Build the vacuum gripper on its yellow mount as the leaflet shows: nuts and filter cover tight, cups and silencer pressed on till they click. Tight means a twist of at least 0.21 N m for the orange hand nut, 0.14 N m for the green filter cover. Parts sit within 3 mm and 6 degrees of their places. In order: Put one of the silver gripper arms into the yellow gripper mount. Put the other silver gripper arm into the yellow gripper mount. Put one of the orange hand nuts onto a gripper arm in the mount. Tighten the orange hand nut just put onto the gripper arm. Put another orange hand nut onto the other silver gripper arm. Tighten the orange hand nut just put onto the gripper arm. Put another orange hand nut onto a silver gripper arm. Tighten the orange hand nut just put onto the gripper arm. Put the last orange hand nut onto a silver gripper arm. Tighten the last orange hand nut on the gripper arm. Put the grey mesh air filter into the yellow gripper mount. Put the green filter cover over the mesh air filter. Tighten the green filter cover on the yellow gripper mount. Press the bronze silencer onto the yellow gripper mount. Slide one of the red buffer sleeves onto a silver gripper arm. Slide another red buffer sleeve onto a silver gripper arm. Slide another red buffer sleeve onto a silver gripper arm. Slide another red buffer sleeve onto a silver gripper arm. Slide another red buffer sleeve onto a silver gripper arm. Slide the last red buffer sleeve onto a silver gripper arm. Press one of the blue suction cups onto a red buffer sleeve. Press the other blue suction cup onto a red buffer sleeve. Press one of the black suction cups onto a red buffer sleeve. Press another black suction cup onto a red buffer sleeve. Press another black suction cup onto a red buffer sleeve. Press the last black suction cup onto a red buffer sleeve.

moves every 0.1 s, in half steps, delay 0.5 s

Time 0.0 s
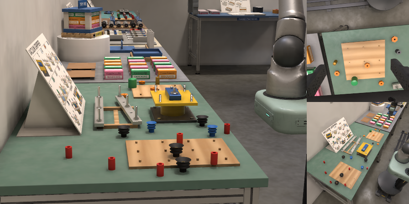C515 R544540777500600500508500400110e632485755

hold
R496502495500496500500
R490506483500490500500
R482512470500484500500
R474520457500476500500
R468526448500470500500
R467530443500466500500
R469530439500464500500
R468528441500464500500
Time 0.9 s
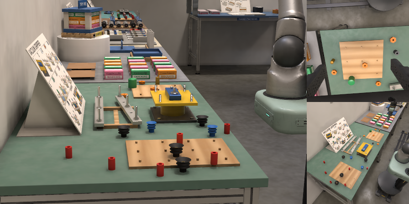C515 R541542772500600500518500402110e631485755

R465528439499464502500
R462528436499466502500
R463528437500466500500
R467528440500464500500
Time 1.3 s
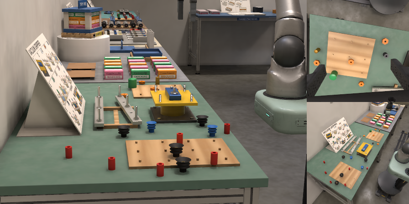C515 R535548761500600500540500408110e625486758

R466526441500464500500
R463526442500464500500
R461528441499464502500
R464530443499466502500
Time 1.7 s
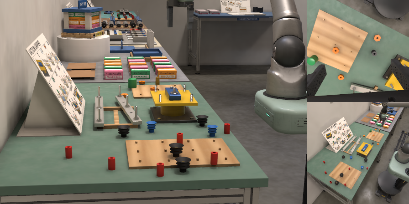C515 R527554747500600500563500423110e616488760

R468528445500468500500
R471526450500470500500
R476520458499474502500
R478516465500478500500
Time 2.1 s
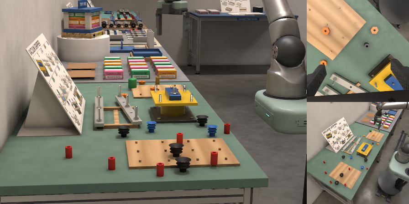C515 R519561732500600500584500446110e605492762

R481514472500482500500
R486510478500488500500
R493506490499494502500
hold
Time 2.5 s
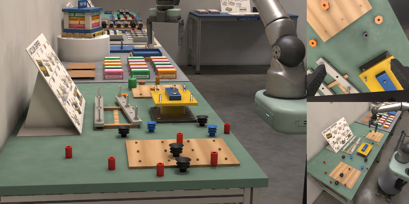C515 R513566722500600500593500464110e594496762

R500500500
hold
R500500500500500500496
R496504495500498500500
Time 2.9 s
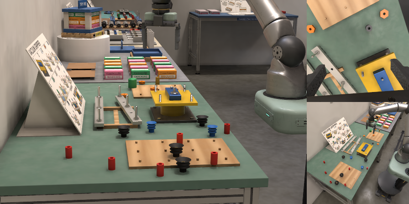C515 R510568717500600500596500473110e588498761

R490508486500494500491
R480514476500490500500
R470518466500486500487
R462524456500482500500
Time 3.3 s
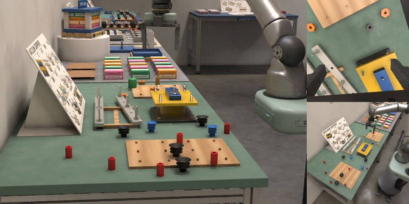C515 R510568717500600500596500474106e588498761

R459528451500480500487
R455530446500478500500
R448532441502476501487
R447534440502476501500
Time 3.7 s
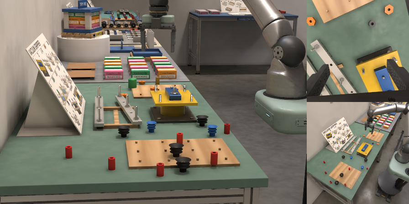C515 R506571712500600499598500481084e582501760

R447534443500476500489
R450540450499476502500
R457546457499478502500
R467548467499484502500
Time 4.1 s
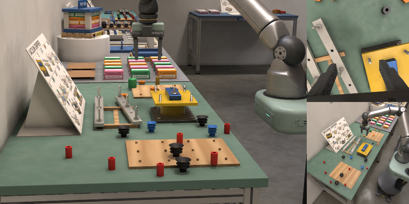C515 R496578700500600500600500498058e567508754

R477548474500488500500
R485544480502492501500
R490538486500498503503
R493530490499500502500
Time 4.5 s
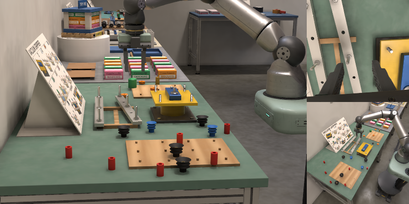C515 R485587689501600500599500516047e554518746

R493520493
R495512497500500500496
hold
hold
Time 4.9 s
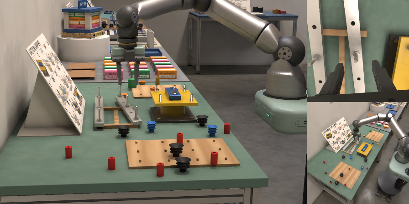C515 R481596684500600500598500522048e549524742

hold
hold
hold
R501510498
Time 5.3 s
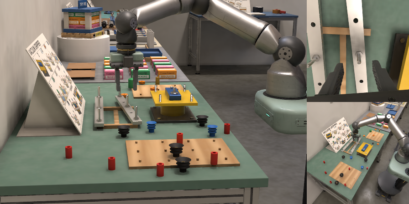C515 R480600683500600500598500522046e547526742

R503522500
R503534500
R504540498
R502544497
R502546497
R503540500
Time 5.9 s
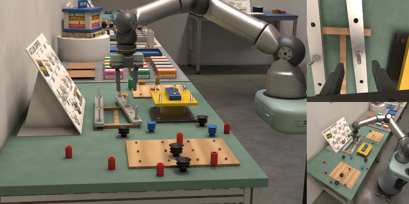C515 R480601683500600500598500522046e547527742

R502532501
R499526502
R500520500
hold
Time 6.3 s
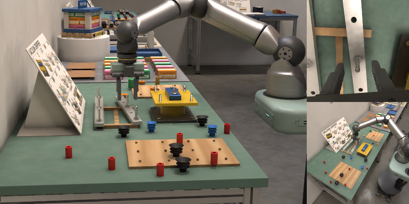C515 R481610683500600500598500522046e545531742

hold
R498500499500500500486
hold
R500500500
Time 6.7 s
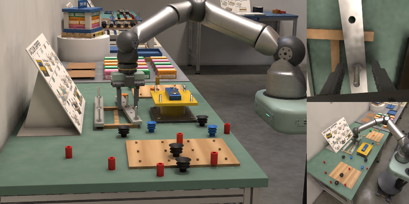C515 R481618683500600500598500522046e544534743

hold
R500500500500500500468
hold
hold
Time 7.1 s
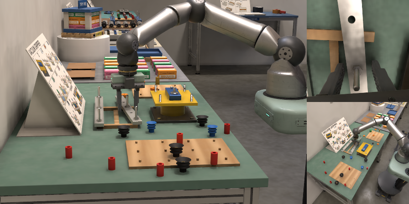C515 R481618682500600500598500522032e544534742

hold
R500490500
R498478499
R500460500
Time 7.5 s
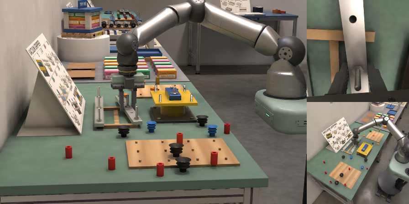C515 R481618683500600500598500522029e544534743

R502446501
R505434503
R512430501500502500500
R524432500500506500500
R534438500500506500500
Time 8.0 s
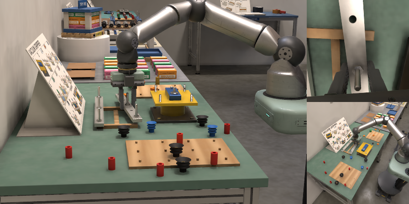C515 R481613682500600500598500522029e545532743

R545450502500506500500
R554460504500506500500
R561470504500506500500
R565478502501506498500
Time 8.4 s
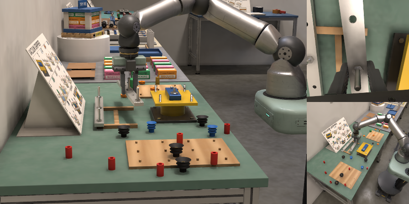C515 R484599683500600500598500520029e549524744

R567486498501506498500
R568492497498506499500
R562496499498506499500
R552498500
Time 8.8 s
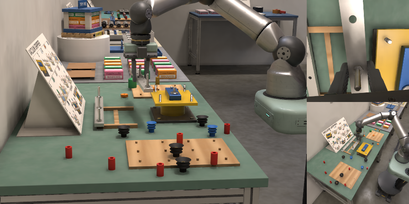C515 R498590684499600500599501514029e558515748

R541498497501502498500
R534498497
R527498497
R520496499
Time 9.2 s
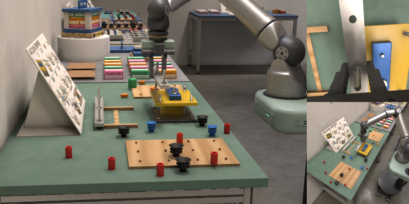C515 R510588684500600500599500510029e566508752

R510496500
hold
hold
R510500497
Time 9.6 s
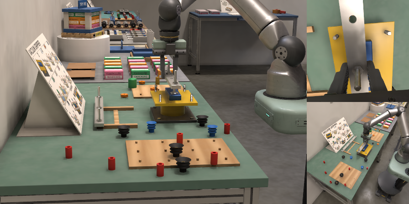C515 R518588683500600500600500509029e570505753

R520500492
R531502488
R539506483
R541510480
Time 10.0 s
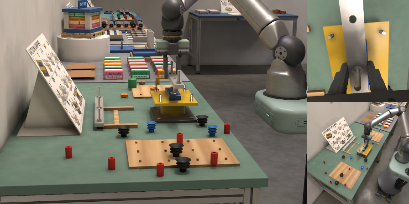C515 R519588683500600500600500509029e571504753

R539514483500500500500
R529518486
R519520491
R510518493
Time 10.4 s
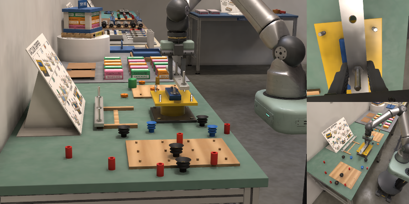C515 R526589680500600500600500509029e573502752

R508512496
R504506498
hold
hold
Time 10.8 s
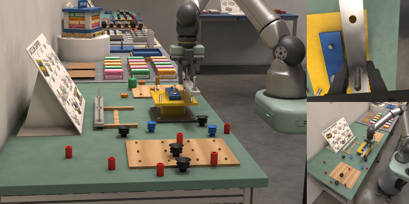C515 R532594677500600500600500509029e573501751

hold
R500500503
R502502504500502500500
R503504502
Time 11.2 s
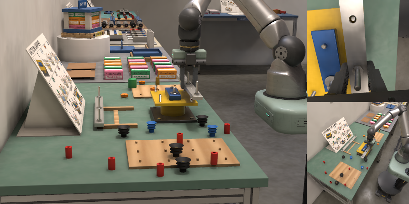C515 R533596677500600500600500509029e572501750

R502506501
R502506501
R500504500
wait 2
R500500500
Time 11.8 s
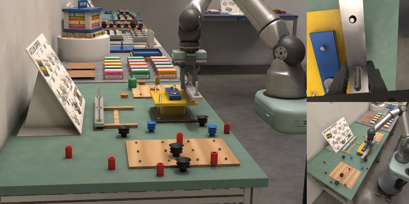C515 R534597677500600500600500508030e572501750

R500498500500498500500
hold
R501496498
hold
R498498499
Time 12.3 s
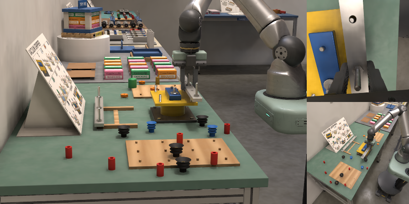C515 R534597677500600500600500508029e572501750

hold
R500498500
hold
hold
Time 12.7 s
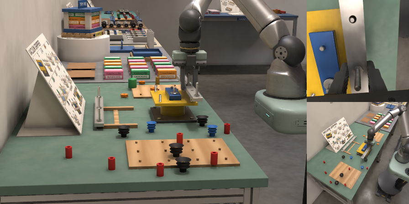C515 R534597677500600500600500509029e572501750

R500500500
hold
R500502500
R500504500
R498504499
hold
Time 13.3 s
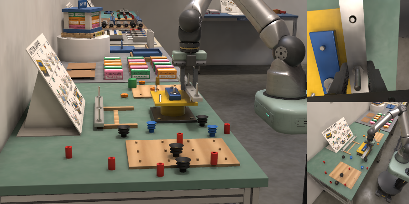C515 R534597677500600500600500509029e572501750

hold
hold
R500502500
R500508500
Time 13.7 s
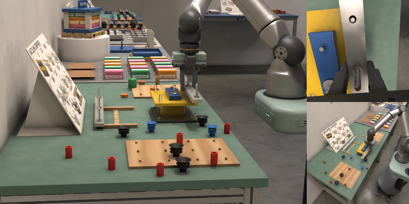C515 R533598677500600500600500509029e571502750

R500510500
R502508501
R502506501
R500508500
R500506500
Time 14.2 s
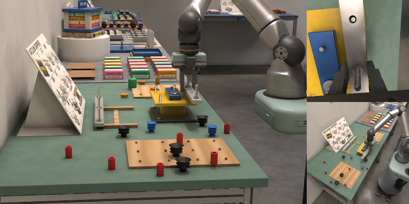C515 R533599677500600500600500509029e571502750

R500504500
R500504500
hold
R500500500
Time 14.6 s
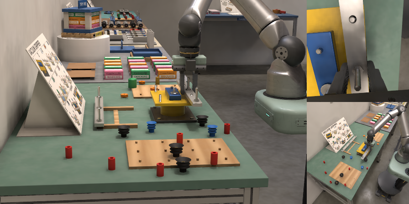C515 R533602677500600500600500509029e570503749

R498500499
hold
hold
R498502499500500500515
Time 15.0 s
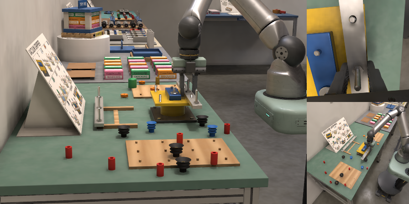C515 R533603677500600500600500509029e569503749

R500502500500500500508
R500504500
hold
hold
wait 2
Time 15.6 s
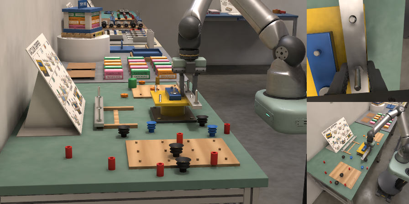C515 R533603677500600500600500509044e569503749

hold
R500490500
R500474500
R499458502
R496446502
R488436504
R475434504
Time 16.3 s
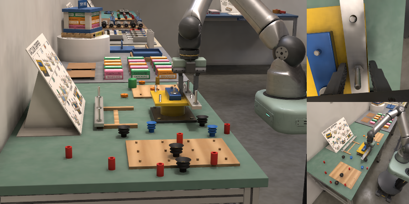C515 R533603677500600500600500509037e570503749

R449460503
R424488503500500500505
R414500503
R414498503
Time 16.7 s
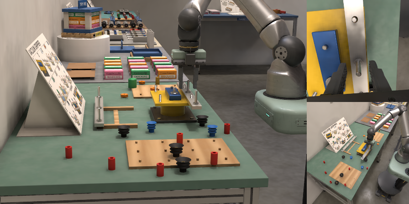C515 R533592677500600500600500509037e575500750

R414500503
R413502505
R412502504
R411504501499498502504
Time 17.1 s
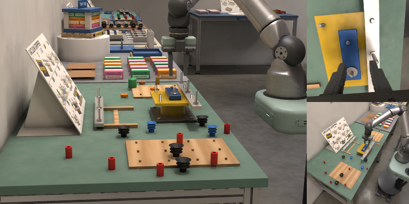C515 R520585678500600500600500509042e569503748

R412504504
R413502505502500501497
R413504502
R414508500
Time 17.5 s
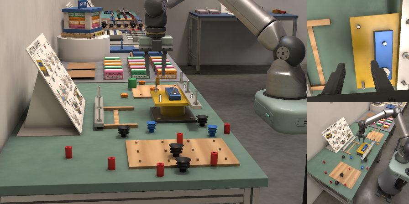C515 R498585678501600500600499509042e558511744

R423518502
R433530502
R445540498
R457544494
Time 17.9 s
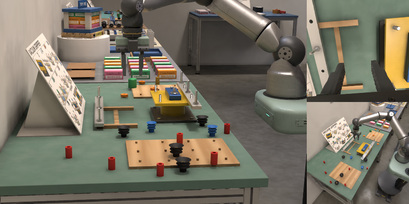C515 R481585679501600500600499510043e548521736

R467542494
R475536497
R481526499
R488518499
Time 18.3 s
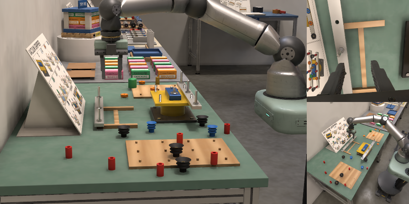C515 R465590679501600500600499510043e540532726

R493510500
R497502500
hold
hold
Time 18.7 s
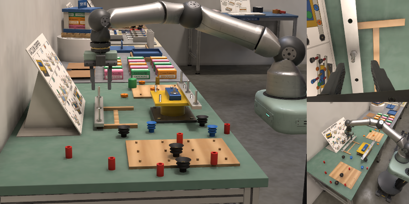C515 R458599678500600500600499510043e537539721

R500510500
R500520500
R499532502
R500540503
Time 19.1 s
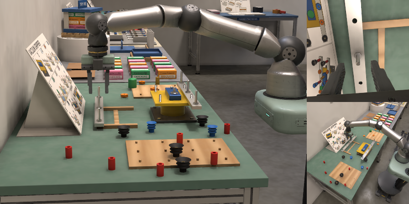C515 R457601678500600500600500510043e536540720

R502542501
R501540498
R501536498
R501530498
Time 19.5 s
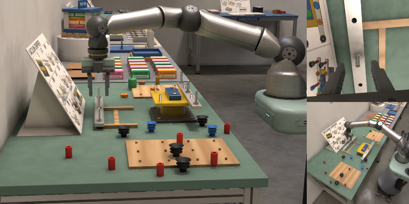C515 R457605678500600500600500510043e536541721

R500522497
R498518499
R500510500
hold
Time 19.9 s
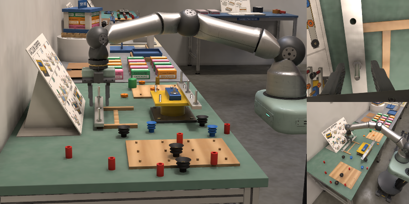C515 R457614678500600500600500509043e535545722

hold
R500500500500500500488
hold
hold
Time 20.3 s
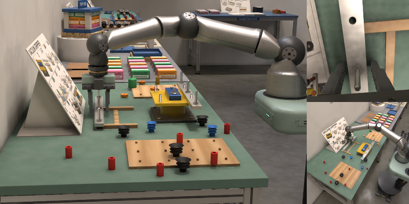C515 R457618678500600500600500510043e534547722

hold
R500500500500500500468
hold
hold
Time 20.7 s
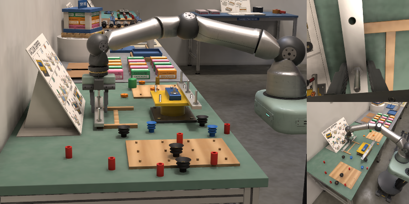C515 R457618678500600500600500510032e534547722

hold
R498488499
R500474497
R501454498
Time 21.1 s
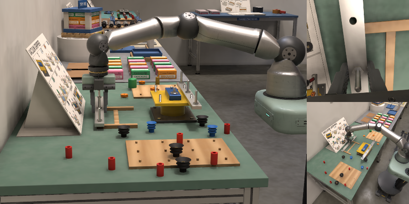C515 R457618678500600500600500510029e534547722

R503438500
R511428498
R525426496
R542434496
R558448497
R570464498
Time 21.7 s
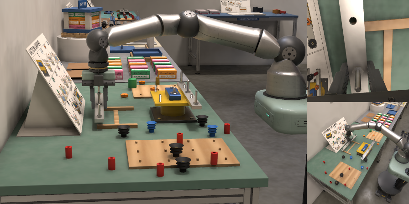C515 R457611677500600500600500510029e535543722

R574474496
R574482496
R575484494e537454534
R575488494e538454529
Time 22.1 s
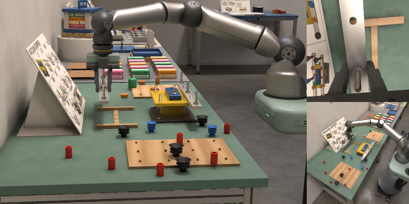C515 R466595677500600500600500509029e540532728

R578488494
R578492497
R574496499498502499500
R567500498
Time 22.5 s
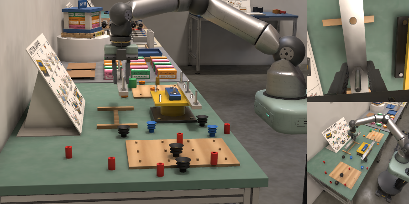C515 R480591676500600500600500509029e548521737

R554504499
R534512500
R514520500
R506522499
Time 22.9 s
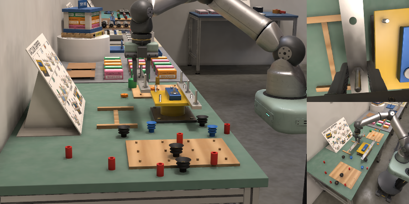C515 R497590675500600500600500509029e556513743

R501516498
R500506500
hold
R500498500
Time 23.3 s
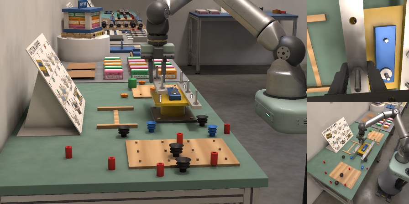C515 R507592675500600500600500509029e560511746

hold
hold
R498500499
R498502499
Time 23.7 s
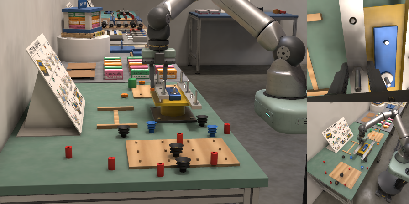C515 R508595675500600500600500509029e559512746

R498504499
R500504500
R500504500
R500504500
R500504500
R502504501
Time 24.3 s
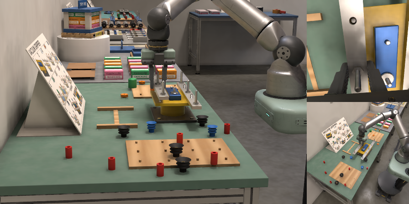C515 R507596675500600500600500509029e558512746

R502502501
R499502502
R499502502
hold
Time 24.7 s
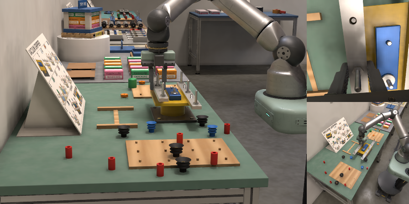C515 R507597675500600500600500509029e558513746

hold
hold
R500500500
R501504498
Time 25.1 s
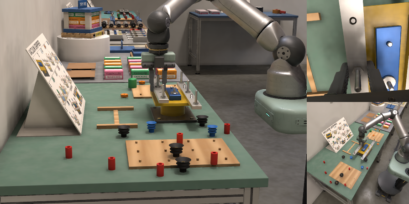C515 R507598675500600500600500509029e558513746

R501508498
R500508500
R499508502
R500508500
R503506500
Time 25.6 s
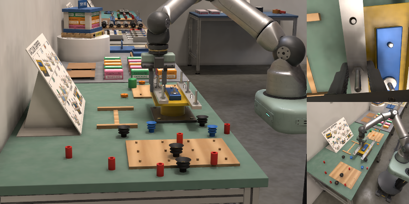C515 R507599675500600500600500509029e557513746

R502506501
R500504500
R498502499
R498502499
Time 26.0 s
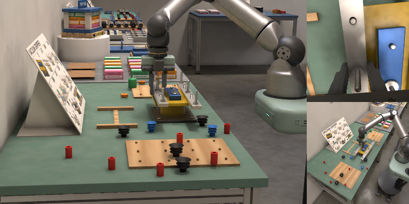C515 R507602675500600500600500509029e557514746

hold
hold
R500504500500500500515
R500504500500500500508
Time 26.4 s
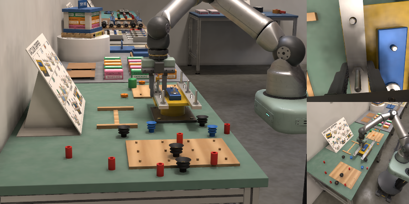C515 R507603675500600500600500509029e556515746

hold
hold
hold
hold
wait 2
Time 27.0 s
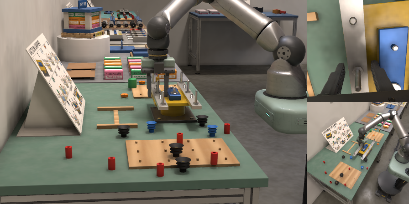C515 R507603675500600500600500509038e556515745

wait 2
R500492500
R500478500
R499460502
R496446502500498500500
R494436505500496500500
R488436511500492500504
R472460529500480500500
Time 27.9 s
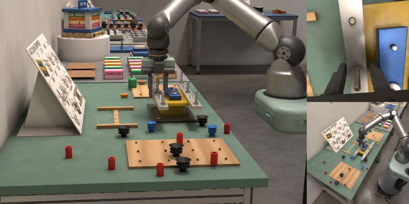C515 R507602675500600500600500509037e557514746

R458490546500470500500
R453508553500466500500
R454512551500466500500
R455512554500466500500
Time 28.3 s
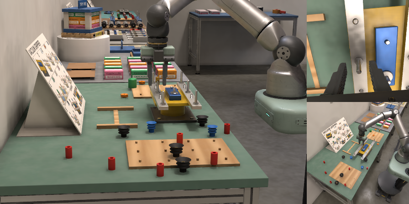C515 R506587677500600500599500512041e560510746

R458512559502466501505
R463512559502466501500
R466512559500466500500
R472512564500466500500
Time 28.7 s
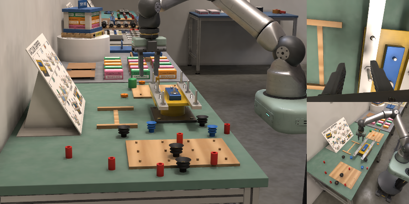C515 R497587686500600500594500533041e558516751

R479514564500466500500
R483516566502466501500
R483516566502466501503
R484516567500466500500
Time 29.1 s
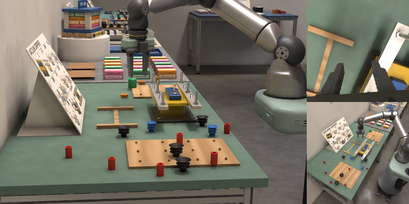C515 R488589698500600500582500557046e557523757

R484518567500466500496
R485520570500466500500
R483522569500466500500
R482526568500468500500
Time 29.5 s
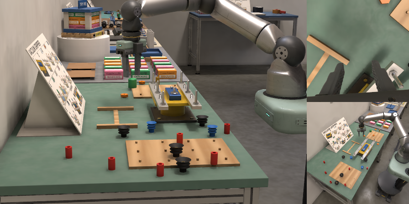C515 R483593713500600500565500576046e558528763

R482528563500474500500
R487544552502484501500
R493558537e502522511
R495560518e499510502
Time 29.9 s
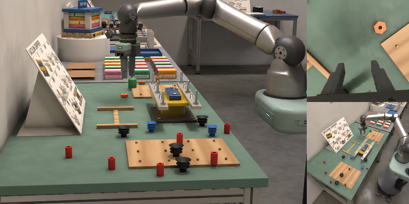C515 R479597730501600500539500592044e560534769

R495554507e494510498
R497546500e494514501
R500538500e497506498
R500528500e496496495
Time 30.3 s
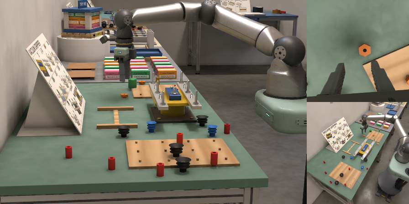C515 R476605741500600500527500596044e560540772

R498518499e496494495
R500510500e500496497
R500504500e501500498
hold
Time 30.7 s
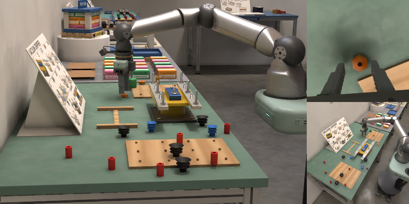C515 R475617742500600500527500596044e559542772

R500500500500500500485
hold
hold
hold
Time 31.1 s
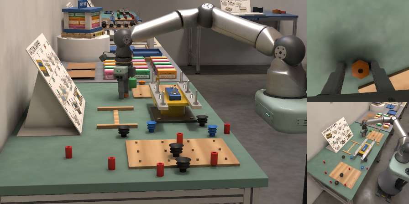C515 R475620742500600500527500596044e558542771

R500500500500500500471
hold
hold
hold
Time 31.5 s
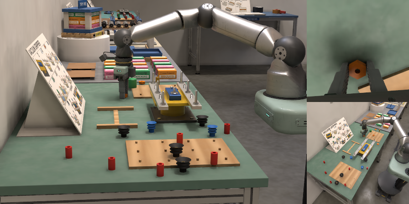C515 R475620742500600500527500596029e558542771

R500488500
R502474501
R502458501
R500446500
R500430497500492500500
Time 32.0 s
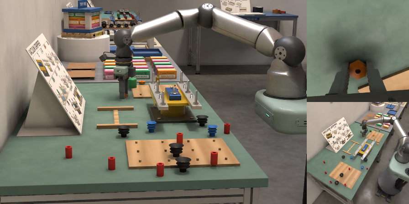C515 R475620742500600500527500596028e558542771

R503420492500484500500
R510422475498478499500
R513430458500476500500
R518448437500476500500
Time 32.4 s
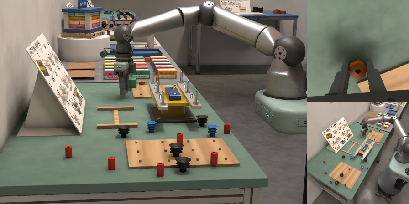C515 R475612742500600500527500596028e560538770

R523464423500476500500
R522478417500476500500
R521486415500476497500
R521488415500476497500
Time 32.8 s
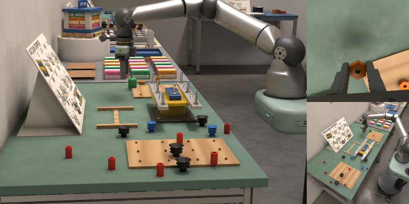C515 R477595737500600500512500599028e562530768

R522486417500476500500
R523484418500476500500
R523480418498476499500
R523484418500476500500
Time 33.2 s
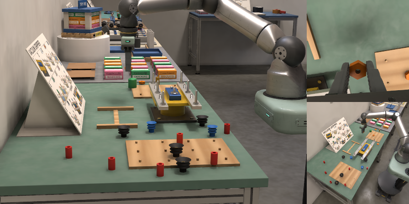C515 R482589719500600500493500600028e561526764

R524492417500476500500
R524496417500476500500
R528498422498476499500
R534502421498476499500
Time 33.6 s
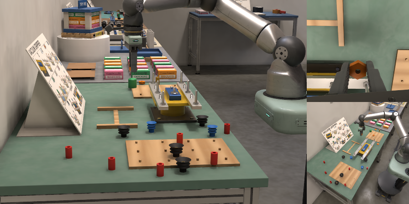C515 R487586703500600500477500597028e558523758

R535504419499476502500
R536502425499478502500
R535500437500480500500
R532504447500482500500
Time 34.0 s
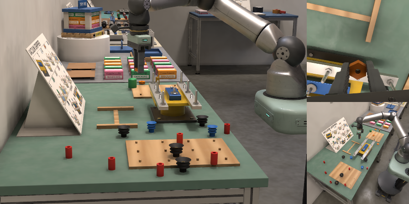C515 R492584685500600501459500591028e554522750

R530504455500484500500
R525504461
R519504467498498499500
R513502475
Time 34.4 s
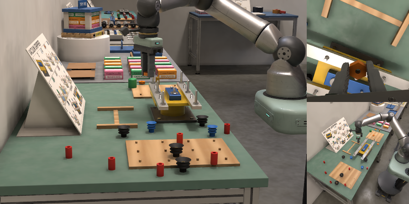C515 R501584668500600500443500582028e550521743

R509502484
R506502492
hold
hold
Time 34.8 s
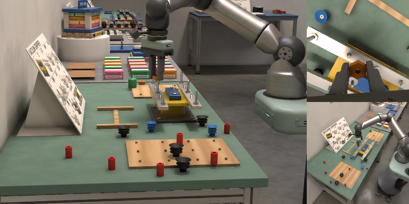C515 R507585659500600500436500577028e549521738

R500512503
R499524504
R499534504
R499536504
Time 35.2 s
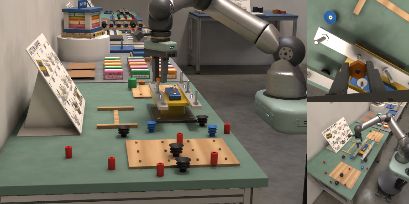C515 R509586656500600500436500577028e548521737

R500530503
R502522501
R501514498
R500508500
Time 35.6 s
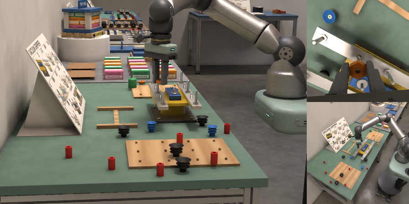C515 R509591656500600500436500577028e548523738

R500504500
R500504500
R501504498
R500504500
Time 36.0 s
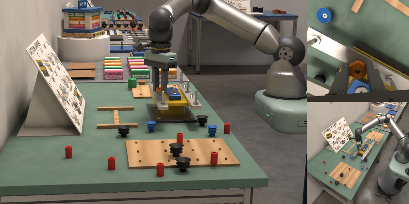C515 R509596657500600500436500577028e547525738

R500504500
R500504500
hold
hold
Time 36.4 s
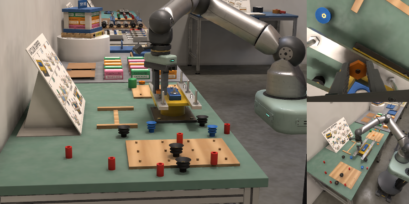C515 R509597656500600500436500577028e546526738

hold
R499502502
R499504502
R500504500
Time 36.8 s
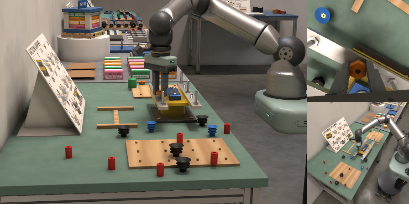C515 R509598656500600500436500577028e546526738

R500504500
R499504502
hold
hold
R499502502
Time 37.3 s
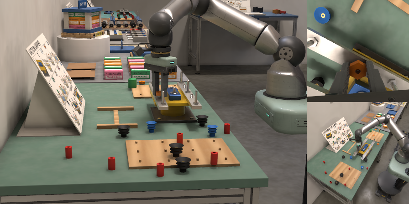C515 R509598656500600499436501577028e546526738

hold
R499504502
hold
R499506502
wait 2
R498506503502516501507
R496506502502532501500
R498506503500538500500
R498506503500538500500
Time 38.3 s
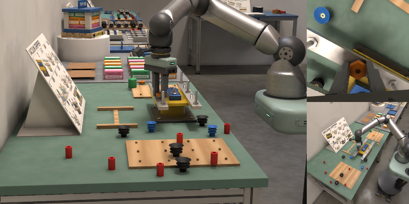C515 R509599656500600500436500577028e546526738

R498504503500540500500
R498504503500540500500
R499504502502538501500
R499504502502538501500
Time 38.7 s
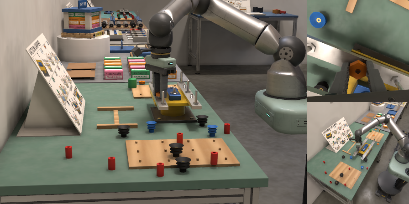C515 R509599656500600500455500589028e547525738

R499504502500540500500
R499504502500540500500
R499504502501538498500
R499504502501538498500
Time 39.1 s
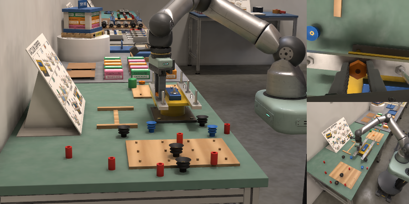C515 R509599657500600500479500598028e548522736

R500504503500540500500
R500504503500540500500
R500504503500538500500
R500504503502538501500e508482489
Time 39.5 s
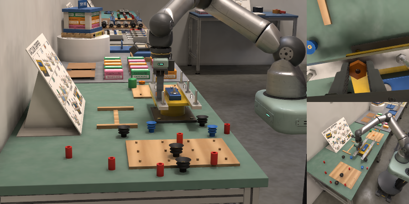C515 R509599657500600500508500600028e549519735

R500504503500538500500e509482487
R500504503500538500500
R500504503501540498500
R500504503501540498500
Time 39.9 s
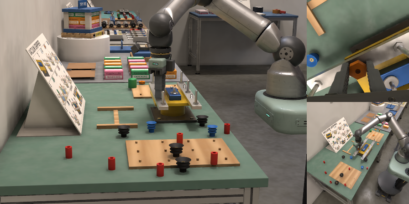C515 R509599657500600500540500592028e550516734

R500506503500538500500
R500506503500538500500
R500506503503540500500
R500506503501540498500
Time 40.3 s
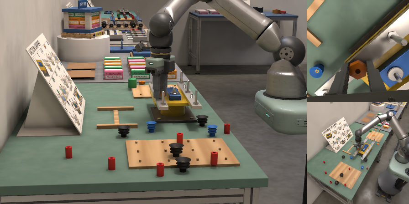C515 R509599657500600499565500576028e552513732

R500506503500538500500
R500506503500538500500
R500506503501540498500
R500508503501540498500
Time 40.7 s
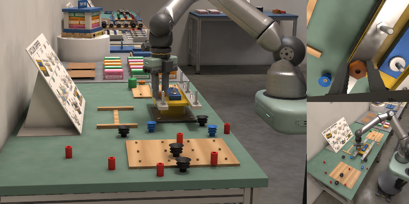C515 R509599657500600500582500557028e554510730

R500508503500538500500
R500508503500538500500e508486486
R500508503501538498500
R500508503501536498500e502498494
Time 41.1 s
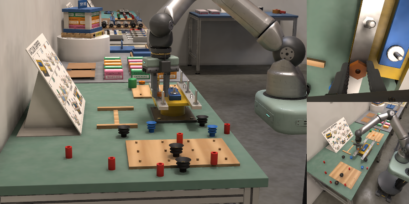C515 R509599657500600500595500531028e555508728

R500508503500524500500e498504503
hold
hold
hold
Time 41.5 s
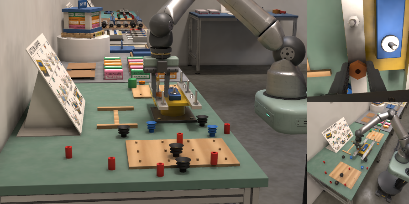C515 R509599657500600499600500503028e557505725

R500508503501518498500
R502508504501538498500e495506504
R502508504501558498500e498504503
R502508504501574498500e497504500
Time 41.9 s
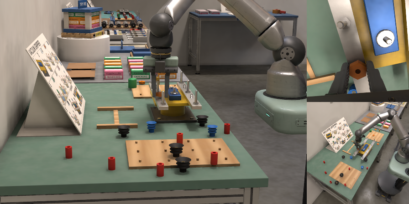C515 R509599657500600499600500493028e557505726

R503506502503582500500e500498497
R503506502501582498500e498502499
R503506502501582498500e501498496
R504506501501584498500e498500499
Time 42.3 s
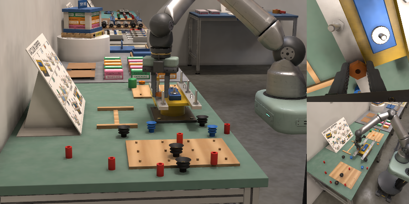C515 R509599657500600499594500467028e557505726

R504506501501584498500e496504502
R503506500500582500500e497504500
R503506500500582500500e498502499
R503506500500582497500e498502499
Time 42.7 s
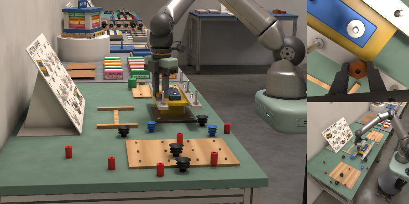C515 R509599657500600500558500418028e557505725

R502506501500584497500e495506504
R500506500500584500500e497502500
R500506500500582500500e497504500
R500504500500582500500e500500497
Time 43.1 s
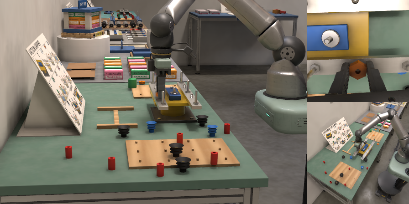C515 R509599657499600500491500400028e557505725

R500504500500582500500e498500499
R501504498500582500500e498502499
R501504498498582499500e499504502
R500504500498580499500e502498497
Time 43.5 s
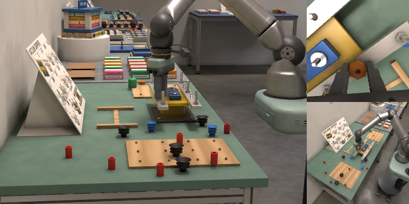C515 R509599656500600500440500420028e557505725

R500504500500566500500e505490489
R500504500500548500500
R501504498500526500500
hold
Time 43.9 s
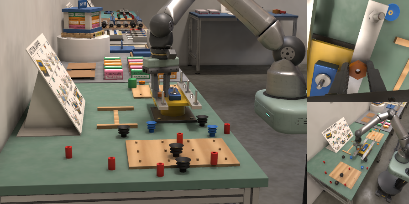C515 R509599656500600500405500470028e557505725

hold
R501504498500500500515
R501504498500500500509
hold
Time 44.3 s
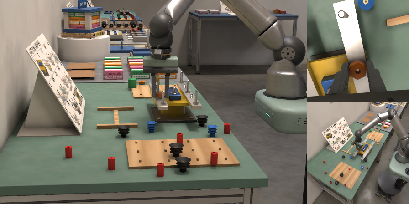C515 R509599656500600500400500507028e558503723

R500500500
R500500500500496500500
R500500500500478500500
R500502500500456500500
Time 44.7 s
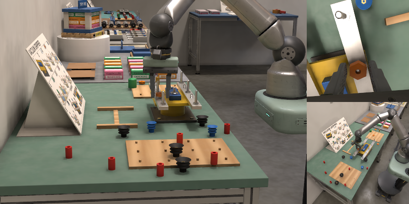C515 R509600656500600500400500507037e558504723

R502502501500430500500
R502500501500408500500
R502500501500400500500
R502502501500398500500
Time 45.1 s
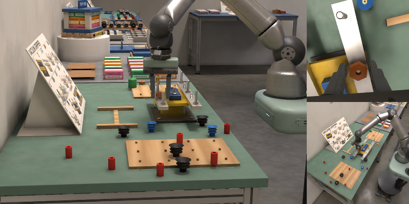C515 R509600656500600500400500495037e557504723

R502500501500398500500
R499498502501398498500
R499500502501398498500
R499502502500398500500
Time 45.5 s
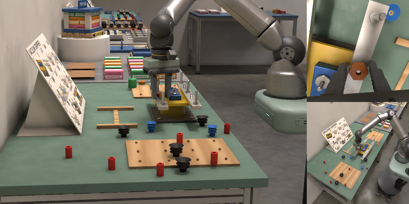C515 R510600656500600500420500440037e554509729

R500500503500398500500
R500498500500398500500e485538518
R500500500500400500500e485538518
R499502502500400500500e485534514
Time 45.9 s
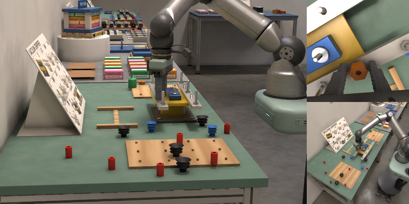C515 R510600657500600500487500401037e550517734

R500500500500398500500e488534511
R498500499500398500500e489534509
R497500500500400500500e487532508
R499502502500400500500e488530506
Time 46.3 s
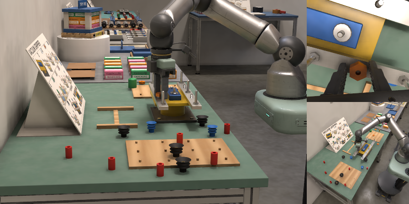C515 R509599657500600500560500420037e547525738

R500502500502398501500e492520504
R500500500502398501500e500500500
R500500500500398500500e500502500
R500500500500398500500e500500500
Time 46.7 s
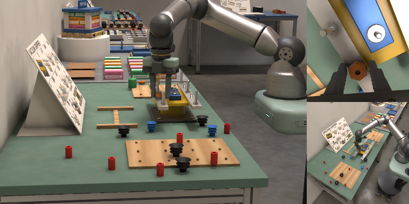C515 R509599657500600500599500486037e544532740

R498500499500398500500e501496498
R500500500500398500500
R498502499500400500500e501496498
R498500499500402500500e501496498
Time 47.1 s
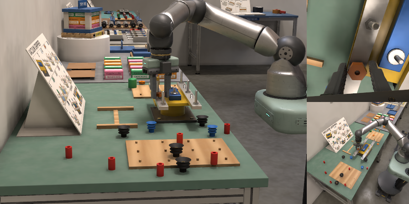C515 R509600657500600500573500568037e543535741

R500498500500420500500
R499500502500444500500e499502502
R500500500500470500500e503492500
R501500498500490500500
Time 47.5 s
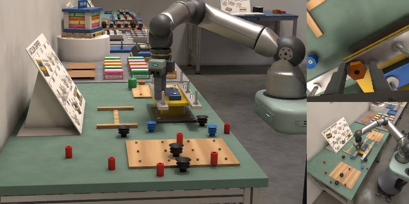C515 R509600657500600500514500599037e543534741

hold
hold
R500500500500500500497
hold
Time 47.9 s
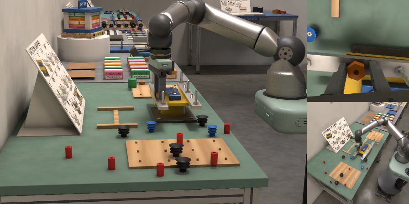C515 R509599657500600500469500595037e543534740

R500500500500500500497
hold
R500500503500502500497
hold
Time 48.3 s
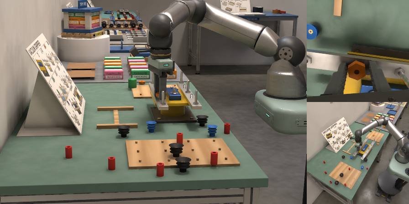C515 R509599657500600500468500595034e543534740

R499500504500500500500
R499500504500500500497
hold
hold
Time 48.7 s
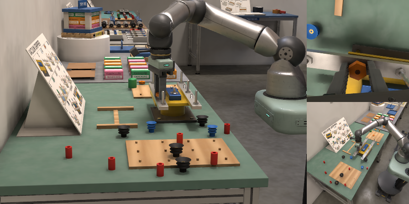C515 R509599657500600500469500595030e543534740

R500500503500516500500
R500502503500536500500
R499502504500554500500
R501502506501568498500
R501502506501576498500
R502500504502578501500
R502500504502576501500e509478494
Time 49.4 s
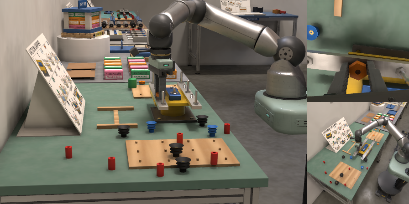C515 R509600657500600499477500597030e543533740

R502500504501576498500
R502500504501578498500
R501500506501578498500
R501500506501576498500
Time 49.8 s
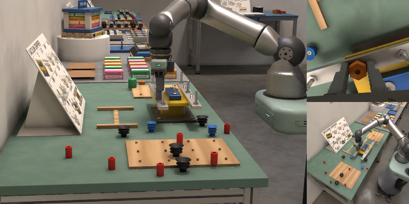C515 R509600657500600499528501596030e545528739

R501500506501576498500
R502500504500576500500
R502500504503578500500
R502500504503578500500
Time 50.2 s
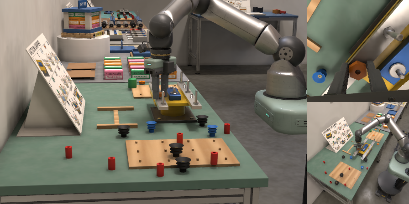C515 R509600657500600500576501565030e547523737

R502500504501578498500
R503500502501576498500
R503500502500574500500
R503500502500560500500
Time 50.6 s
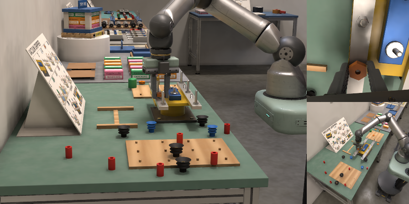C515 R509600657500600499599501513030e550517734

R502500501501544498500
R502500501501524498500
hold
R502500501500502500500
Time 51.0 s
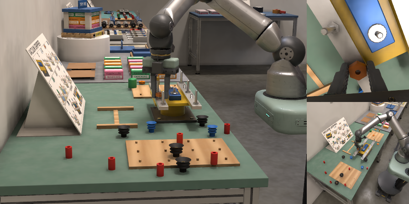C515 R509600657500600499587500450030e553512731

hold
hold
R502500501501518498496
R502500501501540498500
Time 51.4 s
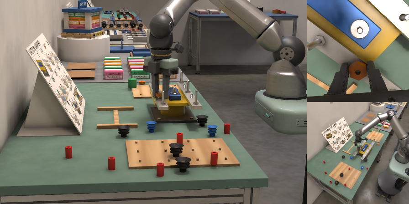C515 R509600657500600500575500434030e554510729

R502500501500560500500
R502498501500576500500
R502498501500584500500e513480482
R502498501500586500500e506490492
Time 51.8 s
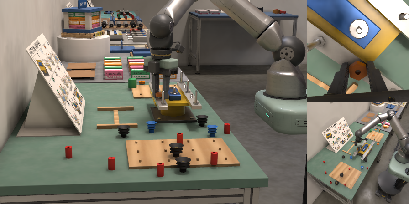C515 R509600657500600500571500430030e554509729

R502498501500586500500e499502502
R502498501500586500500e499502502
R502498501500586500500e499502502
R502498501500586500500e501498498
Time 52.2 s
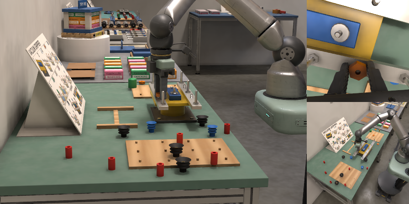C515 R509600657500600500524500403030e557505725

R500498500498586499500e501498498
R500498500500586500500e499502502
R500498500500586500500e500500500
R500498500500586500500e503498500
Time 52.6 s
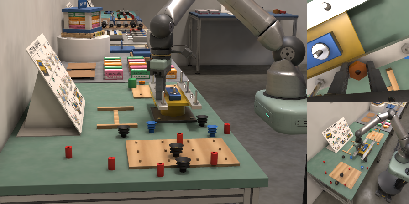C515 R509600656499600500460500408030e557506725

R500498500500584500500e502496497
R500498500500582500500
R499498502500566500500
R499498502500546500500
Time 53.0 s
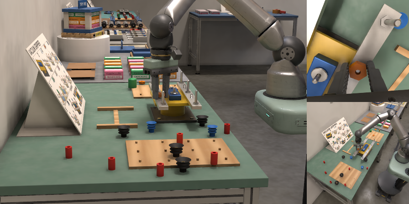C515 R509600656500600500412500452030e557506725

R499498502500526500500
hold
hold
R499498502500500500514
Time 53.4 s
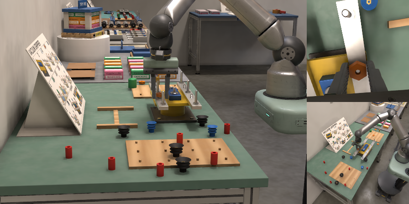C515 R509600656500600500400500509030e558504723

R499498502500500500507
hold
hold
R501500498500494500500
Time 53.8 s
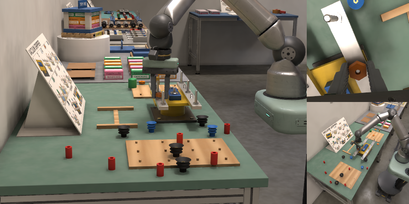C515 R509600656500600500402500521030e559503722

R501500498500476500500
R500500500500456500500
R502500501500430500500
R502500501500408500500
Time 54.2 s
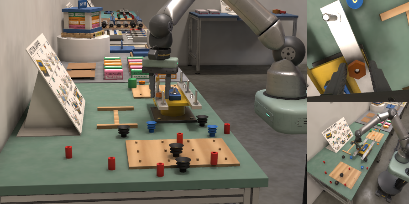C515 R509600657500600500402500521037e559503722

R502502501500400500500
R500502500500398500500
R500500500500398500500
R499500502500398500500
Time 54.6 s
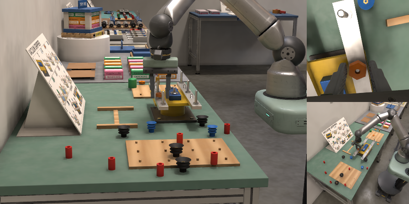C515 R509599656500600500401500487037e557505725

R502500501500398500500
R502502501501400498500
R502502501501400498500
R500500500500398500500
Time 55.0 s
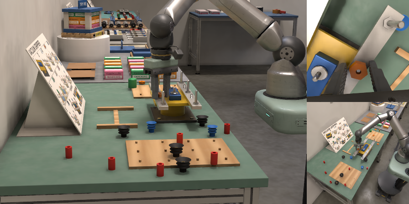C515 R509600657500600500439500421037e553512731

R500500500499398502500e485538518
R499502502500400500500e485538518
R499500502502400501500e486534512
R500500500500398500500e488532511
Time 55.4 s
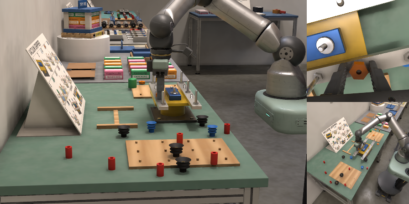C515 R509600657500600500512500401037e549519735

R500502500500398500500e489532509
R497500500500398500500e488532506
R500498500500398500500e488530506
R500500500500398500500e496510502
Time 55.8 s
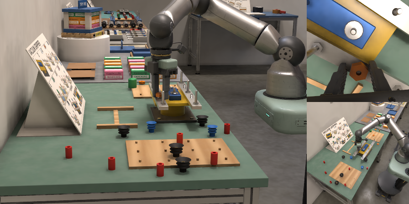C515 R509600657500600500579500438037e546527739

R500500500502398501500e501498498
R498500499502398501500e496508499
R497500498500398500500e500498497
R498500499500398500500e501496498
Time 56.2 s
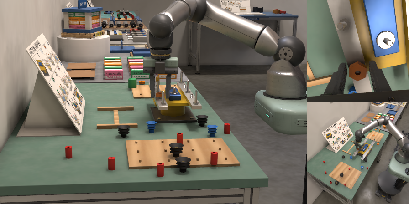C515 R509600657500600499598500522037e543534741

R501498498500398500500e503496500
R500502500500400500500e501496498
R500502500500400500500e496508502
R500500500500398500500e500498500
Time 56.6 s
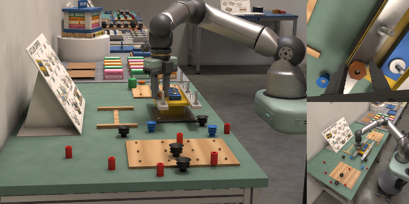C515 R509600657500600500561500579037e543534740

R500500500500398500500e501498498
R501498498500402500500
R498500499500420500500
R500500500500442500500
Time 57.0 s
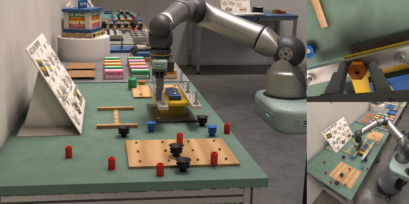C515 R509600657500600500488500599037e543535740

R501500498500470500500
hold
hold
R500500500500500500496
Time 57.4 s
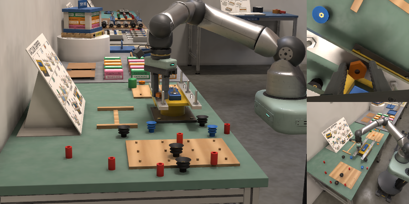C515 R509600657500600500426500567037e542536741

hold
R500500500500500500496
hold
R500500500500500500496
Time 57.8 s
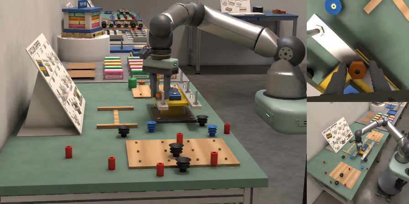C515 R509600657500600500417500556037e542537741

hold
R499500502
hold
R499500502500500500496
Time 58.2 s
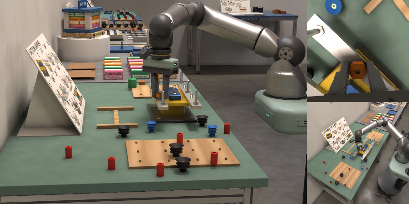C515 R509600656500600500417500556028e542537741

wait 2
R499502502
R500502503500504500500
R499502502500518500500
R499502502500538500500
R499502502500560500500
R500502503500578500500
R500502503500586500500e508482499
R499502504500588500500e507482497
R499502504500586500500
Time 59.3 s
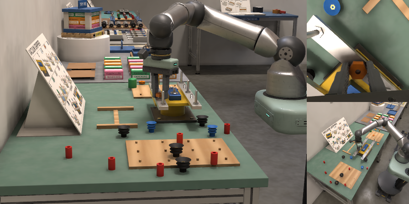C515 R509600656500600500423500564028e542536740

R499502504500586500500
R499502504500588500500
R501502506500588500500
R502502504500588500500
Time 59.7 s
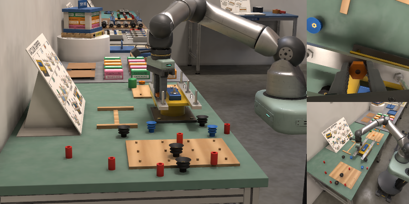C515 R509600657500600500472500596028e544531740

R502502504500586500500
R502502504500586500500
R502502504501588498500
R502502504501588498500
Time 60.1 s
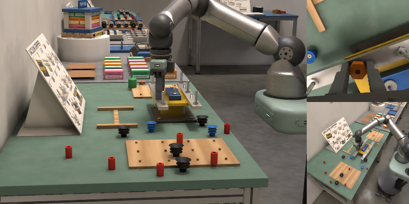C515 R509600657500600500544500590028e546525738

R502502504500588500500
R502502504501586498500
R502502504501584498500
R502502504501570498500
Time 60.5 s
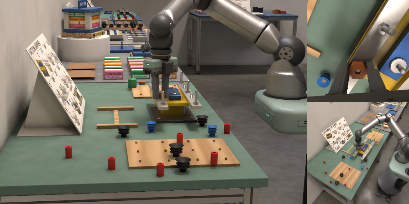C515 R509600657500600500590500545028e549519735

R502500504501550498500
R502500504500526500500
hold
R502500504501502498500
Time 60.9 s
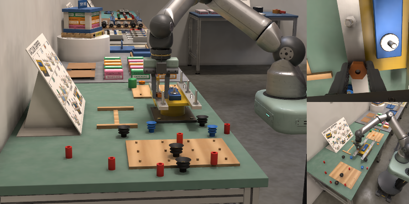C515 R509600657500600499599500489028e552513731

hold
hold
R500502503501508498500
R500502503501514498500
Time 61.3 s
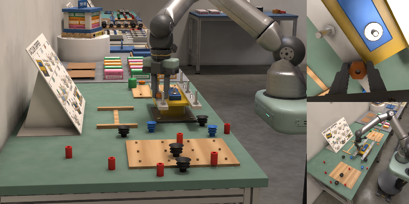C515 R509600657499600499592500460028e554510730

R500502503501520498500
R502502504500526500500
R502502504500528500500
R503502502501530498500
R503502502501530498500
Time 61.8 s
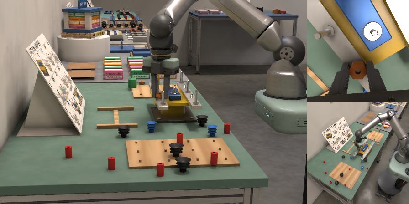C515 R509600657500600500590500456028e554510729

R505500503501528498500
R503500502501522498500
R503500502501516498500
R503500502501510498500
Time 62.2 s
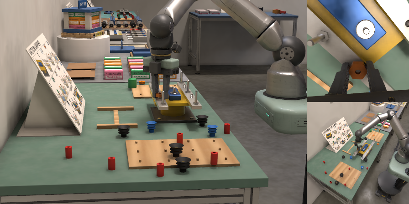C515 R509600657499600499580500440028e555508728

hold
hold
R503500502501520498500
R502500501501542498500
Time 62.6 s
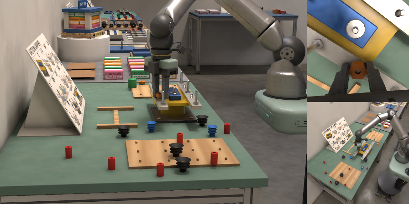C515 R509600657499600500568500426028e556507727

R502500501501564498500e503494492
R502500501500582500500e502496497
R502500501500590500500e500500500
R502500501500592500500e499502502
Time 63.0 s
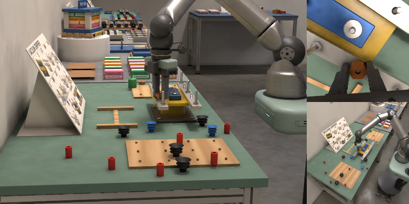C515 R509600657500600500564500423028e556506726

R502500501500592500500e500500500
R500500500500592500500e499502502
R500500500500590500500e497502500
R500500500500590500500e500500500
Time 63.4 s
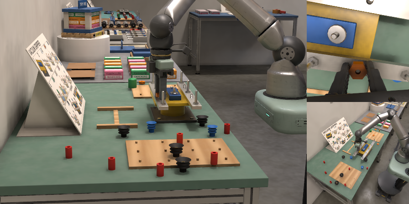C515 R509600657500600500516500401028e557505725

R500500500500592500500e499504502
R500500500500590500500e502498497
R500500500500590500500
R499500502500588500500
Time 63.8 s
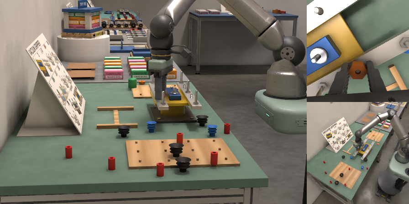C515 R509600656500600500441500419028e556506725

R499500502500572500500
R499500502500550500500
R500500500500526500500
hold
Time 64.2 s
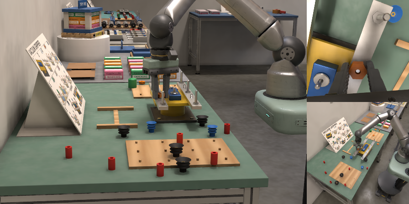C515 R509600656500600500406500467028e557505724

R500500500500502500500
hold
hold
R499500502500500500514
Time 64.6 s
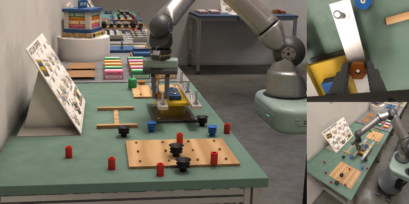C515 R509600656500600500401500514028e559502720

R499500502500500500509
R500500500
hold
R501500498500496500500
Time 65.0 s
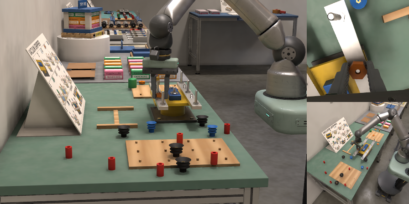C515 R509600656500600500401500516028e559502720

R500500500500478500500
R502500501500454500500
R502500501500430500500
R501502498500408500500
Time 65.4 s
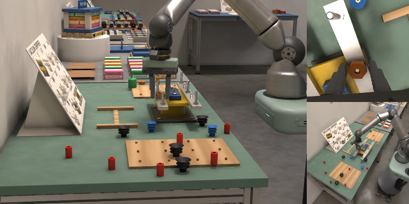C515 R509600656500600500401500516037e559502720

R500502500500400500500
R502500501500398500500
R502500501500398500500
R502500501500400500500
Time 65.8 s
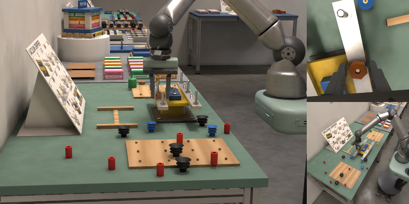C515 R509600656500600500402500483037e558504723

R500500503500398500500
R500500500500398500500
R500502500500398500500
R500502500500400500500
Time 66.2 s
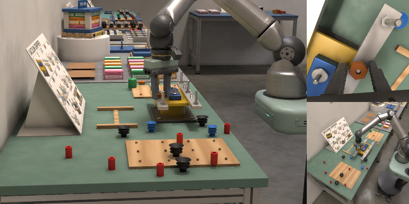C515 R510600657500600500435500424037e553511730

R499500502500398500500
R499502502500398500500
R499502502502398501500
R499500502502398501500e485536511
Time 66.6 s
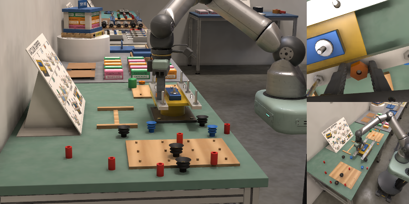C515 R510600657500600500507500400037e550518735

R500500500501400498500e484538513
R499500502500400500500e488534511
R497500500500398500500e490532507
R498500499500398500500e489530505
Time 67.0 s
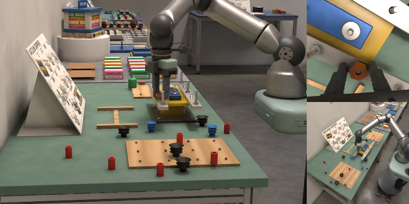C515 R510600657500600499576500435037e547525738

R498500499500398500500e496510502
R498500499500398500500e501498498
R498500499500398500500e498500499
R498500499500398500500e501494498
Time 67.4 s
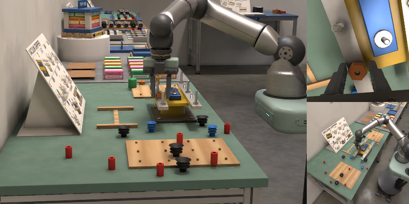C515 R509600658500600500599500517037e544533741

R498500499500398500500
R500502497500398500500e498502499
R498502499500400500500e501496498
R501500498500402500500
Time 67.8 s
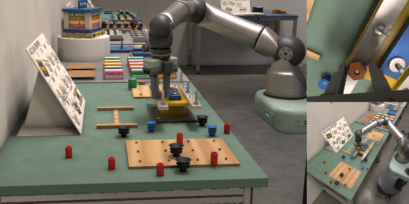C515 R509600657500600500566500575037e543535741

R501500498500420500500
R500500500500442500500
R500500500500470500500
hold
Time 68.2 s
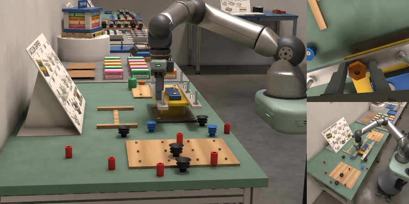C515 R508600657500600500493500600037e543534740

hold
R500500500500500500496
hold
R500500500500500500496
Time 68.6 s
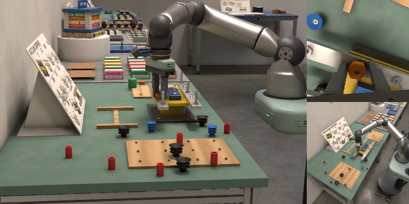C515 R509600657500600500443500582037e542537741

hold
R499500502500500500496
hold
R499500502
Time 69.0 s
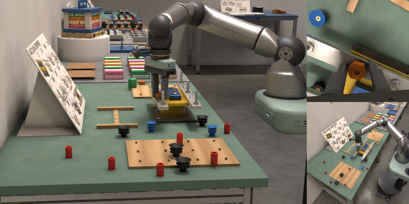C515 R508600657500600500442500581033e542537741

hold
R499500502500500500496
hold
hold
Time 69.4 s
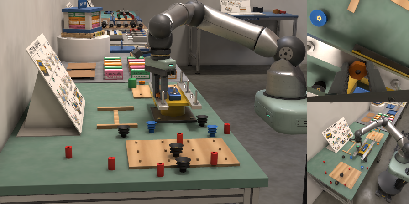C515 R509600656500600500441500581028e542537740

hold
R500500503500504500500
R500500503500520500500e510472497
R499500504500540500500e516456494
R499500504500564500500e513464495
R499500504500582500500
R499500504502590501500
R499500504502592501500e510476493
R499500504500592500500e508486496
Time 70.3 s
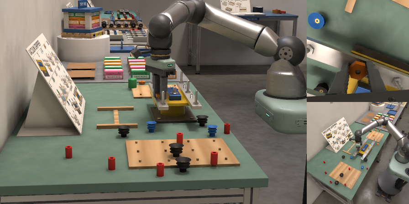C515 R509600656500600500460500592028e544532740

R499500504500594500500e509480494
R499500504500592500500
R500500503501592498500
R500500503501594498500
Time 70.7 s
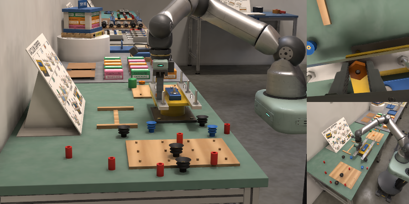C515 R509600657500600500518500598028e546526738

R500500503500592500500
R500500503500592500500
R502502504501588498500
R500502503501572498500
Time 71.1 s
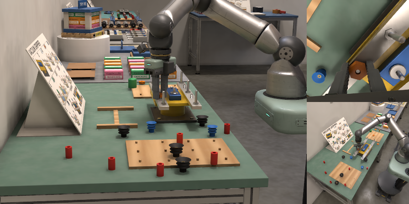C515 R509600657500600500577500564028e548521736

R500502503500552500500
R500500503500528500500
hold
hold
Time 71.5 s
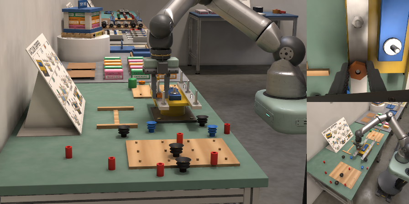C515 R509600657500600500600500500028e551514733

R500500503500520500500
R502500501500542500500
R502500501501564498500
R502500501501582498500
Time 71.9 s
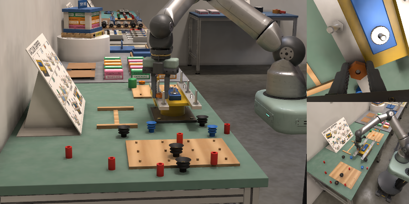C515 R509600657500600499597500476028e553512731

R502502501500590500500
R502502501500592500500e511482481
R503502500500592500500e505492489
R503502500500592500500e500500497
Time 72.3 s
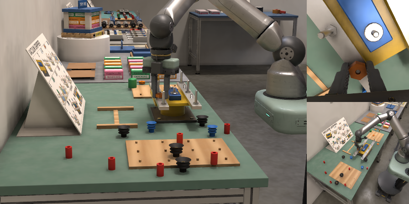C515 R509600657500600500586500448028e554509729

R503502500500590500500e497502500
R500502500500586500500e497502500
R500502500498570499500
R500502500498552499500e501500496
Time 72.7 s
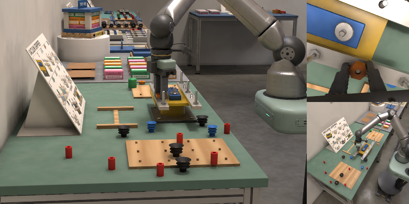C515 R509600657499600500532500405028e557505725

R500502500500528500500e497504500
hold
hold
hold
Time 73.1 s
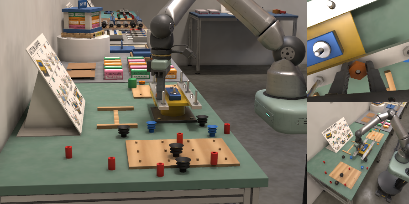C515 R509600656500600500466500406028e557505725

R499502502500518500500
R499502502500542500500e497506505
R500502500500564500500e499502502
R500502500500582500500e500498497
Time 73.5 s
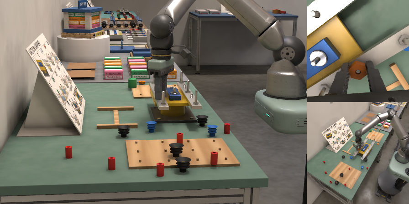C515 R509600656500600500459500409028e557505725

R500502500500590500500e500500500
R499502502500590500500e500500500
R499502502500590500500e507492490
R499502502500588500500e514482480
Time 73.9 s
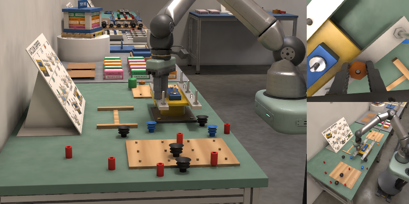C515 R509600656500600500434500425028e557506725

R499502502500572500500e514482480
R499502502500550500500
R499502502500526500500
hold
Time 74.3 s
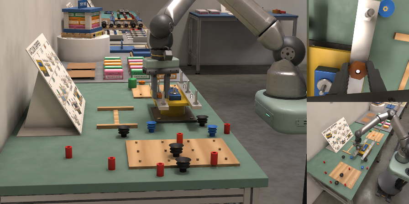C515 R509600656500600500401500484028e557505724

hold
R499502502500500500514
R499502502500500500509
hold
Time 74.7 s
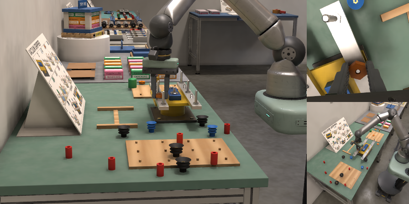C515 R509600656500600500403500525028e559502720

hold
R500502500500494500500
R500500500500476500500
R502500501500454500500
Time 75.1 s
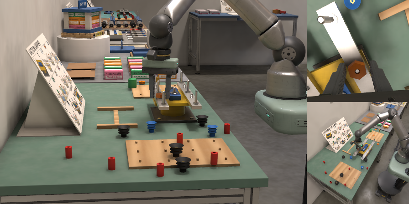C515 R509600656500600500403500526040e559502720

R502500501500428500500
R501500498500408500500
R501500498500400500500
R503500500500398500500
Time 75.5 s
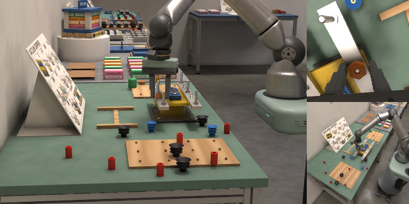C515 R509600656500600500402500518037e559502721

R502500501500398500500
R500500500500398500500
R502500501500398500500
R502502501500400500500
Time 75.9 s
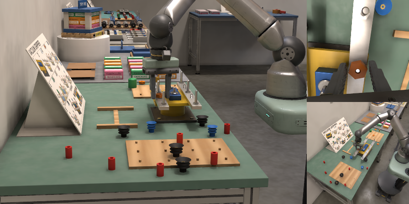C515 R509600656500600500411500455037e555507727

R500502503500400500500
R500500500500398500500
R500500500500398500500
R499500502500398500500
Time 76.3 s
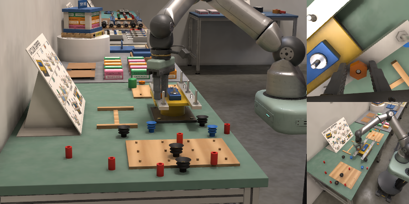C515 R510600657500600500479500402037e551514732

R499502502500398500500e484538516
R499502502500400500500e485538514
R499502502500400500500e488534511
R500502500500398500500e489532509
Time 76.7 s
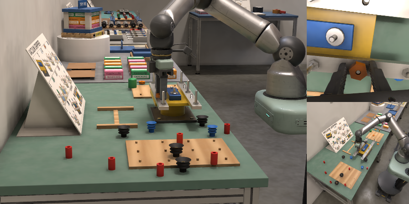C515 R510600657500600500554500416037e548522737

R498502499500398500500e487532508
R498502499500398500500e490530507
R499502502500398500500e499504502
R500500500500398500500e500498500
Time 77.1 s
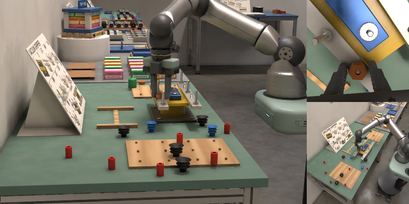C515 R510600657500600500595500469037e545529740

R498498499500398500500e497506500
R498500503500394500496e500498500
R498502499500396500500
R502502497500398500500e500502497
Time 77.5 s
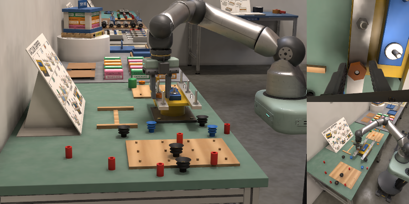C515 R509600658500600500589500545040e543534741

R500502497500398500500e501498498
R501500498500400500500e499504502
R498500499500418500500e501494498
R499500502500442500503e505486496
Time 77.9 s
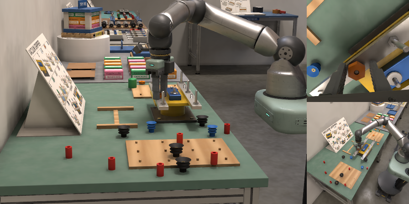C515 R509600657500600500531500595039e543535741

R500500500500470500500
R500500500500492500496
hold
R500500500500500500500
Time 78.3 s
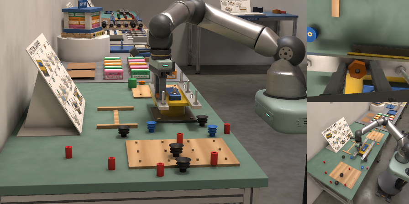C515 R509600657500600500461500592039e543534740

R500500500500500500496
hold
R500500500500500500496
hold
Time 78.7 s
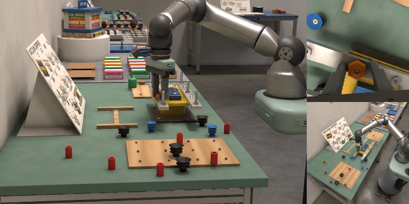C515 R509600657500600500449500586038e543533740

R500500500500500500496
hold
R499500502500500500496
hold
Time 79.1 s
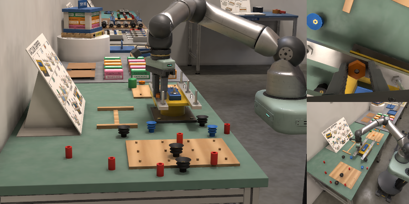C515 R509600657500600500449500586030e543533740

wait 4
R499500502500504500500
R499500502500516500500
R498502503500534500500
R498502503500554500500
R498502503500568500500
R499502504500574500500
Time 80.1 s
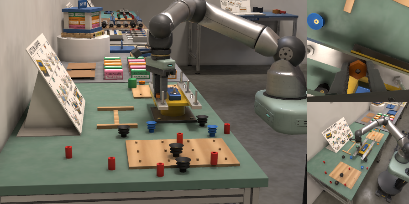C515 R509600656500600500449500586028e543533740

R499502504500578500500
R499502504500578500500
R499502504500578500500
R499502504500578500500
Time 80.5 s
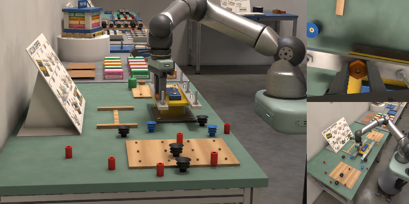C515 R509600657500600500478500597028e545530739

R499502504501576498500
R499502504501576498500
R499502504500576500500
R501502506502562501500
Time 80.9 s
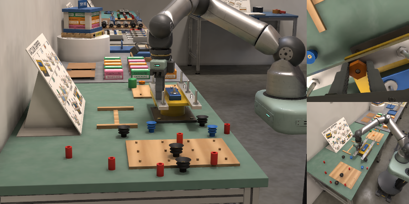C515 R509600657500600499535501594028e547524737

R501502506503544500500
R501502506501524498500
hold
hold
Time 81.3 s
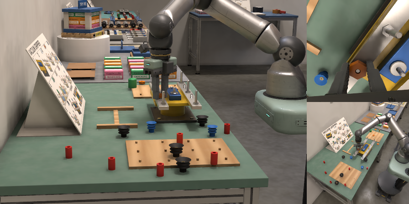C515 R509600657500600499580500560028e549518735

R501502506501534498500
R501504506501566498500
R502504504501576498500
R502502504501576498500
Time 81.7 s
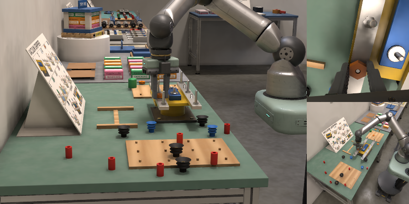C515 R509600657500600499593500536028e550516734

R502502504501576498500
R504502505501572498500
R502502504501544498500
R502502504501516498500
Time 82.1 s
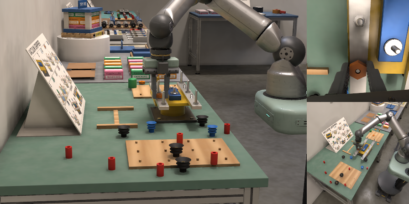C515 R509600657500600499600500505028e552513731

hold
hold
R504502505501532498500
R505502503501566498500
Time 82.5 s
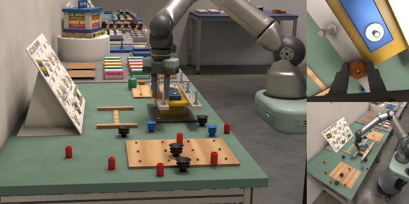C515 R509600657500600499588500453028e555509728

R503502502501576498500
R503502502501576498500e502494494
R503502502501576498500e501498498
R503502502501572498500e498504503
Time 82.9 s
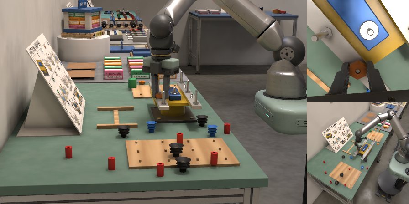C515 R509600657500600499586500448028e555508728

R502502501500548500500e495508507
hold
R499502502500506500506
hold
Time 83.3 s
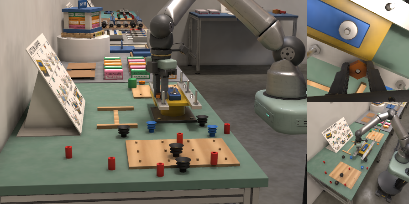C515 R509600657500600500545500411028e557505725

hold
hold
hold
R499502502500502500504
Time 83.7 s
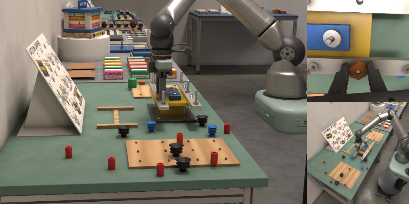C515 R510600657500600500520500402029e556506726

R499502502500504500500
R499502502500510500500
R500502500500520500500
R500502500500524500500
R500502500500522500500
R499502502500514500500
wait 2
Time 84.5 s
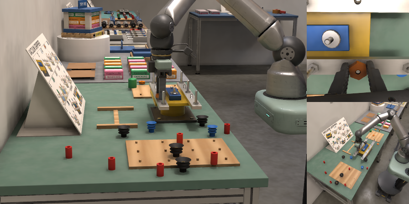C515 R510600657500600500513500401029e557506725

R499502502500502500514
R499502502500502500509
R500502500
R501502498500502500500
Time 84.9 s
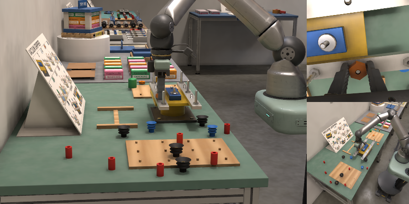C515 R510600657500600500504500400030e557505725

hold
hold
R498490499
R498474499
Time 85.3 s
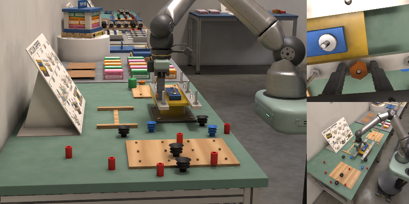C515 R509600657500600500503500400038e557505725

R501456498
R505446503500498500500
R509444521500488500500
R516452540500476500500
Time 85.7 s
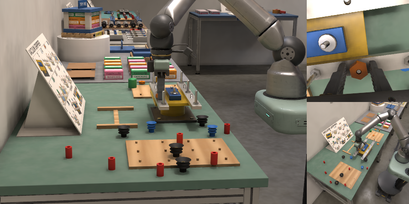C515 R509599657500600500503500400039e557505725

R522476555500470500500
R526498560501466498505
R527506563501464498500
R527508563500464500500
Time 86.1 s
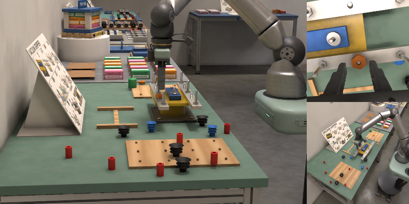C515 R511587660499600500509500400039e562500727

R525508564500466500500
R525506564501466498500
R525506564500464500500
R527506563500464500500
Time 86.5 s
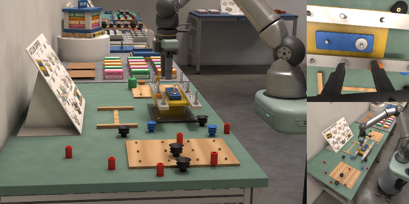C515 R516586674500600500535500406044e570498738

R528506564501466498500
R530506565501466498500
R530506568500466500500
R529504567500466500500
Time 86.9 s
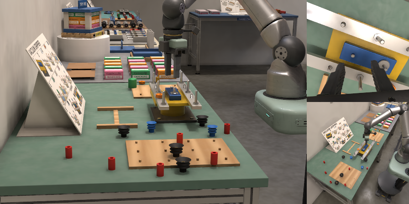C515 R521587686499600500556500417044e577498750

R527504566501464498500
R525504564501464498500
R527506563500466500500
R529510562500466500500
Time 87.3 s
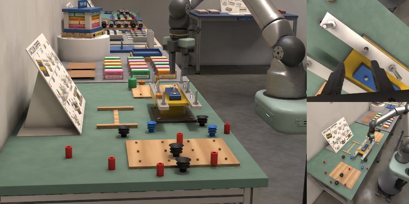C515 R527588701499600500576500436044e587500762

R528510564500468500500e549532549
R528514564500474500500e549534545
R522536555500486500500e535530534
R516558540501496498500e513526524
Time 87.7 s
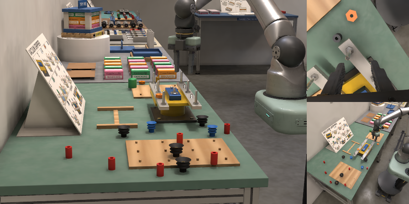C515 R533589716500600500591500459044e597504774

R507572522e491526516
R501574508e476526513
R499568502
R500560500
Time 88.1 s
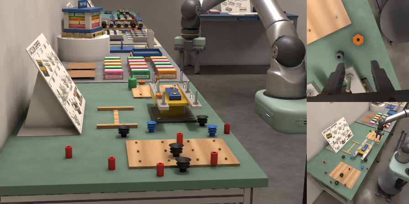C515 R539596730500600499597500477044e607511784

R501548498
R500538500
R502528501
R503520500
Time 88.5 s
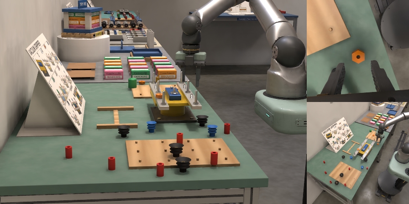C515 R540610732500600500597499477044e603517787

R503510500
R500504500
hold
R500500500500500500494
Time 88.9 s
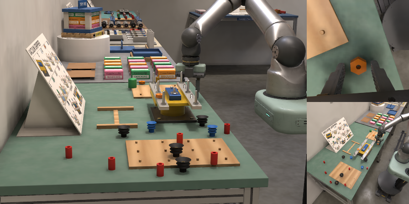C515 R540619732500600500597500477044e599521788

hold
R500500500500500500494
hold
R500500500500500500494
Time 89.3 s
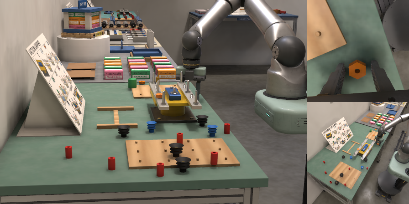C515 R540620732500600500597500477043e599521788

hold
R500500500500500500494
hold
R500500500500500500494
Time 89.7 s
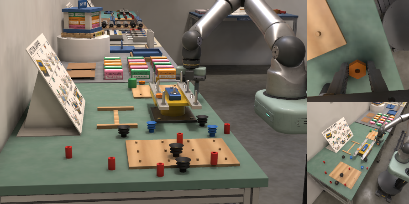C515 R540620732500600500597500477032e599521788

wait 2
R498488499
R498472499
R500456500
R500444500e528480495
R498430499e532478493
R498420499500498500500e531472490
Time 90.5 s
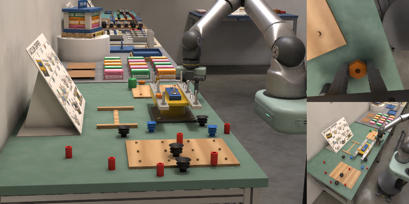C515 R540619732500600500597500477029e599521788

R500426500500492500500e527478492
R500438500500486500500e522488496
R500452500500478500500e513500502
R500462500500470500500
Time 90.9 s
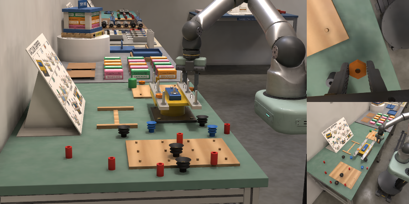C515 R540605732500600500597500477029e605516786

R500468500500466500500
R499468494501464498500
R496472488501464498500
R495476482500464500500
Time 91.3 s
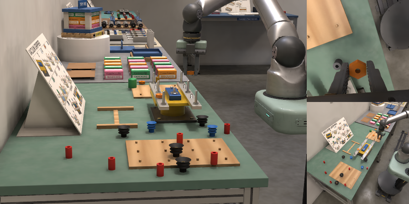C515 R540592732499600500599501488029e610513785

R495484477500466500500e478514504
R492490473500466500500
R492498470498466499500
R493502468498466499500
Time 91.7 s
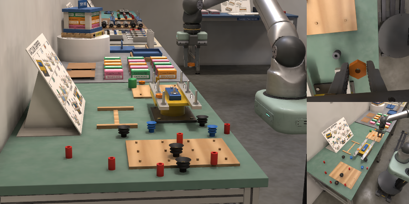C515 R539585730500600500598500518029e609514786

R493504468500466500500
R494504471500464500500
R494506471500464500500e466518500
R492506470499466502500e464518499
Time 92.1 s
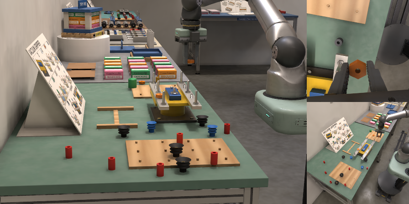C515 R538583725500600500591500541029e604517786

R493504468499466502500e465514495
R492502470500466500500e466514493
R492502470500466500500e464514492
R494502471500466500500e465512490
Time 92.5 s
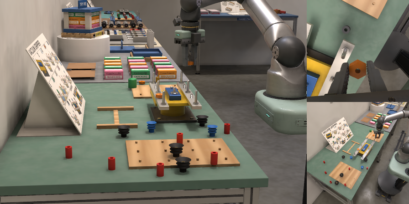C515 R537584718500600500577500564029e596520786

R494502471500464500500e466512489
R491504471500464500500e466514489
R492502470500466500500e465514487
R493502468500466500500
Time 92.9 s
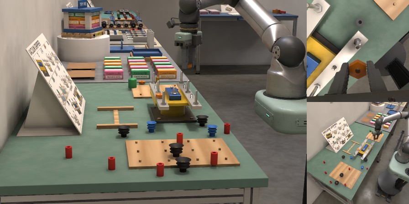C515 R535585711500600500557500582029e588523784

R491502467500466500500
R493504468500468500500
R494502474499478502500
R494500481499490502500
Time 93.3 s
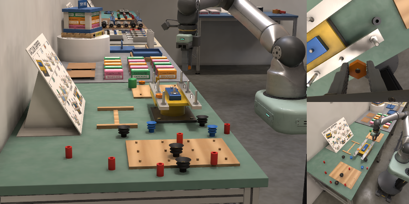C515 R533585703500600500530500596029e581526782

hold
hold
R500500500
hold
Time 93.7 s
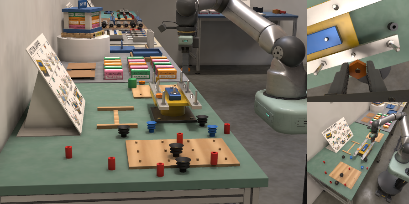C515 R532586698500600500511500599029e574527778

R500502500
R499512502
R497524500e492516501
R498532499
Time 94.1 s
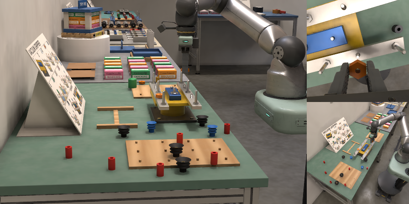C515 R532586696500600500509500600029e573527777

R500534500
R502530501
R503524500
R503516500
R501508498
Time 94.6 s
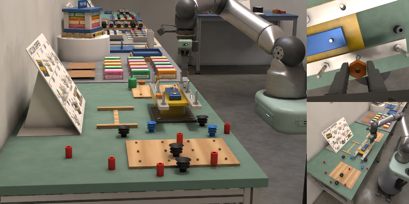C515 R531592696500600500510500600029e572530777

R500504500
R500504500
R500506500
R500508500e501488496
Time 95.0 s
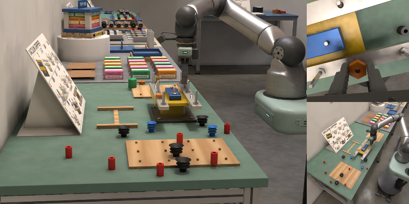C515 R532596696500600500510500600029e571532778

R500506500e507478493
R502504501e507478493
Re505488496
hold
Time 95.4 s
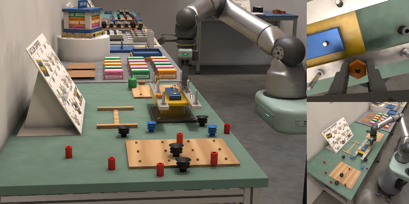C515 R532597696500600500510500600029e571532778

hold
hold
R500502500
R500504500
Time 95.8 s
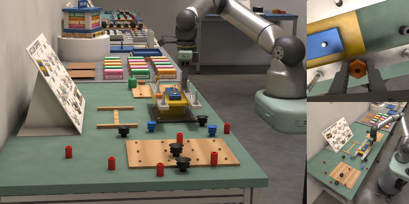C515 R532598696500600500509500600029e572528777

R499504502
R499504502500502500500
R499506502501518498500
R499506502501540498500
R500506500500564500500
R502504501502580501500e512468486
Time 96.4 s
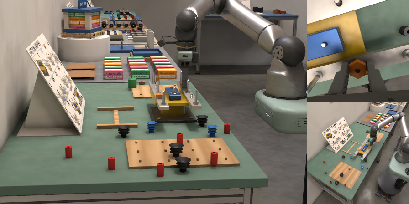C515 R532599696500600500509501600029e572528777

R502504501500588500504
R502504501500590500500
R502504501500590500500
R502504501500590500500e513458475
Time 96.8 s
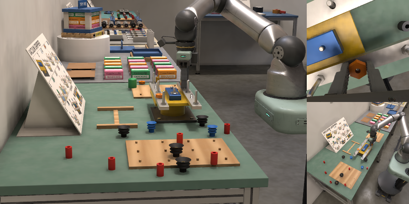C515 R532599696500600500530500595028e573524775

R503504500501590498500e511460474
R503504500501590498500e514458470
R503504500500590500500e516458467
R501504498500590500500
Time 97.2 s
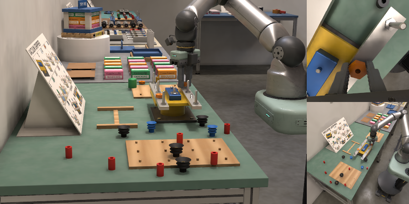C515 R532599696500600499587501549028e577515771

R501504498501590498500
R501504498498590499500
R501504498500590500500
R501504498500590500500
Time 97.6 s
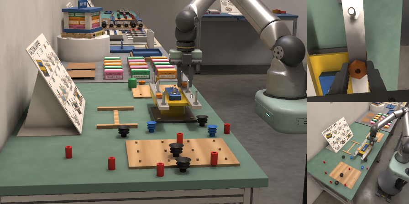C515 R532599696499600500599501483028e580506765

R501504498498590499500
R500504500498590499500
R500504500500590500500
R501504498500590500500
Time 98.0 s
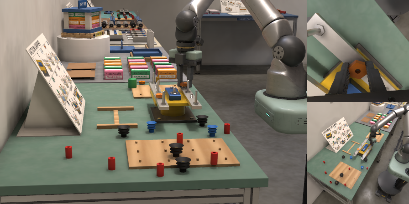C515 R532599696499600500572500430028e584496755

R501504498500590500500
R501504498500590500500
R501504498498590499500
R501506498498590499500
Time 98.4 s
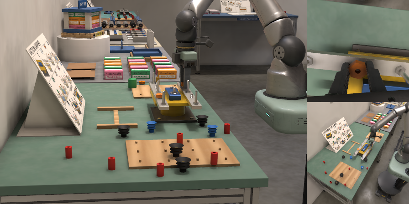C515 R532599696500600500503500400028e588489745

R498504499500592500500
R498504499500590500500
R498504499500590500500e502496484
R500504500500588500500e499502502
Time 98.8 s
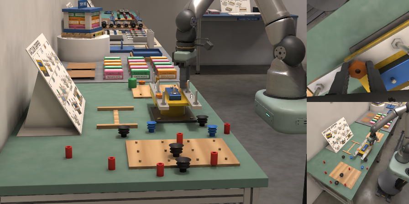C515 R532599696500600500446500416028e590484736

R500504500500570500500e499500502
R500504500500550500500
R500504500500528500500
hold
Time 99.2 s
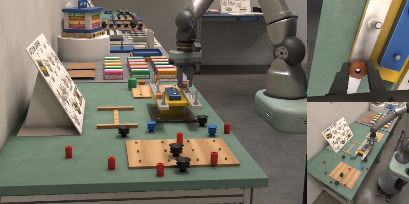C515 R532599696500600500405500469028e592482730

hold
R500504500500500500514
R500504500500500500510
hold
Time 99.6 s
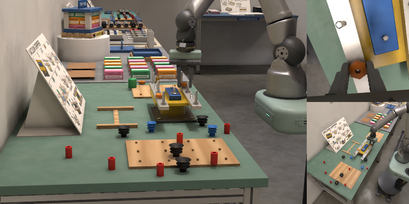C515 R532599696500600500401500516028e592482729

hold
R500500500500498500500
R500500500500478500500
R500500500500454500500
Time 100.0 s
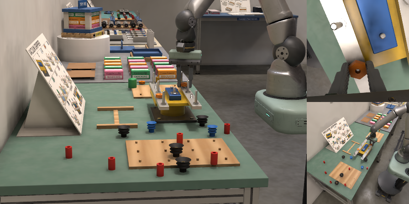C515 R532599696500600500402500517038e592482729

R500500500500426500500
R500500500500404500500
R500500500500396500500
R501500498500394500500e488522545
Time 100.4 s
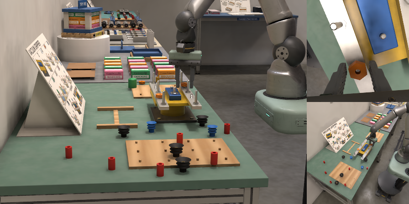C515 R532600696500600500401500514038e592482730

R500500500500394500500e487524547
R500500500500394500500
R499500502500396500500
R500500500500396500500
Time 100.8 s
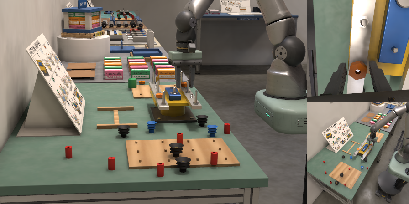C515 R532600696500600500411500455038e589486739

R500502500500394500500
R501502498500394500500
R501500498500394500500
R501500498500394500500e478552545
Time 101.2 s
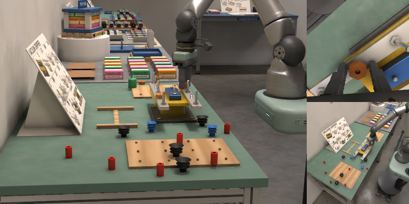C515 R532599696500600500472500404038e586492750

R500500500500394500500e477554543
R500500503502396501500e480552539
R500500503502396501500e481552533
R500502500500394500500e480552528
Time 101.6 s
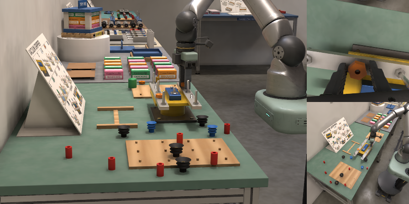C515 R532599696500600500551500414038e582502761

R498502499500394500500e480552525
R500500500500394500500e481550523
R500500500500394500500e482548519
R500502500500394500500e481548516
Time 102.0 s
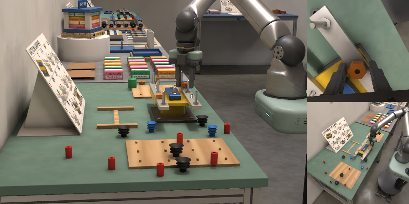C515 R532599696500600500598500478038e577514770

R498502499500394500500e482548515
R500500500502394501500e491524506
R500500500502396501500e497506500
R500500500500398500500e502488497
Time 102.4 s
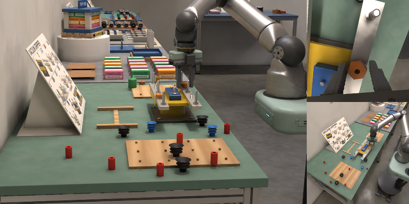C515 R532599696500600500583500556038e573525776

R499502502500416500500e504492498
R500500500500440500500
R500500500500468500500
hold
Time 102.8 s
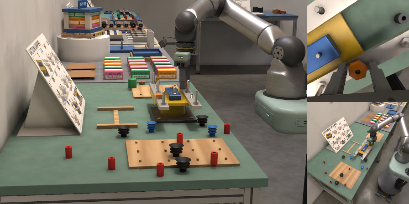C515 R532600696500600500506500600038e571531777

hold
R500500500500502500494
hold
R500500500500500500494
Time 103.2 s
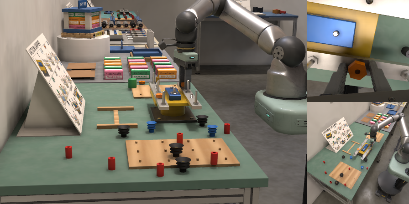C515 R532600696500600500459500591038e571531777

hold
R500500500500500500494
hold
R500500500500500500494
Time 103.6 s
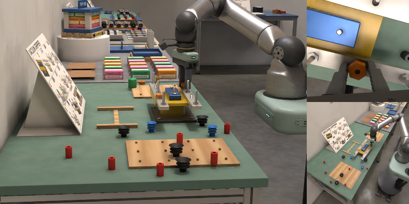C515 R532600696500600500459500591032e571531777

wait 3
R499500502500504500500
R499500502500522500500
R497502500500544500500
R499500502500568500500
R499500502500588500500e512464489
R499500502500598500500e513462485
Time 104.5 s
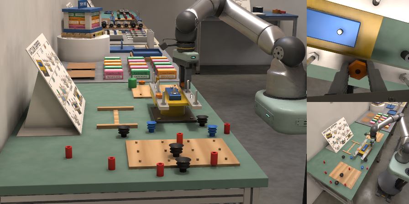C515 R532600696500600500460500592029e571531777

R499502502500600500500e515458482
R499502502500600500500e518454478
R499502502500600500500e517452475
R499502502500600500500e517452473
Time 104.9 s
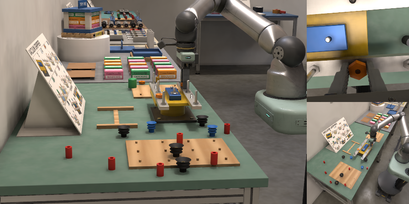C515 R532600696500600500508500600029e573525775

R499502502500600500500e517452468
R499502502500598500500e520452465
R500502503500600500500e519452462
R502500501503600500500e519452459
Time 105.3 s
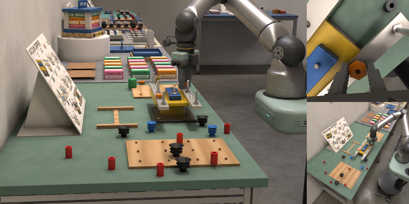C515 R532600696500600500574500567029e576515770

R502500501503598500500
R502500501500598500500
R503500500500600500500
R503500500501600498500
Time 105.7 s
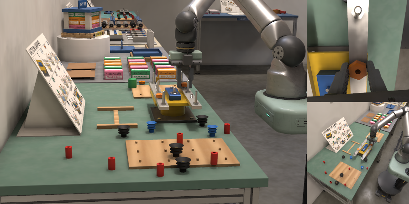C515 R532600696500600499600500497029e581504763

R503500500501598498500
R501498498500598500500
R501498498500598500500
R501498498500598500500
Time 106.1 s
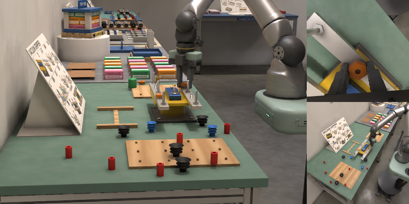C515 R532600696500600500570500429029e585495753

R502498497500598500500
R502498497500598500500
R502498497500598500500
R501498498500598500500
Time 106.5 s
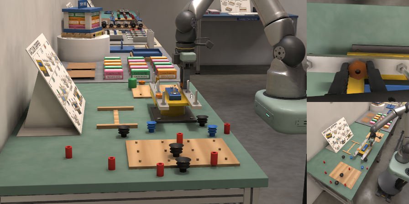C515 R532600696500600500502500400029e588487742

R501498498500598500500e505494482
R501500498500598500500e501498496
R501500498498596499500e500500503
R500498500498578499500e501500498
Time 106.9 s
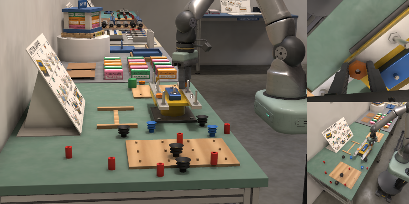C515 R532600696500600500426500433029e591483732

R500498500500554500500e501498498
R500498500500528500500e500500503
R500498500500510500500
hold
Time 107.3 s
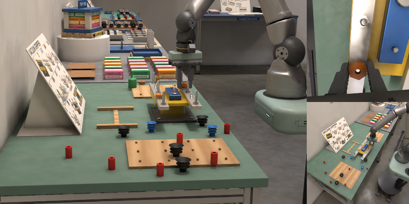C515 R532600696500600500400500492029e591482730

hold
hold
hold
hold
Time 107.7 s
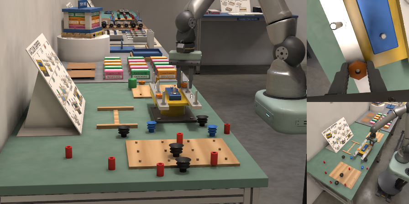C515 R532600696500600500402500518029e592482730

R500496500
hold
hold
R500496500500500500514
R500496500500500500508
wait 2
R500502500500488500500
R500502500500466500500
R500502500500442500500
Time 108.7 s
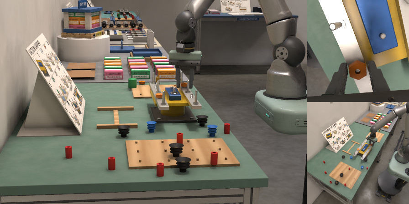C515 R532599696500600500402500518037e592482730

R501502498500418500500
R500502500500402500500
R500500500500398500500
R501498498500398500500
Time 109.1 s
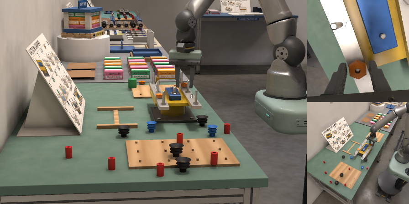C515 R532599696500600500401500511037e591483731

R501498498500398500500
R500500500500400500500
R500500500500400500500
R500500500500400500500
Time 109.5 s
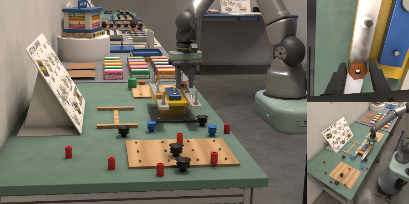C515 R532600696500600500414500448037e589487741

R500500503500398500500
R500502503501398498500
R500502500501398498500
R500500497500398500500
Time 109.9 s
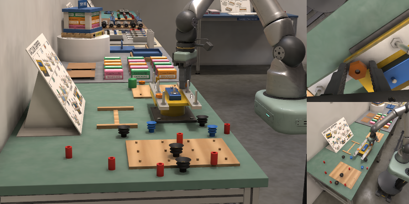C515 R532599696500600500476500403037e585494752

R500500500500400500500
R502500501500400500500e482550536
R500500500500398500500e482552536
R500500500500398500500e481550531
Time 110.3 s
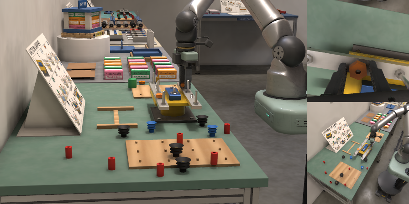C515 R532600696500600500552500415037e581504762

R498500499500400500500e482548526
R499500502500400500500e484548523
R499500502500398500500e486546520
R500500500500398500500e486544517
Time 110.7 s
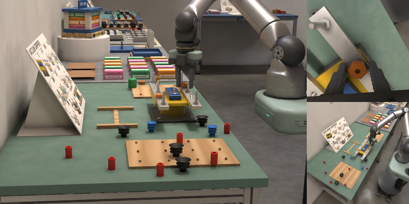C515 R532599696500600500597500476037e577515770

R500500500500398500500e484544516
R500500500500398500500e494516505
R500502500500398500500e499506502
R501500498499400502500e501496498
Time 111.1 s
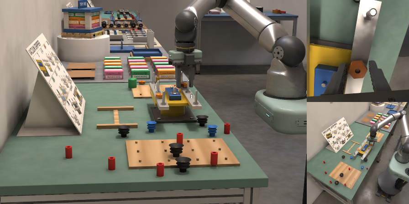C515 R532599697500600500586500551037e573525776

R500500500499398502500e499500502
R501500498500410500500e492516504
R498500499500432500500e489526505
R500500500500456500500e495518504
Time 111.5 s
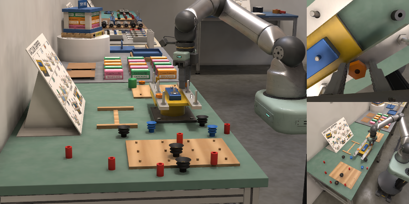C515 R532599696500600500524500597037e571531777

Re499508502
hold
R500500500500500500500
R500500500500500500494
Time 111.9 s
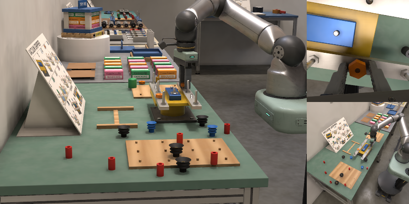C515 R532599696500600500455500589037e570533778

hold
R500500500500500500494
R500500500500500500494
hold
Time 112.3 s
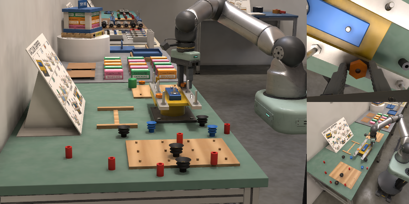C515 R532599696500600500443500582037e569535778

hold
R500500500500500500494
hold
hold
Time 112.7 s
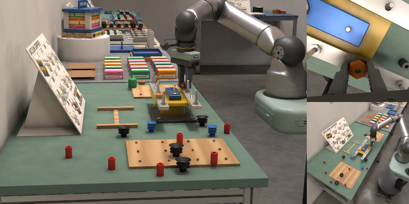C515 R532599696500600500443500582029e569535778

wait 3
R498502499
hold
hold
R501502498e502490497
R501504498500504500500e507476493
R501504498500520500500e511462488
R500504497500542500500
R500504497500566500500
R500502497500586500500
R500502500500596500500
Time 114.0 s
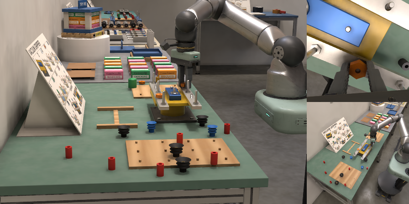C515 R532599696500600500444500583029e570532778

R500502500500598500500e515458479
R500502500500596500500e513460478
R500502500500594500500e516456474
R500502500500594500500e516454470
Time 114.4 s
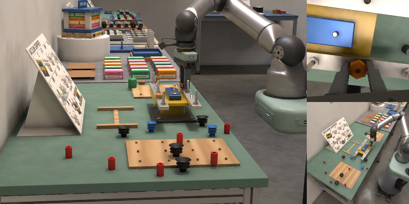C515 R532599696500600500487500599029e573523775

R500502500500596500500e517454468
R501502498500596500500e517454465
R501502498500594500500e518456461
R501502498500594500500e517456458
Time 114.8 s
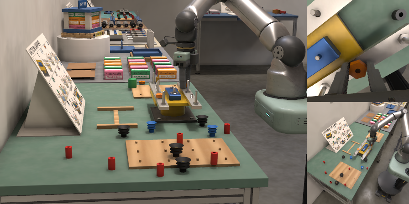C515 R532599696500600500565500576029e577513770

R500504500501596498500
R500502500501594498500
R500502500500594500500
R500502500500594500500e514472463
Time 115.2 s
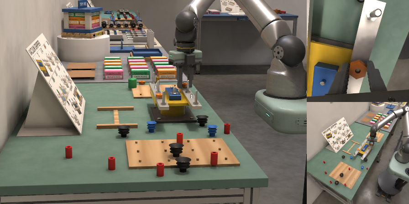C515 R532600696500600500598500522029e581503762

R500502500500596500500e512474462
R500502500500596500500
R502502501500594500500
R503500500500594500500
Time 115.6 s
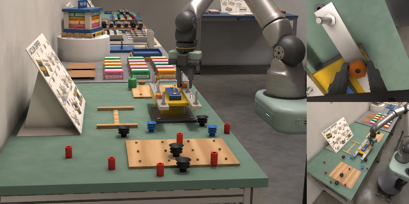C515 R532600696500600500587500451029e585494752

R503500500501596498500
R501500498501594498500
R501502498500594500500
R501502498500594500500
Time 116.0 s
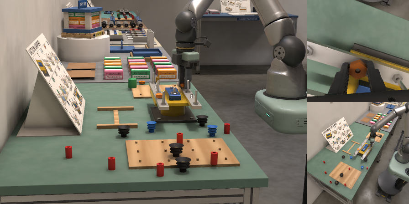C515 R532600696500600499532500405029e588488743

R501502498500594500500
R501500498500594500500e504496488
R501500498500594500500e499502504
R498500499500596500500e497502505
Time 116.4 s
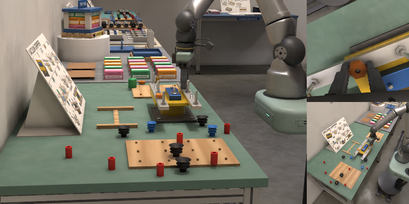C515 R532600696500600500452500412029e591483734

R498502499500592500504e498500499
R498502499499574502500e499500502
R498502499499554502500e500500503
R500502500499530502500
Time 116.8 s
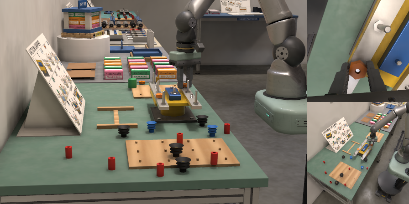C515 R532600696500600501409500458028e592482730

hold
R500502500500500500500
hold
hold
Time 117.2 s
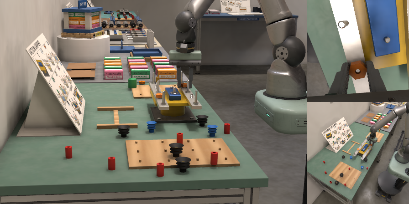C515 R532600696500600500401500514028e591482730

hold
R500502500500498500514
R500502500500498500509
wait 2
R498500499500488500500
R498500499500468500500
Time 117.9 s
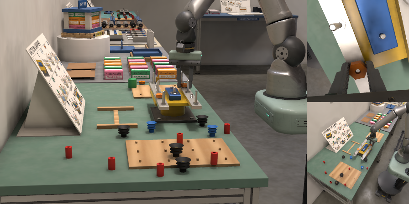C515 R532600696500600500402500518028e591482730

R500500500500442500500
R502498501500416500500
R502500501500404500500
R500500500500400500500
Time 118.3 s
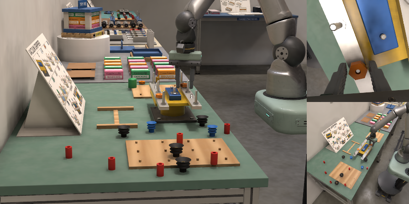C515 R532600696500600500401500516037e591483731

R500500497500398500500
R498500499500398500500
R500502500500398500500
R500502500500400500500
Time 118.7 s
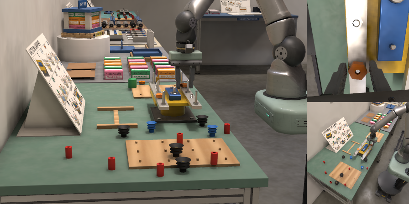C515 R532600696500600500406500466037e589486738

R500500500500400500500
R500500500500398500500
R502502501500398500500
R502502501500398500500
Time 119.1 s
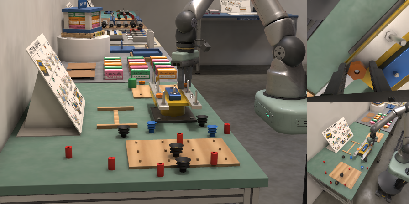C515 R532600696500600500467500406037e586492750

R500502500500398500500
R500502500500400500500
R500502500500400500500e480550535
R500502500500398500500e480554535
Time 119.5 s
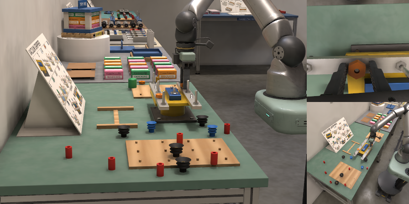C515 R532600696500600500534500406037e582501760

R500502500500398500500e482550529
R502502501500400500500e483548525
R500500500500400500500e482546522
R500500500500398500500e485546518
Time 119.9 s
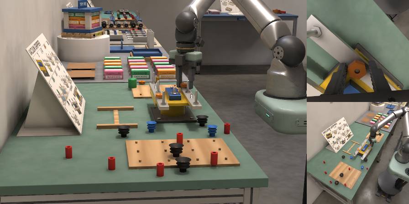C515 R532600696500600500594500467037e577512769

R501500498500398500500e484546516
R500500500500398500500e485546514
R499500502500398500500e494518505
R500500500500398500500e499506502
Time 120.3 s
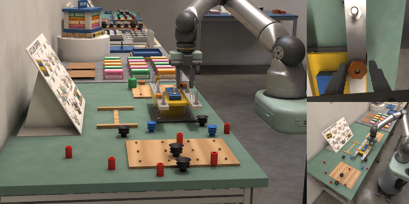C515 R532600696500600500594500534037e573523775

R498502499500398500500e501494498
R498500499499398502500e499500502
R500500500500410500500e494516505
R499502502500432500500e495518504
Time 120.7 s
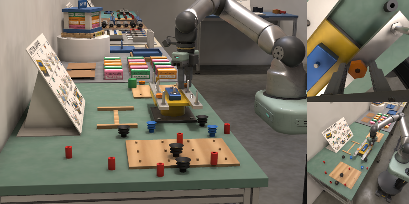C515 R532600696500600500534500594037e571531777

R498502499500456500500e500500500
hold
R500502500500496500500
hold
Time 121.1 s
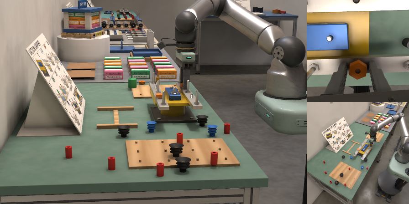C515 R532600696500600500467500594037e570532778

hold
R500500500500502500494
hold
R500502500500500500494
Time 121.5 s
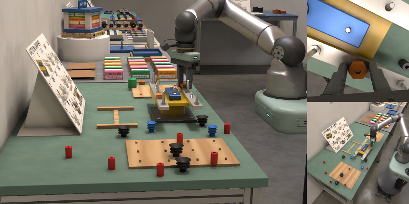C515 R531600696500600500443500582037e570532778

R500502500500500500500
R500502500500502500494
hold
R500502500500500500494
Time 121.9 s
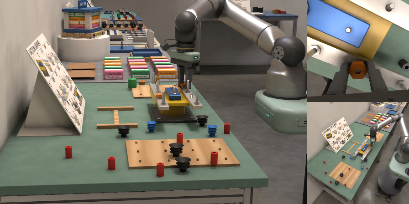C515 R531600696500600500443500582031e570532778

hold
hold
hold
R500502500500504500500
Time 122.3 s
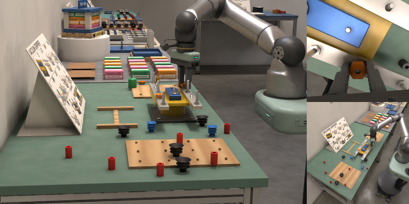C515 R531600696500600500443500582028e570532778

R502502501500520500500
R502502501500542500500
R502502501500568500500
R503502500500588500500e511466488
R503502500500594500500e512466486
R503504500500596500500
R503502500500598500500
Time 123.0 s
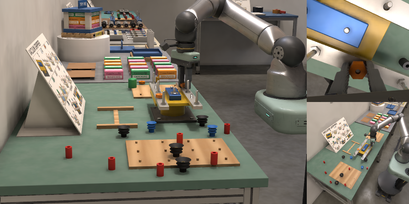C515 R531600696500600500452500588028e571530777

R503502500500598500500
R503502500500596500500e515458476
R503502500500596500500
R503502500500596500500
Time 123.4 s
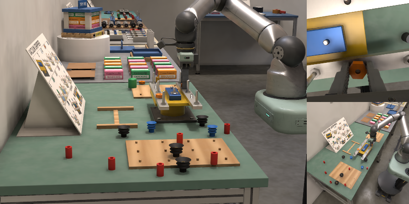C515 R531600696500600500515500599028e574521774

R504502498500596500500
R504502498500596500500
R502502497500596500500
R502502497500596500500
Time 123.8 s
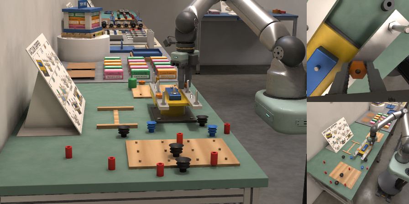C515 R532600696500600500577500563028e578511768

R502502497500596500500
R502502497500596500500
R501502498500598500500
R500502497500598500500
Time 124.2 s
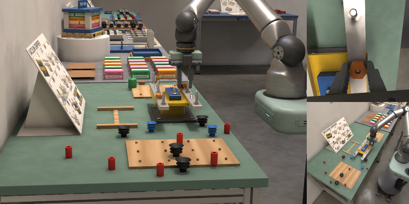C515 R532600696500600500600500496028e582501760

R500502497500596500500
R500502497500596500500
R500502497500596500500
R501502498500596500500
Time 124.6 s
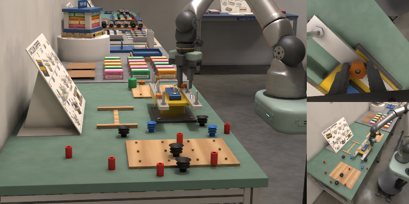C515 R532600696500600500564500423028e586492749

R500502500500596500500
R500502500500594500500
R500502500500594500500
R500502500500596500500e505492479
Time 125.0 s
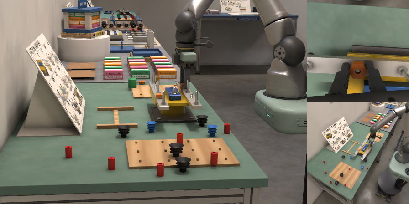C515 R532600696500600500505500400028e589486739

R500502500500596500500e501498496
R500502500500596500500e499500502
R502502501500592500500e500500500
R502502501500574500500e499500502
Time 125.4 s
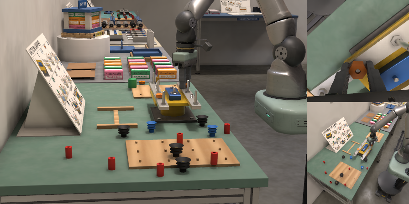C515 R532600696500600500437500422028e591483731

R502502501500552500500e499500502
R502502501500528500500
hold
R502502501500502500500
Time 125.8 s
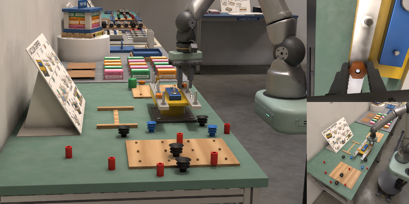C515 R532600696500600500400500493028e592482730

hold
hold
R502502501500498500515
R502502501500498500510
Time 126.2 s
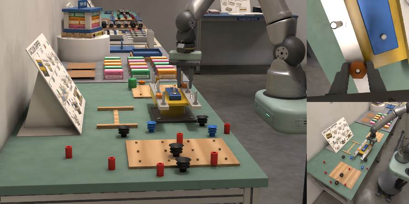C515 R532600696500600500402500518028e591482730

hold
hold
R498498499500496500500
R498498499500478500500
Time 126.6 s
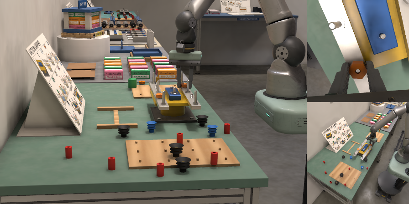C515 R532600696500600500402500519028e591482730

R498500499500454500500
R500502500500428500500
R498500499500408500500
R500500500500400500500
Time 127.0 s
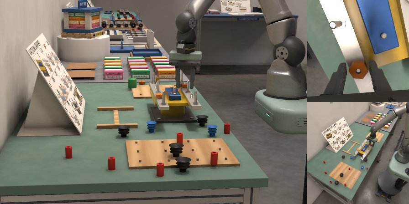C515 R532600696500600500402500518038e591482730

R499500502500398500500
R500502500500396500500
R500502500500398500500
R500502500500398500500
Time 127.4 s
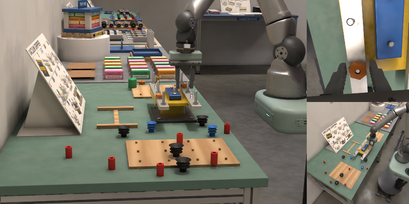C515 R532600696500600500403500475038e589485737

R500502500500398500500
R500502500500398500500
R500500500500398500500
R500500500500398500500
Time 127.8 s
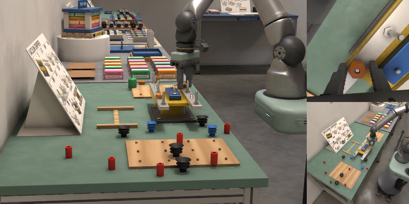C515 R532600696500600500450500413038e586491748

R502500501500398500500
R500502500500398500500
R500502500500398500500e478552538
R500500500500398500500e480554535
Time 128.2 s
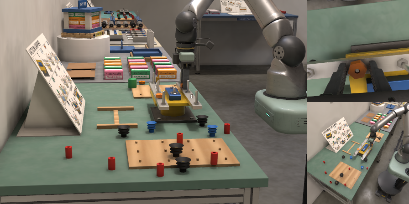C515 R532600696500600500535500406038e582500759

R500502500500398500500e481552531
R500502500500398500500e482550526
R500500500500398500500e484548523
R500500500500398500500e483546520
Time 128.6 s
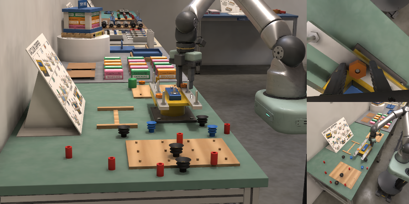C515 R532600696500600500587500451038e578511768

R500502500502398501500e485546518
R500502500500396500500e484544516
R503502500500396500500e493522507
R500502500500398500500e499506502
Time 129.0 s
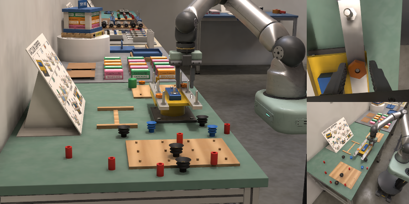C515 R532600696500600500596500527038e574522774

R499500502500398500500e498510503
R497502500500396500500e499504502
R500500500500400500500
R501500498500420500500
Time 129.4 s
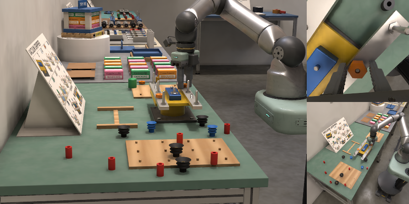C515 R532600696500600500539500592038e571530777

R498500499500442500500
R501500498500470500500
R500500500500492500500
hold
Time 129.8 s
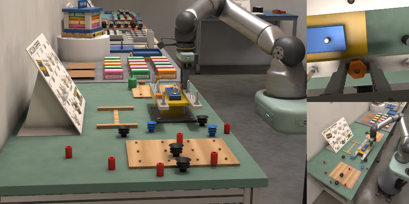C515 R532600696500600500463500593038e570532778

R500500500500500500500
R500500500500500500494
hold
R500500500500500500494
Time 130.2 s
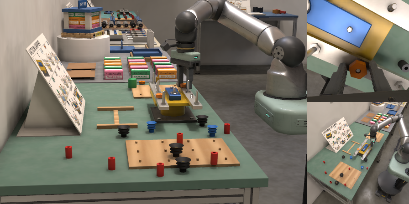C515 R532600696500600500439500580038e569535778

hold
R500500500500500500494
hold
R500500500500500500494
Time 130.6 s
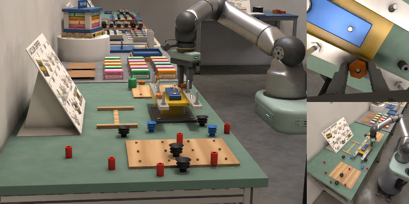C515 R532600696500600500439500579032e569535778

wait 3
R501502498500504500500e506478495
R500502500500520500500e512458489
R500502500500538500500e512462489
R500502500500562500500e512466489
R500502500500580500500e512464486
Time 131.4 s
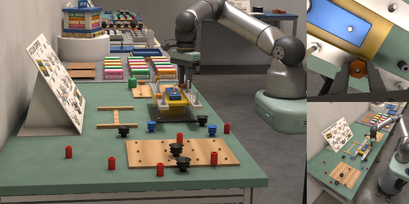C515 R532600696500600500439500579028e569535778

R500502500500586500500e513462485
R498502499500588500500e513460482
R500502500500590500500e515460479
R500502500500590500500e516458477
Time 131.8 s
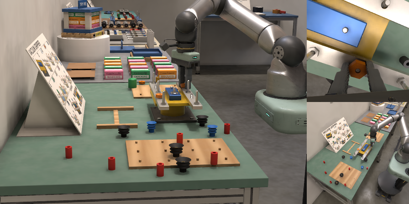C515 R532600696500600500465500594028e572526776

R500502500500588500500e515458476
R500502500500588500500e514458473
R500502500500588500500e515458469
R501502498500588500500e514458466
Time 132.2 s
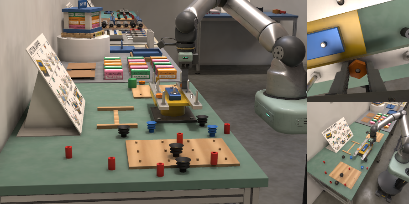C515 R532600696500600500523500597028e575517772

R501502498500590500500e515460464
R501502498500590500500
R501502498500588500500
R501502498500588500500
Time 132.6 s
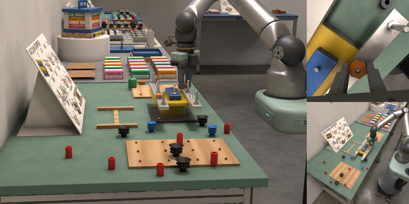C515 R532600696500600500579500561028e579508766

R501502498500588500500
R501502498500588500500e511472464
R501502498500588500500e509476467
R501502498500588500500
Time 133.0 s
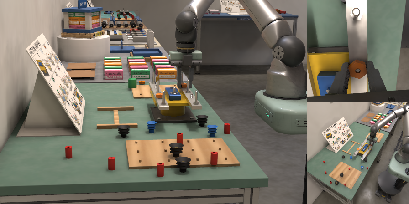C515 R532600696500600500599500488028e583499758

R501502498500588500500
R503500500500588500500
R503500500500588500500
R503500500500584500500
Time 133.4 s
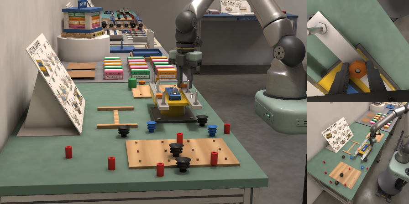C515 R532600696500600500576500434028e586492749

R501502498500570500500
R501502498500550500500
R501502498500528500500
hold
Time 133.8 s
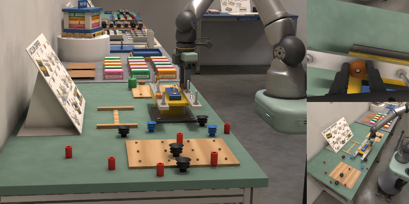C515 R532600696500600500517500402028e589486740

hold
R501502498500520500500
R501500498500542500500e506492477
R500500500500550500500e507490476
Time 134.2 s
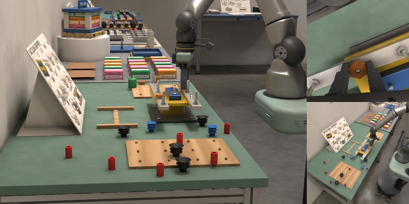C515 R532600696500600500471500404028e590484735

R500502500500546500500e504494481
R500502500500528500500
R498502499500512500500
hold
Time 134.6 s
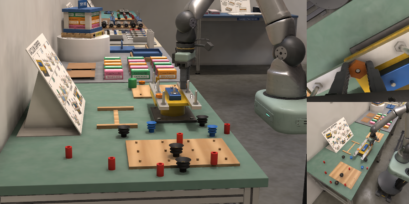C515 R532600696500600500459500409028e591483733

hold
R498502499500524500500e498502506
R498502499500544500500e498500503
R497502500500552500500e500498497
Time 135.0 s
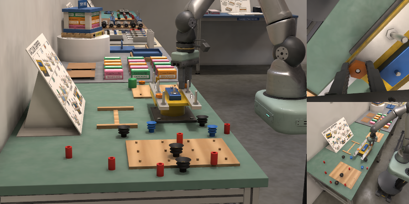C515 R532600696500600500437500422028e591482730

R497502500500550500500e498500503
R497502500499532502504e498502506
Re500500503
hold
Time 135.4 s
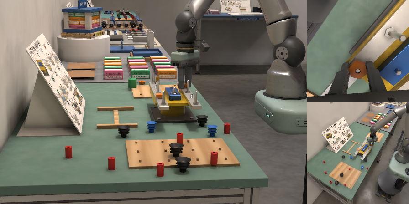C515 R532600696500600500429500430028e591483731

hold
hold
hold
R498502499500520500500
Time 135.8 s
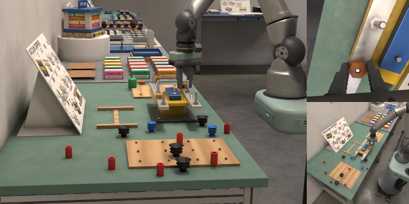C515 R532600696500600500412500452030e591483731

R498502499500536500500e499498494
R500502497500528500500
R498502499500510500504
hold
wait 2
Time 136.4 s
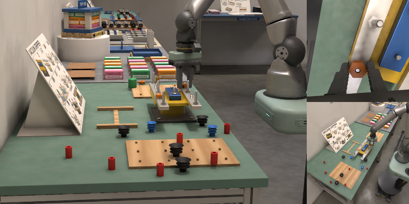C515 R532600696500600500408500461030e591482730

hold
R498500499500520500500e500502503
R498500499500536500500e500504507
R498500499500526500500e497502508
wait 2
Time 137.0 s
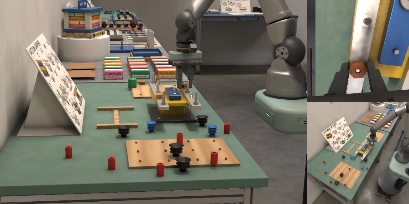C515 R532600696500600500405500469030e591482730

R498500499500498500504
R498500499500502500500
R498502499500520500500
R498502499500540500500e502498494
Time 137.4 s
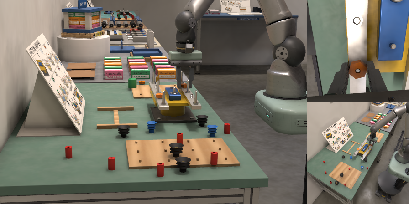C515 R532600696500600500401500486029e591483731

R497500500500548500500e502500501
R499500502500546500504e502498497
R500500500500530500500e502496494
R498500499502512501504e502498497
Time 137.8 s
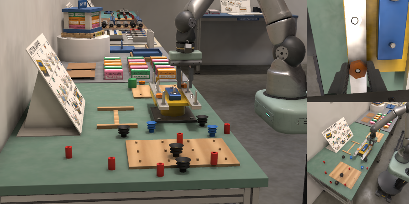C515 R532600696500600500400500493029e591482731

Re501500498
hold
hold
hold
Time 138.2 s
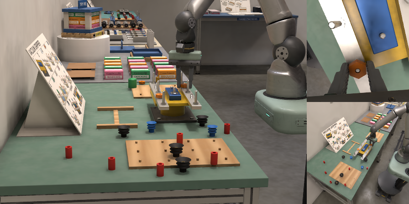C515 R532600696501600500402501522029e591482730

R498500499499502502514
R498500499499502502510
R500500500500500500500
hold
hold
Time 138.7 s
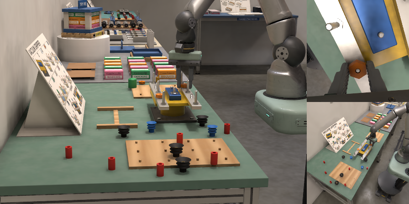C515 R532600696500600500403500523029e591482730

hold
R500490500
R500476500
R500458500
R500446500500498500500
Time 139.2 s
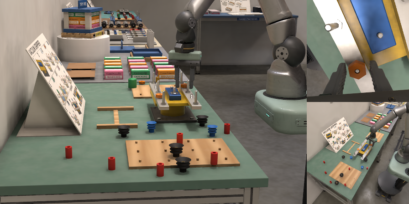C515 R531600696500600500403500524039e591482730

R500452503500486500500
R497462508500474500500
R494472515500468500500
R492480521501466498500e509498509
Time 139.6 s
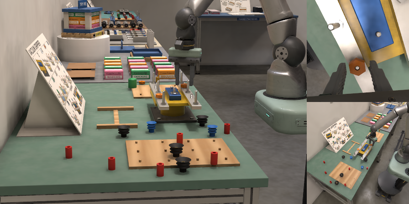C515 R531595696500600500403500524039e595480729

R490490525501466498500e500502514
R489496526500464500500e495506524
R488498528500464500500e495508528
R489500529500466500500e493510527
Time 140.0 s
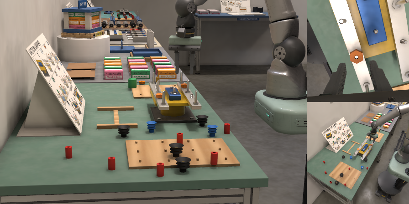C515 R531585698499600500400499503039e602478728

R489504529500466500500e495510528
R491504530500466500504e495510528
R489502529500466500500
R489500529500466500500
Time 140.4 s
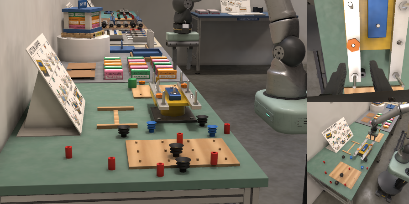C515 R528584704500600500402500479039e601479732

R489500529500464500500
R490500532500464500500
R490500532500466500500
R490500532500466500503
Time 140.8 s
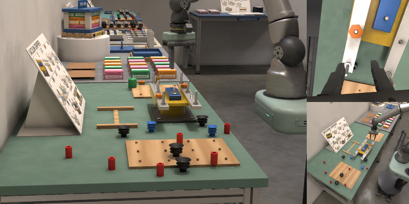C515 R525584711500600500413500451043e600482739

R488502531500466500500
R486504530500466500496
R488502528500466500500
R489502529502466501500
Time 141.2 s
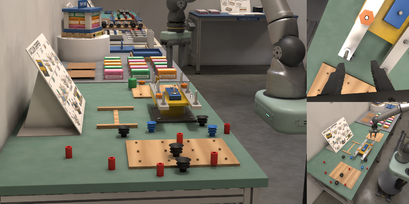C515 R523584717500600500427500432043e599485746

R488502531502464501500
R486504530500464500500
R486506530500466500500
R486506530501466498500
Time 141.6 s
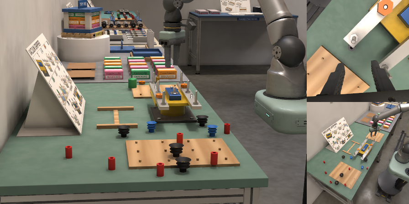C515 R521585724500600499448499415042e598489754

R486506530500466500505
R489508529500466500500
R491508530500466500500
R490510527500466500497
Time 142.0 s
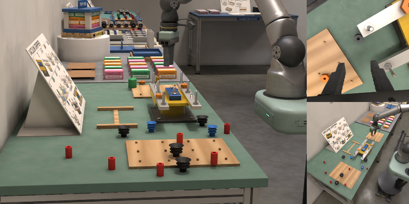C515 R518586730500600500473500404042e596494761

R490510527502466501500
R489510526502464501500
R489512526500464500500
R489512529500466500500
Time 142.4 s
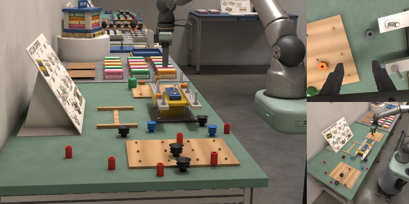C515 R515587737500600500499500400047e595499767

R491512530500466500500
R494514530500466500500
R492512529500466500500
R490510527500466500500
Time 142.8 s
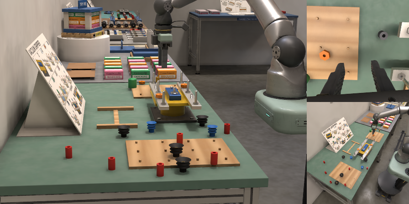C515 R513590743500600500527500404044e594505773

R490510527502466501500
R492512529502464501500
R492514529500464500500
R492516529500466500500
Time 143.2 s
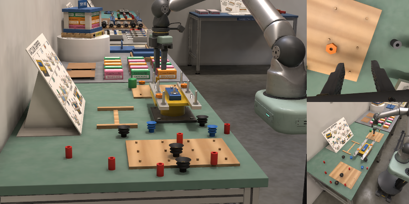C515 R510592750500600499551500414044e593511778

R492516526500466500500
R493518524500466500500
R492522521500466500500
R493524520502466501500
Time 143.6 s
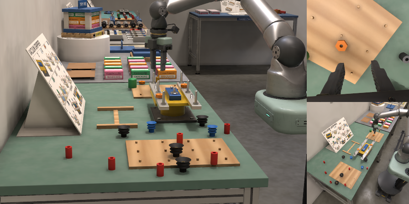C515 R508595756500600500573500431044e593517782

R493532517502472501500
R492540514500478500500
R494550508
R497554505
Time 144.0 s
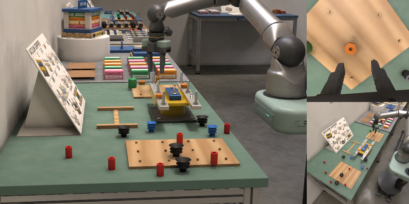C515 R507599761500600499588500453044e592523786

R500548500
R503540500
R503530500
R500520500
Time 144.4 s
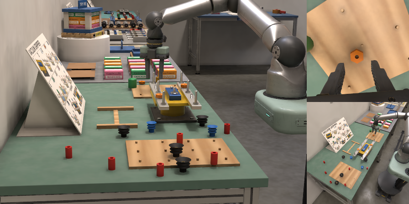C515 R505608764500600499595500468044e590529788

R500510500
R501504498
hold
R500502500500498500494
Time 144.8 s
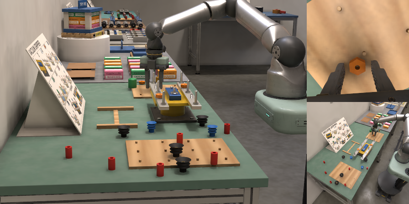C515 R505617765500600500595500468044e588533790

hold
R500502500500500500494
hold
R500502500500500500496
hold
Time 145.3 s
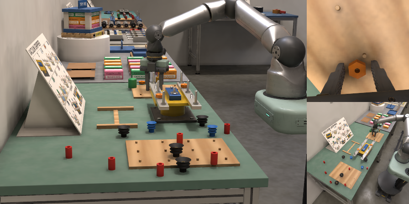C515 R505618764500600500595500468044e588533790

R500502500500500500494
hold
R500502500500502500494
hold
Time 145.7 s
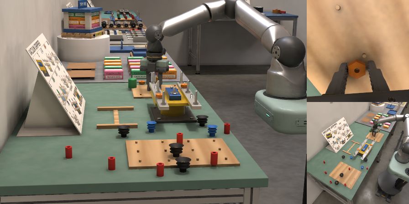C515 R505618764500600500595500469030e588533790

R499502502500500500500
hold
hold
R500490500
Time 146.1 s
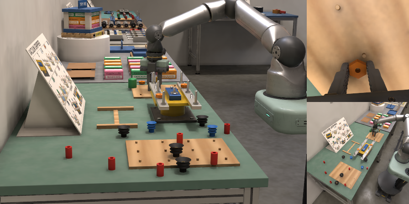C515 R505618764500600500595500469029e588533790

R498476499
R498458499
R498446499500498500500
R498442496500488500500
R497444493500476500500e505488496
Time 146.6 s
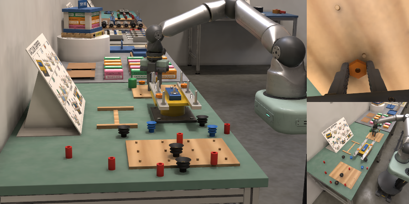C515 R505618764500600500595500469029e588533790

R499450484500468500500
R499456477500466500500
R498462469500466500500
R498468464500466500500
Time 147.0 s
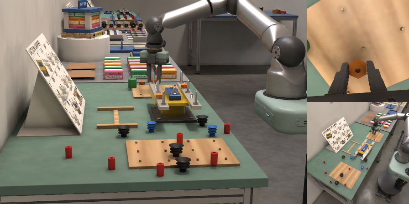C515 R505607764500600500596500472029e590528788

R499472460500466500500
R497474456500466500500
R498478454501464498500
R499478453500466500500
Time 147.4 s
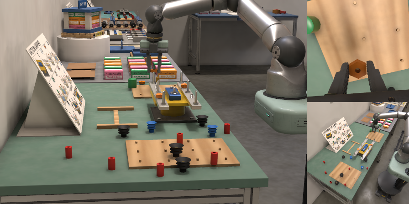C515 R505597759500600500600500498029e590526787

R500478451498466499500
R501480450498466499500
R498484447500466500500
R497486449500466500500
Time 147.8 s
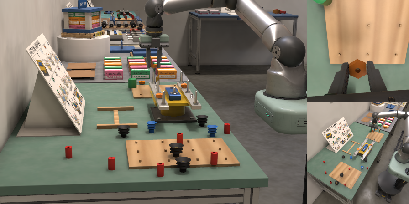C515 R504591750500600500597500525029e587524785

R499490450500466500500
R499492450500466500500e477510491
R500496451500464500500
R500500451500464500500
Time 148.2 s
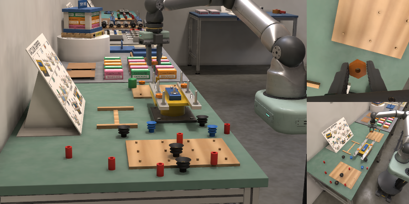C515 R504586738500600500587500549029e584523782

R501498450500466500500
R501500447500466500500
R499502446498466499500
R500502444498466499500
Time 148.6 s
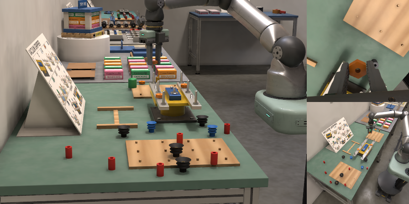C515 R504585727500600500571500571029e578525779

R502502445499466502500
R503502448499466502500
R503504451500466500500e469514481
R503506451500468500500
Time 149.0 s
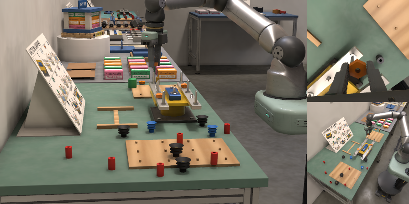C515 R505585715500600500549500587029e572526775

R503504458500474500500
R501502464500480500500
R501502471500488500500
R501504481
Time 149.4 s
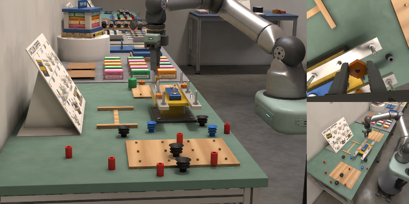C515 R505585702500600500522500598029e566528771

R501502491
hold
hold
R500510500
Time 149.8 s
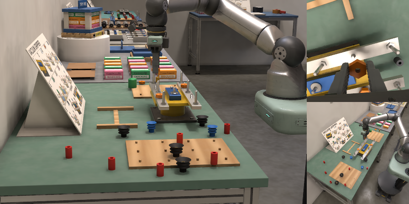C515 R506586695500600500509500600029e561529767

R498522499
R498530499
R498532499
R500528500
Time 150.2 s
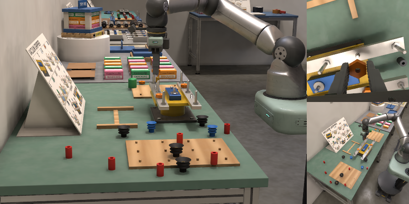C515 R506586694500600500509500600029e561529766

R500522500
R499514502
R500508500
R500504500
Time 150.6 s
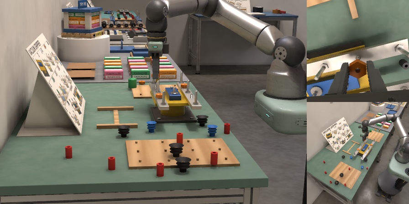C515 R506592694500600500509500600029e560531766

R500504500
R500504500
R500504500
R498504499
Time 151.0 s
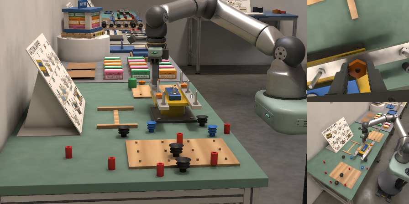C515 R506596694500600500509500600029e559532767

R498504499
R500504500e496508502
hold
hold
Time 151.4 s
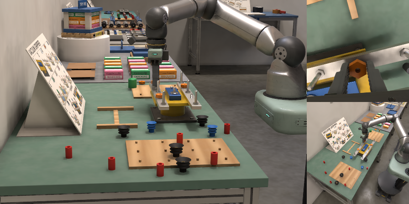C515 R506597694500600500509500600029e559533767

hold
R500504500
R500506500
R500506500
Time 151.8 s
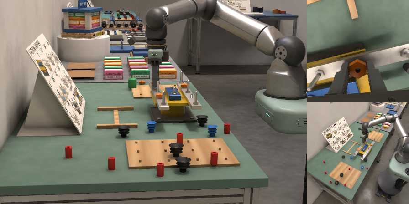C515 R506597694500600500509500600029e559534767

R498506499500504500500
R498504499500520500500
R500500497500540500500
R501500498500564500500
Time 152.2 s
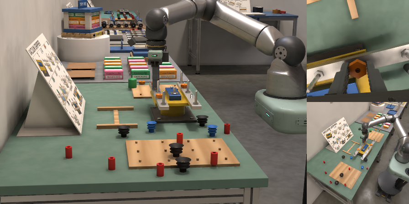C515 R506598694500600500509500600029e559534767

R502500497500582500504
R504500498500588500500e509476491
R504500498500590500500
R502500497500590500500
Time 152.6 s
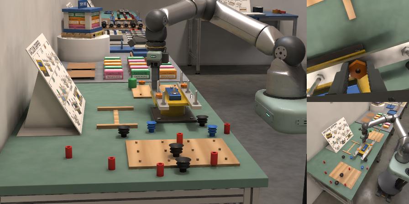C515 R505599694500600500525500597028e559533767

R502500497500590500500
R502500497498592499500
R501500496498592499500
R501500496500590500500
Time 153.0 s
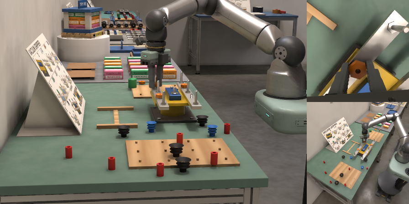C515 R506599694500600500584500555028e561527765

R501500496500590500500e508472481
R499500494500590500500
R499500494500592500500
R499500494499592502500
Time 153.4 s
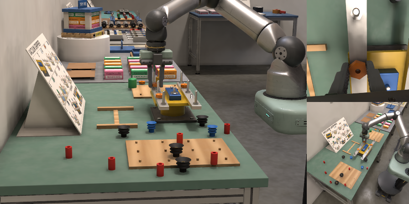C515 R506599694500600500600500497028e563519761

R498500496499590502500
R498500496499590502500
R498500496499592502500
R498500496500592500500
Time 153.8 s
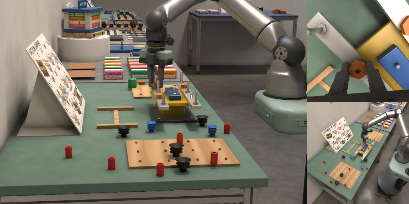C515 R506599694500600501574500433028e565512756

R500500497500590500500
R498500499499590502500
R498500499499590502500
R498500499500590500500
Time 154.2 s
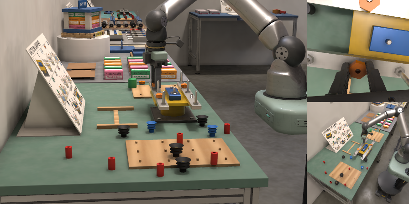C515 R506599694500600500514500401028e568505750

R498500499500592500500e507482476
R500500500502590501500e503494492
R499500502500590500500e500500500
R500500500500590500500e500500503
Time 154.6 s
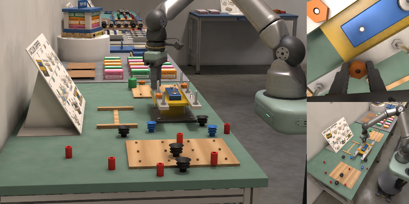C515 R506599694500600500447500415028e570499743

R502500501502588501500e502496494
R502500501500572500500e505490486
R502502501500550500500
R502502501500526500500
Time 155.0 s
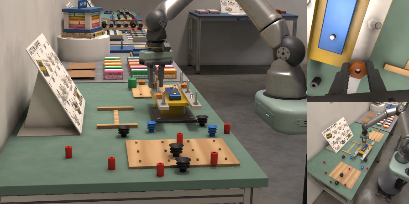C515 R506599694500600500405500469028e571497740

hold
hold
R502502501500500500515
R502502501500500500510
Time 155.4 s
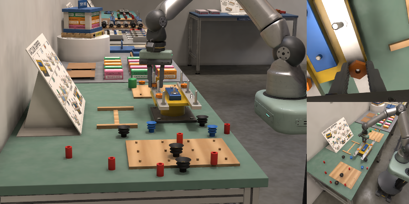C515 R506599694500600500403500525028e571496738

hold
hold
R500500500500496500500
R500498500500478500500
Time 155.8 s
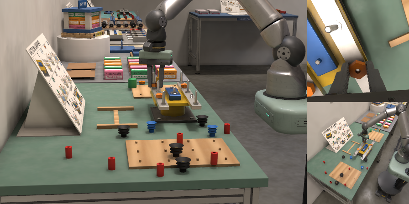C515 R506599694500600500404500526037e572496738

R500498500500456500500
R500500500500430500500
R498502499500408500500
R498500499500400500500
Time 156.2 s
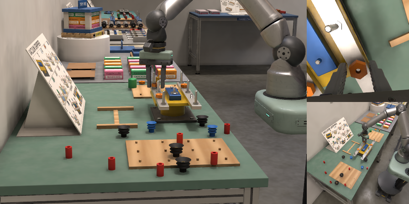C515 R506599694500600500403500525038e571496738

R498500499500400500500
R500500500500400500500
R500500500500400500500
R500500500500398500500
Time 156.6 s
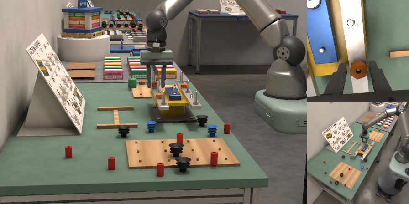C515 R506599694500600500403500474038e570500743

R498502499500398500500
R500502500500400500500
R500500500500400500500
R500498500500400500500
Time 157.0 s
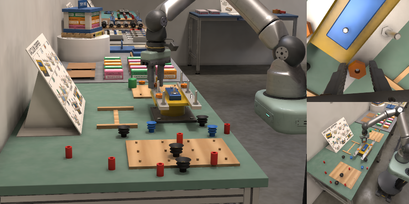C515 R506599694500600500458500409038e567507751

R500500500500398500500
R500500500500398500500
R500500500500400500500
R500502500502400501500e487538518
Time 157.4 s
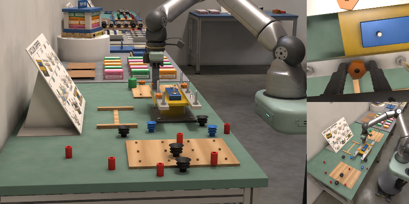C515 R506599694500600500524500403038e564514758

R500502500502398501500e487540518
R500502500500400500500e490536515
R502500501500400500500e491534513
R500500500500398500500e492534511
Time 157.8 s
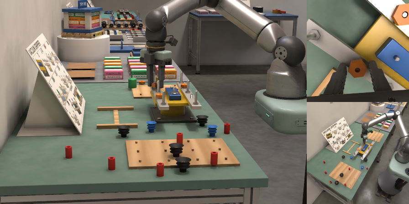C515 R506599694500600499586500448038e562522762

R500500500500398500500e493524507
R500500500500400500500e500502500
R500500500500400500500e500502500
R500500500500400500500e501494498
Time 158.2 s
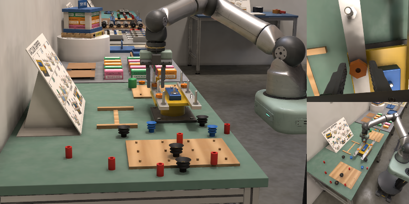C515 R506599694500600500594500533038e559531766

R500500500500400500500e500496500
R502500501500398500500e502496501
R499500502500402500500e503498500
R500500500500422500500e500506503
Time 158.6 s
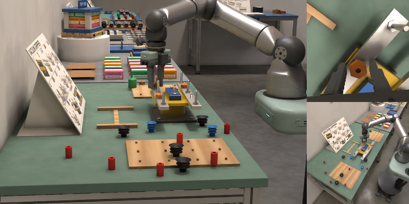C515 R506599694500600500553500585038e559534767

R500500500500444500500
R500500500500470500500
R500500500500490500500
hold
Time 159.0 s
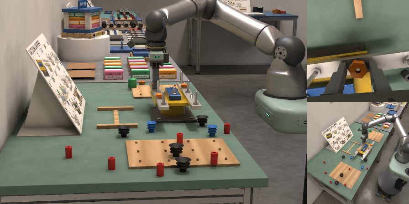C515 R506599694500600500479500598038e559533767

hold
R500500500500502500494
hold
R500500500500500500494
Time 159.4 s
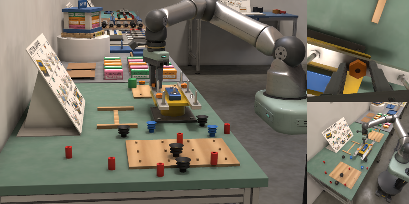C515 R506599694500600500453500588038e558534767

hold
R500500500500500500494
hold
R500500500500500500494
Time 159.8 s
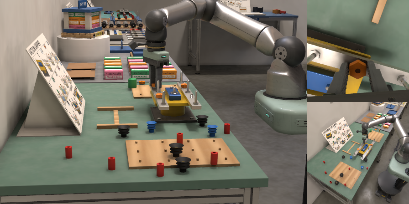C515 R506599694500600500454500589032e558534767

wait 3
R500500500500502500500
R500500500500520500500
R500500500500542500500
R500500500500566500500
R501500498500586500500
R501502498500592500500e509472491
R501502498500594500500e507474490
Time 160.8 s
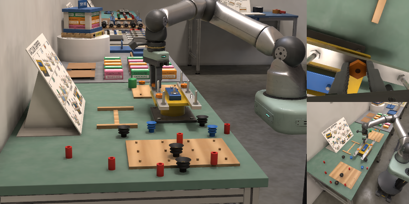C515 R506599694500600500459500591028e559534767

R501502498500594500500
R501502498500594500500
R501502498500594500500
R501502498500594500500
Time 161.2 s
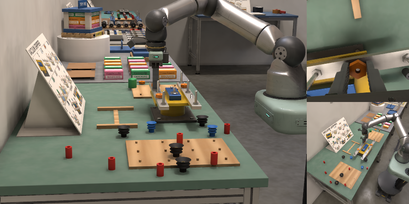C515 R506599694500600500527500596028e560528765

R501502498500594500500
R501502498500594500500
R501500498500594500500
R501500498500594500500
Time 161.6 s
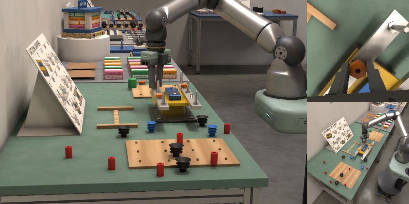C515 R506599694500600500579500561028e562520762

R501500496500594500500
R501500496500594500500
R500500497500594500500
R500500497500594500500
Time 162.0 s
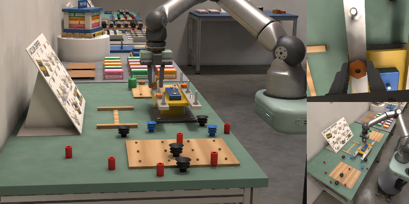C515 R506599694500600500600500493028e565512757

R500500497500594500500
R500500497500594500500
R500500497500594500500
R500500497500594500500
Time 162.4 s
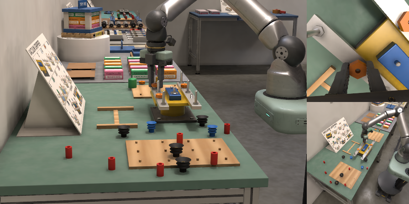C515 R506599694500600500570500428028e568505750

R500500497500594500500e505488479
R500500497500594500500e501494488
R500500497500594500500e499498494
R500500497500594500500e496502502
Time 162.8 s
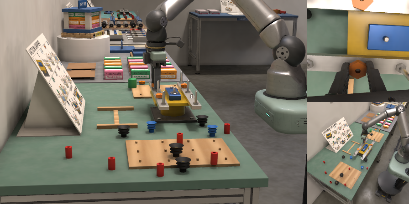C515 R506599694500600500504500400028e570499743

R498500499500594500500e497504505
R498500499500594500500e500500497
R498500499500594500500e501500498
R498500499500590500500e502498494
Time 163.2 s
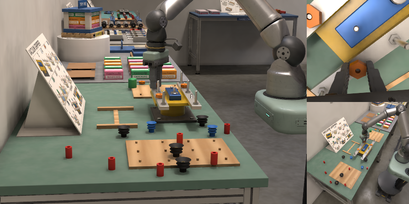C515 R506599694500600500430500429028e571497740

R498500499500574500500e500500500
R498500499500554500500e499502504
R498500499500528500500
hold
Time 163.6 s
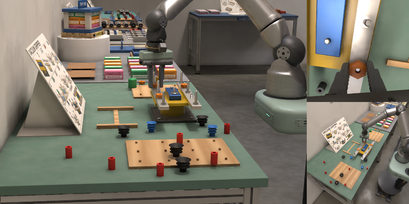C515 R506599694500600500401500484028e571497740

hold
R498500499500500500514
R498500499500500500510
hold
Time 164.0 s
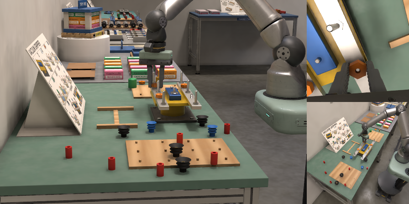C515 R506599694500600500403500526028e571497739

hold
R502500501500494500500
R500500500500478500500
R500500500500456500500
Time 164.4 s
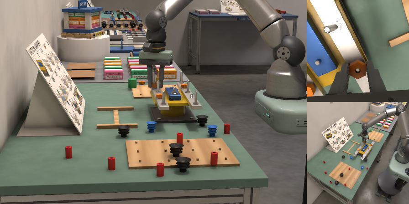C515 R506599694500600500404500527038e571497739

R500500500500428500500
R500500500500408500500
R498500499500400500500
R498500499500398500500
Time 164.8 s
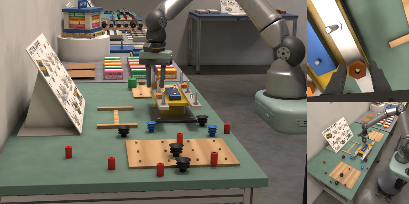C515 R506599694500600500402500519038e570498740

R500500500500398500500
R500500500500400500500
R500500500500400500500
R500500500501398498500
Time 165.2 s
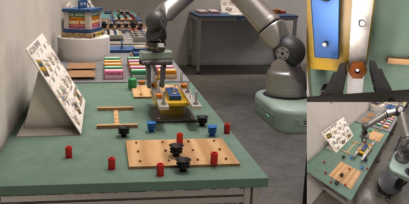C515 R506599693500600500410500456038e568503747

R500500503501398498500
R500500500500400500500
R500500500500398500500
R500502500500398500500
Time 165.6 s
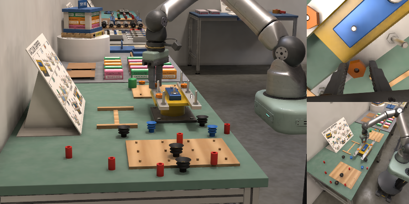C515 R506599693499600500467500405038e566510754

R499502502500398500500e488542524
R502500501500400500500e488542521
R502502501500400500500e490538517
R502502501500398500500e490536515
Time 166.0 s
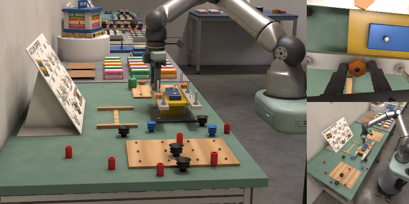C515 R506599694500600500544500410038e563518760

R502500501500398500500e489534512
R500500500500398500500e490532510
R500502500502398501500e495514504
R500500500502400501500e500500500
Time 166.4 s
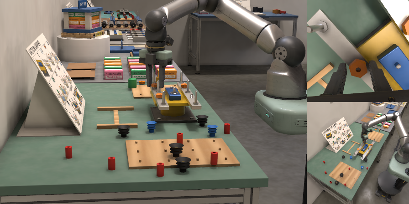C515 R506599694500600500594500467038e561527765

R500500500500398500500e500502500
R500500500500398500500e503494500
R500500500500400500500e499502502
R500500500500400500500e499502502
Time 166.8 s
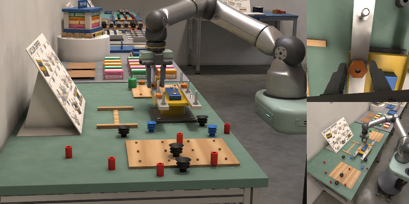C515 R506599694500600500590500544038e559533767

R499502502500398500500e502500501
R502500501500402500500
R500500500500420500500
R498500499500442500500
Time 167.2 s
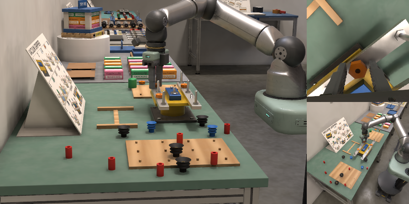C515 R506599694500600500533500594038e559533767

R501500498500470500500
hold
hold
R500500500500500500494
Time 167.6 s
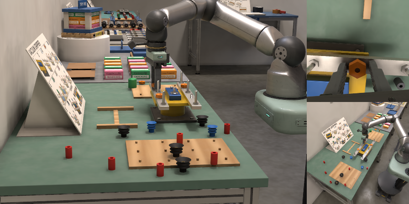C515 R506599694500600500463500593038e558535768

hold
R500500500500500500494
R500500500500500500494
R500500500500500500494
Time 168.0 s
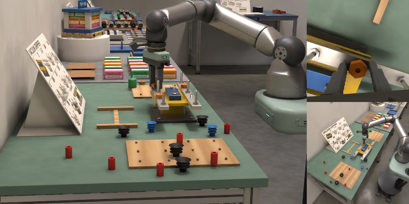C515 R506599694500600500451500587038e558536768

hold
hold
R500500500500500500494
hold
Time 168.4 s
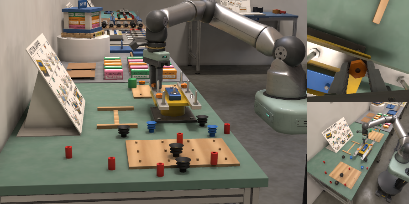C515 R506599694500600500451500587028e558536768

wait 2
R500500500500504500500
R500500500500520500500
R500500500500542500500
R500500500500568500500
R500500500500586500500e506478495
R500500500500592500500
R500500500500594500500
R500500500500596500500
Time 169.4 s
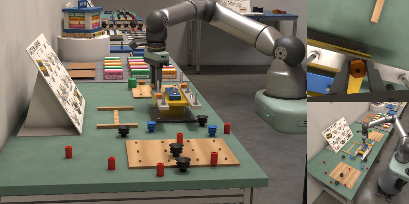C515 R506599694500600500472500596028e558534767

R500500500500596500500
R500500500500594500500
R500500500500594500500e509472484
R500500500500594500500
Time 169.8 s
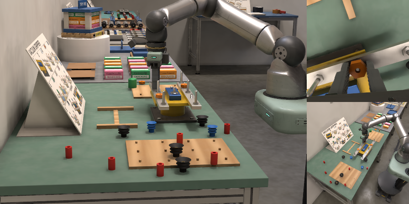C515 R506599694500600500533500594028e560528765

R500500500500594500500
R501500498500594500500
R501500498500596500500
R501500498500596500500
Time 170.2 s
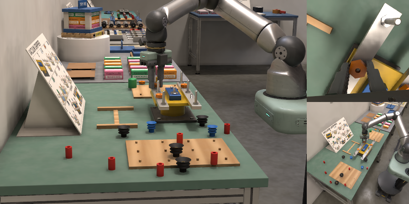C515 R506599694500600500588500547028e562521762

R501500498500594500500
R501500498500594500500
R501500498500594500500
R501500498500594500500
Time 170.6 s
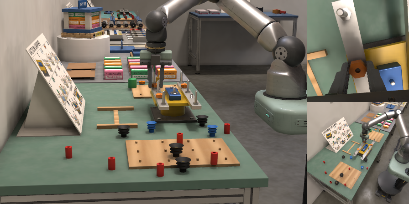C515 R506599694500600500597500476028e565513757

R501500498500596500500
R501500498500596500500
R501500498500594500500
R500500497500594500500
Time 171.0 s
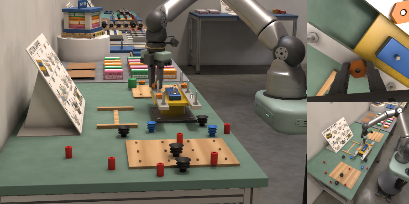C515 R506599694500600500557500418028e567506750

R500500497500594500500e505482476
R500500497500594500500e503492490
R500498497500594500500e501498498
R500498497500594500500e499502504
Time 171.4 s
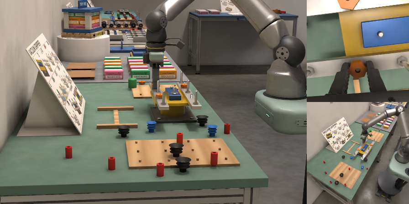C515 R506599694500600500487500401028e570500743

R500500497500596500500e501500498
R500500497500594500500e501498496
R500500497500590500500e499502504
R500500497500574500500e499500502
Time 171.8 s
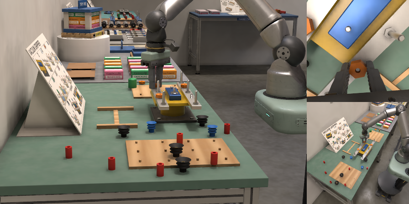C515 R506599694500600500424500435028e570498740

R500498497499554502500
R498498496499528502500
R498498496500508500500
hold
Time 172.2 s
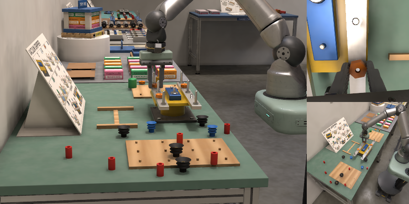C515 R506599694500600500400500501028e570498740

hold
R498498496499498502515
R498498496499498502510
R500500500500496500500
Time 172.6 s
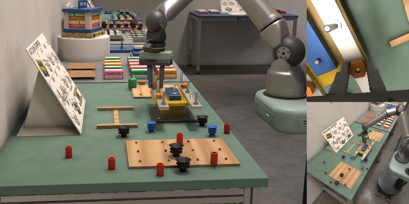C515 R506599694500600500404500527028e571497739

R500500500500478500500
R500500500500454500500
R499500502500428500500
R499500502500408500500
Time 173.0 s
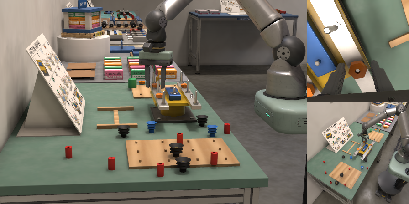C515 R506599693500600500404500526038e571497739

R500500500500400500500
R502500501500398500500
R500500500500398500500
R501500498500398500500
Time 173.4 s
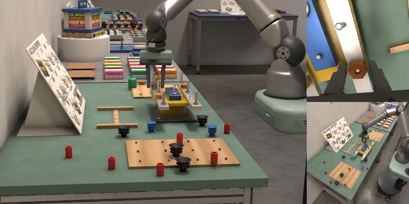C515 R505599694500600500400500493038e570499743

R500500500502398501500
R500500500502398501500
R500500500501400498500
R500500500501400498500
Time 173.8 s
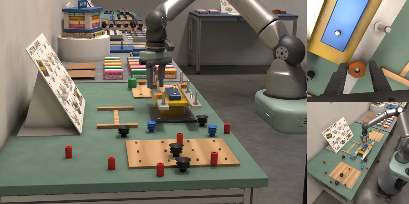C515 R506599694500600500434500425038e567506751

R501500498500398500500
R501500498500398500500e489542526
R500502500500398500500
R500502503500398500500
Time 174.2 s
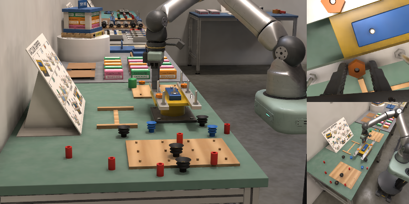C515 R506599694500600500507500400038e564514757

R500500503500398500500
R500500500500398500500
R498500499500398500500e488538514
R499502502500400500500e488540514
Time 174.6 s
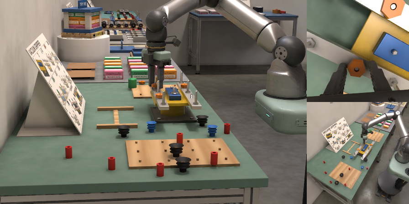C515 R506599694500600500576500435038e562523763

R499502502500400500500e491526509
R500500500502398501500e500502500
R501500498502398501500e500502500
R501500498500398500500e501494498
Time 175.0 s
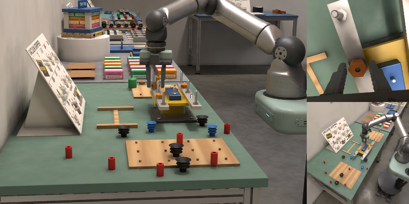C515 R506599694500600500600500508038e560530766

R500500500500398500500e500498500
R500500500500398500500e501498498
R500500500500398500500e501496498
R500498500500402500500
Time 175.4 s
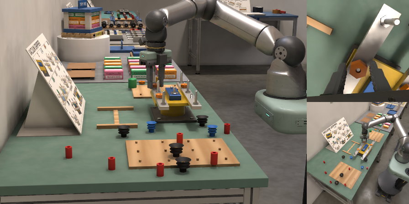C515 R506599694500600500558500582038e559534767

R500498500500420500500
R500502500500442500500
R500500500500470500500
R500500500500492500500
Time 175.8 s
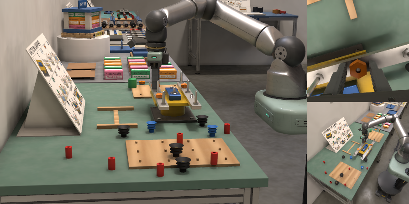C515 R506599694500600500493500600038e559533767

R500500500
R500500500500500500494
hold
R500500500500500500494
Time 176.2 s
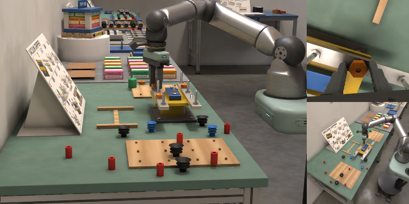C515 R506599694500600500450500586038e558536768

hold
R500500500500500500494
hold
R500500500500500500494
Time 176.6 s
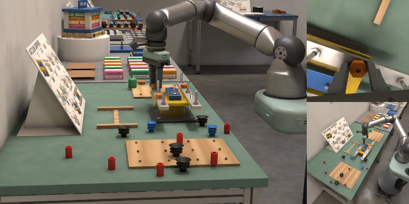C515 R506599694500600500449500586032e558536768

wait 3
R500502500500504500500
R500502500500520500500
R500502500500542500500
R500502500500568500500
R500502500500586500500e506480495
R500502500500594500500
R501502498500594500500
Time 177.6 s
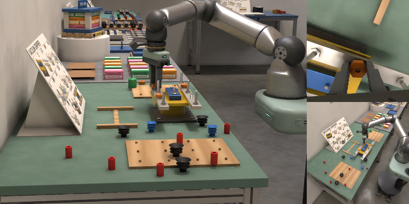C515 R506599694500600500452500588028e558535767

R501502498500594500500
R501504498500594500500
R501504498500596500500
R501504498500596500500
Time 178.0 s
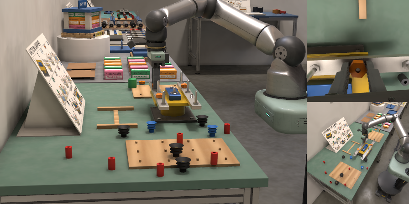C515 R506599694500600500505500600028e560530766

R501504498500594500500
R501502498500594500500e510472483
R501504498500596500500
R501504498500596500500
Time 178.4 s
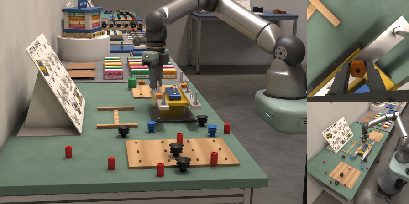C515 R506599694500600500577500564028e562522762

R500502497500594500500
R500502497500594500500
R500502497500596500500
R500502497500596500500
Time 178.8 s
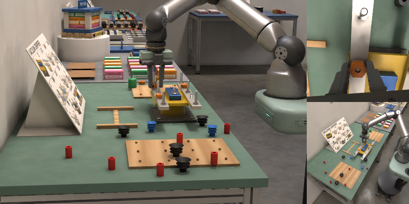C515 R506599694500600500600500496028e564515758

R500502497500594500500
R498502496500594500500
R498502496500596500500
R498502499500594500500
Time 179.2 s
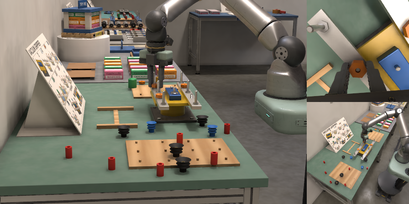C515 R506599694500600500578500437028e567507752

R498502499500594500500
R500500497500596500500e503484478
R498502499500596500500e500496493
R498502499500594500500e499498494
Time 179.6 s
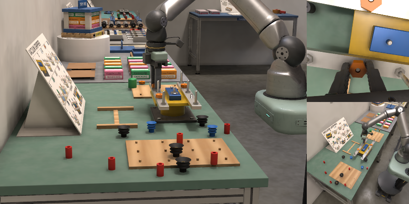C515 R506599694500600500515500401028e569501745

R498502499500594500500e500500497
R497502500500594500500e498502503
R497502500500594500500e496502502
R498502499500592500500e499502502
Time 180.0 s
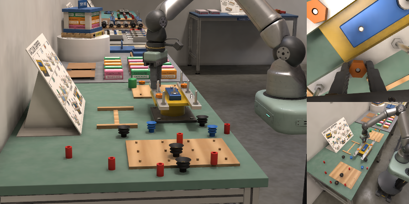C515 R506599694500600500445500417028e571498740

R498502499500576500500e501500496
R497502500500554500500
R497502500500528500500
hold
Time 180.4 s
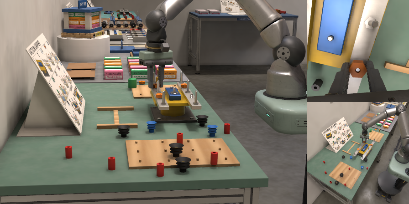C515 R506599694500600500403500474028e570497740

hold
R497502500500500500515
R497502500500500500510
hold
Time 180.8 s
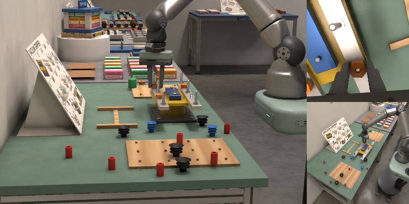C515 R506599694500600500403500525028e571497739

hold
R503498500500496500500
R503498500500478500500
R500500500500454500500
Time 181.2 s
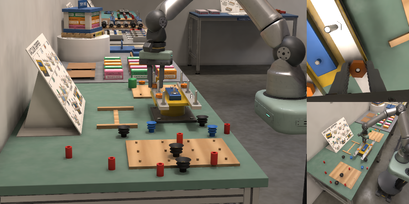C515 R506599694500600500404500527040e571497739

R498502499500428500500
R500500500500408500500
R500500500500400500500
R500500500500398500500
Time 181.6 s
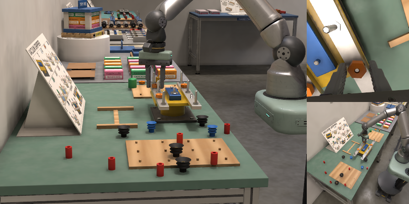C515 R506599694500600500402500520038e571497739

R500500500500398500500
R500500500500398500500
R500500500500400500500
R500500500500400500500
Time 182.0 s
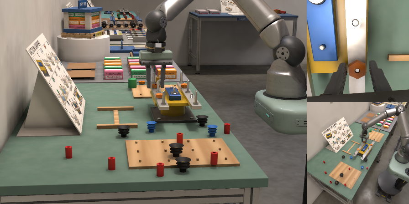C515 R506599694500600500410500456038e569502746

R500502500500398500500
R500502500500398500500
R501500498502398501500
R500500500502398501500
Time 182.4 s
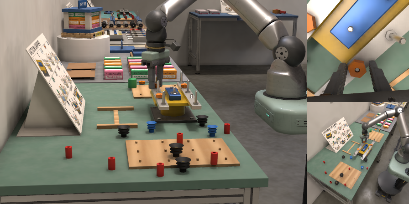C515 R506599694500600500459500409038e566510754

R500500500500400500500
R500500500500400500500e488542521
R501500498500398500500e486542520
R500502500500398500500e487536515
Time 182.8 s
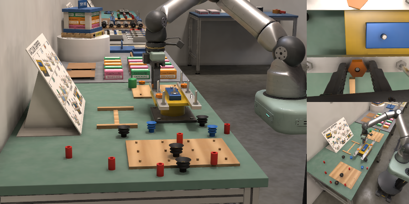C515 R506599694500600500536500407038e563518760

R500502500500398500500e491534513
R500502503500398500500e492534511
R500500503502400501500e494524508
R500500500502400501500e498502499
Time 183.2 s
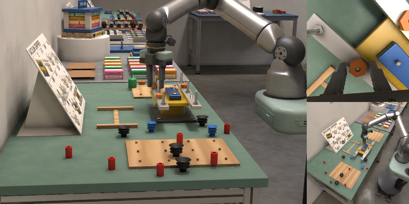C515 R506599694500600500591500459038e561526764

R501500498500398500500e497504500
R500500500500398500500e499502502
R500500500500398500500e501498498
R501500498500398500500e500502500
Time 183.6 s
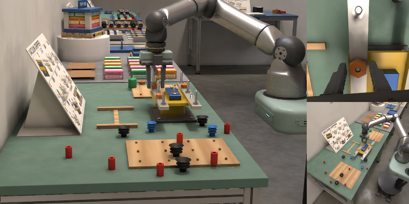C515 R506599694500600500593500536038e559533767

R500500500500398500500e501496498
R500500500500402500500e499502502
R500500500500420500500
R500502500500444500500
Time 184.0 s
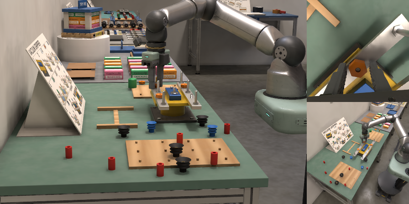C515 R506599694500600500532500595038e559533767

R500502500500470500500
hold
hold
R500498500500500500494
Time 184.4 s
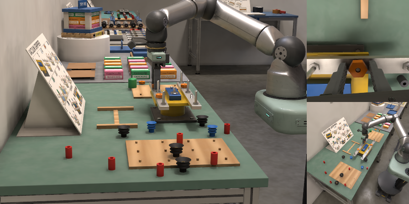C515 R506599694500600500462500592038e558534767

hold
R500500500500500500494
hold
R501500498500500500494
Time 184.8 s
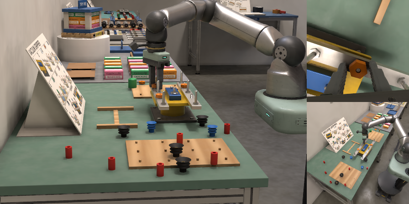C515 R506600694500600500450500586038e558535768

hold
R501500498500500500494
hold
hold
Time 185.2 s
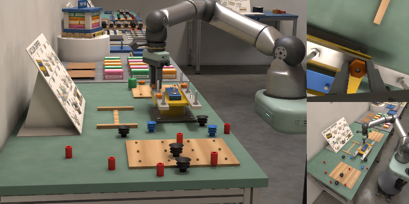C515 R506599694500600500450500586028e558535768

R500500500
R500500500500504500500
R500502500500520500500
R500502500500540500500
R502502501500562500500
R502500501500580500500e506480495
R502500501500588500500
R500500500500590500500
R501500498500590500500
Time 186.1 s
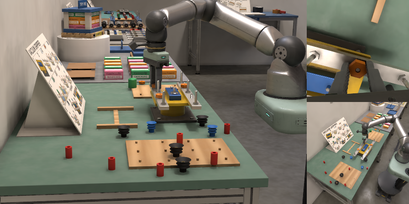C515 R506599694500600500464500593028e559534767

R501500498500590500500
R501500498500590500500
R501502498500590500500
R501500498500590500500
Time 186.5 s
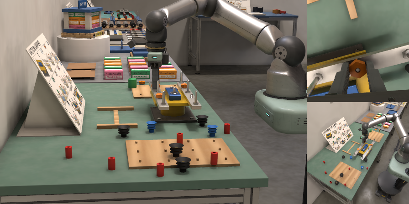C515 R506599694500600500536500593028e560528765

R501500498500590500500e509474484
R501500498500588500500
R501500498500588500500
R501500498500590500500
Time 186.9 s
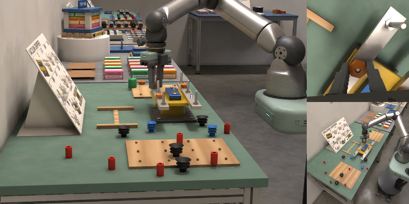C515 R506599694500600500588500548028e562520762

R501500496500590500500
R500500497500590500500
R500502497500590500500
R500502497500590500500
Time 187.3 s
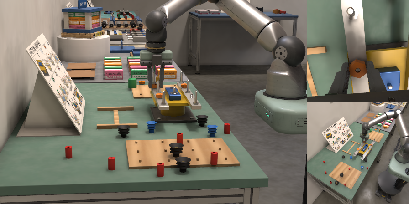C515 R506599694500600500600500490028e564514757

R500502497500588500500
R498500499500588500500
R498500499500588500500
R498500499500590500500
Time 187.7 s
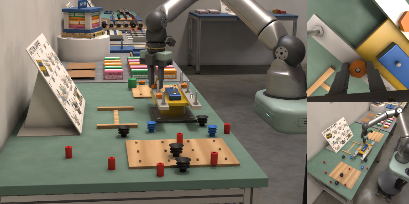C515 R506599694500600500570500429028e567507751

R498500499500588500500
R498500499500570500500
R498500499500550500500e500496493
R498500499500528500500e498504503
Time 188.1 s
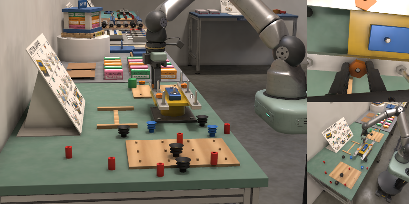C515 R506599694500600500509500400028e569501745

hold
hold
hold
R498500499500514500500
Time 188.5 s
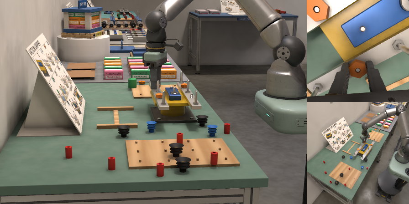C515 R506599694500600500457500410028e570498741

R498500499500526500500
R498500499500530500500
R498500499500532500500e500500500
R498500499500532500500e499504509
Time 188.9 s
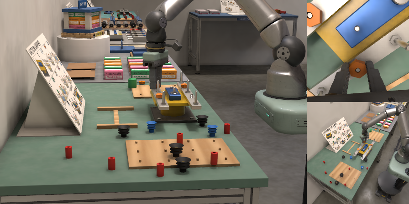C515 R506599694500600500453500412028e570498741

R500500500500530500500e499500504
R500500500499520502500e503498500
hold
R500498500500504500500
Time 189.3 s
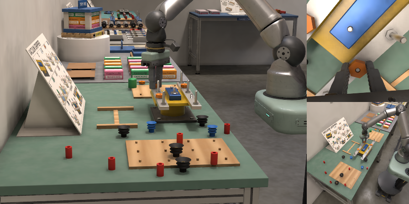C515 R506600694500600500436500423028e570498740

hold
hold
hold
hold
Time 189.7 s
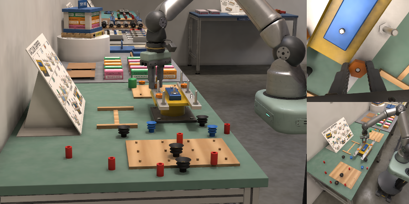C515 R506600694500600500427500432028e570498740

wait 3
R500496500500514500500
R500496500500528500500e500498500
R501496498500534500500e498504506
R500498497500534500504e502500501
R498498499500532500500
R500496500500530500500
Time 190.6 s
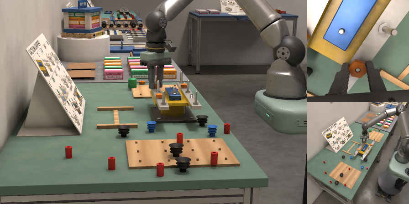C515 R506599694500600500424500435029e571497740

R500498500499520502504
hold
R500498500500502500500
hold
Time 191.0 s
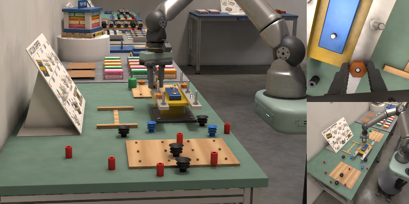C515 R506599694500600500410500457030e570498740

hold
hold
R500498500500502500514
R500498500500502500509
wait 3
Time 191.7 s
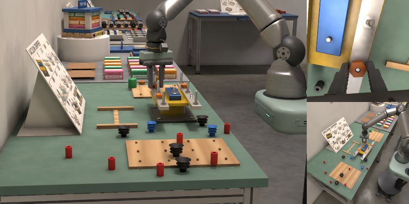C515 R506599694500600500407500462030e571497739

hold
hold
hold
R501502498
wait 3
R499486502
R499472502500498500500
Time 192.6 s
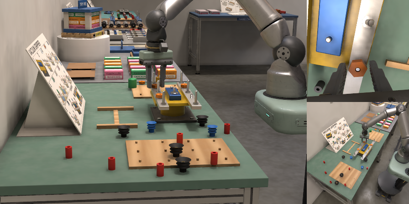C515 R506599694500600500407500463039e571497739

R500456500500496500500
R499448502500492500500
R497450510500482500500
R497456522500470500500
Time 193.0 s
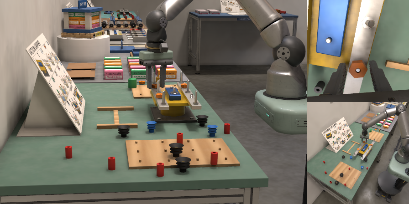C515 R506598694500600500407500463039e572496739

R496474537500464500500
R497490547501464498500
R493498551501466498500
R493498551500466500500
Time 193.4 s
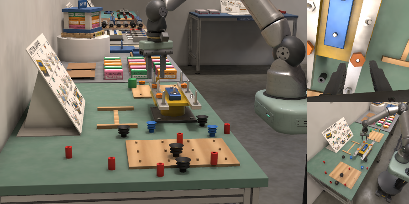C515 R505588695500600500410500456039e576494740

R493500551500464500500
R493500551500464500504
R490500552500464500500
R491500550500464500500
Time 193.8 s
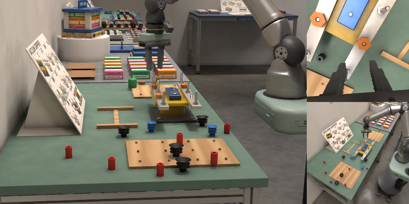C515 R504584704500600500426500433039e578495746

R493502549500466500500
R494502550500466500505
R495504553500464500505
R494506554500464500500
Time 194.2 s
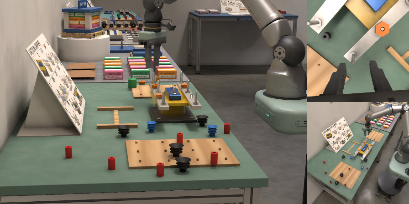C515 R502584716500600500447500415039e580499755

R492506553502466501500
R492506553502466501500
R493506551500464500500
R494506550501464498500
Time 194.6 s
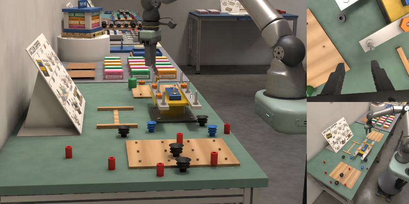C515 R501584727500600499473499404044e581503762

R495508548500466500500
R497510549500466500500
R497512552500464500500
R495510553502464501500
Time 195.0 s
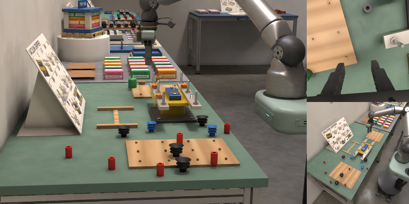C515 R499586740500600500503500400044e582508769

R496508554502466501500
R495508553500464500500
R495508553500464500500
R497508552500466500500
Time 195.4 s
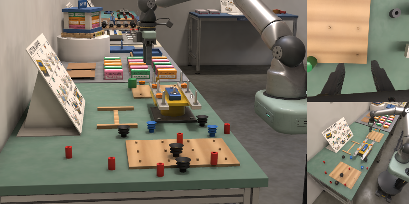C515 R498588750500600499527500404044e583514775

R497510549500466500500
R495512548500464500500
R495510548502464501500
R494508550502464501500
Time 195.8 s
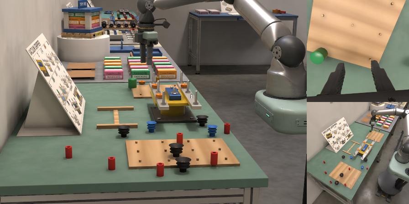C515 R497589762500600500552500415044e585519780

R493510549500464500500
R494510550501466498500
R496508551500466500500
R497508552502464501500
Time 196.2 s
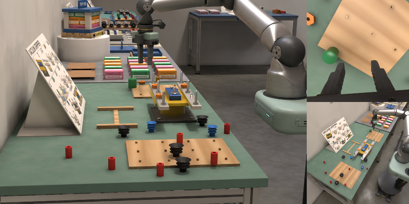C515 R495592774500600500576500435044e585525784

R499510550502464501500
R495510548500464500500
R494512550500464500500
R494514550500464500500
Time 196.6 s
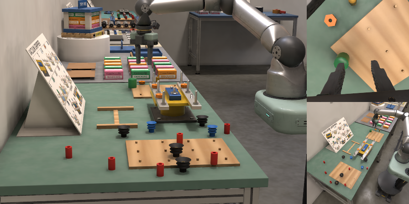C515 R494594784500600499589500455044e584531786

R494520547502466501500
R493530541502466501500
R497546532500472500500
R500558524500482500500e493516503
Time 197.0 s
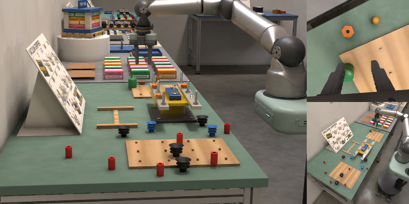C515 R493596797500600499599500485044e583536788

R501560513502492501500e496510502
R501556506e499508502
R502550501500500500500e496504499
R500538500e496504499
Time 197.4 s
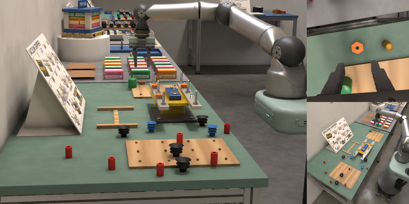C515 R492603805500600499600500507044e581543789

R500530500
R500522500
R500512500
hold
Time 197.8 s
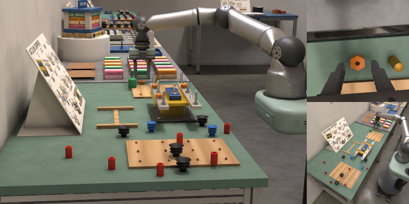C515 R492616807500600500599500510044e580544790

hold
R500500500500500500494
hold
hold
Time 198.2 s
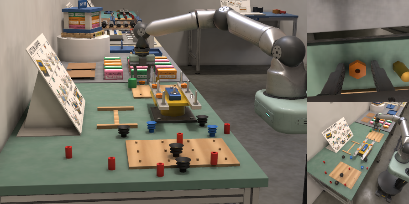C515 R492620806500600500599500510044e580546790

R500500500500500500494
hold
hold
R500500500500500500494
hold
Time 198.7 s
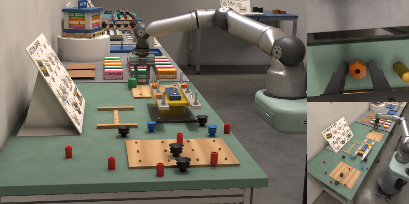C515 R492620806500600500599500510038e580546790

R500502500500500500494
hold
R500500500500500500494
hold
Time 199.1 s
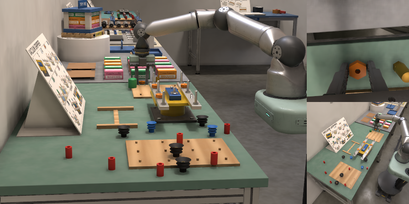C515 R492620806500600500599500510028e580546790

hold
R500488500
R502472501
R500456503
R498442499
R501430488500498500500
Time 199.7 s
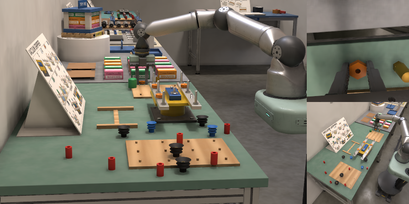C515 R492620806500600500599500510028e580546790

R505426476500494500500
R512438455500484500500
R517454434500476500500
R519468425500474500500
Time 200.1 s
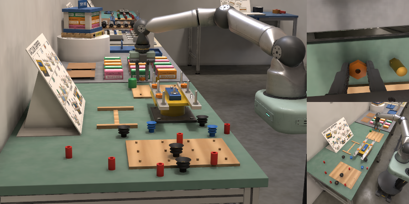C515 R492613807500600500599500510028e580542789

R520478419498474499500
R523482418498474499500
R524482421498474499500
R524480424498472499500
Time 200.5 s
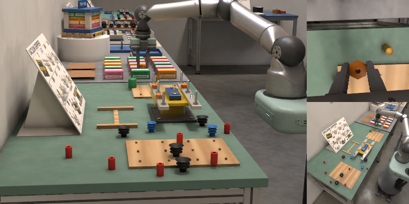C515 R495598797499600500598501521028e585532788

R527476424500472500500
R524474421500474500500
R522476420498474499500
R522480420498472499500
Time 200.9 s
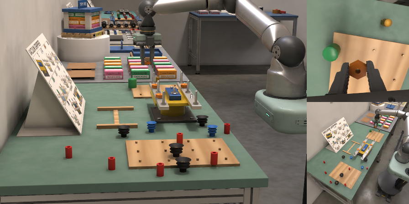C515 R499593781500600500592500538028e590526787

R522480420500472500500
R522482420500474500500
R522486420498474499500
R520490419498474499500
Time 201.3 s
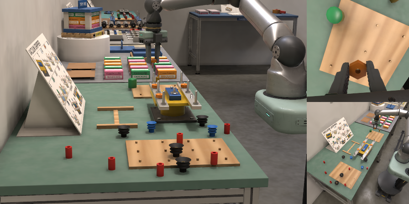C515 R505588762500600500581500559028e593520785

R520494419498474499500
R520496416500472500500
R520496413500472500500
R521496412500474500500
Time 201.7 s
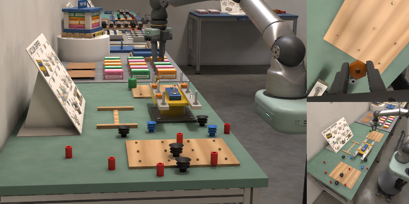C515 R510584746499600500568500573028e593516782

R524496414500474500500
R526498415498472499500
R524498417498474499500e466502479
R522500417500474500500
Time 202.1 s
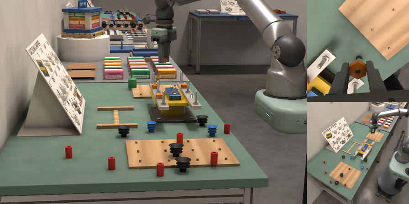C515 R515583728500600500552500586028e588513778

R522502417500472500500
R522500417498472499500
R523500418498474499500
R523502416500474500500
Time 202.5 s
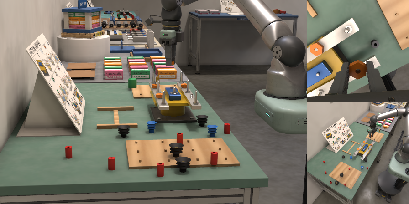C515 R521582709500600500533500595028e582512772

R524506414500474500500
R523510423500476500500e457506457
R520510433499478502500
R514510442497480500500
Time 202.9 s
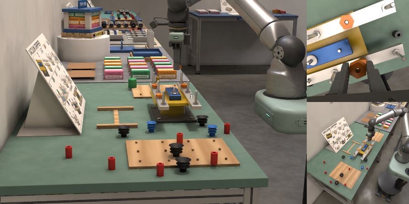C515 R527582688500600500510500600028e573511764

R511508449498484499500
R509506460500490500500
R509504467
R507504476
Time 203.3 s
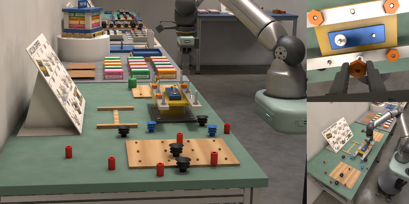C515 R532584671500600500491500600028e564512754

R505504486
R502502494
hold
hold
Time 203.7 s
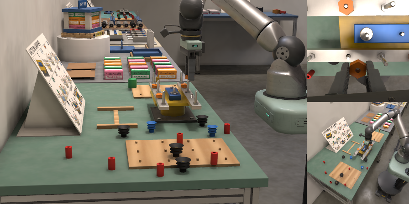C515 R534586662500600500483500598028e559512747

hold
R500510500
R500522497
R500530497
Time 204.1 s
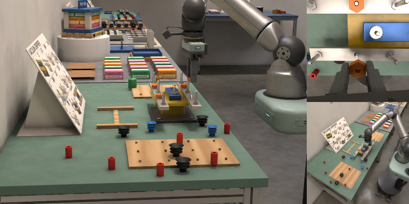C515 R535586659500600500483500599028e559512745

R498532499
R500528500
R501522498
R501514498
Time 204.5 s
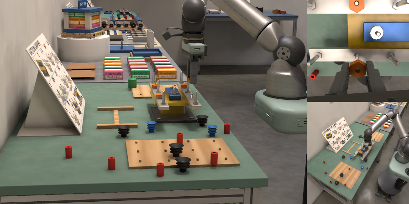C515 R535589659500600500483500599028e558512745

R500508500
R500506500
R500504500
R500502500
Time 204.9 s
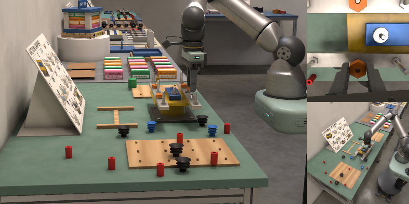C515 R535595659500600500483500599028e556514744

R500502500
R499504502
R499506502
hold
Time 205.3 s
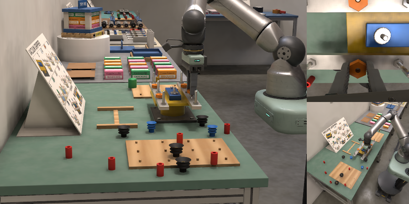C515 R535596659500600500483500599028e555515744

hold
hold
R500504500
R501506498
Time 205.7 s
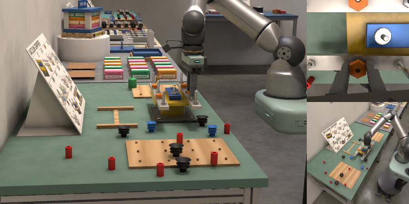C515 R535597659500600500483500599028e555515744

R500506500
R500504500500502500500
R500504500500520500500
R500504500500540500500
R500504500500564500500e512478489
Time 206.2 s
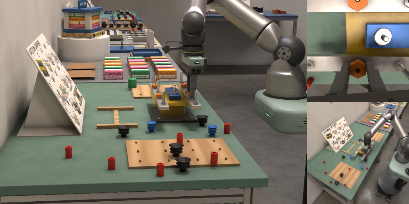C515 R535598659500600500483500599028e555516744

R500502500500584500500
R500502500500592500500
R500502500500594500500
R500502500500592500500
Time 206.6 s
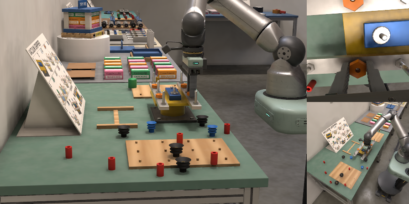C515 R535598659500600500498500600028e556514743

R501502498500592500500
R501502498500592500500
R501504498500592500500
R501504498500592500500
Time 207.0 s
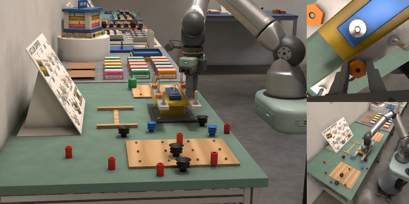C515 R535598659500600500568500574028e561506739

R501504498500592500500
R501504498500592500500
R501504498500592500500
R501504498500592500500
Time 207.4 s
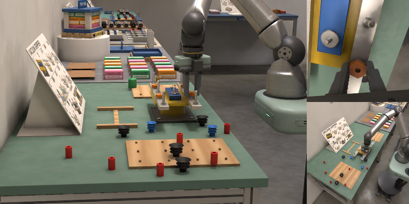C515 R535598659500600500598500520028e567497732

R501504498500592500500e515486479
R501504498500592500500e502496494
R501504498500592500500e497502500
R501504498500592500500e498500499
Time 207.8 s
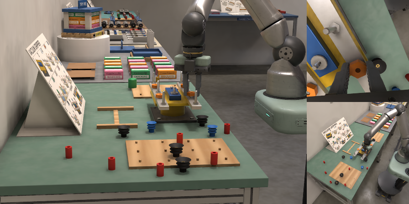C515 R535598659500600500588500452028e573491725

R501504498500592500500e501500498
R501504498500592500500e497502500
R501504498500592500500e496502502
R501502498500592500500e498500499
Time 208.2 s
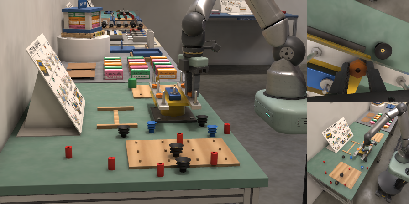C515 R535598659500600500526500403028e575489723

R501502498500592500500e500500497
R500502497500592500500e498502499
R500502497500592500500e497502500
R500500497500592500500e503496495
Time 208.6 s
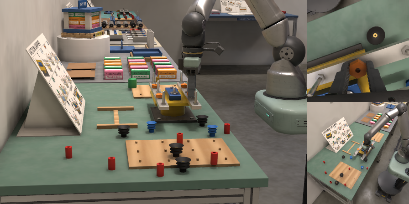C515 R535598659500600500457500410028e575489723

R501502498500588500500e513488482
R501502498500570500500
R500502497500550500500
R500502497500528500500
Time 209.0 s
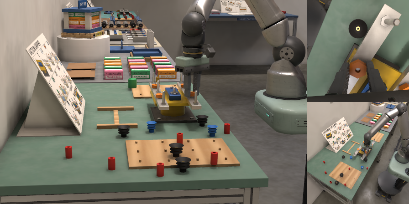C515 R535598659500600500408500460028e575489722

hold
hold
R500502497500498500515
R500502497500498500510
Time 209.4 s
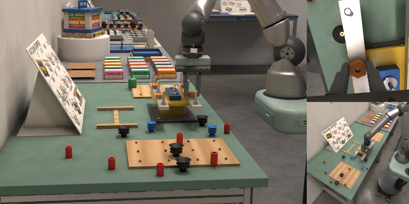C515 R535598659500600500400500507028e578487719

hold
hold
R500500500500496500500
R500500500500478500500
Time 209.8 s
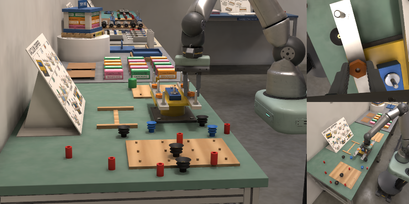C515 R535598659500600500400500509037e578487718

R502500501500456500500
R502500501500430500500
R500500500500408500500
R500500500500400500500
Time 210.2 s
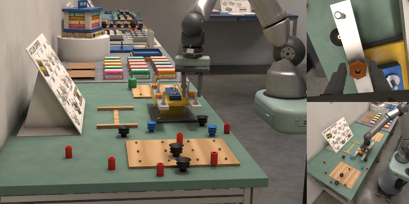C515 R535599658500600500400500508038e578487718

R500500500500398500500
R500500500500398500500
R500500500500398500500
R502502501500398500500
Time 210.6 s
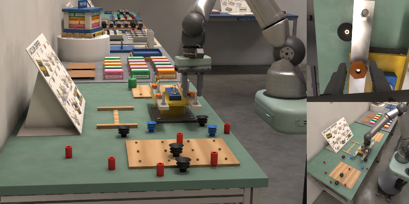C515 R535598658500600500409500458038e574490724

R502502501500398500500
R500502500500398500500
R500500500500400500500
R499500502500398500500
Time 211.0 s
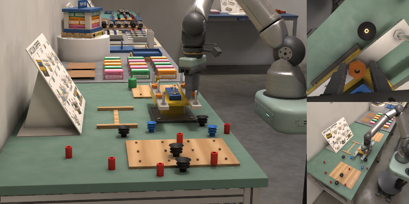C515 R535598658500600500466500406038e567497732

R500500503500398500500e469548527
R500500503502398501500e471550524
R500502503502400501500e475548519
R500502500500400500500e476546517
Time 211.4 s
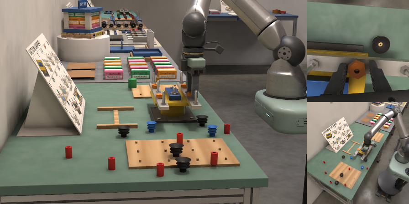C515 R535599659500600499543500410038e560506739

R499500502501398498500e478544514
R499500502500398500500e479544512
R500500500500398500500e480544511
R500500500502398501500e483542507
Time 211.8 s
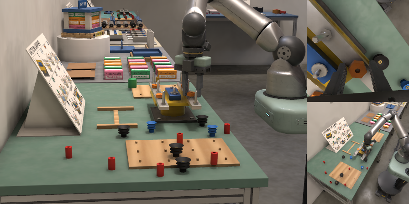C515 R535599659500600500594500466038e554517745

R498502499500398500500e488532504
R500502500500400500500e497506500
R500500500500398500500e500498500
R500498500500398500500e503494500
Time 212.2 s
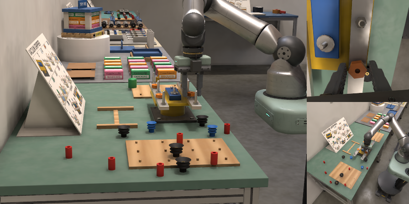C515 R535598659500600500590500543038e549527748

R500500500500400500500e496508502
R500500500500398500500e500500500
R498500499500402500500e498502499
R500498497500420500500e497502500
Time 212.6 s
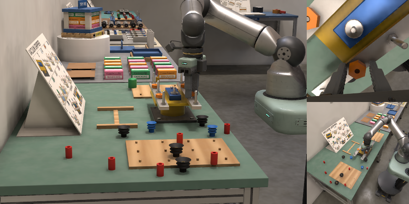C515 R535599659500600500533500594038e548531748

R498502499500442500500e504486498
R498504499500470500500e507484497
hold
hold
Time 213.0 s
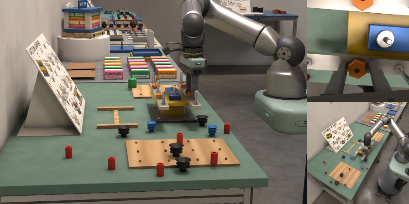C515 R535598659500600500458500591038e548531748

R500500500500500500500
R500502500500500500494
hold
R500500500500500500494
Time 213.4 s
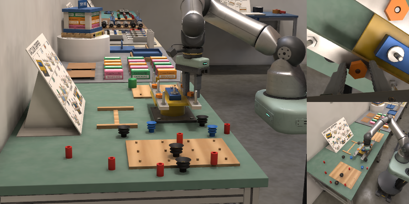C515 R535599659500600500435500576038e548529747

hold
R499500502500500500494
hold
R500500500500500500494
hold
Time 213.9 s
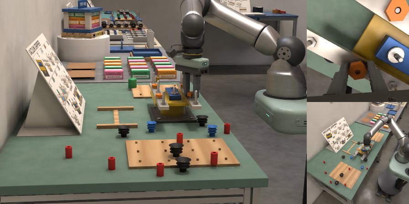C515 R535599659500600500435500576028e548529747

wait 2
R500500503500504500500
R499500502500520500500
R499500502500542500500
R499500502500568500500
R500500503500586500500
R502500501500594500500e519462491
R502500501500596500500e518462488
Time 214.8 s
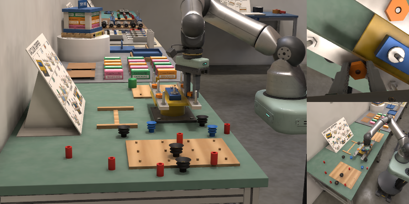C515 R535599659500600500438500578028e548529747

R502500501500596500500e520460485
R501500498500596500500e523458482
R501500498500596500500e522458479
R501500498500594500500
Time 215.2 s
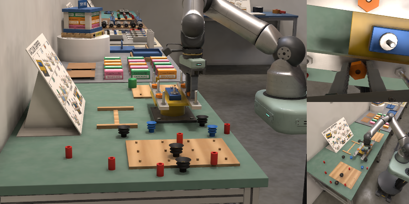C515 R535599659500600500487500599028e552521746

R500502500500594500500
R500502500500596500500
R500502500500596500500
R500502500500594500500
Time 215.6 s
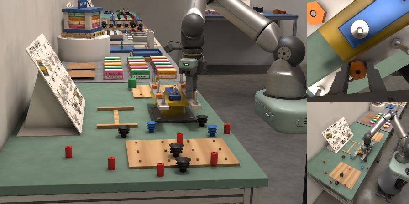C515 R535599659500600500558500582028e557512742

R501502498500594500500
R501502498500596500500
R500502497500596500500
R500500497500594500500
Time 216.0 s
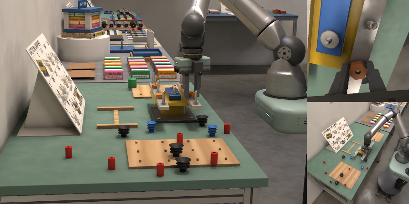C515 R535599659500600500598500522028e563503736

R500500497500594500500
R500500497500596500500
R500500497500594500500e515486479
R498500499500594500500e502498497
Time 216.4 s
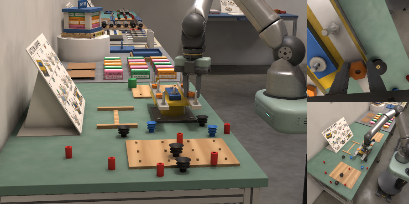C515 R535599659500600500587500451028e569495729

R498500499500594500500e499502502
R498500499500596500500e500500500
R497500498500596500500e497502500
R497500498500594500500e496502502
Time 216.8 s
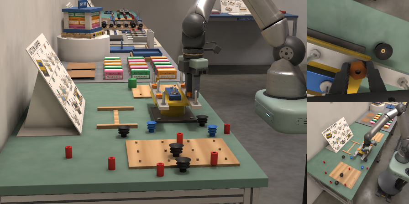C515 R535599659500600500532500405028e574490723

R497500500500594500500e497502505
R497500500499596502500e498502503
R497500500500596500500e505496493
R497500500500592500500e514488480
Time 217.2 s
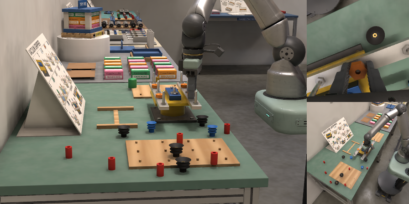C515 R535599659500600500452500412028e574490723

R499500502500574500500
R499500502500554500500
R499500502500528500500
hold
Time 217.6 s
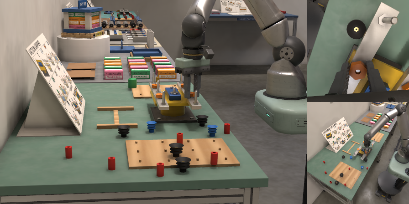C515 R535599659500600500409500458028e574490722

hold
R499500502500500500515
R499500502500500500510
hold
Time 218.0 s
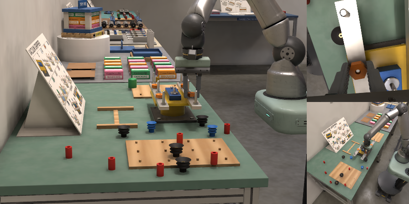C515 R535599658500600500400500508028e577488719

hold
R500500500500496500500
R500500500500478500500
R500500500500454500500
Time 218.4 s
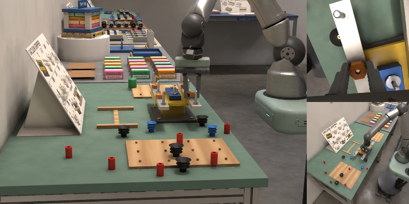C515 R535599659500600500400500509038e577488719

R500500500500428500500
R503500500500408500500
R503500500500400500500
R501500498500398500500
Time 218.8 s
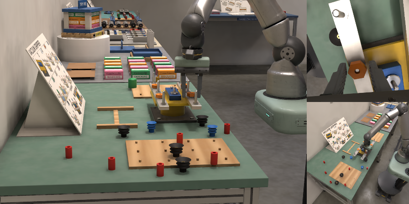C515 R535599659500600500400500506038e576488719

R500500500500398500500
R500500500500398500500
R500500500500398500500
R500500500500398500500
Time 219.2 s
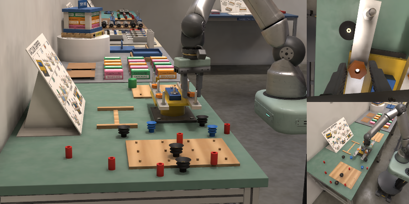C515 R535599659500600500420500441038e571493726

R500500500500398500500
R500502500500398500500
R499502502500400500500
R499500502500398500500e472548526
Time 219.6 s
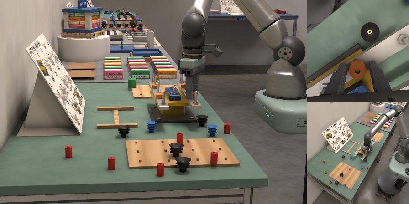C515 R535599659500600500476500403038e564501734

R500500500500398500500e471550524
R500500500500398500500e475546519
R500500500502398501500e477544515
R498500499502398501500e478544514
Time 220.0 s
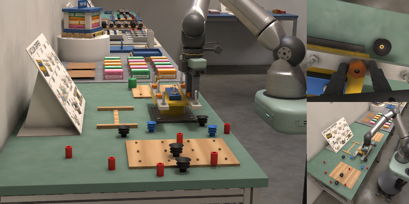C515 R535599659500600500552500414038e558510741

R498500499500398500500e479544512
R500502500500398500500e480542511
R500502500500398500500e483542507
R500502500500398500500e493520503
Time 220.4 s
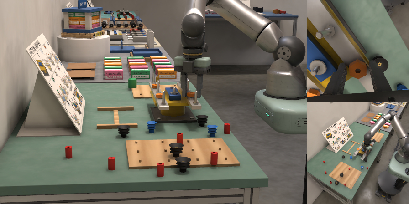C515 R535599659500600500597500477038e552520745

R500502500500398500500e497504500
R502500501500398500500e497506500
R500500500500398500500e500500500
R500500500500398500500e500500500
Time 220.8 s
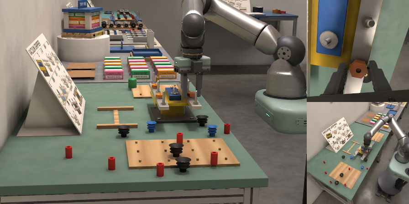C515 R535599659500600500585500553038e548530748

R500498500500398500500e501494498
R498500499500402500500e497506500
R501500498500420500500e497508500
R501500498500442500500e504488498
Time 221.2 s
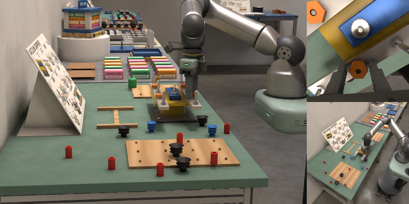C515 R535600659500600500523500597038e547531748

R500500500500470500500e507482497
R500500500500490500500
hold
hold
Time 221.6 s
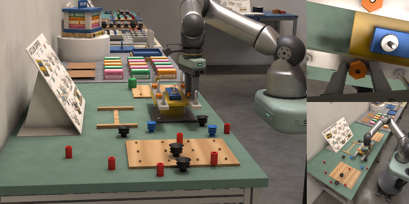C515 R535599659500600500450500587038e547532748

R500500500500502500494
hold
R500500500500500500494
hold
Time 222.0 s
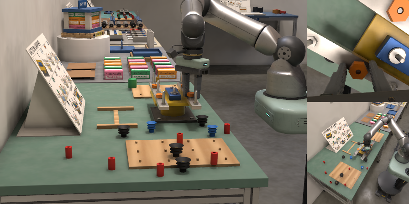C515 R535599658500600500433500575038e548530747

R501500498500500500494
hold
R500500500500500500494
hold
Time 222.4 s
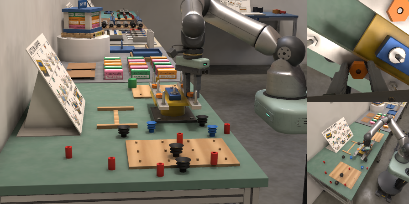C515 R535599659500600500434500575028e548529747

hold
R501502498
R501502498500504500500
R501502498500520500500
R501500498500542500500
R500502500500568500500
R500502500500586500500
R500502500500594500500e517466493
R502502501500596500500e519466491
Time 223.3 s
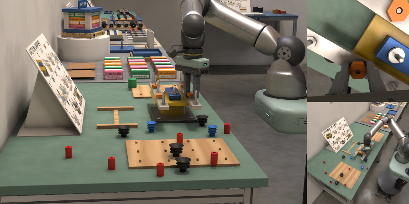C515 R535599659500600500437500577028e548529747

R503502500500596500500e520460485
R503502500500596500500e522456483
R503502500500594500500e523458482
R503502500500594500500
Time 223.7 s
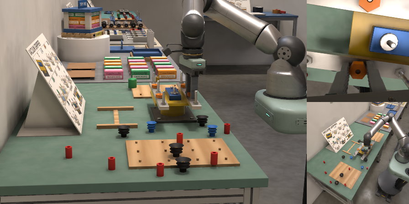C515 R535599659500600500495500600028e552521745

R503502500500596500500
R503500500500596500500
R503500500500594500500
R503500500500594500500
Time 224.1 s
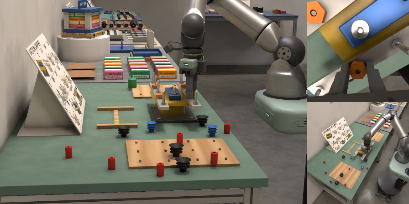C515 R535599659500600500557500582028e557512742

R502500497500596500500
R502502497500596500500
R502502497500596500500
R502500497500594500500
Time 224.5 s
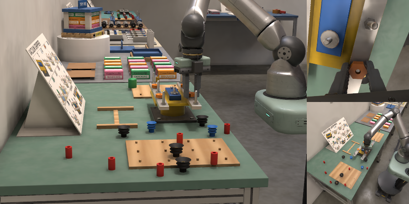C515 R535599659500600500597500523028e563503736

R502500497500594500500
R501500496500594500500
R501500496500596500500e513486478
R501500496500596500500e502498494
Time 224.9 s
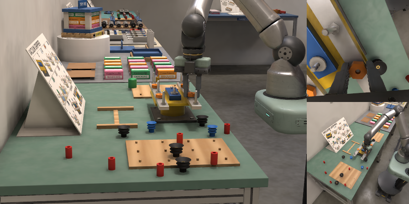C515 R535599659500600500583500444028e569495729

R501500496500594500500e497502500
R500500497500594500500e500500497
R498500496500596500500e497502500
R498500496500596500500e496504502
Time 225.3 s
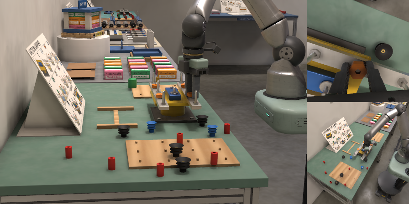C515 R535599659500600500524500403028e574490723

R498500496500594500500e496502502
R498500496500594500500e496502502
R497500498500596500500e502496494
R498500499500594500500
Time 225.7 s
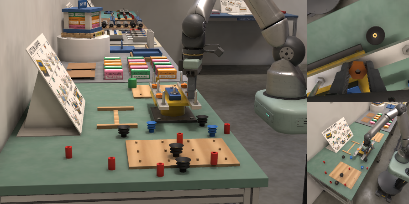C515 R535600659500600500452500412028e574490723

R498500499500574500500
R498500499500552500500
R498500499500528500500
hold
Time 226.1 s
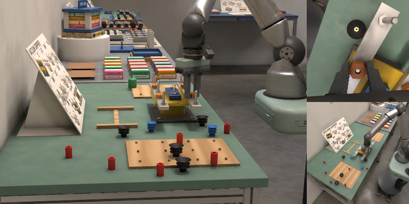C515 R535600659500600500409500458028e574490722

hold
R498500499500500500514
R498500499500500500510
hold
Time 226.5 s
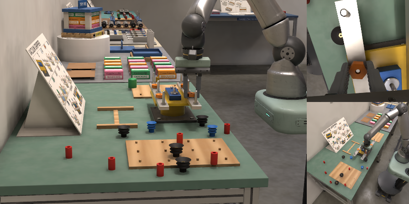C515 R535600658500600500400500507028e577488718

hold
R500500500500496500500
R500500500500478500500
R500500500500454500500
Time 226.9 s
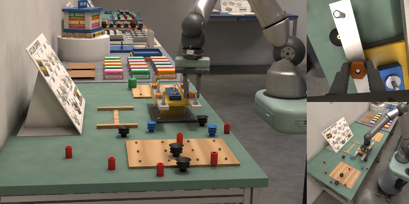C515 R535600658500600500400500509041e577488718

R500502500500428500500
R502500501500408500500
R502500501500402500500
R502502501500400500500
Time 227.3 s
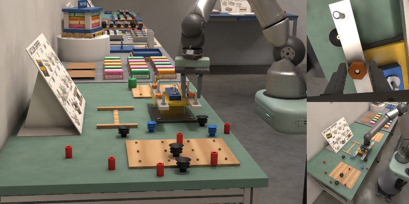C515 R535600658500600500400500502038e576488719

R500502500500398500500
R500500500500398500500
R500500500500398500500
R502500501500398500500
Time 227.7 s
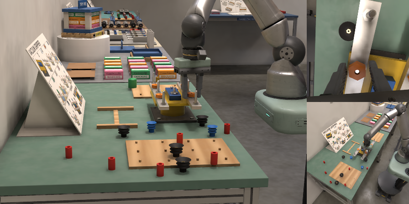C515 R535600658500600500414500449038e571493726

R502500501500400500500
R500500500500398500500
R500500500500398500500e469548527
R500500500502400501500e470548525
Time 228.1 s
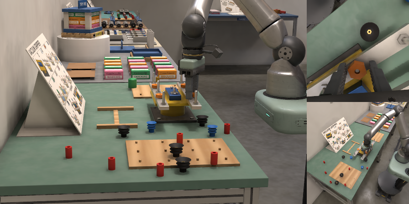C515 R535600658500600500475500403038e564500734

R500500500502400501500e473546520
R500500500500398500500e476546517
R499502502500398500500e478544517
R499502502500400500500e478544514
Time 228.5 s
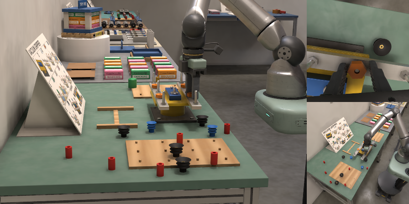C515 R535600659500600499551500414038e558510741

R500500500500400500500e479544512
R499500502502398501500e481542509
R499500502502398501500e483540507
R500500500500398500500e488530506
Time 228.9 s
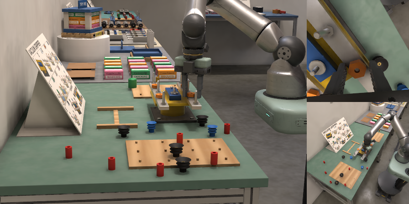C515 R535600659500600499599500485038e552520745

R500500500500398500500e497506500
R500500500500398500500e501500498
R498500499500400500500e502494497
R500502500500400500500e497506500
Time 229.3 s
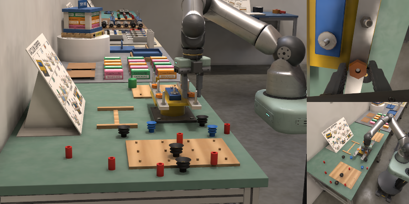C515 R535600659500600500586500551038e548530748

R500500500500398500500e500498500
R498500499500402500500e500502500
R501498498500420500500e498502499
R500500500500442500500e504486498
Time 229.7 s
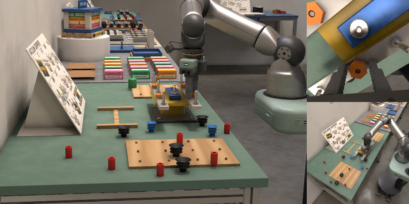C515 R535600659500600500525500597038e548531748

R500498500500470500500e507480497
hold
hold
R500500500500500500494
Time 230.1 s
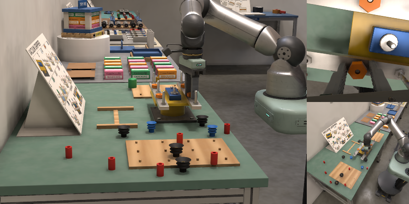C515 R535600659500600500452500588038e547532748

hold
R500500500500500500494
R500500500
R500500500500500500494
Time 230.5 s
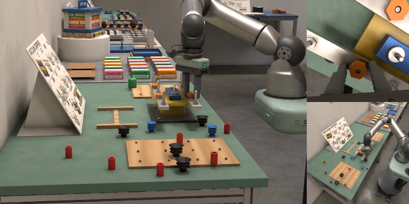C515 R535599659500600500436500577038e548529747

hold
R500500500500500500494
hold
hold
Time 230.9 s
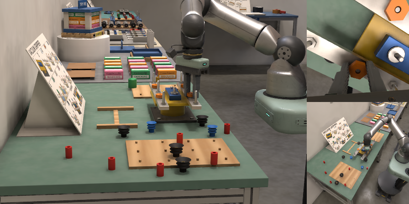C515 R535599659500600500436500577028e548529747

R500502500
R500502500500504500500
R500504500500520500500
R500504500500542500500
R501504498500568500500
R501504498500586500500
R503504500500594500500e517464490
R503502500500596500500e520464489
R503502500500596500500e522460486
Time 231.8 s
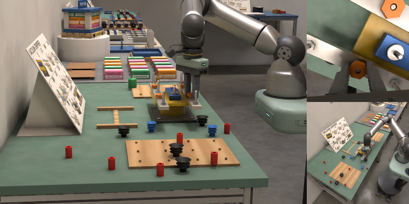C515 R535599659500600500455500589028e549527747

R503502500500596500500e523458482
R503502500500598500500e522456479
R503502500500596500500e525456476
R502502497500596500500e526458474
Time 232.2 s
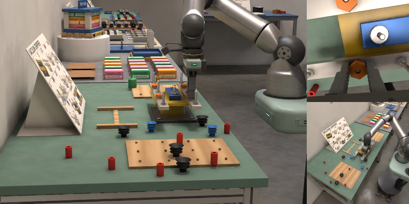C515 R535599659500600500515500599028e553519745

R502502497500596500500
R502502497500596500500
R502502497500596500500
R502502497500596500500
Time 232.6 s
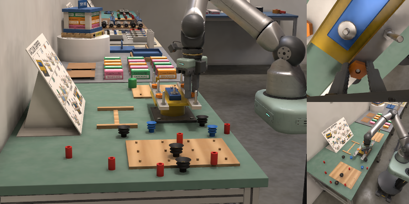C515 R535599659500600500578500563028e558509741

R502502497500596500500
R502502497500594500500
R502502497500596500500
R502502497500596500500
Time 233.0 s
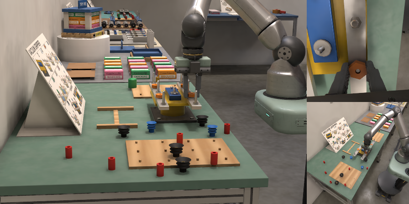C515 R535599659500600500600500495028e565501735

R500502497500596500500
R500502497500596500500e515486479
R500502497500594500500e502498497
R501502498500596500500e497502505
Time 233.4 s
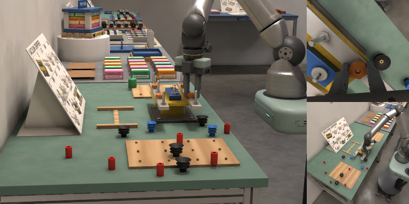C515 R535600659500600500571500429028e571493727

R501502498500596500500e495502504
R500502500500594500500e500500500
R500502500500594500500e502498497
R498500499500596500500e500500500
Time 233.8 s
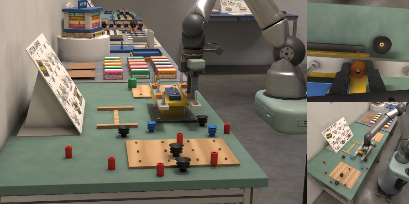C515 R535600659500600500505500400028e574490723

R498500499500596500500e499500502
R500500500500594500500e505496493
R500500500500592500500e514486480
R500500500500574500500e516486477
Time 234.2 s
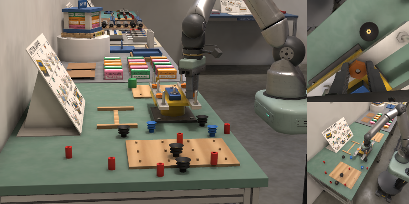C515 R535600659500600500430500428028e574490723

R500500500500554500500
R500500500500528500500
R500500500500508500500
hold
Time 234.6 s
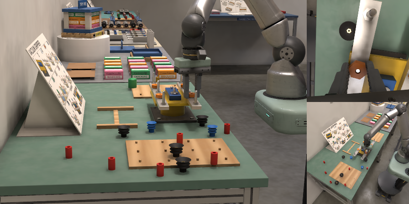C515 R535600659500600500400500490028e575489721

hold
R500500500500500500514
R500500500500500500510
hold
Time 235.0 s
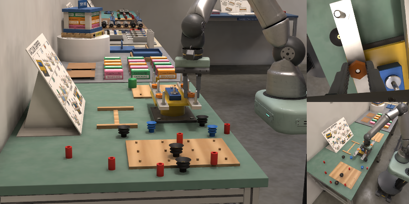C515 R535600659500600500400500509028e577488718

hold
R500500500500488500500
R500500500500468500500
R500500500500442500500
R500500500500416500500
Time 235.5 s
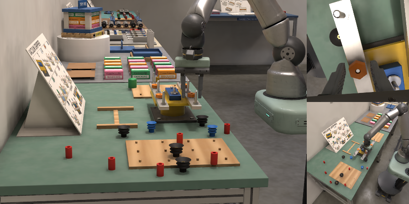C515 R535600659500600500400500509038e577488718

R500502500500402500500
R500502500500400500500
R502500501500400500500
R502498501500398500500
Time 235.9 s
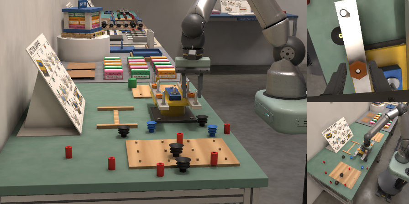C515 R535600658500600500400500491038e575489721

R500500500500398500500
R500500500500400500500
R500500500500398500500
R500500500500398500500
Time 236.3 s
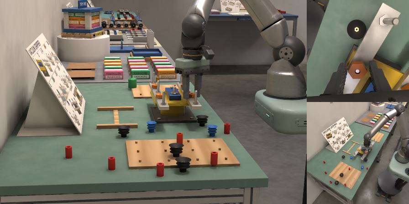C515 R535600658500600500433500426038e569495729

R500502500500400500500
R500502500500400500500e470548528
R500500500500398500500e470550525
R499500502500398500500e473548520
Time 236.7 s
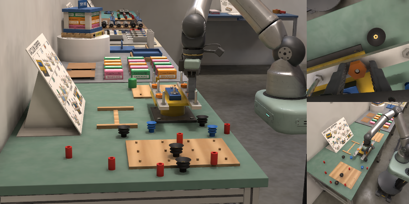C515 R535599659500600500505500400038e562504737

R499500502500398500500e476546517
R499502502500398500500e478544517
R500502503500398500500e481544513
R502502501502398501500e480544511
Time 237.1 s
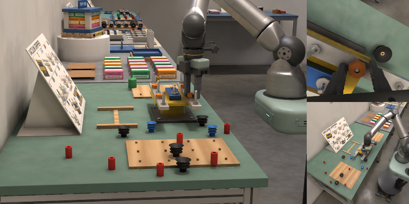C515 R535600659500600500574500432038e556514743

R500500500500400500500e481542509
R500500500500398500500e483540507
R500500500500398500500e493514503
R498502499500400500500e498502499
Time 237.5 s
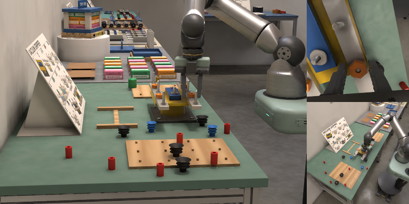C515 R535600659500600499600500505038e551524747

R498500499500398500500e502492497
R500500500500398500500e501500498
R501498498500398500500e498504499
R500500497500398500500e498500499
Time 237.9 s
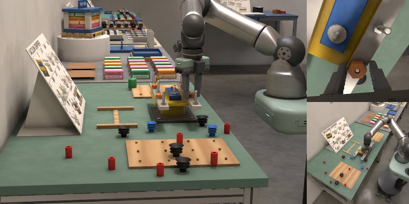C515 R535600659500600500560500580038e548531748

R500500497500410500500e497506500
R500502500500432500500e503496500
R498500499500458500500e507482497
R501500498500482500500e506486499
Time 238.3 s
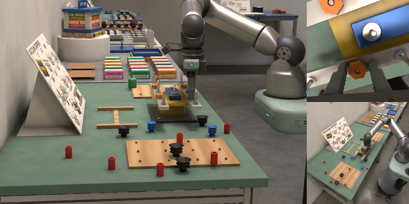C515 R535600659500600500495500600038e548531748

Re502496501
R499500502
R500500500500500500494
R500500500
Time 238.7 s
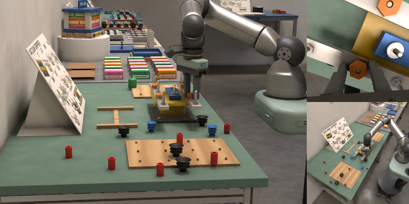C515 R535600659500600500439500579038e548530747

R500500500500500500494
hold
R500500500500500500494
hold
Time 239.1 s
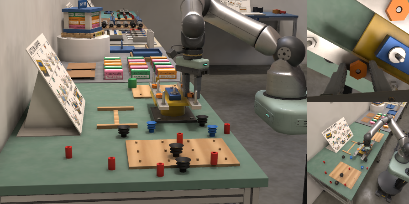C515 R535600659500600500436500577038e548529747

R500500500500500500494
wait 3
R500500500500504500500
R500500500500520500500
R500500500500540500500
R500500500500564500500
R500500500500582500500
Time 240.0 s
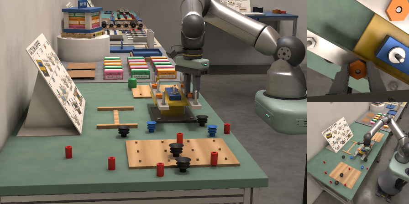C515 R535600659500600500436500577028e548529747

R500500500500590500500e516466492
R500500500500592500500e517466490
R500500500500592500500e521462488
R500500500500592500500e520458485
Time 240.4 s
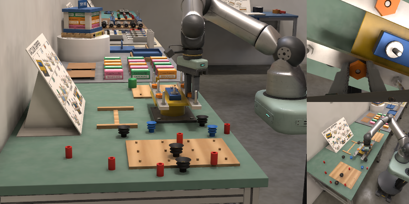C515 R535600659500600500461500592028e550525746

R500500500500592500500e523458482
R501500498502590501500e524458480
R501500498502590501500
R501500498500592500500
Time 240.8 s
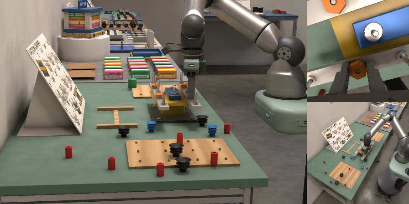C515 R535600659500600500530500595028e554517744

R501500498500592500500
R501500498500592500500
R502500497500592500500
R502500497500592500500
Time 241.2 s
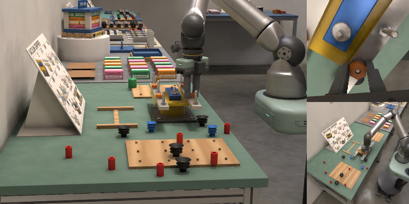C515 R535600659500600500585500553028e559508740

R502500497500590500500
R502500497500590500500
R501500498500592500500
R501500498500592500500
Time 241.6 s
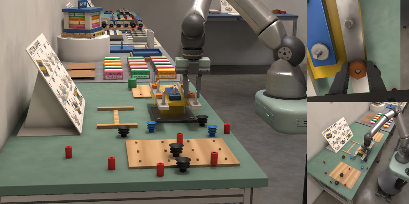C515 R535600659500600500599500485028e565499733

R500500497500592500500e518482474
R500500497500592500500e510490485
R500498497500592500500e503496495
R498498499500588500500e498502503
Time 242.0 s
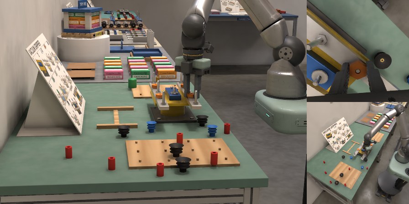C515 R535600659500600500566500425028e571493726

R498498499500572500500
R498498499500552500500e500498497
R498500499500530500500e498502503
Re499502502
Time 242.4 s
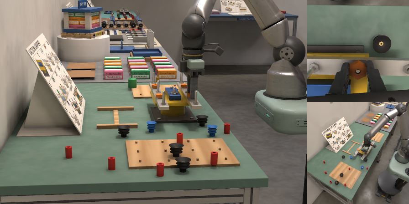C515 R535600659500600500501500400028e574490723

hold
hold
R498500499500514500500
R498500499500528500500e500500500
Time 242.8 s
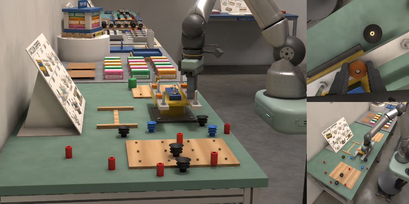C515 R535600659500600500463500407028e574490723

R498500499500532500500e495502507
R501498498499534502504e499498502
R501498498500534500500e506496495
R501498498500530500504e504498498
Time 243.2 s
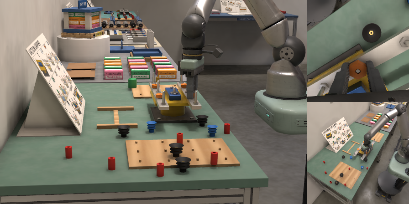C515 R535600659500600500456500410029e574490722

R498498499500520500500e500500503
hold
hold
hold
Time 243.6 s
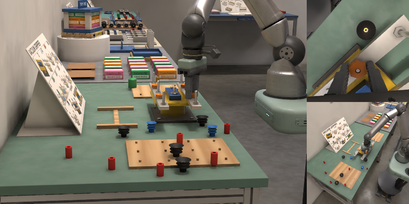C515 R535600659500600500438500421030e574490723

hold
R500498500500500500514
R500498500500500500509
R500500500
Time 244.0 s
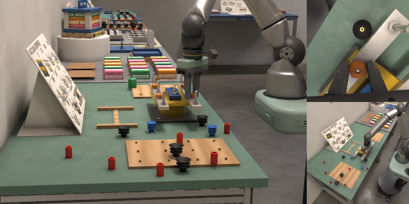C515 R535600659500600500432500427030e574490723

hold
hold
hold
R500488500
R500474500
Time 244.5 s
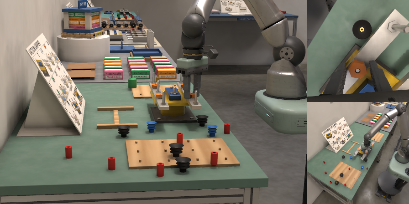C515 R535600659500600500432500427039e574490723

R502458501
R500448503
R496446517500504500500
R490450532500506500500
R485468553500508500500
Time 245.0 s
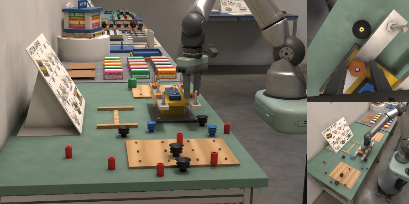C515 R535597659500600500432500427039e575489723

R479490568500508500503
R475500573500508500500
R478502570500508500495
R480502569500508500500
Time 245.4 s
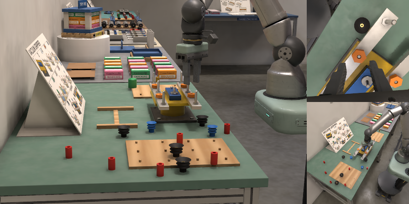C515 R534585662500600500430500428039e583485726

R479504571501510498500
R482504571501510498500
R486504571500508500500
R491502572502508501500
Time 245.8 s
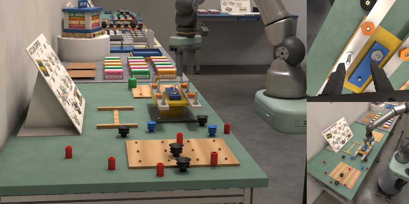C515 R529584678500600500426500433037e588484732

R492502573502508501503
R497502574500508500500
R501502574500508500497
R501506572
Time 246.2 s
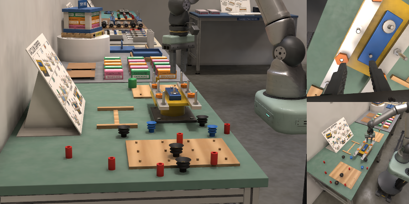C515 R525585693500600500421500438037e591485739

R499510570
R500520566
R501532554500502500500
R500550532
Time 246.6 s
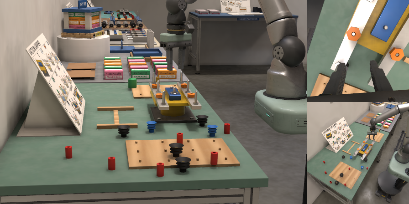C515 R524585710500600500418500443036e596485744

R499566512
R503574502
R506574502
R503564500
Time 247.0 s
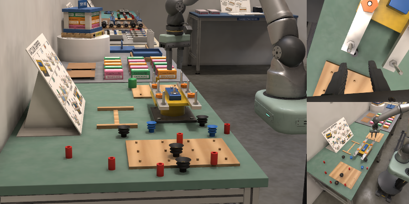C515 R524590724500600500417500444035e598487750

R498554499
R498544499
R500538497
R500528500
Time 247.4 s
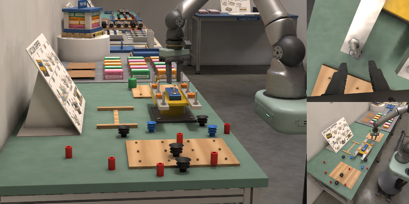C515 R524605726500600500417500444035e590492754

R500520500
R500510503
hold
R500500500
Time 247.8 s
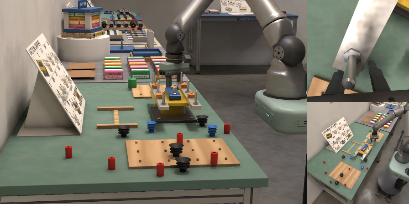C515 R524617725500600500417500444035e584497756

R500500500500500500495
hold
R500500500500500500495
hold
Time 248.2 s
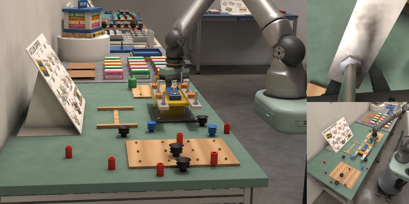C515 R524619726500600500417500444035e582498757

hold
hold
R500500500500500500495
hold
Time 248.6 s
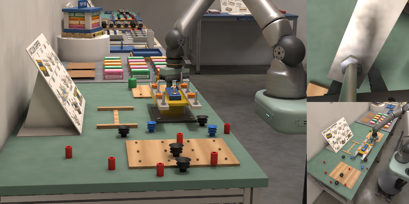C515 R524619726500600500417500444025e582498757

R500500500500500500495
hold
hold
hold
R500488500500500500505
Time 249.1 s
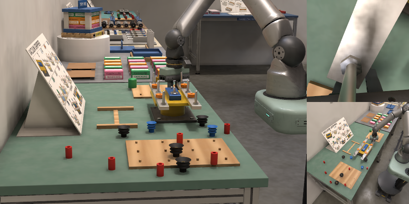C515 R524619726500600500417500444021e582498757

R499472502
R500456503
R500442500e534472483
R500426500
R498414499
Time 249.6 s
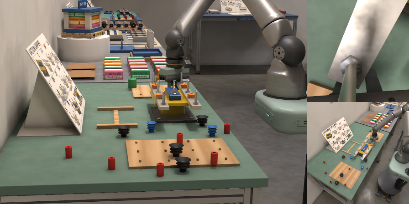C515 R524618726500600500417500444020e583498756

R498414503
R496418499
R495428477500498500500
R495444452500494500500
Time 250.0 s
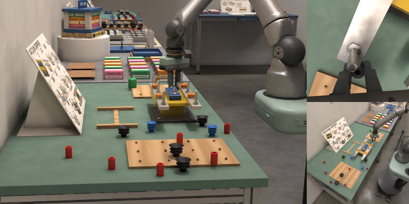C515 R524605726500600500417500444020e591492753

R493470437500482500500
R492492431500470500500
R492502428500466500500
R492502428500464500500
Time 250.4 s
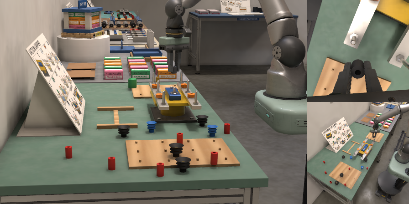C515 R523587724500600500417500444020e599486748

R492500431500464500500
R494498429498464499500
R496498429500464500500
R498500430500466500500
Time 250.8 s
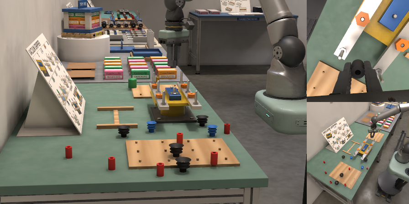C515 R522583709500600500430500429020e595486745

R498500430500466500500
R496502433500464500500
R498502437499468502500
R502502442499472502500
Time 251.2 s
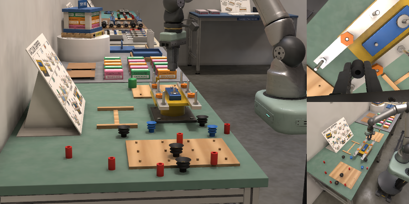C515 R521583693500600500452500412020e587489744

R503502451500476500500
R499500460500480500500
R499500470498490499500
R501498478
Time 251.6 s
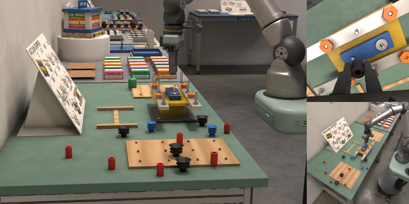C515 R520583678500600500477500403020e578492740

R501498488500500500500
hold
hold
hold
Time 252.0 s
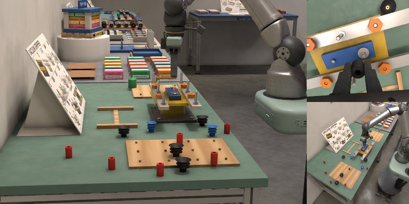C515 R521583669500600500491500400020e573494737

R503508500
R504518498
R501524498
R500526500
R503524500
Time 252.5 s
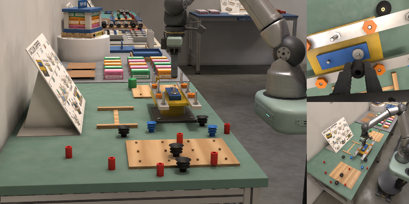C515 R521583668500600500491500400020e573494736

R504520498
R500512500
R499506502
R500506500
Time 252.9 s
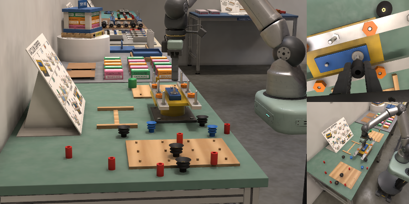C515 R521587667500600500491500400020e571496735

R500506500
R500506500
R500506500
R500508500
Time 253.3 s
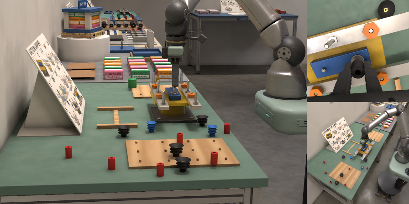C515 R522591667500600500491500400020e570497735

hold
R500510500
hold
hold
R499512502
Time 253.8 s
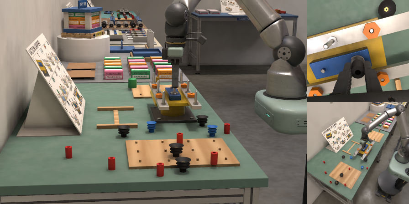C515 R522591667500600500491500400020e569497735

R499516502
R499520502
R499522502
R500514500
R502506501
hold
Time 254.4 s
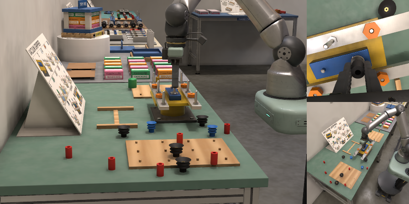C515 R522591667499600500491500400020e569497735

R502504501
hold
R502502501
hold
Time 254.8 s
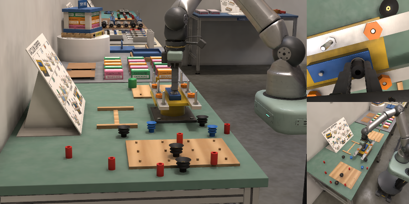C515 R521595667500600500491500400020e568498735

hold
R502500501501500498514
hold
hold
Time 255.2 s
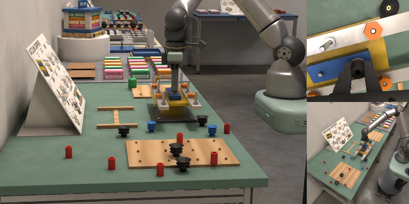C515 R521595667500600500491500400020e568498735

R500500500
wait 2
R498488499
R497474500
R498458503
R497448510500498500500
R493456534500488500500
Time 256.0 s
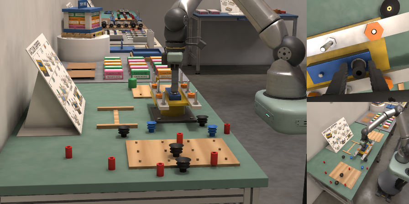C515 R522595668500600500491500400034e568498735

R490470556500478500500
R487486567500470500500
R489496571500466500505
R490500574500466500500
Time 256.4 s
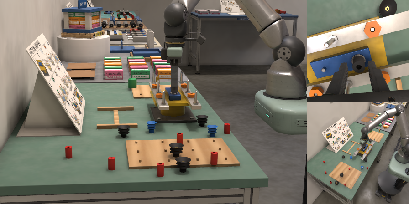C515 R521588668500600500491500400034e571495736

R490498576500466500506
R487500577500466500500
R482502578500466500503
R483502576500466500500
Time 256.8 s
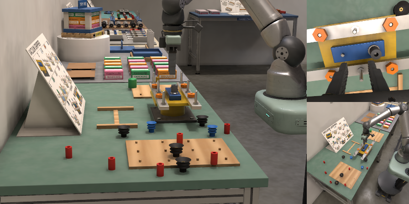C515 R519583680500600500510500400034e576496746

R484502574502466501504
R482502573503466500500
R478504573501466498503e504536542
R476506572500466500500e503538544
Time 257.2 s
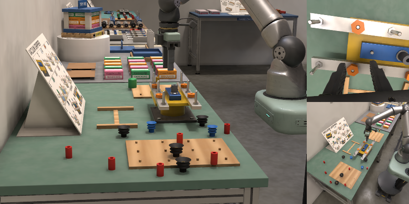C515 R515583700500600499539499408043e580501758

R476510572500464500500
R475512570502464501500
R474512572502466501500
R472510571500466500500
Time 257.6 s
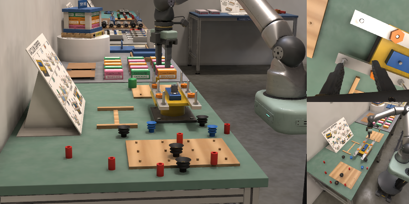C515 R511583714500600500559500419050e583508768

R470512567500466500505
R468514566500466500500
R470514567502466501500
R470514567502466501497
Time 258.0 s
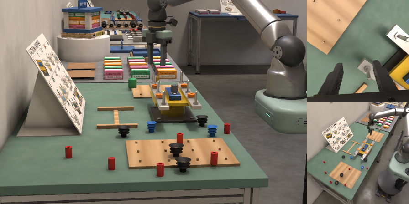C515 R505585730500600500579500439050e583515776

R471514565502466501500
R471516565500466500500
R473516566500466500500
R472512568502464501500
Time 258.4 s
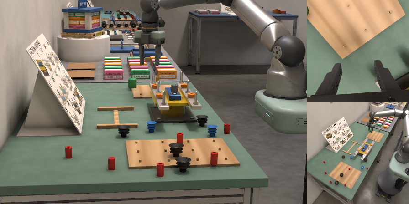C515 R499588745500600499592500461055e581523781

R472512571502466501500
R473518569502468501500
R474526565500472500500
R479542551500484500500
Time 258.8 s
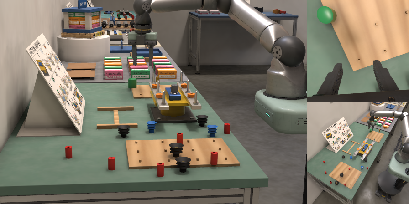C515 R491591762500600499600500490052e579530783

R482556536e486522500
R488558521e491516499
R494554508502500501500e494510498
R500548500e497502498
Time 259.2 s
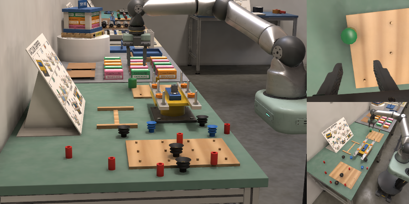C515 R485595777500600499599500515052e575538784

R500536497e498500499
R500526500
R502520501
hold
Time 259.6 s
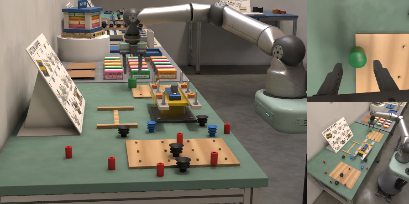C515 R482606782500600500599500517052e572542784

R500502500
R500500500500500500494
hold
hold
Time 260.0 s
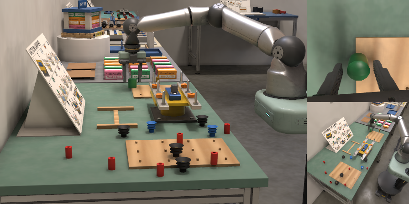C515 R482614782500600500599500517052e572543784

R500500500500500500494
hold
R500500500500500500497
R500500500500500500494
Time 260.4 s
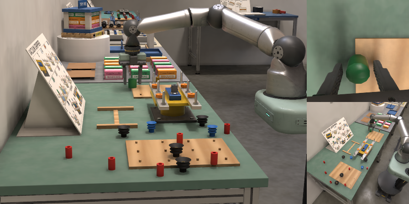C515 R482615782500600500599500517046e572543784

R500500500500500500494
hold
R500500500500500500494
hold
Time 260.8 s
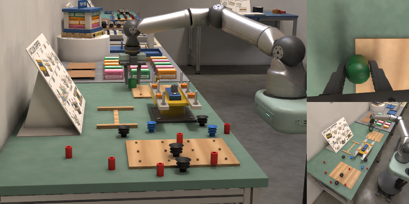C515 R482615782500600500599500517037e572543784

hold
R500488500
R500474500
R500460500
R500448497
R503434490500498500500
R509428480500492500500
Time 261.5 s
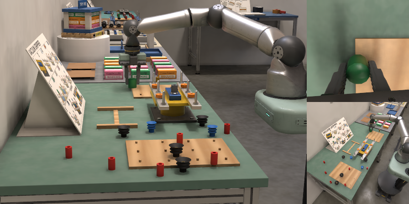C515 R482613782500600500599500517036e572543784

R520440461500480500500
R530456443500470500500
R535468434500466500500
R536474432498466499500
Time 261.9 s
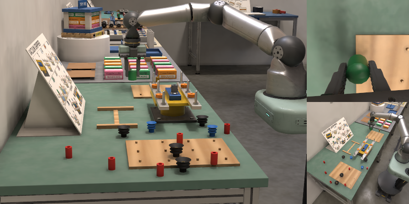C515 R482602781500600500598500518036e573537782

R534478431498466499500
R533478433498466499500
R534476431500466497500
R534476431501466498500
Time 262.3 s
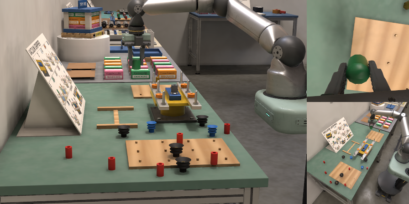C515 R488592770499600501593501537036e578529782

R535480429500466500500
R535484429498466499500
R532486427498466499500
R530486426500466500500
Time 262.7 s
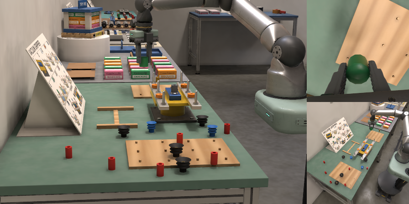C515 R496587755500600500580500560036e582524782

R527486426500466500500
R525488427498466499500
R523492426498464499500
R523492423500464500500e478502487
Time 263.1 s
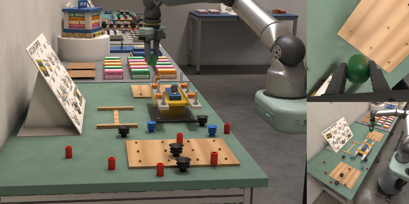C515 R504583739500600500561500579036e584520781

R519494421500466500500
R517496421498466499500
R515498420498466499500
R514500422500466500500
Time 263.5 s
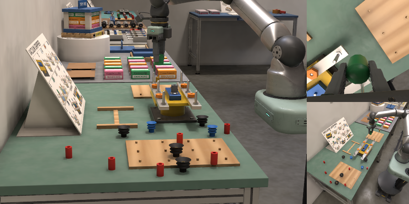C515 R510580722500600500538500593036e582518778

R511502422500466500500
R510500424500466500500e457510467
R513498423500466500500
R514498422498468499500
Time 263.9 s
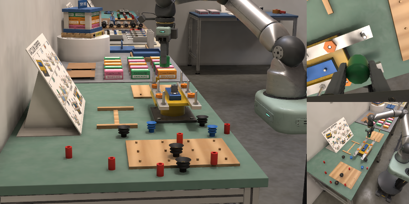C515 R515579705500600500512500599036e575518772

R513498423497478500500
R511500429499490502500
R510506441500496500500
R509514453
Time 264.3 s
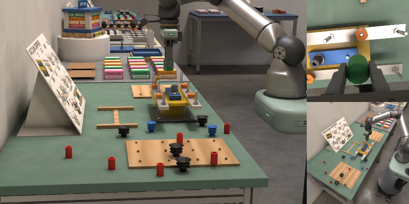C515 R517579687500600501485499599036e565519764

R506522470
R506524485
R501522496
R501518498
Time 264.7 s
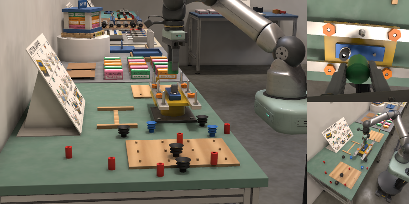C515 R521580671500600500474500597036e558518754

R501510498
hold
hold
R496504502
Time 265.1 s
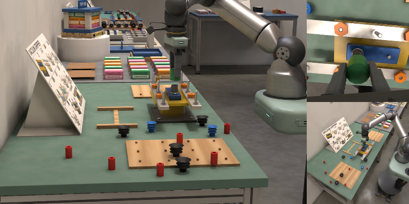C515 R521584668500600500474500597036e556519751

R496508502
R497510500e493510503
R497508500
R497508500
R500510500
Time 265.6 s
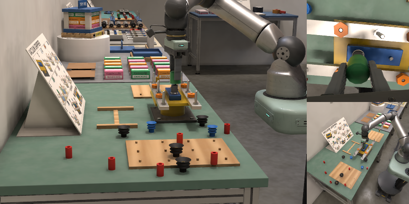C515 R521586667500600500474500597036e555520751

R500512500
R500512500
R500514500
R498514499
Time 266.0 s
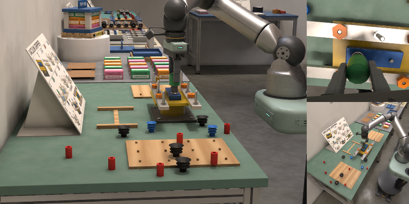C515 R521588668500600500474500597036e554522751

R498512499
R500508500
R502506501
R500504503
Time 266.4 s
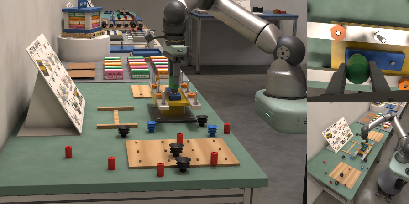C515 R521590668500600500474500597036e554523751

R499502502
hold
hold
hold
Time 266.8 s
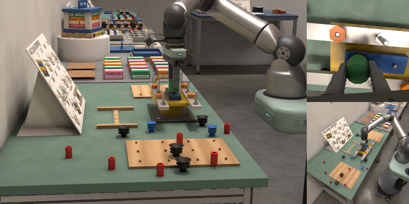C515 R520593667500600500474500597036e553524751

R503500500
R504500498
R502502501
R501504498
hold
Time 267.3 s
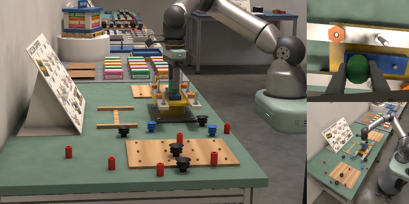C515 R520593668500600500474500597036e553524751

R500504500
hold
R500506500
hold
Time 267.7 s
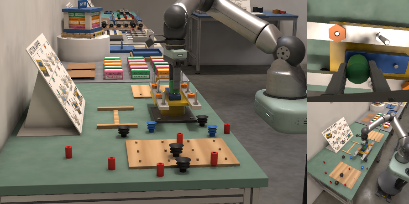C515 R521594667500600500474500597036e553523751

hold
R500506500500516500500
R500506500500536500500
R500506500500556500500
R500508500500572500500
R500506500500580500500e512476489
R500506500500580500500e514476488
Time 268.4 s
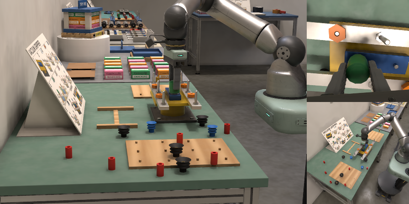C515 R521594667500600500483500599036e554523751

R501506498500580500500
R501506498500582500500
R501506498498580499500
R501506498500580500500
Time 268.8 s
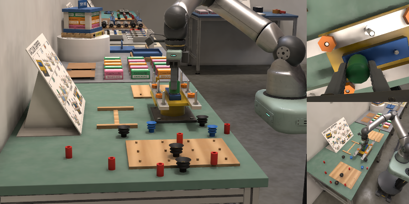C515 R521594668500600500536500593036e556517749

R501506498500580500500
R503506500500580500500
R503506500500580500500
R503506500500580500500
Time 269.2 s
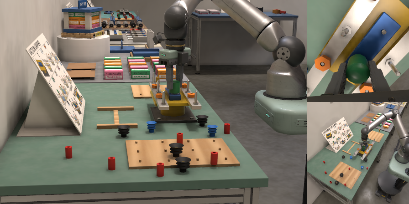C515 R521594668500600500579500562036e560510745

R503506500500580500500
R503506500500578500500
R503506500500564500500
R503506500500546500500
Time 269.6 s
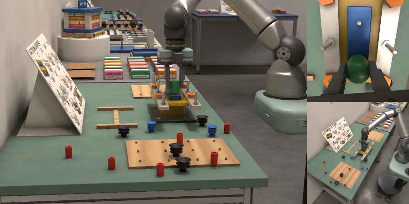C515 R521594668500600500600500506036e565503740

R503506500500524500500
R503506500500508500500
hold
hold
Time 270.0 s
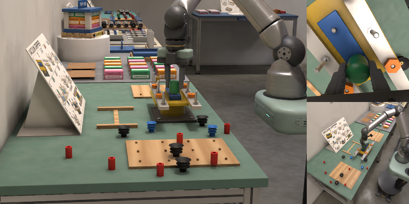C515 R521594668500600500588500452036e568497735

R503504500500516500500
R503504500500534500500
R503504500500552500500
R503504500500566500500
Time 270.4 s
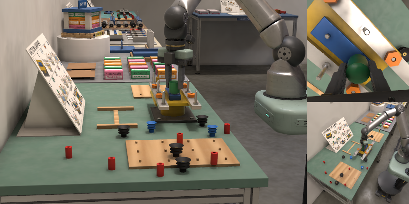C515 R521594668500600500582500443036e569496734

R503504500500572500500
R501504498500574500500
R502504497500574500500e504492488
R502504497500574500500e496502502
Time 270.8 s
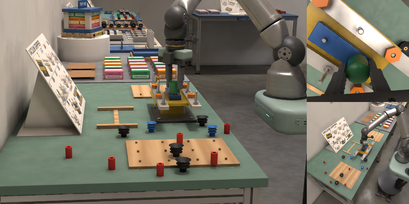C515 R521594668500600500566500425036e571494731

R502504497500574500500e500498497
R501504498500574500500e500500497
R501504498500574500500e497502500
R501506498500574500500e497502500
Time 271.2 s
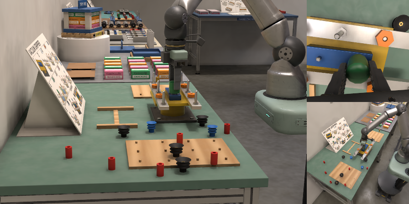C515 R521594667500600500516500401036e573491727

R501506498500574500500e500500497
R501506498500574500500e500500497
R501506498500574500500e495504504
R501506498500574500500e496504502
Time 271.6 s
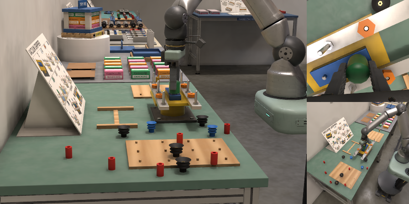C515 R521594667500600500461500408036e573492727

R501506498500574500500e496504502
R500506500500570500500
R500506500500558500500
R500506500500542500500
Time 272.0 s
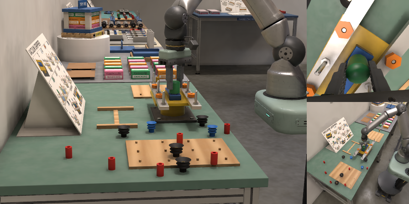C515 R521594667500600500418500443036e573492727

R501506498500522500500
R501506498500508500500
hold
hold
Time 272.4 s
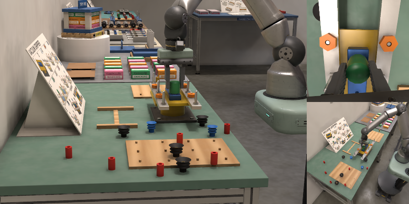C515 R521594667500600500401500490036e574491726

R500506500500500500514
R500506500500500500510
hold
hold
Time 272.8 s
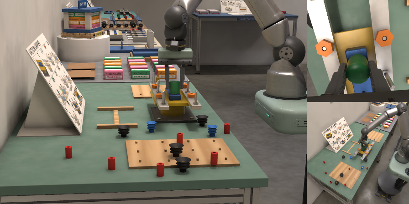C515 R521594667500600500400500500036e574490725

R500500500500488500500
R501500498500466500500
R501500498500440500500
R502500501500416500500
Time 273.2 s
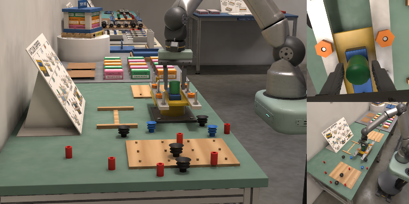C515 R521595667500600500400500500046e574490725

R500500500500400500500
R500500500500396500500
R500500500500396500500
R500500500501396498500
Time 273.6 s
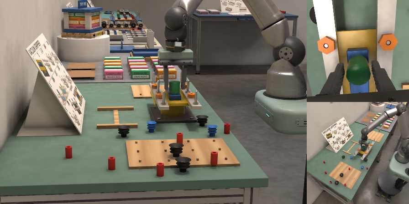C515 R521595667500600500403500474046e573492728

R500502500501396498500
R500502500500396500500
R502500501500396500500
R500500500500396500500
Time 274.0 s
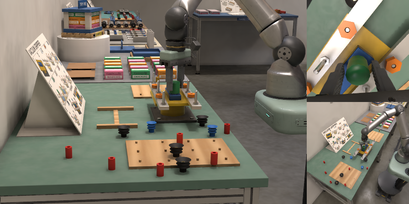C515 R522594667499600500450500413046e567499736

R500500500500396500500
R500500500500396500500e474548526
R500500500500396500500e474550523
R499500502500396500500e477546518
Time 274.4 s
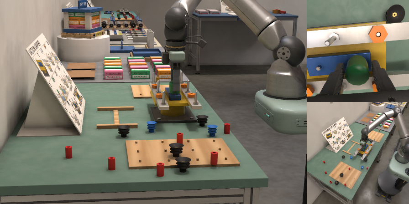C515 R522594667500600500537500407046e562507743

R500500500500396500500e480542515
R500502500500396500500e480542511
R498502499502396501500e481542509
R500500497502396501500e483540507
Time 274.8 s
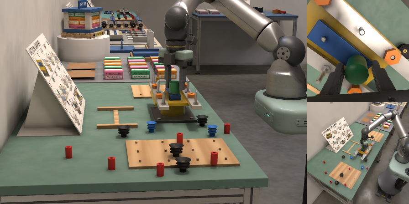C515 R521594667500600500593500462046e556518749

R500500500500396500500
R500500500500396500500e498508503
R500500500500396500500e499504502
R502498501500396500500e500498500
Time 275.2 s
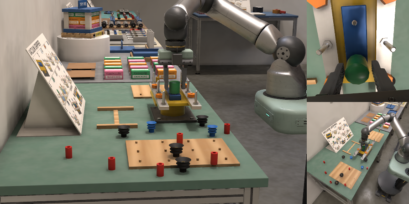C515 R521594667500600500591500541046e552527752

R499500502500396500500e499502502
R498500499500396500500e501496498
R498502499500408500500e500496497
R498500499500430500500
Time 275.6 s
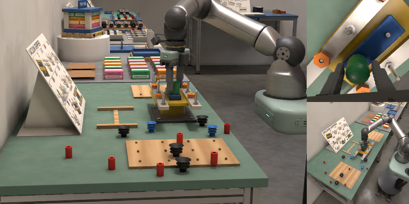C515 R521594667500600500543500590046e550531753

R500500500500456500500
R500500500500480500500
R501500498
hold
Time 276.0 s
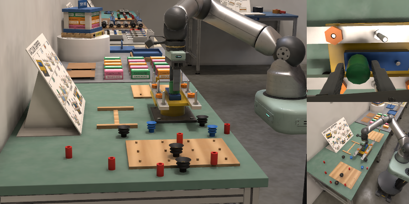C515 R521594667500600500469500595046e550531753

hold
R500500500500502500494
hold
R500500500500500500494
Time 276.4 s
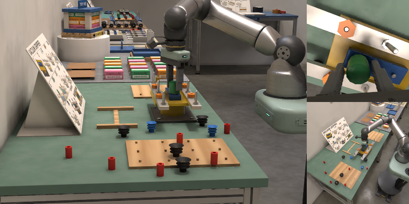C515 R521594667500600500450500586046e549532753

R500500500500500500494
R501500498500500500494
hold
hold
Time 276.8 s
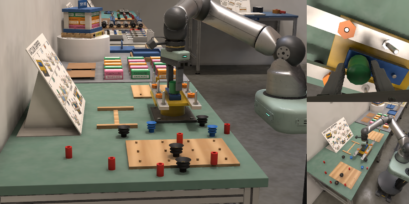C515 R521594667500600500450500587040e549532753

R501500498500500500494
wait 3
R503500500500502500500
R503500500500520500500
R503500500500542500500
R503500500500566500500
R503500500500586500500e513472495
R503500500500596500500e515470493
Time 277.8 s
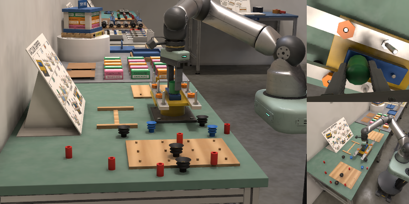C515 R521594667500600500450500587036e549532753

R503502500500596500500
R504502498500596500500
R504502498500596500500
R504502498500596500500
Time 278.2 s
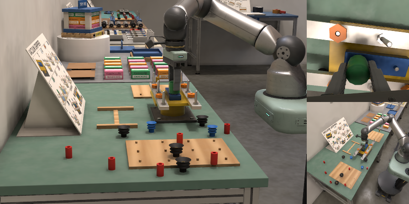C515 R521594667500600500496500600036e552527752

R504502498500596500500
R504502498500596500500e520462482
R504500498500596500500e519464479
R502500497500596500500
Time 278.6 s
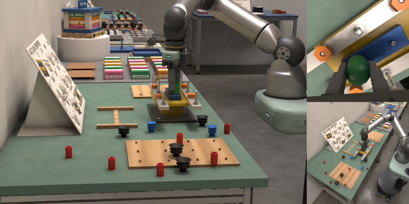C515 R521594668500600500564500577036e556519749

R503500495500596500500
R503500495500596500500
R503500495500596500500
R503498495500596500500
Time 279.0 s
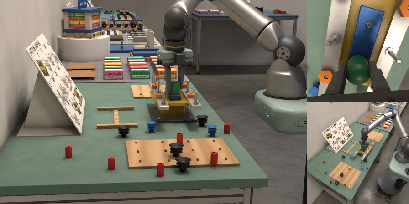C515 R521595668500600500597500524036e560510745

R502498497500596500500
R502500497500596500500
R501500496500596500500
R501500496500596500500
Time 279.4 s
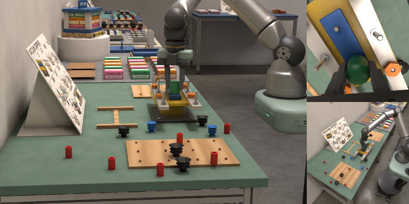C515 R521595668500600500588500452036e565502739

R501500496500596500500
R500500497500598500500e509488480
R500500497500598500500e501498496
R500500497500596500500e497502500
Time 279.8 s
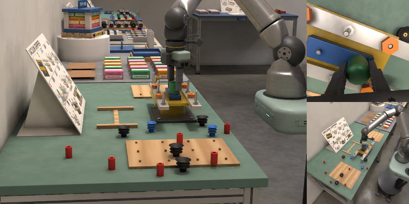C515 R521595668500600500534500406036e570495731

R501500498500594500500e500500500
R501500498500596500500e501500498
R501500498500596500500e499502502
R500498500500596500500e504494491
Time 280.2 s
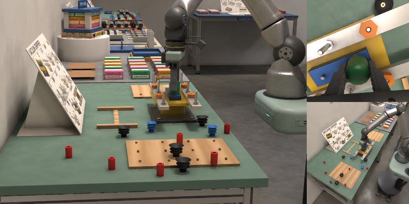C515 R521595667500600500461500408036e573492727

R500498500500592500500
R500498500500574500500
R500498500500554500500
R500498500500528500500
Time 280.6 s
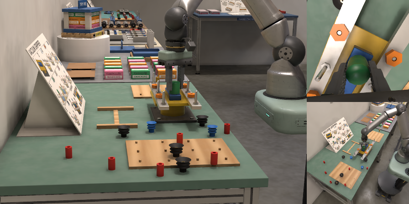C515 R521595667500600500406500466036e573492727

R500498500500508500500
hold
hold
hold
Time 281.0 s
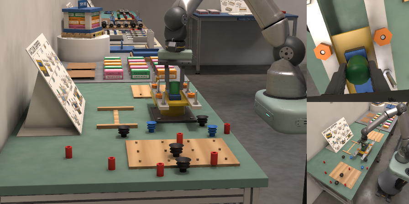C515 R521595667500600500402500518036e575489723

hold
R500496500
hold
hold
R500496500500500500514
R500496500500500500510
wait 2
R502500501500488500500
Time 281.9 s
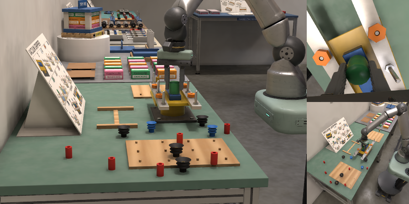C515 R521595667500600500403500526036e575489723

R503500500500466500500
R500502500500438500500
R500502500500414500500
R500500500500398500500
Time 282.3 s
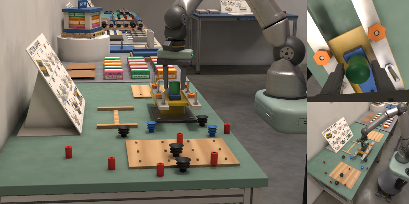C515 R521594667500600500403500526046e575489723

R500500500500394500500
R500500500500394500500
R500500500500394500500
R502502501501394498500
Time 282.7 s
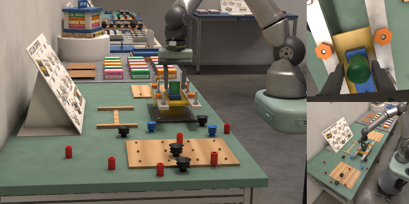C515 R521594667500600500402500481046e573492727

R500502500501394498500
R500500500500394500500
R500500500500394500500
R502502501500394500500
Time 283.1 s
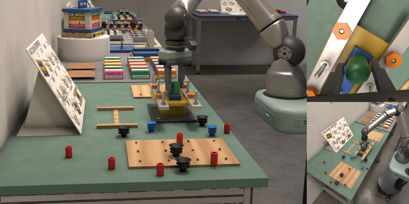C515 R521594667499600500439500421046e567499736

R500502500500394500500
R502500501500394500500
R500498500500394500500e478546524
R499500502500392500500e478548521
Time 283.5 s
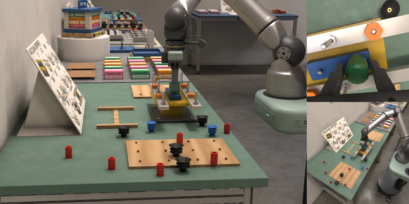C515 R522594667500600500516500401046e561508743

R499502502500394500500e478546517
R500500500502394501500e481544513
R500500500502394501500e482542512
R500500500500394500500e483542510
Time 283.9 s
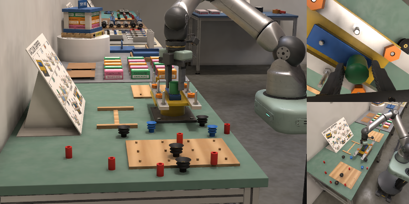C515 R522594667500600500583500444046e556517749

R500500500500394500500e485536507
R500500500500394500500e494508501
R500500497500394500500e498500499
R498500499500392500500e502494497
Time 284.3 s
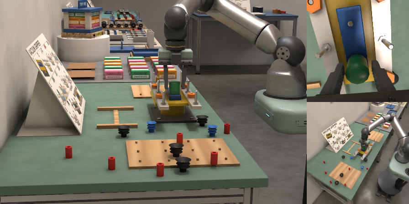C515 R521594668500600500594500533046e552527752

R498502499500394500500e500502500
R500500500500394500500e501496498
R500502500500394500500e497506500
R501500498500406500500
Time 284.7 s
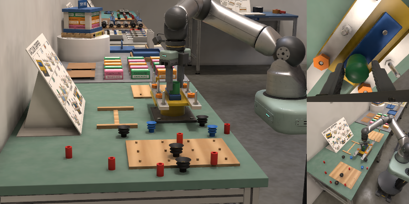C515 R521594668500600500550500587046e550531753

R500500500500426500500
R500500500500454500500
R500500500500482500500
hold
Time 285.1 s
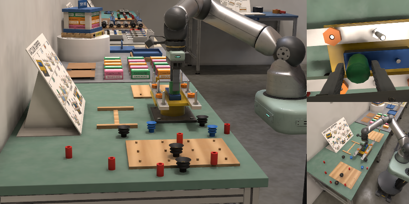C515 R521594667500600500461500592046e550532753

hold
R500500500500500500494
hold
R500500500500500500494
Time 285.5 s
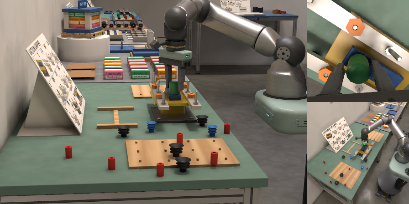C515 R521594667500600500429500571046e549535753

hold
R501500498500500500494
hold
R501500498498500499494
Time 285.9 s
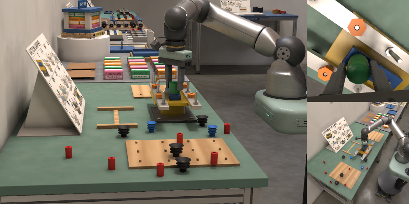C515 R521594667500600500429500571040e549535753

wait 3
R501500498500504500500e507482497
R501500498500520500500e515462493
R501500498498542499500e513464495
R501500498500566500500e512468494
R501500498500586500500
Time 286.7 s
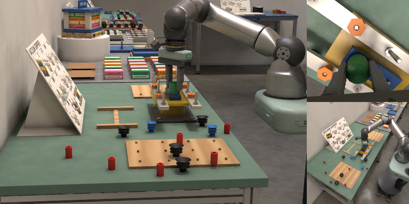C515 R521594667500600500429500571036e549535753

R500498500500594500500
R500498500500594500500
R501498498499594502500
R501498498500594500500e515470489
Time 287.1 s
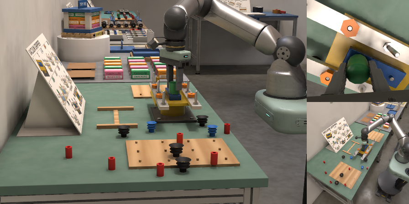C515 R521594667500600501454500589036e551527752

R501498498500596500500e511480491
R503498500500596500500e515472489
R503498500500594500500
R503498500500594500500
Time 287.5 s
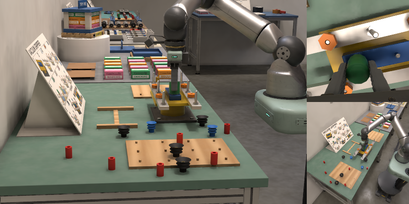C515 R521594667500600500524500597036e556518749

R503498500500594500500
R503498500500594500500
R503498500500594500500
R504498498500594500500
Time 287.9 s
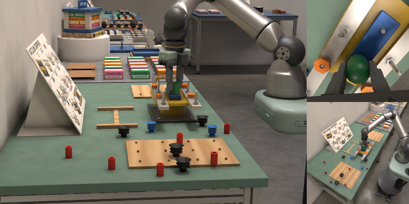C515 R521595668500600500583500556036e559512746

R504498498500594500500
R504498498500596500500
R504498498500594500500
R504498498500594500500
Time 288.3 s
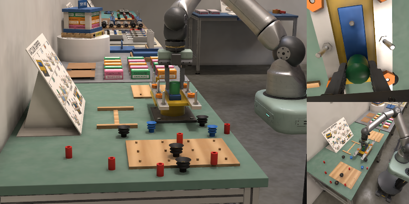C515 R521595668500600500599500486036e564503740

R504498498500594500500
R501498498500590500500
R501498498500574500500
R502498497500554500500e503496492
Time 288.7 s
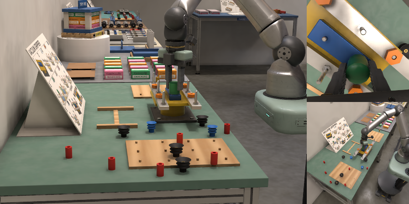C515 R521595668500600500565500424036e569496733

R502498497500528500500e497504505
Re496502502
hold
hold
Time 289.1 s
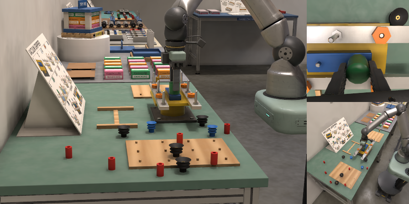C515 R521595667499600500499500400036e573491727

R501498498500518500500
R501498498500542500500e499502502
R501498498500564500500e498504503
R501498498500580500500e500500500
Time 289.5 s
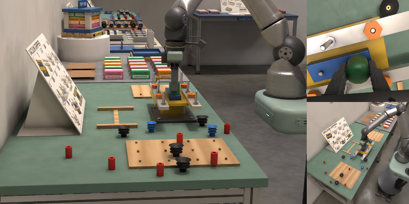C515 R521595667499600500491500400036e573492727

R501498498500588500500e500500500
R501498498498590499500e500502500
R501498498498590499500e502498497
R501498498500590500500e501498498
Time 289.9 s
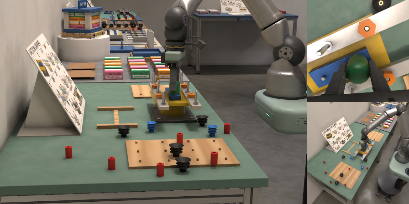C515 R521595667499600500462500408036e573492727

R501498498500590500500e507494490
R501496498498588499500
R503498500500570500500
R503498500500550500500
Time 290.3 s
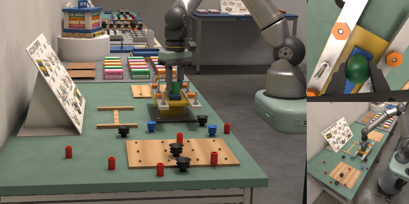C515 R521595667500600500412500453036e573491727

R503498500500528500500
hold
hold
R503498500500498500514
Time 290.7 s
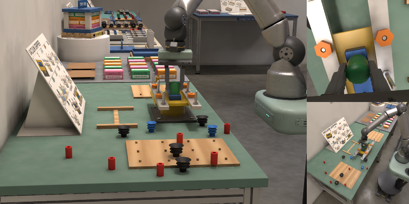C515 R521595667500600500401500514036e575490723

R503498500500498500510
hold
R500500500500500500500
R500500500500496500500
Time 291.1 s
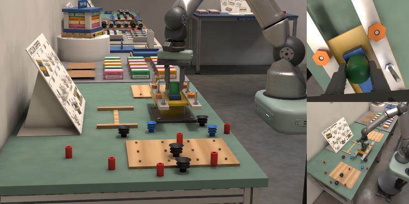C515 R521595667500600500404500526036e576489722

R500500500500478500500
R499500502500454500500
R497500500500426500500
R498502499500406500500
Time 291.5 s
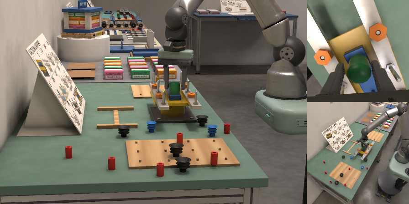C515 R521594667500600500403500526046e576489722

R500502500500398500500
R500500500500396500500
R500498500501396498500
R500498500501396498500
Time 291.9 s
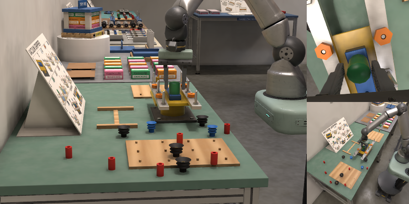C515 R521594667500600500400500491046e574491726

R500500500500396500500
R502502501500396500500
R502502501500396500500
R502502501500396500500
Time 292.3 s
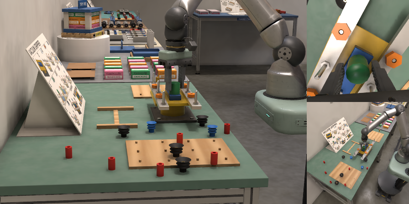C515 R521594667500600500436500423046e568497734

R502500501500396500500
R500500500500396500500
R500500500500396500500
R500500500500396500500
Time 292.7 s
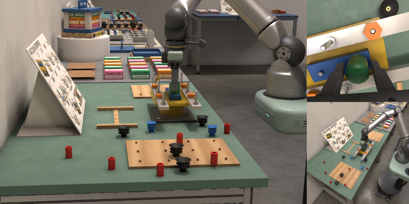C515 R522594667500600500512500401046e563506742

R498500499500396500500e476546517
R498500499502396501500e474548516
R500500500502396501500e479544512
R500500500500396500500e483542510
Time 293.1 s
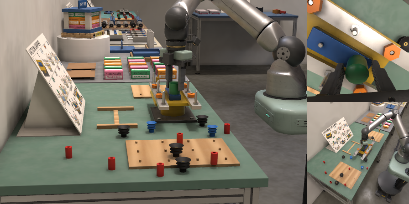C515 R522594668500600499580500440046e558515748

R500500500500396500500e483540510
R500502500500396500500e484538508
R500502500500396500500e494512501
R498500499500396500500e498504499
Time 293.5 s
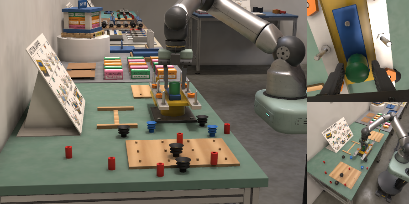C515 R521594667500600500597500526046e553525752

R500498500500396500500e502492497
R497502500500400500500
R500500500500418500500e499502502
R500500500500442500500e507486497
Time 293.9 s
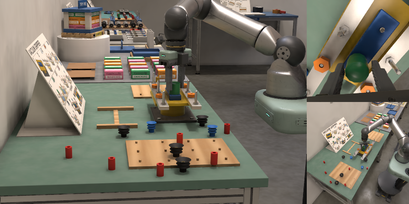C515 R521595667500600500557500582046e550532753

R500498500499468502500e508482496
R500500500
R500502500500500500500
hold
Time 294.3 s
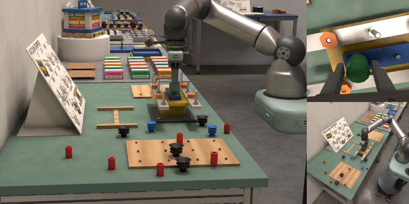C515 R521595667501600500488500599046e550532753

hold
R500498500500500500494
hold
R500500500500500500494
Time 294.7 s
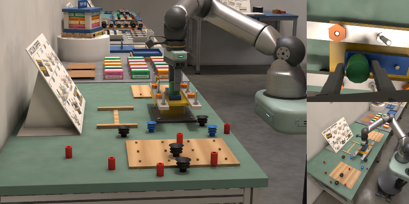C515 R521595667500600500474500597046e551530753

hold
R500500500500500500494
hold
R500500500500500500494
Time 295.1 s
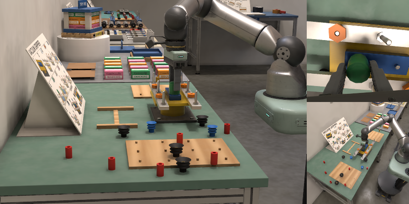C515 R521594667500600500474500597040e551529753

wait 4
R501502498
hold
hold
R500504500
R500504500500504500500
R500504500500518500500
R498504499500536500500
R499504502500560500500
R499504502500576500500
R499504502500584500500e511472491
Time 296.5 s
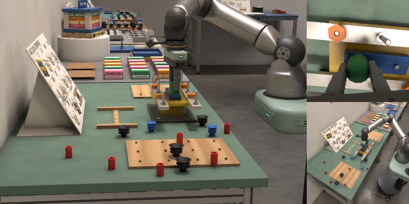C515 R521594667500600500475500597036e551529753

R499504502500586500500e511472491
R499502502500586500500e514468488
R500502500500584500500
R500502500500584500500
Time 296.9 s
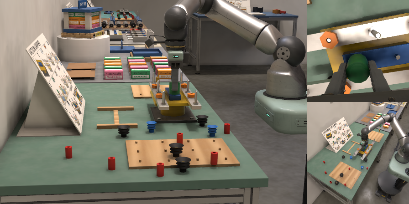C515 R521594667500600500524500597036e553524751

R500502500500584500500
R500502500500584500500
R500504500500584500500
R502504501500584500500
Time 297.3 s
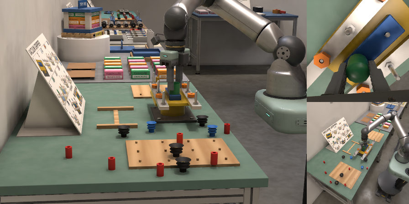C515 R521594667500600500573500568036e556517749

R502504501500580500500
R502504501503566500500
R502504501503548500500
R500504500500524500500
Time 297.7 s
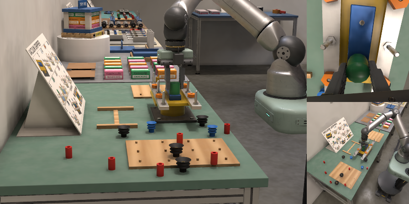C515 R521594667500600499599500510036e560509745

R501504498500506500500
hold
R502504501500500500500
hold
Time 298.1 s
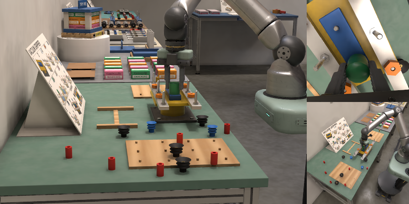C515 R521594667500600500592500461036e564503740

R500504500500502500500
R501504498500520500500
R501502498500540500500
R501502498500548500500
R501502498500546500500
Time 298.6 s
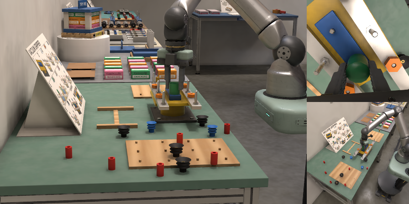C515 R521594667500600500590500457036e564502740

R501502498500530500500
hold
R503502500
hold
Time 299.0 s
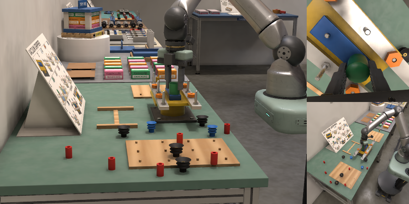C515 R521594667500600500577500436036e566500737

R503502500500506500500
R503502500500522500500
R503502500501542498500
R503502500501550498500
R501502498500548500500
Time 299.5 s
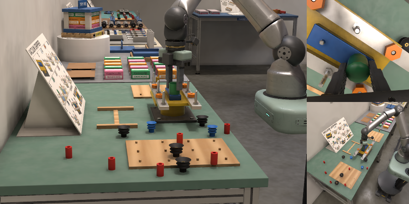C515 R521594667499600500569500427036e567498736

R501502498499532502504
R501502498
hold
hold
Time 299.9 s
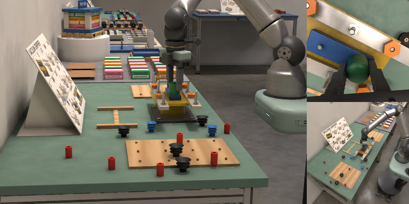C515 R521595668500600500549500413037e569496733

hold
hold
R501502498501500498490
R501502498501502498500
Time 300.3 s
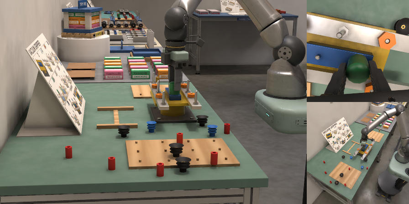C515 R521595667499600500536500407036e570495732

R501502498500508500500
R501502498500516500500
R502502497500520500500
R502502497500520500500
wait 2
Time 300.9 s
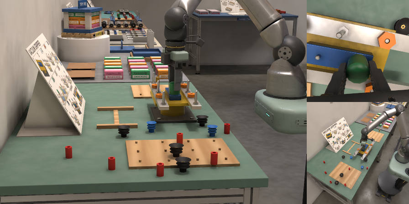C515 R521595667500600500534500406036e570495732

R501502498500504500514
R501502498500504500512
R501500498
hold
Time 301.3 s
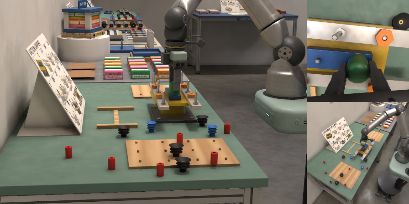C515 R521595667499600500524500403036e571494731

hold
hold
R500488500
R502472501
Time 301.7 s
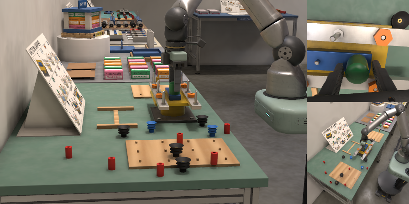C515 R521595667499600500523500403047e571494730

R500456507
R497448515
R497458539
R495474565501498498500
R492490580498494499500
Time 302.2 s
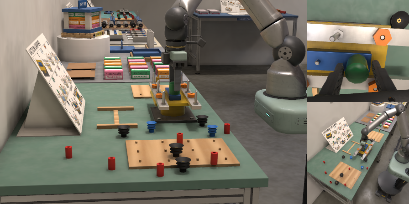C515 R522593667500600500522500403047e572493731

R490500586500492500503
R494504589501492498500
R493504586500492500494
R495504587500492500500
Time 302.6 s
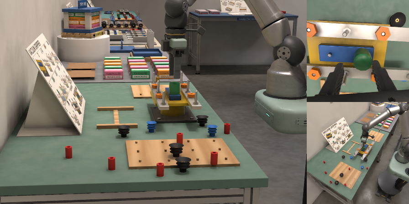C515 R521583676500600500523500403047e579490736

R496502585500492500493
R496504583500492500500
R497504584501492498497
R494502584503492500500
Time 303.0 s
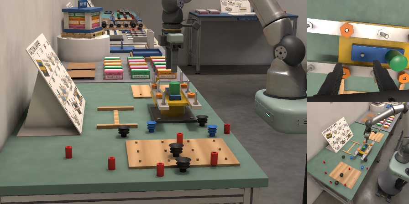C515 R519583693500600500528500404050e585490746

R490502586502492501497
R492510585500492500500
R493516583500492500500
R494516584500492500500
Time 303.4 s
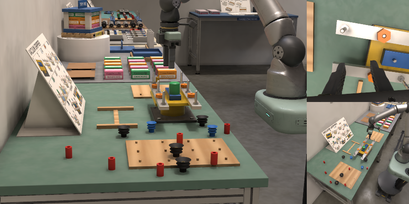C515 R518584712500600499534499406038e591492755

R496514585502492501500e516518529
R496516585502492501500e513520526
R496516585500492500503e510524531
R493516586500492500500e507526535
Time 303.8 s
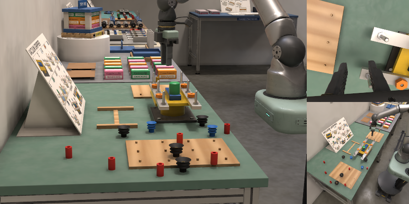C515 R516585731500600500541500409035e595496764

R494516584500492500496
R496518583500492500500
R496520583502492501500
R491520582502492501500
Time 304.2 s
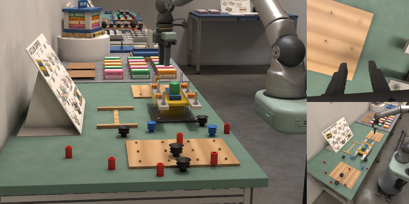C515 R514589750500600500546500411035e598501771

R487520584500492500500
R489520585501494498500
R492520585503494500500
R493520583502496501500
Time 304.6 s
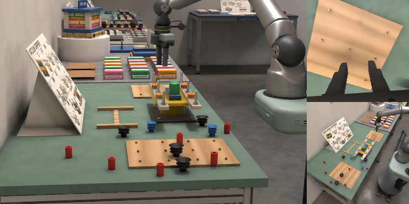C515 R513592769500600499552499415034e599508779

R495524580
R496534568
R496548554
R499556533
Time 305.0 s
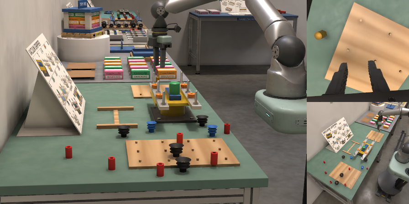C515 R510597787500600500557499418034e597517785

R501556513
R500548503
R499538502
R500528500
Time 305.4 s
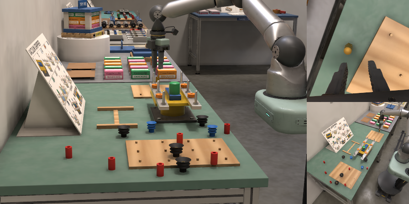C515 R509604804500600500557500418034e595526789

R501520498
R501510498
hold
R500500500
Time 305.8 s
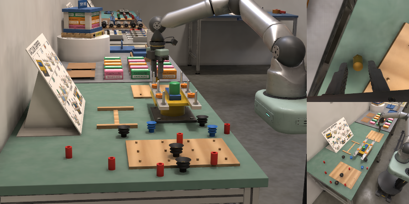C515 R509615807500600500558500418034e594531792

R500500500500500500486
hold
hold
hold
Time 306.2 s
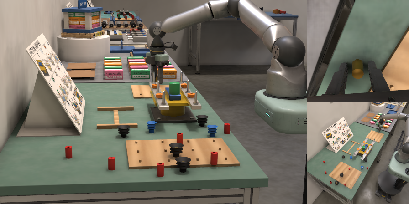C515 R509619807500600500557500418034e594532792

R500500500500500500480
hold
hold
hold
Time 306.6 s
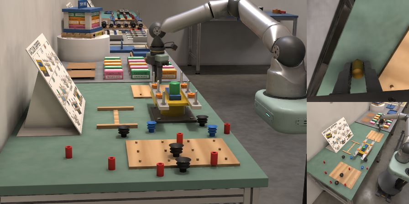C515 R509619807500600500557500418020e594532792

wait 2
R500488500
R501472498
R501454498
R501442496
R498432482500502500500
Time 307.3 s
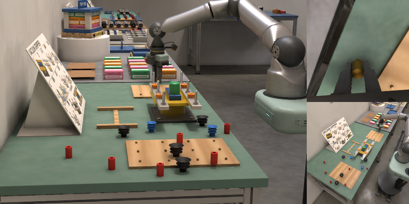C515 R509619807500600500557500418018e594532792

R499432463500504500500
R503444441500508500500
R507460424498512499500e511448471
R507472417498512499500
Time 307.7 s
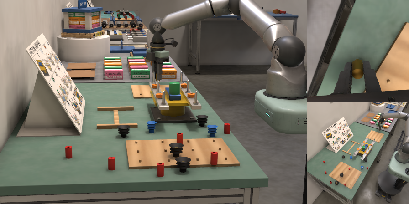C515 R509611806500600500557500418018e595528790

R506478416500512500500
R504478415500514500500
R505476413498514499500
R507478410498512499500
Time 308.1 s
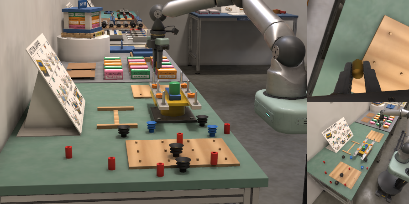C515 R510598796500600500553501415018e598517785

R509480408500512500500
R509478411500512500500
R508478413498512499500
R506482411498514499500
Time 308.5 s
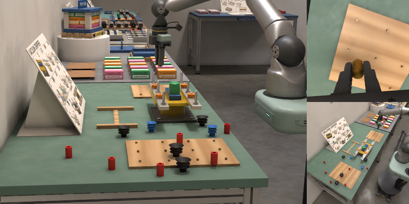C515 R511593777500600501544501410018e598508778

R503484409499514502500
R503484416499512502500
R502484421498512499500
R503488416498512499500
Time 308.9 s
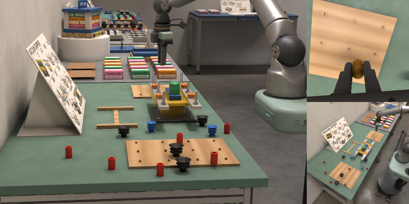C515 R514587755500600500535500406018e598500770

R505492410500512500500
R507490410500514500500
R506490411500514500500
R506494411500512500500e483484451
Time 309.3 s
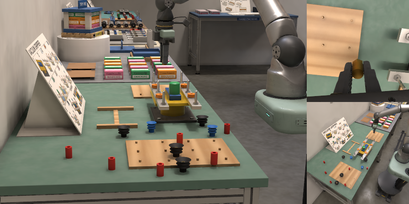C515 R515584738500600500526500403018e596495762

R508500413500512500500
R507500417
R504500422
R502502431
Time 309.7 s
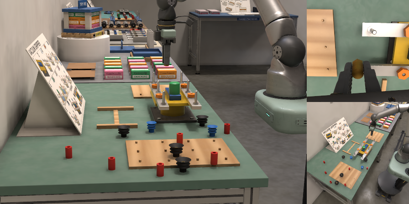C515 R516582718500600500516500401018e592490753

R503502441
R505504452
R505510462
R503514478
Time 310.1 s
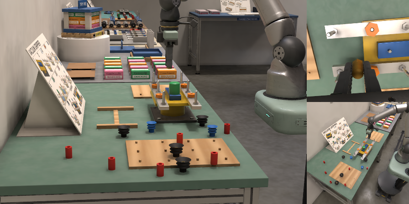C515 R518582699500600501509501400018e587489743

R501514491
R501512498
R500508500
R499504502
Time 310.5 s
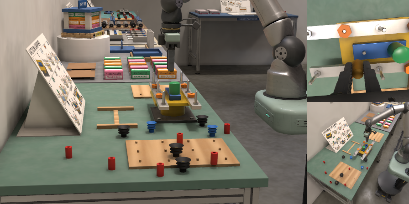C515 R519583687500600501509501400018e583489739

R499502502
R500502500
R500504500
hold
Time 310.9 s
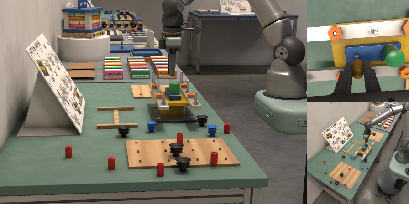C515 R519586685500600500509500400018e581490739

R500500500
hold
hold
R502508501
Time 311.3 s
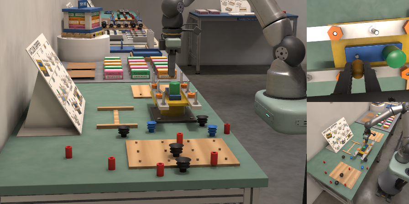C515 R519586685500600500509500400018e581490739

R503516502
R500522503
R499526502
R498522499
R500514497
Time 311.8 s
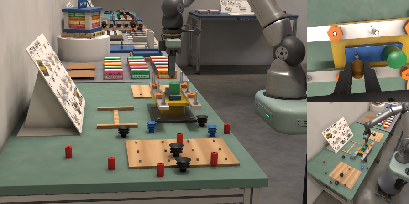C515 R519588685500600500509500400018e581490739

R500510497
R500508500
R502506501
R500504503
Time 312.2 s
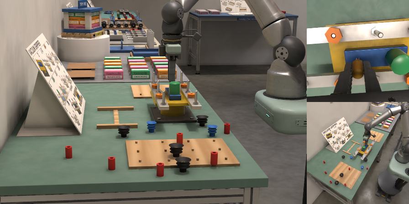C515 R519592685500600500509500400018e578492739

R499504502
R500504500
hold
R502502501
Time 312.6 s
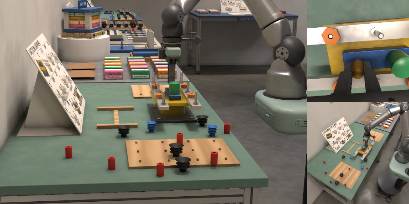C515 R519594685500600500509500400018e577493739

hold
hold
R503502500
R503504500
R503506500
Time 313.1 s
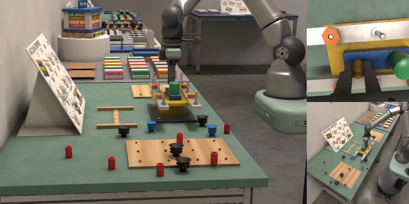C515 R519595685500600500509500400018e577493739

R503508500
R503506500
R502506501
hold
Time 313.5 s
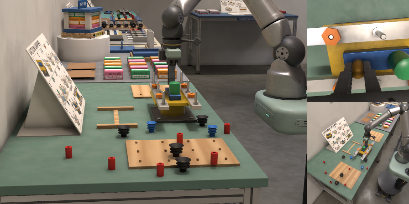C515 R519595685499600500509500400018e577493740

hold
hold
R503504500
R503506500
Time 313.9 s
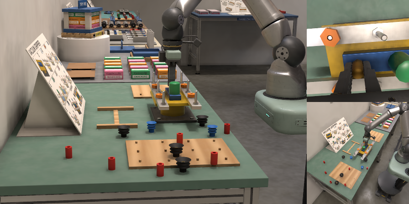C515 R519596685499600500509500400018e576493740

R503508500
R504510501
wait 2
R503506500
R502502501
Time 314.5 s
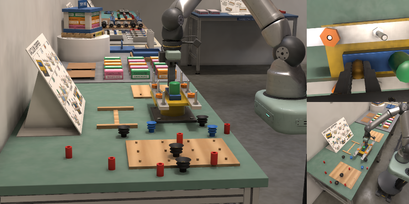C515 R519597685499600500509500400018e576493740

R502498501
R504496501
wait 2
R502498501500500497514
R502498501500500497515
R502500501500500500500
R500498500
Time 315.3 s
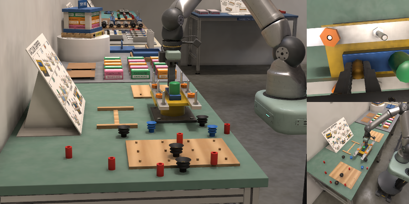C515 R519597685499600500509500400018e577493740

R500488500
R500474500
R500462500
R499454502
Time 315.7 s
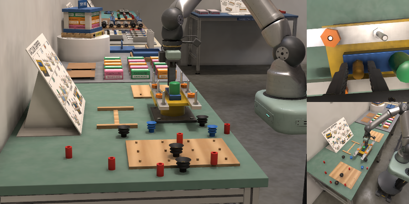C515 R519597685500600500509500400033e576493740

R499454502e523482492
R500458500
R501468498
R500476500
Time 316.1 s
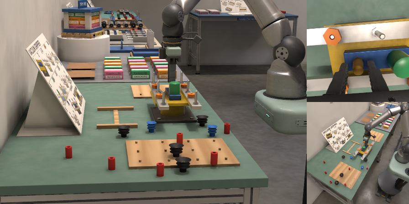C515 R520590686500600500509500400033e579492740

hold
R500496500
hold
hold
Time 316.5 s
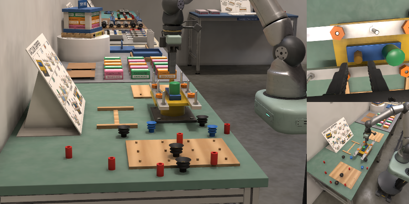C515 R520582686500600500509500400033e584488739

hold
R499502504 B500502500
R499500512 B500505500
R498500516 B500508500
R501500520 B500510500
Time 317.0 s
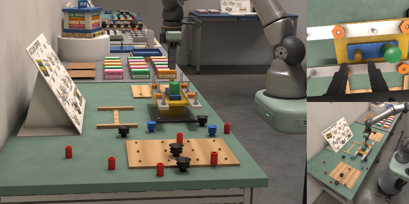C515 R519580686500600500509500400033e585488739

R498500523 B500512500
R499500526 B500513500
R497500525 B500514500
R498500523 B500513500
R498500520 B500511500
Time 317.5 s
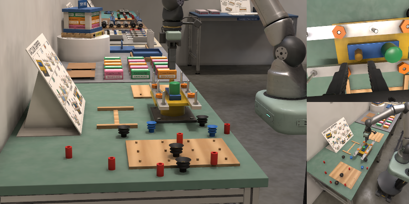C515 R519580686500600500509500400033e586488737

R500500517 B500508500
R499500512 B500505500
hold
R499500504
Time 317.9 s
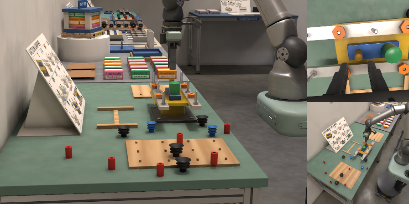C515 R519580685500600500509500400033e588488734

R499500504 B500500501
R499500504500502500500 B500500502
R499500504 B500500503
R500500507500502500500 B500500504
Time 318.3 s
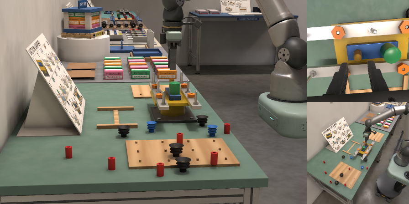C515 R520580685500600500509500400033e589488732

R499500504 B500500504
R500500507500502500500 B500500505
R497500510 B500500506
R500500510500502500500 B500500506
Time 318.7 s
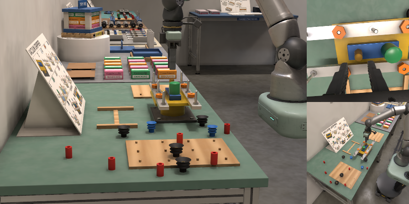C515 R519580686500600500509500400033e590488732

R499500512500504500500 B500500507
R498500513500504500500 B500500508
R497500515500504500500 B500500509
R498500516500504500500 B500500509
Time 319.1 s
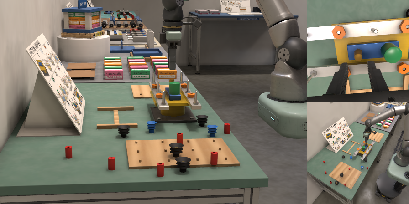C515 R519580686500600500509500400033e589488732

R500500517500504500500 B500500510
R500500517500504500500 B500500511
R497500518500504500500 B500500512
R498500520500504500500 B500500512
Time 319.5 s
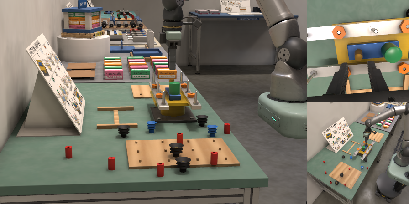C515 R519580686500600500509500400033e590488732

R499500522500506500500 B500500513
R499500522500506500500 B500500513
R497500522500506500500 B500500514
R497500525500506500500 B500500515
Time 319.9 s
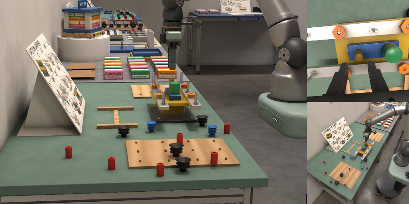C515 R519580686500600500509500400033e590488731

R499500526500506500500 B500500516
R499500526500506500500 B500500516
R498500528500506500500 B500500517
R496500529500506500500 B500500517
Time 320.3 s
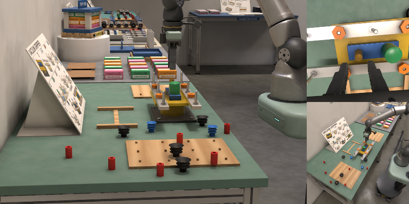C515 R519580686500600500508500400033e590488731

R498500528500508500500 B500500518
R498500530500508500500 B500500518
R497500532502508501500 B500500519
R497500532502508501500 B500500519
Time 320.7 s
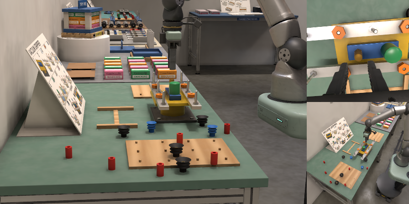C515 R519580686500600500509500400033e591487730

R498500530501508498500 B500500520
R497500535500508500500 B500500520
R497500535500508500500 B500500521
R499500533500508500500 B500500521
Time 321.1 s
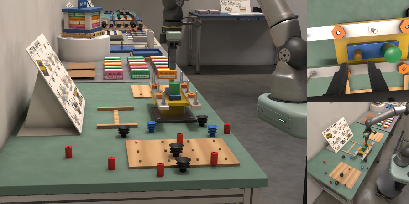C515 R519580686499600500509500400033e591487730

R496500534500508500500 B500500522
R496500537500508500500e512496504 B500500522
R498500538500508500500 B500500522
R498500538500510500500 B500500522
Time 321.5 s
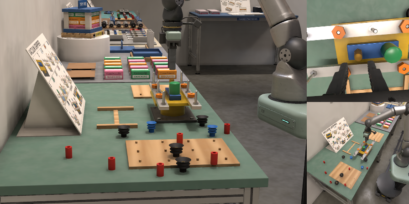C515 R519580686500600500509500400033e591487729

R497500539500510500500 B500500523
R496500537500508500500 B500500524
R498500538500508500500 B500500524
R497500539500510500500 B500500523
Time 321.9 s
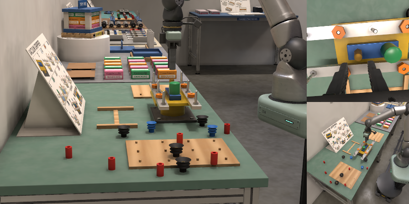C515 R519580686500600500509500400033e592487727

R497500539500510500500 B500500523
R497500539500510500500 B500500524
R497500539500510500500 B500500525
R497500539500510500500 B500500525
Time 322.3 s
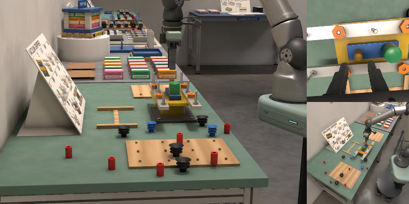C515 R519580685500600500509500400033e592486726

R497500539500510500500 B500500525
R497500542500510500500 B500500524
R497500542500510500500 B500500524
R496500541500510500500 B500500525
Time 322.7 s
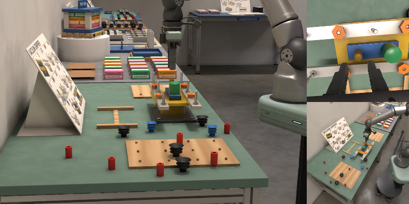C515 R519580686500600500509500400033e593486726

R496500541502510501500 B500500525
R497500539502510501500 B500500525
R498500540500510500500 B500500525
R497500542500508500500 B500500525
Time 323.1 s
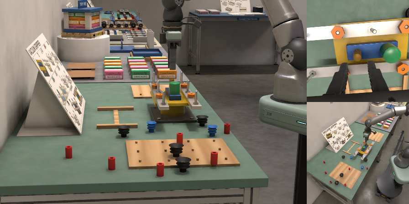C515 R520580686500600499509499400033e593486725

R496500541500508500500 B500500524
R497500539500510500500 B500500524
R497500539501510498500e510498503 B500500525
R497500539501510498500 B500500525
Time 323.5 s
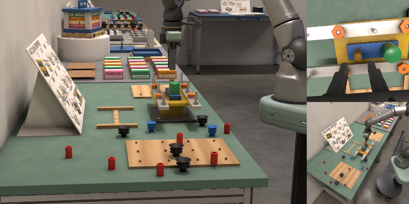C515 R520580685499600500509500400033e594486724

R497500539500510500500 B500500524
R498500540500510500500 B500500524
R497500539500510500500 B500500524
R496500537500508500500 B500500523
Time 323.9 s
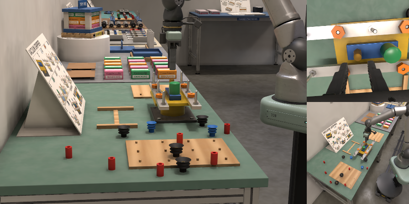C515 R519581685500600500509500400033e594486722

R497500539500508500500 B500500523
R498500538500510500500 B500500523
R496500537500510500500 B500500523
R496500537500508500500 B500500522
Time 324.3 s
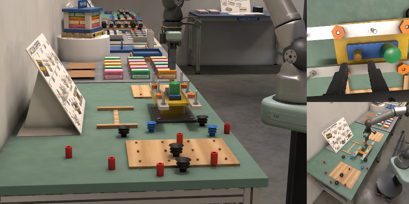C515 R520580685500600500509500400033e594486721

R496500537500508500500 B500500522
R497500535500510500500 B500500521
R497500535500508500500 B500500521
R497500535500508500500 B500500521
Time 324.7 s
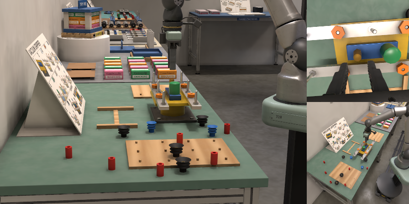C515 R520580685500600500509500400033e595486720

R497500532500508500500 B500500520
R497500532500508500500 B500500520
R497500532500508500500 B500500520
R498500530500508500500 B500500519
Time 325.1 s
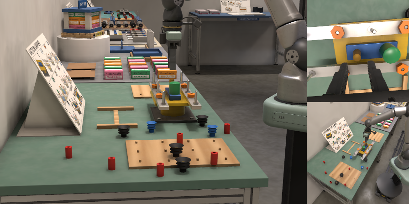C515 R520580685500600500509500400033e595486720

R496500529502508501500 B500500518
R496500529502506501500 B500500518
R498500528500506500500 B500500517
R498500528500506500500e506496502 B500500516
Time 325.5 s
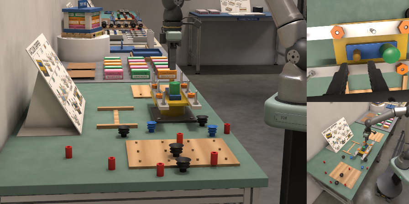C515 R519580685500600500509500400033e595486719

R499500526500506500500e507496500 B500500516
R500500524500506500500 B500500516
R497500525500506500500 B500500515
R498500523500506500500 B500500514
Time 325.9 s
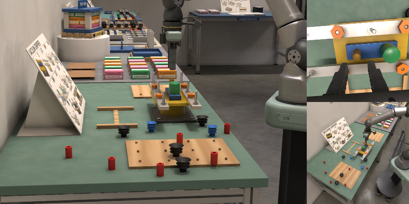C515 R519580685500600500510500400033e595486719

R498500523500506500500 B500500514
R498500520500506500500 B500500513
R498500520 B500500512
R499500519500504500500 B500500511
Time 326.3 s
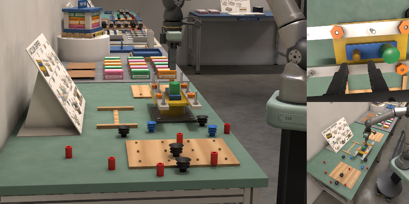C515 R520580685500600500510500400033e596486717

R497500518500506500500 B500500511
R498500516 B500500510
R498500516500504500500 B500500510
R500500514 B500500509
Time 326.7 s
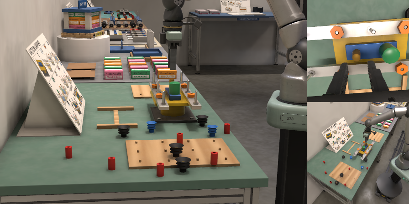C515 R520580684500600500510500400033e596486717

R498500513500502500500 B500500508
R499500512500502500500 B500500507
R497500510500504500500 B500500506
R499500509 B500500506
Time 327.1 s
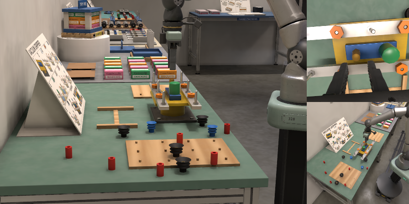C515 R520580685500600500510500400033e596486717

R500500507 B500500505
R500500507500502500500 B500500504
R498500506 B500500503
R499500504 B500500503
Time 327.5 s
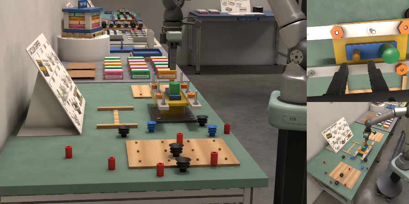C515 R520580685500600500510500401033e596486717

hold
hold
R500500500
hold
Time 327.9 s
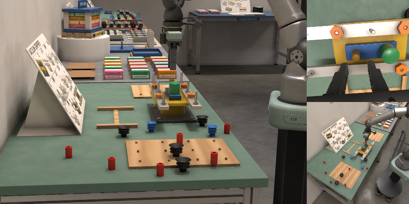C515 R520580685500600500510500400033e596486717

hold
R507500490
R515500479
R525502464500496500500
R531502453500492500500
R537500441500488500500
R545500429500486500500
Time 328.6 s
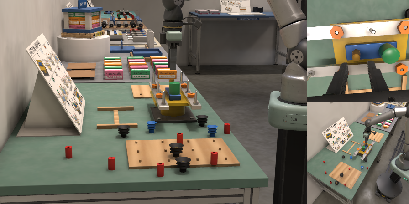C515 R520580684500600500510500400033e597486716

R549502424500486500500
R549504424500484500500
R547506426498484499500
R545506426498484499500e504494471
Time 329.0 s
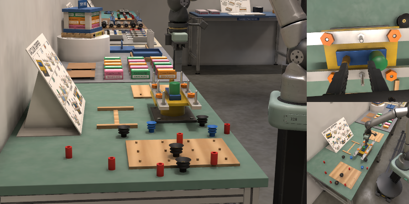C515 R526581676500600500514500401033e599483712

R544510431500486500500
R544516431500486500500
R546528435500484500500
R548540436500484500500
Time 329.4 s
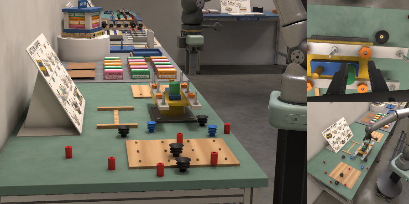C515 R537581659499600500526500403033e602481706

R546552442498484499500
R540560450498484499500
R536564459500488500500
R530566468499492502500
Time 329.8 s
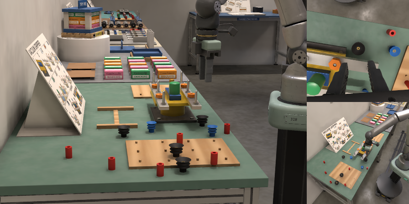C515 R548585642499600500538500408033e600481700

R518564478
R508560489
R502552494
R500544497
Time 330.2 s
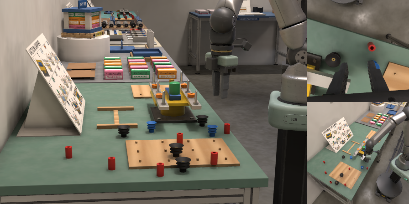C515 R557597632500600500548500412033e590485695

R500532500
R500524500
R500518500
R498512499
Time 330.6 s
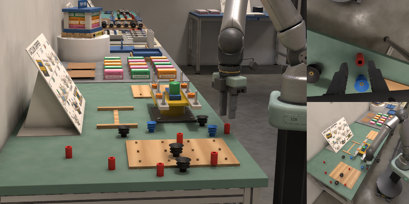C515 R560611628499600500550500413033e581490689

R498506499e499500492
Re502498494
hold
R500498500500500500494
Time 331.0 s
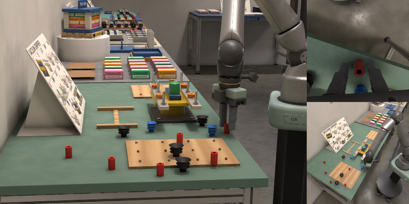C515 R560618627499600499550500413033e577493687

hold
R500500500500500500493
hold
R500500500500500500494
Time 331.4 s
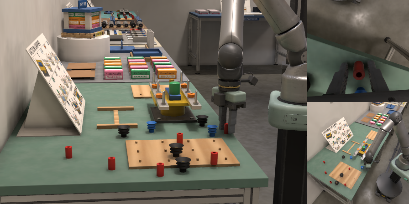C515 R560619627499600499550500413033e577493686

hold
R500500500500500500494
hold
hold
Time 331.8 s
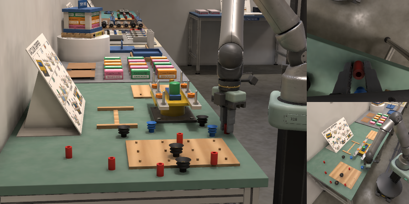C515 R560619627499600499550500413020e577493686

hold
R500488500
R500472500
R498456499
R498442499
R498428499
R497420500501504498500
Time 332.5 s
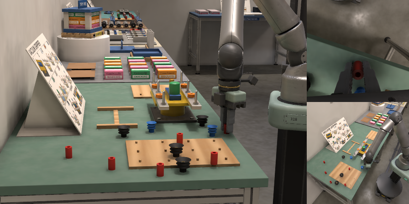C515 R560618627499600499550500413017e578492686

R493420503501508498500
R490422507500510500500e557472513
R480428525500510500500e557474516
R467436543501510498500e548480522
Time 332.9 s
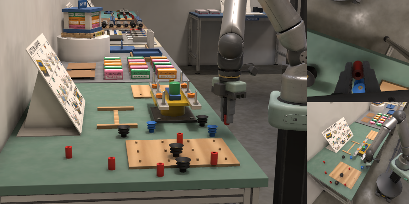C515 R560607627499600499550500413017e586487691

R455456561501510498500
R449474569500512500500
R448482571500512500500
R449486569500510500500
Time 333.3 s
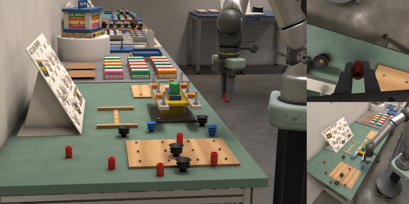C515 R558589628499600500545500410017e598481695

R450490570500510500500
R453492574502512501500
R454494573502512501500
R452496569500510500500
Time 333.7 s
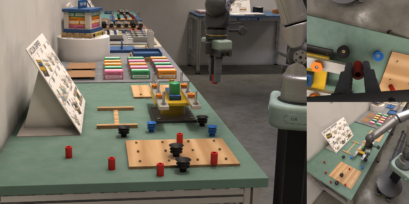C515 R548580642500600499537500407017e603480701

R453498570501510498500e485510524
R455496571500512500500e489510522
R459496572500510500500e493510524
R461496576502510501500
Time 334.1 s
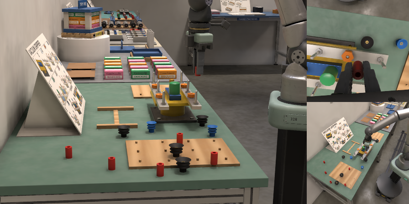C515 R537578657499600500529500404017e602481707

R460498577502512501500
R460498577500512500500
R461498580500510500500
R462498578502510501500
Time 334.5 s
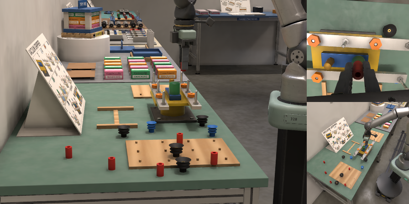C515 R526577673500600499521499402017e599483713

R464500572
R465500566500502500500
R470500560
R473498552
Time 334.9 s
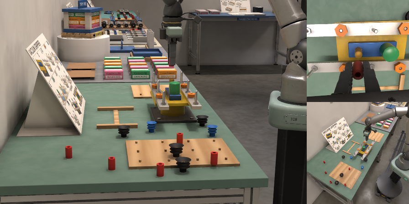C515 R517577690500600499512499401017e596487720

R478500541
R484504533
R489508522
R495510511
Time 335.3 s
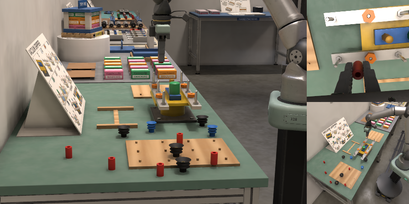C515 R509576706500600500509500400017e593492727

R498510503
R500510500
R502506501
R502504501
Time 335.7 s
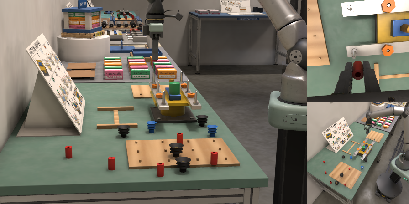C515 R505577714500600500509500400017e590495730

R500502500
hold
hold
hold
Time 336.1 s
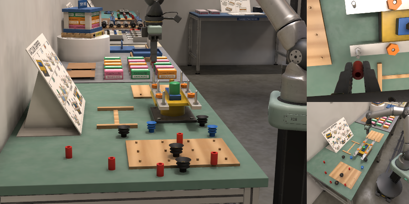C515 R504579715500600500509500400017e590495731

R500508500
R501516498e495500497
R501522498
R500524497
R500522500
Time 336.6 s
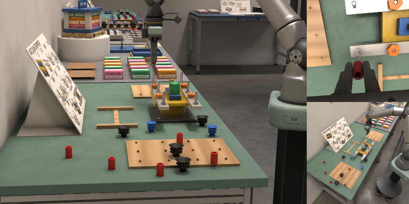C515 R504579715500600500509500400017e590495731

R501516498
R500512500
R500508500
R499506502
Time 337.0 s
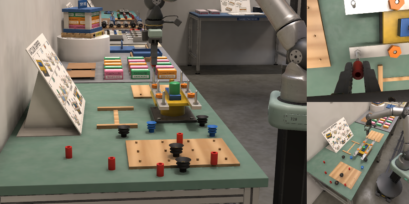C515 R504583715500600500509500400017e588496731

R499506502
R497506500
R498506499
hold
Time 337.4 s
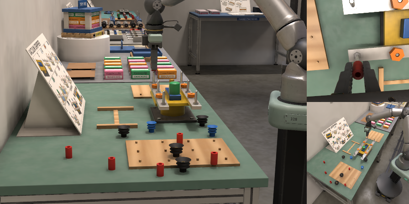C515 R504587715500600500509500400017e588497731

R498508499
hold
hold
R498500499
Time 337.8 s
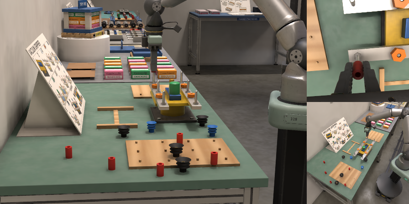C515 R504587715500600500509500400017e587497731

R498494499
hold
R501498498
hold
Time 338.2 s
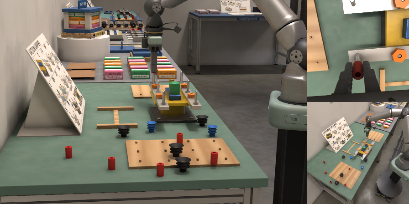C515 R504589715500600500509500400017e587498732

R503500500
hold
hold
hold
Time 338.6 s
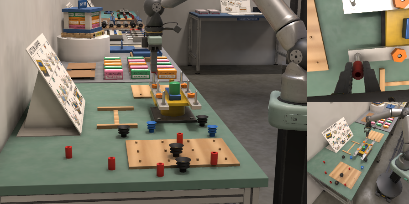C515 R504588715500600500509500400017e587497732

R502502501
R500504500
hold
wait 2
R500504500
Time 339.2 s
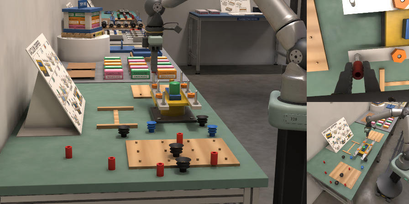C515 R505588715500600500509500400017e588497732

R500510500
R500516500
R500518500e493512510
R498520499e494514515
R498520499e492514514
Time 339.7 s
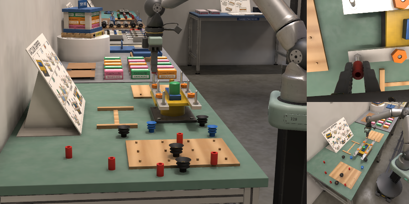C515 R504589715500600500509500400017e587498732

R498518499e493512510
R498516499
R500514500
R500510500
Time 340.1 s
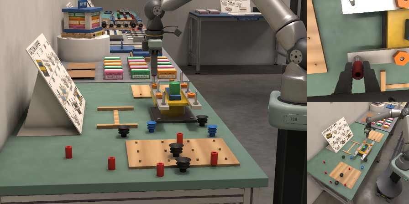C515 R504592715500600500509500400017e586500734

R500508500
hold
R500504500
hold
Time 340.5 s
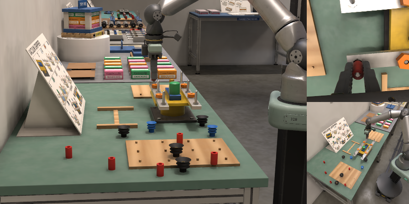C515 R504596715500600500509500400017e585502735

hold
R500504500500500500517
hold
hold
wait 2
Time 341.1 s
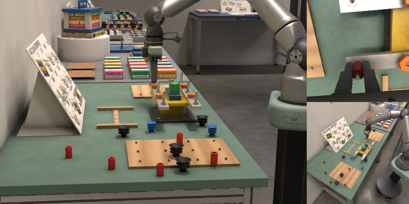C515 R504597715500600500509500400017e585502735

hold
R500494500
R501484498
R501472498
R500462497
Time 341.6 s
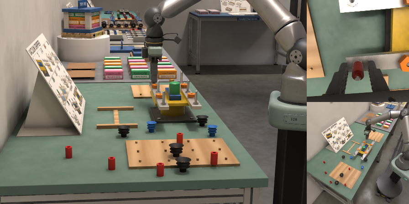C515 R504598715500600500509500400034e585502736

R501460498
R500464500
R500474500
R500490500
hold
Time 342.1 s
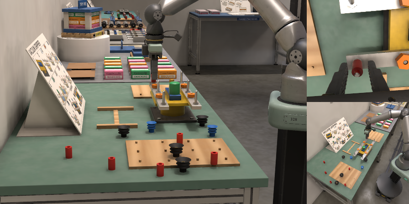C515 R504593715500600500509500400034e586500735

hold
R501494488
R502488477
R503482461
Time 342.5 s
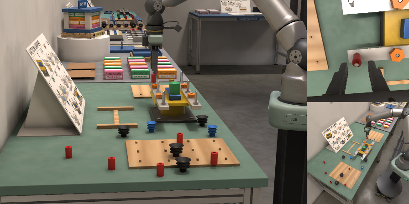C515 R504586715500600500509500400034e588498734

R504478446
R508482430
R510488419
R510494416
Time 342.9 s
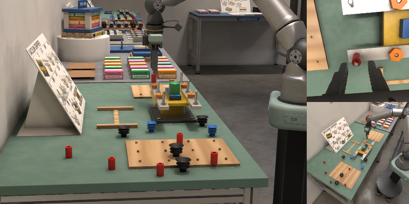C515 R505585713500600500509500400034e588498733

R513500416e489488463
R517500414500498500500
R516496411500496500500
R511496408
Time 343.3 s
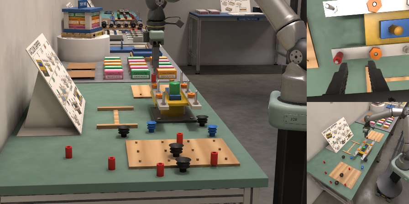C515 R506581700500600500509500400034e588495727

R507498410498498499500
R508502413500496500500
R510504414
R512502413500498500500
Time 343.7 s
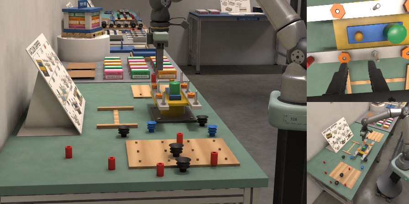C515 R510581681499600500510500400034e586492719

R514500414498498499500
R513502412498496499500e478506455
R512510410500496500500
R511516412
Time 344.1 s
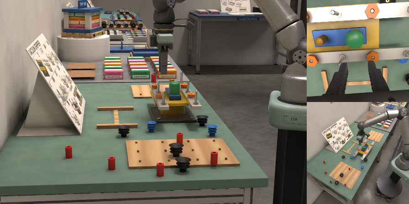C515 R512581661500600500512500401034e580493711

R511522415499498502500
R513524416499496502500
R512526418
R510530419500498500500
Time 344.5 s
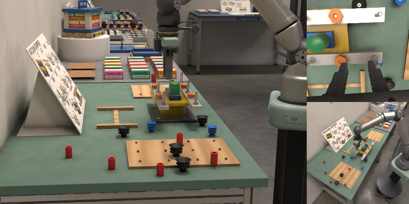C515 R515581641500600500514500401034e575495701

R507530421500498500500
R507530421
R505532427
R505536440
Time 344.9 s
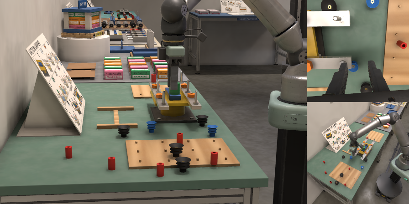C515 R518586622500600500516500401034e568500690

R506542453
R502544470e477534484
R499542484e479532495
R499534494
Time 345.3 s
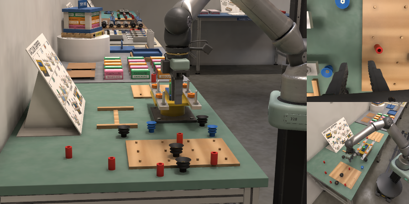C515 R520593605500600501517501401034e562508678

R505524496
R503512500
hold
hold
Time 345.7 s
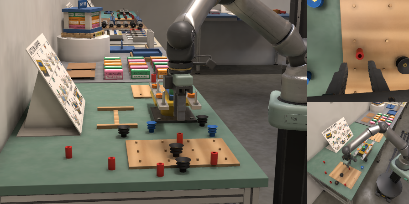C515 R521603596500600501517501401034e558515672

R500510503
R500522503
R502532501
R503534500
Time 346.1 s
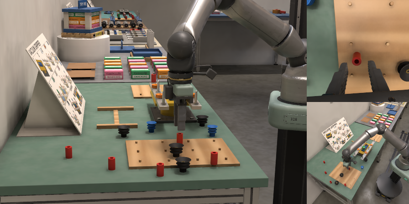C515 R521607595500600500517500401034e557516672

R503530500
R500522500
R500516500
R502512501
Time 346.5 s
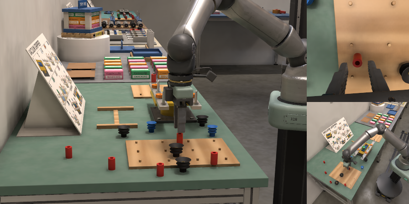C515 R522610596500600500517500401034e556518672

hold
hold
R500500500500500500494
hold
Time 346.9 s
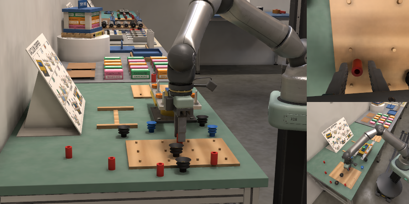C515 R522616596500600500517500401034e555520671

R500500500500500500494
hold
R500500500500500500494
hold
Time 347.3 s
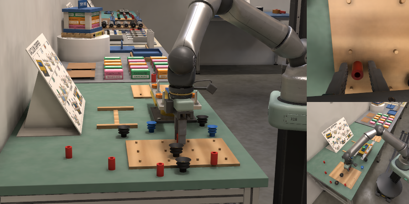C515 R522617596500600500517500401030e555520671

R500500500500500500494
hold
hold
hold
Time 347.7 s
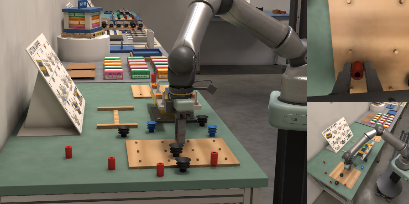C515 R522617596500600500517500401016e555520671

R499486502
R498472503
R497454500
R498440499
R502426501
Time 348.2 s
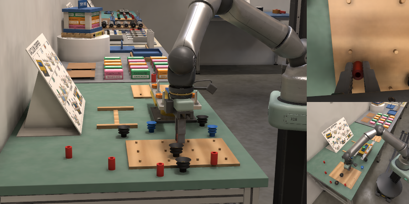C515 R522617596500600500517500401016e555520671

R502418504
R501420516
R496430534
R491440550
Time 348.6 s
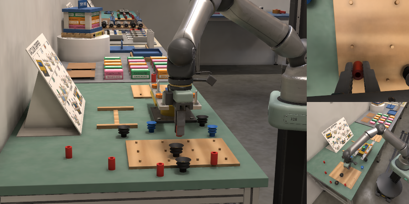C515 R522607596500600500517500401016e557516673

R491448562
R491460575
R488472582e528468554
R487482584
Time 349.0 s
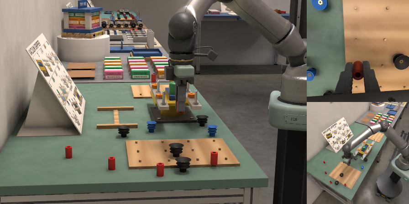C515 R522590600500600500517500401016e562509678

R489486585
R485490587
R482492588
R482492585
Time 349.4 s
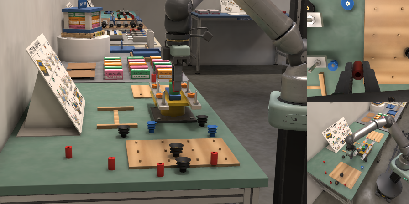C515 R519581616500600500517500401016e567501689

R484492584
R484494584
R486496583
R489498578
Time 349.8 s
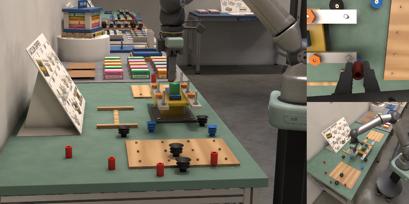C515 R515578635500600500517500401016e572498702

R491502572
R489504564
R490502556
R493502549
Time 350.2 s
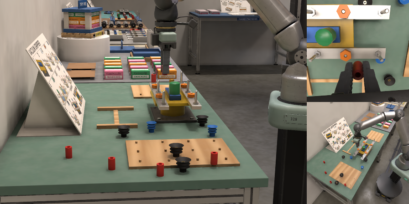C515 R512577654500600500517500401016e577496712

R494504540
R496508527
R497510515
R498510506e501500498
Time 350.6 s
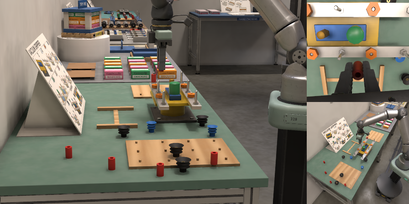C515 R509577668500600500517500401016e581496719

Re501498496
R500502500
R499502502
hold
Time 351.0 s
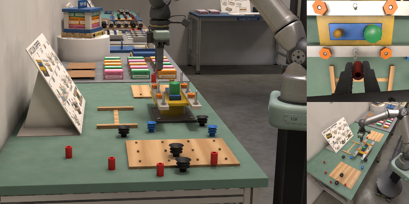C515 R508579675500600500517500401016e581497722

R500502500
hold
hold
hold
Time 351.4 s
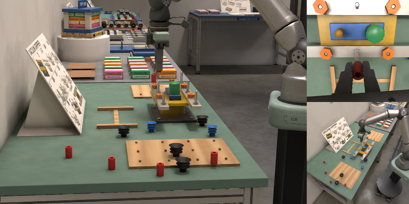C515 R508580675500600500517500401016e581497721

R500508503
R500516503
R499520502
R499522502
R499520502
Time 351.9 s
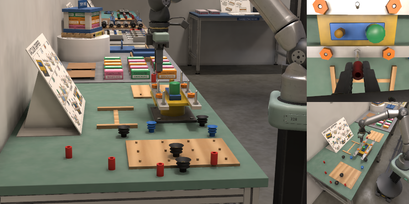C515 R508580675500600500517500401016e581497722

R499516502
R500512500
R500508500
R500504500
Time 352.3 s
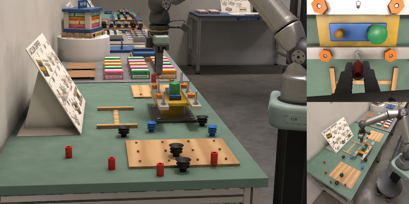C515 R508584675500600500517500401016e580498722

R500504500
hold
hold
R498500499
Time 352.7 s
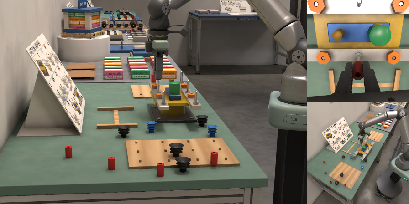C515 R508587676500600500517500401016e579499723

R500500497
R501500498
R502500501
R499502504
R498502503
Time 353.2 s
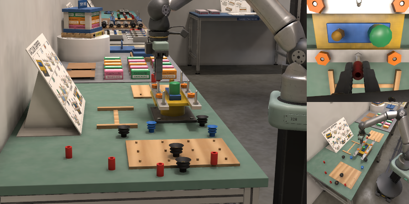C515 R508588675500600500517500401016e579499723

hold
R496502502
R497504500
R499506502
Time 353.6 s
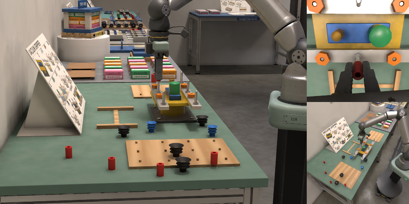C515 R508588676500600500517500401016e579499723

R500506500
R500504500
hold
hold
hold
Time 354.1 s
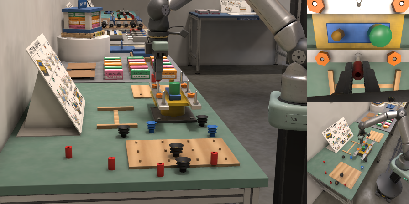C515 R508588676500600500517500401016e578499723

R499506502
R497514500
R497520500
R497522500
R497522500
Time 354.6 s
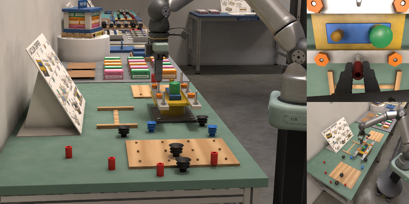C515 R508589676500600500517500401016e578499723

R497522500
R497518500
R499514502
R499512502
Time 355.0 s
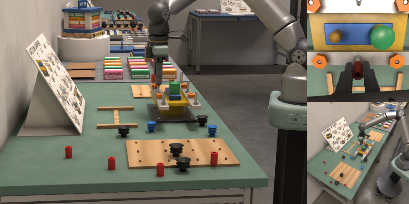C515 R508592675500600500517500401016e577501723

R499508502
R499504502
hold
hold
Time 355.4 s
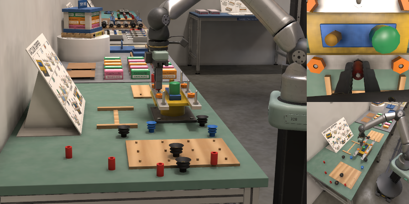C515 R508597676500600500517500401016e576502723

R499502502500500500518
hold
hold
hold
hold
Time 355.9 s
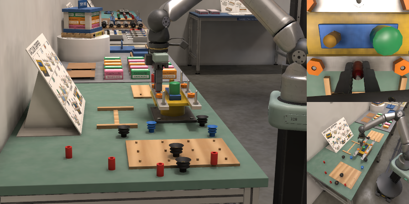C515 R508597676500600500517500401016e575502723

hold
R500498500
R500490500
R501480498
R501468498
R500460500
R500460500
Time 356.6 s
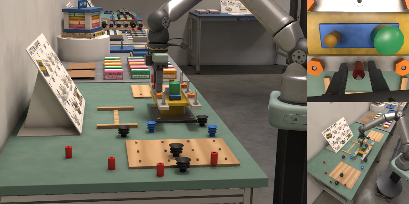C515 R508597676500600500517500401034e575503724

R499468502
R500482500
hold
hold
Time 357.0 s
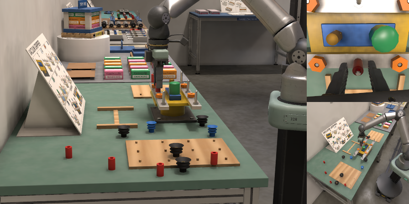C515 R508591675500600500517500401034e578500723

hold
R501494488
R503488475
R507480463
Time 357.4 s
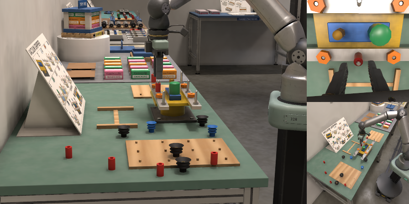C515 R508586676500600500517500401034e579499723

R511476454
R517480438
R521486425
R524494421500496500500
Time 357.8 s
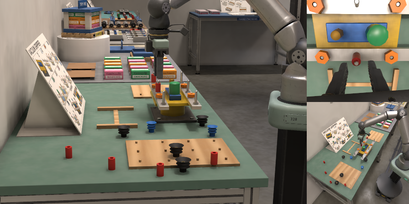C515 R508584672500600500517500401034e579498722

R525500422500492500500
R525502420500492500500e487498459
R524502417500490500500e484500457
R522504417500490500500e481506457
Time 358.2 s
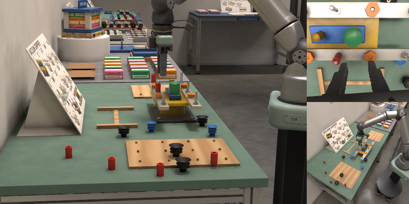C515 R512581660500600500517500401034e578496715

R520506419498490499500
R520506419498490499500
R522506420499490502500
R519508421499490502500
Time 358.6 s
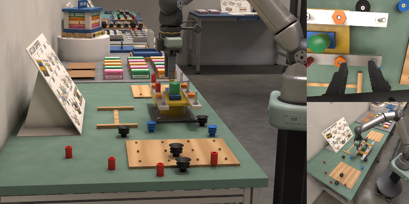C515 R518581642500600501524501403034e575496706

R518510422500490500500
R518514422500490500500
R522514420500490500500
R522516420500492500500
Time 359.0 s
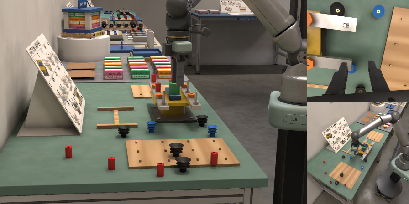C515 R523582624500600500531500405034e571499696

R522520417500492500500
R522520417500490500500
R522520420499490502500
R523520423497490500500
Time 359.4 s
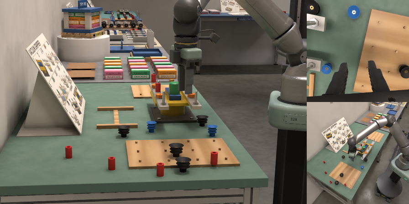C515 R527585606500600500538500408034e566503685

R521518422498490499500
R521520422500492500500
R523522423
R520520426499498502500
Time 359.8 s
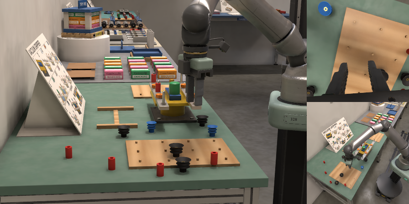C515 R533589588500600501544501410034e562510671

R520520431
R518528444
R514536456
R508538471
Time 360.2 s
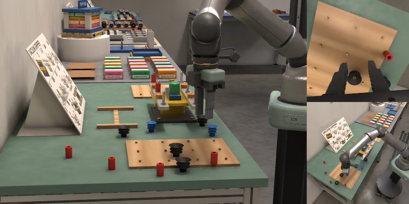C515 R538594569500600500550500413034e562518656

R503536485
R498528496
R498522499
R500512500
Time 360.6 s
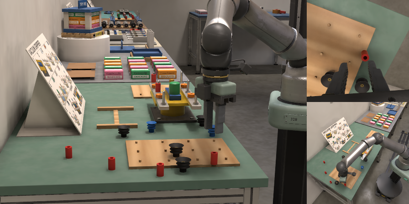C515 R542601557500600500550500413034e563525644

hold
hold
R498510499
R498522499e502506494
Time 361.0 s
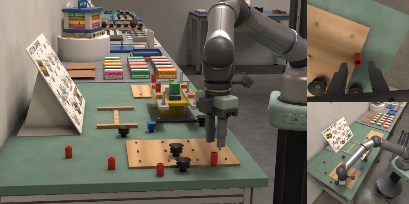C515 R542607556500600500550500413034e562529642

R497530500e499508494
R497532500
R497532500
R500526500
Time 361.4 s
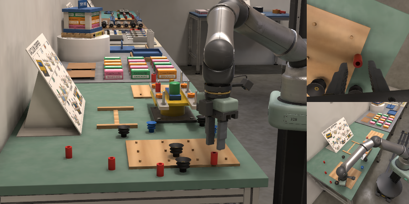C515 R542609556500600500550500413034e562529642

R500514500
R500510500
hold
hold
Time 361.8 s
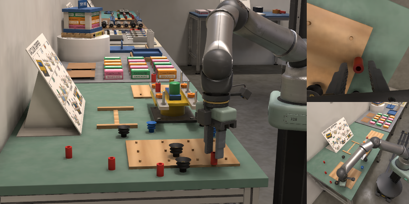C515 R541615556500600500550500413034e561532641

R500500500500500500494
hold
R500500500500500500494
hold
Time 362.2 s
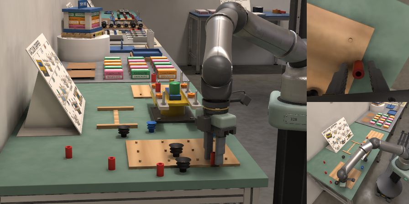C515 R541617556500600500550500413034e561533641

R500500500500500500494
hold
R500500500500500500494
hold
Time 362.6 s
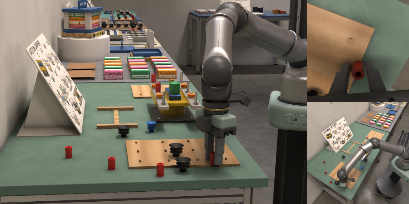C515 R541617556500600500550500413022e561533641

hold
hold
R500488500
R500472500
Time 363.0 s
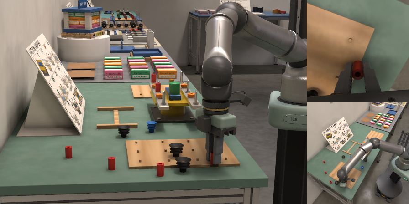C515 R541617556500600500550500413017e561533641

R500452503
R498438506
R497424508500502500500
R495414511500504500500
R494416523501504498500
R489426536501504498500
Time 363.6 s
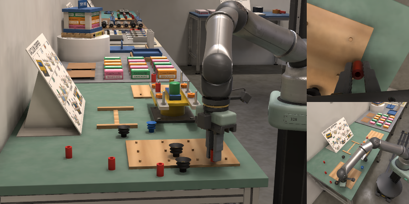C515 R541611556500600500550500413017e562530642

R482442553500506500500
R476454569500506500500
R473470579500506500500
R472482581501506498500e503462566
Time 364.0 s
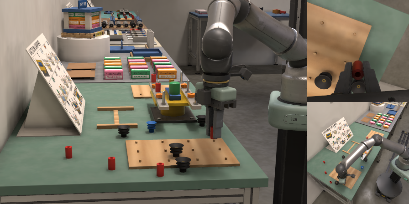C515 R540593559500600500548500412017e564522646

R470486581501506498500e504468564
R468488583
R472488585500504500500
R474488585500506500500
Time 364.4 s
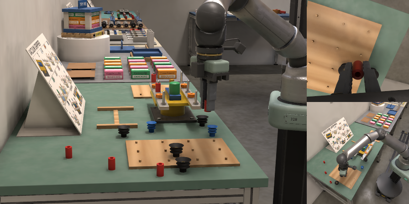C515 R536583571500600499545500411017e564513659

R474488585502506501500
R469488586503506500500
R468490583501506498500
R468492583500506500500
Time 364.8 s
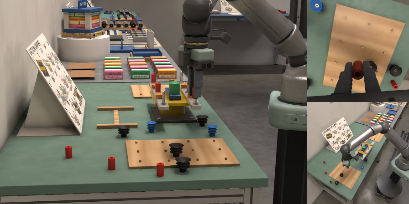C515 R529581590500600500541500409017e564507674

R471494580500504500500
R473494574
R473496562500502500500
R476498554
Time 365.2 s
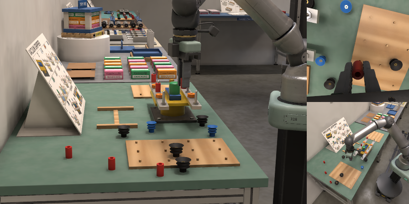C515 R522578609500600500537500407017e567502688

R480502545
R485506536
R491510523
R495514514
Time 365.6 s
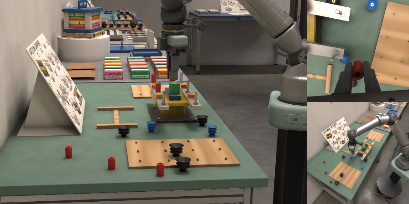C515 R516576626500600500535500406017e569500698

R498512506
R499508502
R500506500
R500504497
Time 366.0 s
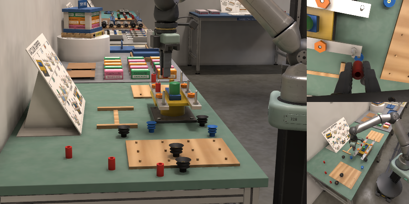C515 R512577635500600500534500406017e569501703

R500502497
R498502499
R500502500
hold
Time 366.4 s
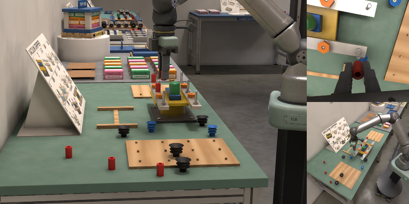C515 R511579636500600500534500406017e569501703

hold
hold
R500508500
R500516500
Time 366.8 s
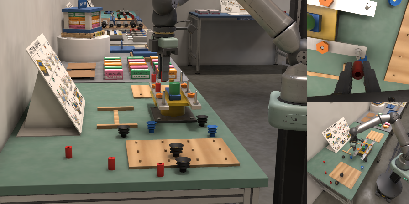C515 R511580636500600500534500406017e568502703

R500522500
R500524500
R500522500
R500516500
R500510500e501498496
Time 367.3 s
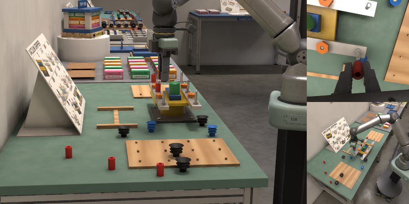C515 R511582636500600500534500406017e568502703

R500506500
R503504500
R502506501
R500504500
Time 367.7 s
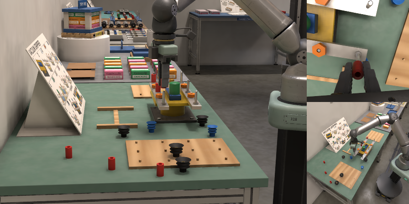C515 R511586636500600500534500406017e566504703

R498502499
hold
R501502498
hold
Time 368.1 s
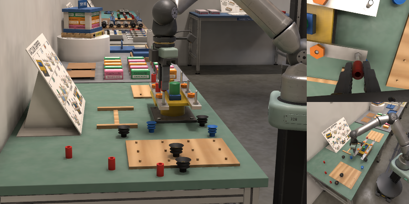C515 R511588636500600500534500406017e567503702

R502500501
R500500503
hold
R499500502
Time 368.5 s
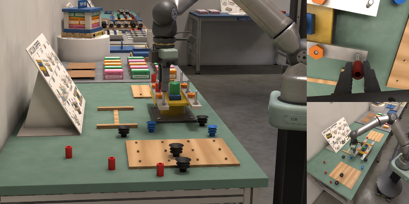C515 R511588635500600500534500406017e566504702

hold
R500502500
hold
R500504500
R500504500
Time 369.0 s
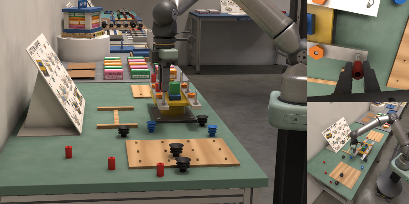C515 R511588636500600500534500406017e567503703

hold
hold
R502508501
R502514501
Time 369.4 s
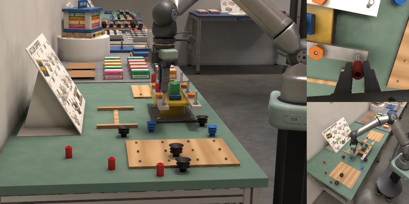C515 R511589636500600500534500406017e566504702

R500518500
R500520500
R500520500
R500520500
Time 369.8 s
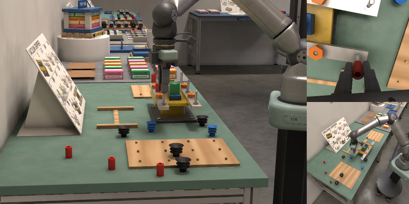C515 R511590636500600500534500406017e566504703

R500518500
R500514500
R500510500
R501506498
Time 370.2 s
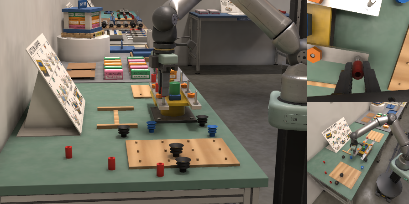C515 R511593636500600500534500406017e565505702

R501504498
hold
hold
R500500500500500500517
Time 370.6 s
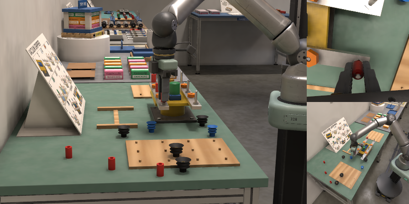C515 R511597636500600500534500406017e564507702

hold
hold
hold
hold
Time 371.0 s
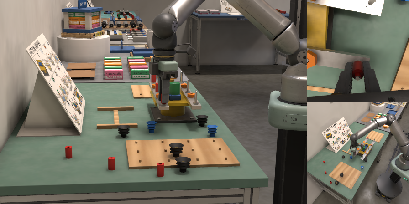C515 R511597635500600500534500406017e563507702

hold
R500498500
R502490501
R500478503
R500466503
R500460500
R500462500
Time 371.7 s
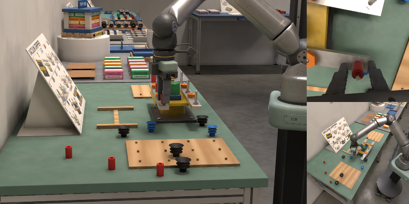C515 R511597635500600500534500406034e564507702

R499468502
R500482503
R501494498
hold
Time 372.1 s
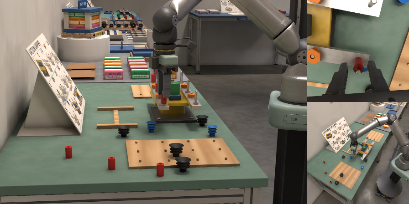C515 R512591636500600500534500406034e566504703

R500500500
R500500500
R498496489
R497492476500498500500
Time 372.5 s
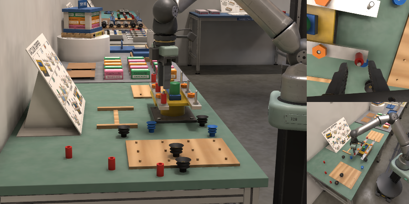C515 R511586636500600500534500406034e567503703

R500488468500490500500
R503486465500480500500
R500488466500472500500
R498492469500466500500
R496496470500466500500
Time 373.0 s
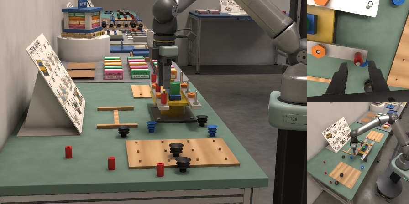C515 R511585634500600500534500406034e566503701

R499498470500466500500
R499500467500464500500
R499502467500464500500
R500504466500464500500
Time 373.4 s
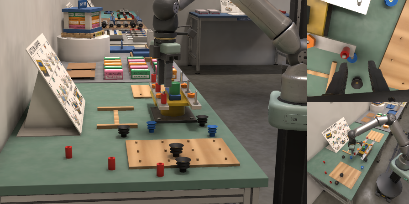C515 R511583627500600500550500413034e564506698

R500506466500466500500
R497508466500466500500
R496508468500464500500
R498506469500464500500
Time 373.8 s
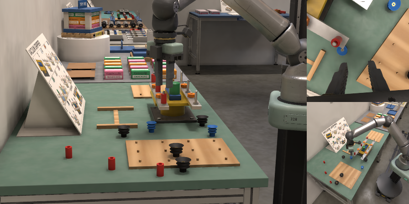C515 R511582620500600500571500430034e560510694

R499506467500466500500
R499508467502466501500
R499508470504466501500
R500508473506466499500
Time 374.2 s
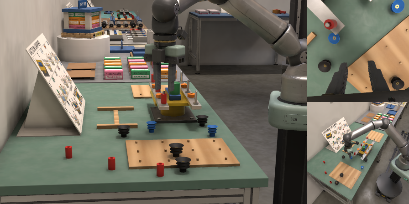C515 R511584612500600500588500452034e556515689

R500508473508466499500
R500506473508466499500
R501506471507466500500
R500506473509466501500
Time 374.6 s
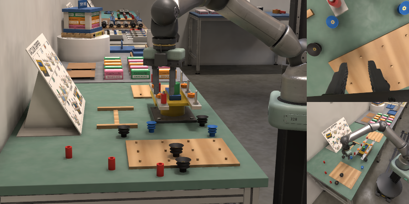C515 R510585605500600501597500478034e554519682

R499506470509466501500
R498506472508466503500
R498506472508466503500
R499506470508466503500
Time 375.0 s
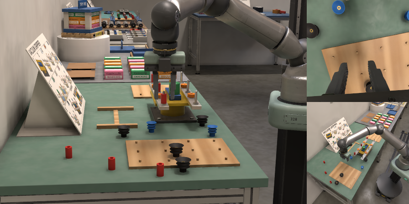C515 R511587599500600507600499504034e552524674

R498506469507466505500
R495506472507466505500
R494508471507466505500
R496506468508466506500
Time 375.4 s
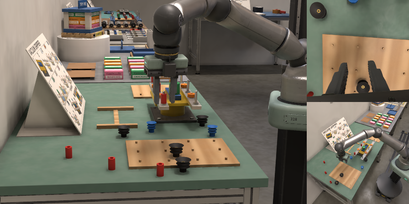C515 R510588593496599513595500530034e553527665

R498504469508466506500
R496506468505466506500
R495508469505466506500
R495508469505466506500
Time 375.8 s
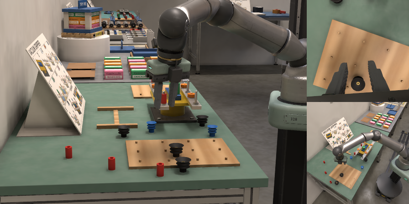C515 R509590585489598517582500557034e554530658

R496508468504466508500
R493508468504466508500
R493506468503466507500
R493506468501466508500
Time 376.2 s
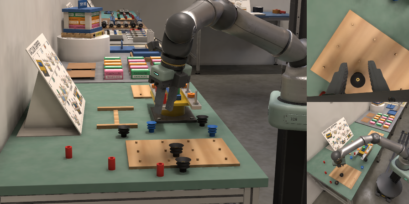C515 R509591579481597518567500575034e556532651

R496504468503466510500
R497506466501466508500
R495506465501464508500
R494504467501466508500
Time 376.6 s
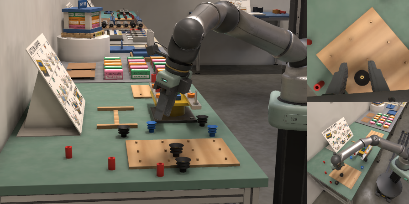C515 R508593572471595515545500589034e557534647

R498504464501466508500
R498506464500466507500
R498508464499466509500
R497508463499466509500
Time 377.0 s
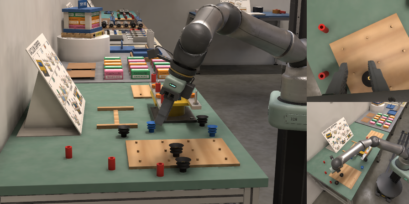C515 R507594564462592507519500598034e558534646

R498508464497466508500
R500508466497464508500
R500512468497468508500
R498522464498478506500
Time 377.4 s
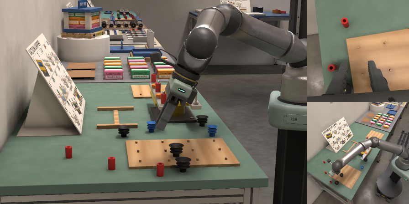C515 R506595556456590497493500600034e558535645

R499530460499488502500
R500536468
R502538484
R500530493
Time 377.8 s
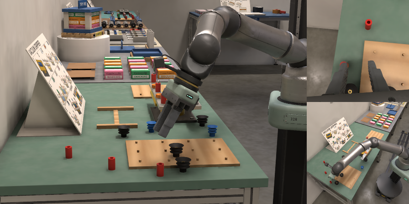C515 R506597548453586482464500593034e556537645

R501522496
R498512499
hold
hold
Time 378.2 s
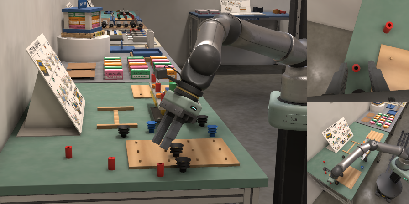C515 R506604541453586479459500591034e557543640

R500500500
R500502500
R498510499
R498520499
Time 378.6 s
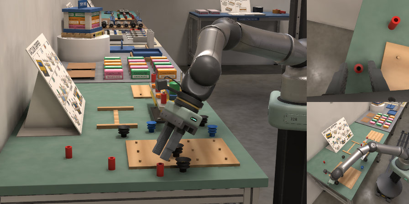C515 R506608541453586479459500591034e557545639

R497528500
R497534500
R497530500
R498522499
R500516500
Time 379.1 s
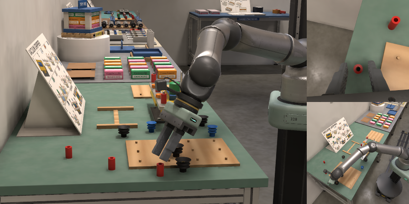C515 R506610541453586479459500591034e557546639

R501512498
hold
hold
R500500500499500502494
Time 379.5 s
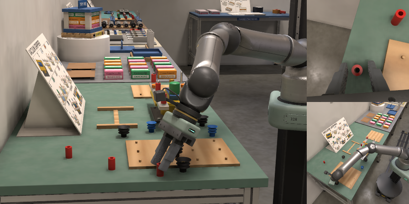C515 R505616541453586479459500591034e557549639

hold
R500500500500500500494
hold
R500500500500500500497
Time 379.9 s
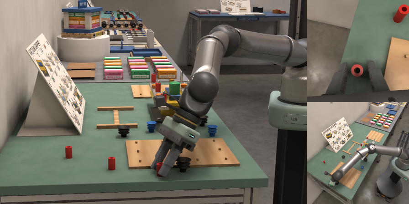C515 R505618540453586479459500591034e557550638

R500500500500500500494
R500500500500500500494
R500500500500500500494
hold
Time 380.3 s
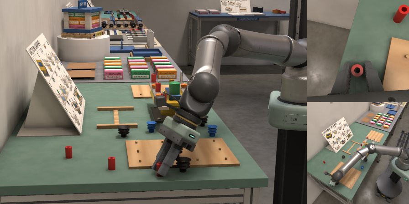C515 R505618540453586479459500591023e557550638

R500500500500500500494
hold
hold
Re505492496
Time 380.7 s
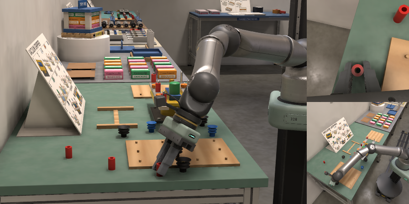C515 R505618540453586479459500591017e557550638

Re509482494
Re510480493
R502496501e509480494
R500484503
R500470507
R503456510
R505442511
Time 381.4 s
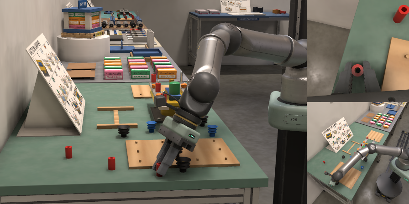C515 R505618540453586479459500591017e558547637

R506428512
R509422519
R510422531501506498500
R512424542501510498500
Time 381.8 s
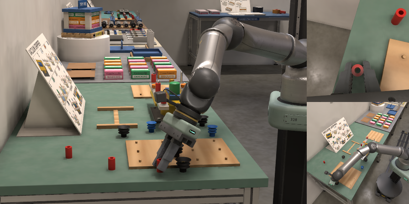C515 R506612542453586479459500591017e559542639

R514438554500514500500
R517452563500518500500
R521466574501518498500
R524478581501518498500
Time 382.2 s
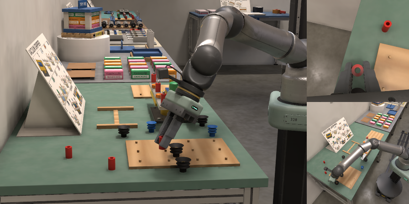C515 R507597545453586479460500592017e559532645

R523484582500520500500
R523486582501520498500
R524488583501520498500
R526488582501518498500
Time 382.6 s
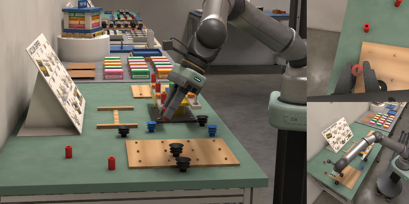C515 R510585558451586484471500596017e561519656

R527488580501518498500
R526488582501520498500
R523490582500520500500
R522490584500518500500
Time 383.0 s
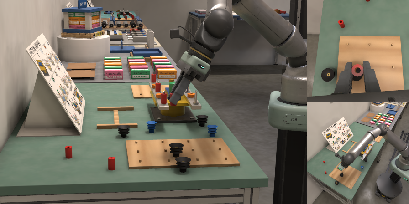C515 R515581576449586492485501599017e564508669

R518490586501518498500
R517488588501520498500
R515488589501520498504
R514488591500518500500
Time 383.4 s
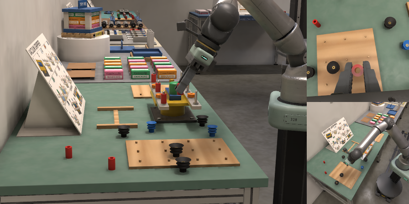C515 R521578595449586499499501600017e571499681

R513492590500518500500
R512496587501520498500
R510500586501520498500
R508504586502518501500
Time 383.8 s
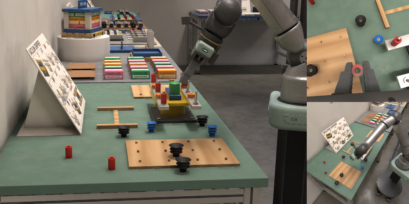C515 R525576614449586507514500599016e580491692

R507502588502518501500
R507502588501520498500e553478518
R510502590501520498500
R511502589500518500500e561480507
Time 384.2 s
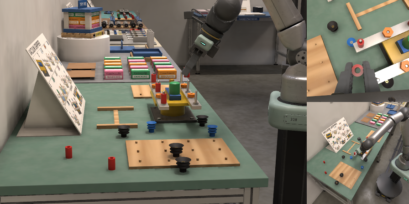C515 R527574634451586514528500596016e592485701

R508500589500518500500e560482501
R505498589500518500500
R503502590500518500500
R504504591500520500500
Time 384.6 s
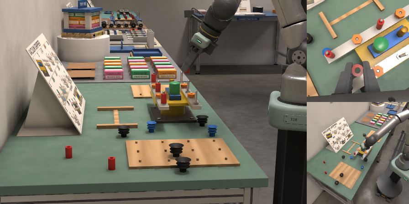C515 R529575656454586522543500590016e604480705

R504504591501518498500
R503502593501516498500
R501502589
R502504584502502501500
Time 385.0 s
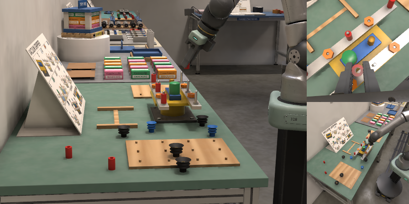C515 R530575674457586527554500584016e615477708

R498506579
R496508571e515504520
R496508561e513498502
R497508549e509500501
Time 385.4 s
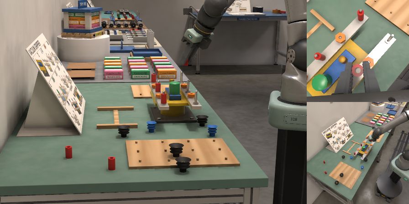C515 R530576694461586533564500577016e620478715

R496514537
R498520523
R500518510
R500514503
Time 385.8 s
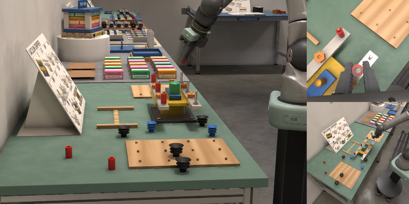C515 R529577711461586533564500577016e624479720

R500510500
R498508499
R500506500
R500504500
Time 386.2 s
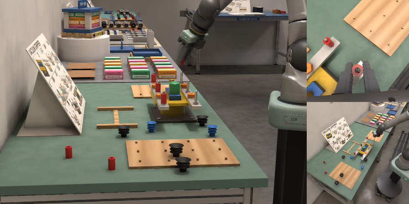C515 R529581718461586533564500577016e623479721

R500504500
hold
hold
R501504498
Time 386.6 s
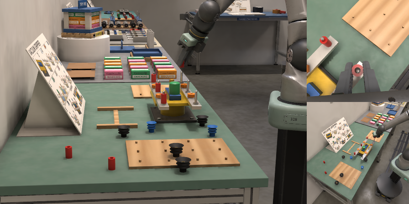C515 R529583719461586533564500577016e622480721

R502510497
R501512498
R498510499
R498508499
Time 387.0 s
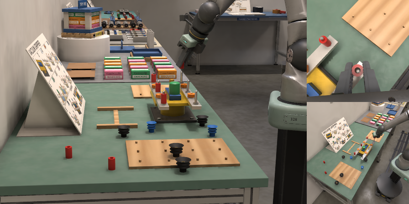C515 R529583719461586533564500577016e621480721

R500506500
R500504500
R500504500
hold
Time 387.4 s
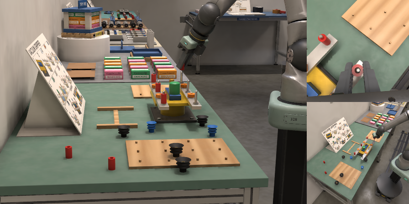C515 R529586718461586533564500577016e620480722

hold
hold
hold
hold
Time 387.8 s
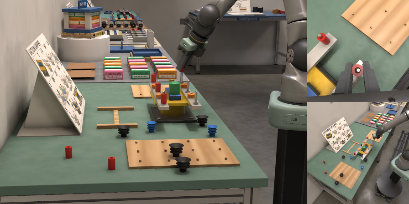C515 R529587718461586533564500577016e619480722

R502500501
hold
R500502500
R497502500
R497502500
hold
R500502500
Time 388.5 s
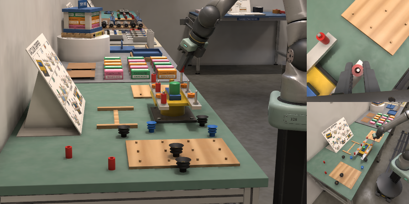C515 R529587718460586533564500577016e619480722

hold
R501504498
hold
hold
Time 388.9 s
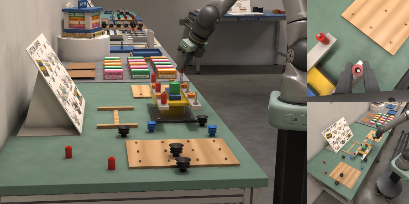C515 R529587718461586533564500577016e618481722

hold
R500506500
R500512500
R498518499
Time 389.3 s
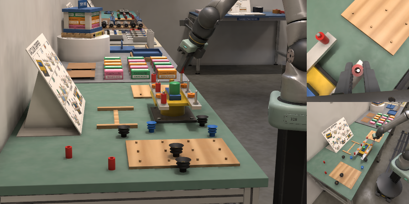C515 R529588718461586533564500577016e618481722

R498522499
R498524499e480504503
R498522499e482502497
R498518499e486504500
R498514499
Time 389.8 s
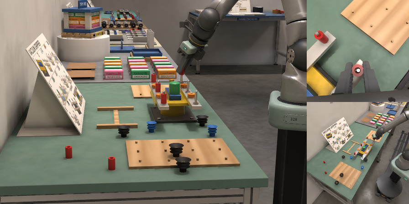C515 R529590718461586533564500577016e616482724

R498508499
R498506499
hold
hold
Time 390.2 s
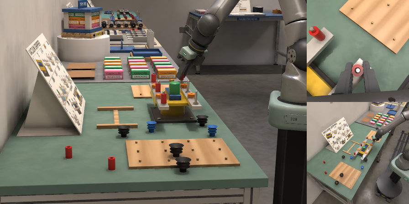C515 R529595718461586533564500577016e612483724

R498502499500500500518
hold
hold
hold
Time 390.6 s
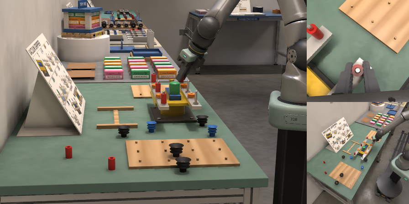C515 R529596718461586533564500577016e611483725

hold
hold
R500498500
R500488500
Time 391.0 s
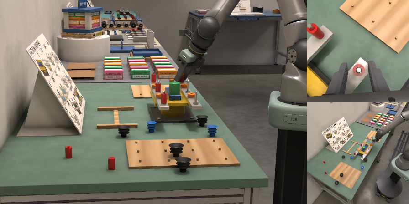C515 R528597718461586533564500577034e611483725

R502476501
R502464501
R502460501
R503460500
R500464500
R498478499
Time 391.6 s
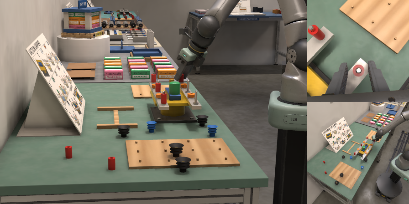C515 R528594718460586533564500577034e613482723

hold
R500500500
hold
R500500500
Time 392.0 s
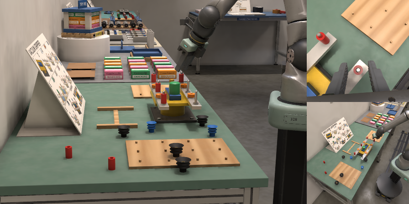C515 R529585718460586533564500577034e620479718

R500494490
R497488476
R497482463
R493478451
R489476436
R484480425500498500500
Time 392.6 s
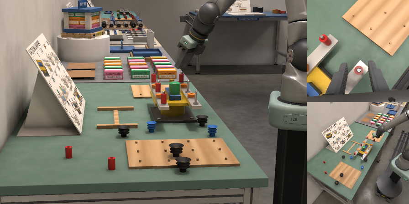C515 R529584717461586533564500577034e621478717

R484488418500490500500
R481496416500484500500
R481502416499482502500
R480504415500480503500
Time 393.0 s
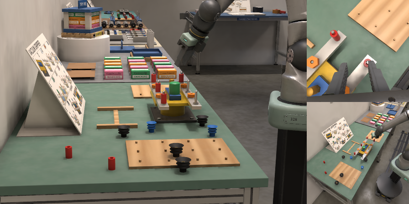C515 R528580708461586534564500577034e620477713

R481502413500482503500
R479502412500482500500
R481500413500480500500
R482498414500480503500
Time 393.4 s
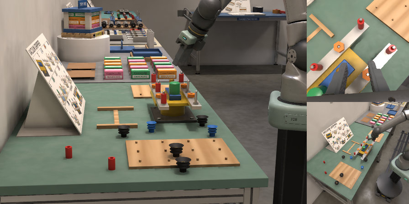C515 R524578690458585530558500582034e613478711

R481498416500482503500
R480502417499482502500
R480502417499480502500e450518477
R480500415500480503500e451520473
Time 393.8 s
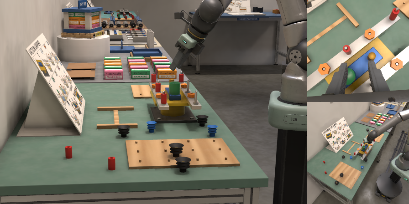C515 R520578670453585524545500589034e602482710

R475500414500482503500e446526472
R470502415500482503500e445532471
R474504416500480503500e449532469
R478506416499480502500e454530465
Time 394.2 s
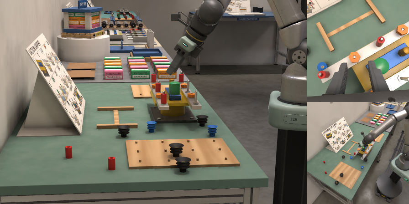C515 R516578649448584516530500595034e591486706

R477506418499482502500
R473508417499482502500
R469514419500480503500
R466518420500480503500
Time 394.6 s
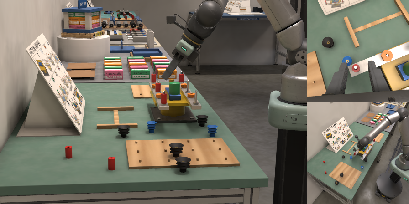C515 R511578632445583510518500598034e579492699

R463520420499482502500
R462518422499482502500
R461520423499480502500
R461520426498480503500
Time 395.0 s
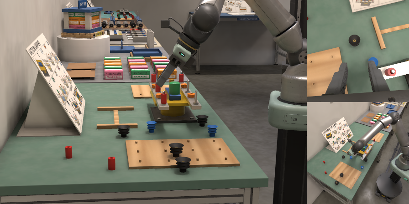C515 R505580614444583502504500600034e568500690

R460522425498482503500
R461520423499482504500
R460520425499486502500
R458520428499490502500
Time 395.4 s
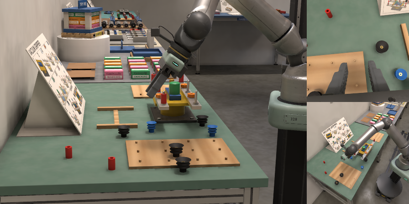C515 R498585596443582494489500599034e559511679

R459522430
R465520429
R466520430
R467524433
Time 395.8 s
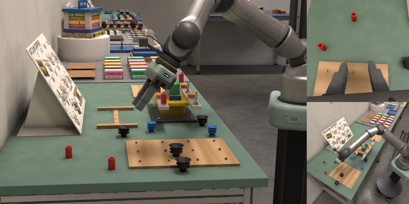C515 R488590577444581485475500597034e554523667

R473530444
R481534457
R487534474
R493534485
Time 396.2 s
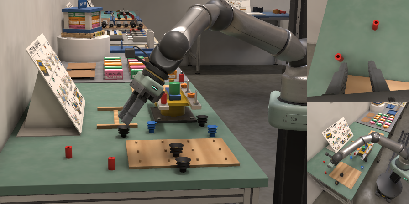C515 R481594563444581484473500596034e554537650

R495528497
R496520502
hold
R500504500
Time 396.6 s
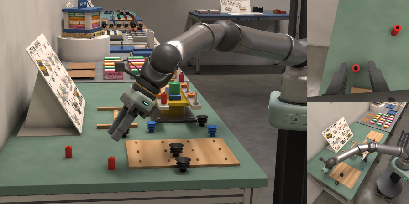C515 R476603551444581484473500596034e558550636

hold
hold
R499510502
R499522502
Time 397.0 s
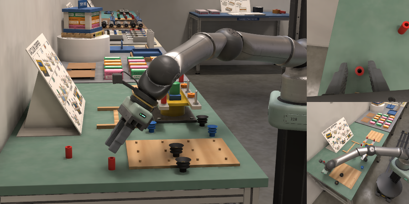C515 R475607551443581484473500596034e558553636

R499530502
R498532499
R498528499
R501524498
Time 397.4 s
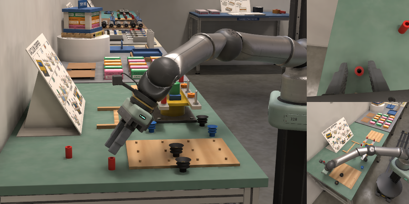C515 R475608550443581484473500596034e558553636

R503516500
R503512500
hold
hold
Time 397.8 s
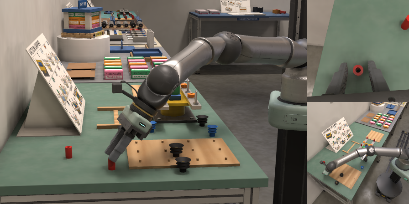C515 R475614551444581484473500596034e557557635

R500500500500500500494
hold
R500500500500500500494
R500500500500500500494
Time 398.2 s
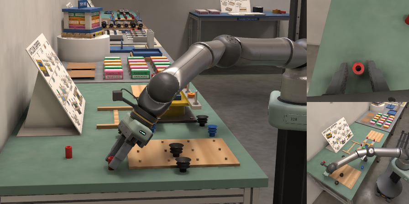C515 R476618550443581484473500596034e557558636

R500500500500500500494
hold
R500498500500500500494
hold
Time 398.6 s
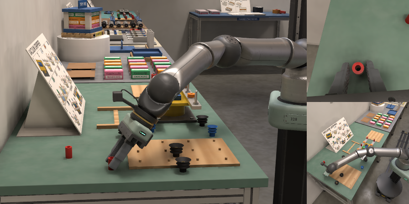C515 R476618551443581484473500596026e557558636

R500500500500500500494
hold
hold
hold
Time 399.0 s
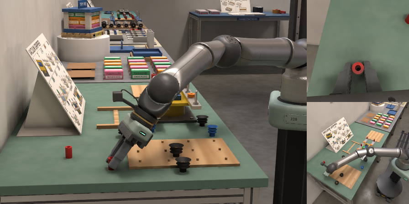C515 R476618551443581484473500596017e557558636

R500488503
R502476504
R505460506
R510448510
R511430512
R514422515
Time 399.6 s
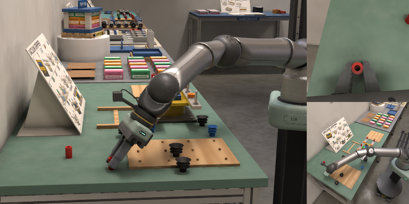C515 R476617551443581484473500596016e557557636

R517422524501506498500
R521426537500512500500
R527434548500516500500
R533444557501516498500e507426552
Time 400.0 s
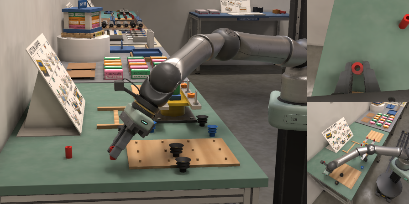C515 R477607552443581484473500596016e556548640

R539460562501516498500e509430553
R541474563501516498500
R543482564501516498500
R548484568498516499500
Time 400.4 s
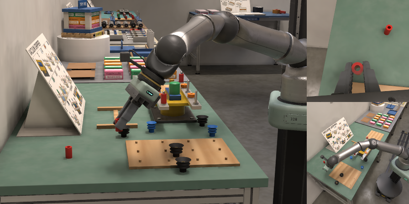C515 R481590559442581487478500598016e556535649

R551486573498516499500
R552488576501516498500
R552488576501516498500
R552486576501516498500
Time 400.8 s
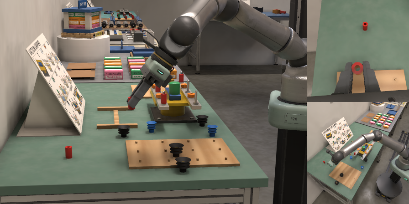C515 R490582573441581494490500600016e558520661

R550486575501516498500
R544488573501516498500e544452541
R542490576501516498500
R541492578501516498500
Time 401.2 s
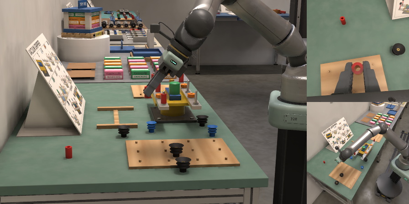C515 R501579589441581501502500600016e563508674

R538496581498516499500
R536498584498516499500
R534496583501516498500
R531496581501516498500
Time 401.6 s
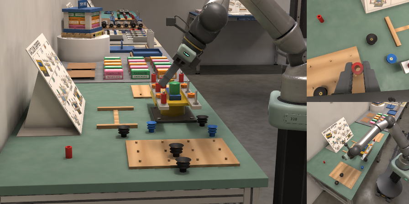C515 R512575608442581509516500599016e573497684

R527496583501516498500
R527496583500516500500e568466521
R528498581500516500500e574466513
R528498578501514498500
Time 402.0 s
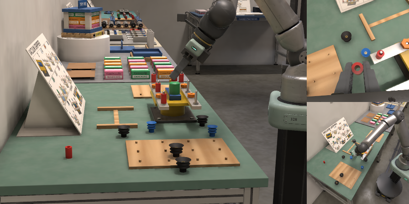C515 R519575625443581515526501597016e584488693

R526502582501512498500
R524504583500510500500e593470483
R520504573e587476471
R513506561e551490497
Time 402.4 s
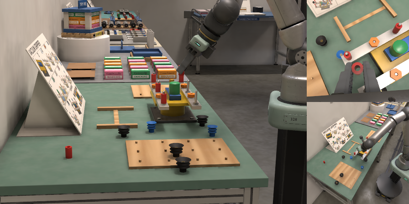C515 R525574643445581522538501593016e599481699

R508508557e519500533
R505510555e505504545
R503516548e502504531
R501520537e502502511
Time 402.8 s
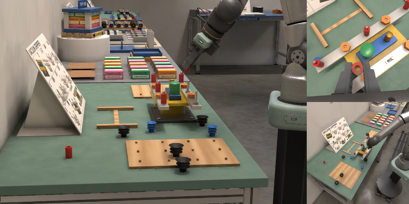C515 R530574661447581526545501589016e617475697

R502522526e499500494
R501518513e498500486
R500514503e496500485
R500510500e495500489
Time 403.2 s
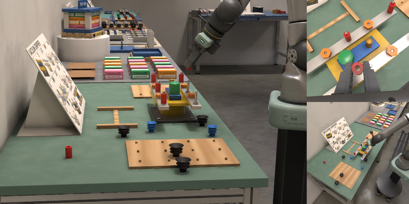C515 R532577673448581526545501589016e620475704

R500508500e496500495
R502506501
hold
R499502502
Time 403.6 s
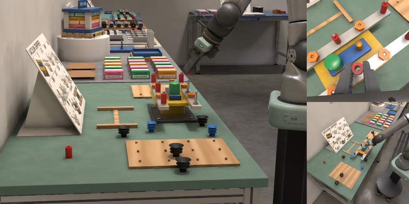C515 R532581678448581526545500589016e620475702

R499502502
hold
hold
R500506500
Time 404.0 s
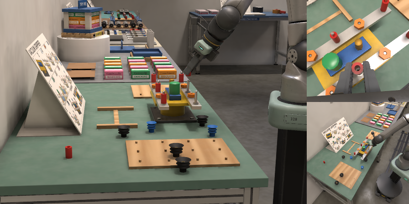C515 R532583678448581526545500589016e619475701

R498512499
R498514499
R500512500
R502508501
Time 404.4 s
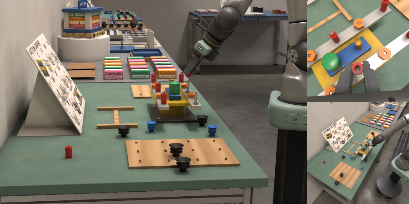C515 R532583678448581526545500589016e619475701

R503506500
R501504498
R500504500
hold
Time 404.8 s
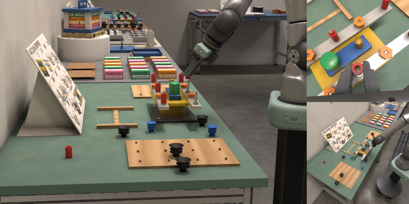C515 R532586678448581526545500589016e616476702

R498502499
hold
R501502498
R503502500
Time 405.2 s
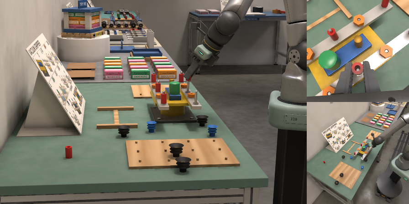C515 R532587678448581526545500589016e614476703

hold
R502500501
R500500503
hold
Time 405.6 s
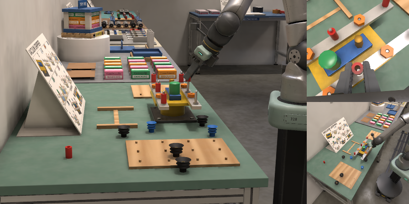C515 R532587678448581526545500589016e614477703

R500500500
R501502498
hold
R501504498
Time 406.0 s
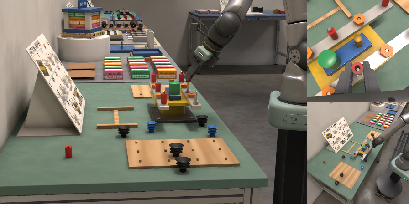C515 R532587678447581526545501589016e614477703

hold
hold
hold
R501506498
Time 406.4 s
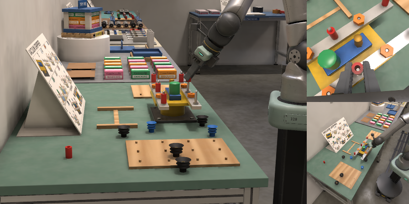C515 R532587678447581526545500589016e613477703

R501514498
R500520500
R498522499
R499522502
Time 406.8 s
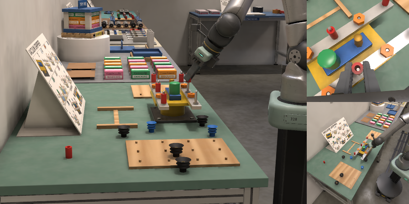C515 R532588678447581526545500589016e613477704

R499520502
R500516500
R502512501
R501508498
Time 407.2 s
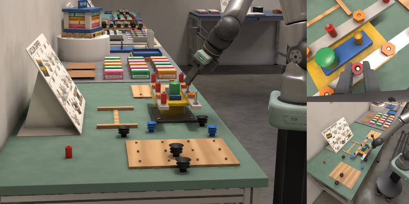C515 R532592678448581526545500589016e607479707

R501506498
hold
hold
R500500500500500500516
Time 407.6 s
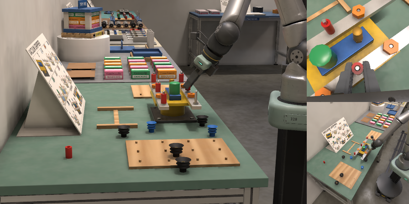C515 R532595678448581526545500589016e603481709

hold
hold
hold
hold
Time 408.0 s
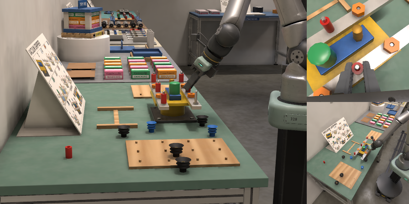C515 R532596678447581526545500589016e602481709

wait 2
R500490500
R500478500
R502466501e548480473
R499458502e560476464
R499456502
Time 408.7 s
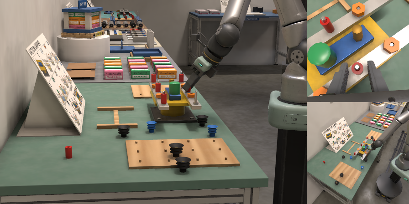C515 R532596678447581526545500589032e602481709

R500464500
R501480498
hold
hold
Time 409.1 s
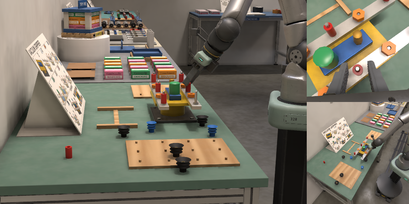C515 R532589678447581526545500589032e612477704

hold
R497494490
R491486479
R485478465
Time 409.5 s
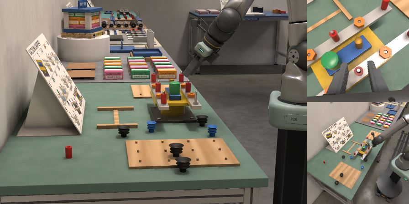C515 R532584678447581526545500589032e619475699

R481474457
R470476445
R460482432
R452492429502496501500
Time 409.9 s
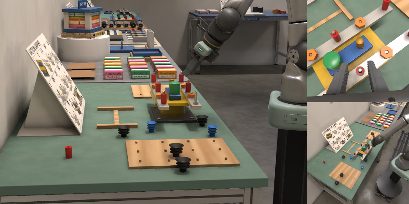C515 R531582675447581526545500589032e618475700

R449500430502490504500
R448502431501486506500
R448500431503484507500
R448502431503484507500
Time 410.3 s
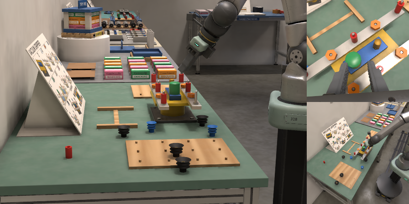C515 R525577663448581526545500589032e606479703

R445506432503484507500
R441504431503482507500e445534471
R441502427500482507500
R441504427500482507500
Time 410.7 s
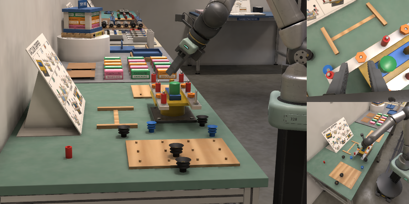C515 R513577646442578522535500594032e589486701

R439510430500484507504
R442514432500484507500
R446514438500482507497
R443514438500482507500
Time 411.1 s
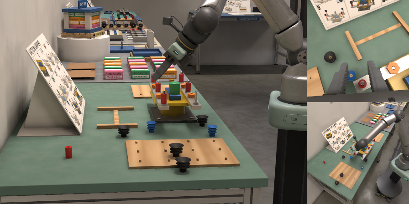C515 R500578630436575515523500597032e575494695

R441516434500482507500
R442516432500482507500
R442514437500484507500
R442518437499484509500
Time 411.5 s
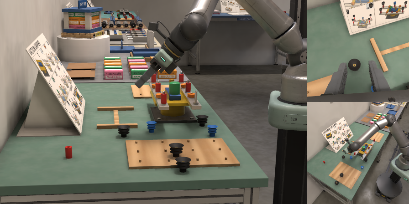C515 R489581616432573508512500599033e565504687

R440522436499482509500
R439522440498482506500
R440520443498482506500
R440520443497484508500
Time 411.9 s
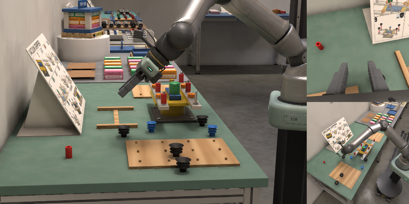C515 R476585602428569500499500600033e557515679

R438522442497484508500
R438526446
R441528456
R455532463
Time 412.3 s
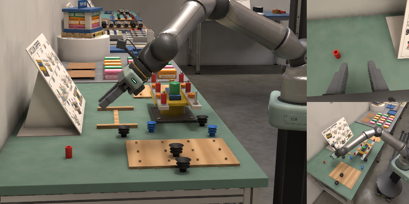C515 R463590588425566490486500599033e551528669

R465532473
R477532481
R487532491
R495528497
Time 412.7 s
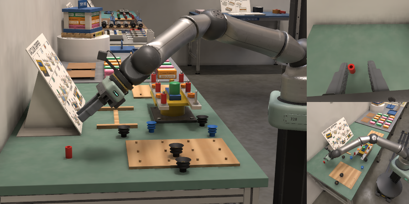C515 R450596576425564484480500598033e549545656

R497522500
R498512499
R500502500
hold
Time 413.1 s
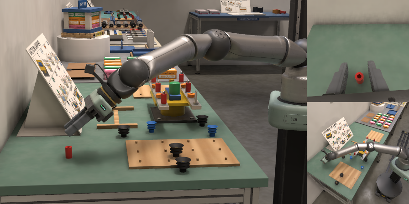C515 R445604571424564484480500598033e551556647

hold
R497512500
R496524502
R496532502
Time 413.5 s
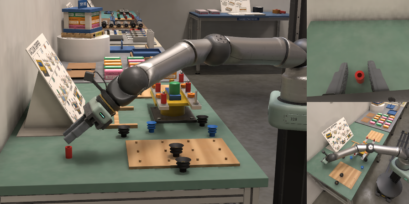C515 R445607571424563484480500598033e551558646

R499532502
R498530499
R500524497
R500518497
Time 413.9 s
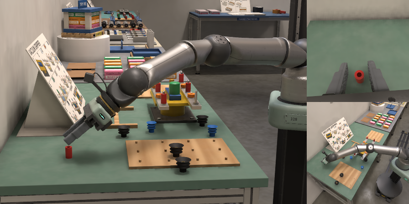C515 R444610571424563484480500598033e551560646

R498510499
hold
Re500494500
R500500500500500500494
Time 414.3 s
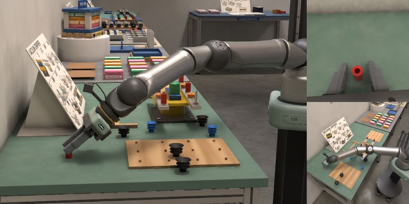C515 R444616571424563484479500598033e551564645

R500500500
R500500500500500500494
hold
R500500500500500500494
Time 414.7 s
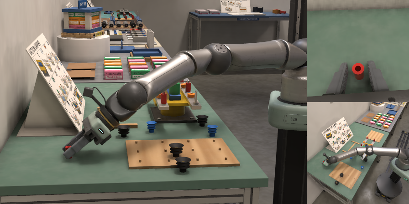C515 R444617571424563484480500598031e551565644

hold
R500500500500500500494
hold
R500500500500500500494
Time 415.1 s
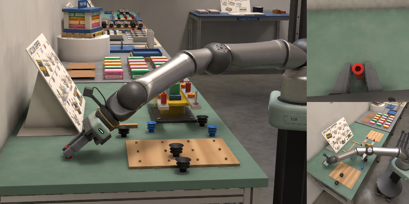C515 R444617571424563484479500598021e551565644

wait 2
R502490501
R505474503
R508456506
R513444506
R515432506500502500500e501436520
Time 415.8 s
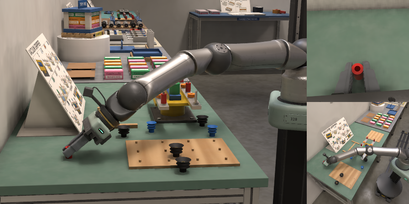C515 R444617571424563484479500598016e551565644

R519422508500504500500e506434516
R528418515500510500500e508432520
R536422525501516498500e510428524
R544426531501516498500
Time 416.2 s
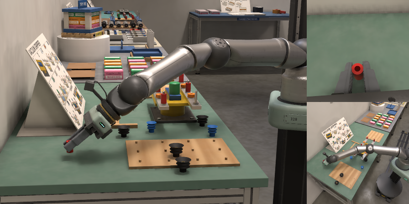C515 R445610572424563484479500598016e550557648

R555440534501516498500e512432538
R560454540500518500500e510444544
R563464542500518500500e513444541
R569472541500518500500
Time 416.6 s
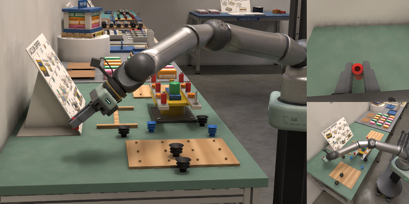C515 R451593575423563488485500599016e551541653

R573476542501518498500
R574478545501518498500
R573478546500518497500
R571480545501518498500
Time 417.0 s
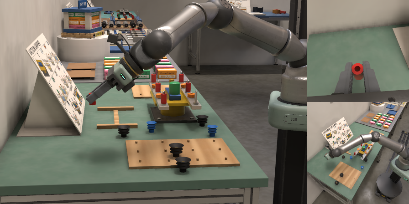C515 R463581583422563498498500600016e554526662

R570484547501518498500
R571484545500518500500
R571484548500518500500
R572486551501518498500
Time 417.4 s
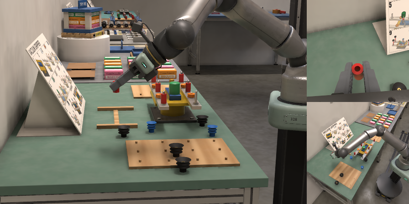C515 R479575593422563508511500599016e560513669

R568488556500520497500
R570492557500518497500
R572498558501518498500
R569500558500518500500
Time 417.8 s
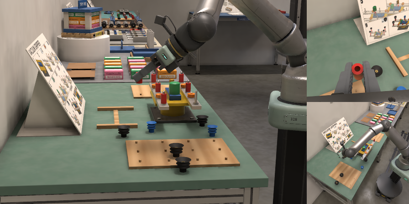C515 R494571604424562518524501597016e567503675

R564500558500516500500e546464518
R560502554501512498500e549464517
R555504546
R548504539
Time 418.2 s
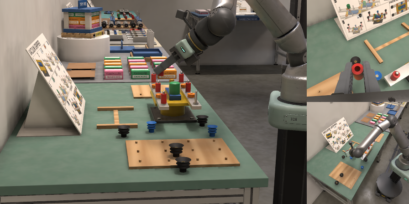C515 R510569617428563528536500593016e575495680

R543504536
R535508527
R527510521
R517512514
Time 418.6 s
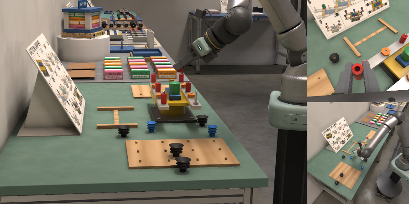C515 R525569630431563535545500589016e586487685

R510512510
R505510503
R502506501
R500506500
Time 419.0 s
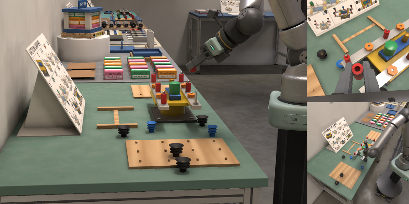C515 R533571637431563535545500589016e594483688

R499506502
hold
hold
R502500501
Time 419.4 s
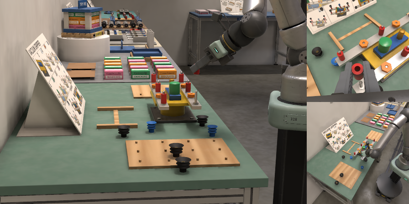C515 R534573638431563535546500589016e594483688

hold
R500500500
hold
R500502500
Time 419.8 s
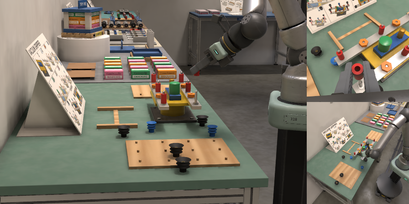C515 R534574638431563536546500589016e593483688

R500508500
R500518500
R500528500
R501534498
R500534500
R501530498
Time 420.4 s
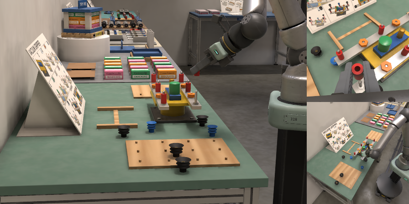C515 R534574639431563536546500589016e592483688

R500522500
R498516499
R500510500
R502508501
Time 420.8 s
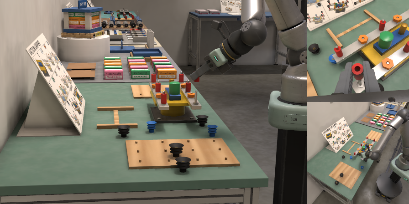C515 R534581639431563536546500589016e586487686

R500506503
R499506502
hold
hold
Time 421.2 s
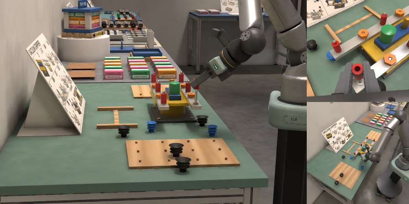C515 R534585638431563536546500589016e583489685

R500500497
hold
R501500498
R502500501
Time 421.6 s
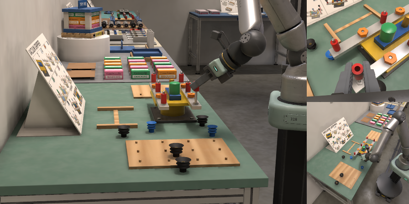C515 R534586639431563536546500589016e582490685

hold
R499500502
hold
R497502500
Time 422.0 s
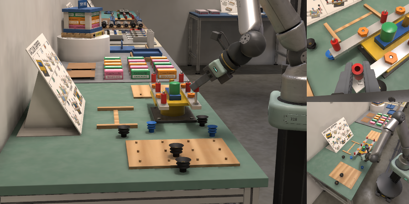C515 R534586638431563536546500589016e582490685

hold
R500502500
R500502500
hold
R500502500
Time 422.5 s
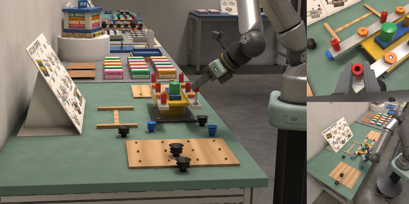C515 R534587639431563536546500589016e582490685

hold
hold
hold
R501504498
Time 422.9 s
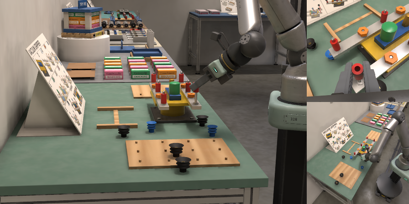C515 R534587639431563536546500589016e581490685

R501510498
R500516500
R500520500
R500522500
R500520500
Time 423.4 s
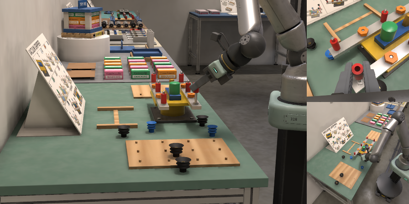C515 R534587639431563536546500589016e581490685

R500520500e491508491
R497518500e493506493
R499514502e491506496
R500510500
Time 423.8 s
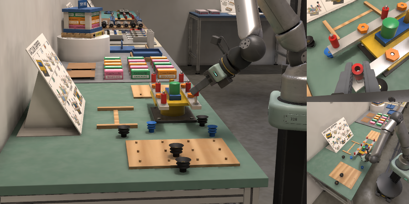C515 R534591639431563536546500589016e577493684

R500508500
R500508500
hold
R500510500
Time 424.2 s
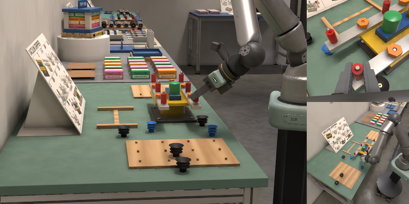C515 R534595639431563536546500589016e575495682

hold
hold
R500510500498500499518
hold
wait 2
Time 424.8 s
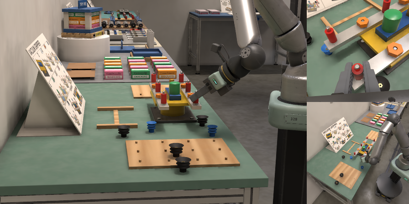C515 R534596639430562536546500589016e575495681

R500498500
hold
R503494500
R507484497
R511472495
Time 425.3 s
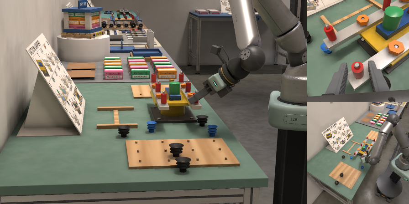C515 R534597639431563535546500589034e574496681

R516464492
R516462492
R515466493
R511478495
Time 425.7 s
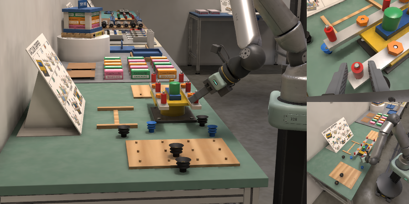C515 R535594638431563535546500589034e576494682

hold
hold
R500500500
hold
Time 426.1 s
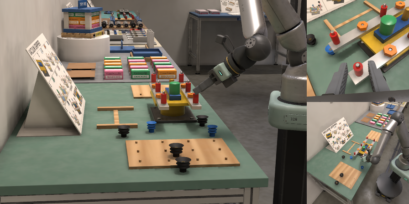C515 R538587637431563535546500589034e582490683

R502498494497502493500
R509498484492508484500
R513500478488512479500
R516502474486514475500
R515506472482516473503
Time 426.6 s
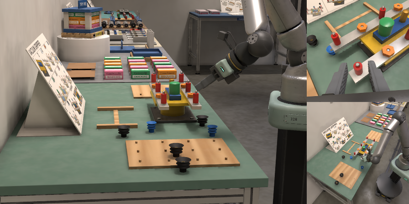C515 R539586637431563535546500589034e583489683

R512512472481516475500
R510520475481516475504
R512524479480516476500
R510528483480516476503e476520517
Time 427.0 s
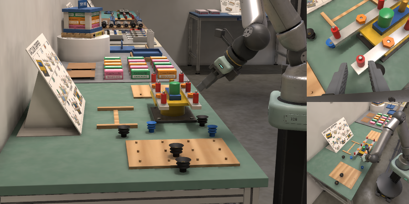C515 R541586632444575535553500585034e582490685

R510530485480516476500
R508528486479516478503
R506528487476516478500
R508530486476516478500
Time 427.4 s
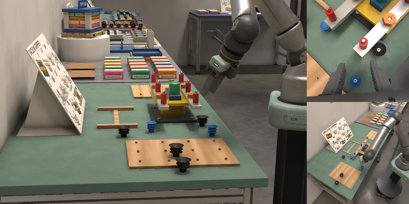C515 R544590627464589529563500578041e576494688

R506532487475516480500
R507532490478514482500
R506532492483510486500
R502530494489506492500
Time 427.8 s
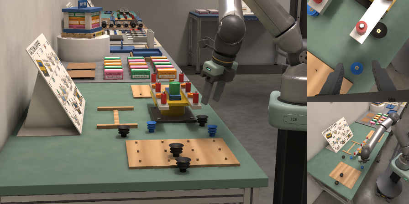C515 R546597623486598515573500568047e570499694

R500526500
R500518503498500499500
hold
hold
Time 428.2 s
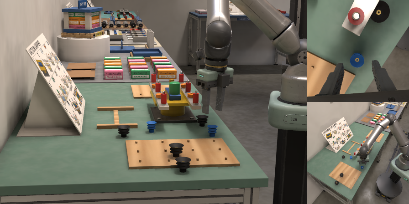C515 R548604621499600501579500561047e564506700

R500500500
hold
R500504500
R500512497
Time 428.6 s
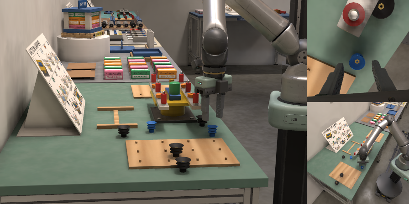C515 R548607621500600500580500560047e562508701

R501520496
R500526493
R501528496
R500524497
R498516499
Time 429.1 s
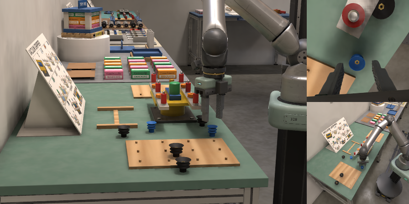C515 R548609621500600500580500560047e561509700

R500510497
R501506498
hold
hold
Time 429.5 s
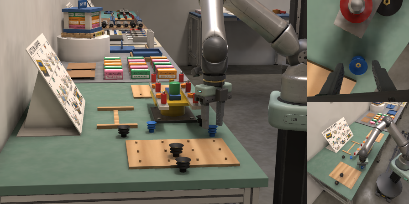C515 R548614620500600500580500560047e559512698

R500500500500500500488
hold
hold
hold
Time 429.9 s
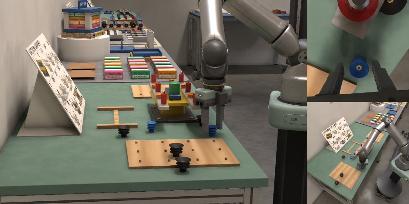C515 R548616620500600500580500560047e558512698

R500500500500500500465
hold
hold
hold
R500488500
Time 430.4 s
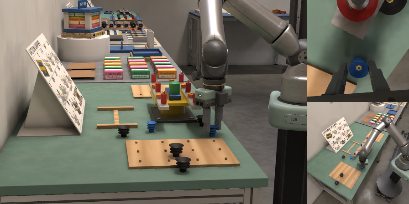C515 R548616620500600500580500560035e558512698

R500474500
R500460500
R500448500
R502434501
R502424501500502500500
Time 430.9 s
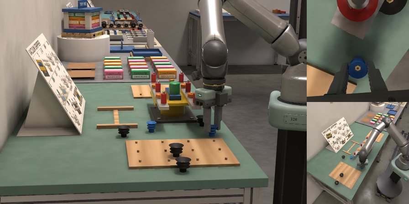C515 R548615619500600500580500560030e559512698

R499420502500506500500
R497420505500512500500
R492426519501520498500
R489432536501526498500
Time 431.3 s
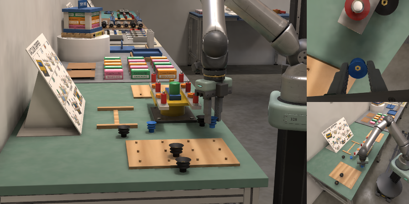C515 R548605620500600500580500561030e563507701

R485444553500528500500
R483458566500528500500
R480474574501530498500
R479484578501530498500
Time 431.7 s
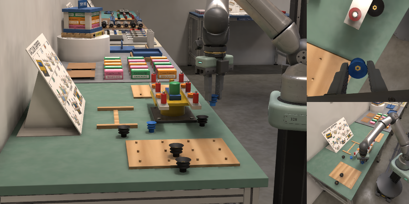C515 R547586622500600500585500553030e571500705

R478488580500528500500
R480488581500528500500
R480490581502528501500
R482492578502528501500
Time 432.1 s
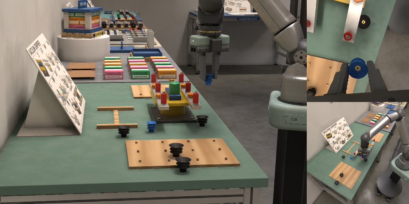C515 R544576633500600499594500535030e581494714

R487494574500528500500
R490494569501524498500
R491498562501516498500
R486502554500510500500
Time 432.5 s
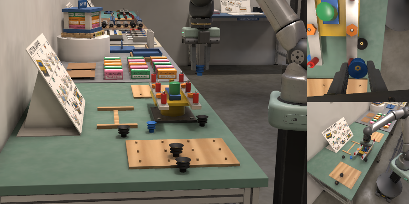C515 R539573651500600499599500514030e590491724

R488504545
R491504533
R495506521
R496510512
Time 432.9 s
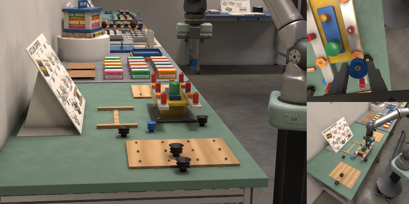C515 R536572667500600500600500494030e598490730

R498510506
R499508502
R500506500
R502506501
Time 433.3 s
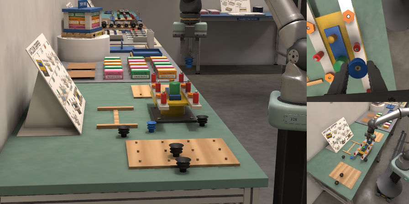C515 R533573676500600500600500491030e600492733

R502504501
R502502501
R500502500
hold
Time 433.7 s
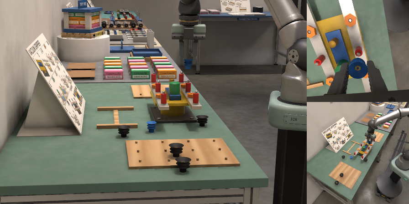C515 R533575677500600500600500491030e599492734

hold
hold
R501510498
R501520498
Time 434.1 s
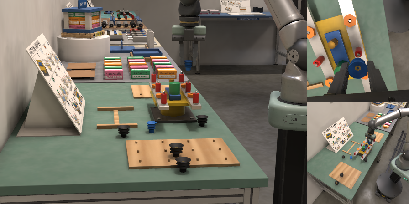C515 R533576677500600500600500491030e599492734

R501526498
R501528498
R498526499
R500520500
R503512500
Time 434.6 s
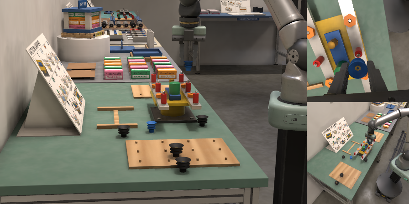C515 R533577677500600500600500491030e598493734

R501506498
R500504500
hold
R500502500
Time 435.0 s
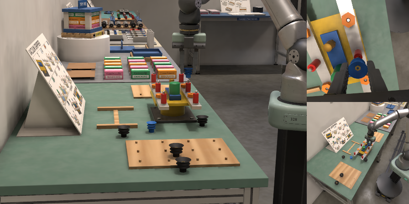C515 R533583677500600500600500491030e596494734

R500504500
hold
R500504500
hold
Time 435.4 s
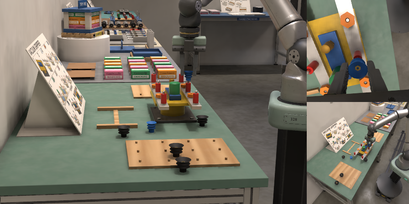C515 R533585677500600500600500491030e596494734

hold
R502502501
hold
R500500500
hold
R500502500
R500504500
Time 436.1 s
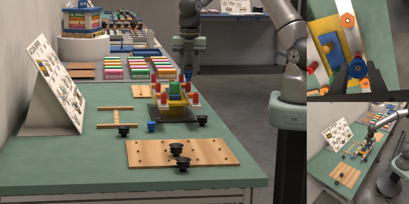C515 R533585677500600500600500491030e596494734

R500504500
hold
R500502500
hold
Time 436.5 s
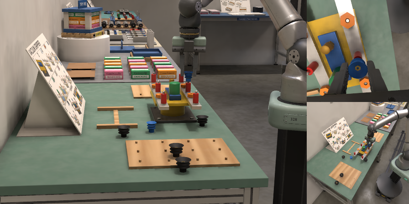C515 R533585677500600500600500491030e596494734

hold
hold
R500502500
R500504500
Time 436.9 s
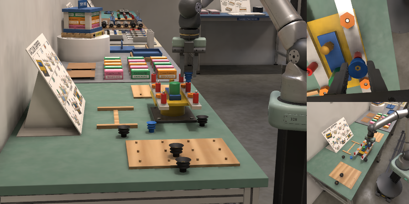C515 R533586677500600500600500491030e595494734

R500506500
R500508500
R500510500
R500510500
R500512500
R500514500
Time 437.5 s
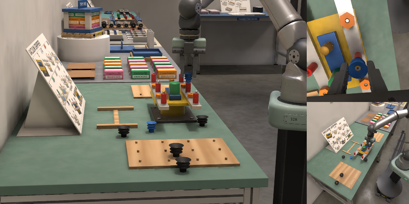C515 R533586677500600500600500491030e595495734

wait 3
R500510500
R500506500
R502502501
R502498501
R502496501
R502494501
hold
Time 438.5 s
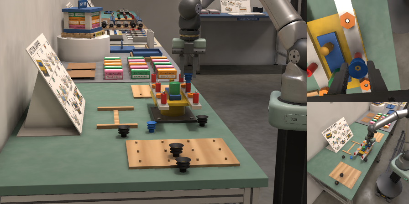C515 R533587677500600500600500491030e595495734

hold
hold
hold
R500498500
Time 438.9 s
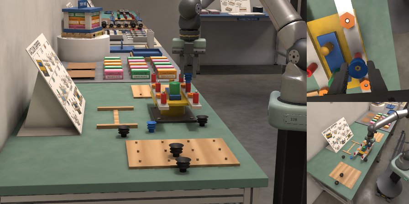C515 R533587677500600500600500491030e595495734

R502496501
R502496501
R499496502
hold
hold
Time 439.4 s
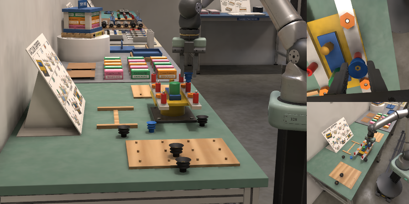C515 R533586677500600500600500491030e596494734

hold
R502496501
R502492501
R502490501
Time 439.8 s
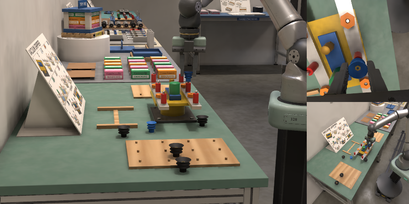C515 R533585677500600499600500491030e596494734

R500492500
hold
hold
R500502500
R500506500
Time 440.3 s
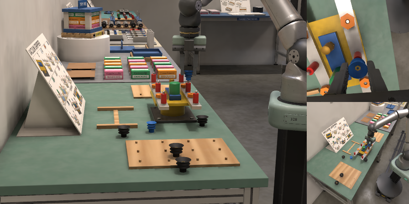C515 R533584677500600500600500491030e597494734

R500506500
R500506500
R498506499
R498506499
R498510499
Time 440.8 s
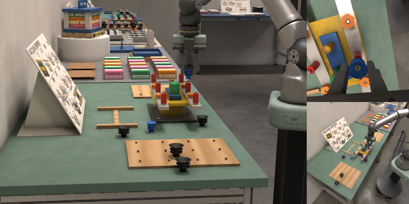C515 R533584678500600500600500491030e596494734

R498514499
R500516497
R500520497
R500522497
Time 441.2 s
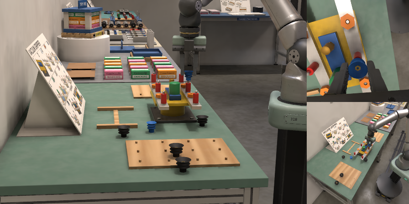C515 R533584678500600500600500491030e596494734

R501526498
R500528500
R502526501
R502512501
R502512501
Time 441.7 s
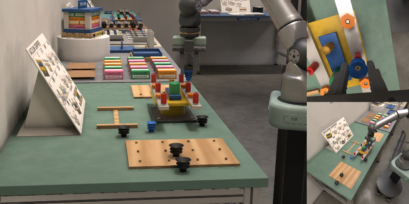C515 R533585677500600500600500491030e596494734

R502514501
hold
hold
R502510501
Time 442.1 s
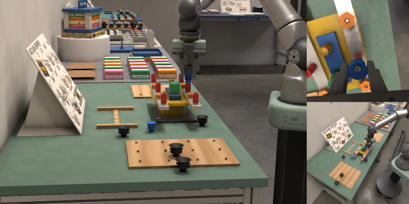C515 R533588677500600500600500491030e595495734

R502506501
R502502501
R502498501
R502496501
R502494501
hold
hold
hold
R502494501500500500518
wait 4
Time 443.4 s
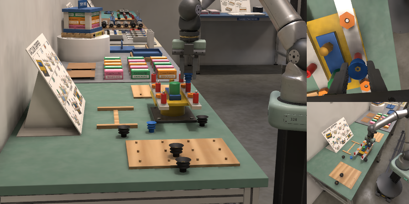C515 R533588677500600500600500491030e595495734

hold
R500496500
R502488501
R502478501
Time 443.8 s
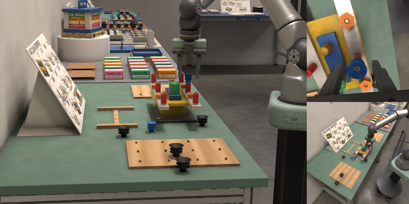C515 R533587677500600500600500491048e595494734

R499470502
R499468502
R500470500
R500480497
R500492497
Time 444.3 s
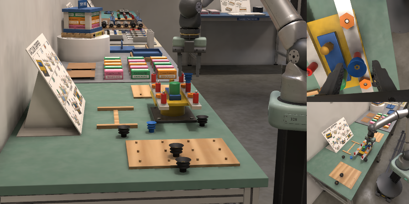C515 R534584677500600500600500491048e597494734

R500498500
hold
hold
R493498493
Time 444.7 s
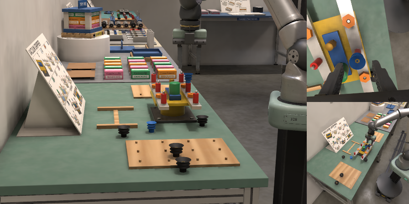C515 R533578677500600500600500491048e599492734

R483494483500504500500
R472492470500514500500
R466492459500526500500
R463494452500532500500
R460498450500534500500
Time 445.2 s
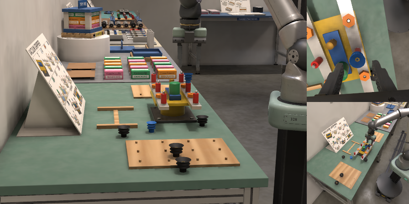C515 R533578677500600500600500491048e598492733

R461500448500534500500
R461502448500534500500
R464502447500534500500
R464504447500534500500
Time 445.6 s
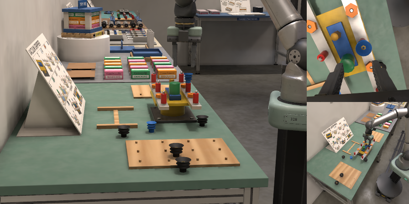C515 R527576669500600500597500477048e591492726

R465506449500534503500
R466506451500534503500
R467506450500534500500
R465508449500534500500
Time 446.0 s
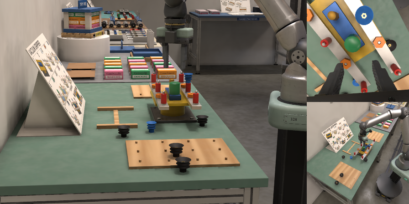C515 R518576658501600500588499452048e581495716

R465510449499534502500
R464516447499530502500
R465532446500518500500
R470550449
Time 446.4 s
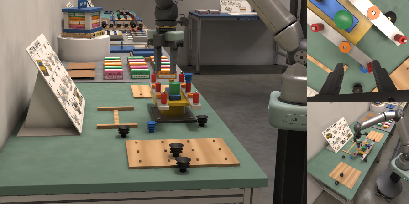C515 R511577646500600500572500431048e573498706

R486564468
R499570487
R504564498
R503556502
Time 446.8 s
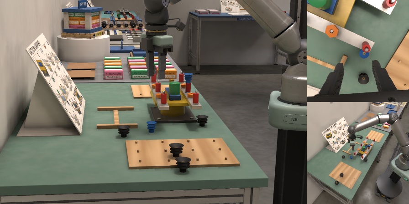C515 R503580634500600500554500416048e564505696

R502548504
R500542503
R502532501e495506497
R502524501
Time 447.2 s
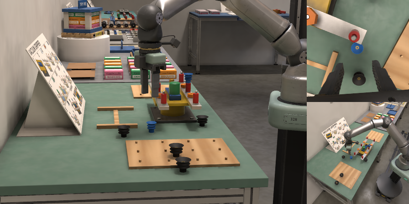C515 R501595628501600500553500415048e558512693

R500512500
R500504500
hold
hold
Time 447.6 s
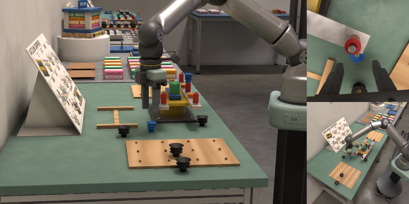C515 R501605629500600500553500415048e556515693

R500508500
R500516503
R502524504e491514509
R505526503e487520515
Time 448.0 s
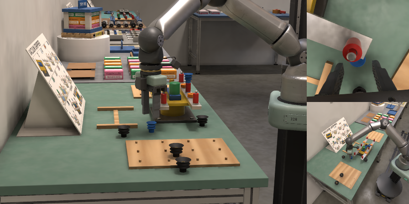C515 R501607629500600500553500415048e556515693

R504524501e489518512
R502520501
R500514500
R499510502
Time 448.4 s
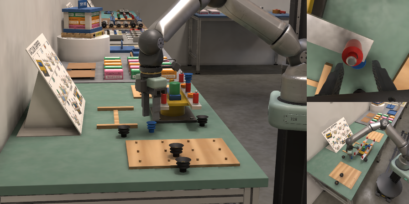C515 R501610629500600500553500415048e555517693

hold
hold
R500500500500500500487
hold
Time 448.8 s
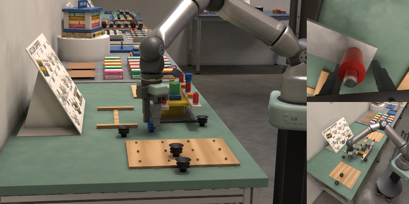C515 R502615630500600500553500415048e553520695

hold
hold
R500500500500500500465
hold
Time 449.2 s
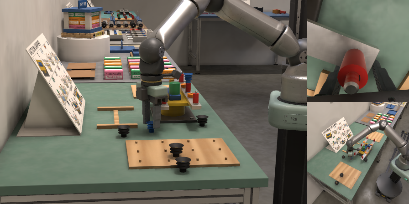C515 R502615630500600500553500415036e553520695

hold
hold
R501488498
R500476497
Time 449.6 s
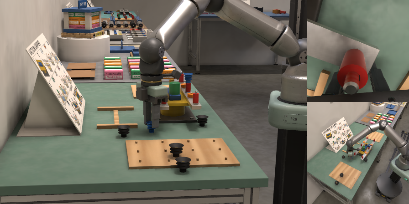C515 R502615630500600500553500415030e553520695

R495464497
R492452494
R492436494
R492426494
R496420495
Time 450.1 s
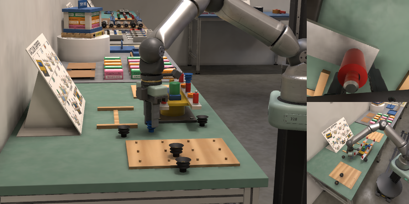C515 R502614630500600500553500415030e554519695

R498416499
R500418510500502500500
R503424524500506500500
R508440545500512500500
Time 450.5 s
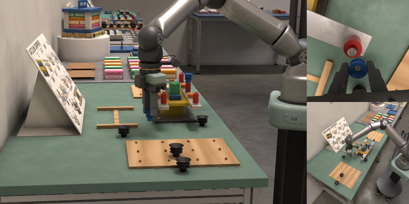C515 R500602628500600500553500415030e556515694

R511460564500516500500
R513474575500516500500
R515484579501516498500e542466542
R515492579501516498500e542470537
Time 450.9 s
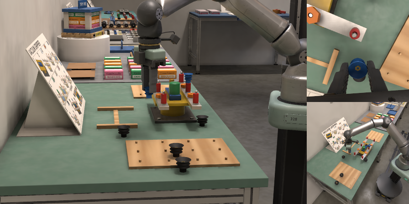C515 R500583630500600500552500415030e561508696

R515494579500518500500
R513492578500516500500
R514490574501514498500
R514492564501510498500
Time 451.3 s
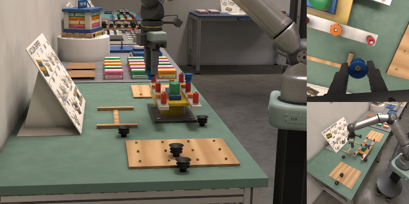C515 R503575646500600500540500409030e570501705

R510496551500506500500
R507502539500504500500
R504506532
R504508525
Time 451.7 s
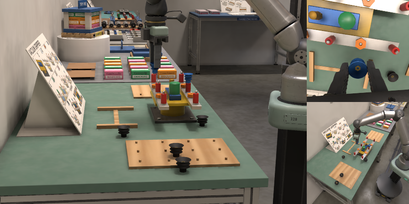C515 R505573662500600500530500405030e579496714

R503510517
R501510508
R500508503
R500506500
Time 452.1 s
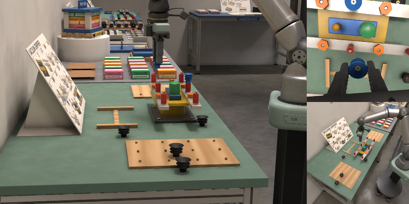C515 R507573672500600500526500403030e583494718

R498506499
hold
R500502500
R501502498
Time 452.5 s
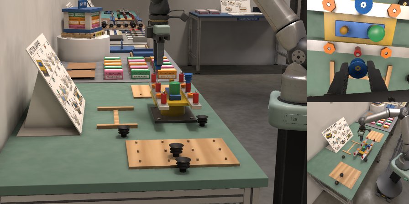C515 R508575676500600500526500403030e584494720

hold
hold
hold
R500510500
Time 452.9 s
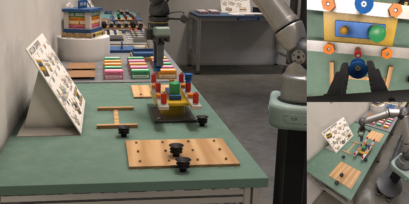C515 R508576675500600500526500403030e583494720

R502520501
R500526500
R498526499
R498522499
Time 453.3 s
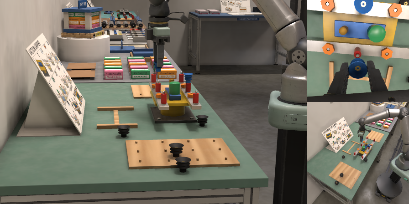C515 R508576675500600500526500403030e583494720

R499516502
R499510502
R499506502
R500504503
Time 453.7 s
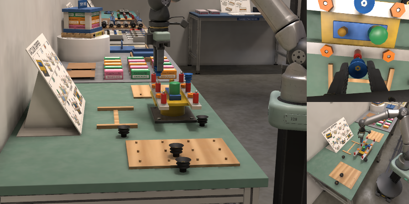C515 R508581675500600500526500403030e581496720

R500504503
R499504502
R497504500
R498504499
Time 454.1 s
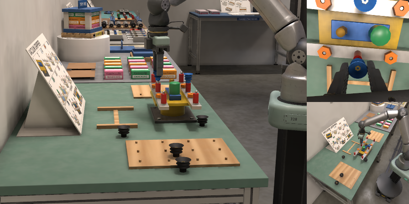C515 R507584675500600500526500403030e580497721

hold
hold
R500504500
hold
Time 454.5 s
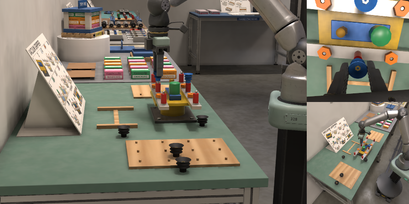C515 R508584676500600500526500403030e580497721

hold
hold
hold
R497502500
R497504500
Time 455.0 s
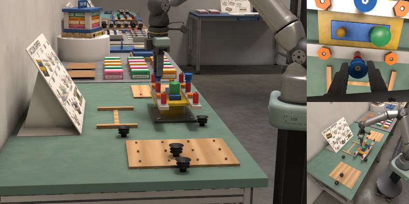C515 R508584675500600500526500403030e580497721

R497504500
R497504500
hold
hold
hold
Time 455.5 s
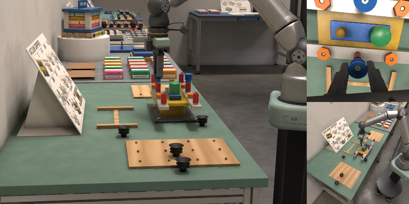C515 R508585675501600500526500403030e580497721

R497504500
R497506500
R499508502
R499508502
R499510502
R497512500
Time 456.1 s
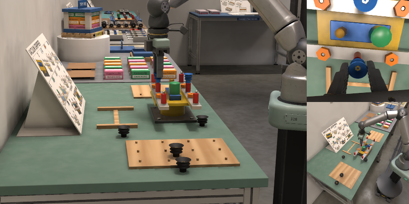C515 R508585675501600500526500403030e580497721

R497514500
R497516500
hold
hold
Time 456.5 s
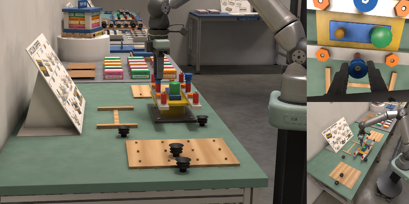C515 R508586675500600499526499403030e580498721

hold
R497512500
R497508500
R496504499
R494502501
R494500501
R496498499
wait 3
R496498499500500500526
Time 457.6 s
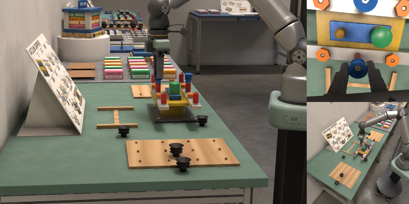C515 R508586675500600500526500403030e579498721

hold
hold
R500500500
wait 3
R500488500
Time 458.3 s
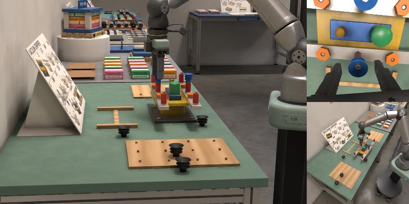C515 R507586675501600500525500403056e579498721

R500474497e511488491
R499460494
R498456486
R484464467
R470478445500498500500
R464494433500496500500
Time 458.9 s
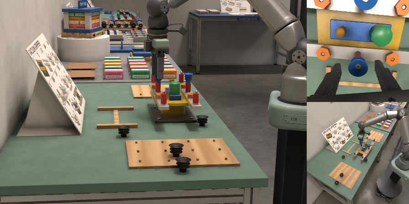C515 R507583675500600500525500403056e580497720

R464504430500494500500
R465512429500494500500
R464520426499494502500
R466528427500494503500
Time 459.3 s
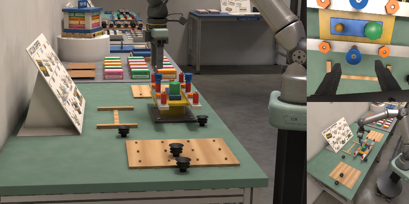C515 R504575668500600500526500403056e578497716

R466534430502494501500
R467536433500492500500
R467538435499492502500
R470538435499494502500
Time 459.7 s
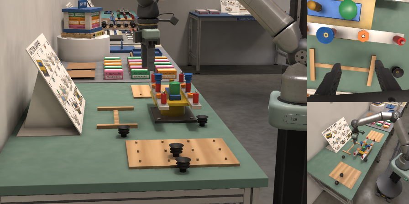C515 R496578652501600500530500405056e566505706

R473538437499494502500
R477542439
R480542442500496500500
R482544453
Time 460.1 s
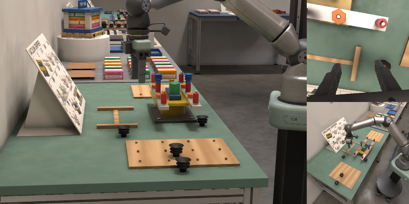C515 R489586636500600500536500407056e556515695

R486546468e488532465
R491542481
R496536488
R498530496
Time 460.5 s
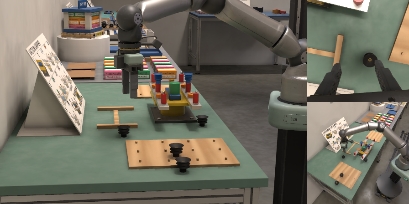C515 R484593624500600500538500408056e550526683

R500522497
R500512500
R500504500
hold
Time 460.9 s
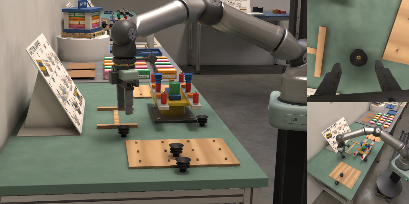C515 R482603618501600500539500408056e548532677

hold
R500508500
R498518499
R497526500
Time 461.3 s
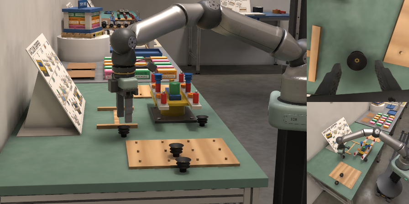C515 R482607617500600500539500408056e547533677

R497528500
R498526503
R500520503
R502514501
R500510500
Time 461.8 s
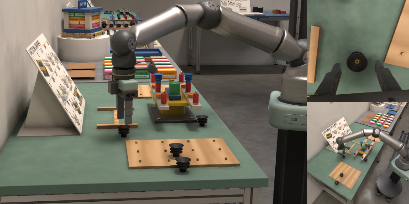C515 R481611617500600500539500408056e547535677

hold
hold
R498500499500500500487
hold
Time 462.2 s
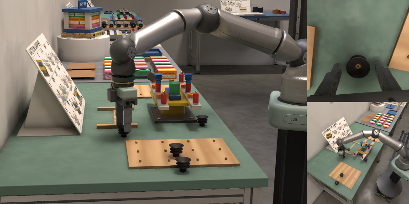C515 R481615618500600500539500408056e546537677

R500500500
hold
R500500500500500500460
R500500500500500500460
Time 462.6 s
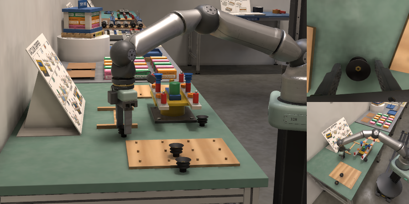C515 R481616618500600500539500408056e546537677

R500500500500500500490
R500498500500500500490
R500500500500500500490
hold
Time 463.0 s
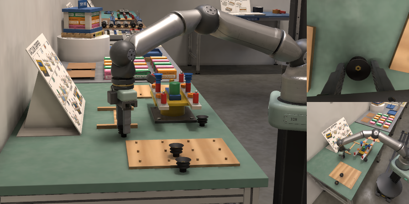C515 R481616618500600500539500408039e546537677

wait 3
R502488501
R500474503
R502458504
R502444504
R504428508
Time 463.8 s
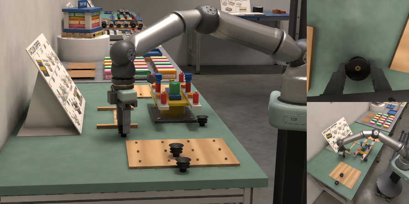C515 R481616618500600500539500408038e546537677

R507420515
R510420527500502500500
R511426540500504500500
R511438554500506500500e524450539
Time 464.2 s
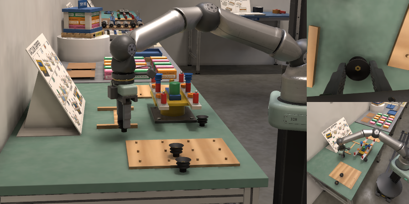C515 R481609618500600500539500408038e547533678

R513450565501506498500
R515460572501506498500
R519470574500508500500
R519474577500508500500
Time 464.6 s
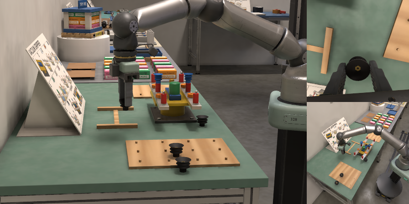C515 R483590624500600500538500407038e551523684

R518476579500506500500
R518480582500506497500
R521478581500508497500
R519480580500508500500e542468542
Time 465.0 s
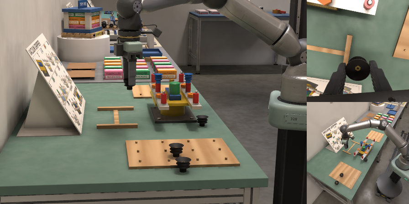C515 R486581637500600500534500406038e557513695

R519482580500508500500
R519484580500508500500
R520488583501506498500
R523494582501506498500
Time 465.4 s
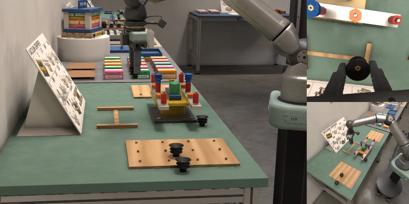C515 R490576655500600500529500404038e565506708

R524498583500508500500
R524498583500508500500
R523494582500506500500
R519496580500504500500e536486525
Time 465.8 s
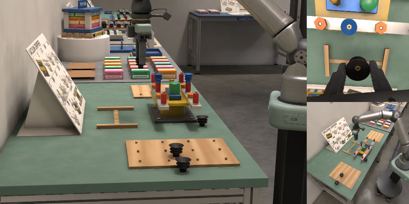C515 R494572673500600500523500403038e574501717

R516498575
R512500562501502498500
R511502554
R510504544
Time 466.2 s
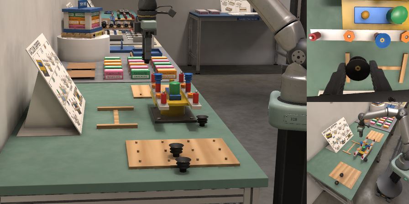C515 R499571692500600500517500402038e583497726

R511508537
R506510526
R504508515
R503508507
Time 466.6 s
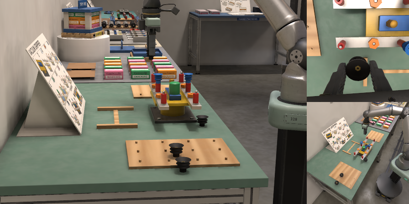C515 R502571708500600500516500401038e588496730

R500506503
R500506500
R501506498
R501506498
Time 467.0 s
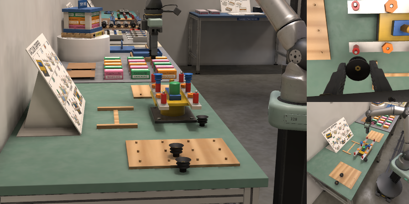C515 R504573715500600500516500401038e590496733

hold
hold
R500500500
hold
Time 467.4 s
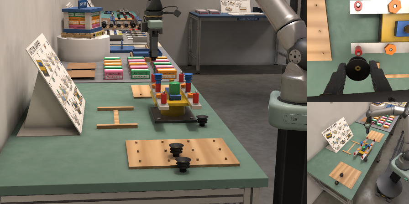C515 R504574715500600500516500401038e590497733

hold
R499512502
R499522502
R499528502
R500530500
R501528498
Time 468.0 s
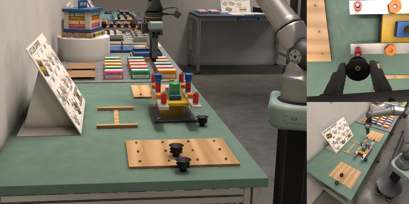C515 R504575715500600500516500401038e590497733

R501522498
R500512500
R499506502
R500504500
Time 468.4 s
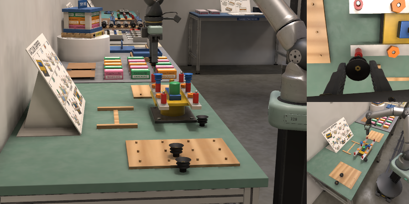C515 R504581715500600500515500401038e589498735

R500504500
R500504500
hold
hold
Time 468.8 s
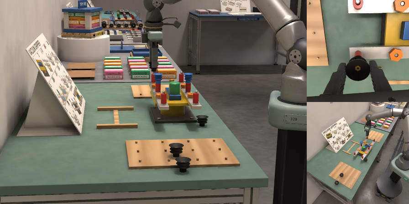C515 R504584715500600500516500401038e588499735

R500500500
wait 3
R499500502
hold
hold
R500502500
R500504500
hold
R500506500
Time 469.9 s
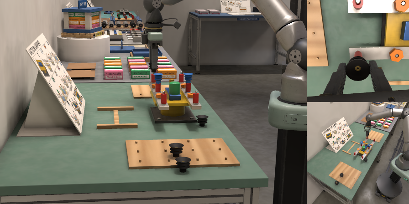C515 R504585715500600500516500401038e588500736

hold
hold
R501502498
R503498500
R504496498
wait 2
R502500501
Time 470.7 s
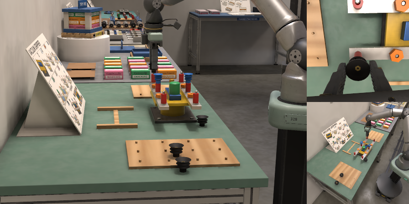C515 R504585715500600500515500401038e588500736

hold
hold
R500502500500500500500
hold
hold
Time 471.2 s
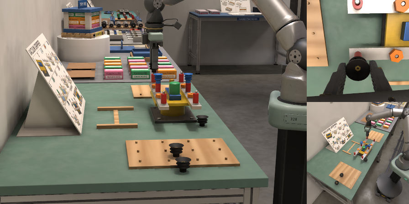C515 R504585715500600500516500401038e588499735

R501500498
R501502498
R500504500
hold
R500502500
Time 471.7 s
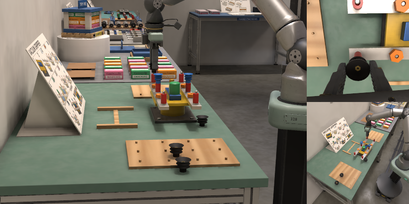C515 R504585715500600500516500401038e588499736

hold
hold
R500504500
R500506500
R500506500
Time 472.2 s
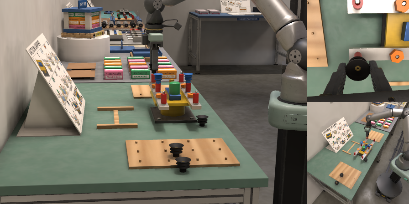C515 R504586715500600500516500401038e588500736

R500506500
R500508500
R500510500
R500512500
R500516500
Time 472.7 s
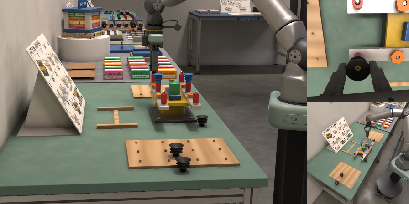C515 R504586715500600500516500401038e588500736

hold
hold
hold
R502510501
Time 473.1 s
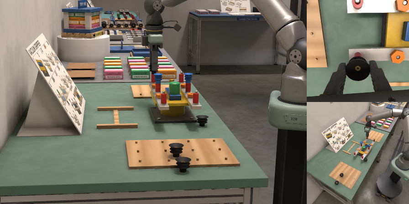C515 R504587715500600500515500401038e587500736

R502506501
R502502501
R502498501
R500496500
R500494500
hold
R500492500
hold
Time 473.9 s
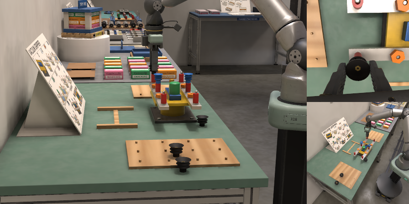C515 R504587715500600500515500401038e588500736

R500496500
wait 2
R500498500
R500494500
R502490501
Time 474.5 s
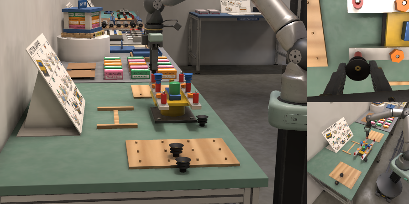C515 R504585715500600500516500401038e588500736

R502490501
R500492500e503494492
hold
hold
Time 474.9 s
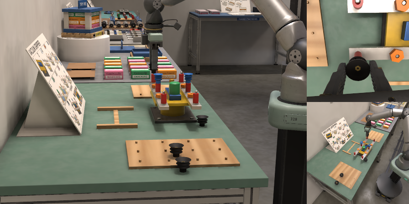C515 R504585715500600500516500401038e588500736

R500502500
R500506500
R502506501
R502506501
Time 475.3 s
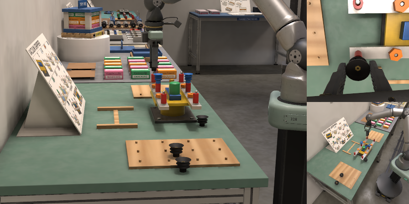C515 R504583715500600500516500401038e589499735

hold
R501504498
R503502500
hold
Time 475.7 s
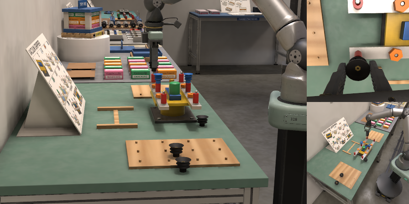C515 R504584715500600500516500401038e588499735

hold
R500502503
R499502502
R500502500
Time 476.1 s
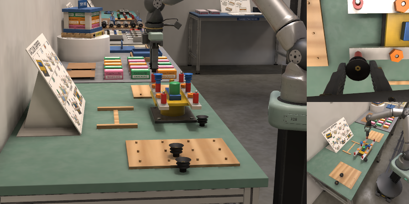C515 R504585715499600500516500401038e589499735

hold
R502504501
hold
R502504501
R500504500
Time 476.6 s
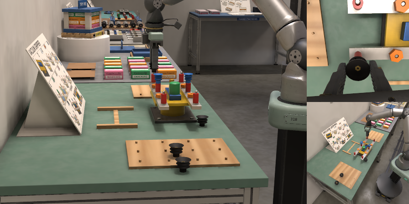C515 R504585715500600500516500401038e588499735

hold
hold
hold
R502502501
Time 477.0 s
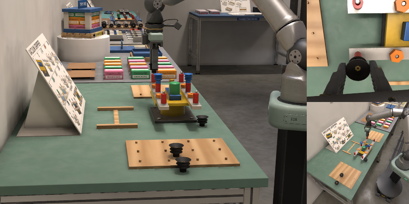C515 R504585715500600500516500401038e588499735

R503506500
R503506500
R502506501
R502508501
R503510502
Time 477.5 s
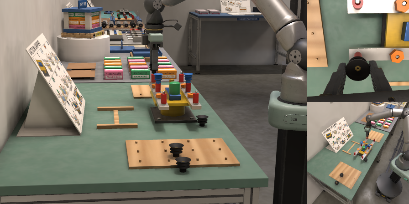C515 R504586715500600500516500401038e588499735

R504512501
R504514501
hold
hold
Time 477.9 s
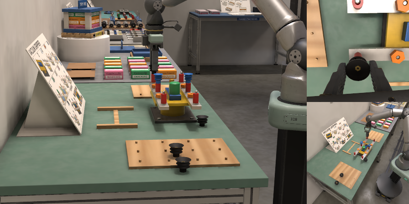C515 R504587715499600500516500401038e588500735

hold
R503512500
R503508500
R503506500
R503504500
R503502500
hold
hold
R502500501
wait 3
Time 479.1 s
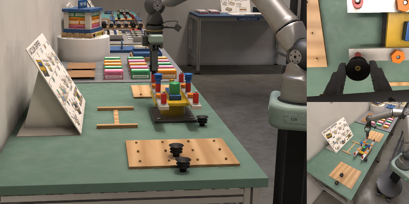C515 R504587715499600500516500401038e588500735

hold
hold
R502500501501500498518
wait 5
R500500500500500500497
R500500500500500500496
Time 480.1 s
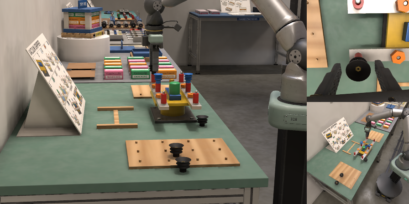C515 R504587715500600500516500401056e588500735

hold
R500500500500500500497
hold
R500500500500500500497
hold
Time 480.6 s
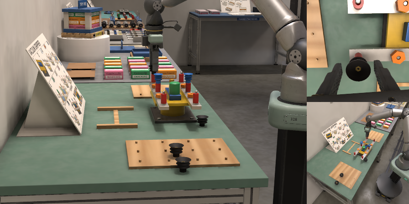C515 R504587715500600500516500401052e588500735

R500500500500500500497
hold
hold
R500500500500500500497
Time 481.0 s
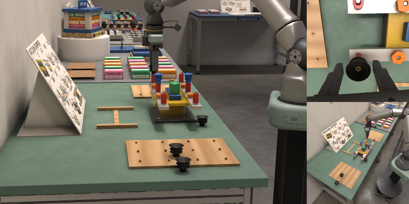C515 R504587715500600500516500401046e588500735

hold
R500500500500500500497
hold
hold
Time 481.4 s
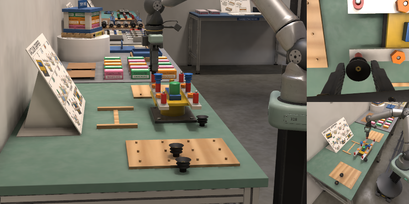C515 R504587715500600500516500401043e588500735

hold
hold
R499500502500500500496
R499500502500500500509
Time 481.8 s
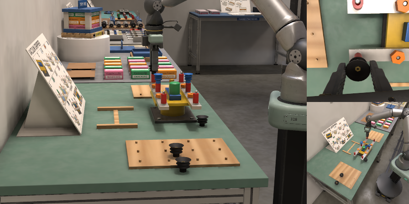C515 R504587715500600500516500401039e588500735

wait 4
R500498500
R498496499
R498494499
R500492500
R500490500
hold
R500494500
hold
hold
hold
R500496500500500500515
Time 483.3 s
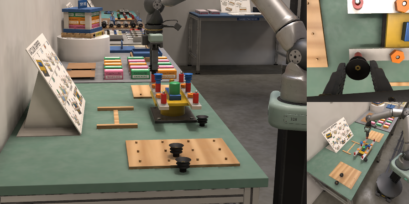C515 R504586715500600500515500401040e588499735

hold
R502500501
hold
R500498500
R500490500
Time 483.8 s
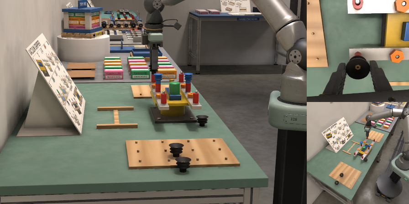C515 R504585715500600500515500401054e588499735

R499482502
R499476502
R500474500
R503476500
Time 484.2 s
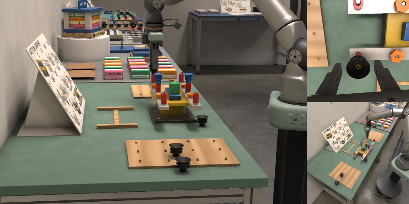C515 R504585715500600500515500401055e588499735

R502484501
hold
R500498500
hold
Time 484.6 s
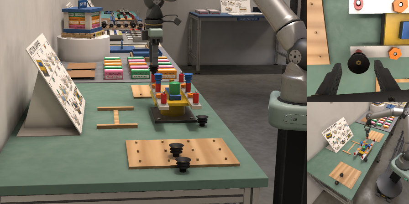C515 R504580715500600500516500401055e589498734

hold
R508498489
R516492477
R527486465
R533482457
R544484445
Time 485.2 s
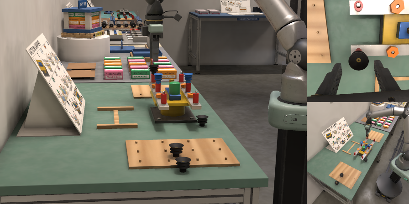C515 R504578716500600500515500401055e590497734

R552490436e538462463
R554494430499500502500e539462459
R554498430498500503500e542466458
R552500434497504508500
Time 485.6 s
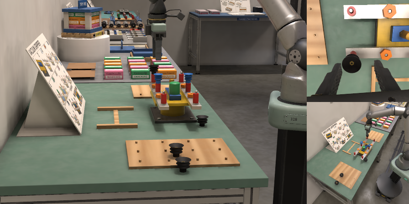C515 R509575710500600500516500401055e594493731

R547498433498506513500
R550496430497504518500
R551498431497504518500
R543500442498504513500e562474426
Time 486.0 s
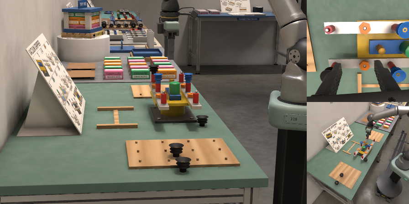C515 R520573696499600500515500401055e603485722

R535502454497504510500e542490471
R533502457497504510500e529500521
R540502447498504513500e523504536
R545504433500504514500e523502526
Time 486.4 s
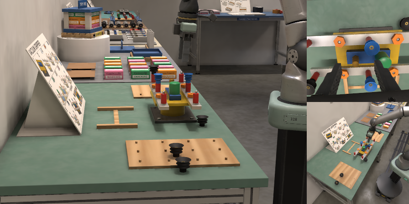C515 R532573681488599498512500401055e619476706

R546516432500506517500
R542532437497506518500
R534552448498504513500
R525570461500502510500
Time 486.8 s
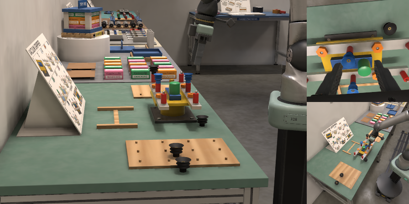C515 R541574670478598498509500400055e627475706

R514578470
R505576476499500502500
R494570481
R486562488
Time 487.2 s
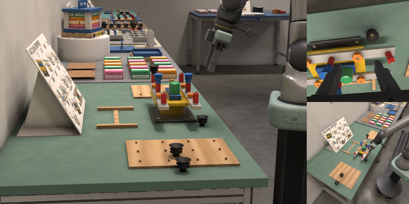C515 R550579656466594498504500400055e630474702

R480552493
R477540494
R482528497
R488520499
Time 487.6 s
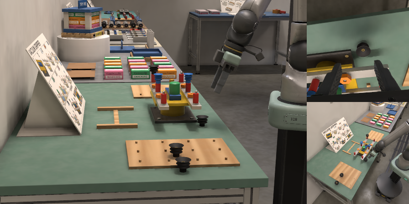C515 R553596649463593499504500400055e626474678

R493512500
hold
hold
hold
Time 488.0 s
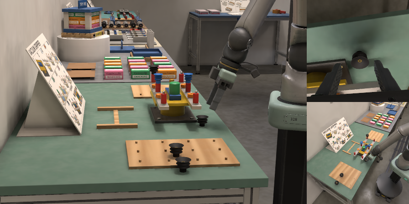C515 R548607648463593499504500400055e619478664

hold
R496506499
R490514497
R483520496
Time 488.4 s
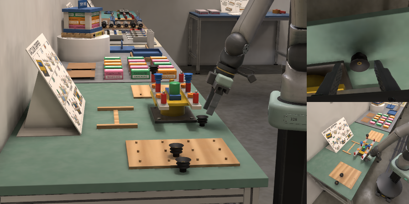C515 R547609647463593499504500400055e617479663

R483522496
R485520497
R487514498
R490510500
R494508501
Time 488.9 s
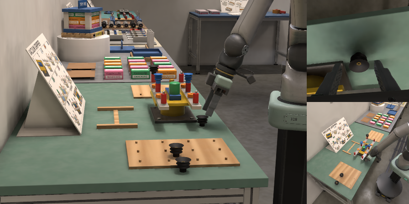C515 R546611647463593499504500400055e614480660

hold
R500502500
R500500500500500500488
R500500500
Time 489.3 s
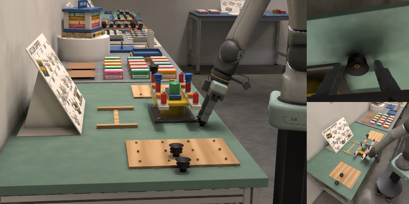C515 R542615646463593499504500400055e609483658

hold
hold
R500500500500500500460
R500500500500500500460
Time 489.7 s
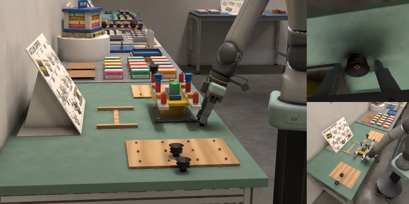C515 R542616646463593499504500400055e608483657

R500500500500500500490
R500500500500500500490
R500500500500500500490
hold
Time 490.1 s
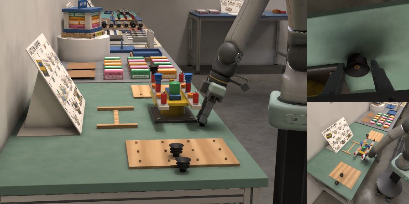C515 R542615647463593499504500400037e608483657

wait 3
R506488502
R513476502
R525466503
R531458505
R529440508
R524426512
R511420515
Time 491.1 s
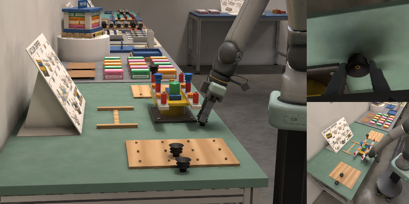C515 R543613647462593498504500400036e611481659

R502420521
R496424529
R496430537500502500500
R493442551500506500500
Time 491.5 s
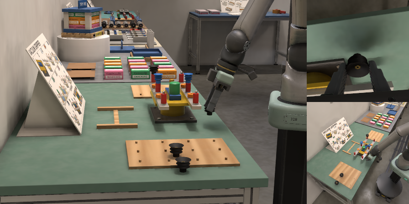C515 R549602648462593498504500400036e624476672

R492456567500508500500
R487472577502510501500
R484484582502510501500
R482492585501510498500
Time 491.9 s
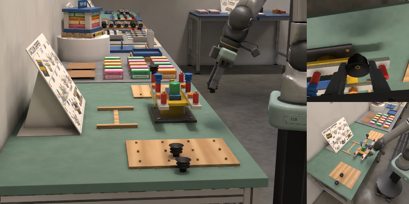C515 R549585654463593498504500400036e629474699

R480496587500510500500
R479498585500510500500
R479498585502510501500e511500498
R476500583502510501500
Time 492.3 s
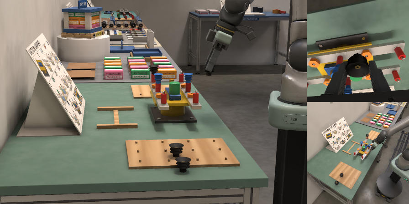C515 R547576669462593501497500400036e634477714

R473502579500510500500
R473500574500508500500
R471498565502506501500
R471498555
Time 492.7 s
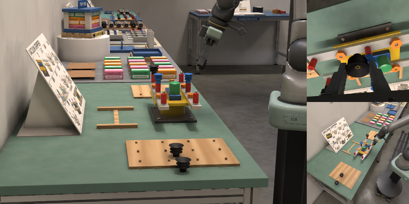C515 R542575690463593504489499401036e637478718

R471500548
R477502540
R483504532
R489506522
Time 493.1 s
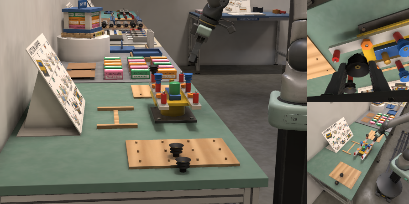C515 R535575707463593506483499401036e635478719

R495510511
R497510505
R499508502
R500506500
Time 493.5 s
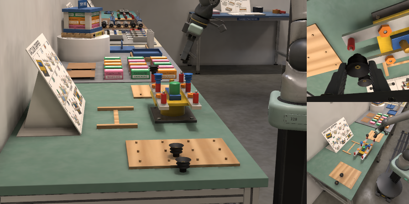C515 R530576716463593506483500402036e631479721

R498506499
hold
R499502502
hold
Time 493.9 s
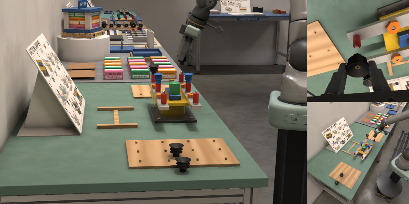C515 R529578718463593506483500402036e629479722

hold
hold
R500510500
R502518501
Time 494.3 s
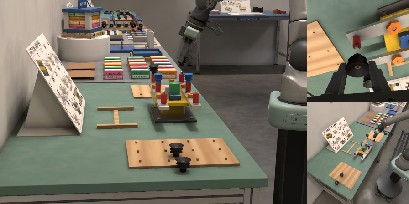C515 R529579717463593506483500402036e628479722

R503520500
R503516500
R500512500
R498508499
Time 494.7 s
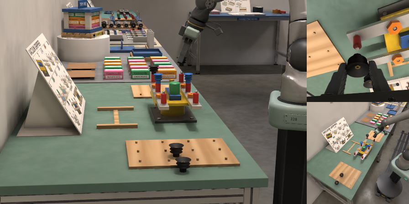C515 R529580718463593506483500402036e628479722

R498506499
hold
R500502500
hold
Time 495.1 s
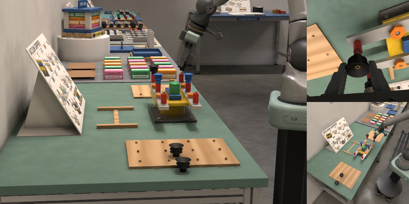C515 R529583718463593506483500402036e626479722

R501502498
hold
R503500500
hold
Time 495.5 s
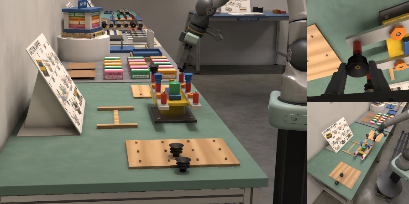C515 R529584717463593506483500402036e625479722

hold
R502502501
hold
R500502500
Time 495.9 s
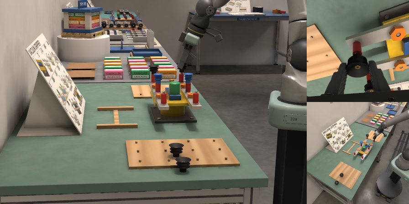C515 R529584717462592506483500402036e625479721

R500502500
R501504498
R501504498
R501504498
hold
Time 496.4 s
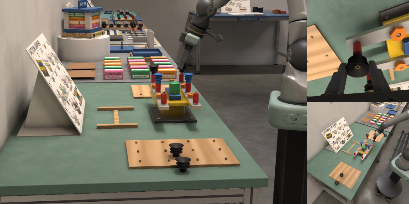C515 R529585717462592506483500402036e625479722

hold
hold
R501502498
R500506497
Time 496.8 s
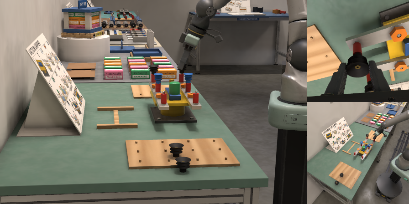C515 R529585717462592507483500402036e625479721

hold
R498506499
R498506499
R500508497
R498510499
R498512499
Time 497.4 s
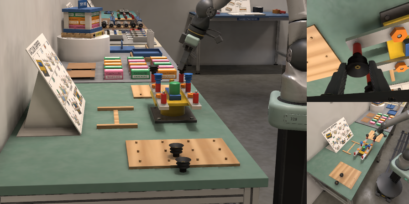C515 R529586717462592507482500402036e624479721

hold
hold
R498508499
R498504499
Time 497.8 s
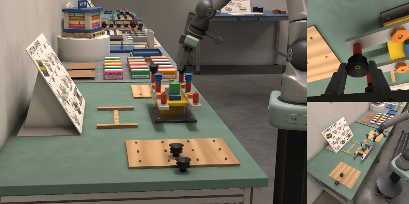C515 R529586717463593507483500402036e623479722

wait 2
R498502499500500500509
R500502500
R501500498
R501498498498500499509
R500496497
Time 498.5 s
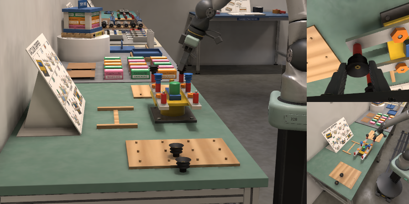C515 R529586717463593507483500402036e624479722

R500494497
R500492497500500500509
R500492497
R498492499
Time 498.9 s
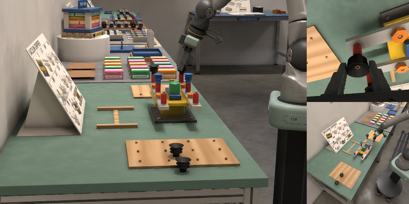C515 R529586717463593506482500402037e624480722

R498492499
hold
hold
hold
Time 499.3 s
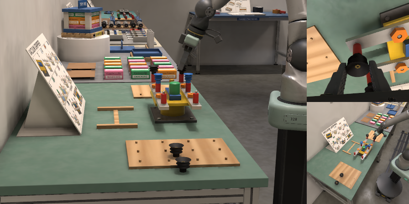C515 R529586717464593506483500402037e624480722

R500498497500500503519
hold
R502498501500500500500
hold
hold
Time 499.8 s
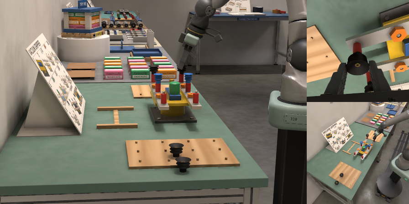C515 R529585717464593506483500402037e624479722

R501494498
R503486500
R504476501
R506472502
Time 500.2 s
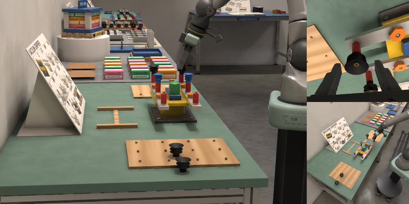C515 R529585717463593506483500402056e625479721

R506474502
R506478499
R504486498
R501496498
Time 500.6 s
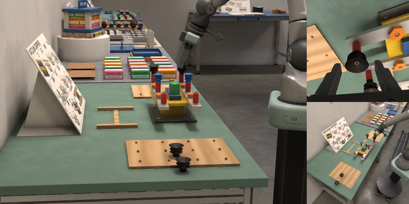C515 R529582717463593506483500401056e627479721

hold
hold
R500498490
R497496476
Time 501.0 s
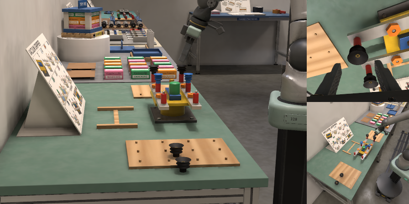C515 R531577717463593506483500402056e631478721

R496492458
R493490441
R493494427500498497500
R494498415500492497500
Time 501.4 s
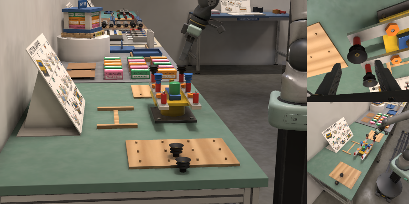C515 R531577717463593506483500402056e631478720

R493500412499488494500
R495502413499484492500
R495502411499482492500
R496500412499482492500e462506498
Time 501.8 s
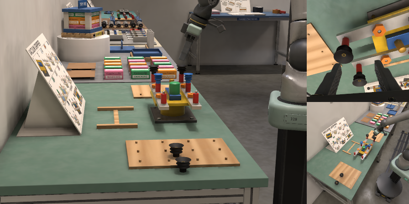C515 R530575706463593506483500401056e629476713

R497502410500480490500
R498502413500480490500
R496502412500482490500
R495504413500482490500
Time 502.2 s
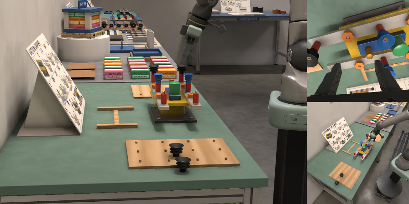C515 R529575687467594503493500400056e623475706

R495504413500482490500
R498504413501482491500
R495504413501482491500
R492504411501482491500
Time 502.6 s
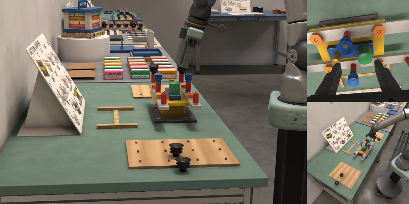C515 R529575667474597499507500400056e612478707

R491506413501482491500
R490510414501482491500
R490512417503482492500
R490512417503480492500
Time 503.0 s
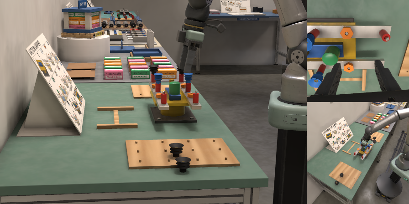C515 R528577645483599496523500403056e596483706

R489514419503480492500
R487520422503482492500
R489526419503482492500
R489528419503484492500
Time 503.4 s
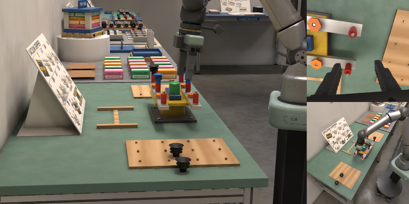C515 R526578628490599496534500406056e579492699

R489528419502488494500
R488526420501494498500
R487526422
R485528424
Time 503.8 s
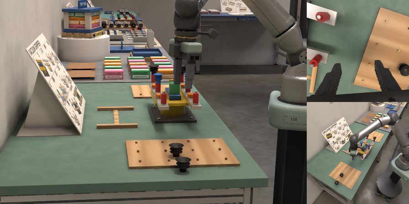C515 R524582610497600498548500412056e566503686

R485528424
R489530426
R491534440
R492540455
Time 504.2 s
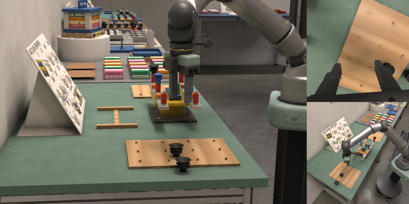C515 R521588592501600500554500416056e559515670

R494540474
R497536483
R497528493
R500522497
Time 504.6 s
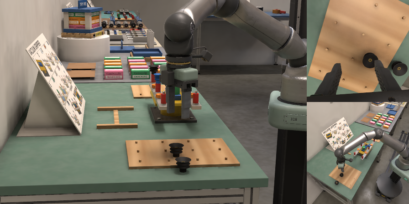C515 R519595575501600500554500416056e557526655

R500510500
R500502500
hold
hold
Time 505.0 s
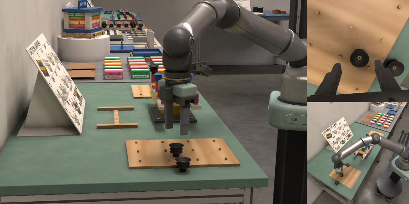C515 R518603570500600500554500416056e556531650

R500508500
R498518499e501502496
R500526500
R503526500
R502524501
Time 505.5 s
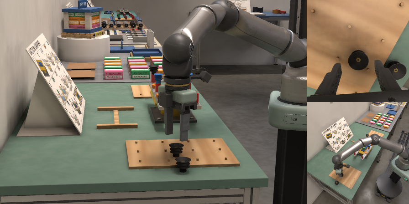C515 R518605570500600500554500416056e556532650

R500520500
R500516500
R502510501
R502504501
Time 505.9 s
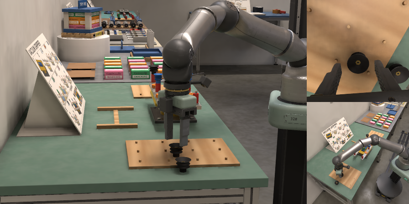C515 R518610570500600500554500416056e556533650

hold
hold
R500500500500500500487
hold
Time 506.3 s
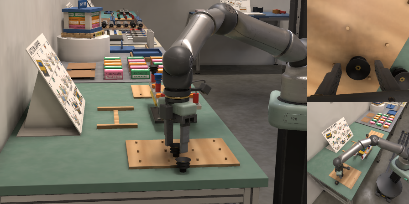C515 R518614570500600500554500416056e555535650

hold
hold
R500500500500500500460
R500500500500500500460
R498500499500500500490
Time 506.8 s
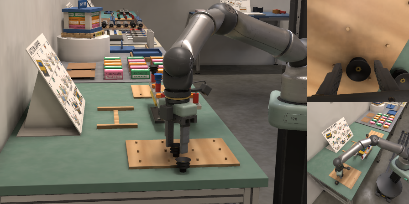C515 R518614570500600500554500416043e555535650

R500500500500500500490
R500500500500500500490
hold
hold
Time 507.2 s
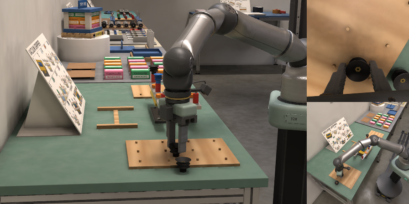C515 R518614570500600500554500416038e555535650

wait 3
R500488500
R501474498
R500456500
R500444500
R499428502
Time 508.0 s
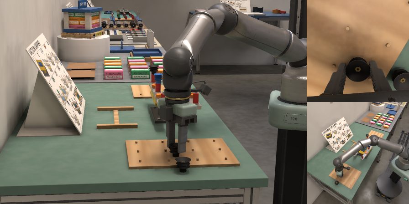C515 R518614570500600500554500416038e555535650

R500418503
R504416515500502500500
R508420530500504500500
R515432548500508500500
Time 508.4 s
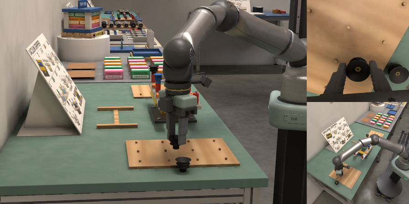C515 R518605570500600500554500416038e557531650

R521446561501510498500
R524462571501512498500e522440567
R525474576501512498500
R526480582501512498500
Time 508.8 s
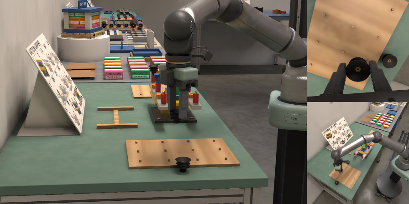C515 R519587573500600500553500415038e559522654

R523482585500512500500
R523482585500512500500
R522482584501512498500
R522484584501512498500
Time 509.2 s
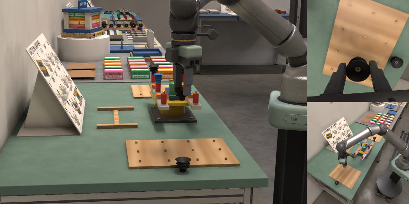C515 R524577588500600500545500411038e564509669

R523486582500510500500
R522488579500510500500
R521494574501508498500e552466541
R519500567501504498500
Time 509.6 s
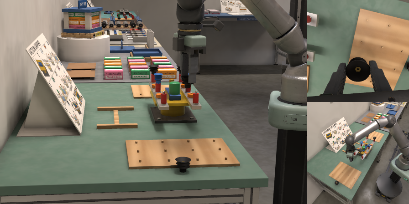C515 R529573607500600500537500407038e571498685

R516502558
R511504547
R512506535
R508508523
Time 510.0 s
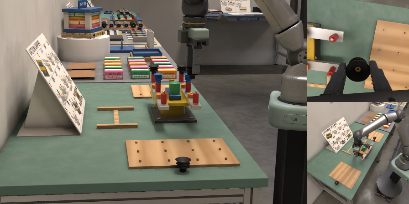C515 R533571625500600500530500404038e582489697

R507508515
R503508507
R502508501
R500506500
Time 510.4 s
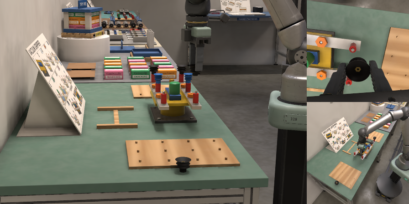C515 R536572636500600500529500404038e590486703

R501504498
R501504498
hold
hold
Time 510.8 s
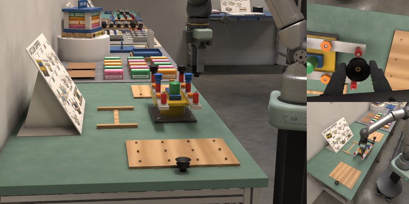C515 R537574638500600500529500404038e590486704

hold
R500512497
R500524497
R500530500
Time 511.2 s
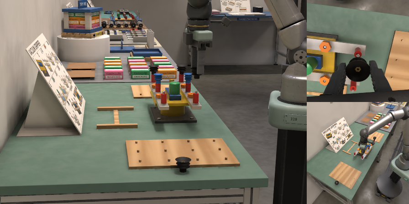C515 R537575638500600500529500404038e590486704

R502532501
R501528498
R498522499
R499514502
R500506500
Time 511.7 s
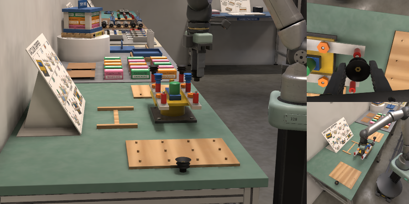C515 R537579637500600500529500404038e588487704

R500502500
R500502500
hold
R500500500
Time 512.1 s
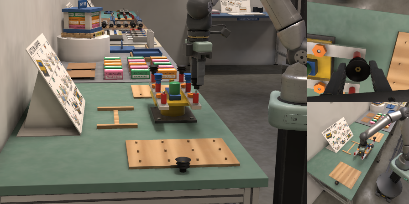C515 R537584637500600500529500404038e586488704

hold
R498502499
R500502500
hold
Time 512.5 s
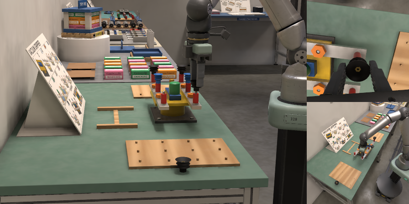C515 R537585637500600500529500404038e585488704

hold
R500500500
hold
R500502500
hold
R500504500
R498506499
hold
R500502500
hold
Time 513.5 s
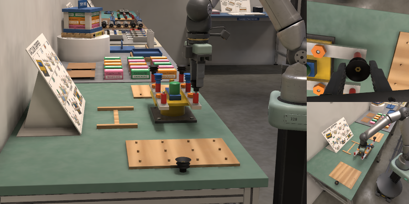C515 R537585637500600500529500404038e585488704

hold
hold
R500502500
R500506500
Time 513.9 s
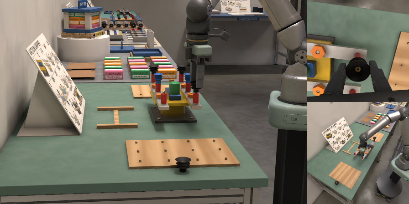C515 R537585637500600500529500404038e585489704

R500508500
R500506500
R500506500
R500510500
hold
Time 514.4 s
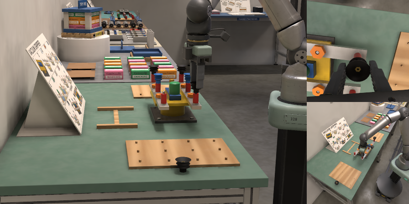C515 R537586637500600500529500404038e584489704

R498514499
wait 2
R500510500
R500508500
R500506500
hold
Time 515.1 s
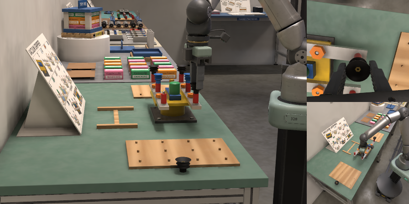C515 R537587638500600500529500404038e584489704

hold
R500504500500500500509
R500502503
R502500501500500500509
R502498501
R500496500
R500496500501500498509
R500494500
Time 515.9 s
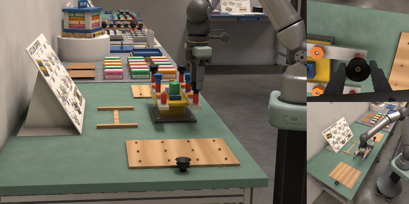C515 R537587638500600500530500404039e585489704

R500494500
R500494500
R501494498499500502509
hold
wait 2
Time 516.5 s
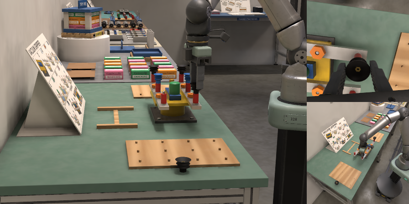C515 R537586638500600500530500404039e584489704

R500498500500502500518
hold
R502498501
R502492501
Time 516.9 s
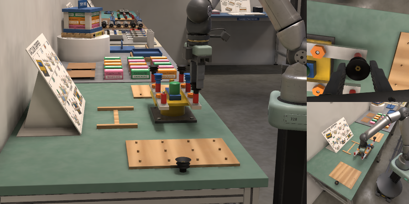C515 R537586638500600500530500404039e585489704

R500484500
R500476500
R502472501
R500474500
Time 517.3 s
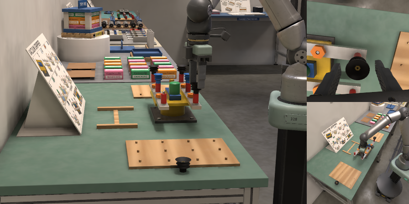C515 R537585637500600500529500404057e585488704

R498478499
R500488500
hold
R500500500
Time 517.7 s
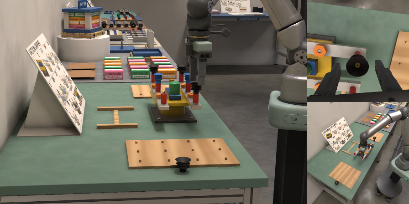C515 R537581638500600500529500404057e588487704

hold
R500500497
R498500486
R496500475
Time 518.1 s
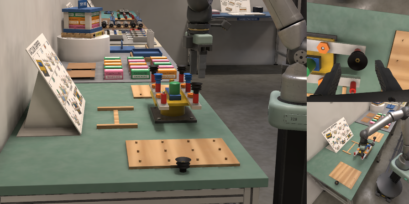C515 R537577637500600500529500404057e589486704

R492500460
R489498446500498500500
R486500429499494502500
R483506420499490504500
R483514417498486506500
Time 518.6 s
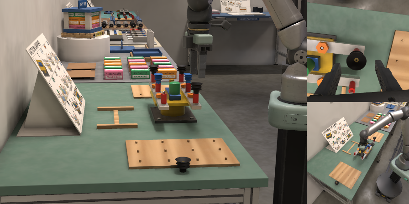C515 R537577635500600500529500404057e587487703

R486520416497486508500e464526447
R483522420497486508500e468528445
R480522417495486507500e466534444
R479522419495488507500
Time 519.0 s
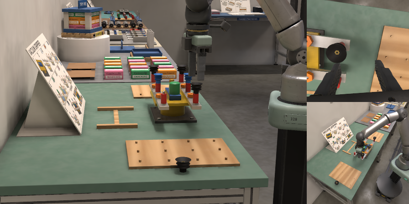C515 R534577622499600500532500405057e578492695

R484522418495488507500
R486522416495486507500
R484522415497486508500
R485520414497486508500
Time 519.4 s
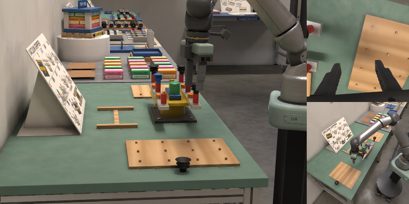C515 R531582604494600498542500409057e570499682

R487520415495486507500
R486518416495488507500
R486518416497490505500
R485526421
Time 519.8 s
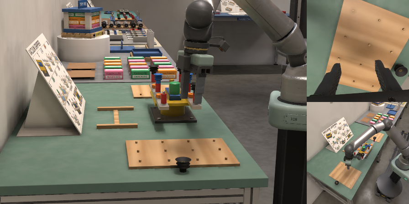C515 R527587585491599494551500414057e564508669

R482532428
R487536442
R491538457
R494538474
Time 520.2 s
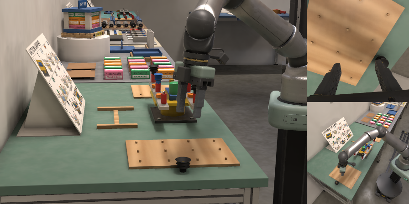C515 R525591566487599491559500419057e562519653

R496536485
R497528493
R498522496
hold
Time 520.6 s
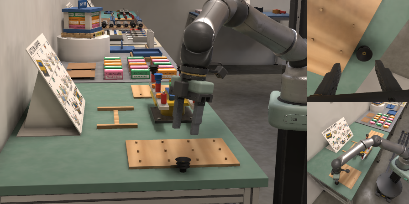C515 R522598551487599490560500420057e563532640

R499504502
hold
R500500500
hold
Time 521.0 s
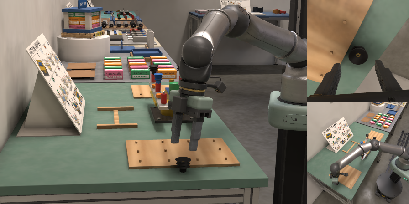C515 R521605548487599490560500420057e562536637

R500508500
R502520501
R503528500
R501528498
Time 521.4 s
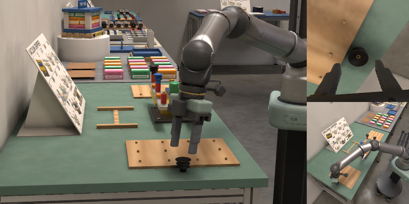C515 R521606548486599490560500420057e562536637

R500524497
R498520499
R500516500
R501510498
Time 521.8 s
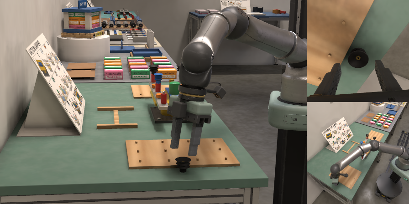C515 R521610548486599490560500420057e562537637

R501504498
hold
R499500502499500502486
hold
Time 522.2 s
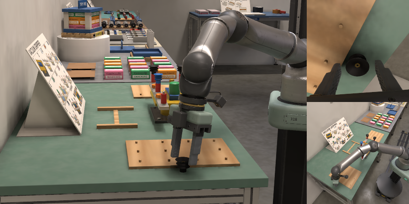C515 R521615548486599490560500420057e561540637

R500500500
hold
R501500498501500498460
R500500500501500498460
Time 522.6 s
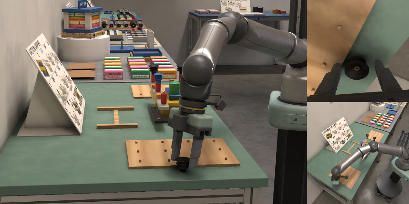C515 R521615548486599490560500420057e561540637

R500500500500500500490
R500500500499500502490
R500500500500500500490
hold
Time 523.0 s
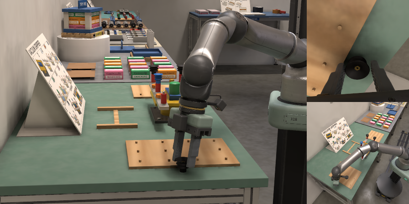C515 R521615548486598490560500420037e561540637

hold
hold
hold
R499488502
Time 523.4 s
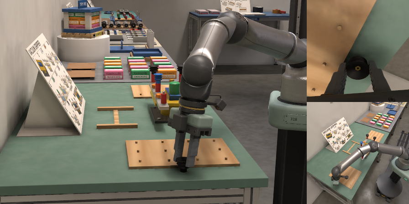C515 R521615548486598490560500420036e561540637

R497474500
R500460500
R502448501
R499432504e513464506
R497422510e513460509
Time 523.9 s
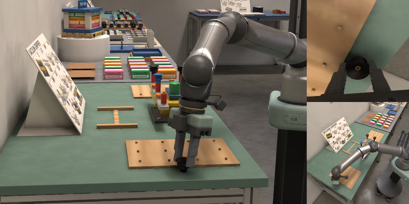C515 R521615548486599490560500420036e561539637

R496420519
R494422530
R492432546500506500500
R493446561500512500500
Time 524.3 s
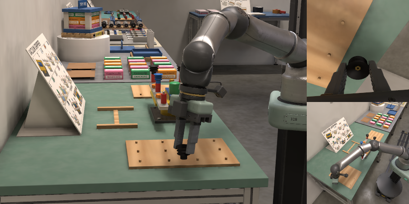C515 R521603548486599490560500420036e563534638

R494460574500512500500
R493472579501514498500
R493482583501514498500
R490488586500514500500
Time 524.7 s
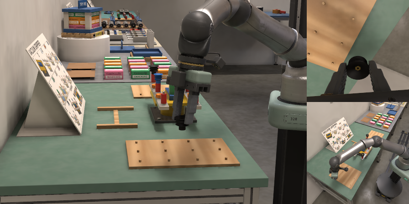C515 R520586555486598490559500419036e564524644

R493486586500514500500
R496486583501514498500e519458563
R493490583501512498500e522462559
R488492587501514498500
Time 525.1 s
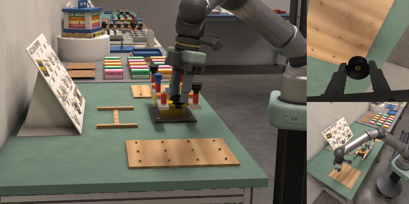C515 R518579572485598491550500413036e563513660

R489490588500514500500
R495488587500514500500
R496490585500514500500
R493492583501512498500
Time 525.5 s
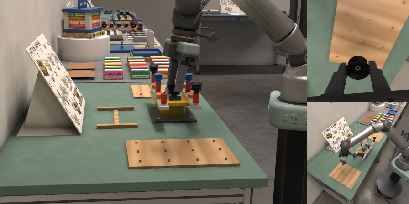C515 R516577591484598493541500409036e567504675

R493494579501508498500
R496496571500506500500
R498496562
R495498555
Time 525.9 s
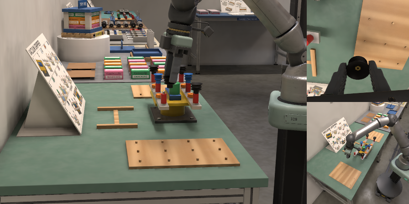C515 R514574611483598494530500405036e572497688

R495502545
R496504534e512494514
R498506523
R497510515
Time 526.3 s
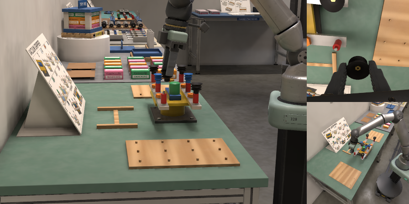C515 R513573627483598495526500403036e578493698

R497510508
R497508500
R498506499
R498506499
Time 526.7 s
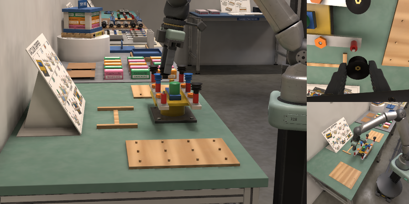C515 R512574635483598495526500403036e580491702

R502506501
hold
hold
hold
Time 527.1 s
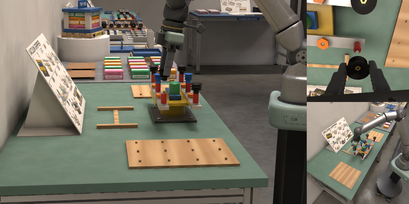C515 R511576635483598496526500403036e580492702

R500508500
R497516500
R497520500
R499522502
R498520499
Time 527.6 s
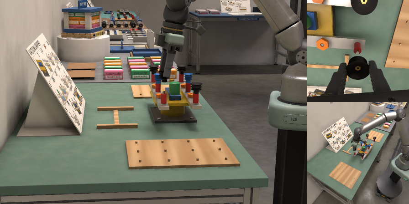C515 R512577636483598495526500403036e579492702

R497514498
R498508499
R500506500
R500506500
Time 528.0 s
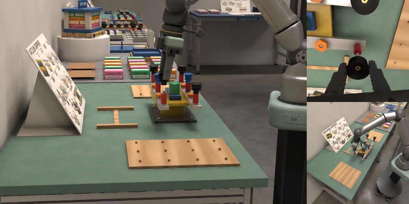C515 R511580636483598496526500403036e578493702

R500506500
R500506500
hold
hold
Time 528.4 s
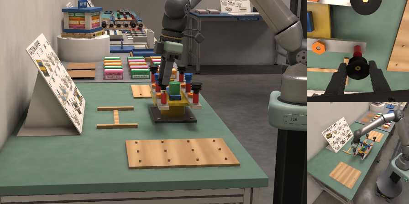C515 R511583635483598495526500403036e577494702

R501502498
hold
R503504500
R502504501
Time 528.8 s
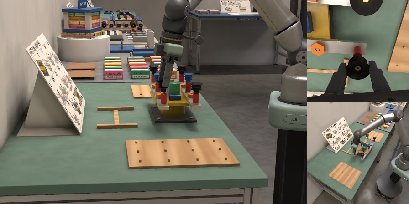C515 R511584635483598496526500403036e576495702

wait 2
R499498502
R499500502
R500502500
hold
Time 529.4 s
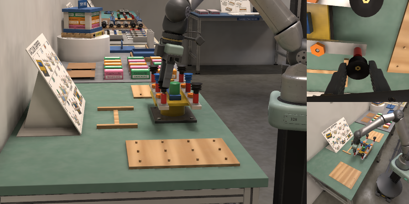C515 R511585636483598496526500403036e576495702

R498502499
hold
R500502500
hold
hold
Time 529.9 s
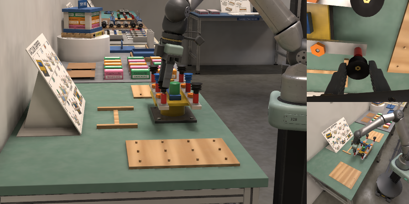C515 R511585636483598495526500403036e576495702

R500502500
hold
R498504499
R497506500
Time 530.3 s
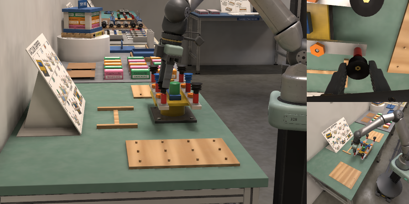C515 R511585635483598495526500403036e576495702

R497506500
R498508499
R498510499
R497512500
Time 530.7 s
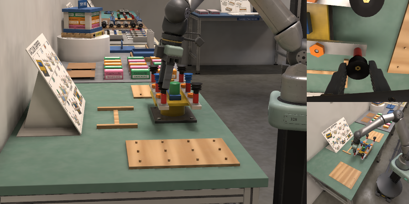C515 R511586635483598496526500403036e576495702

hold
hold
R497508500
R497506500
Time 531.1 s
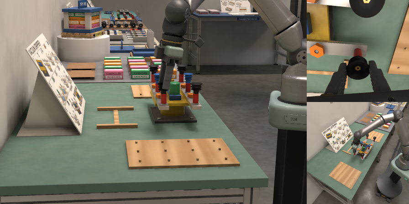C515 R511586636483598496526501403036e575495702

R497504500
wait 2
R497502500498500499509
hold
R499500502
R499498502499500502509
R499496502
R499494502
R500494500
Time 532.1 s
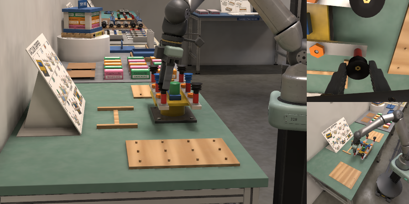C515 R511586636484599496526500403037e575495702

R500492500500502500509
R500492500
R498492499
hold
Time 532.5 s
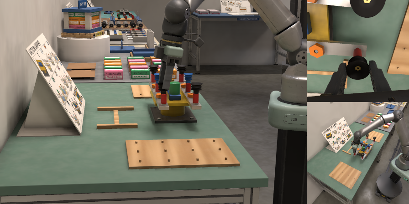C515 R511586635483598495526500404037e576495702

hold
R500498500
hold
R500498500500500500528
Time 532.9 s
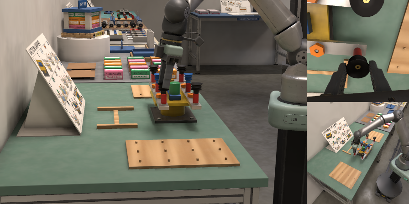C515 R511585635484599495526500403037e576495702

hold
hold
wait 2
R503490500
R504478501
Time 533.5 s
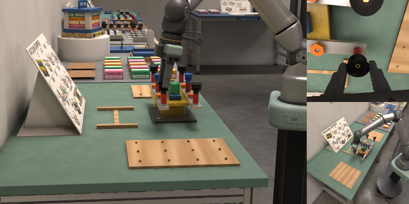C515 R511585635483598495526500403063e576495702

R506462502
R509450501500500500513
R519436501
R528428502500500500526
R533430501e549468496
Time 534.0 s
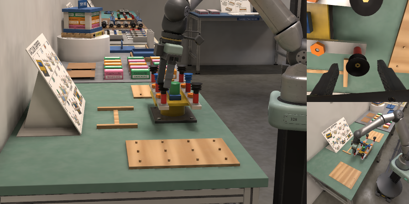C515 R511583635483598495526500403065e577494702

R536436501501500498512e551470494
R533444501e545476495
R527450504500500500505
R522458501
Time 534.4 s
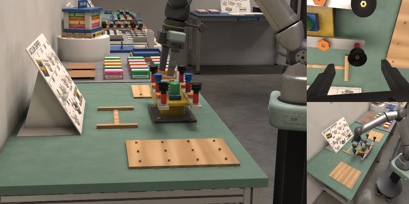C515 R514571636483598495526500403091e585489703

R518468498
R513476499
R509482501
R503490502
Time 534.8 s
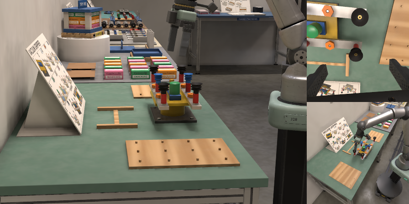C515 R522557636483598495526500403110e595483702

hold
R500500500
hold
hold
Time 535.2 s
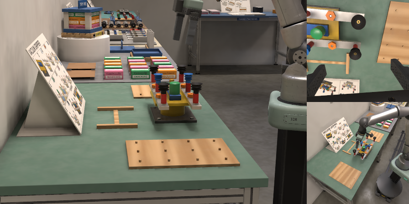C515 R525550636483598495526500403110e600481702

hold
hold
hold
hold
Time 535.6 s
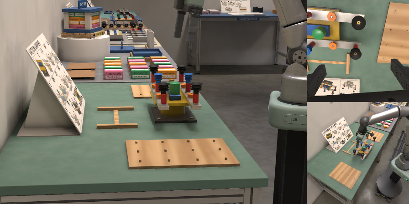C515 R526549637483598495526500403110e600481702

hold
hold
hold
hold
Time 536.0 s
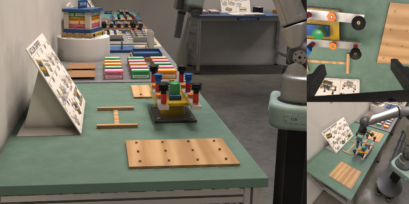C515 R526549637483598495526500403110e600481702

hold
hold
hold
hold
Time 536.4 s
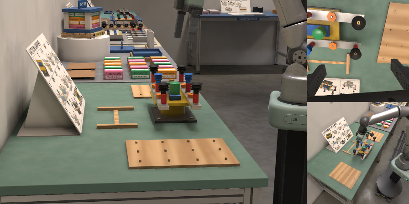C515 R526549637483598495526500403110e600481702

done
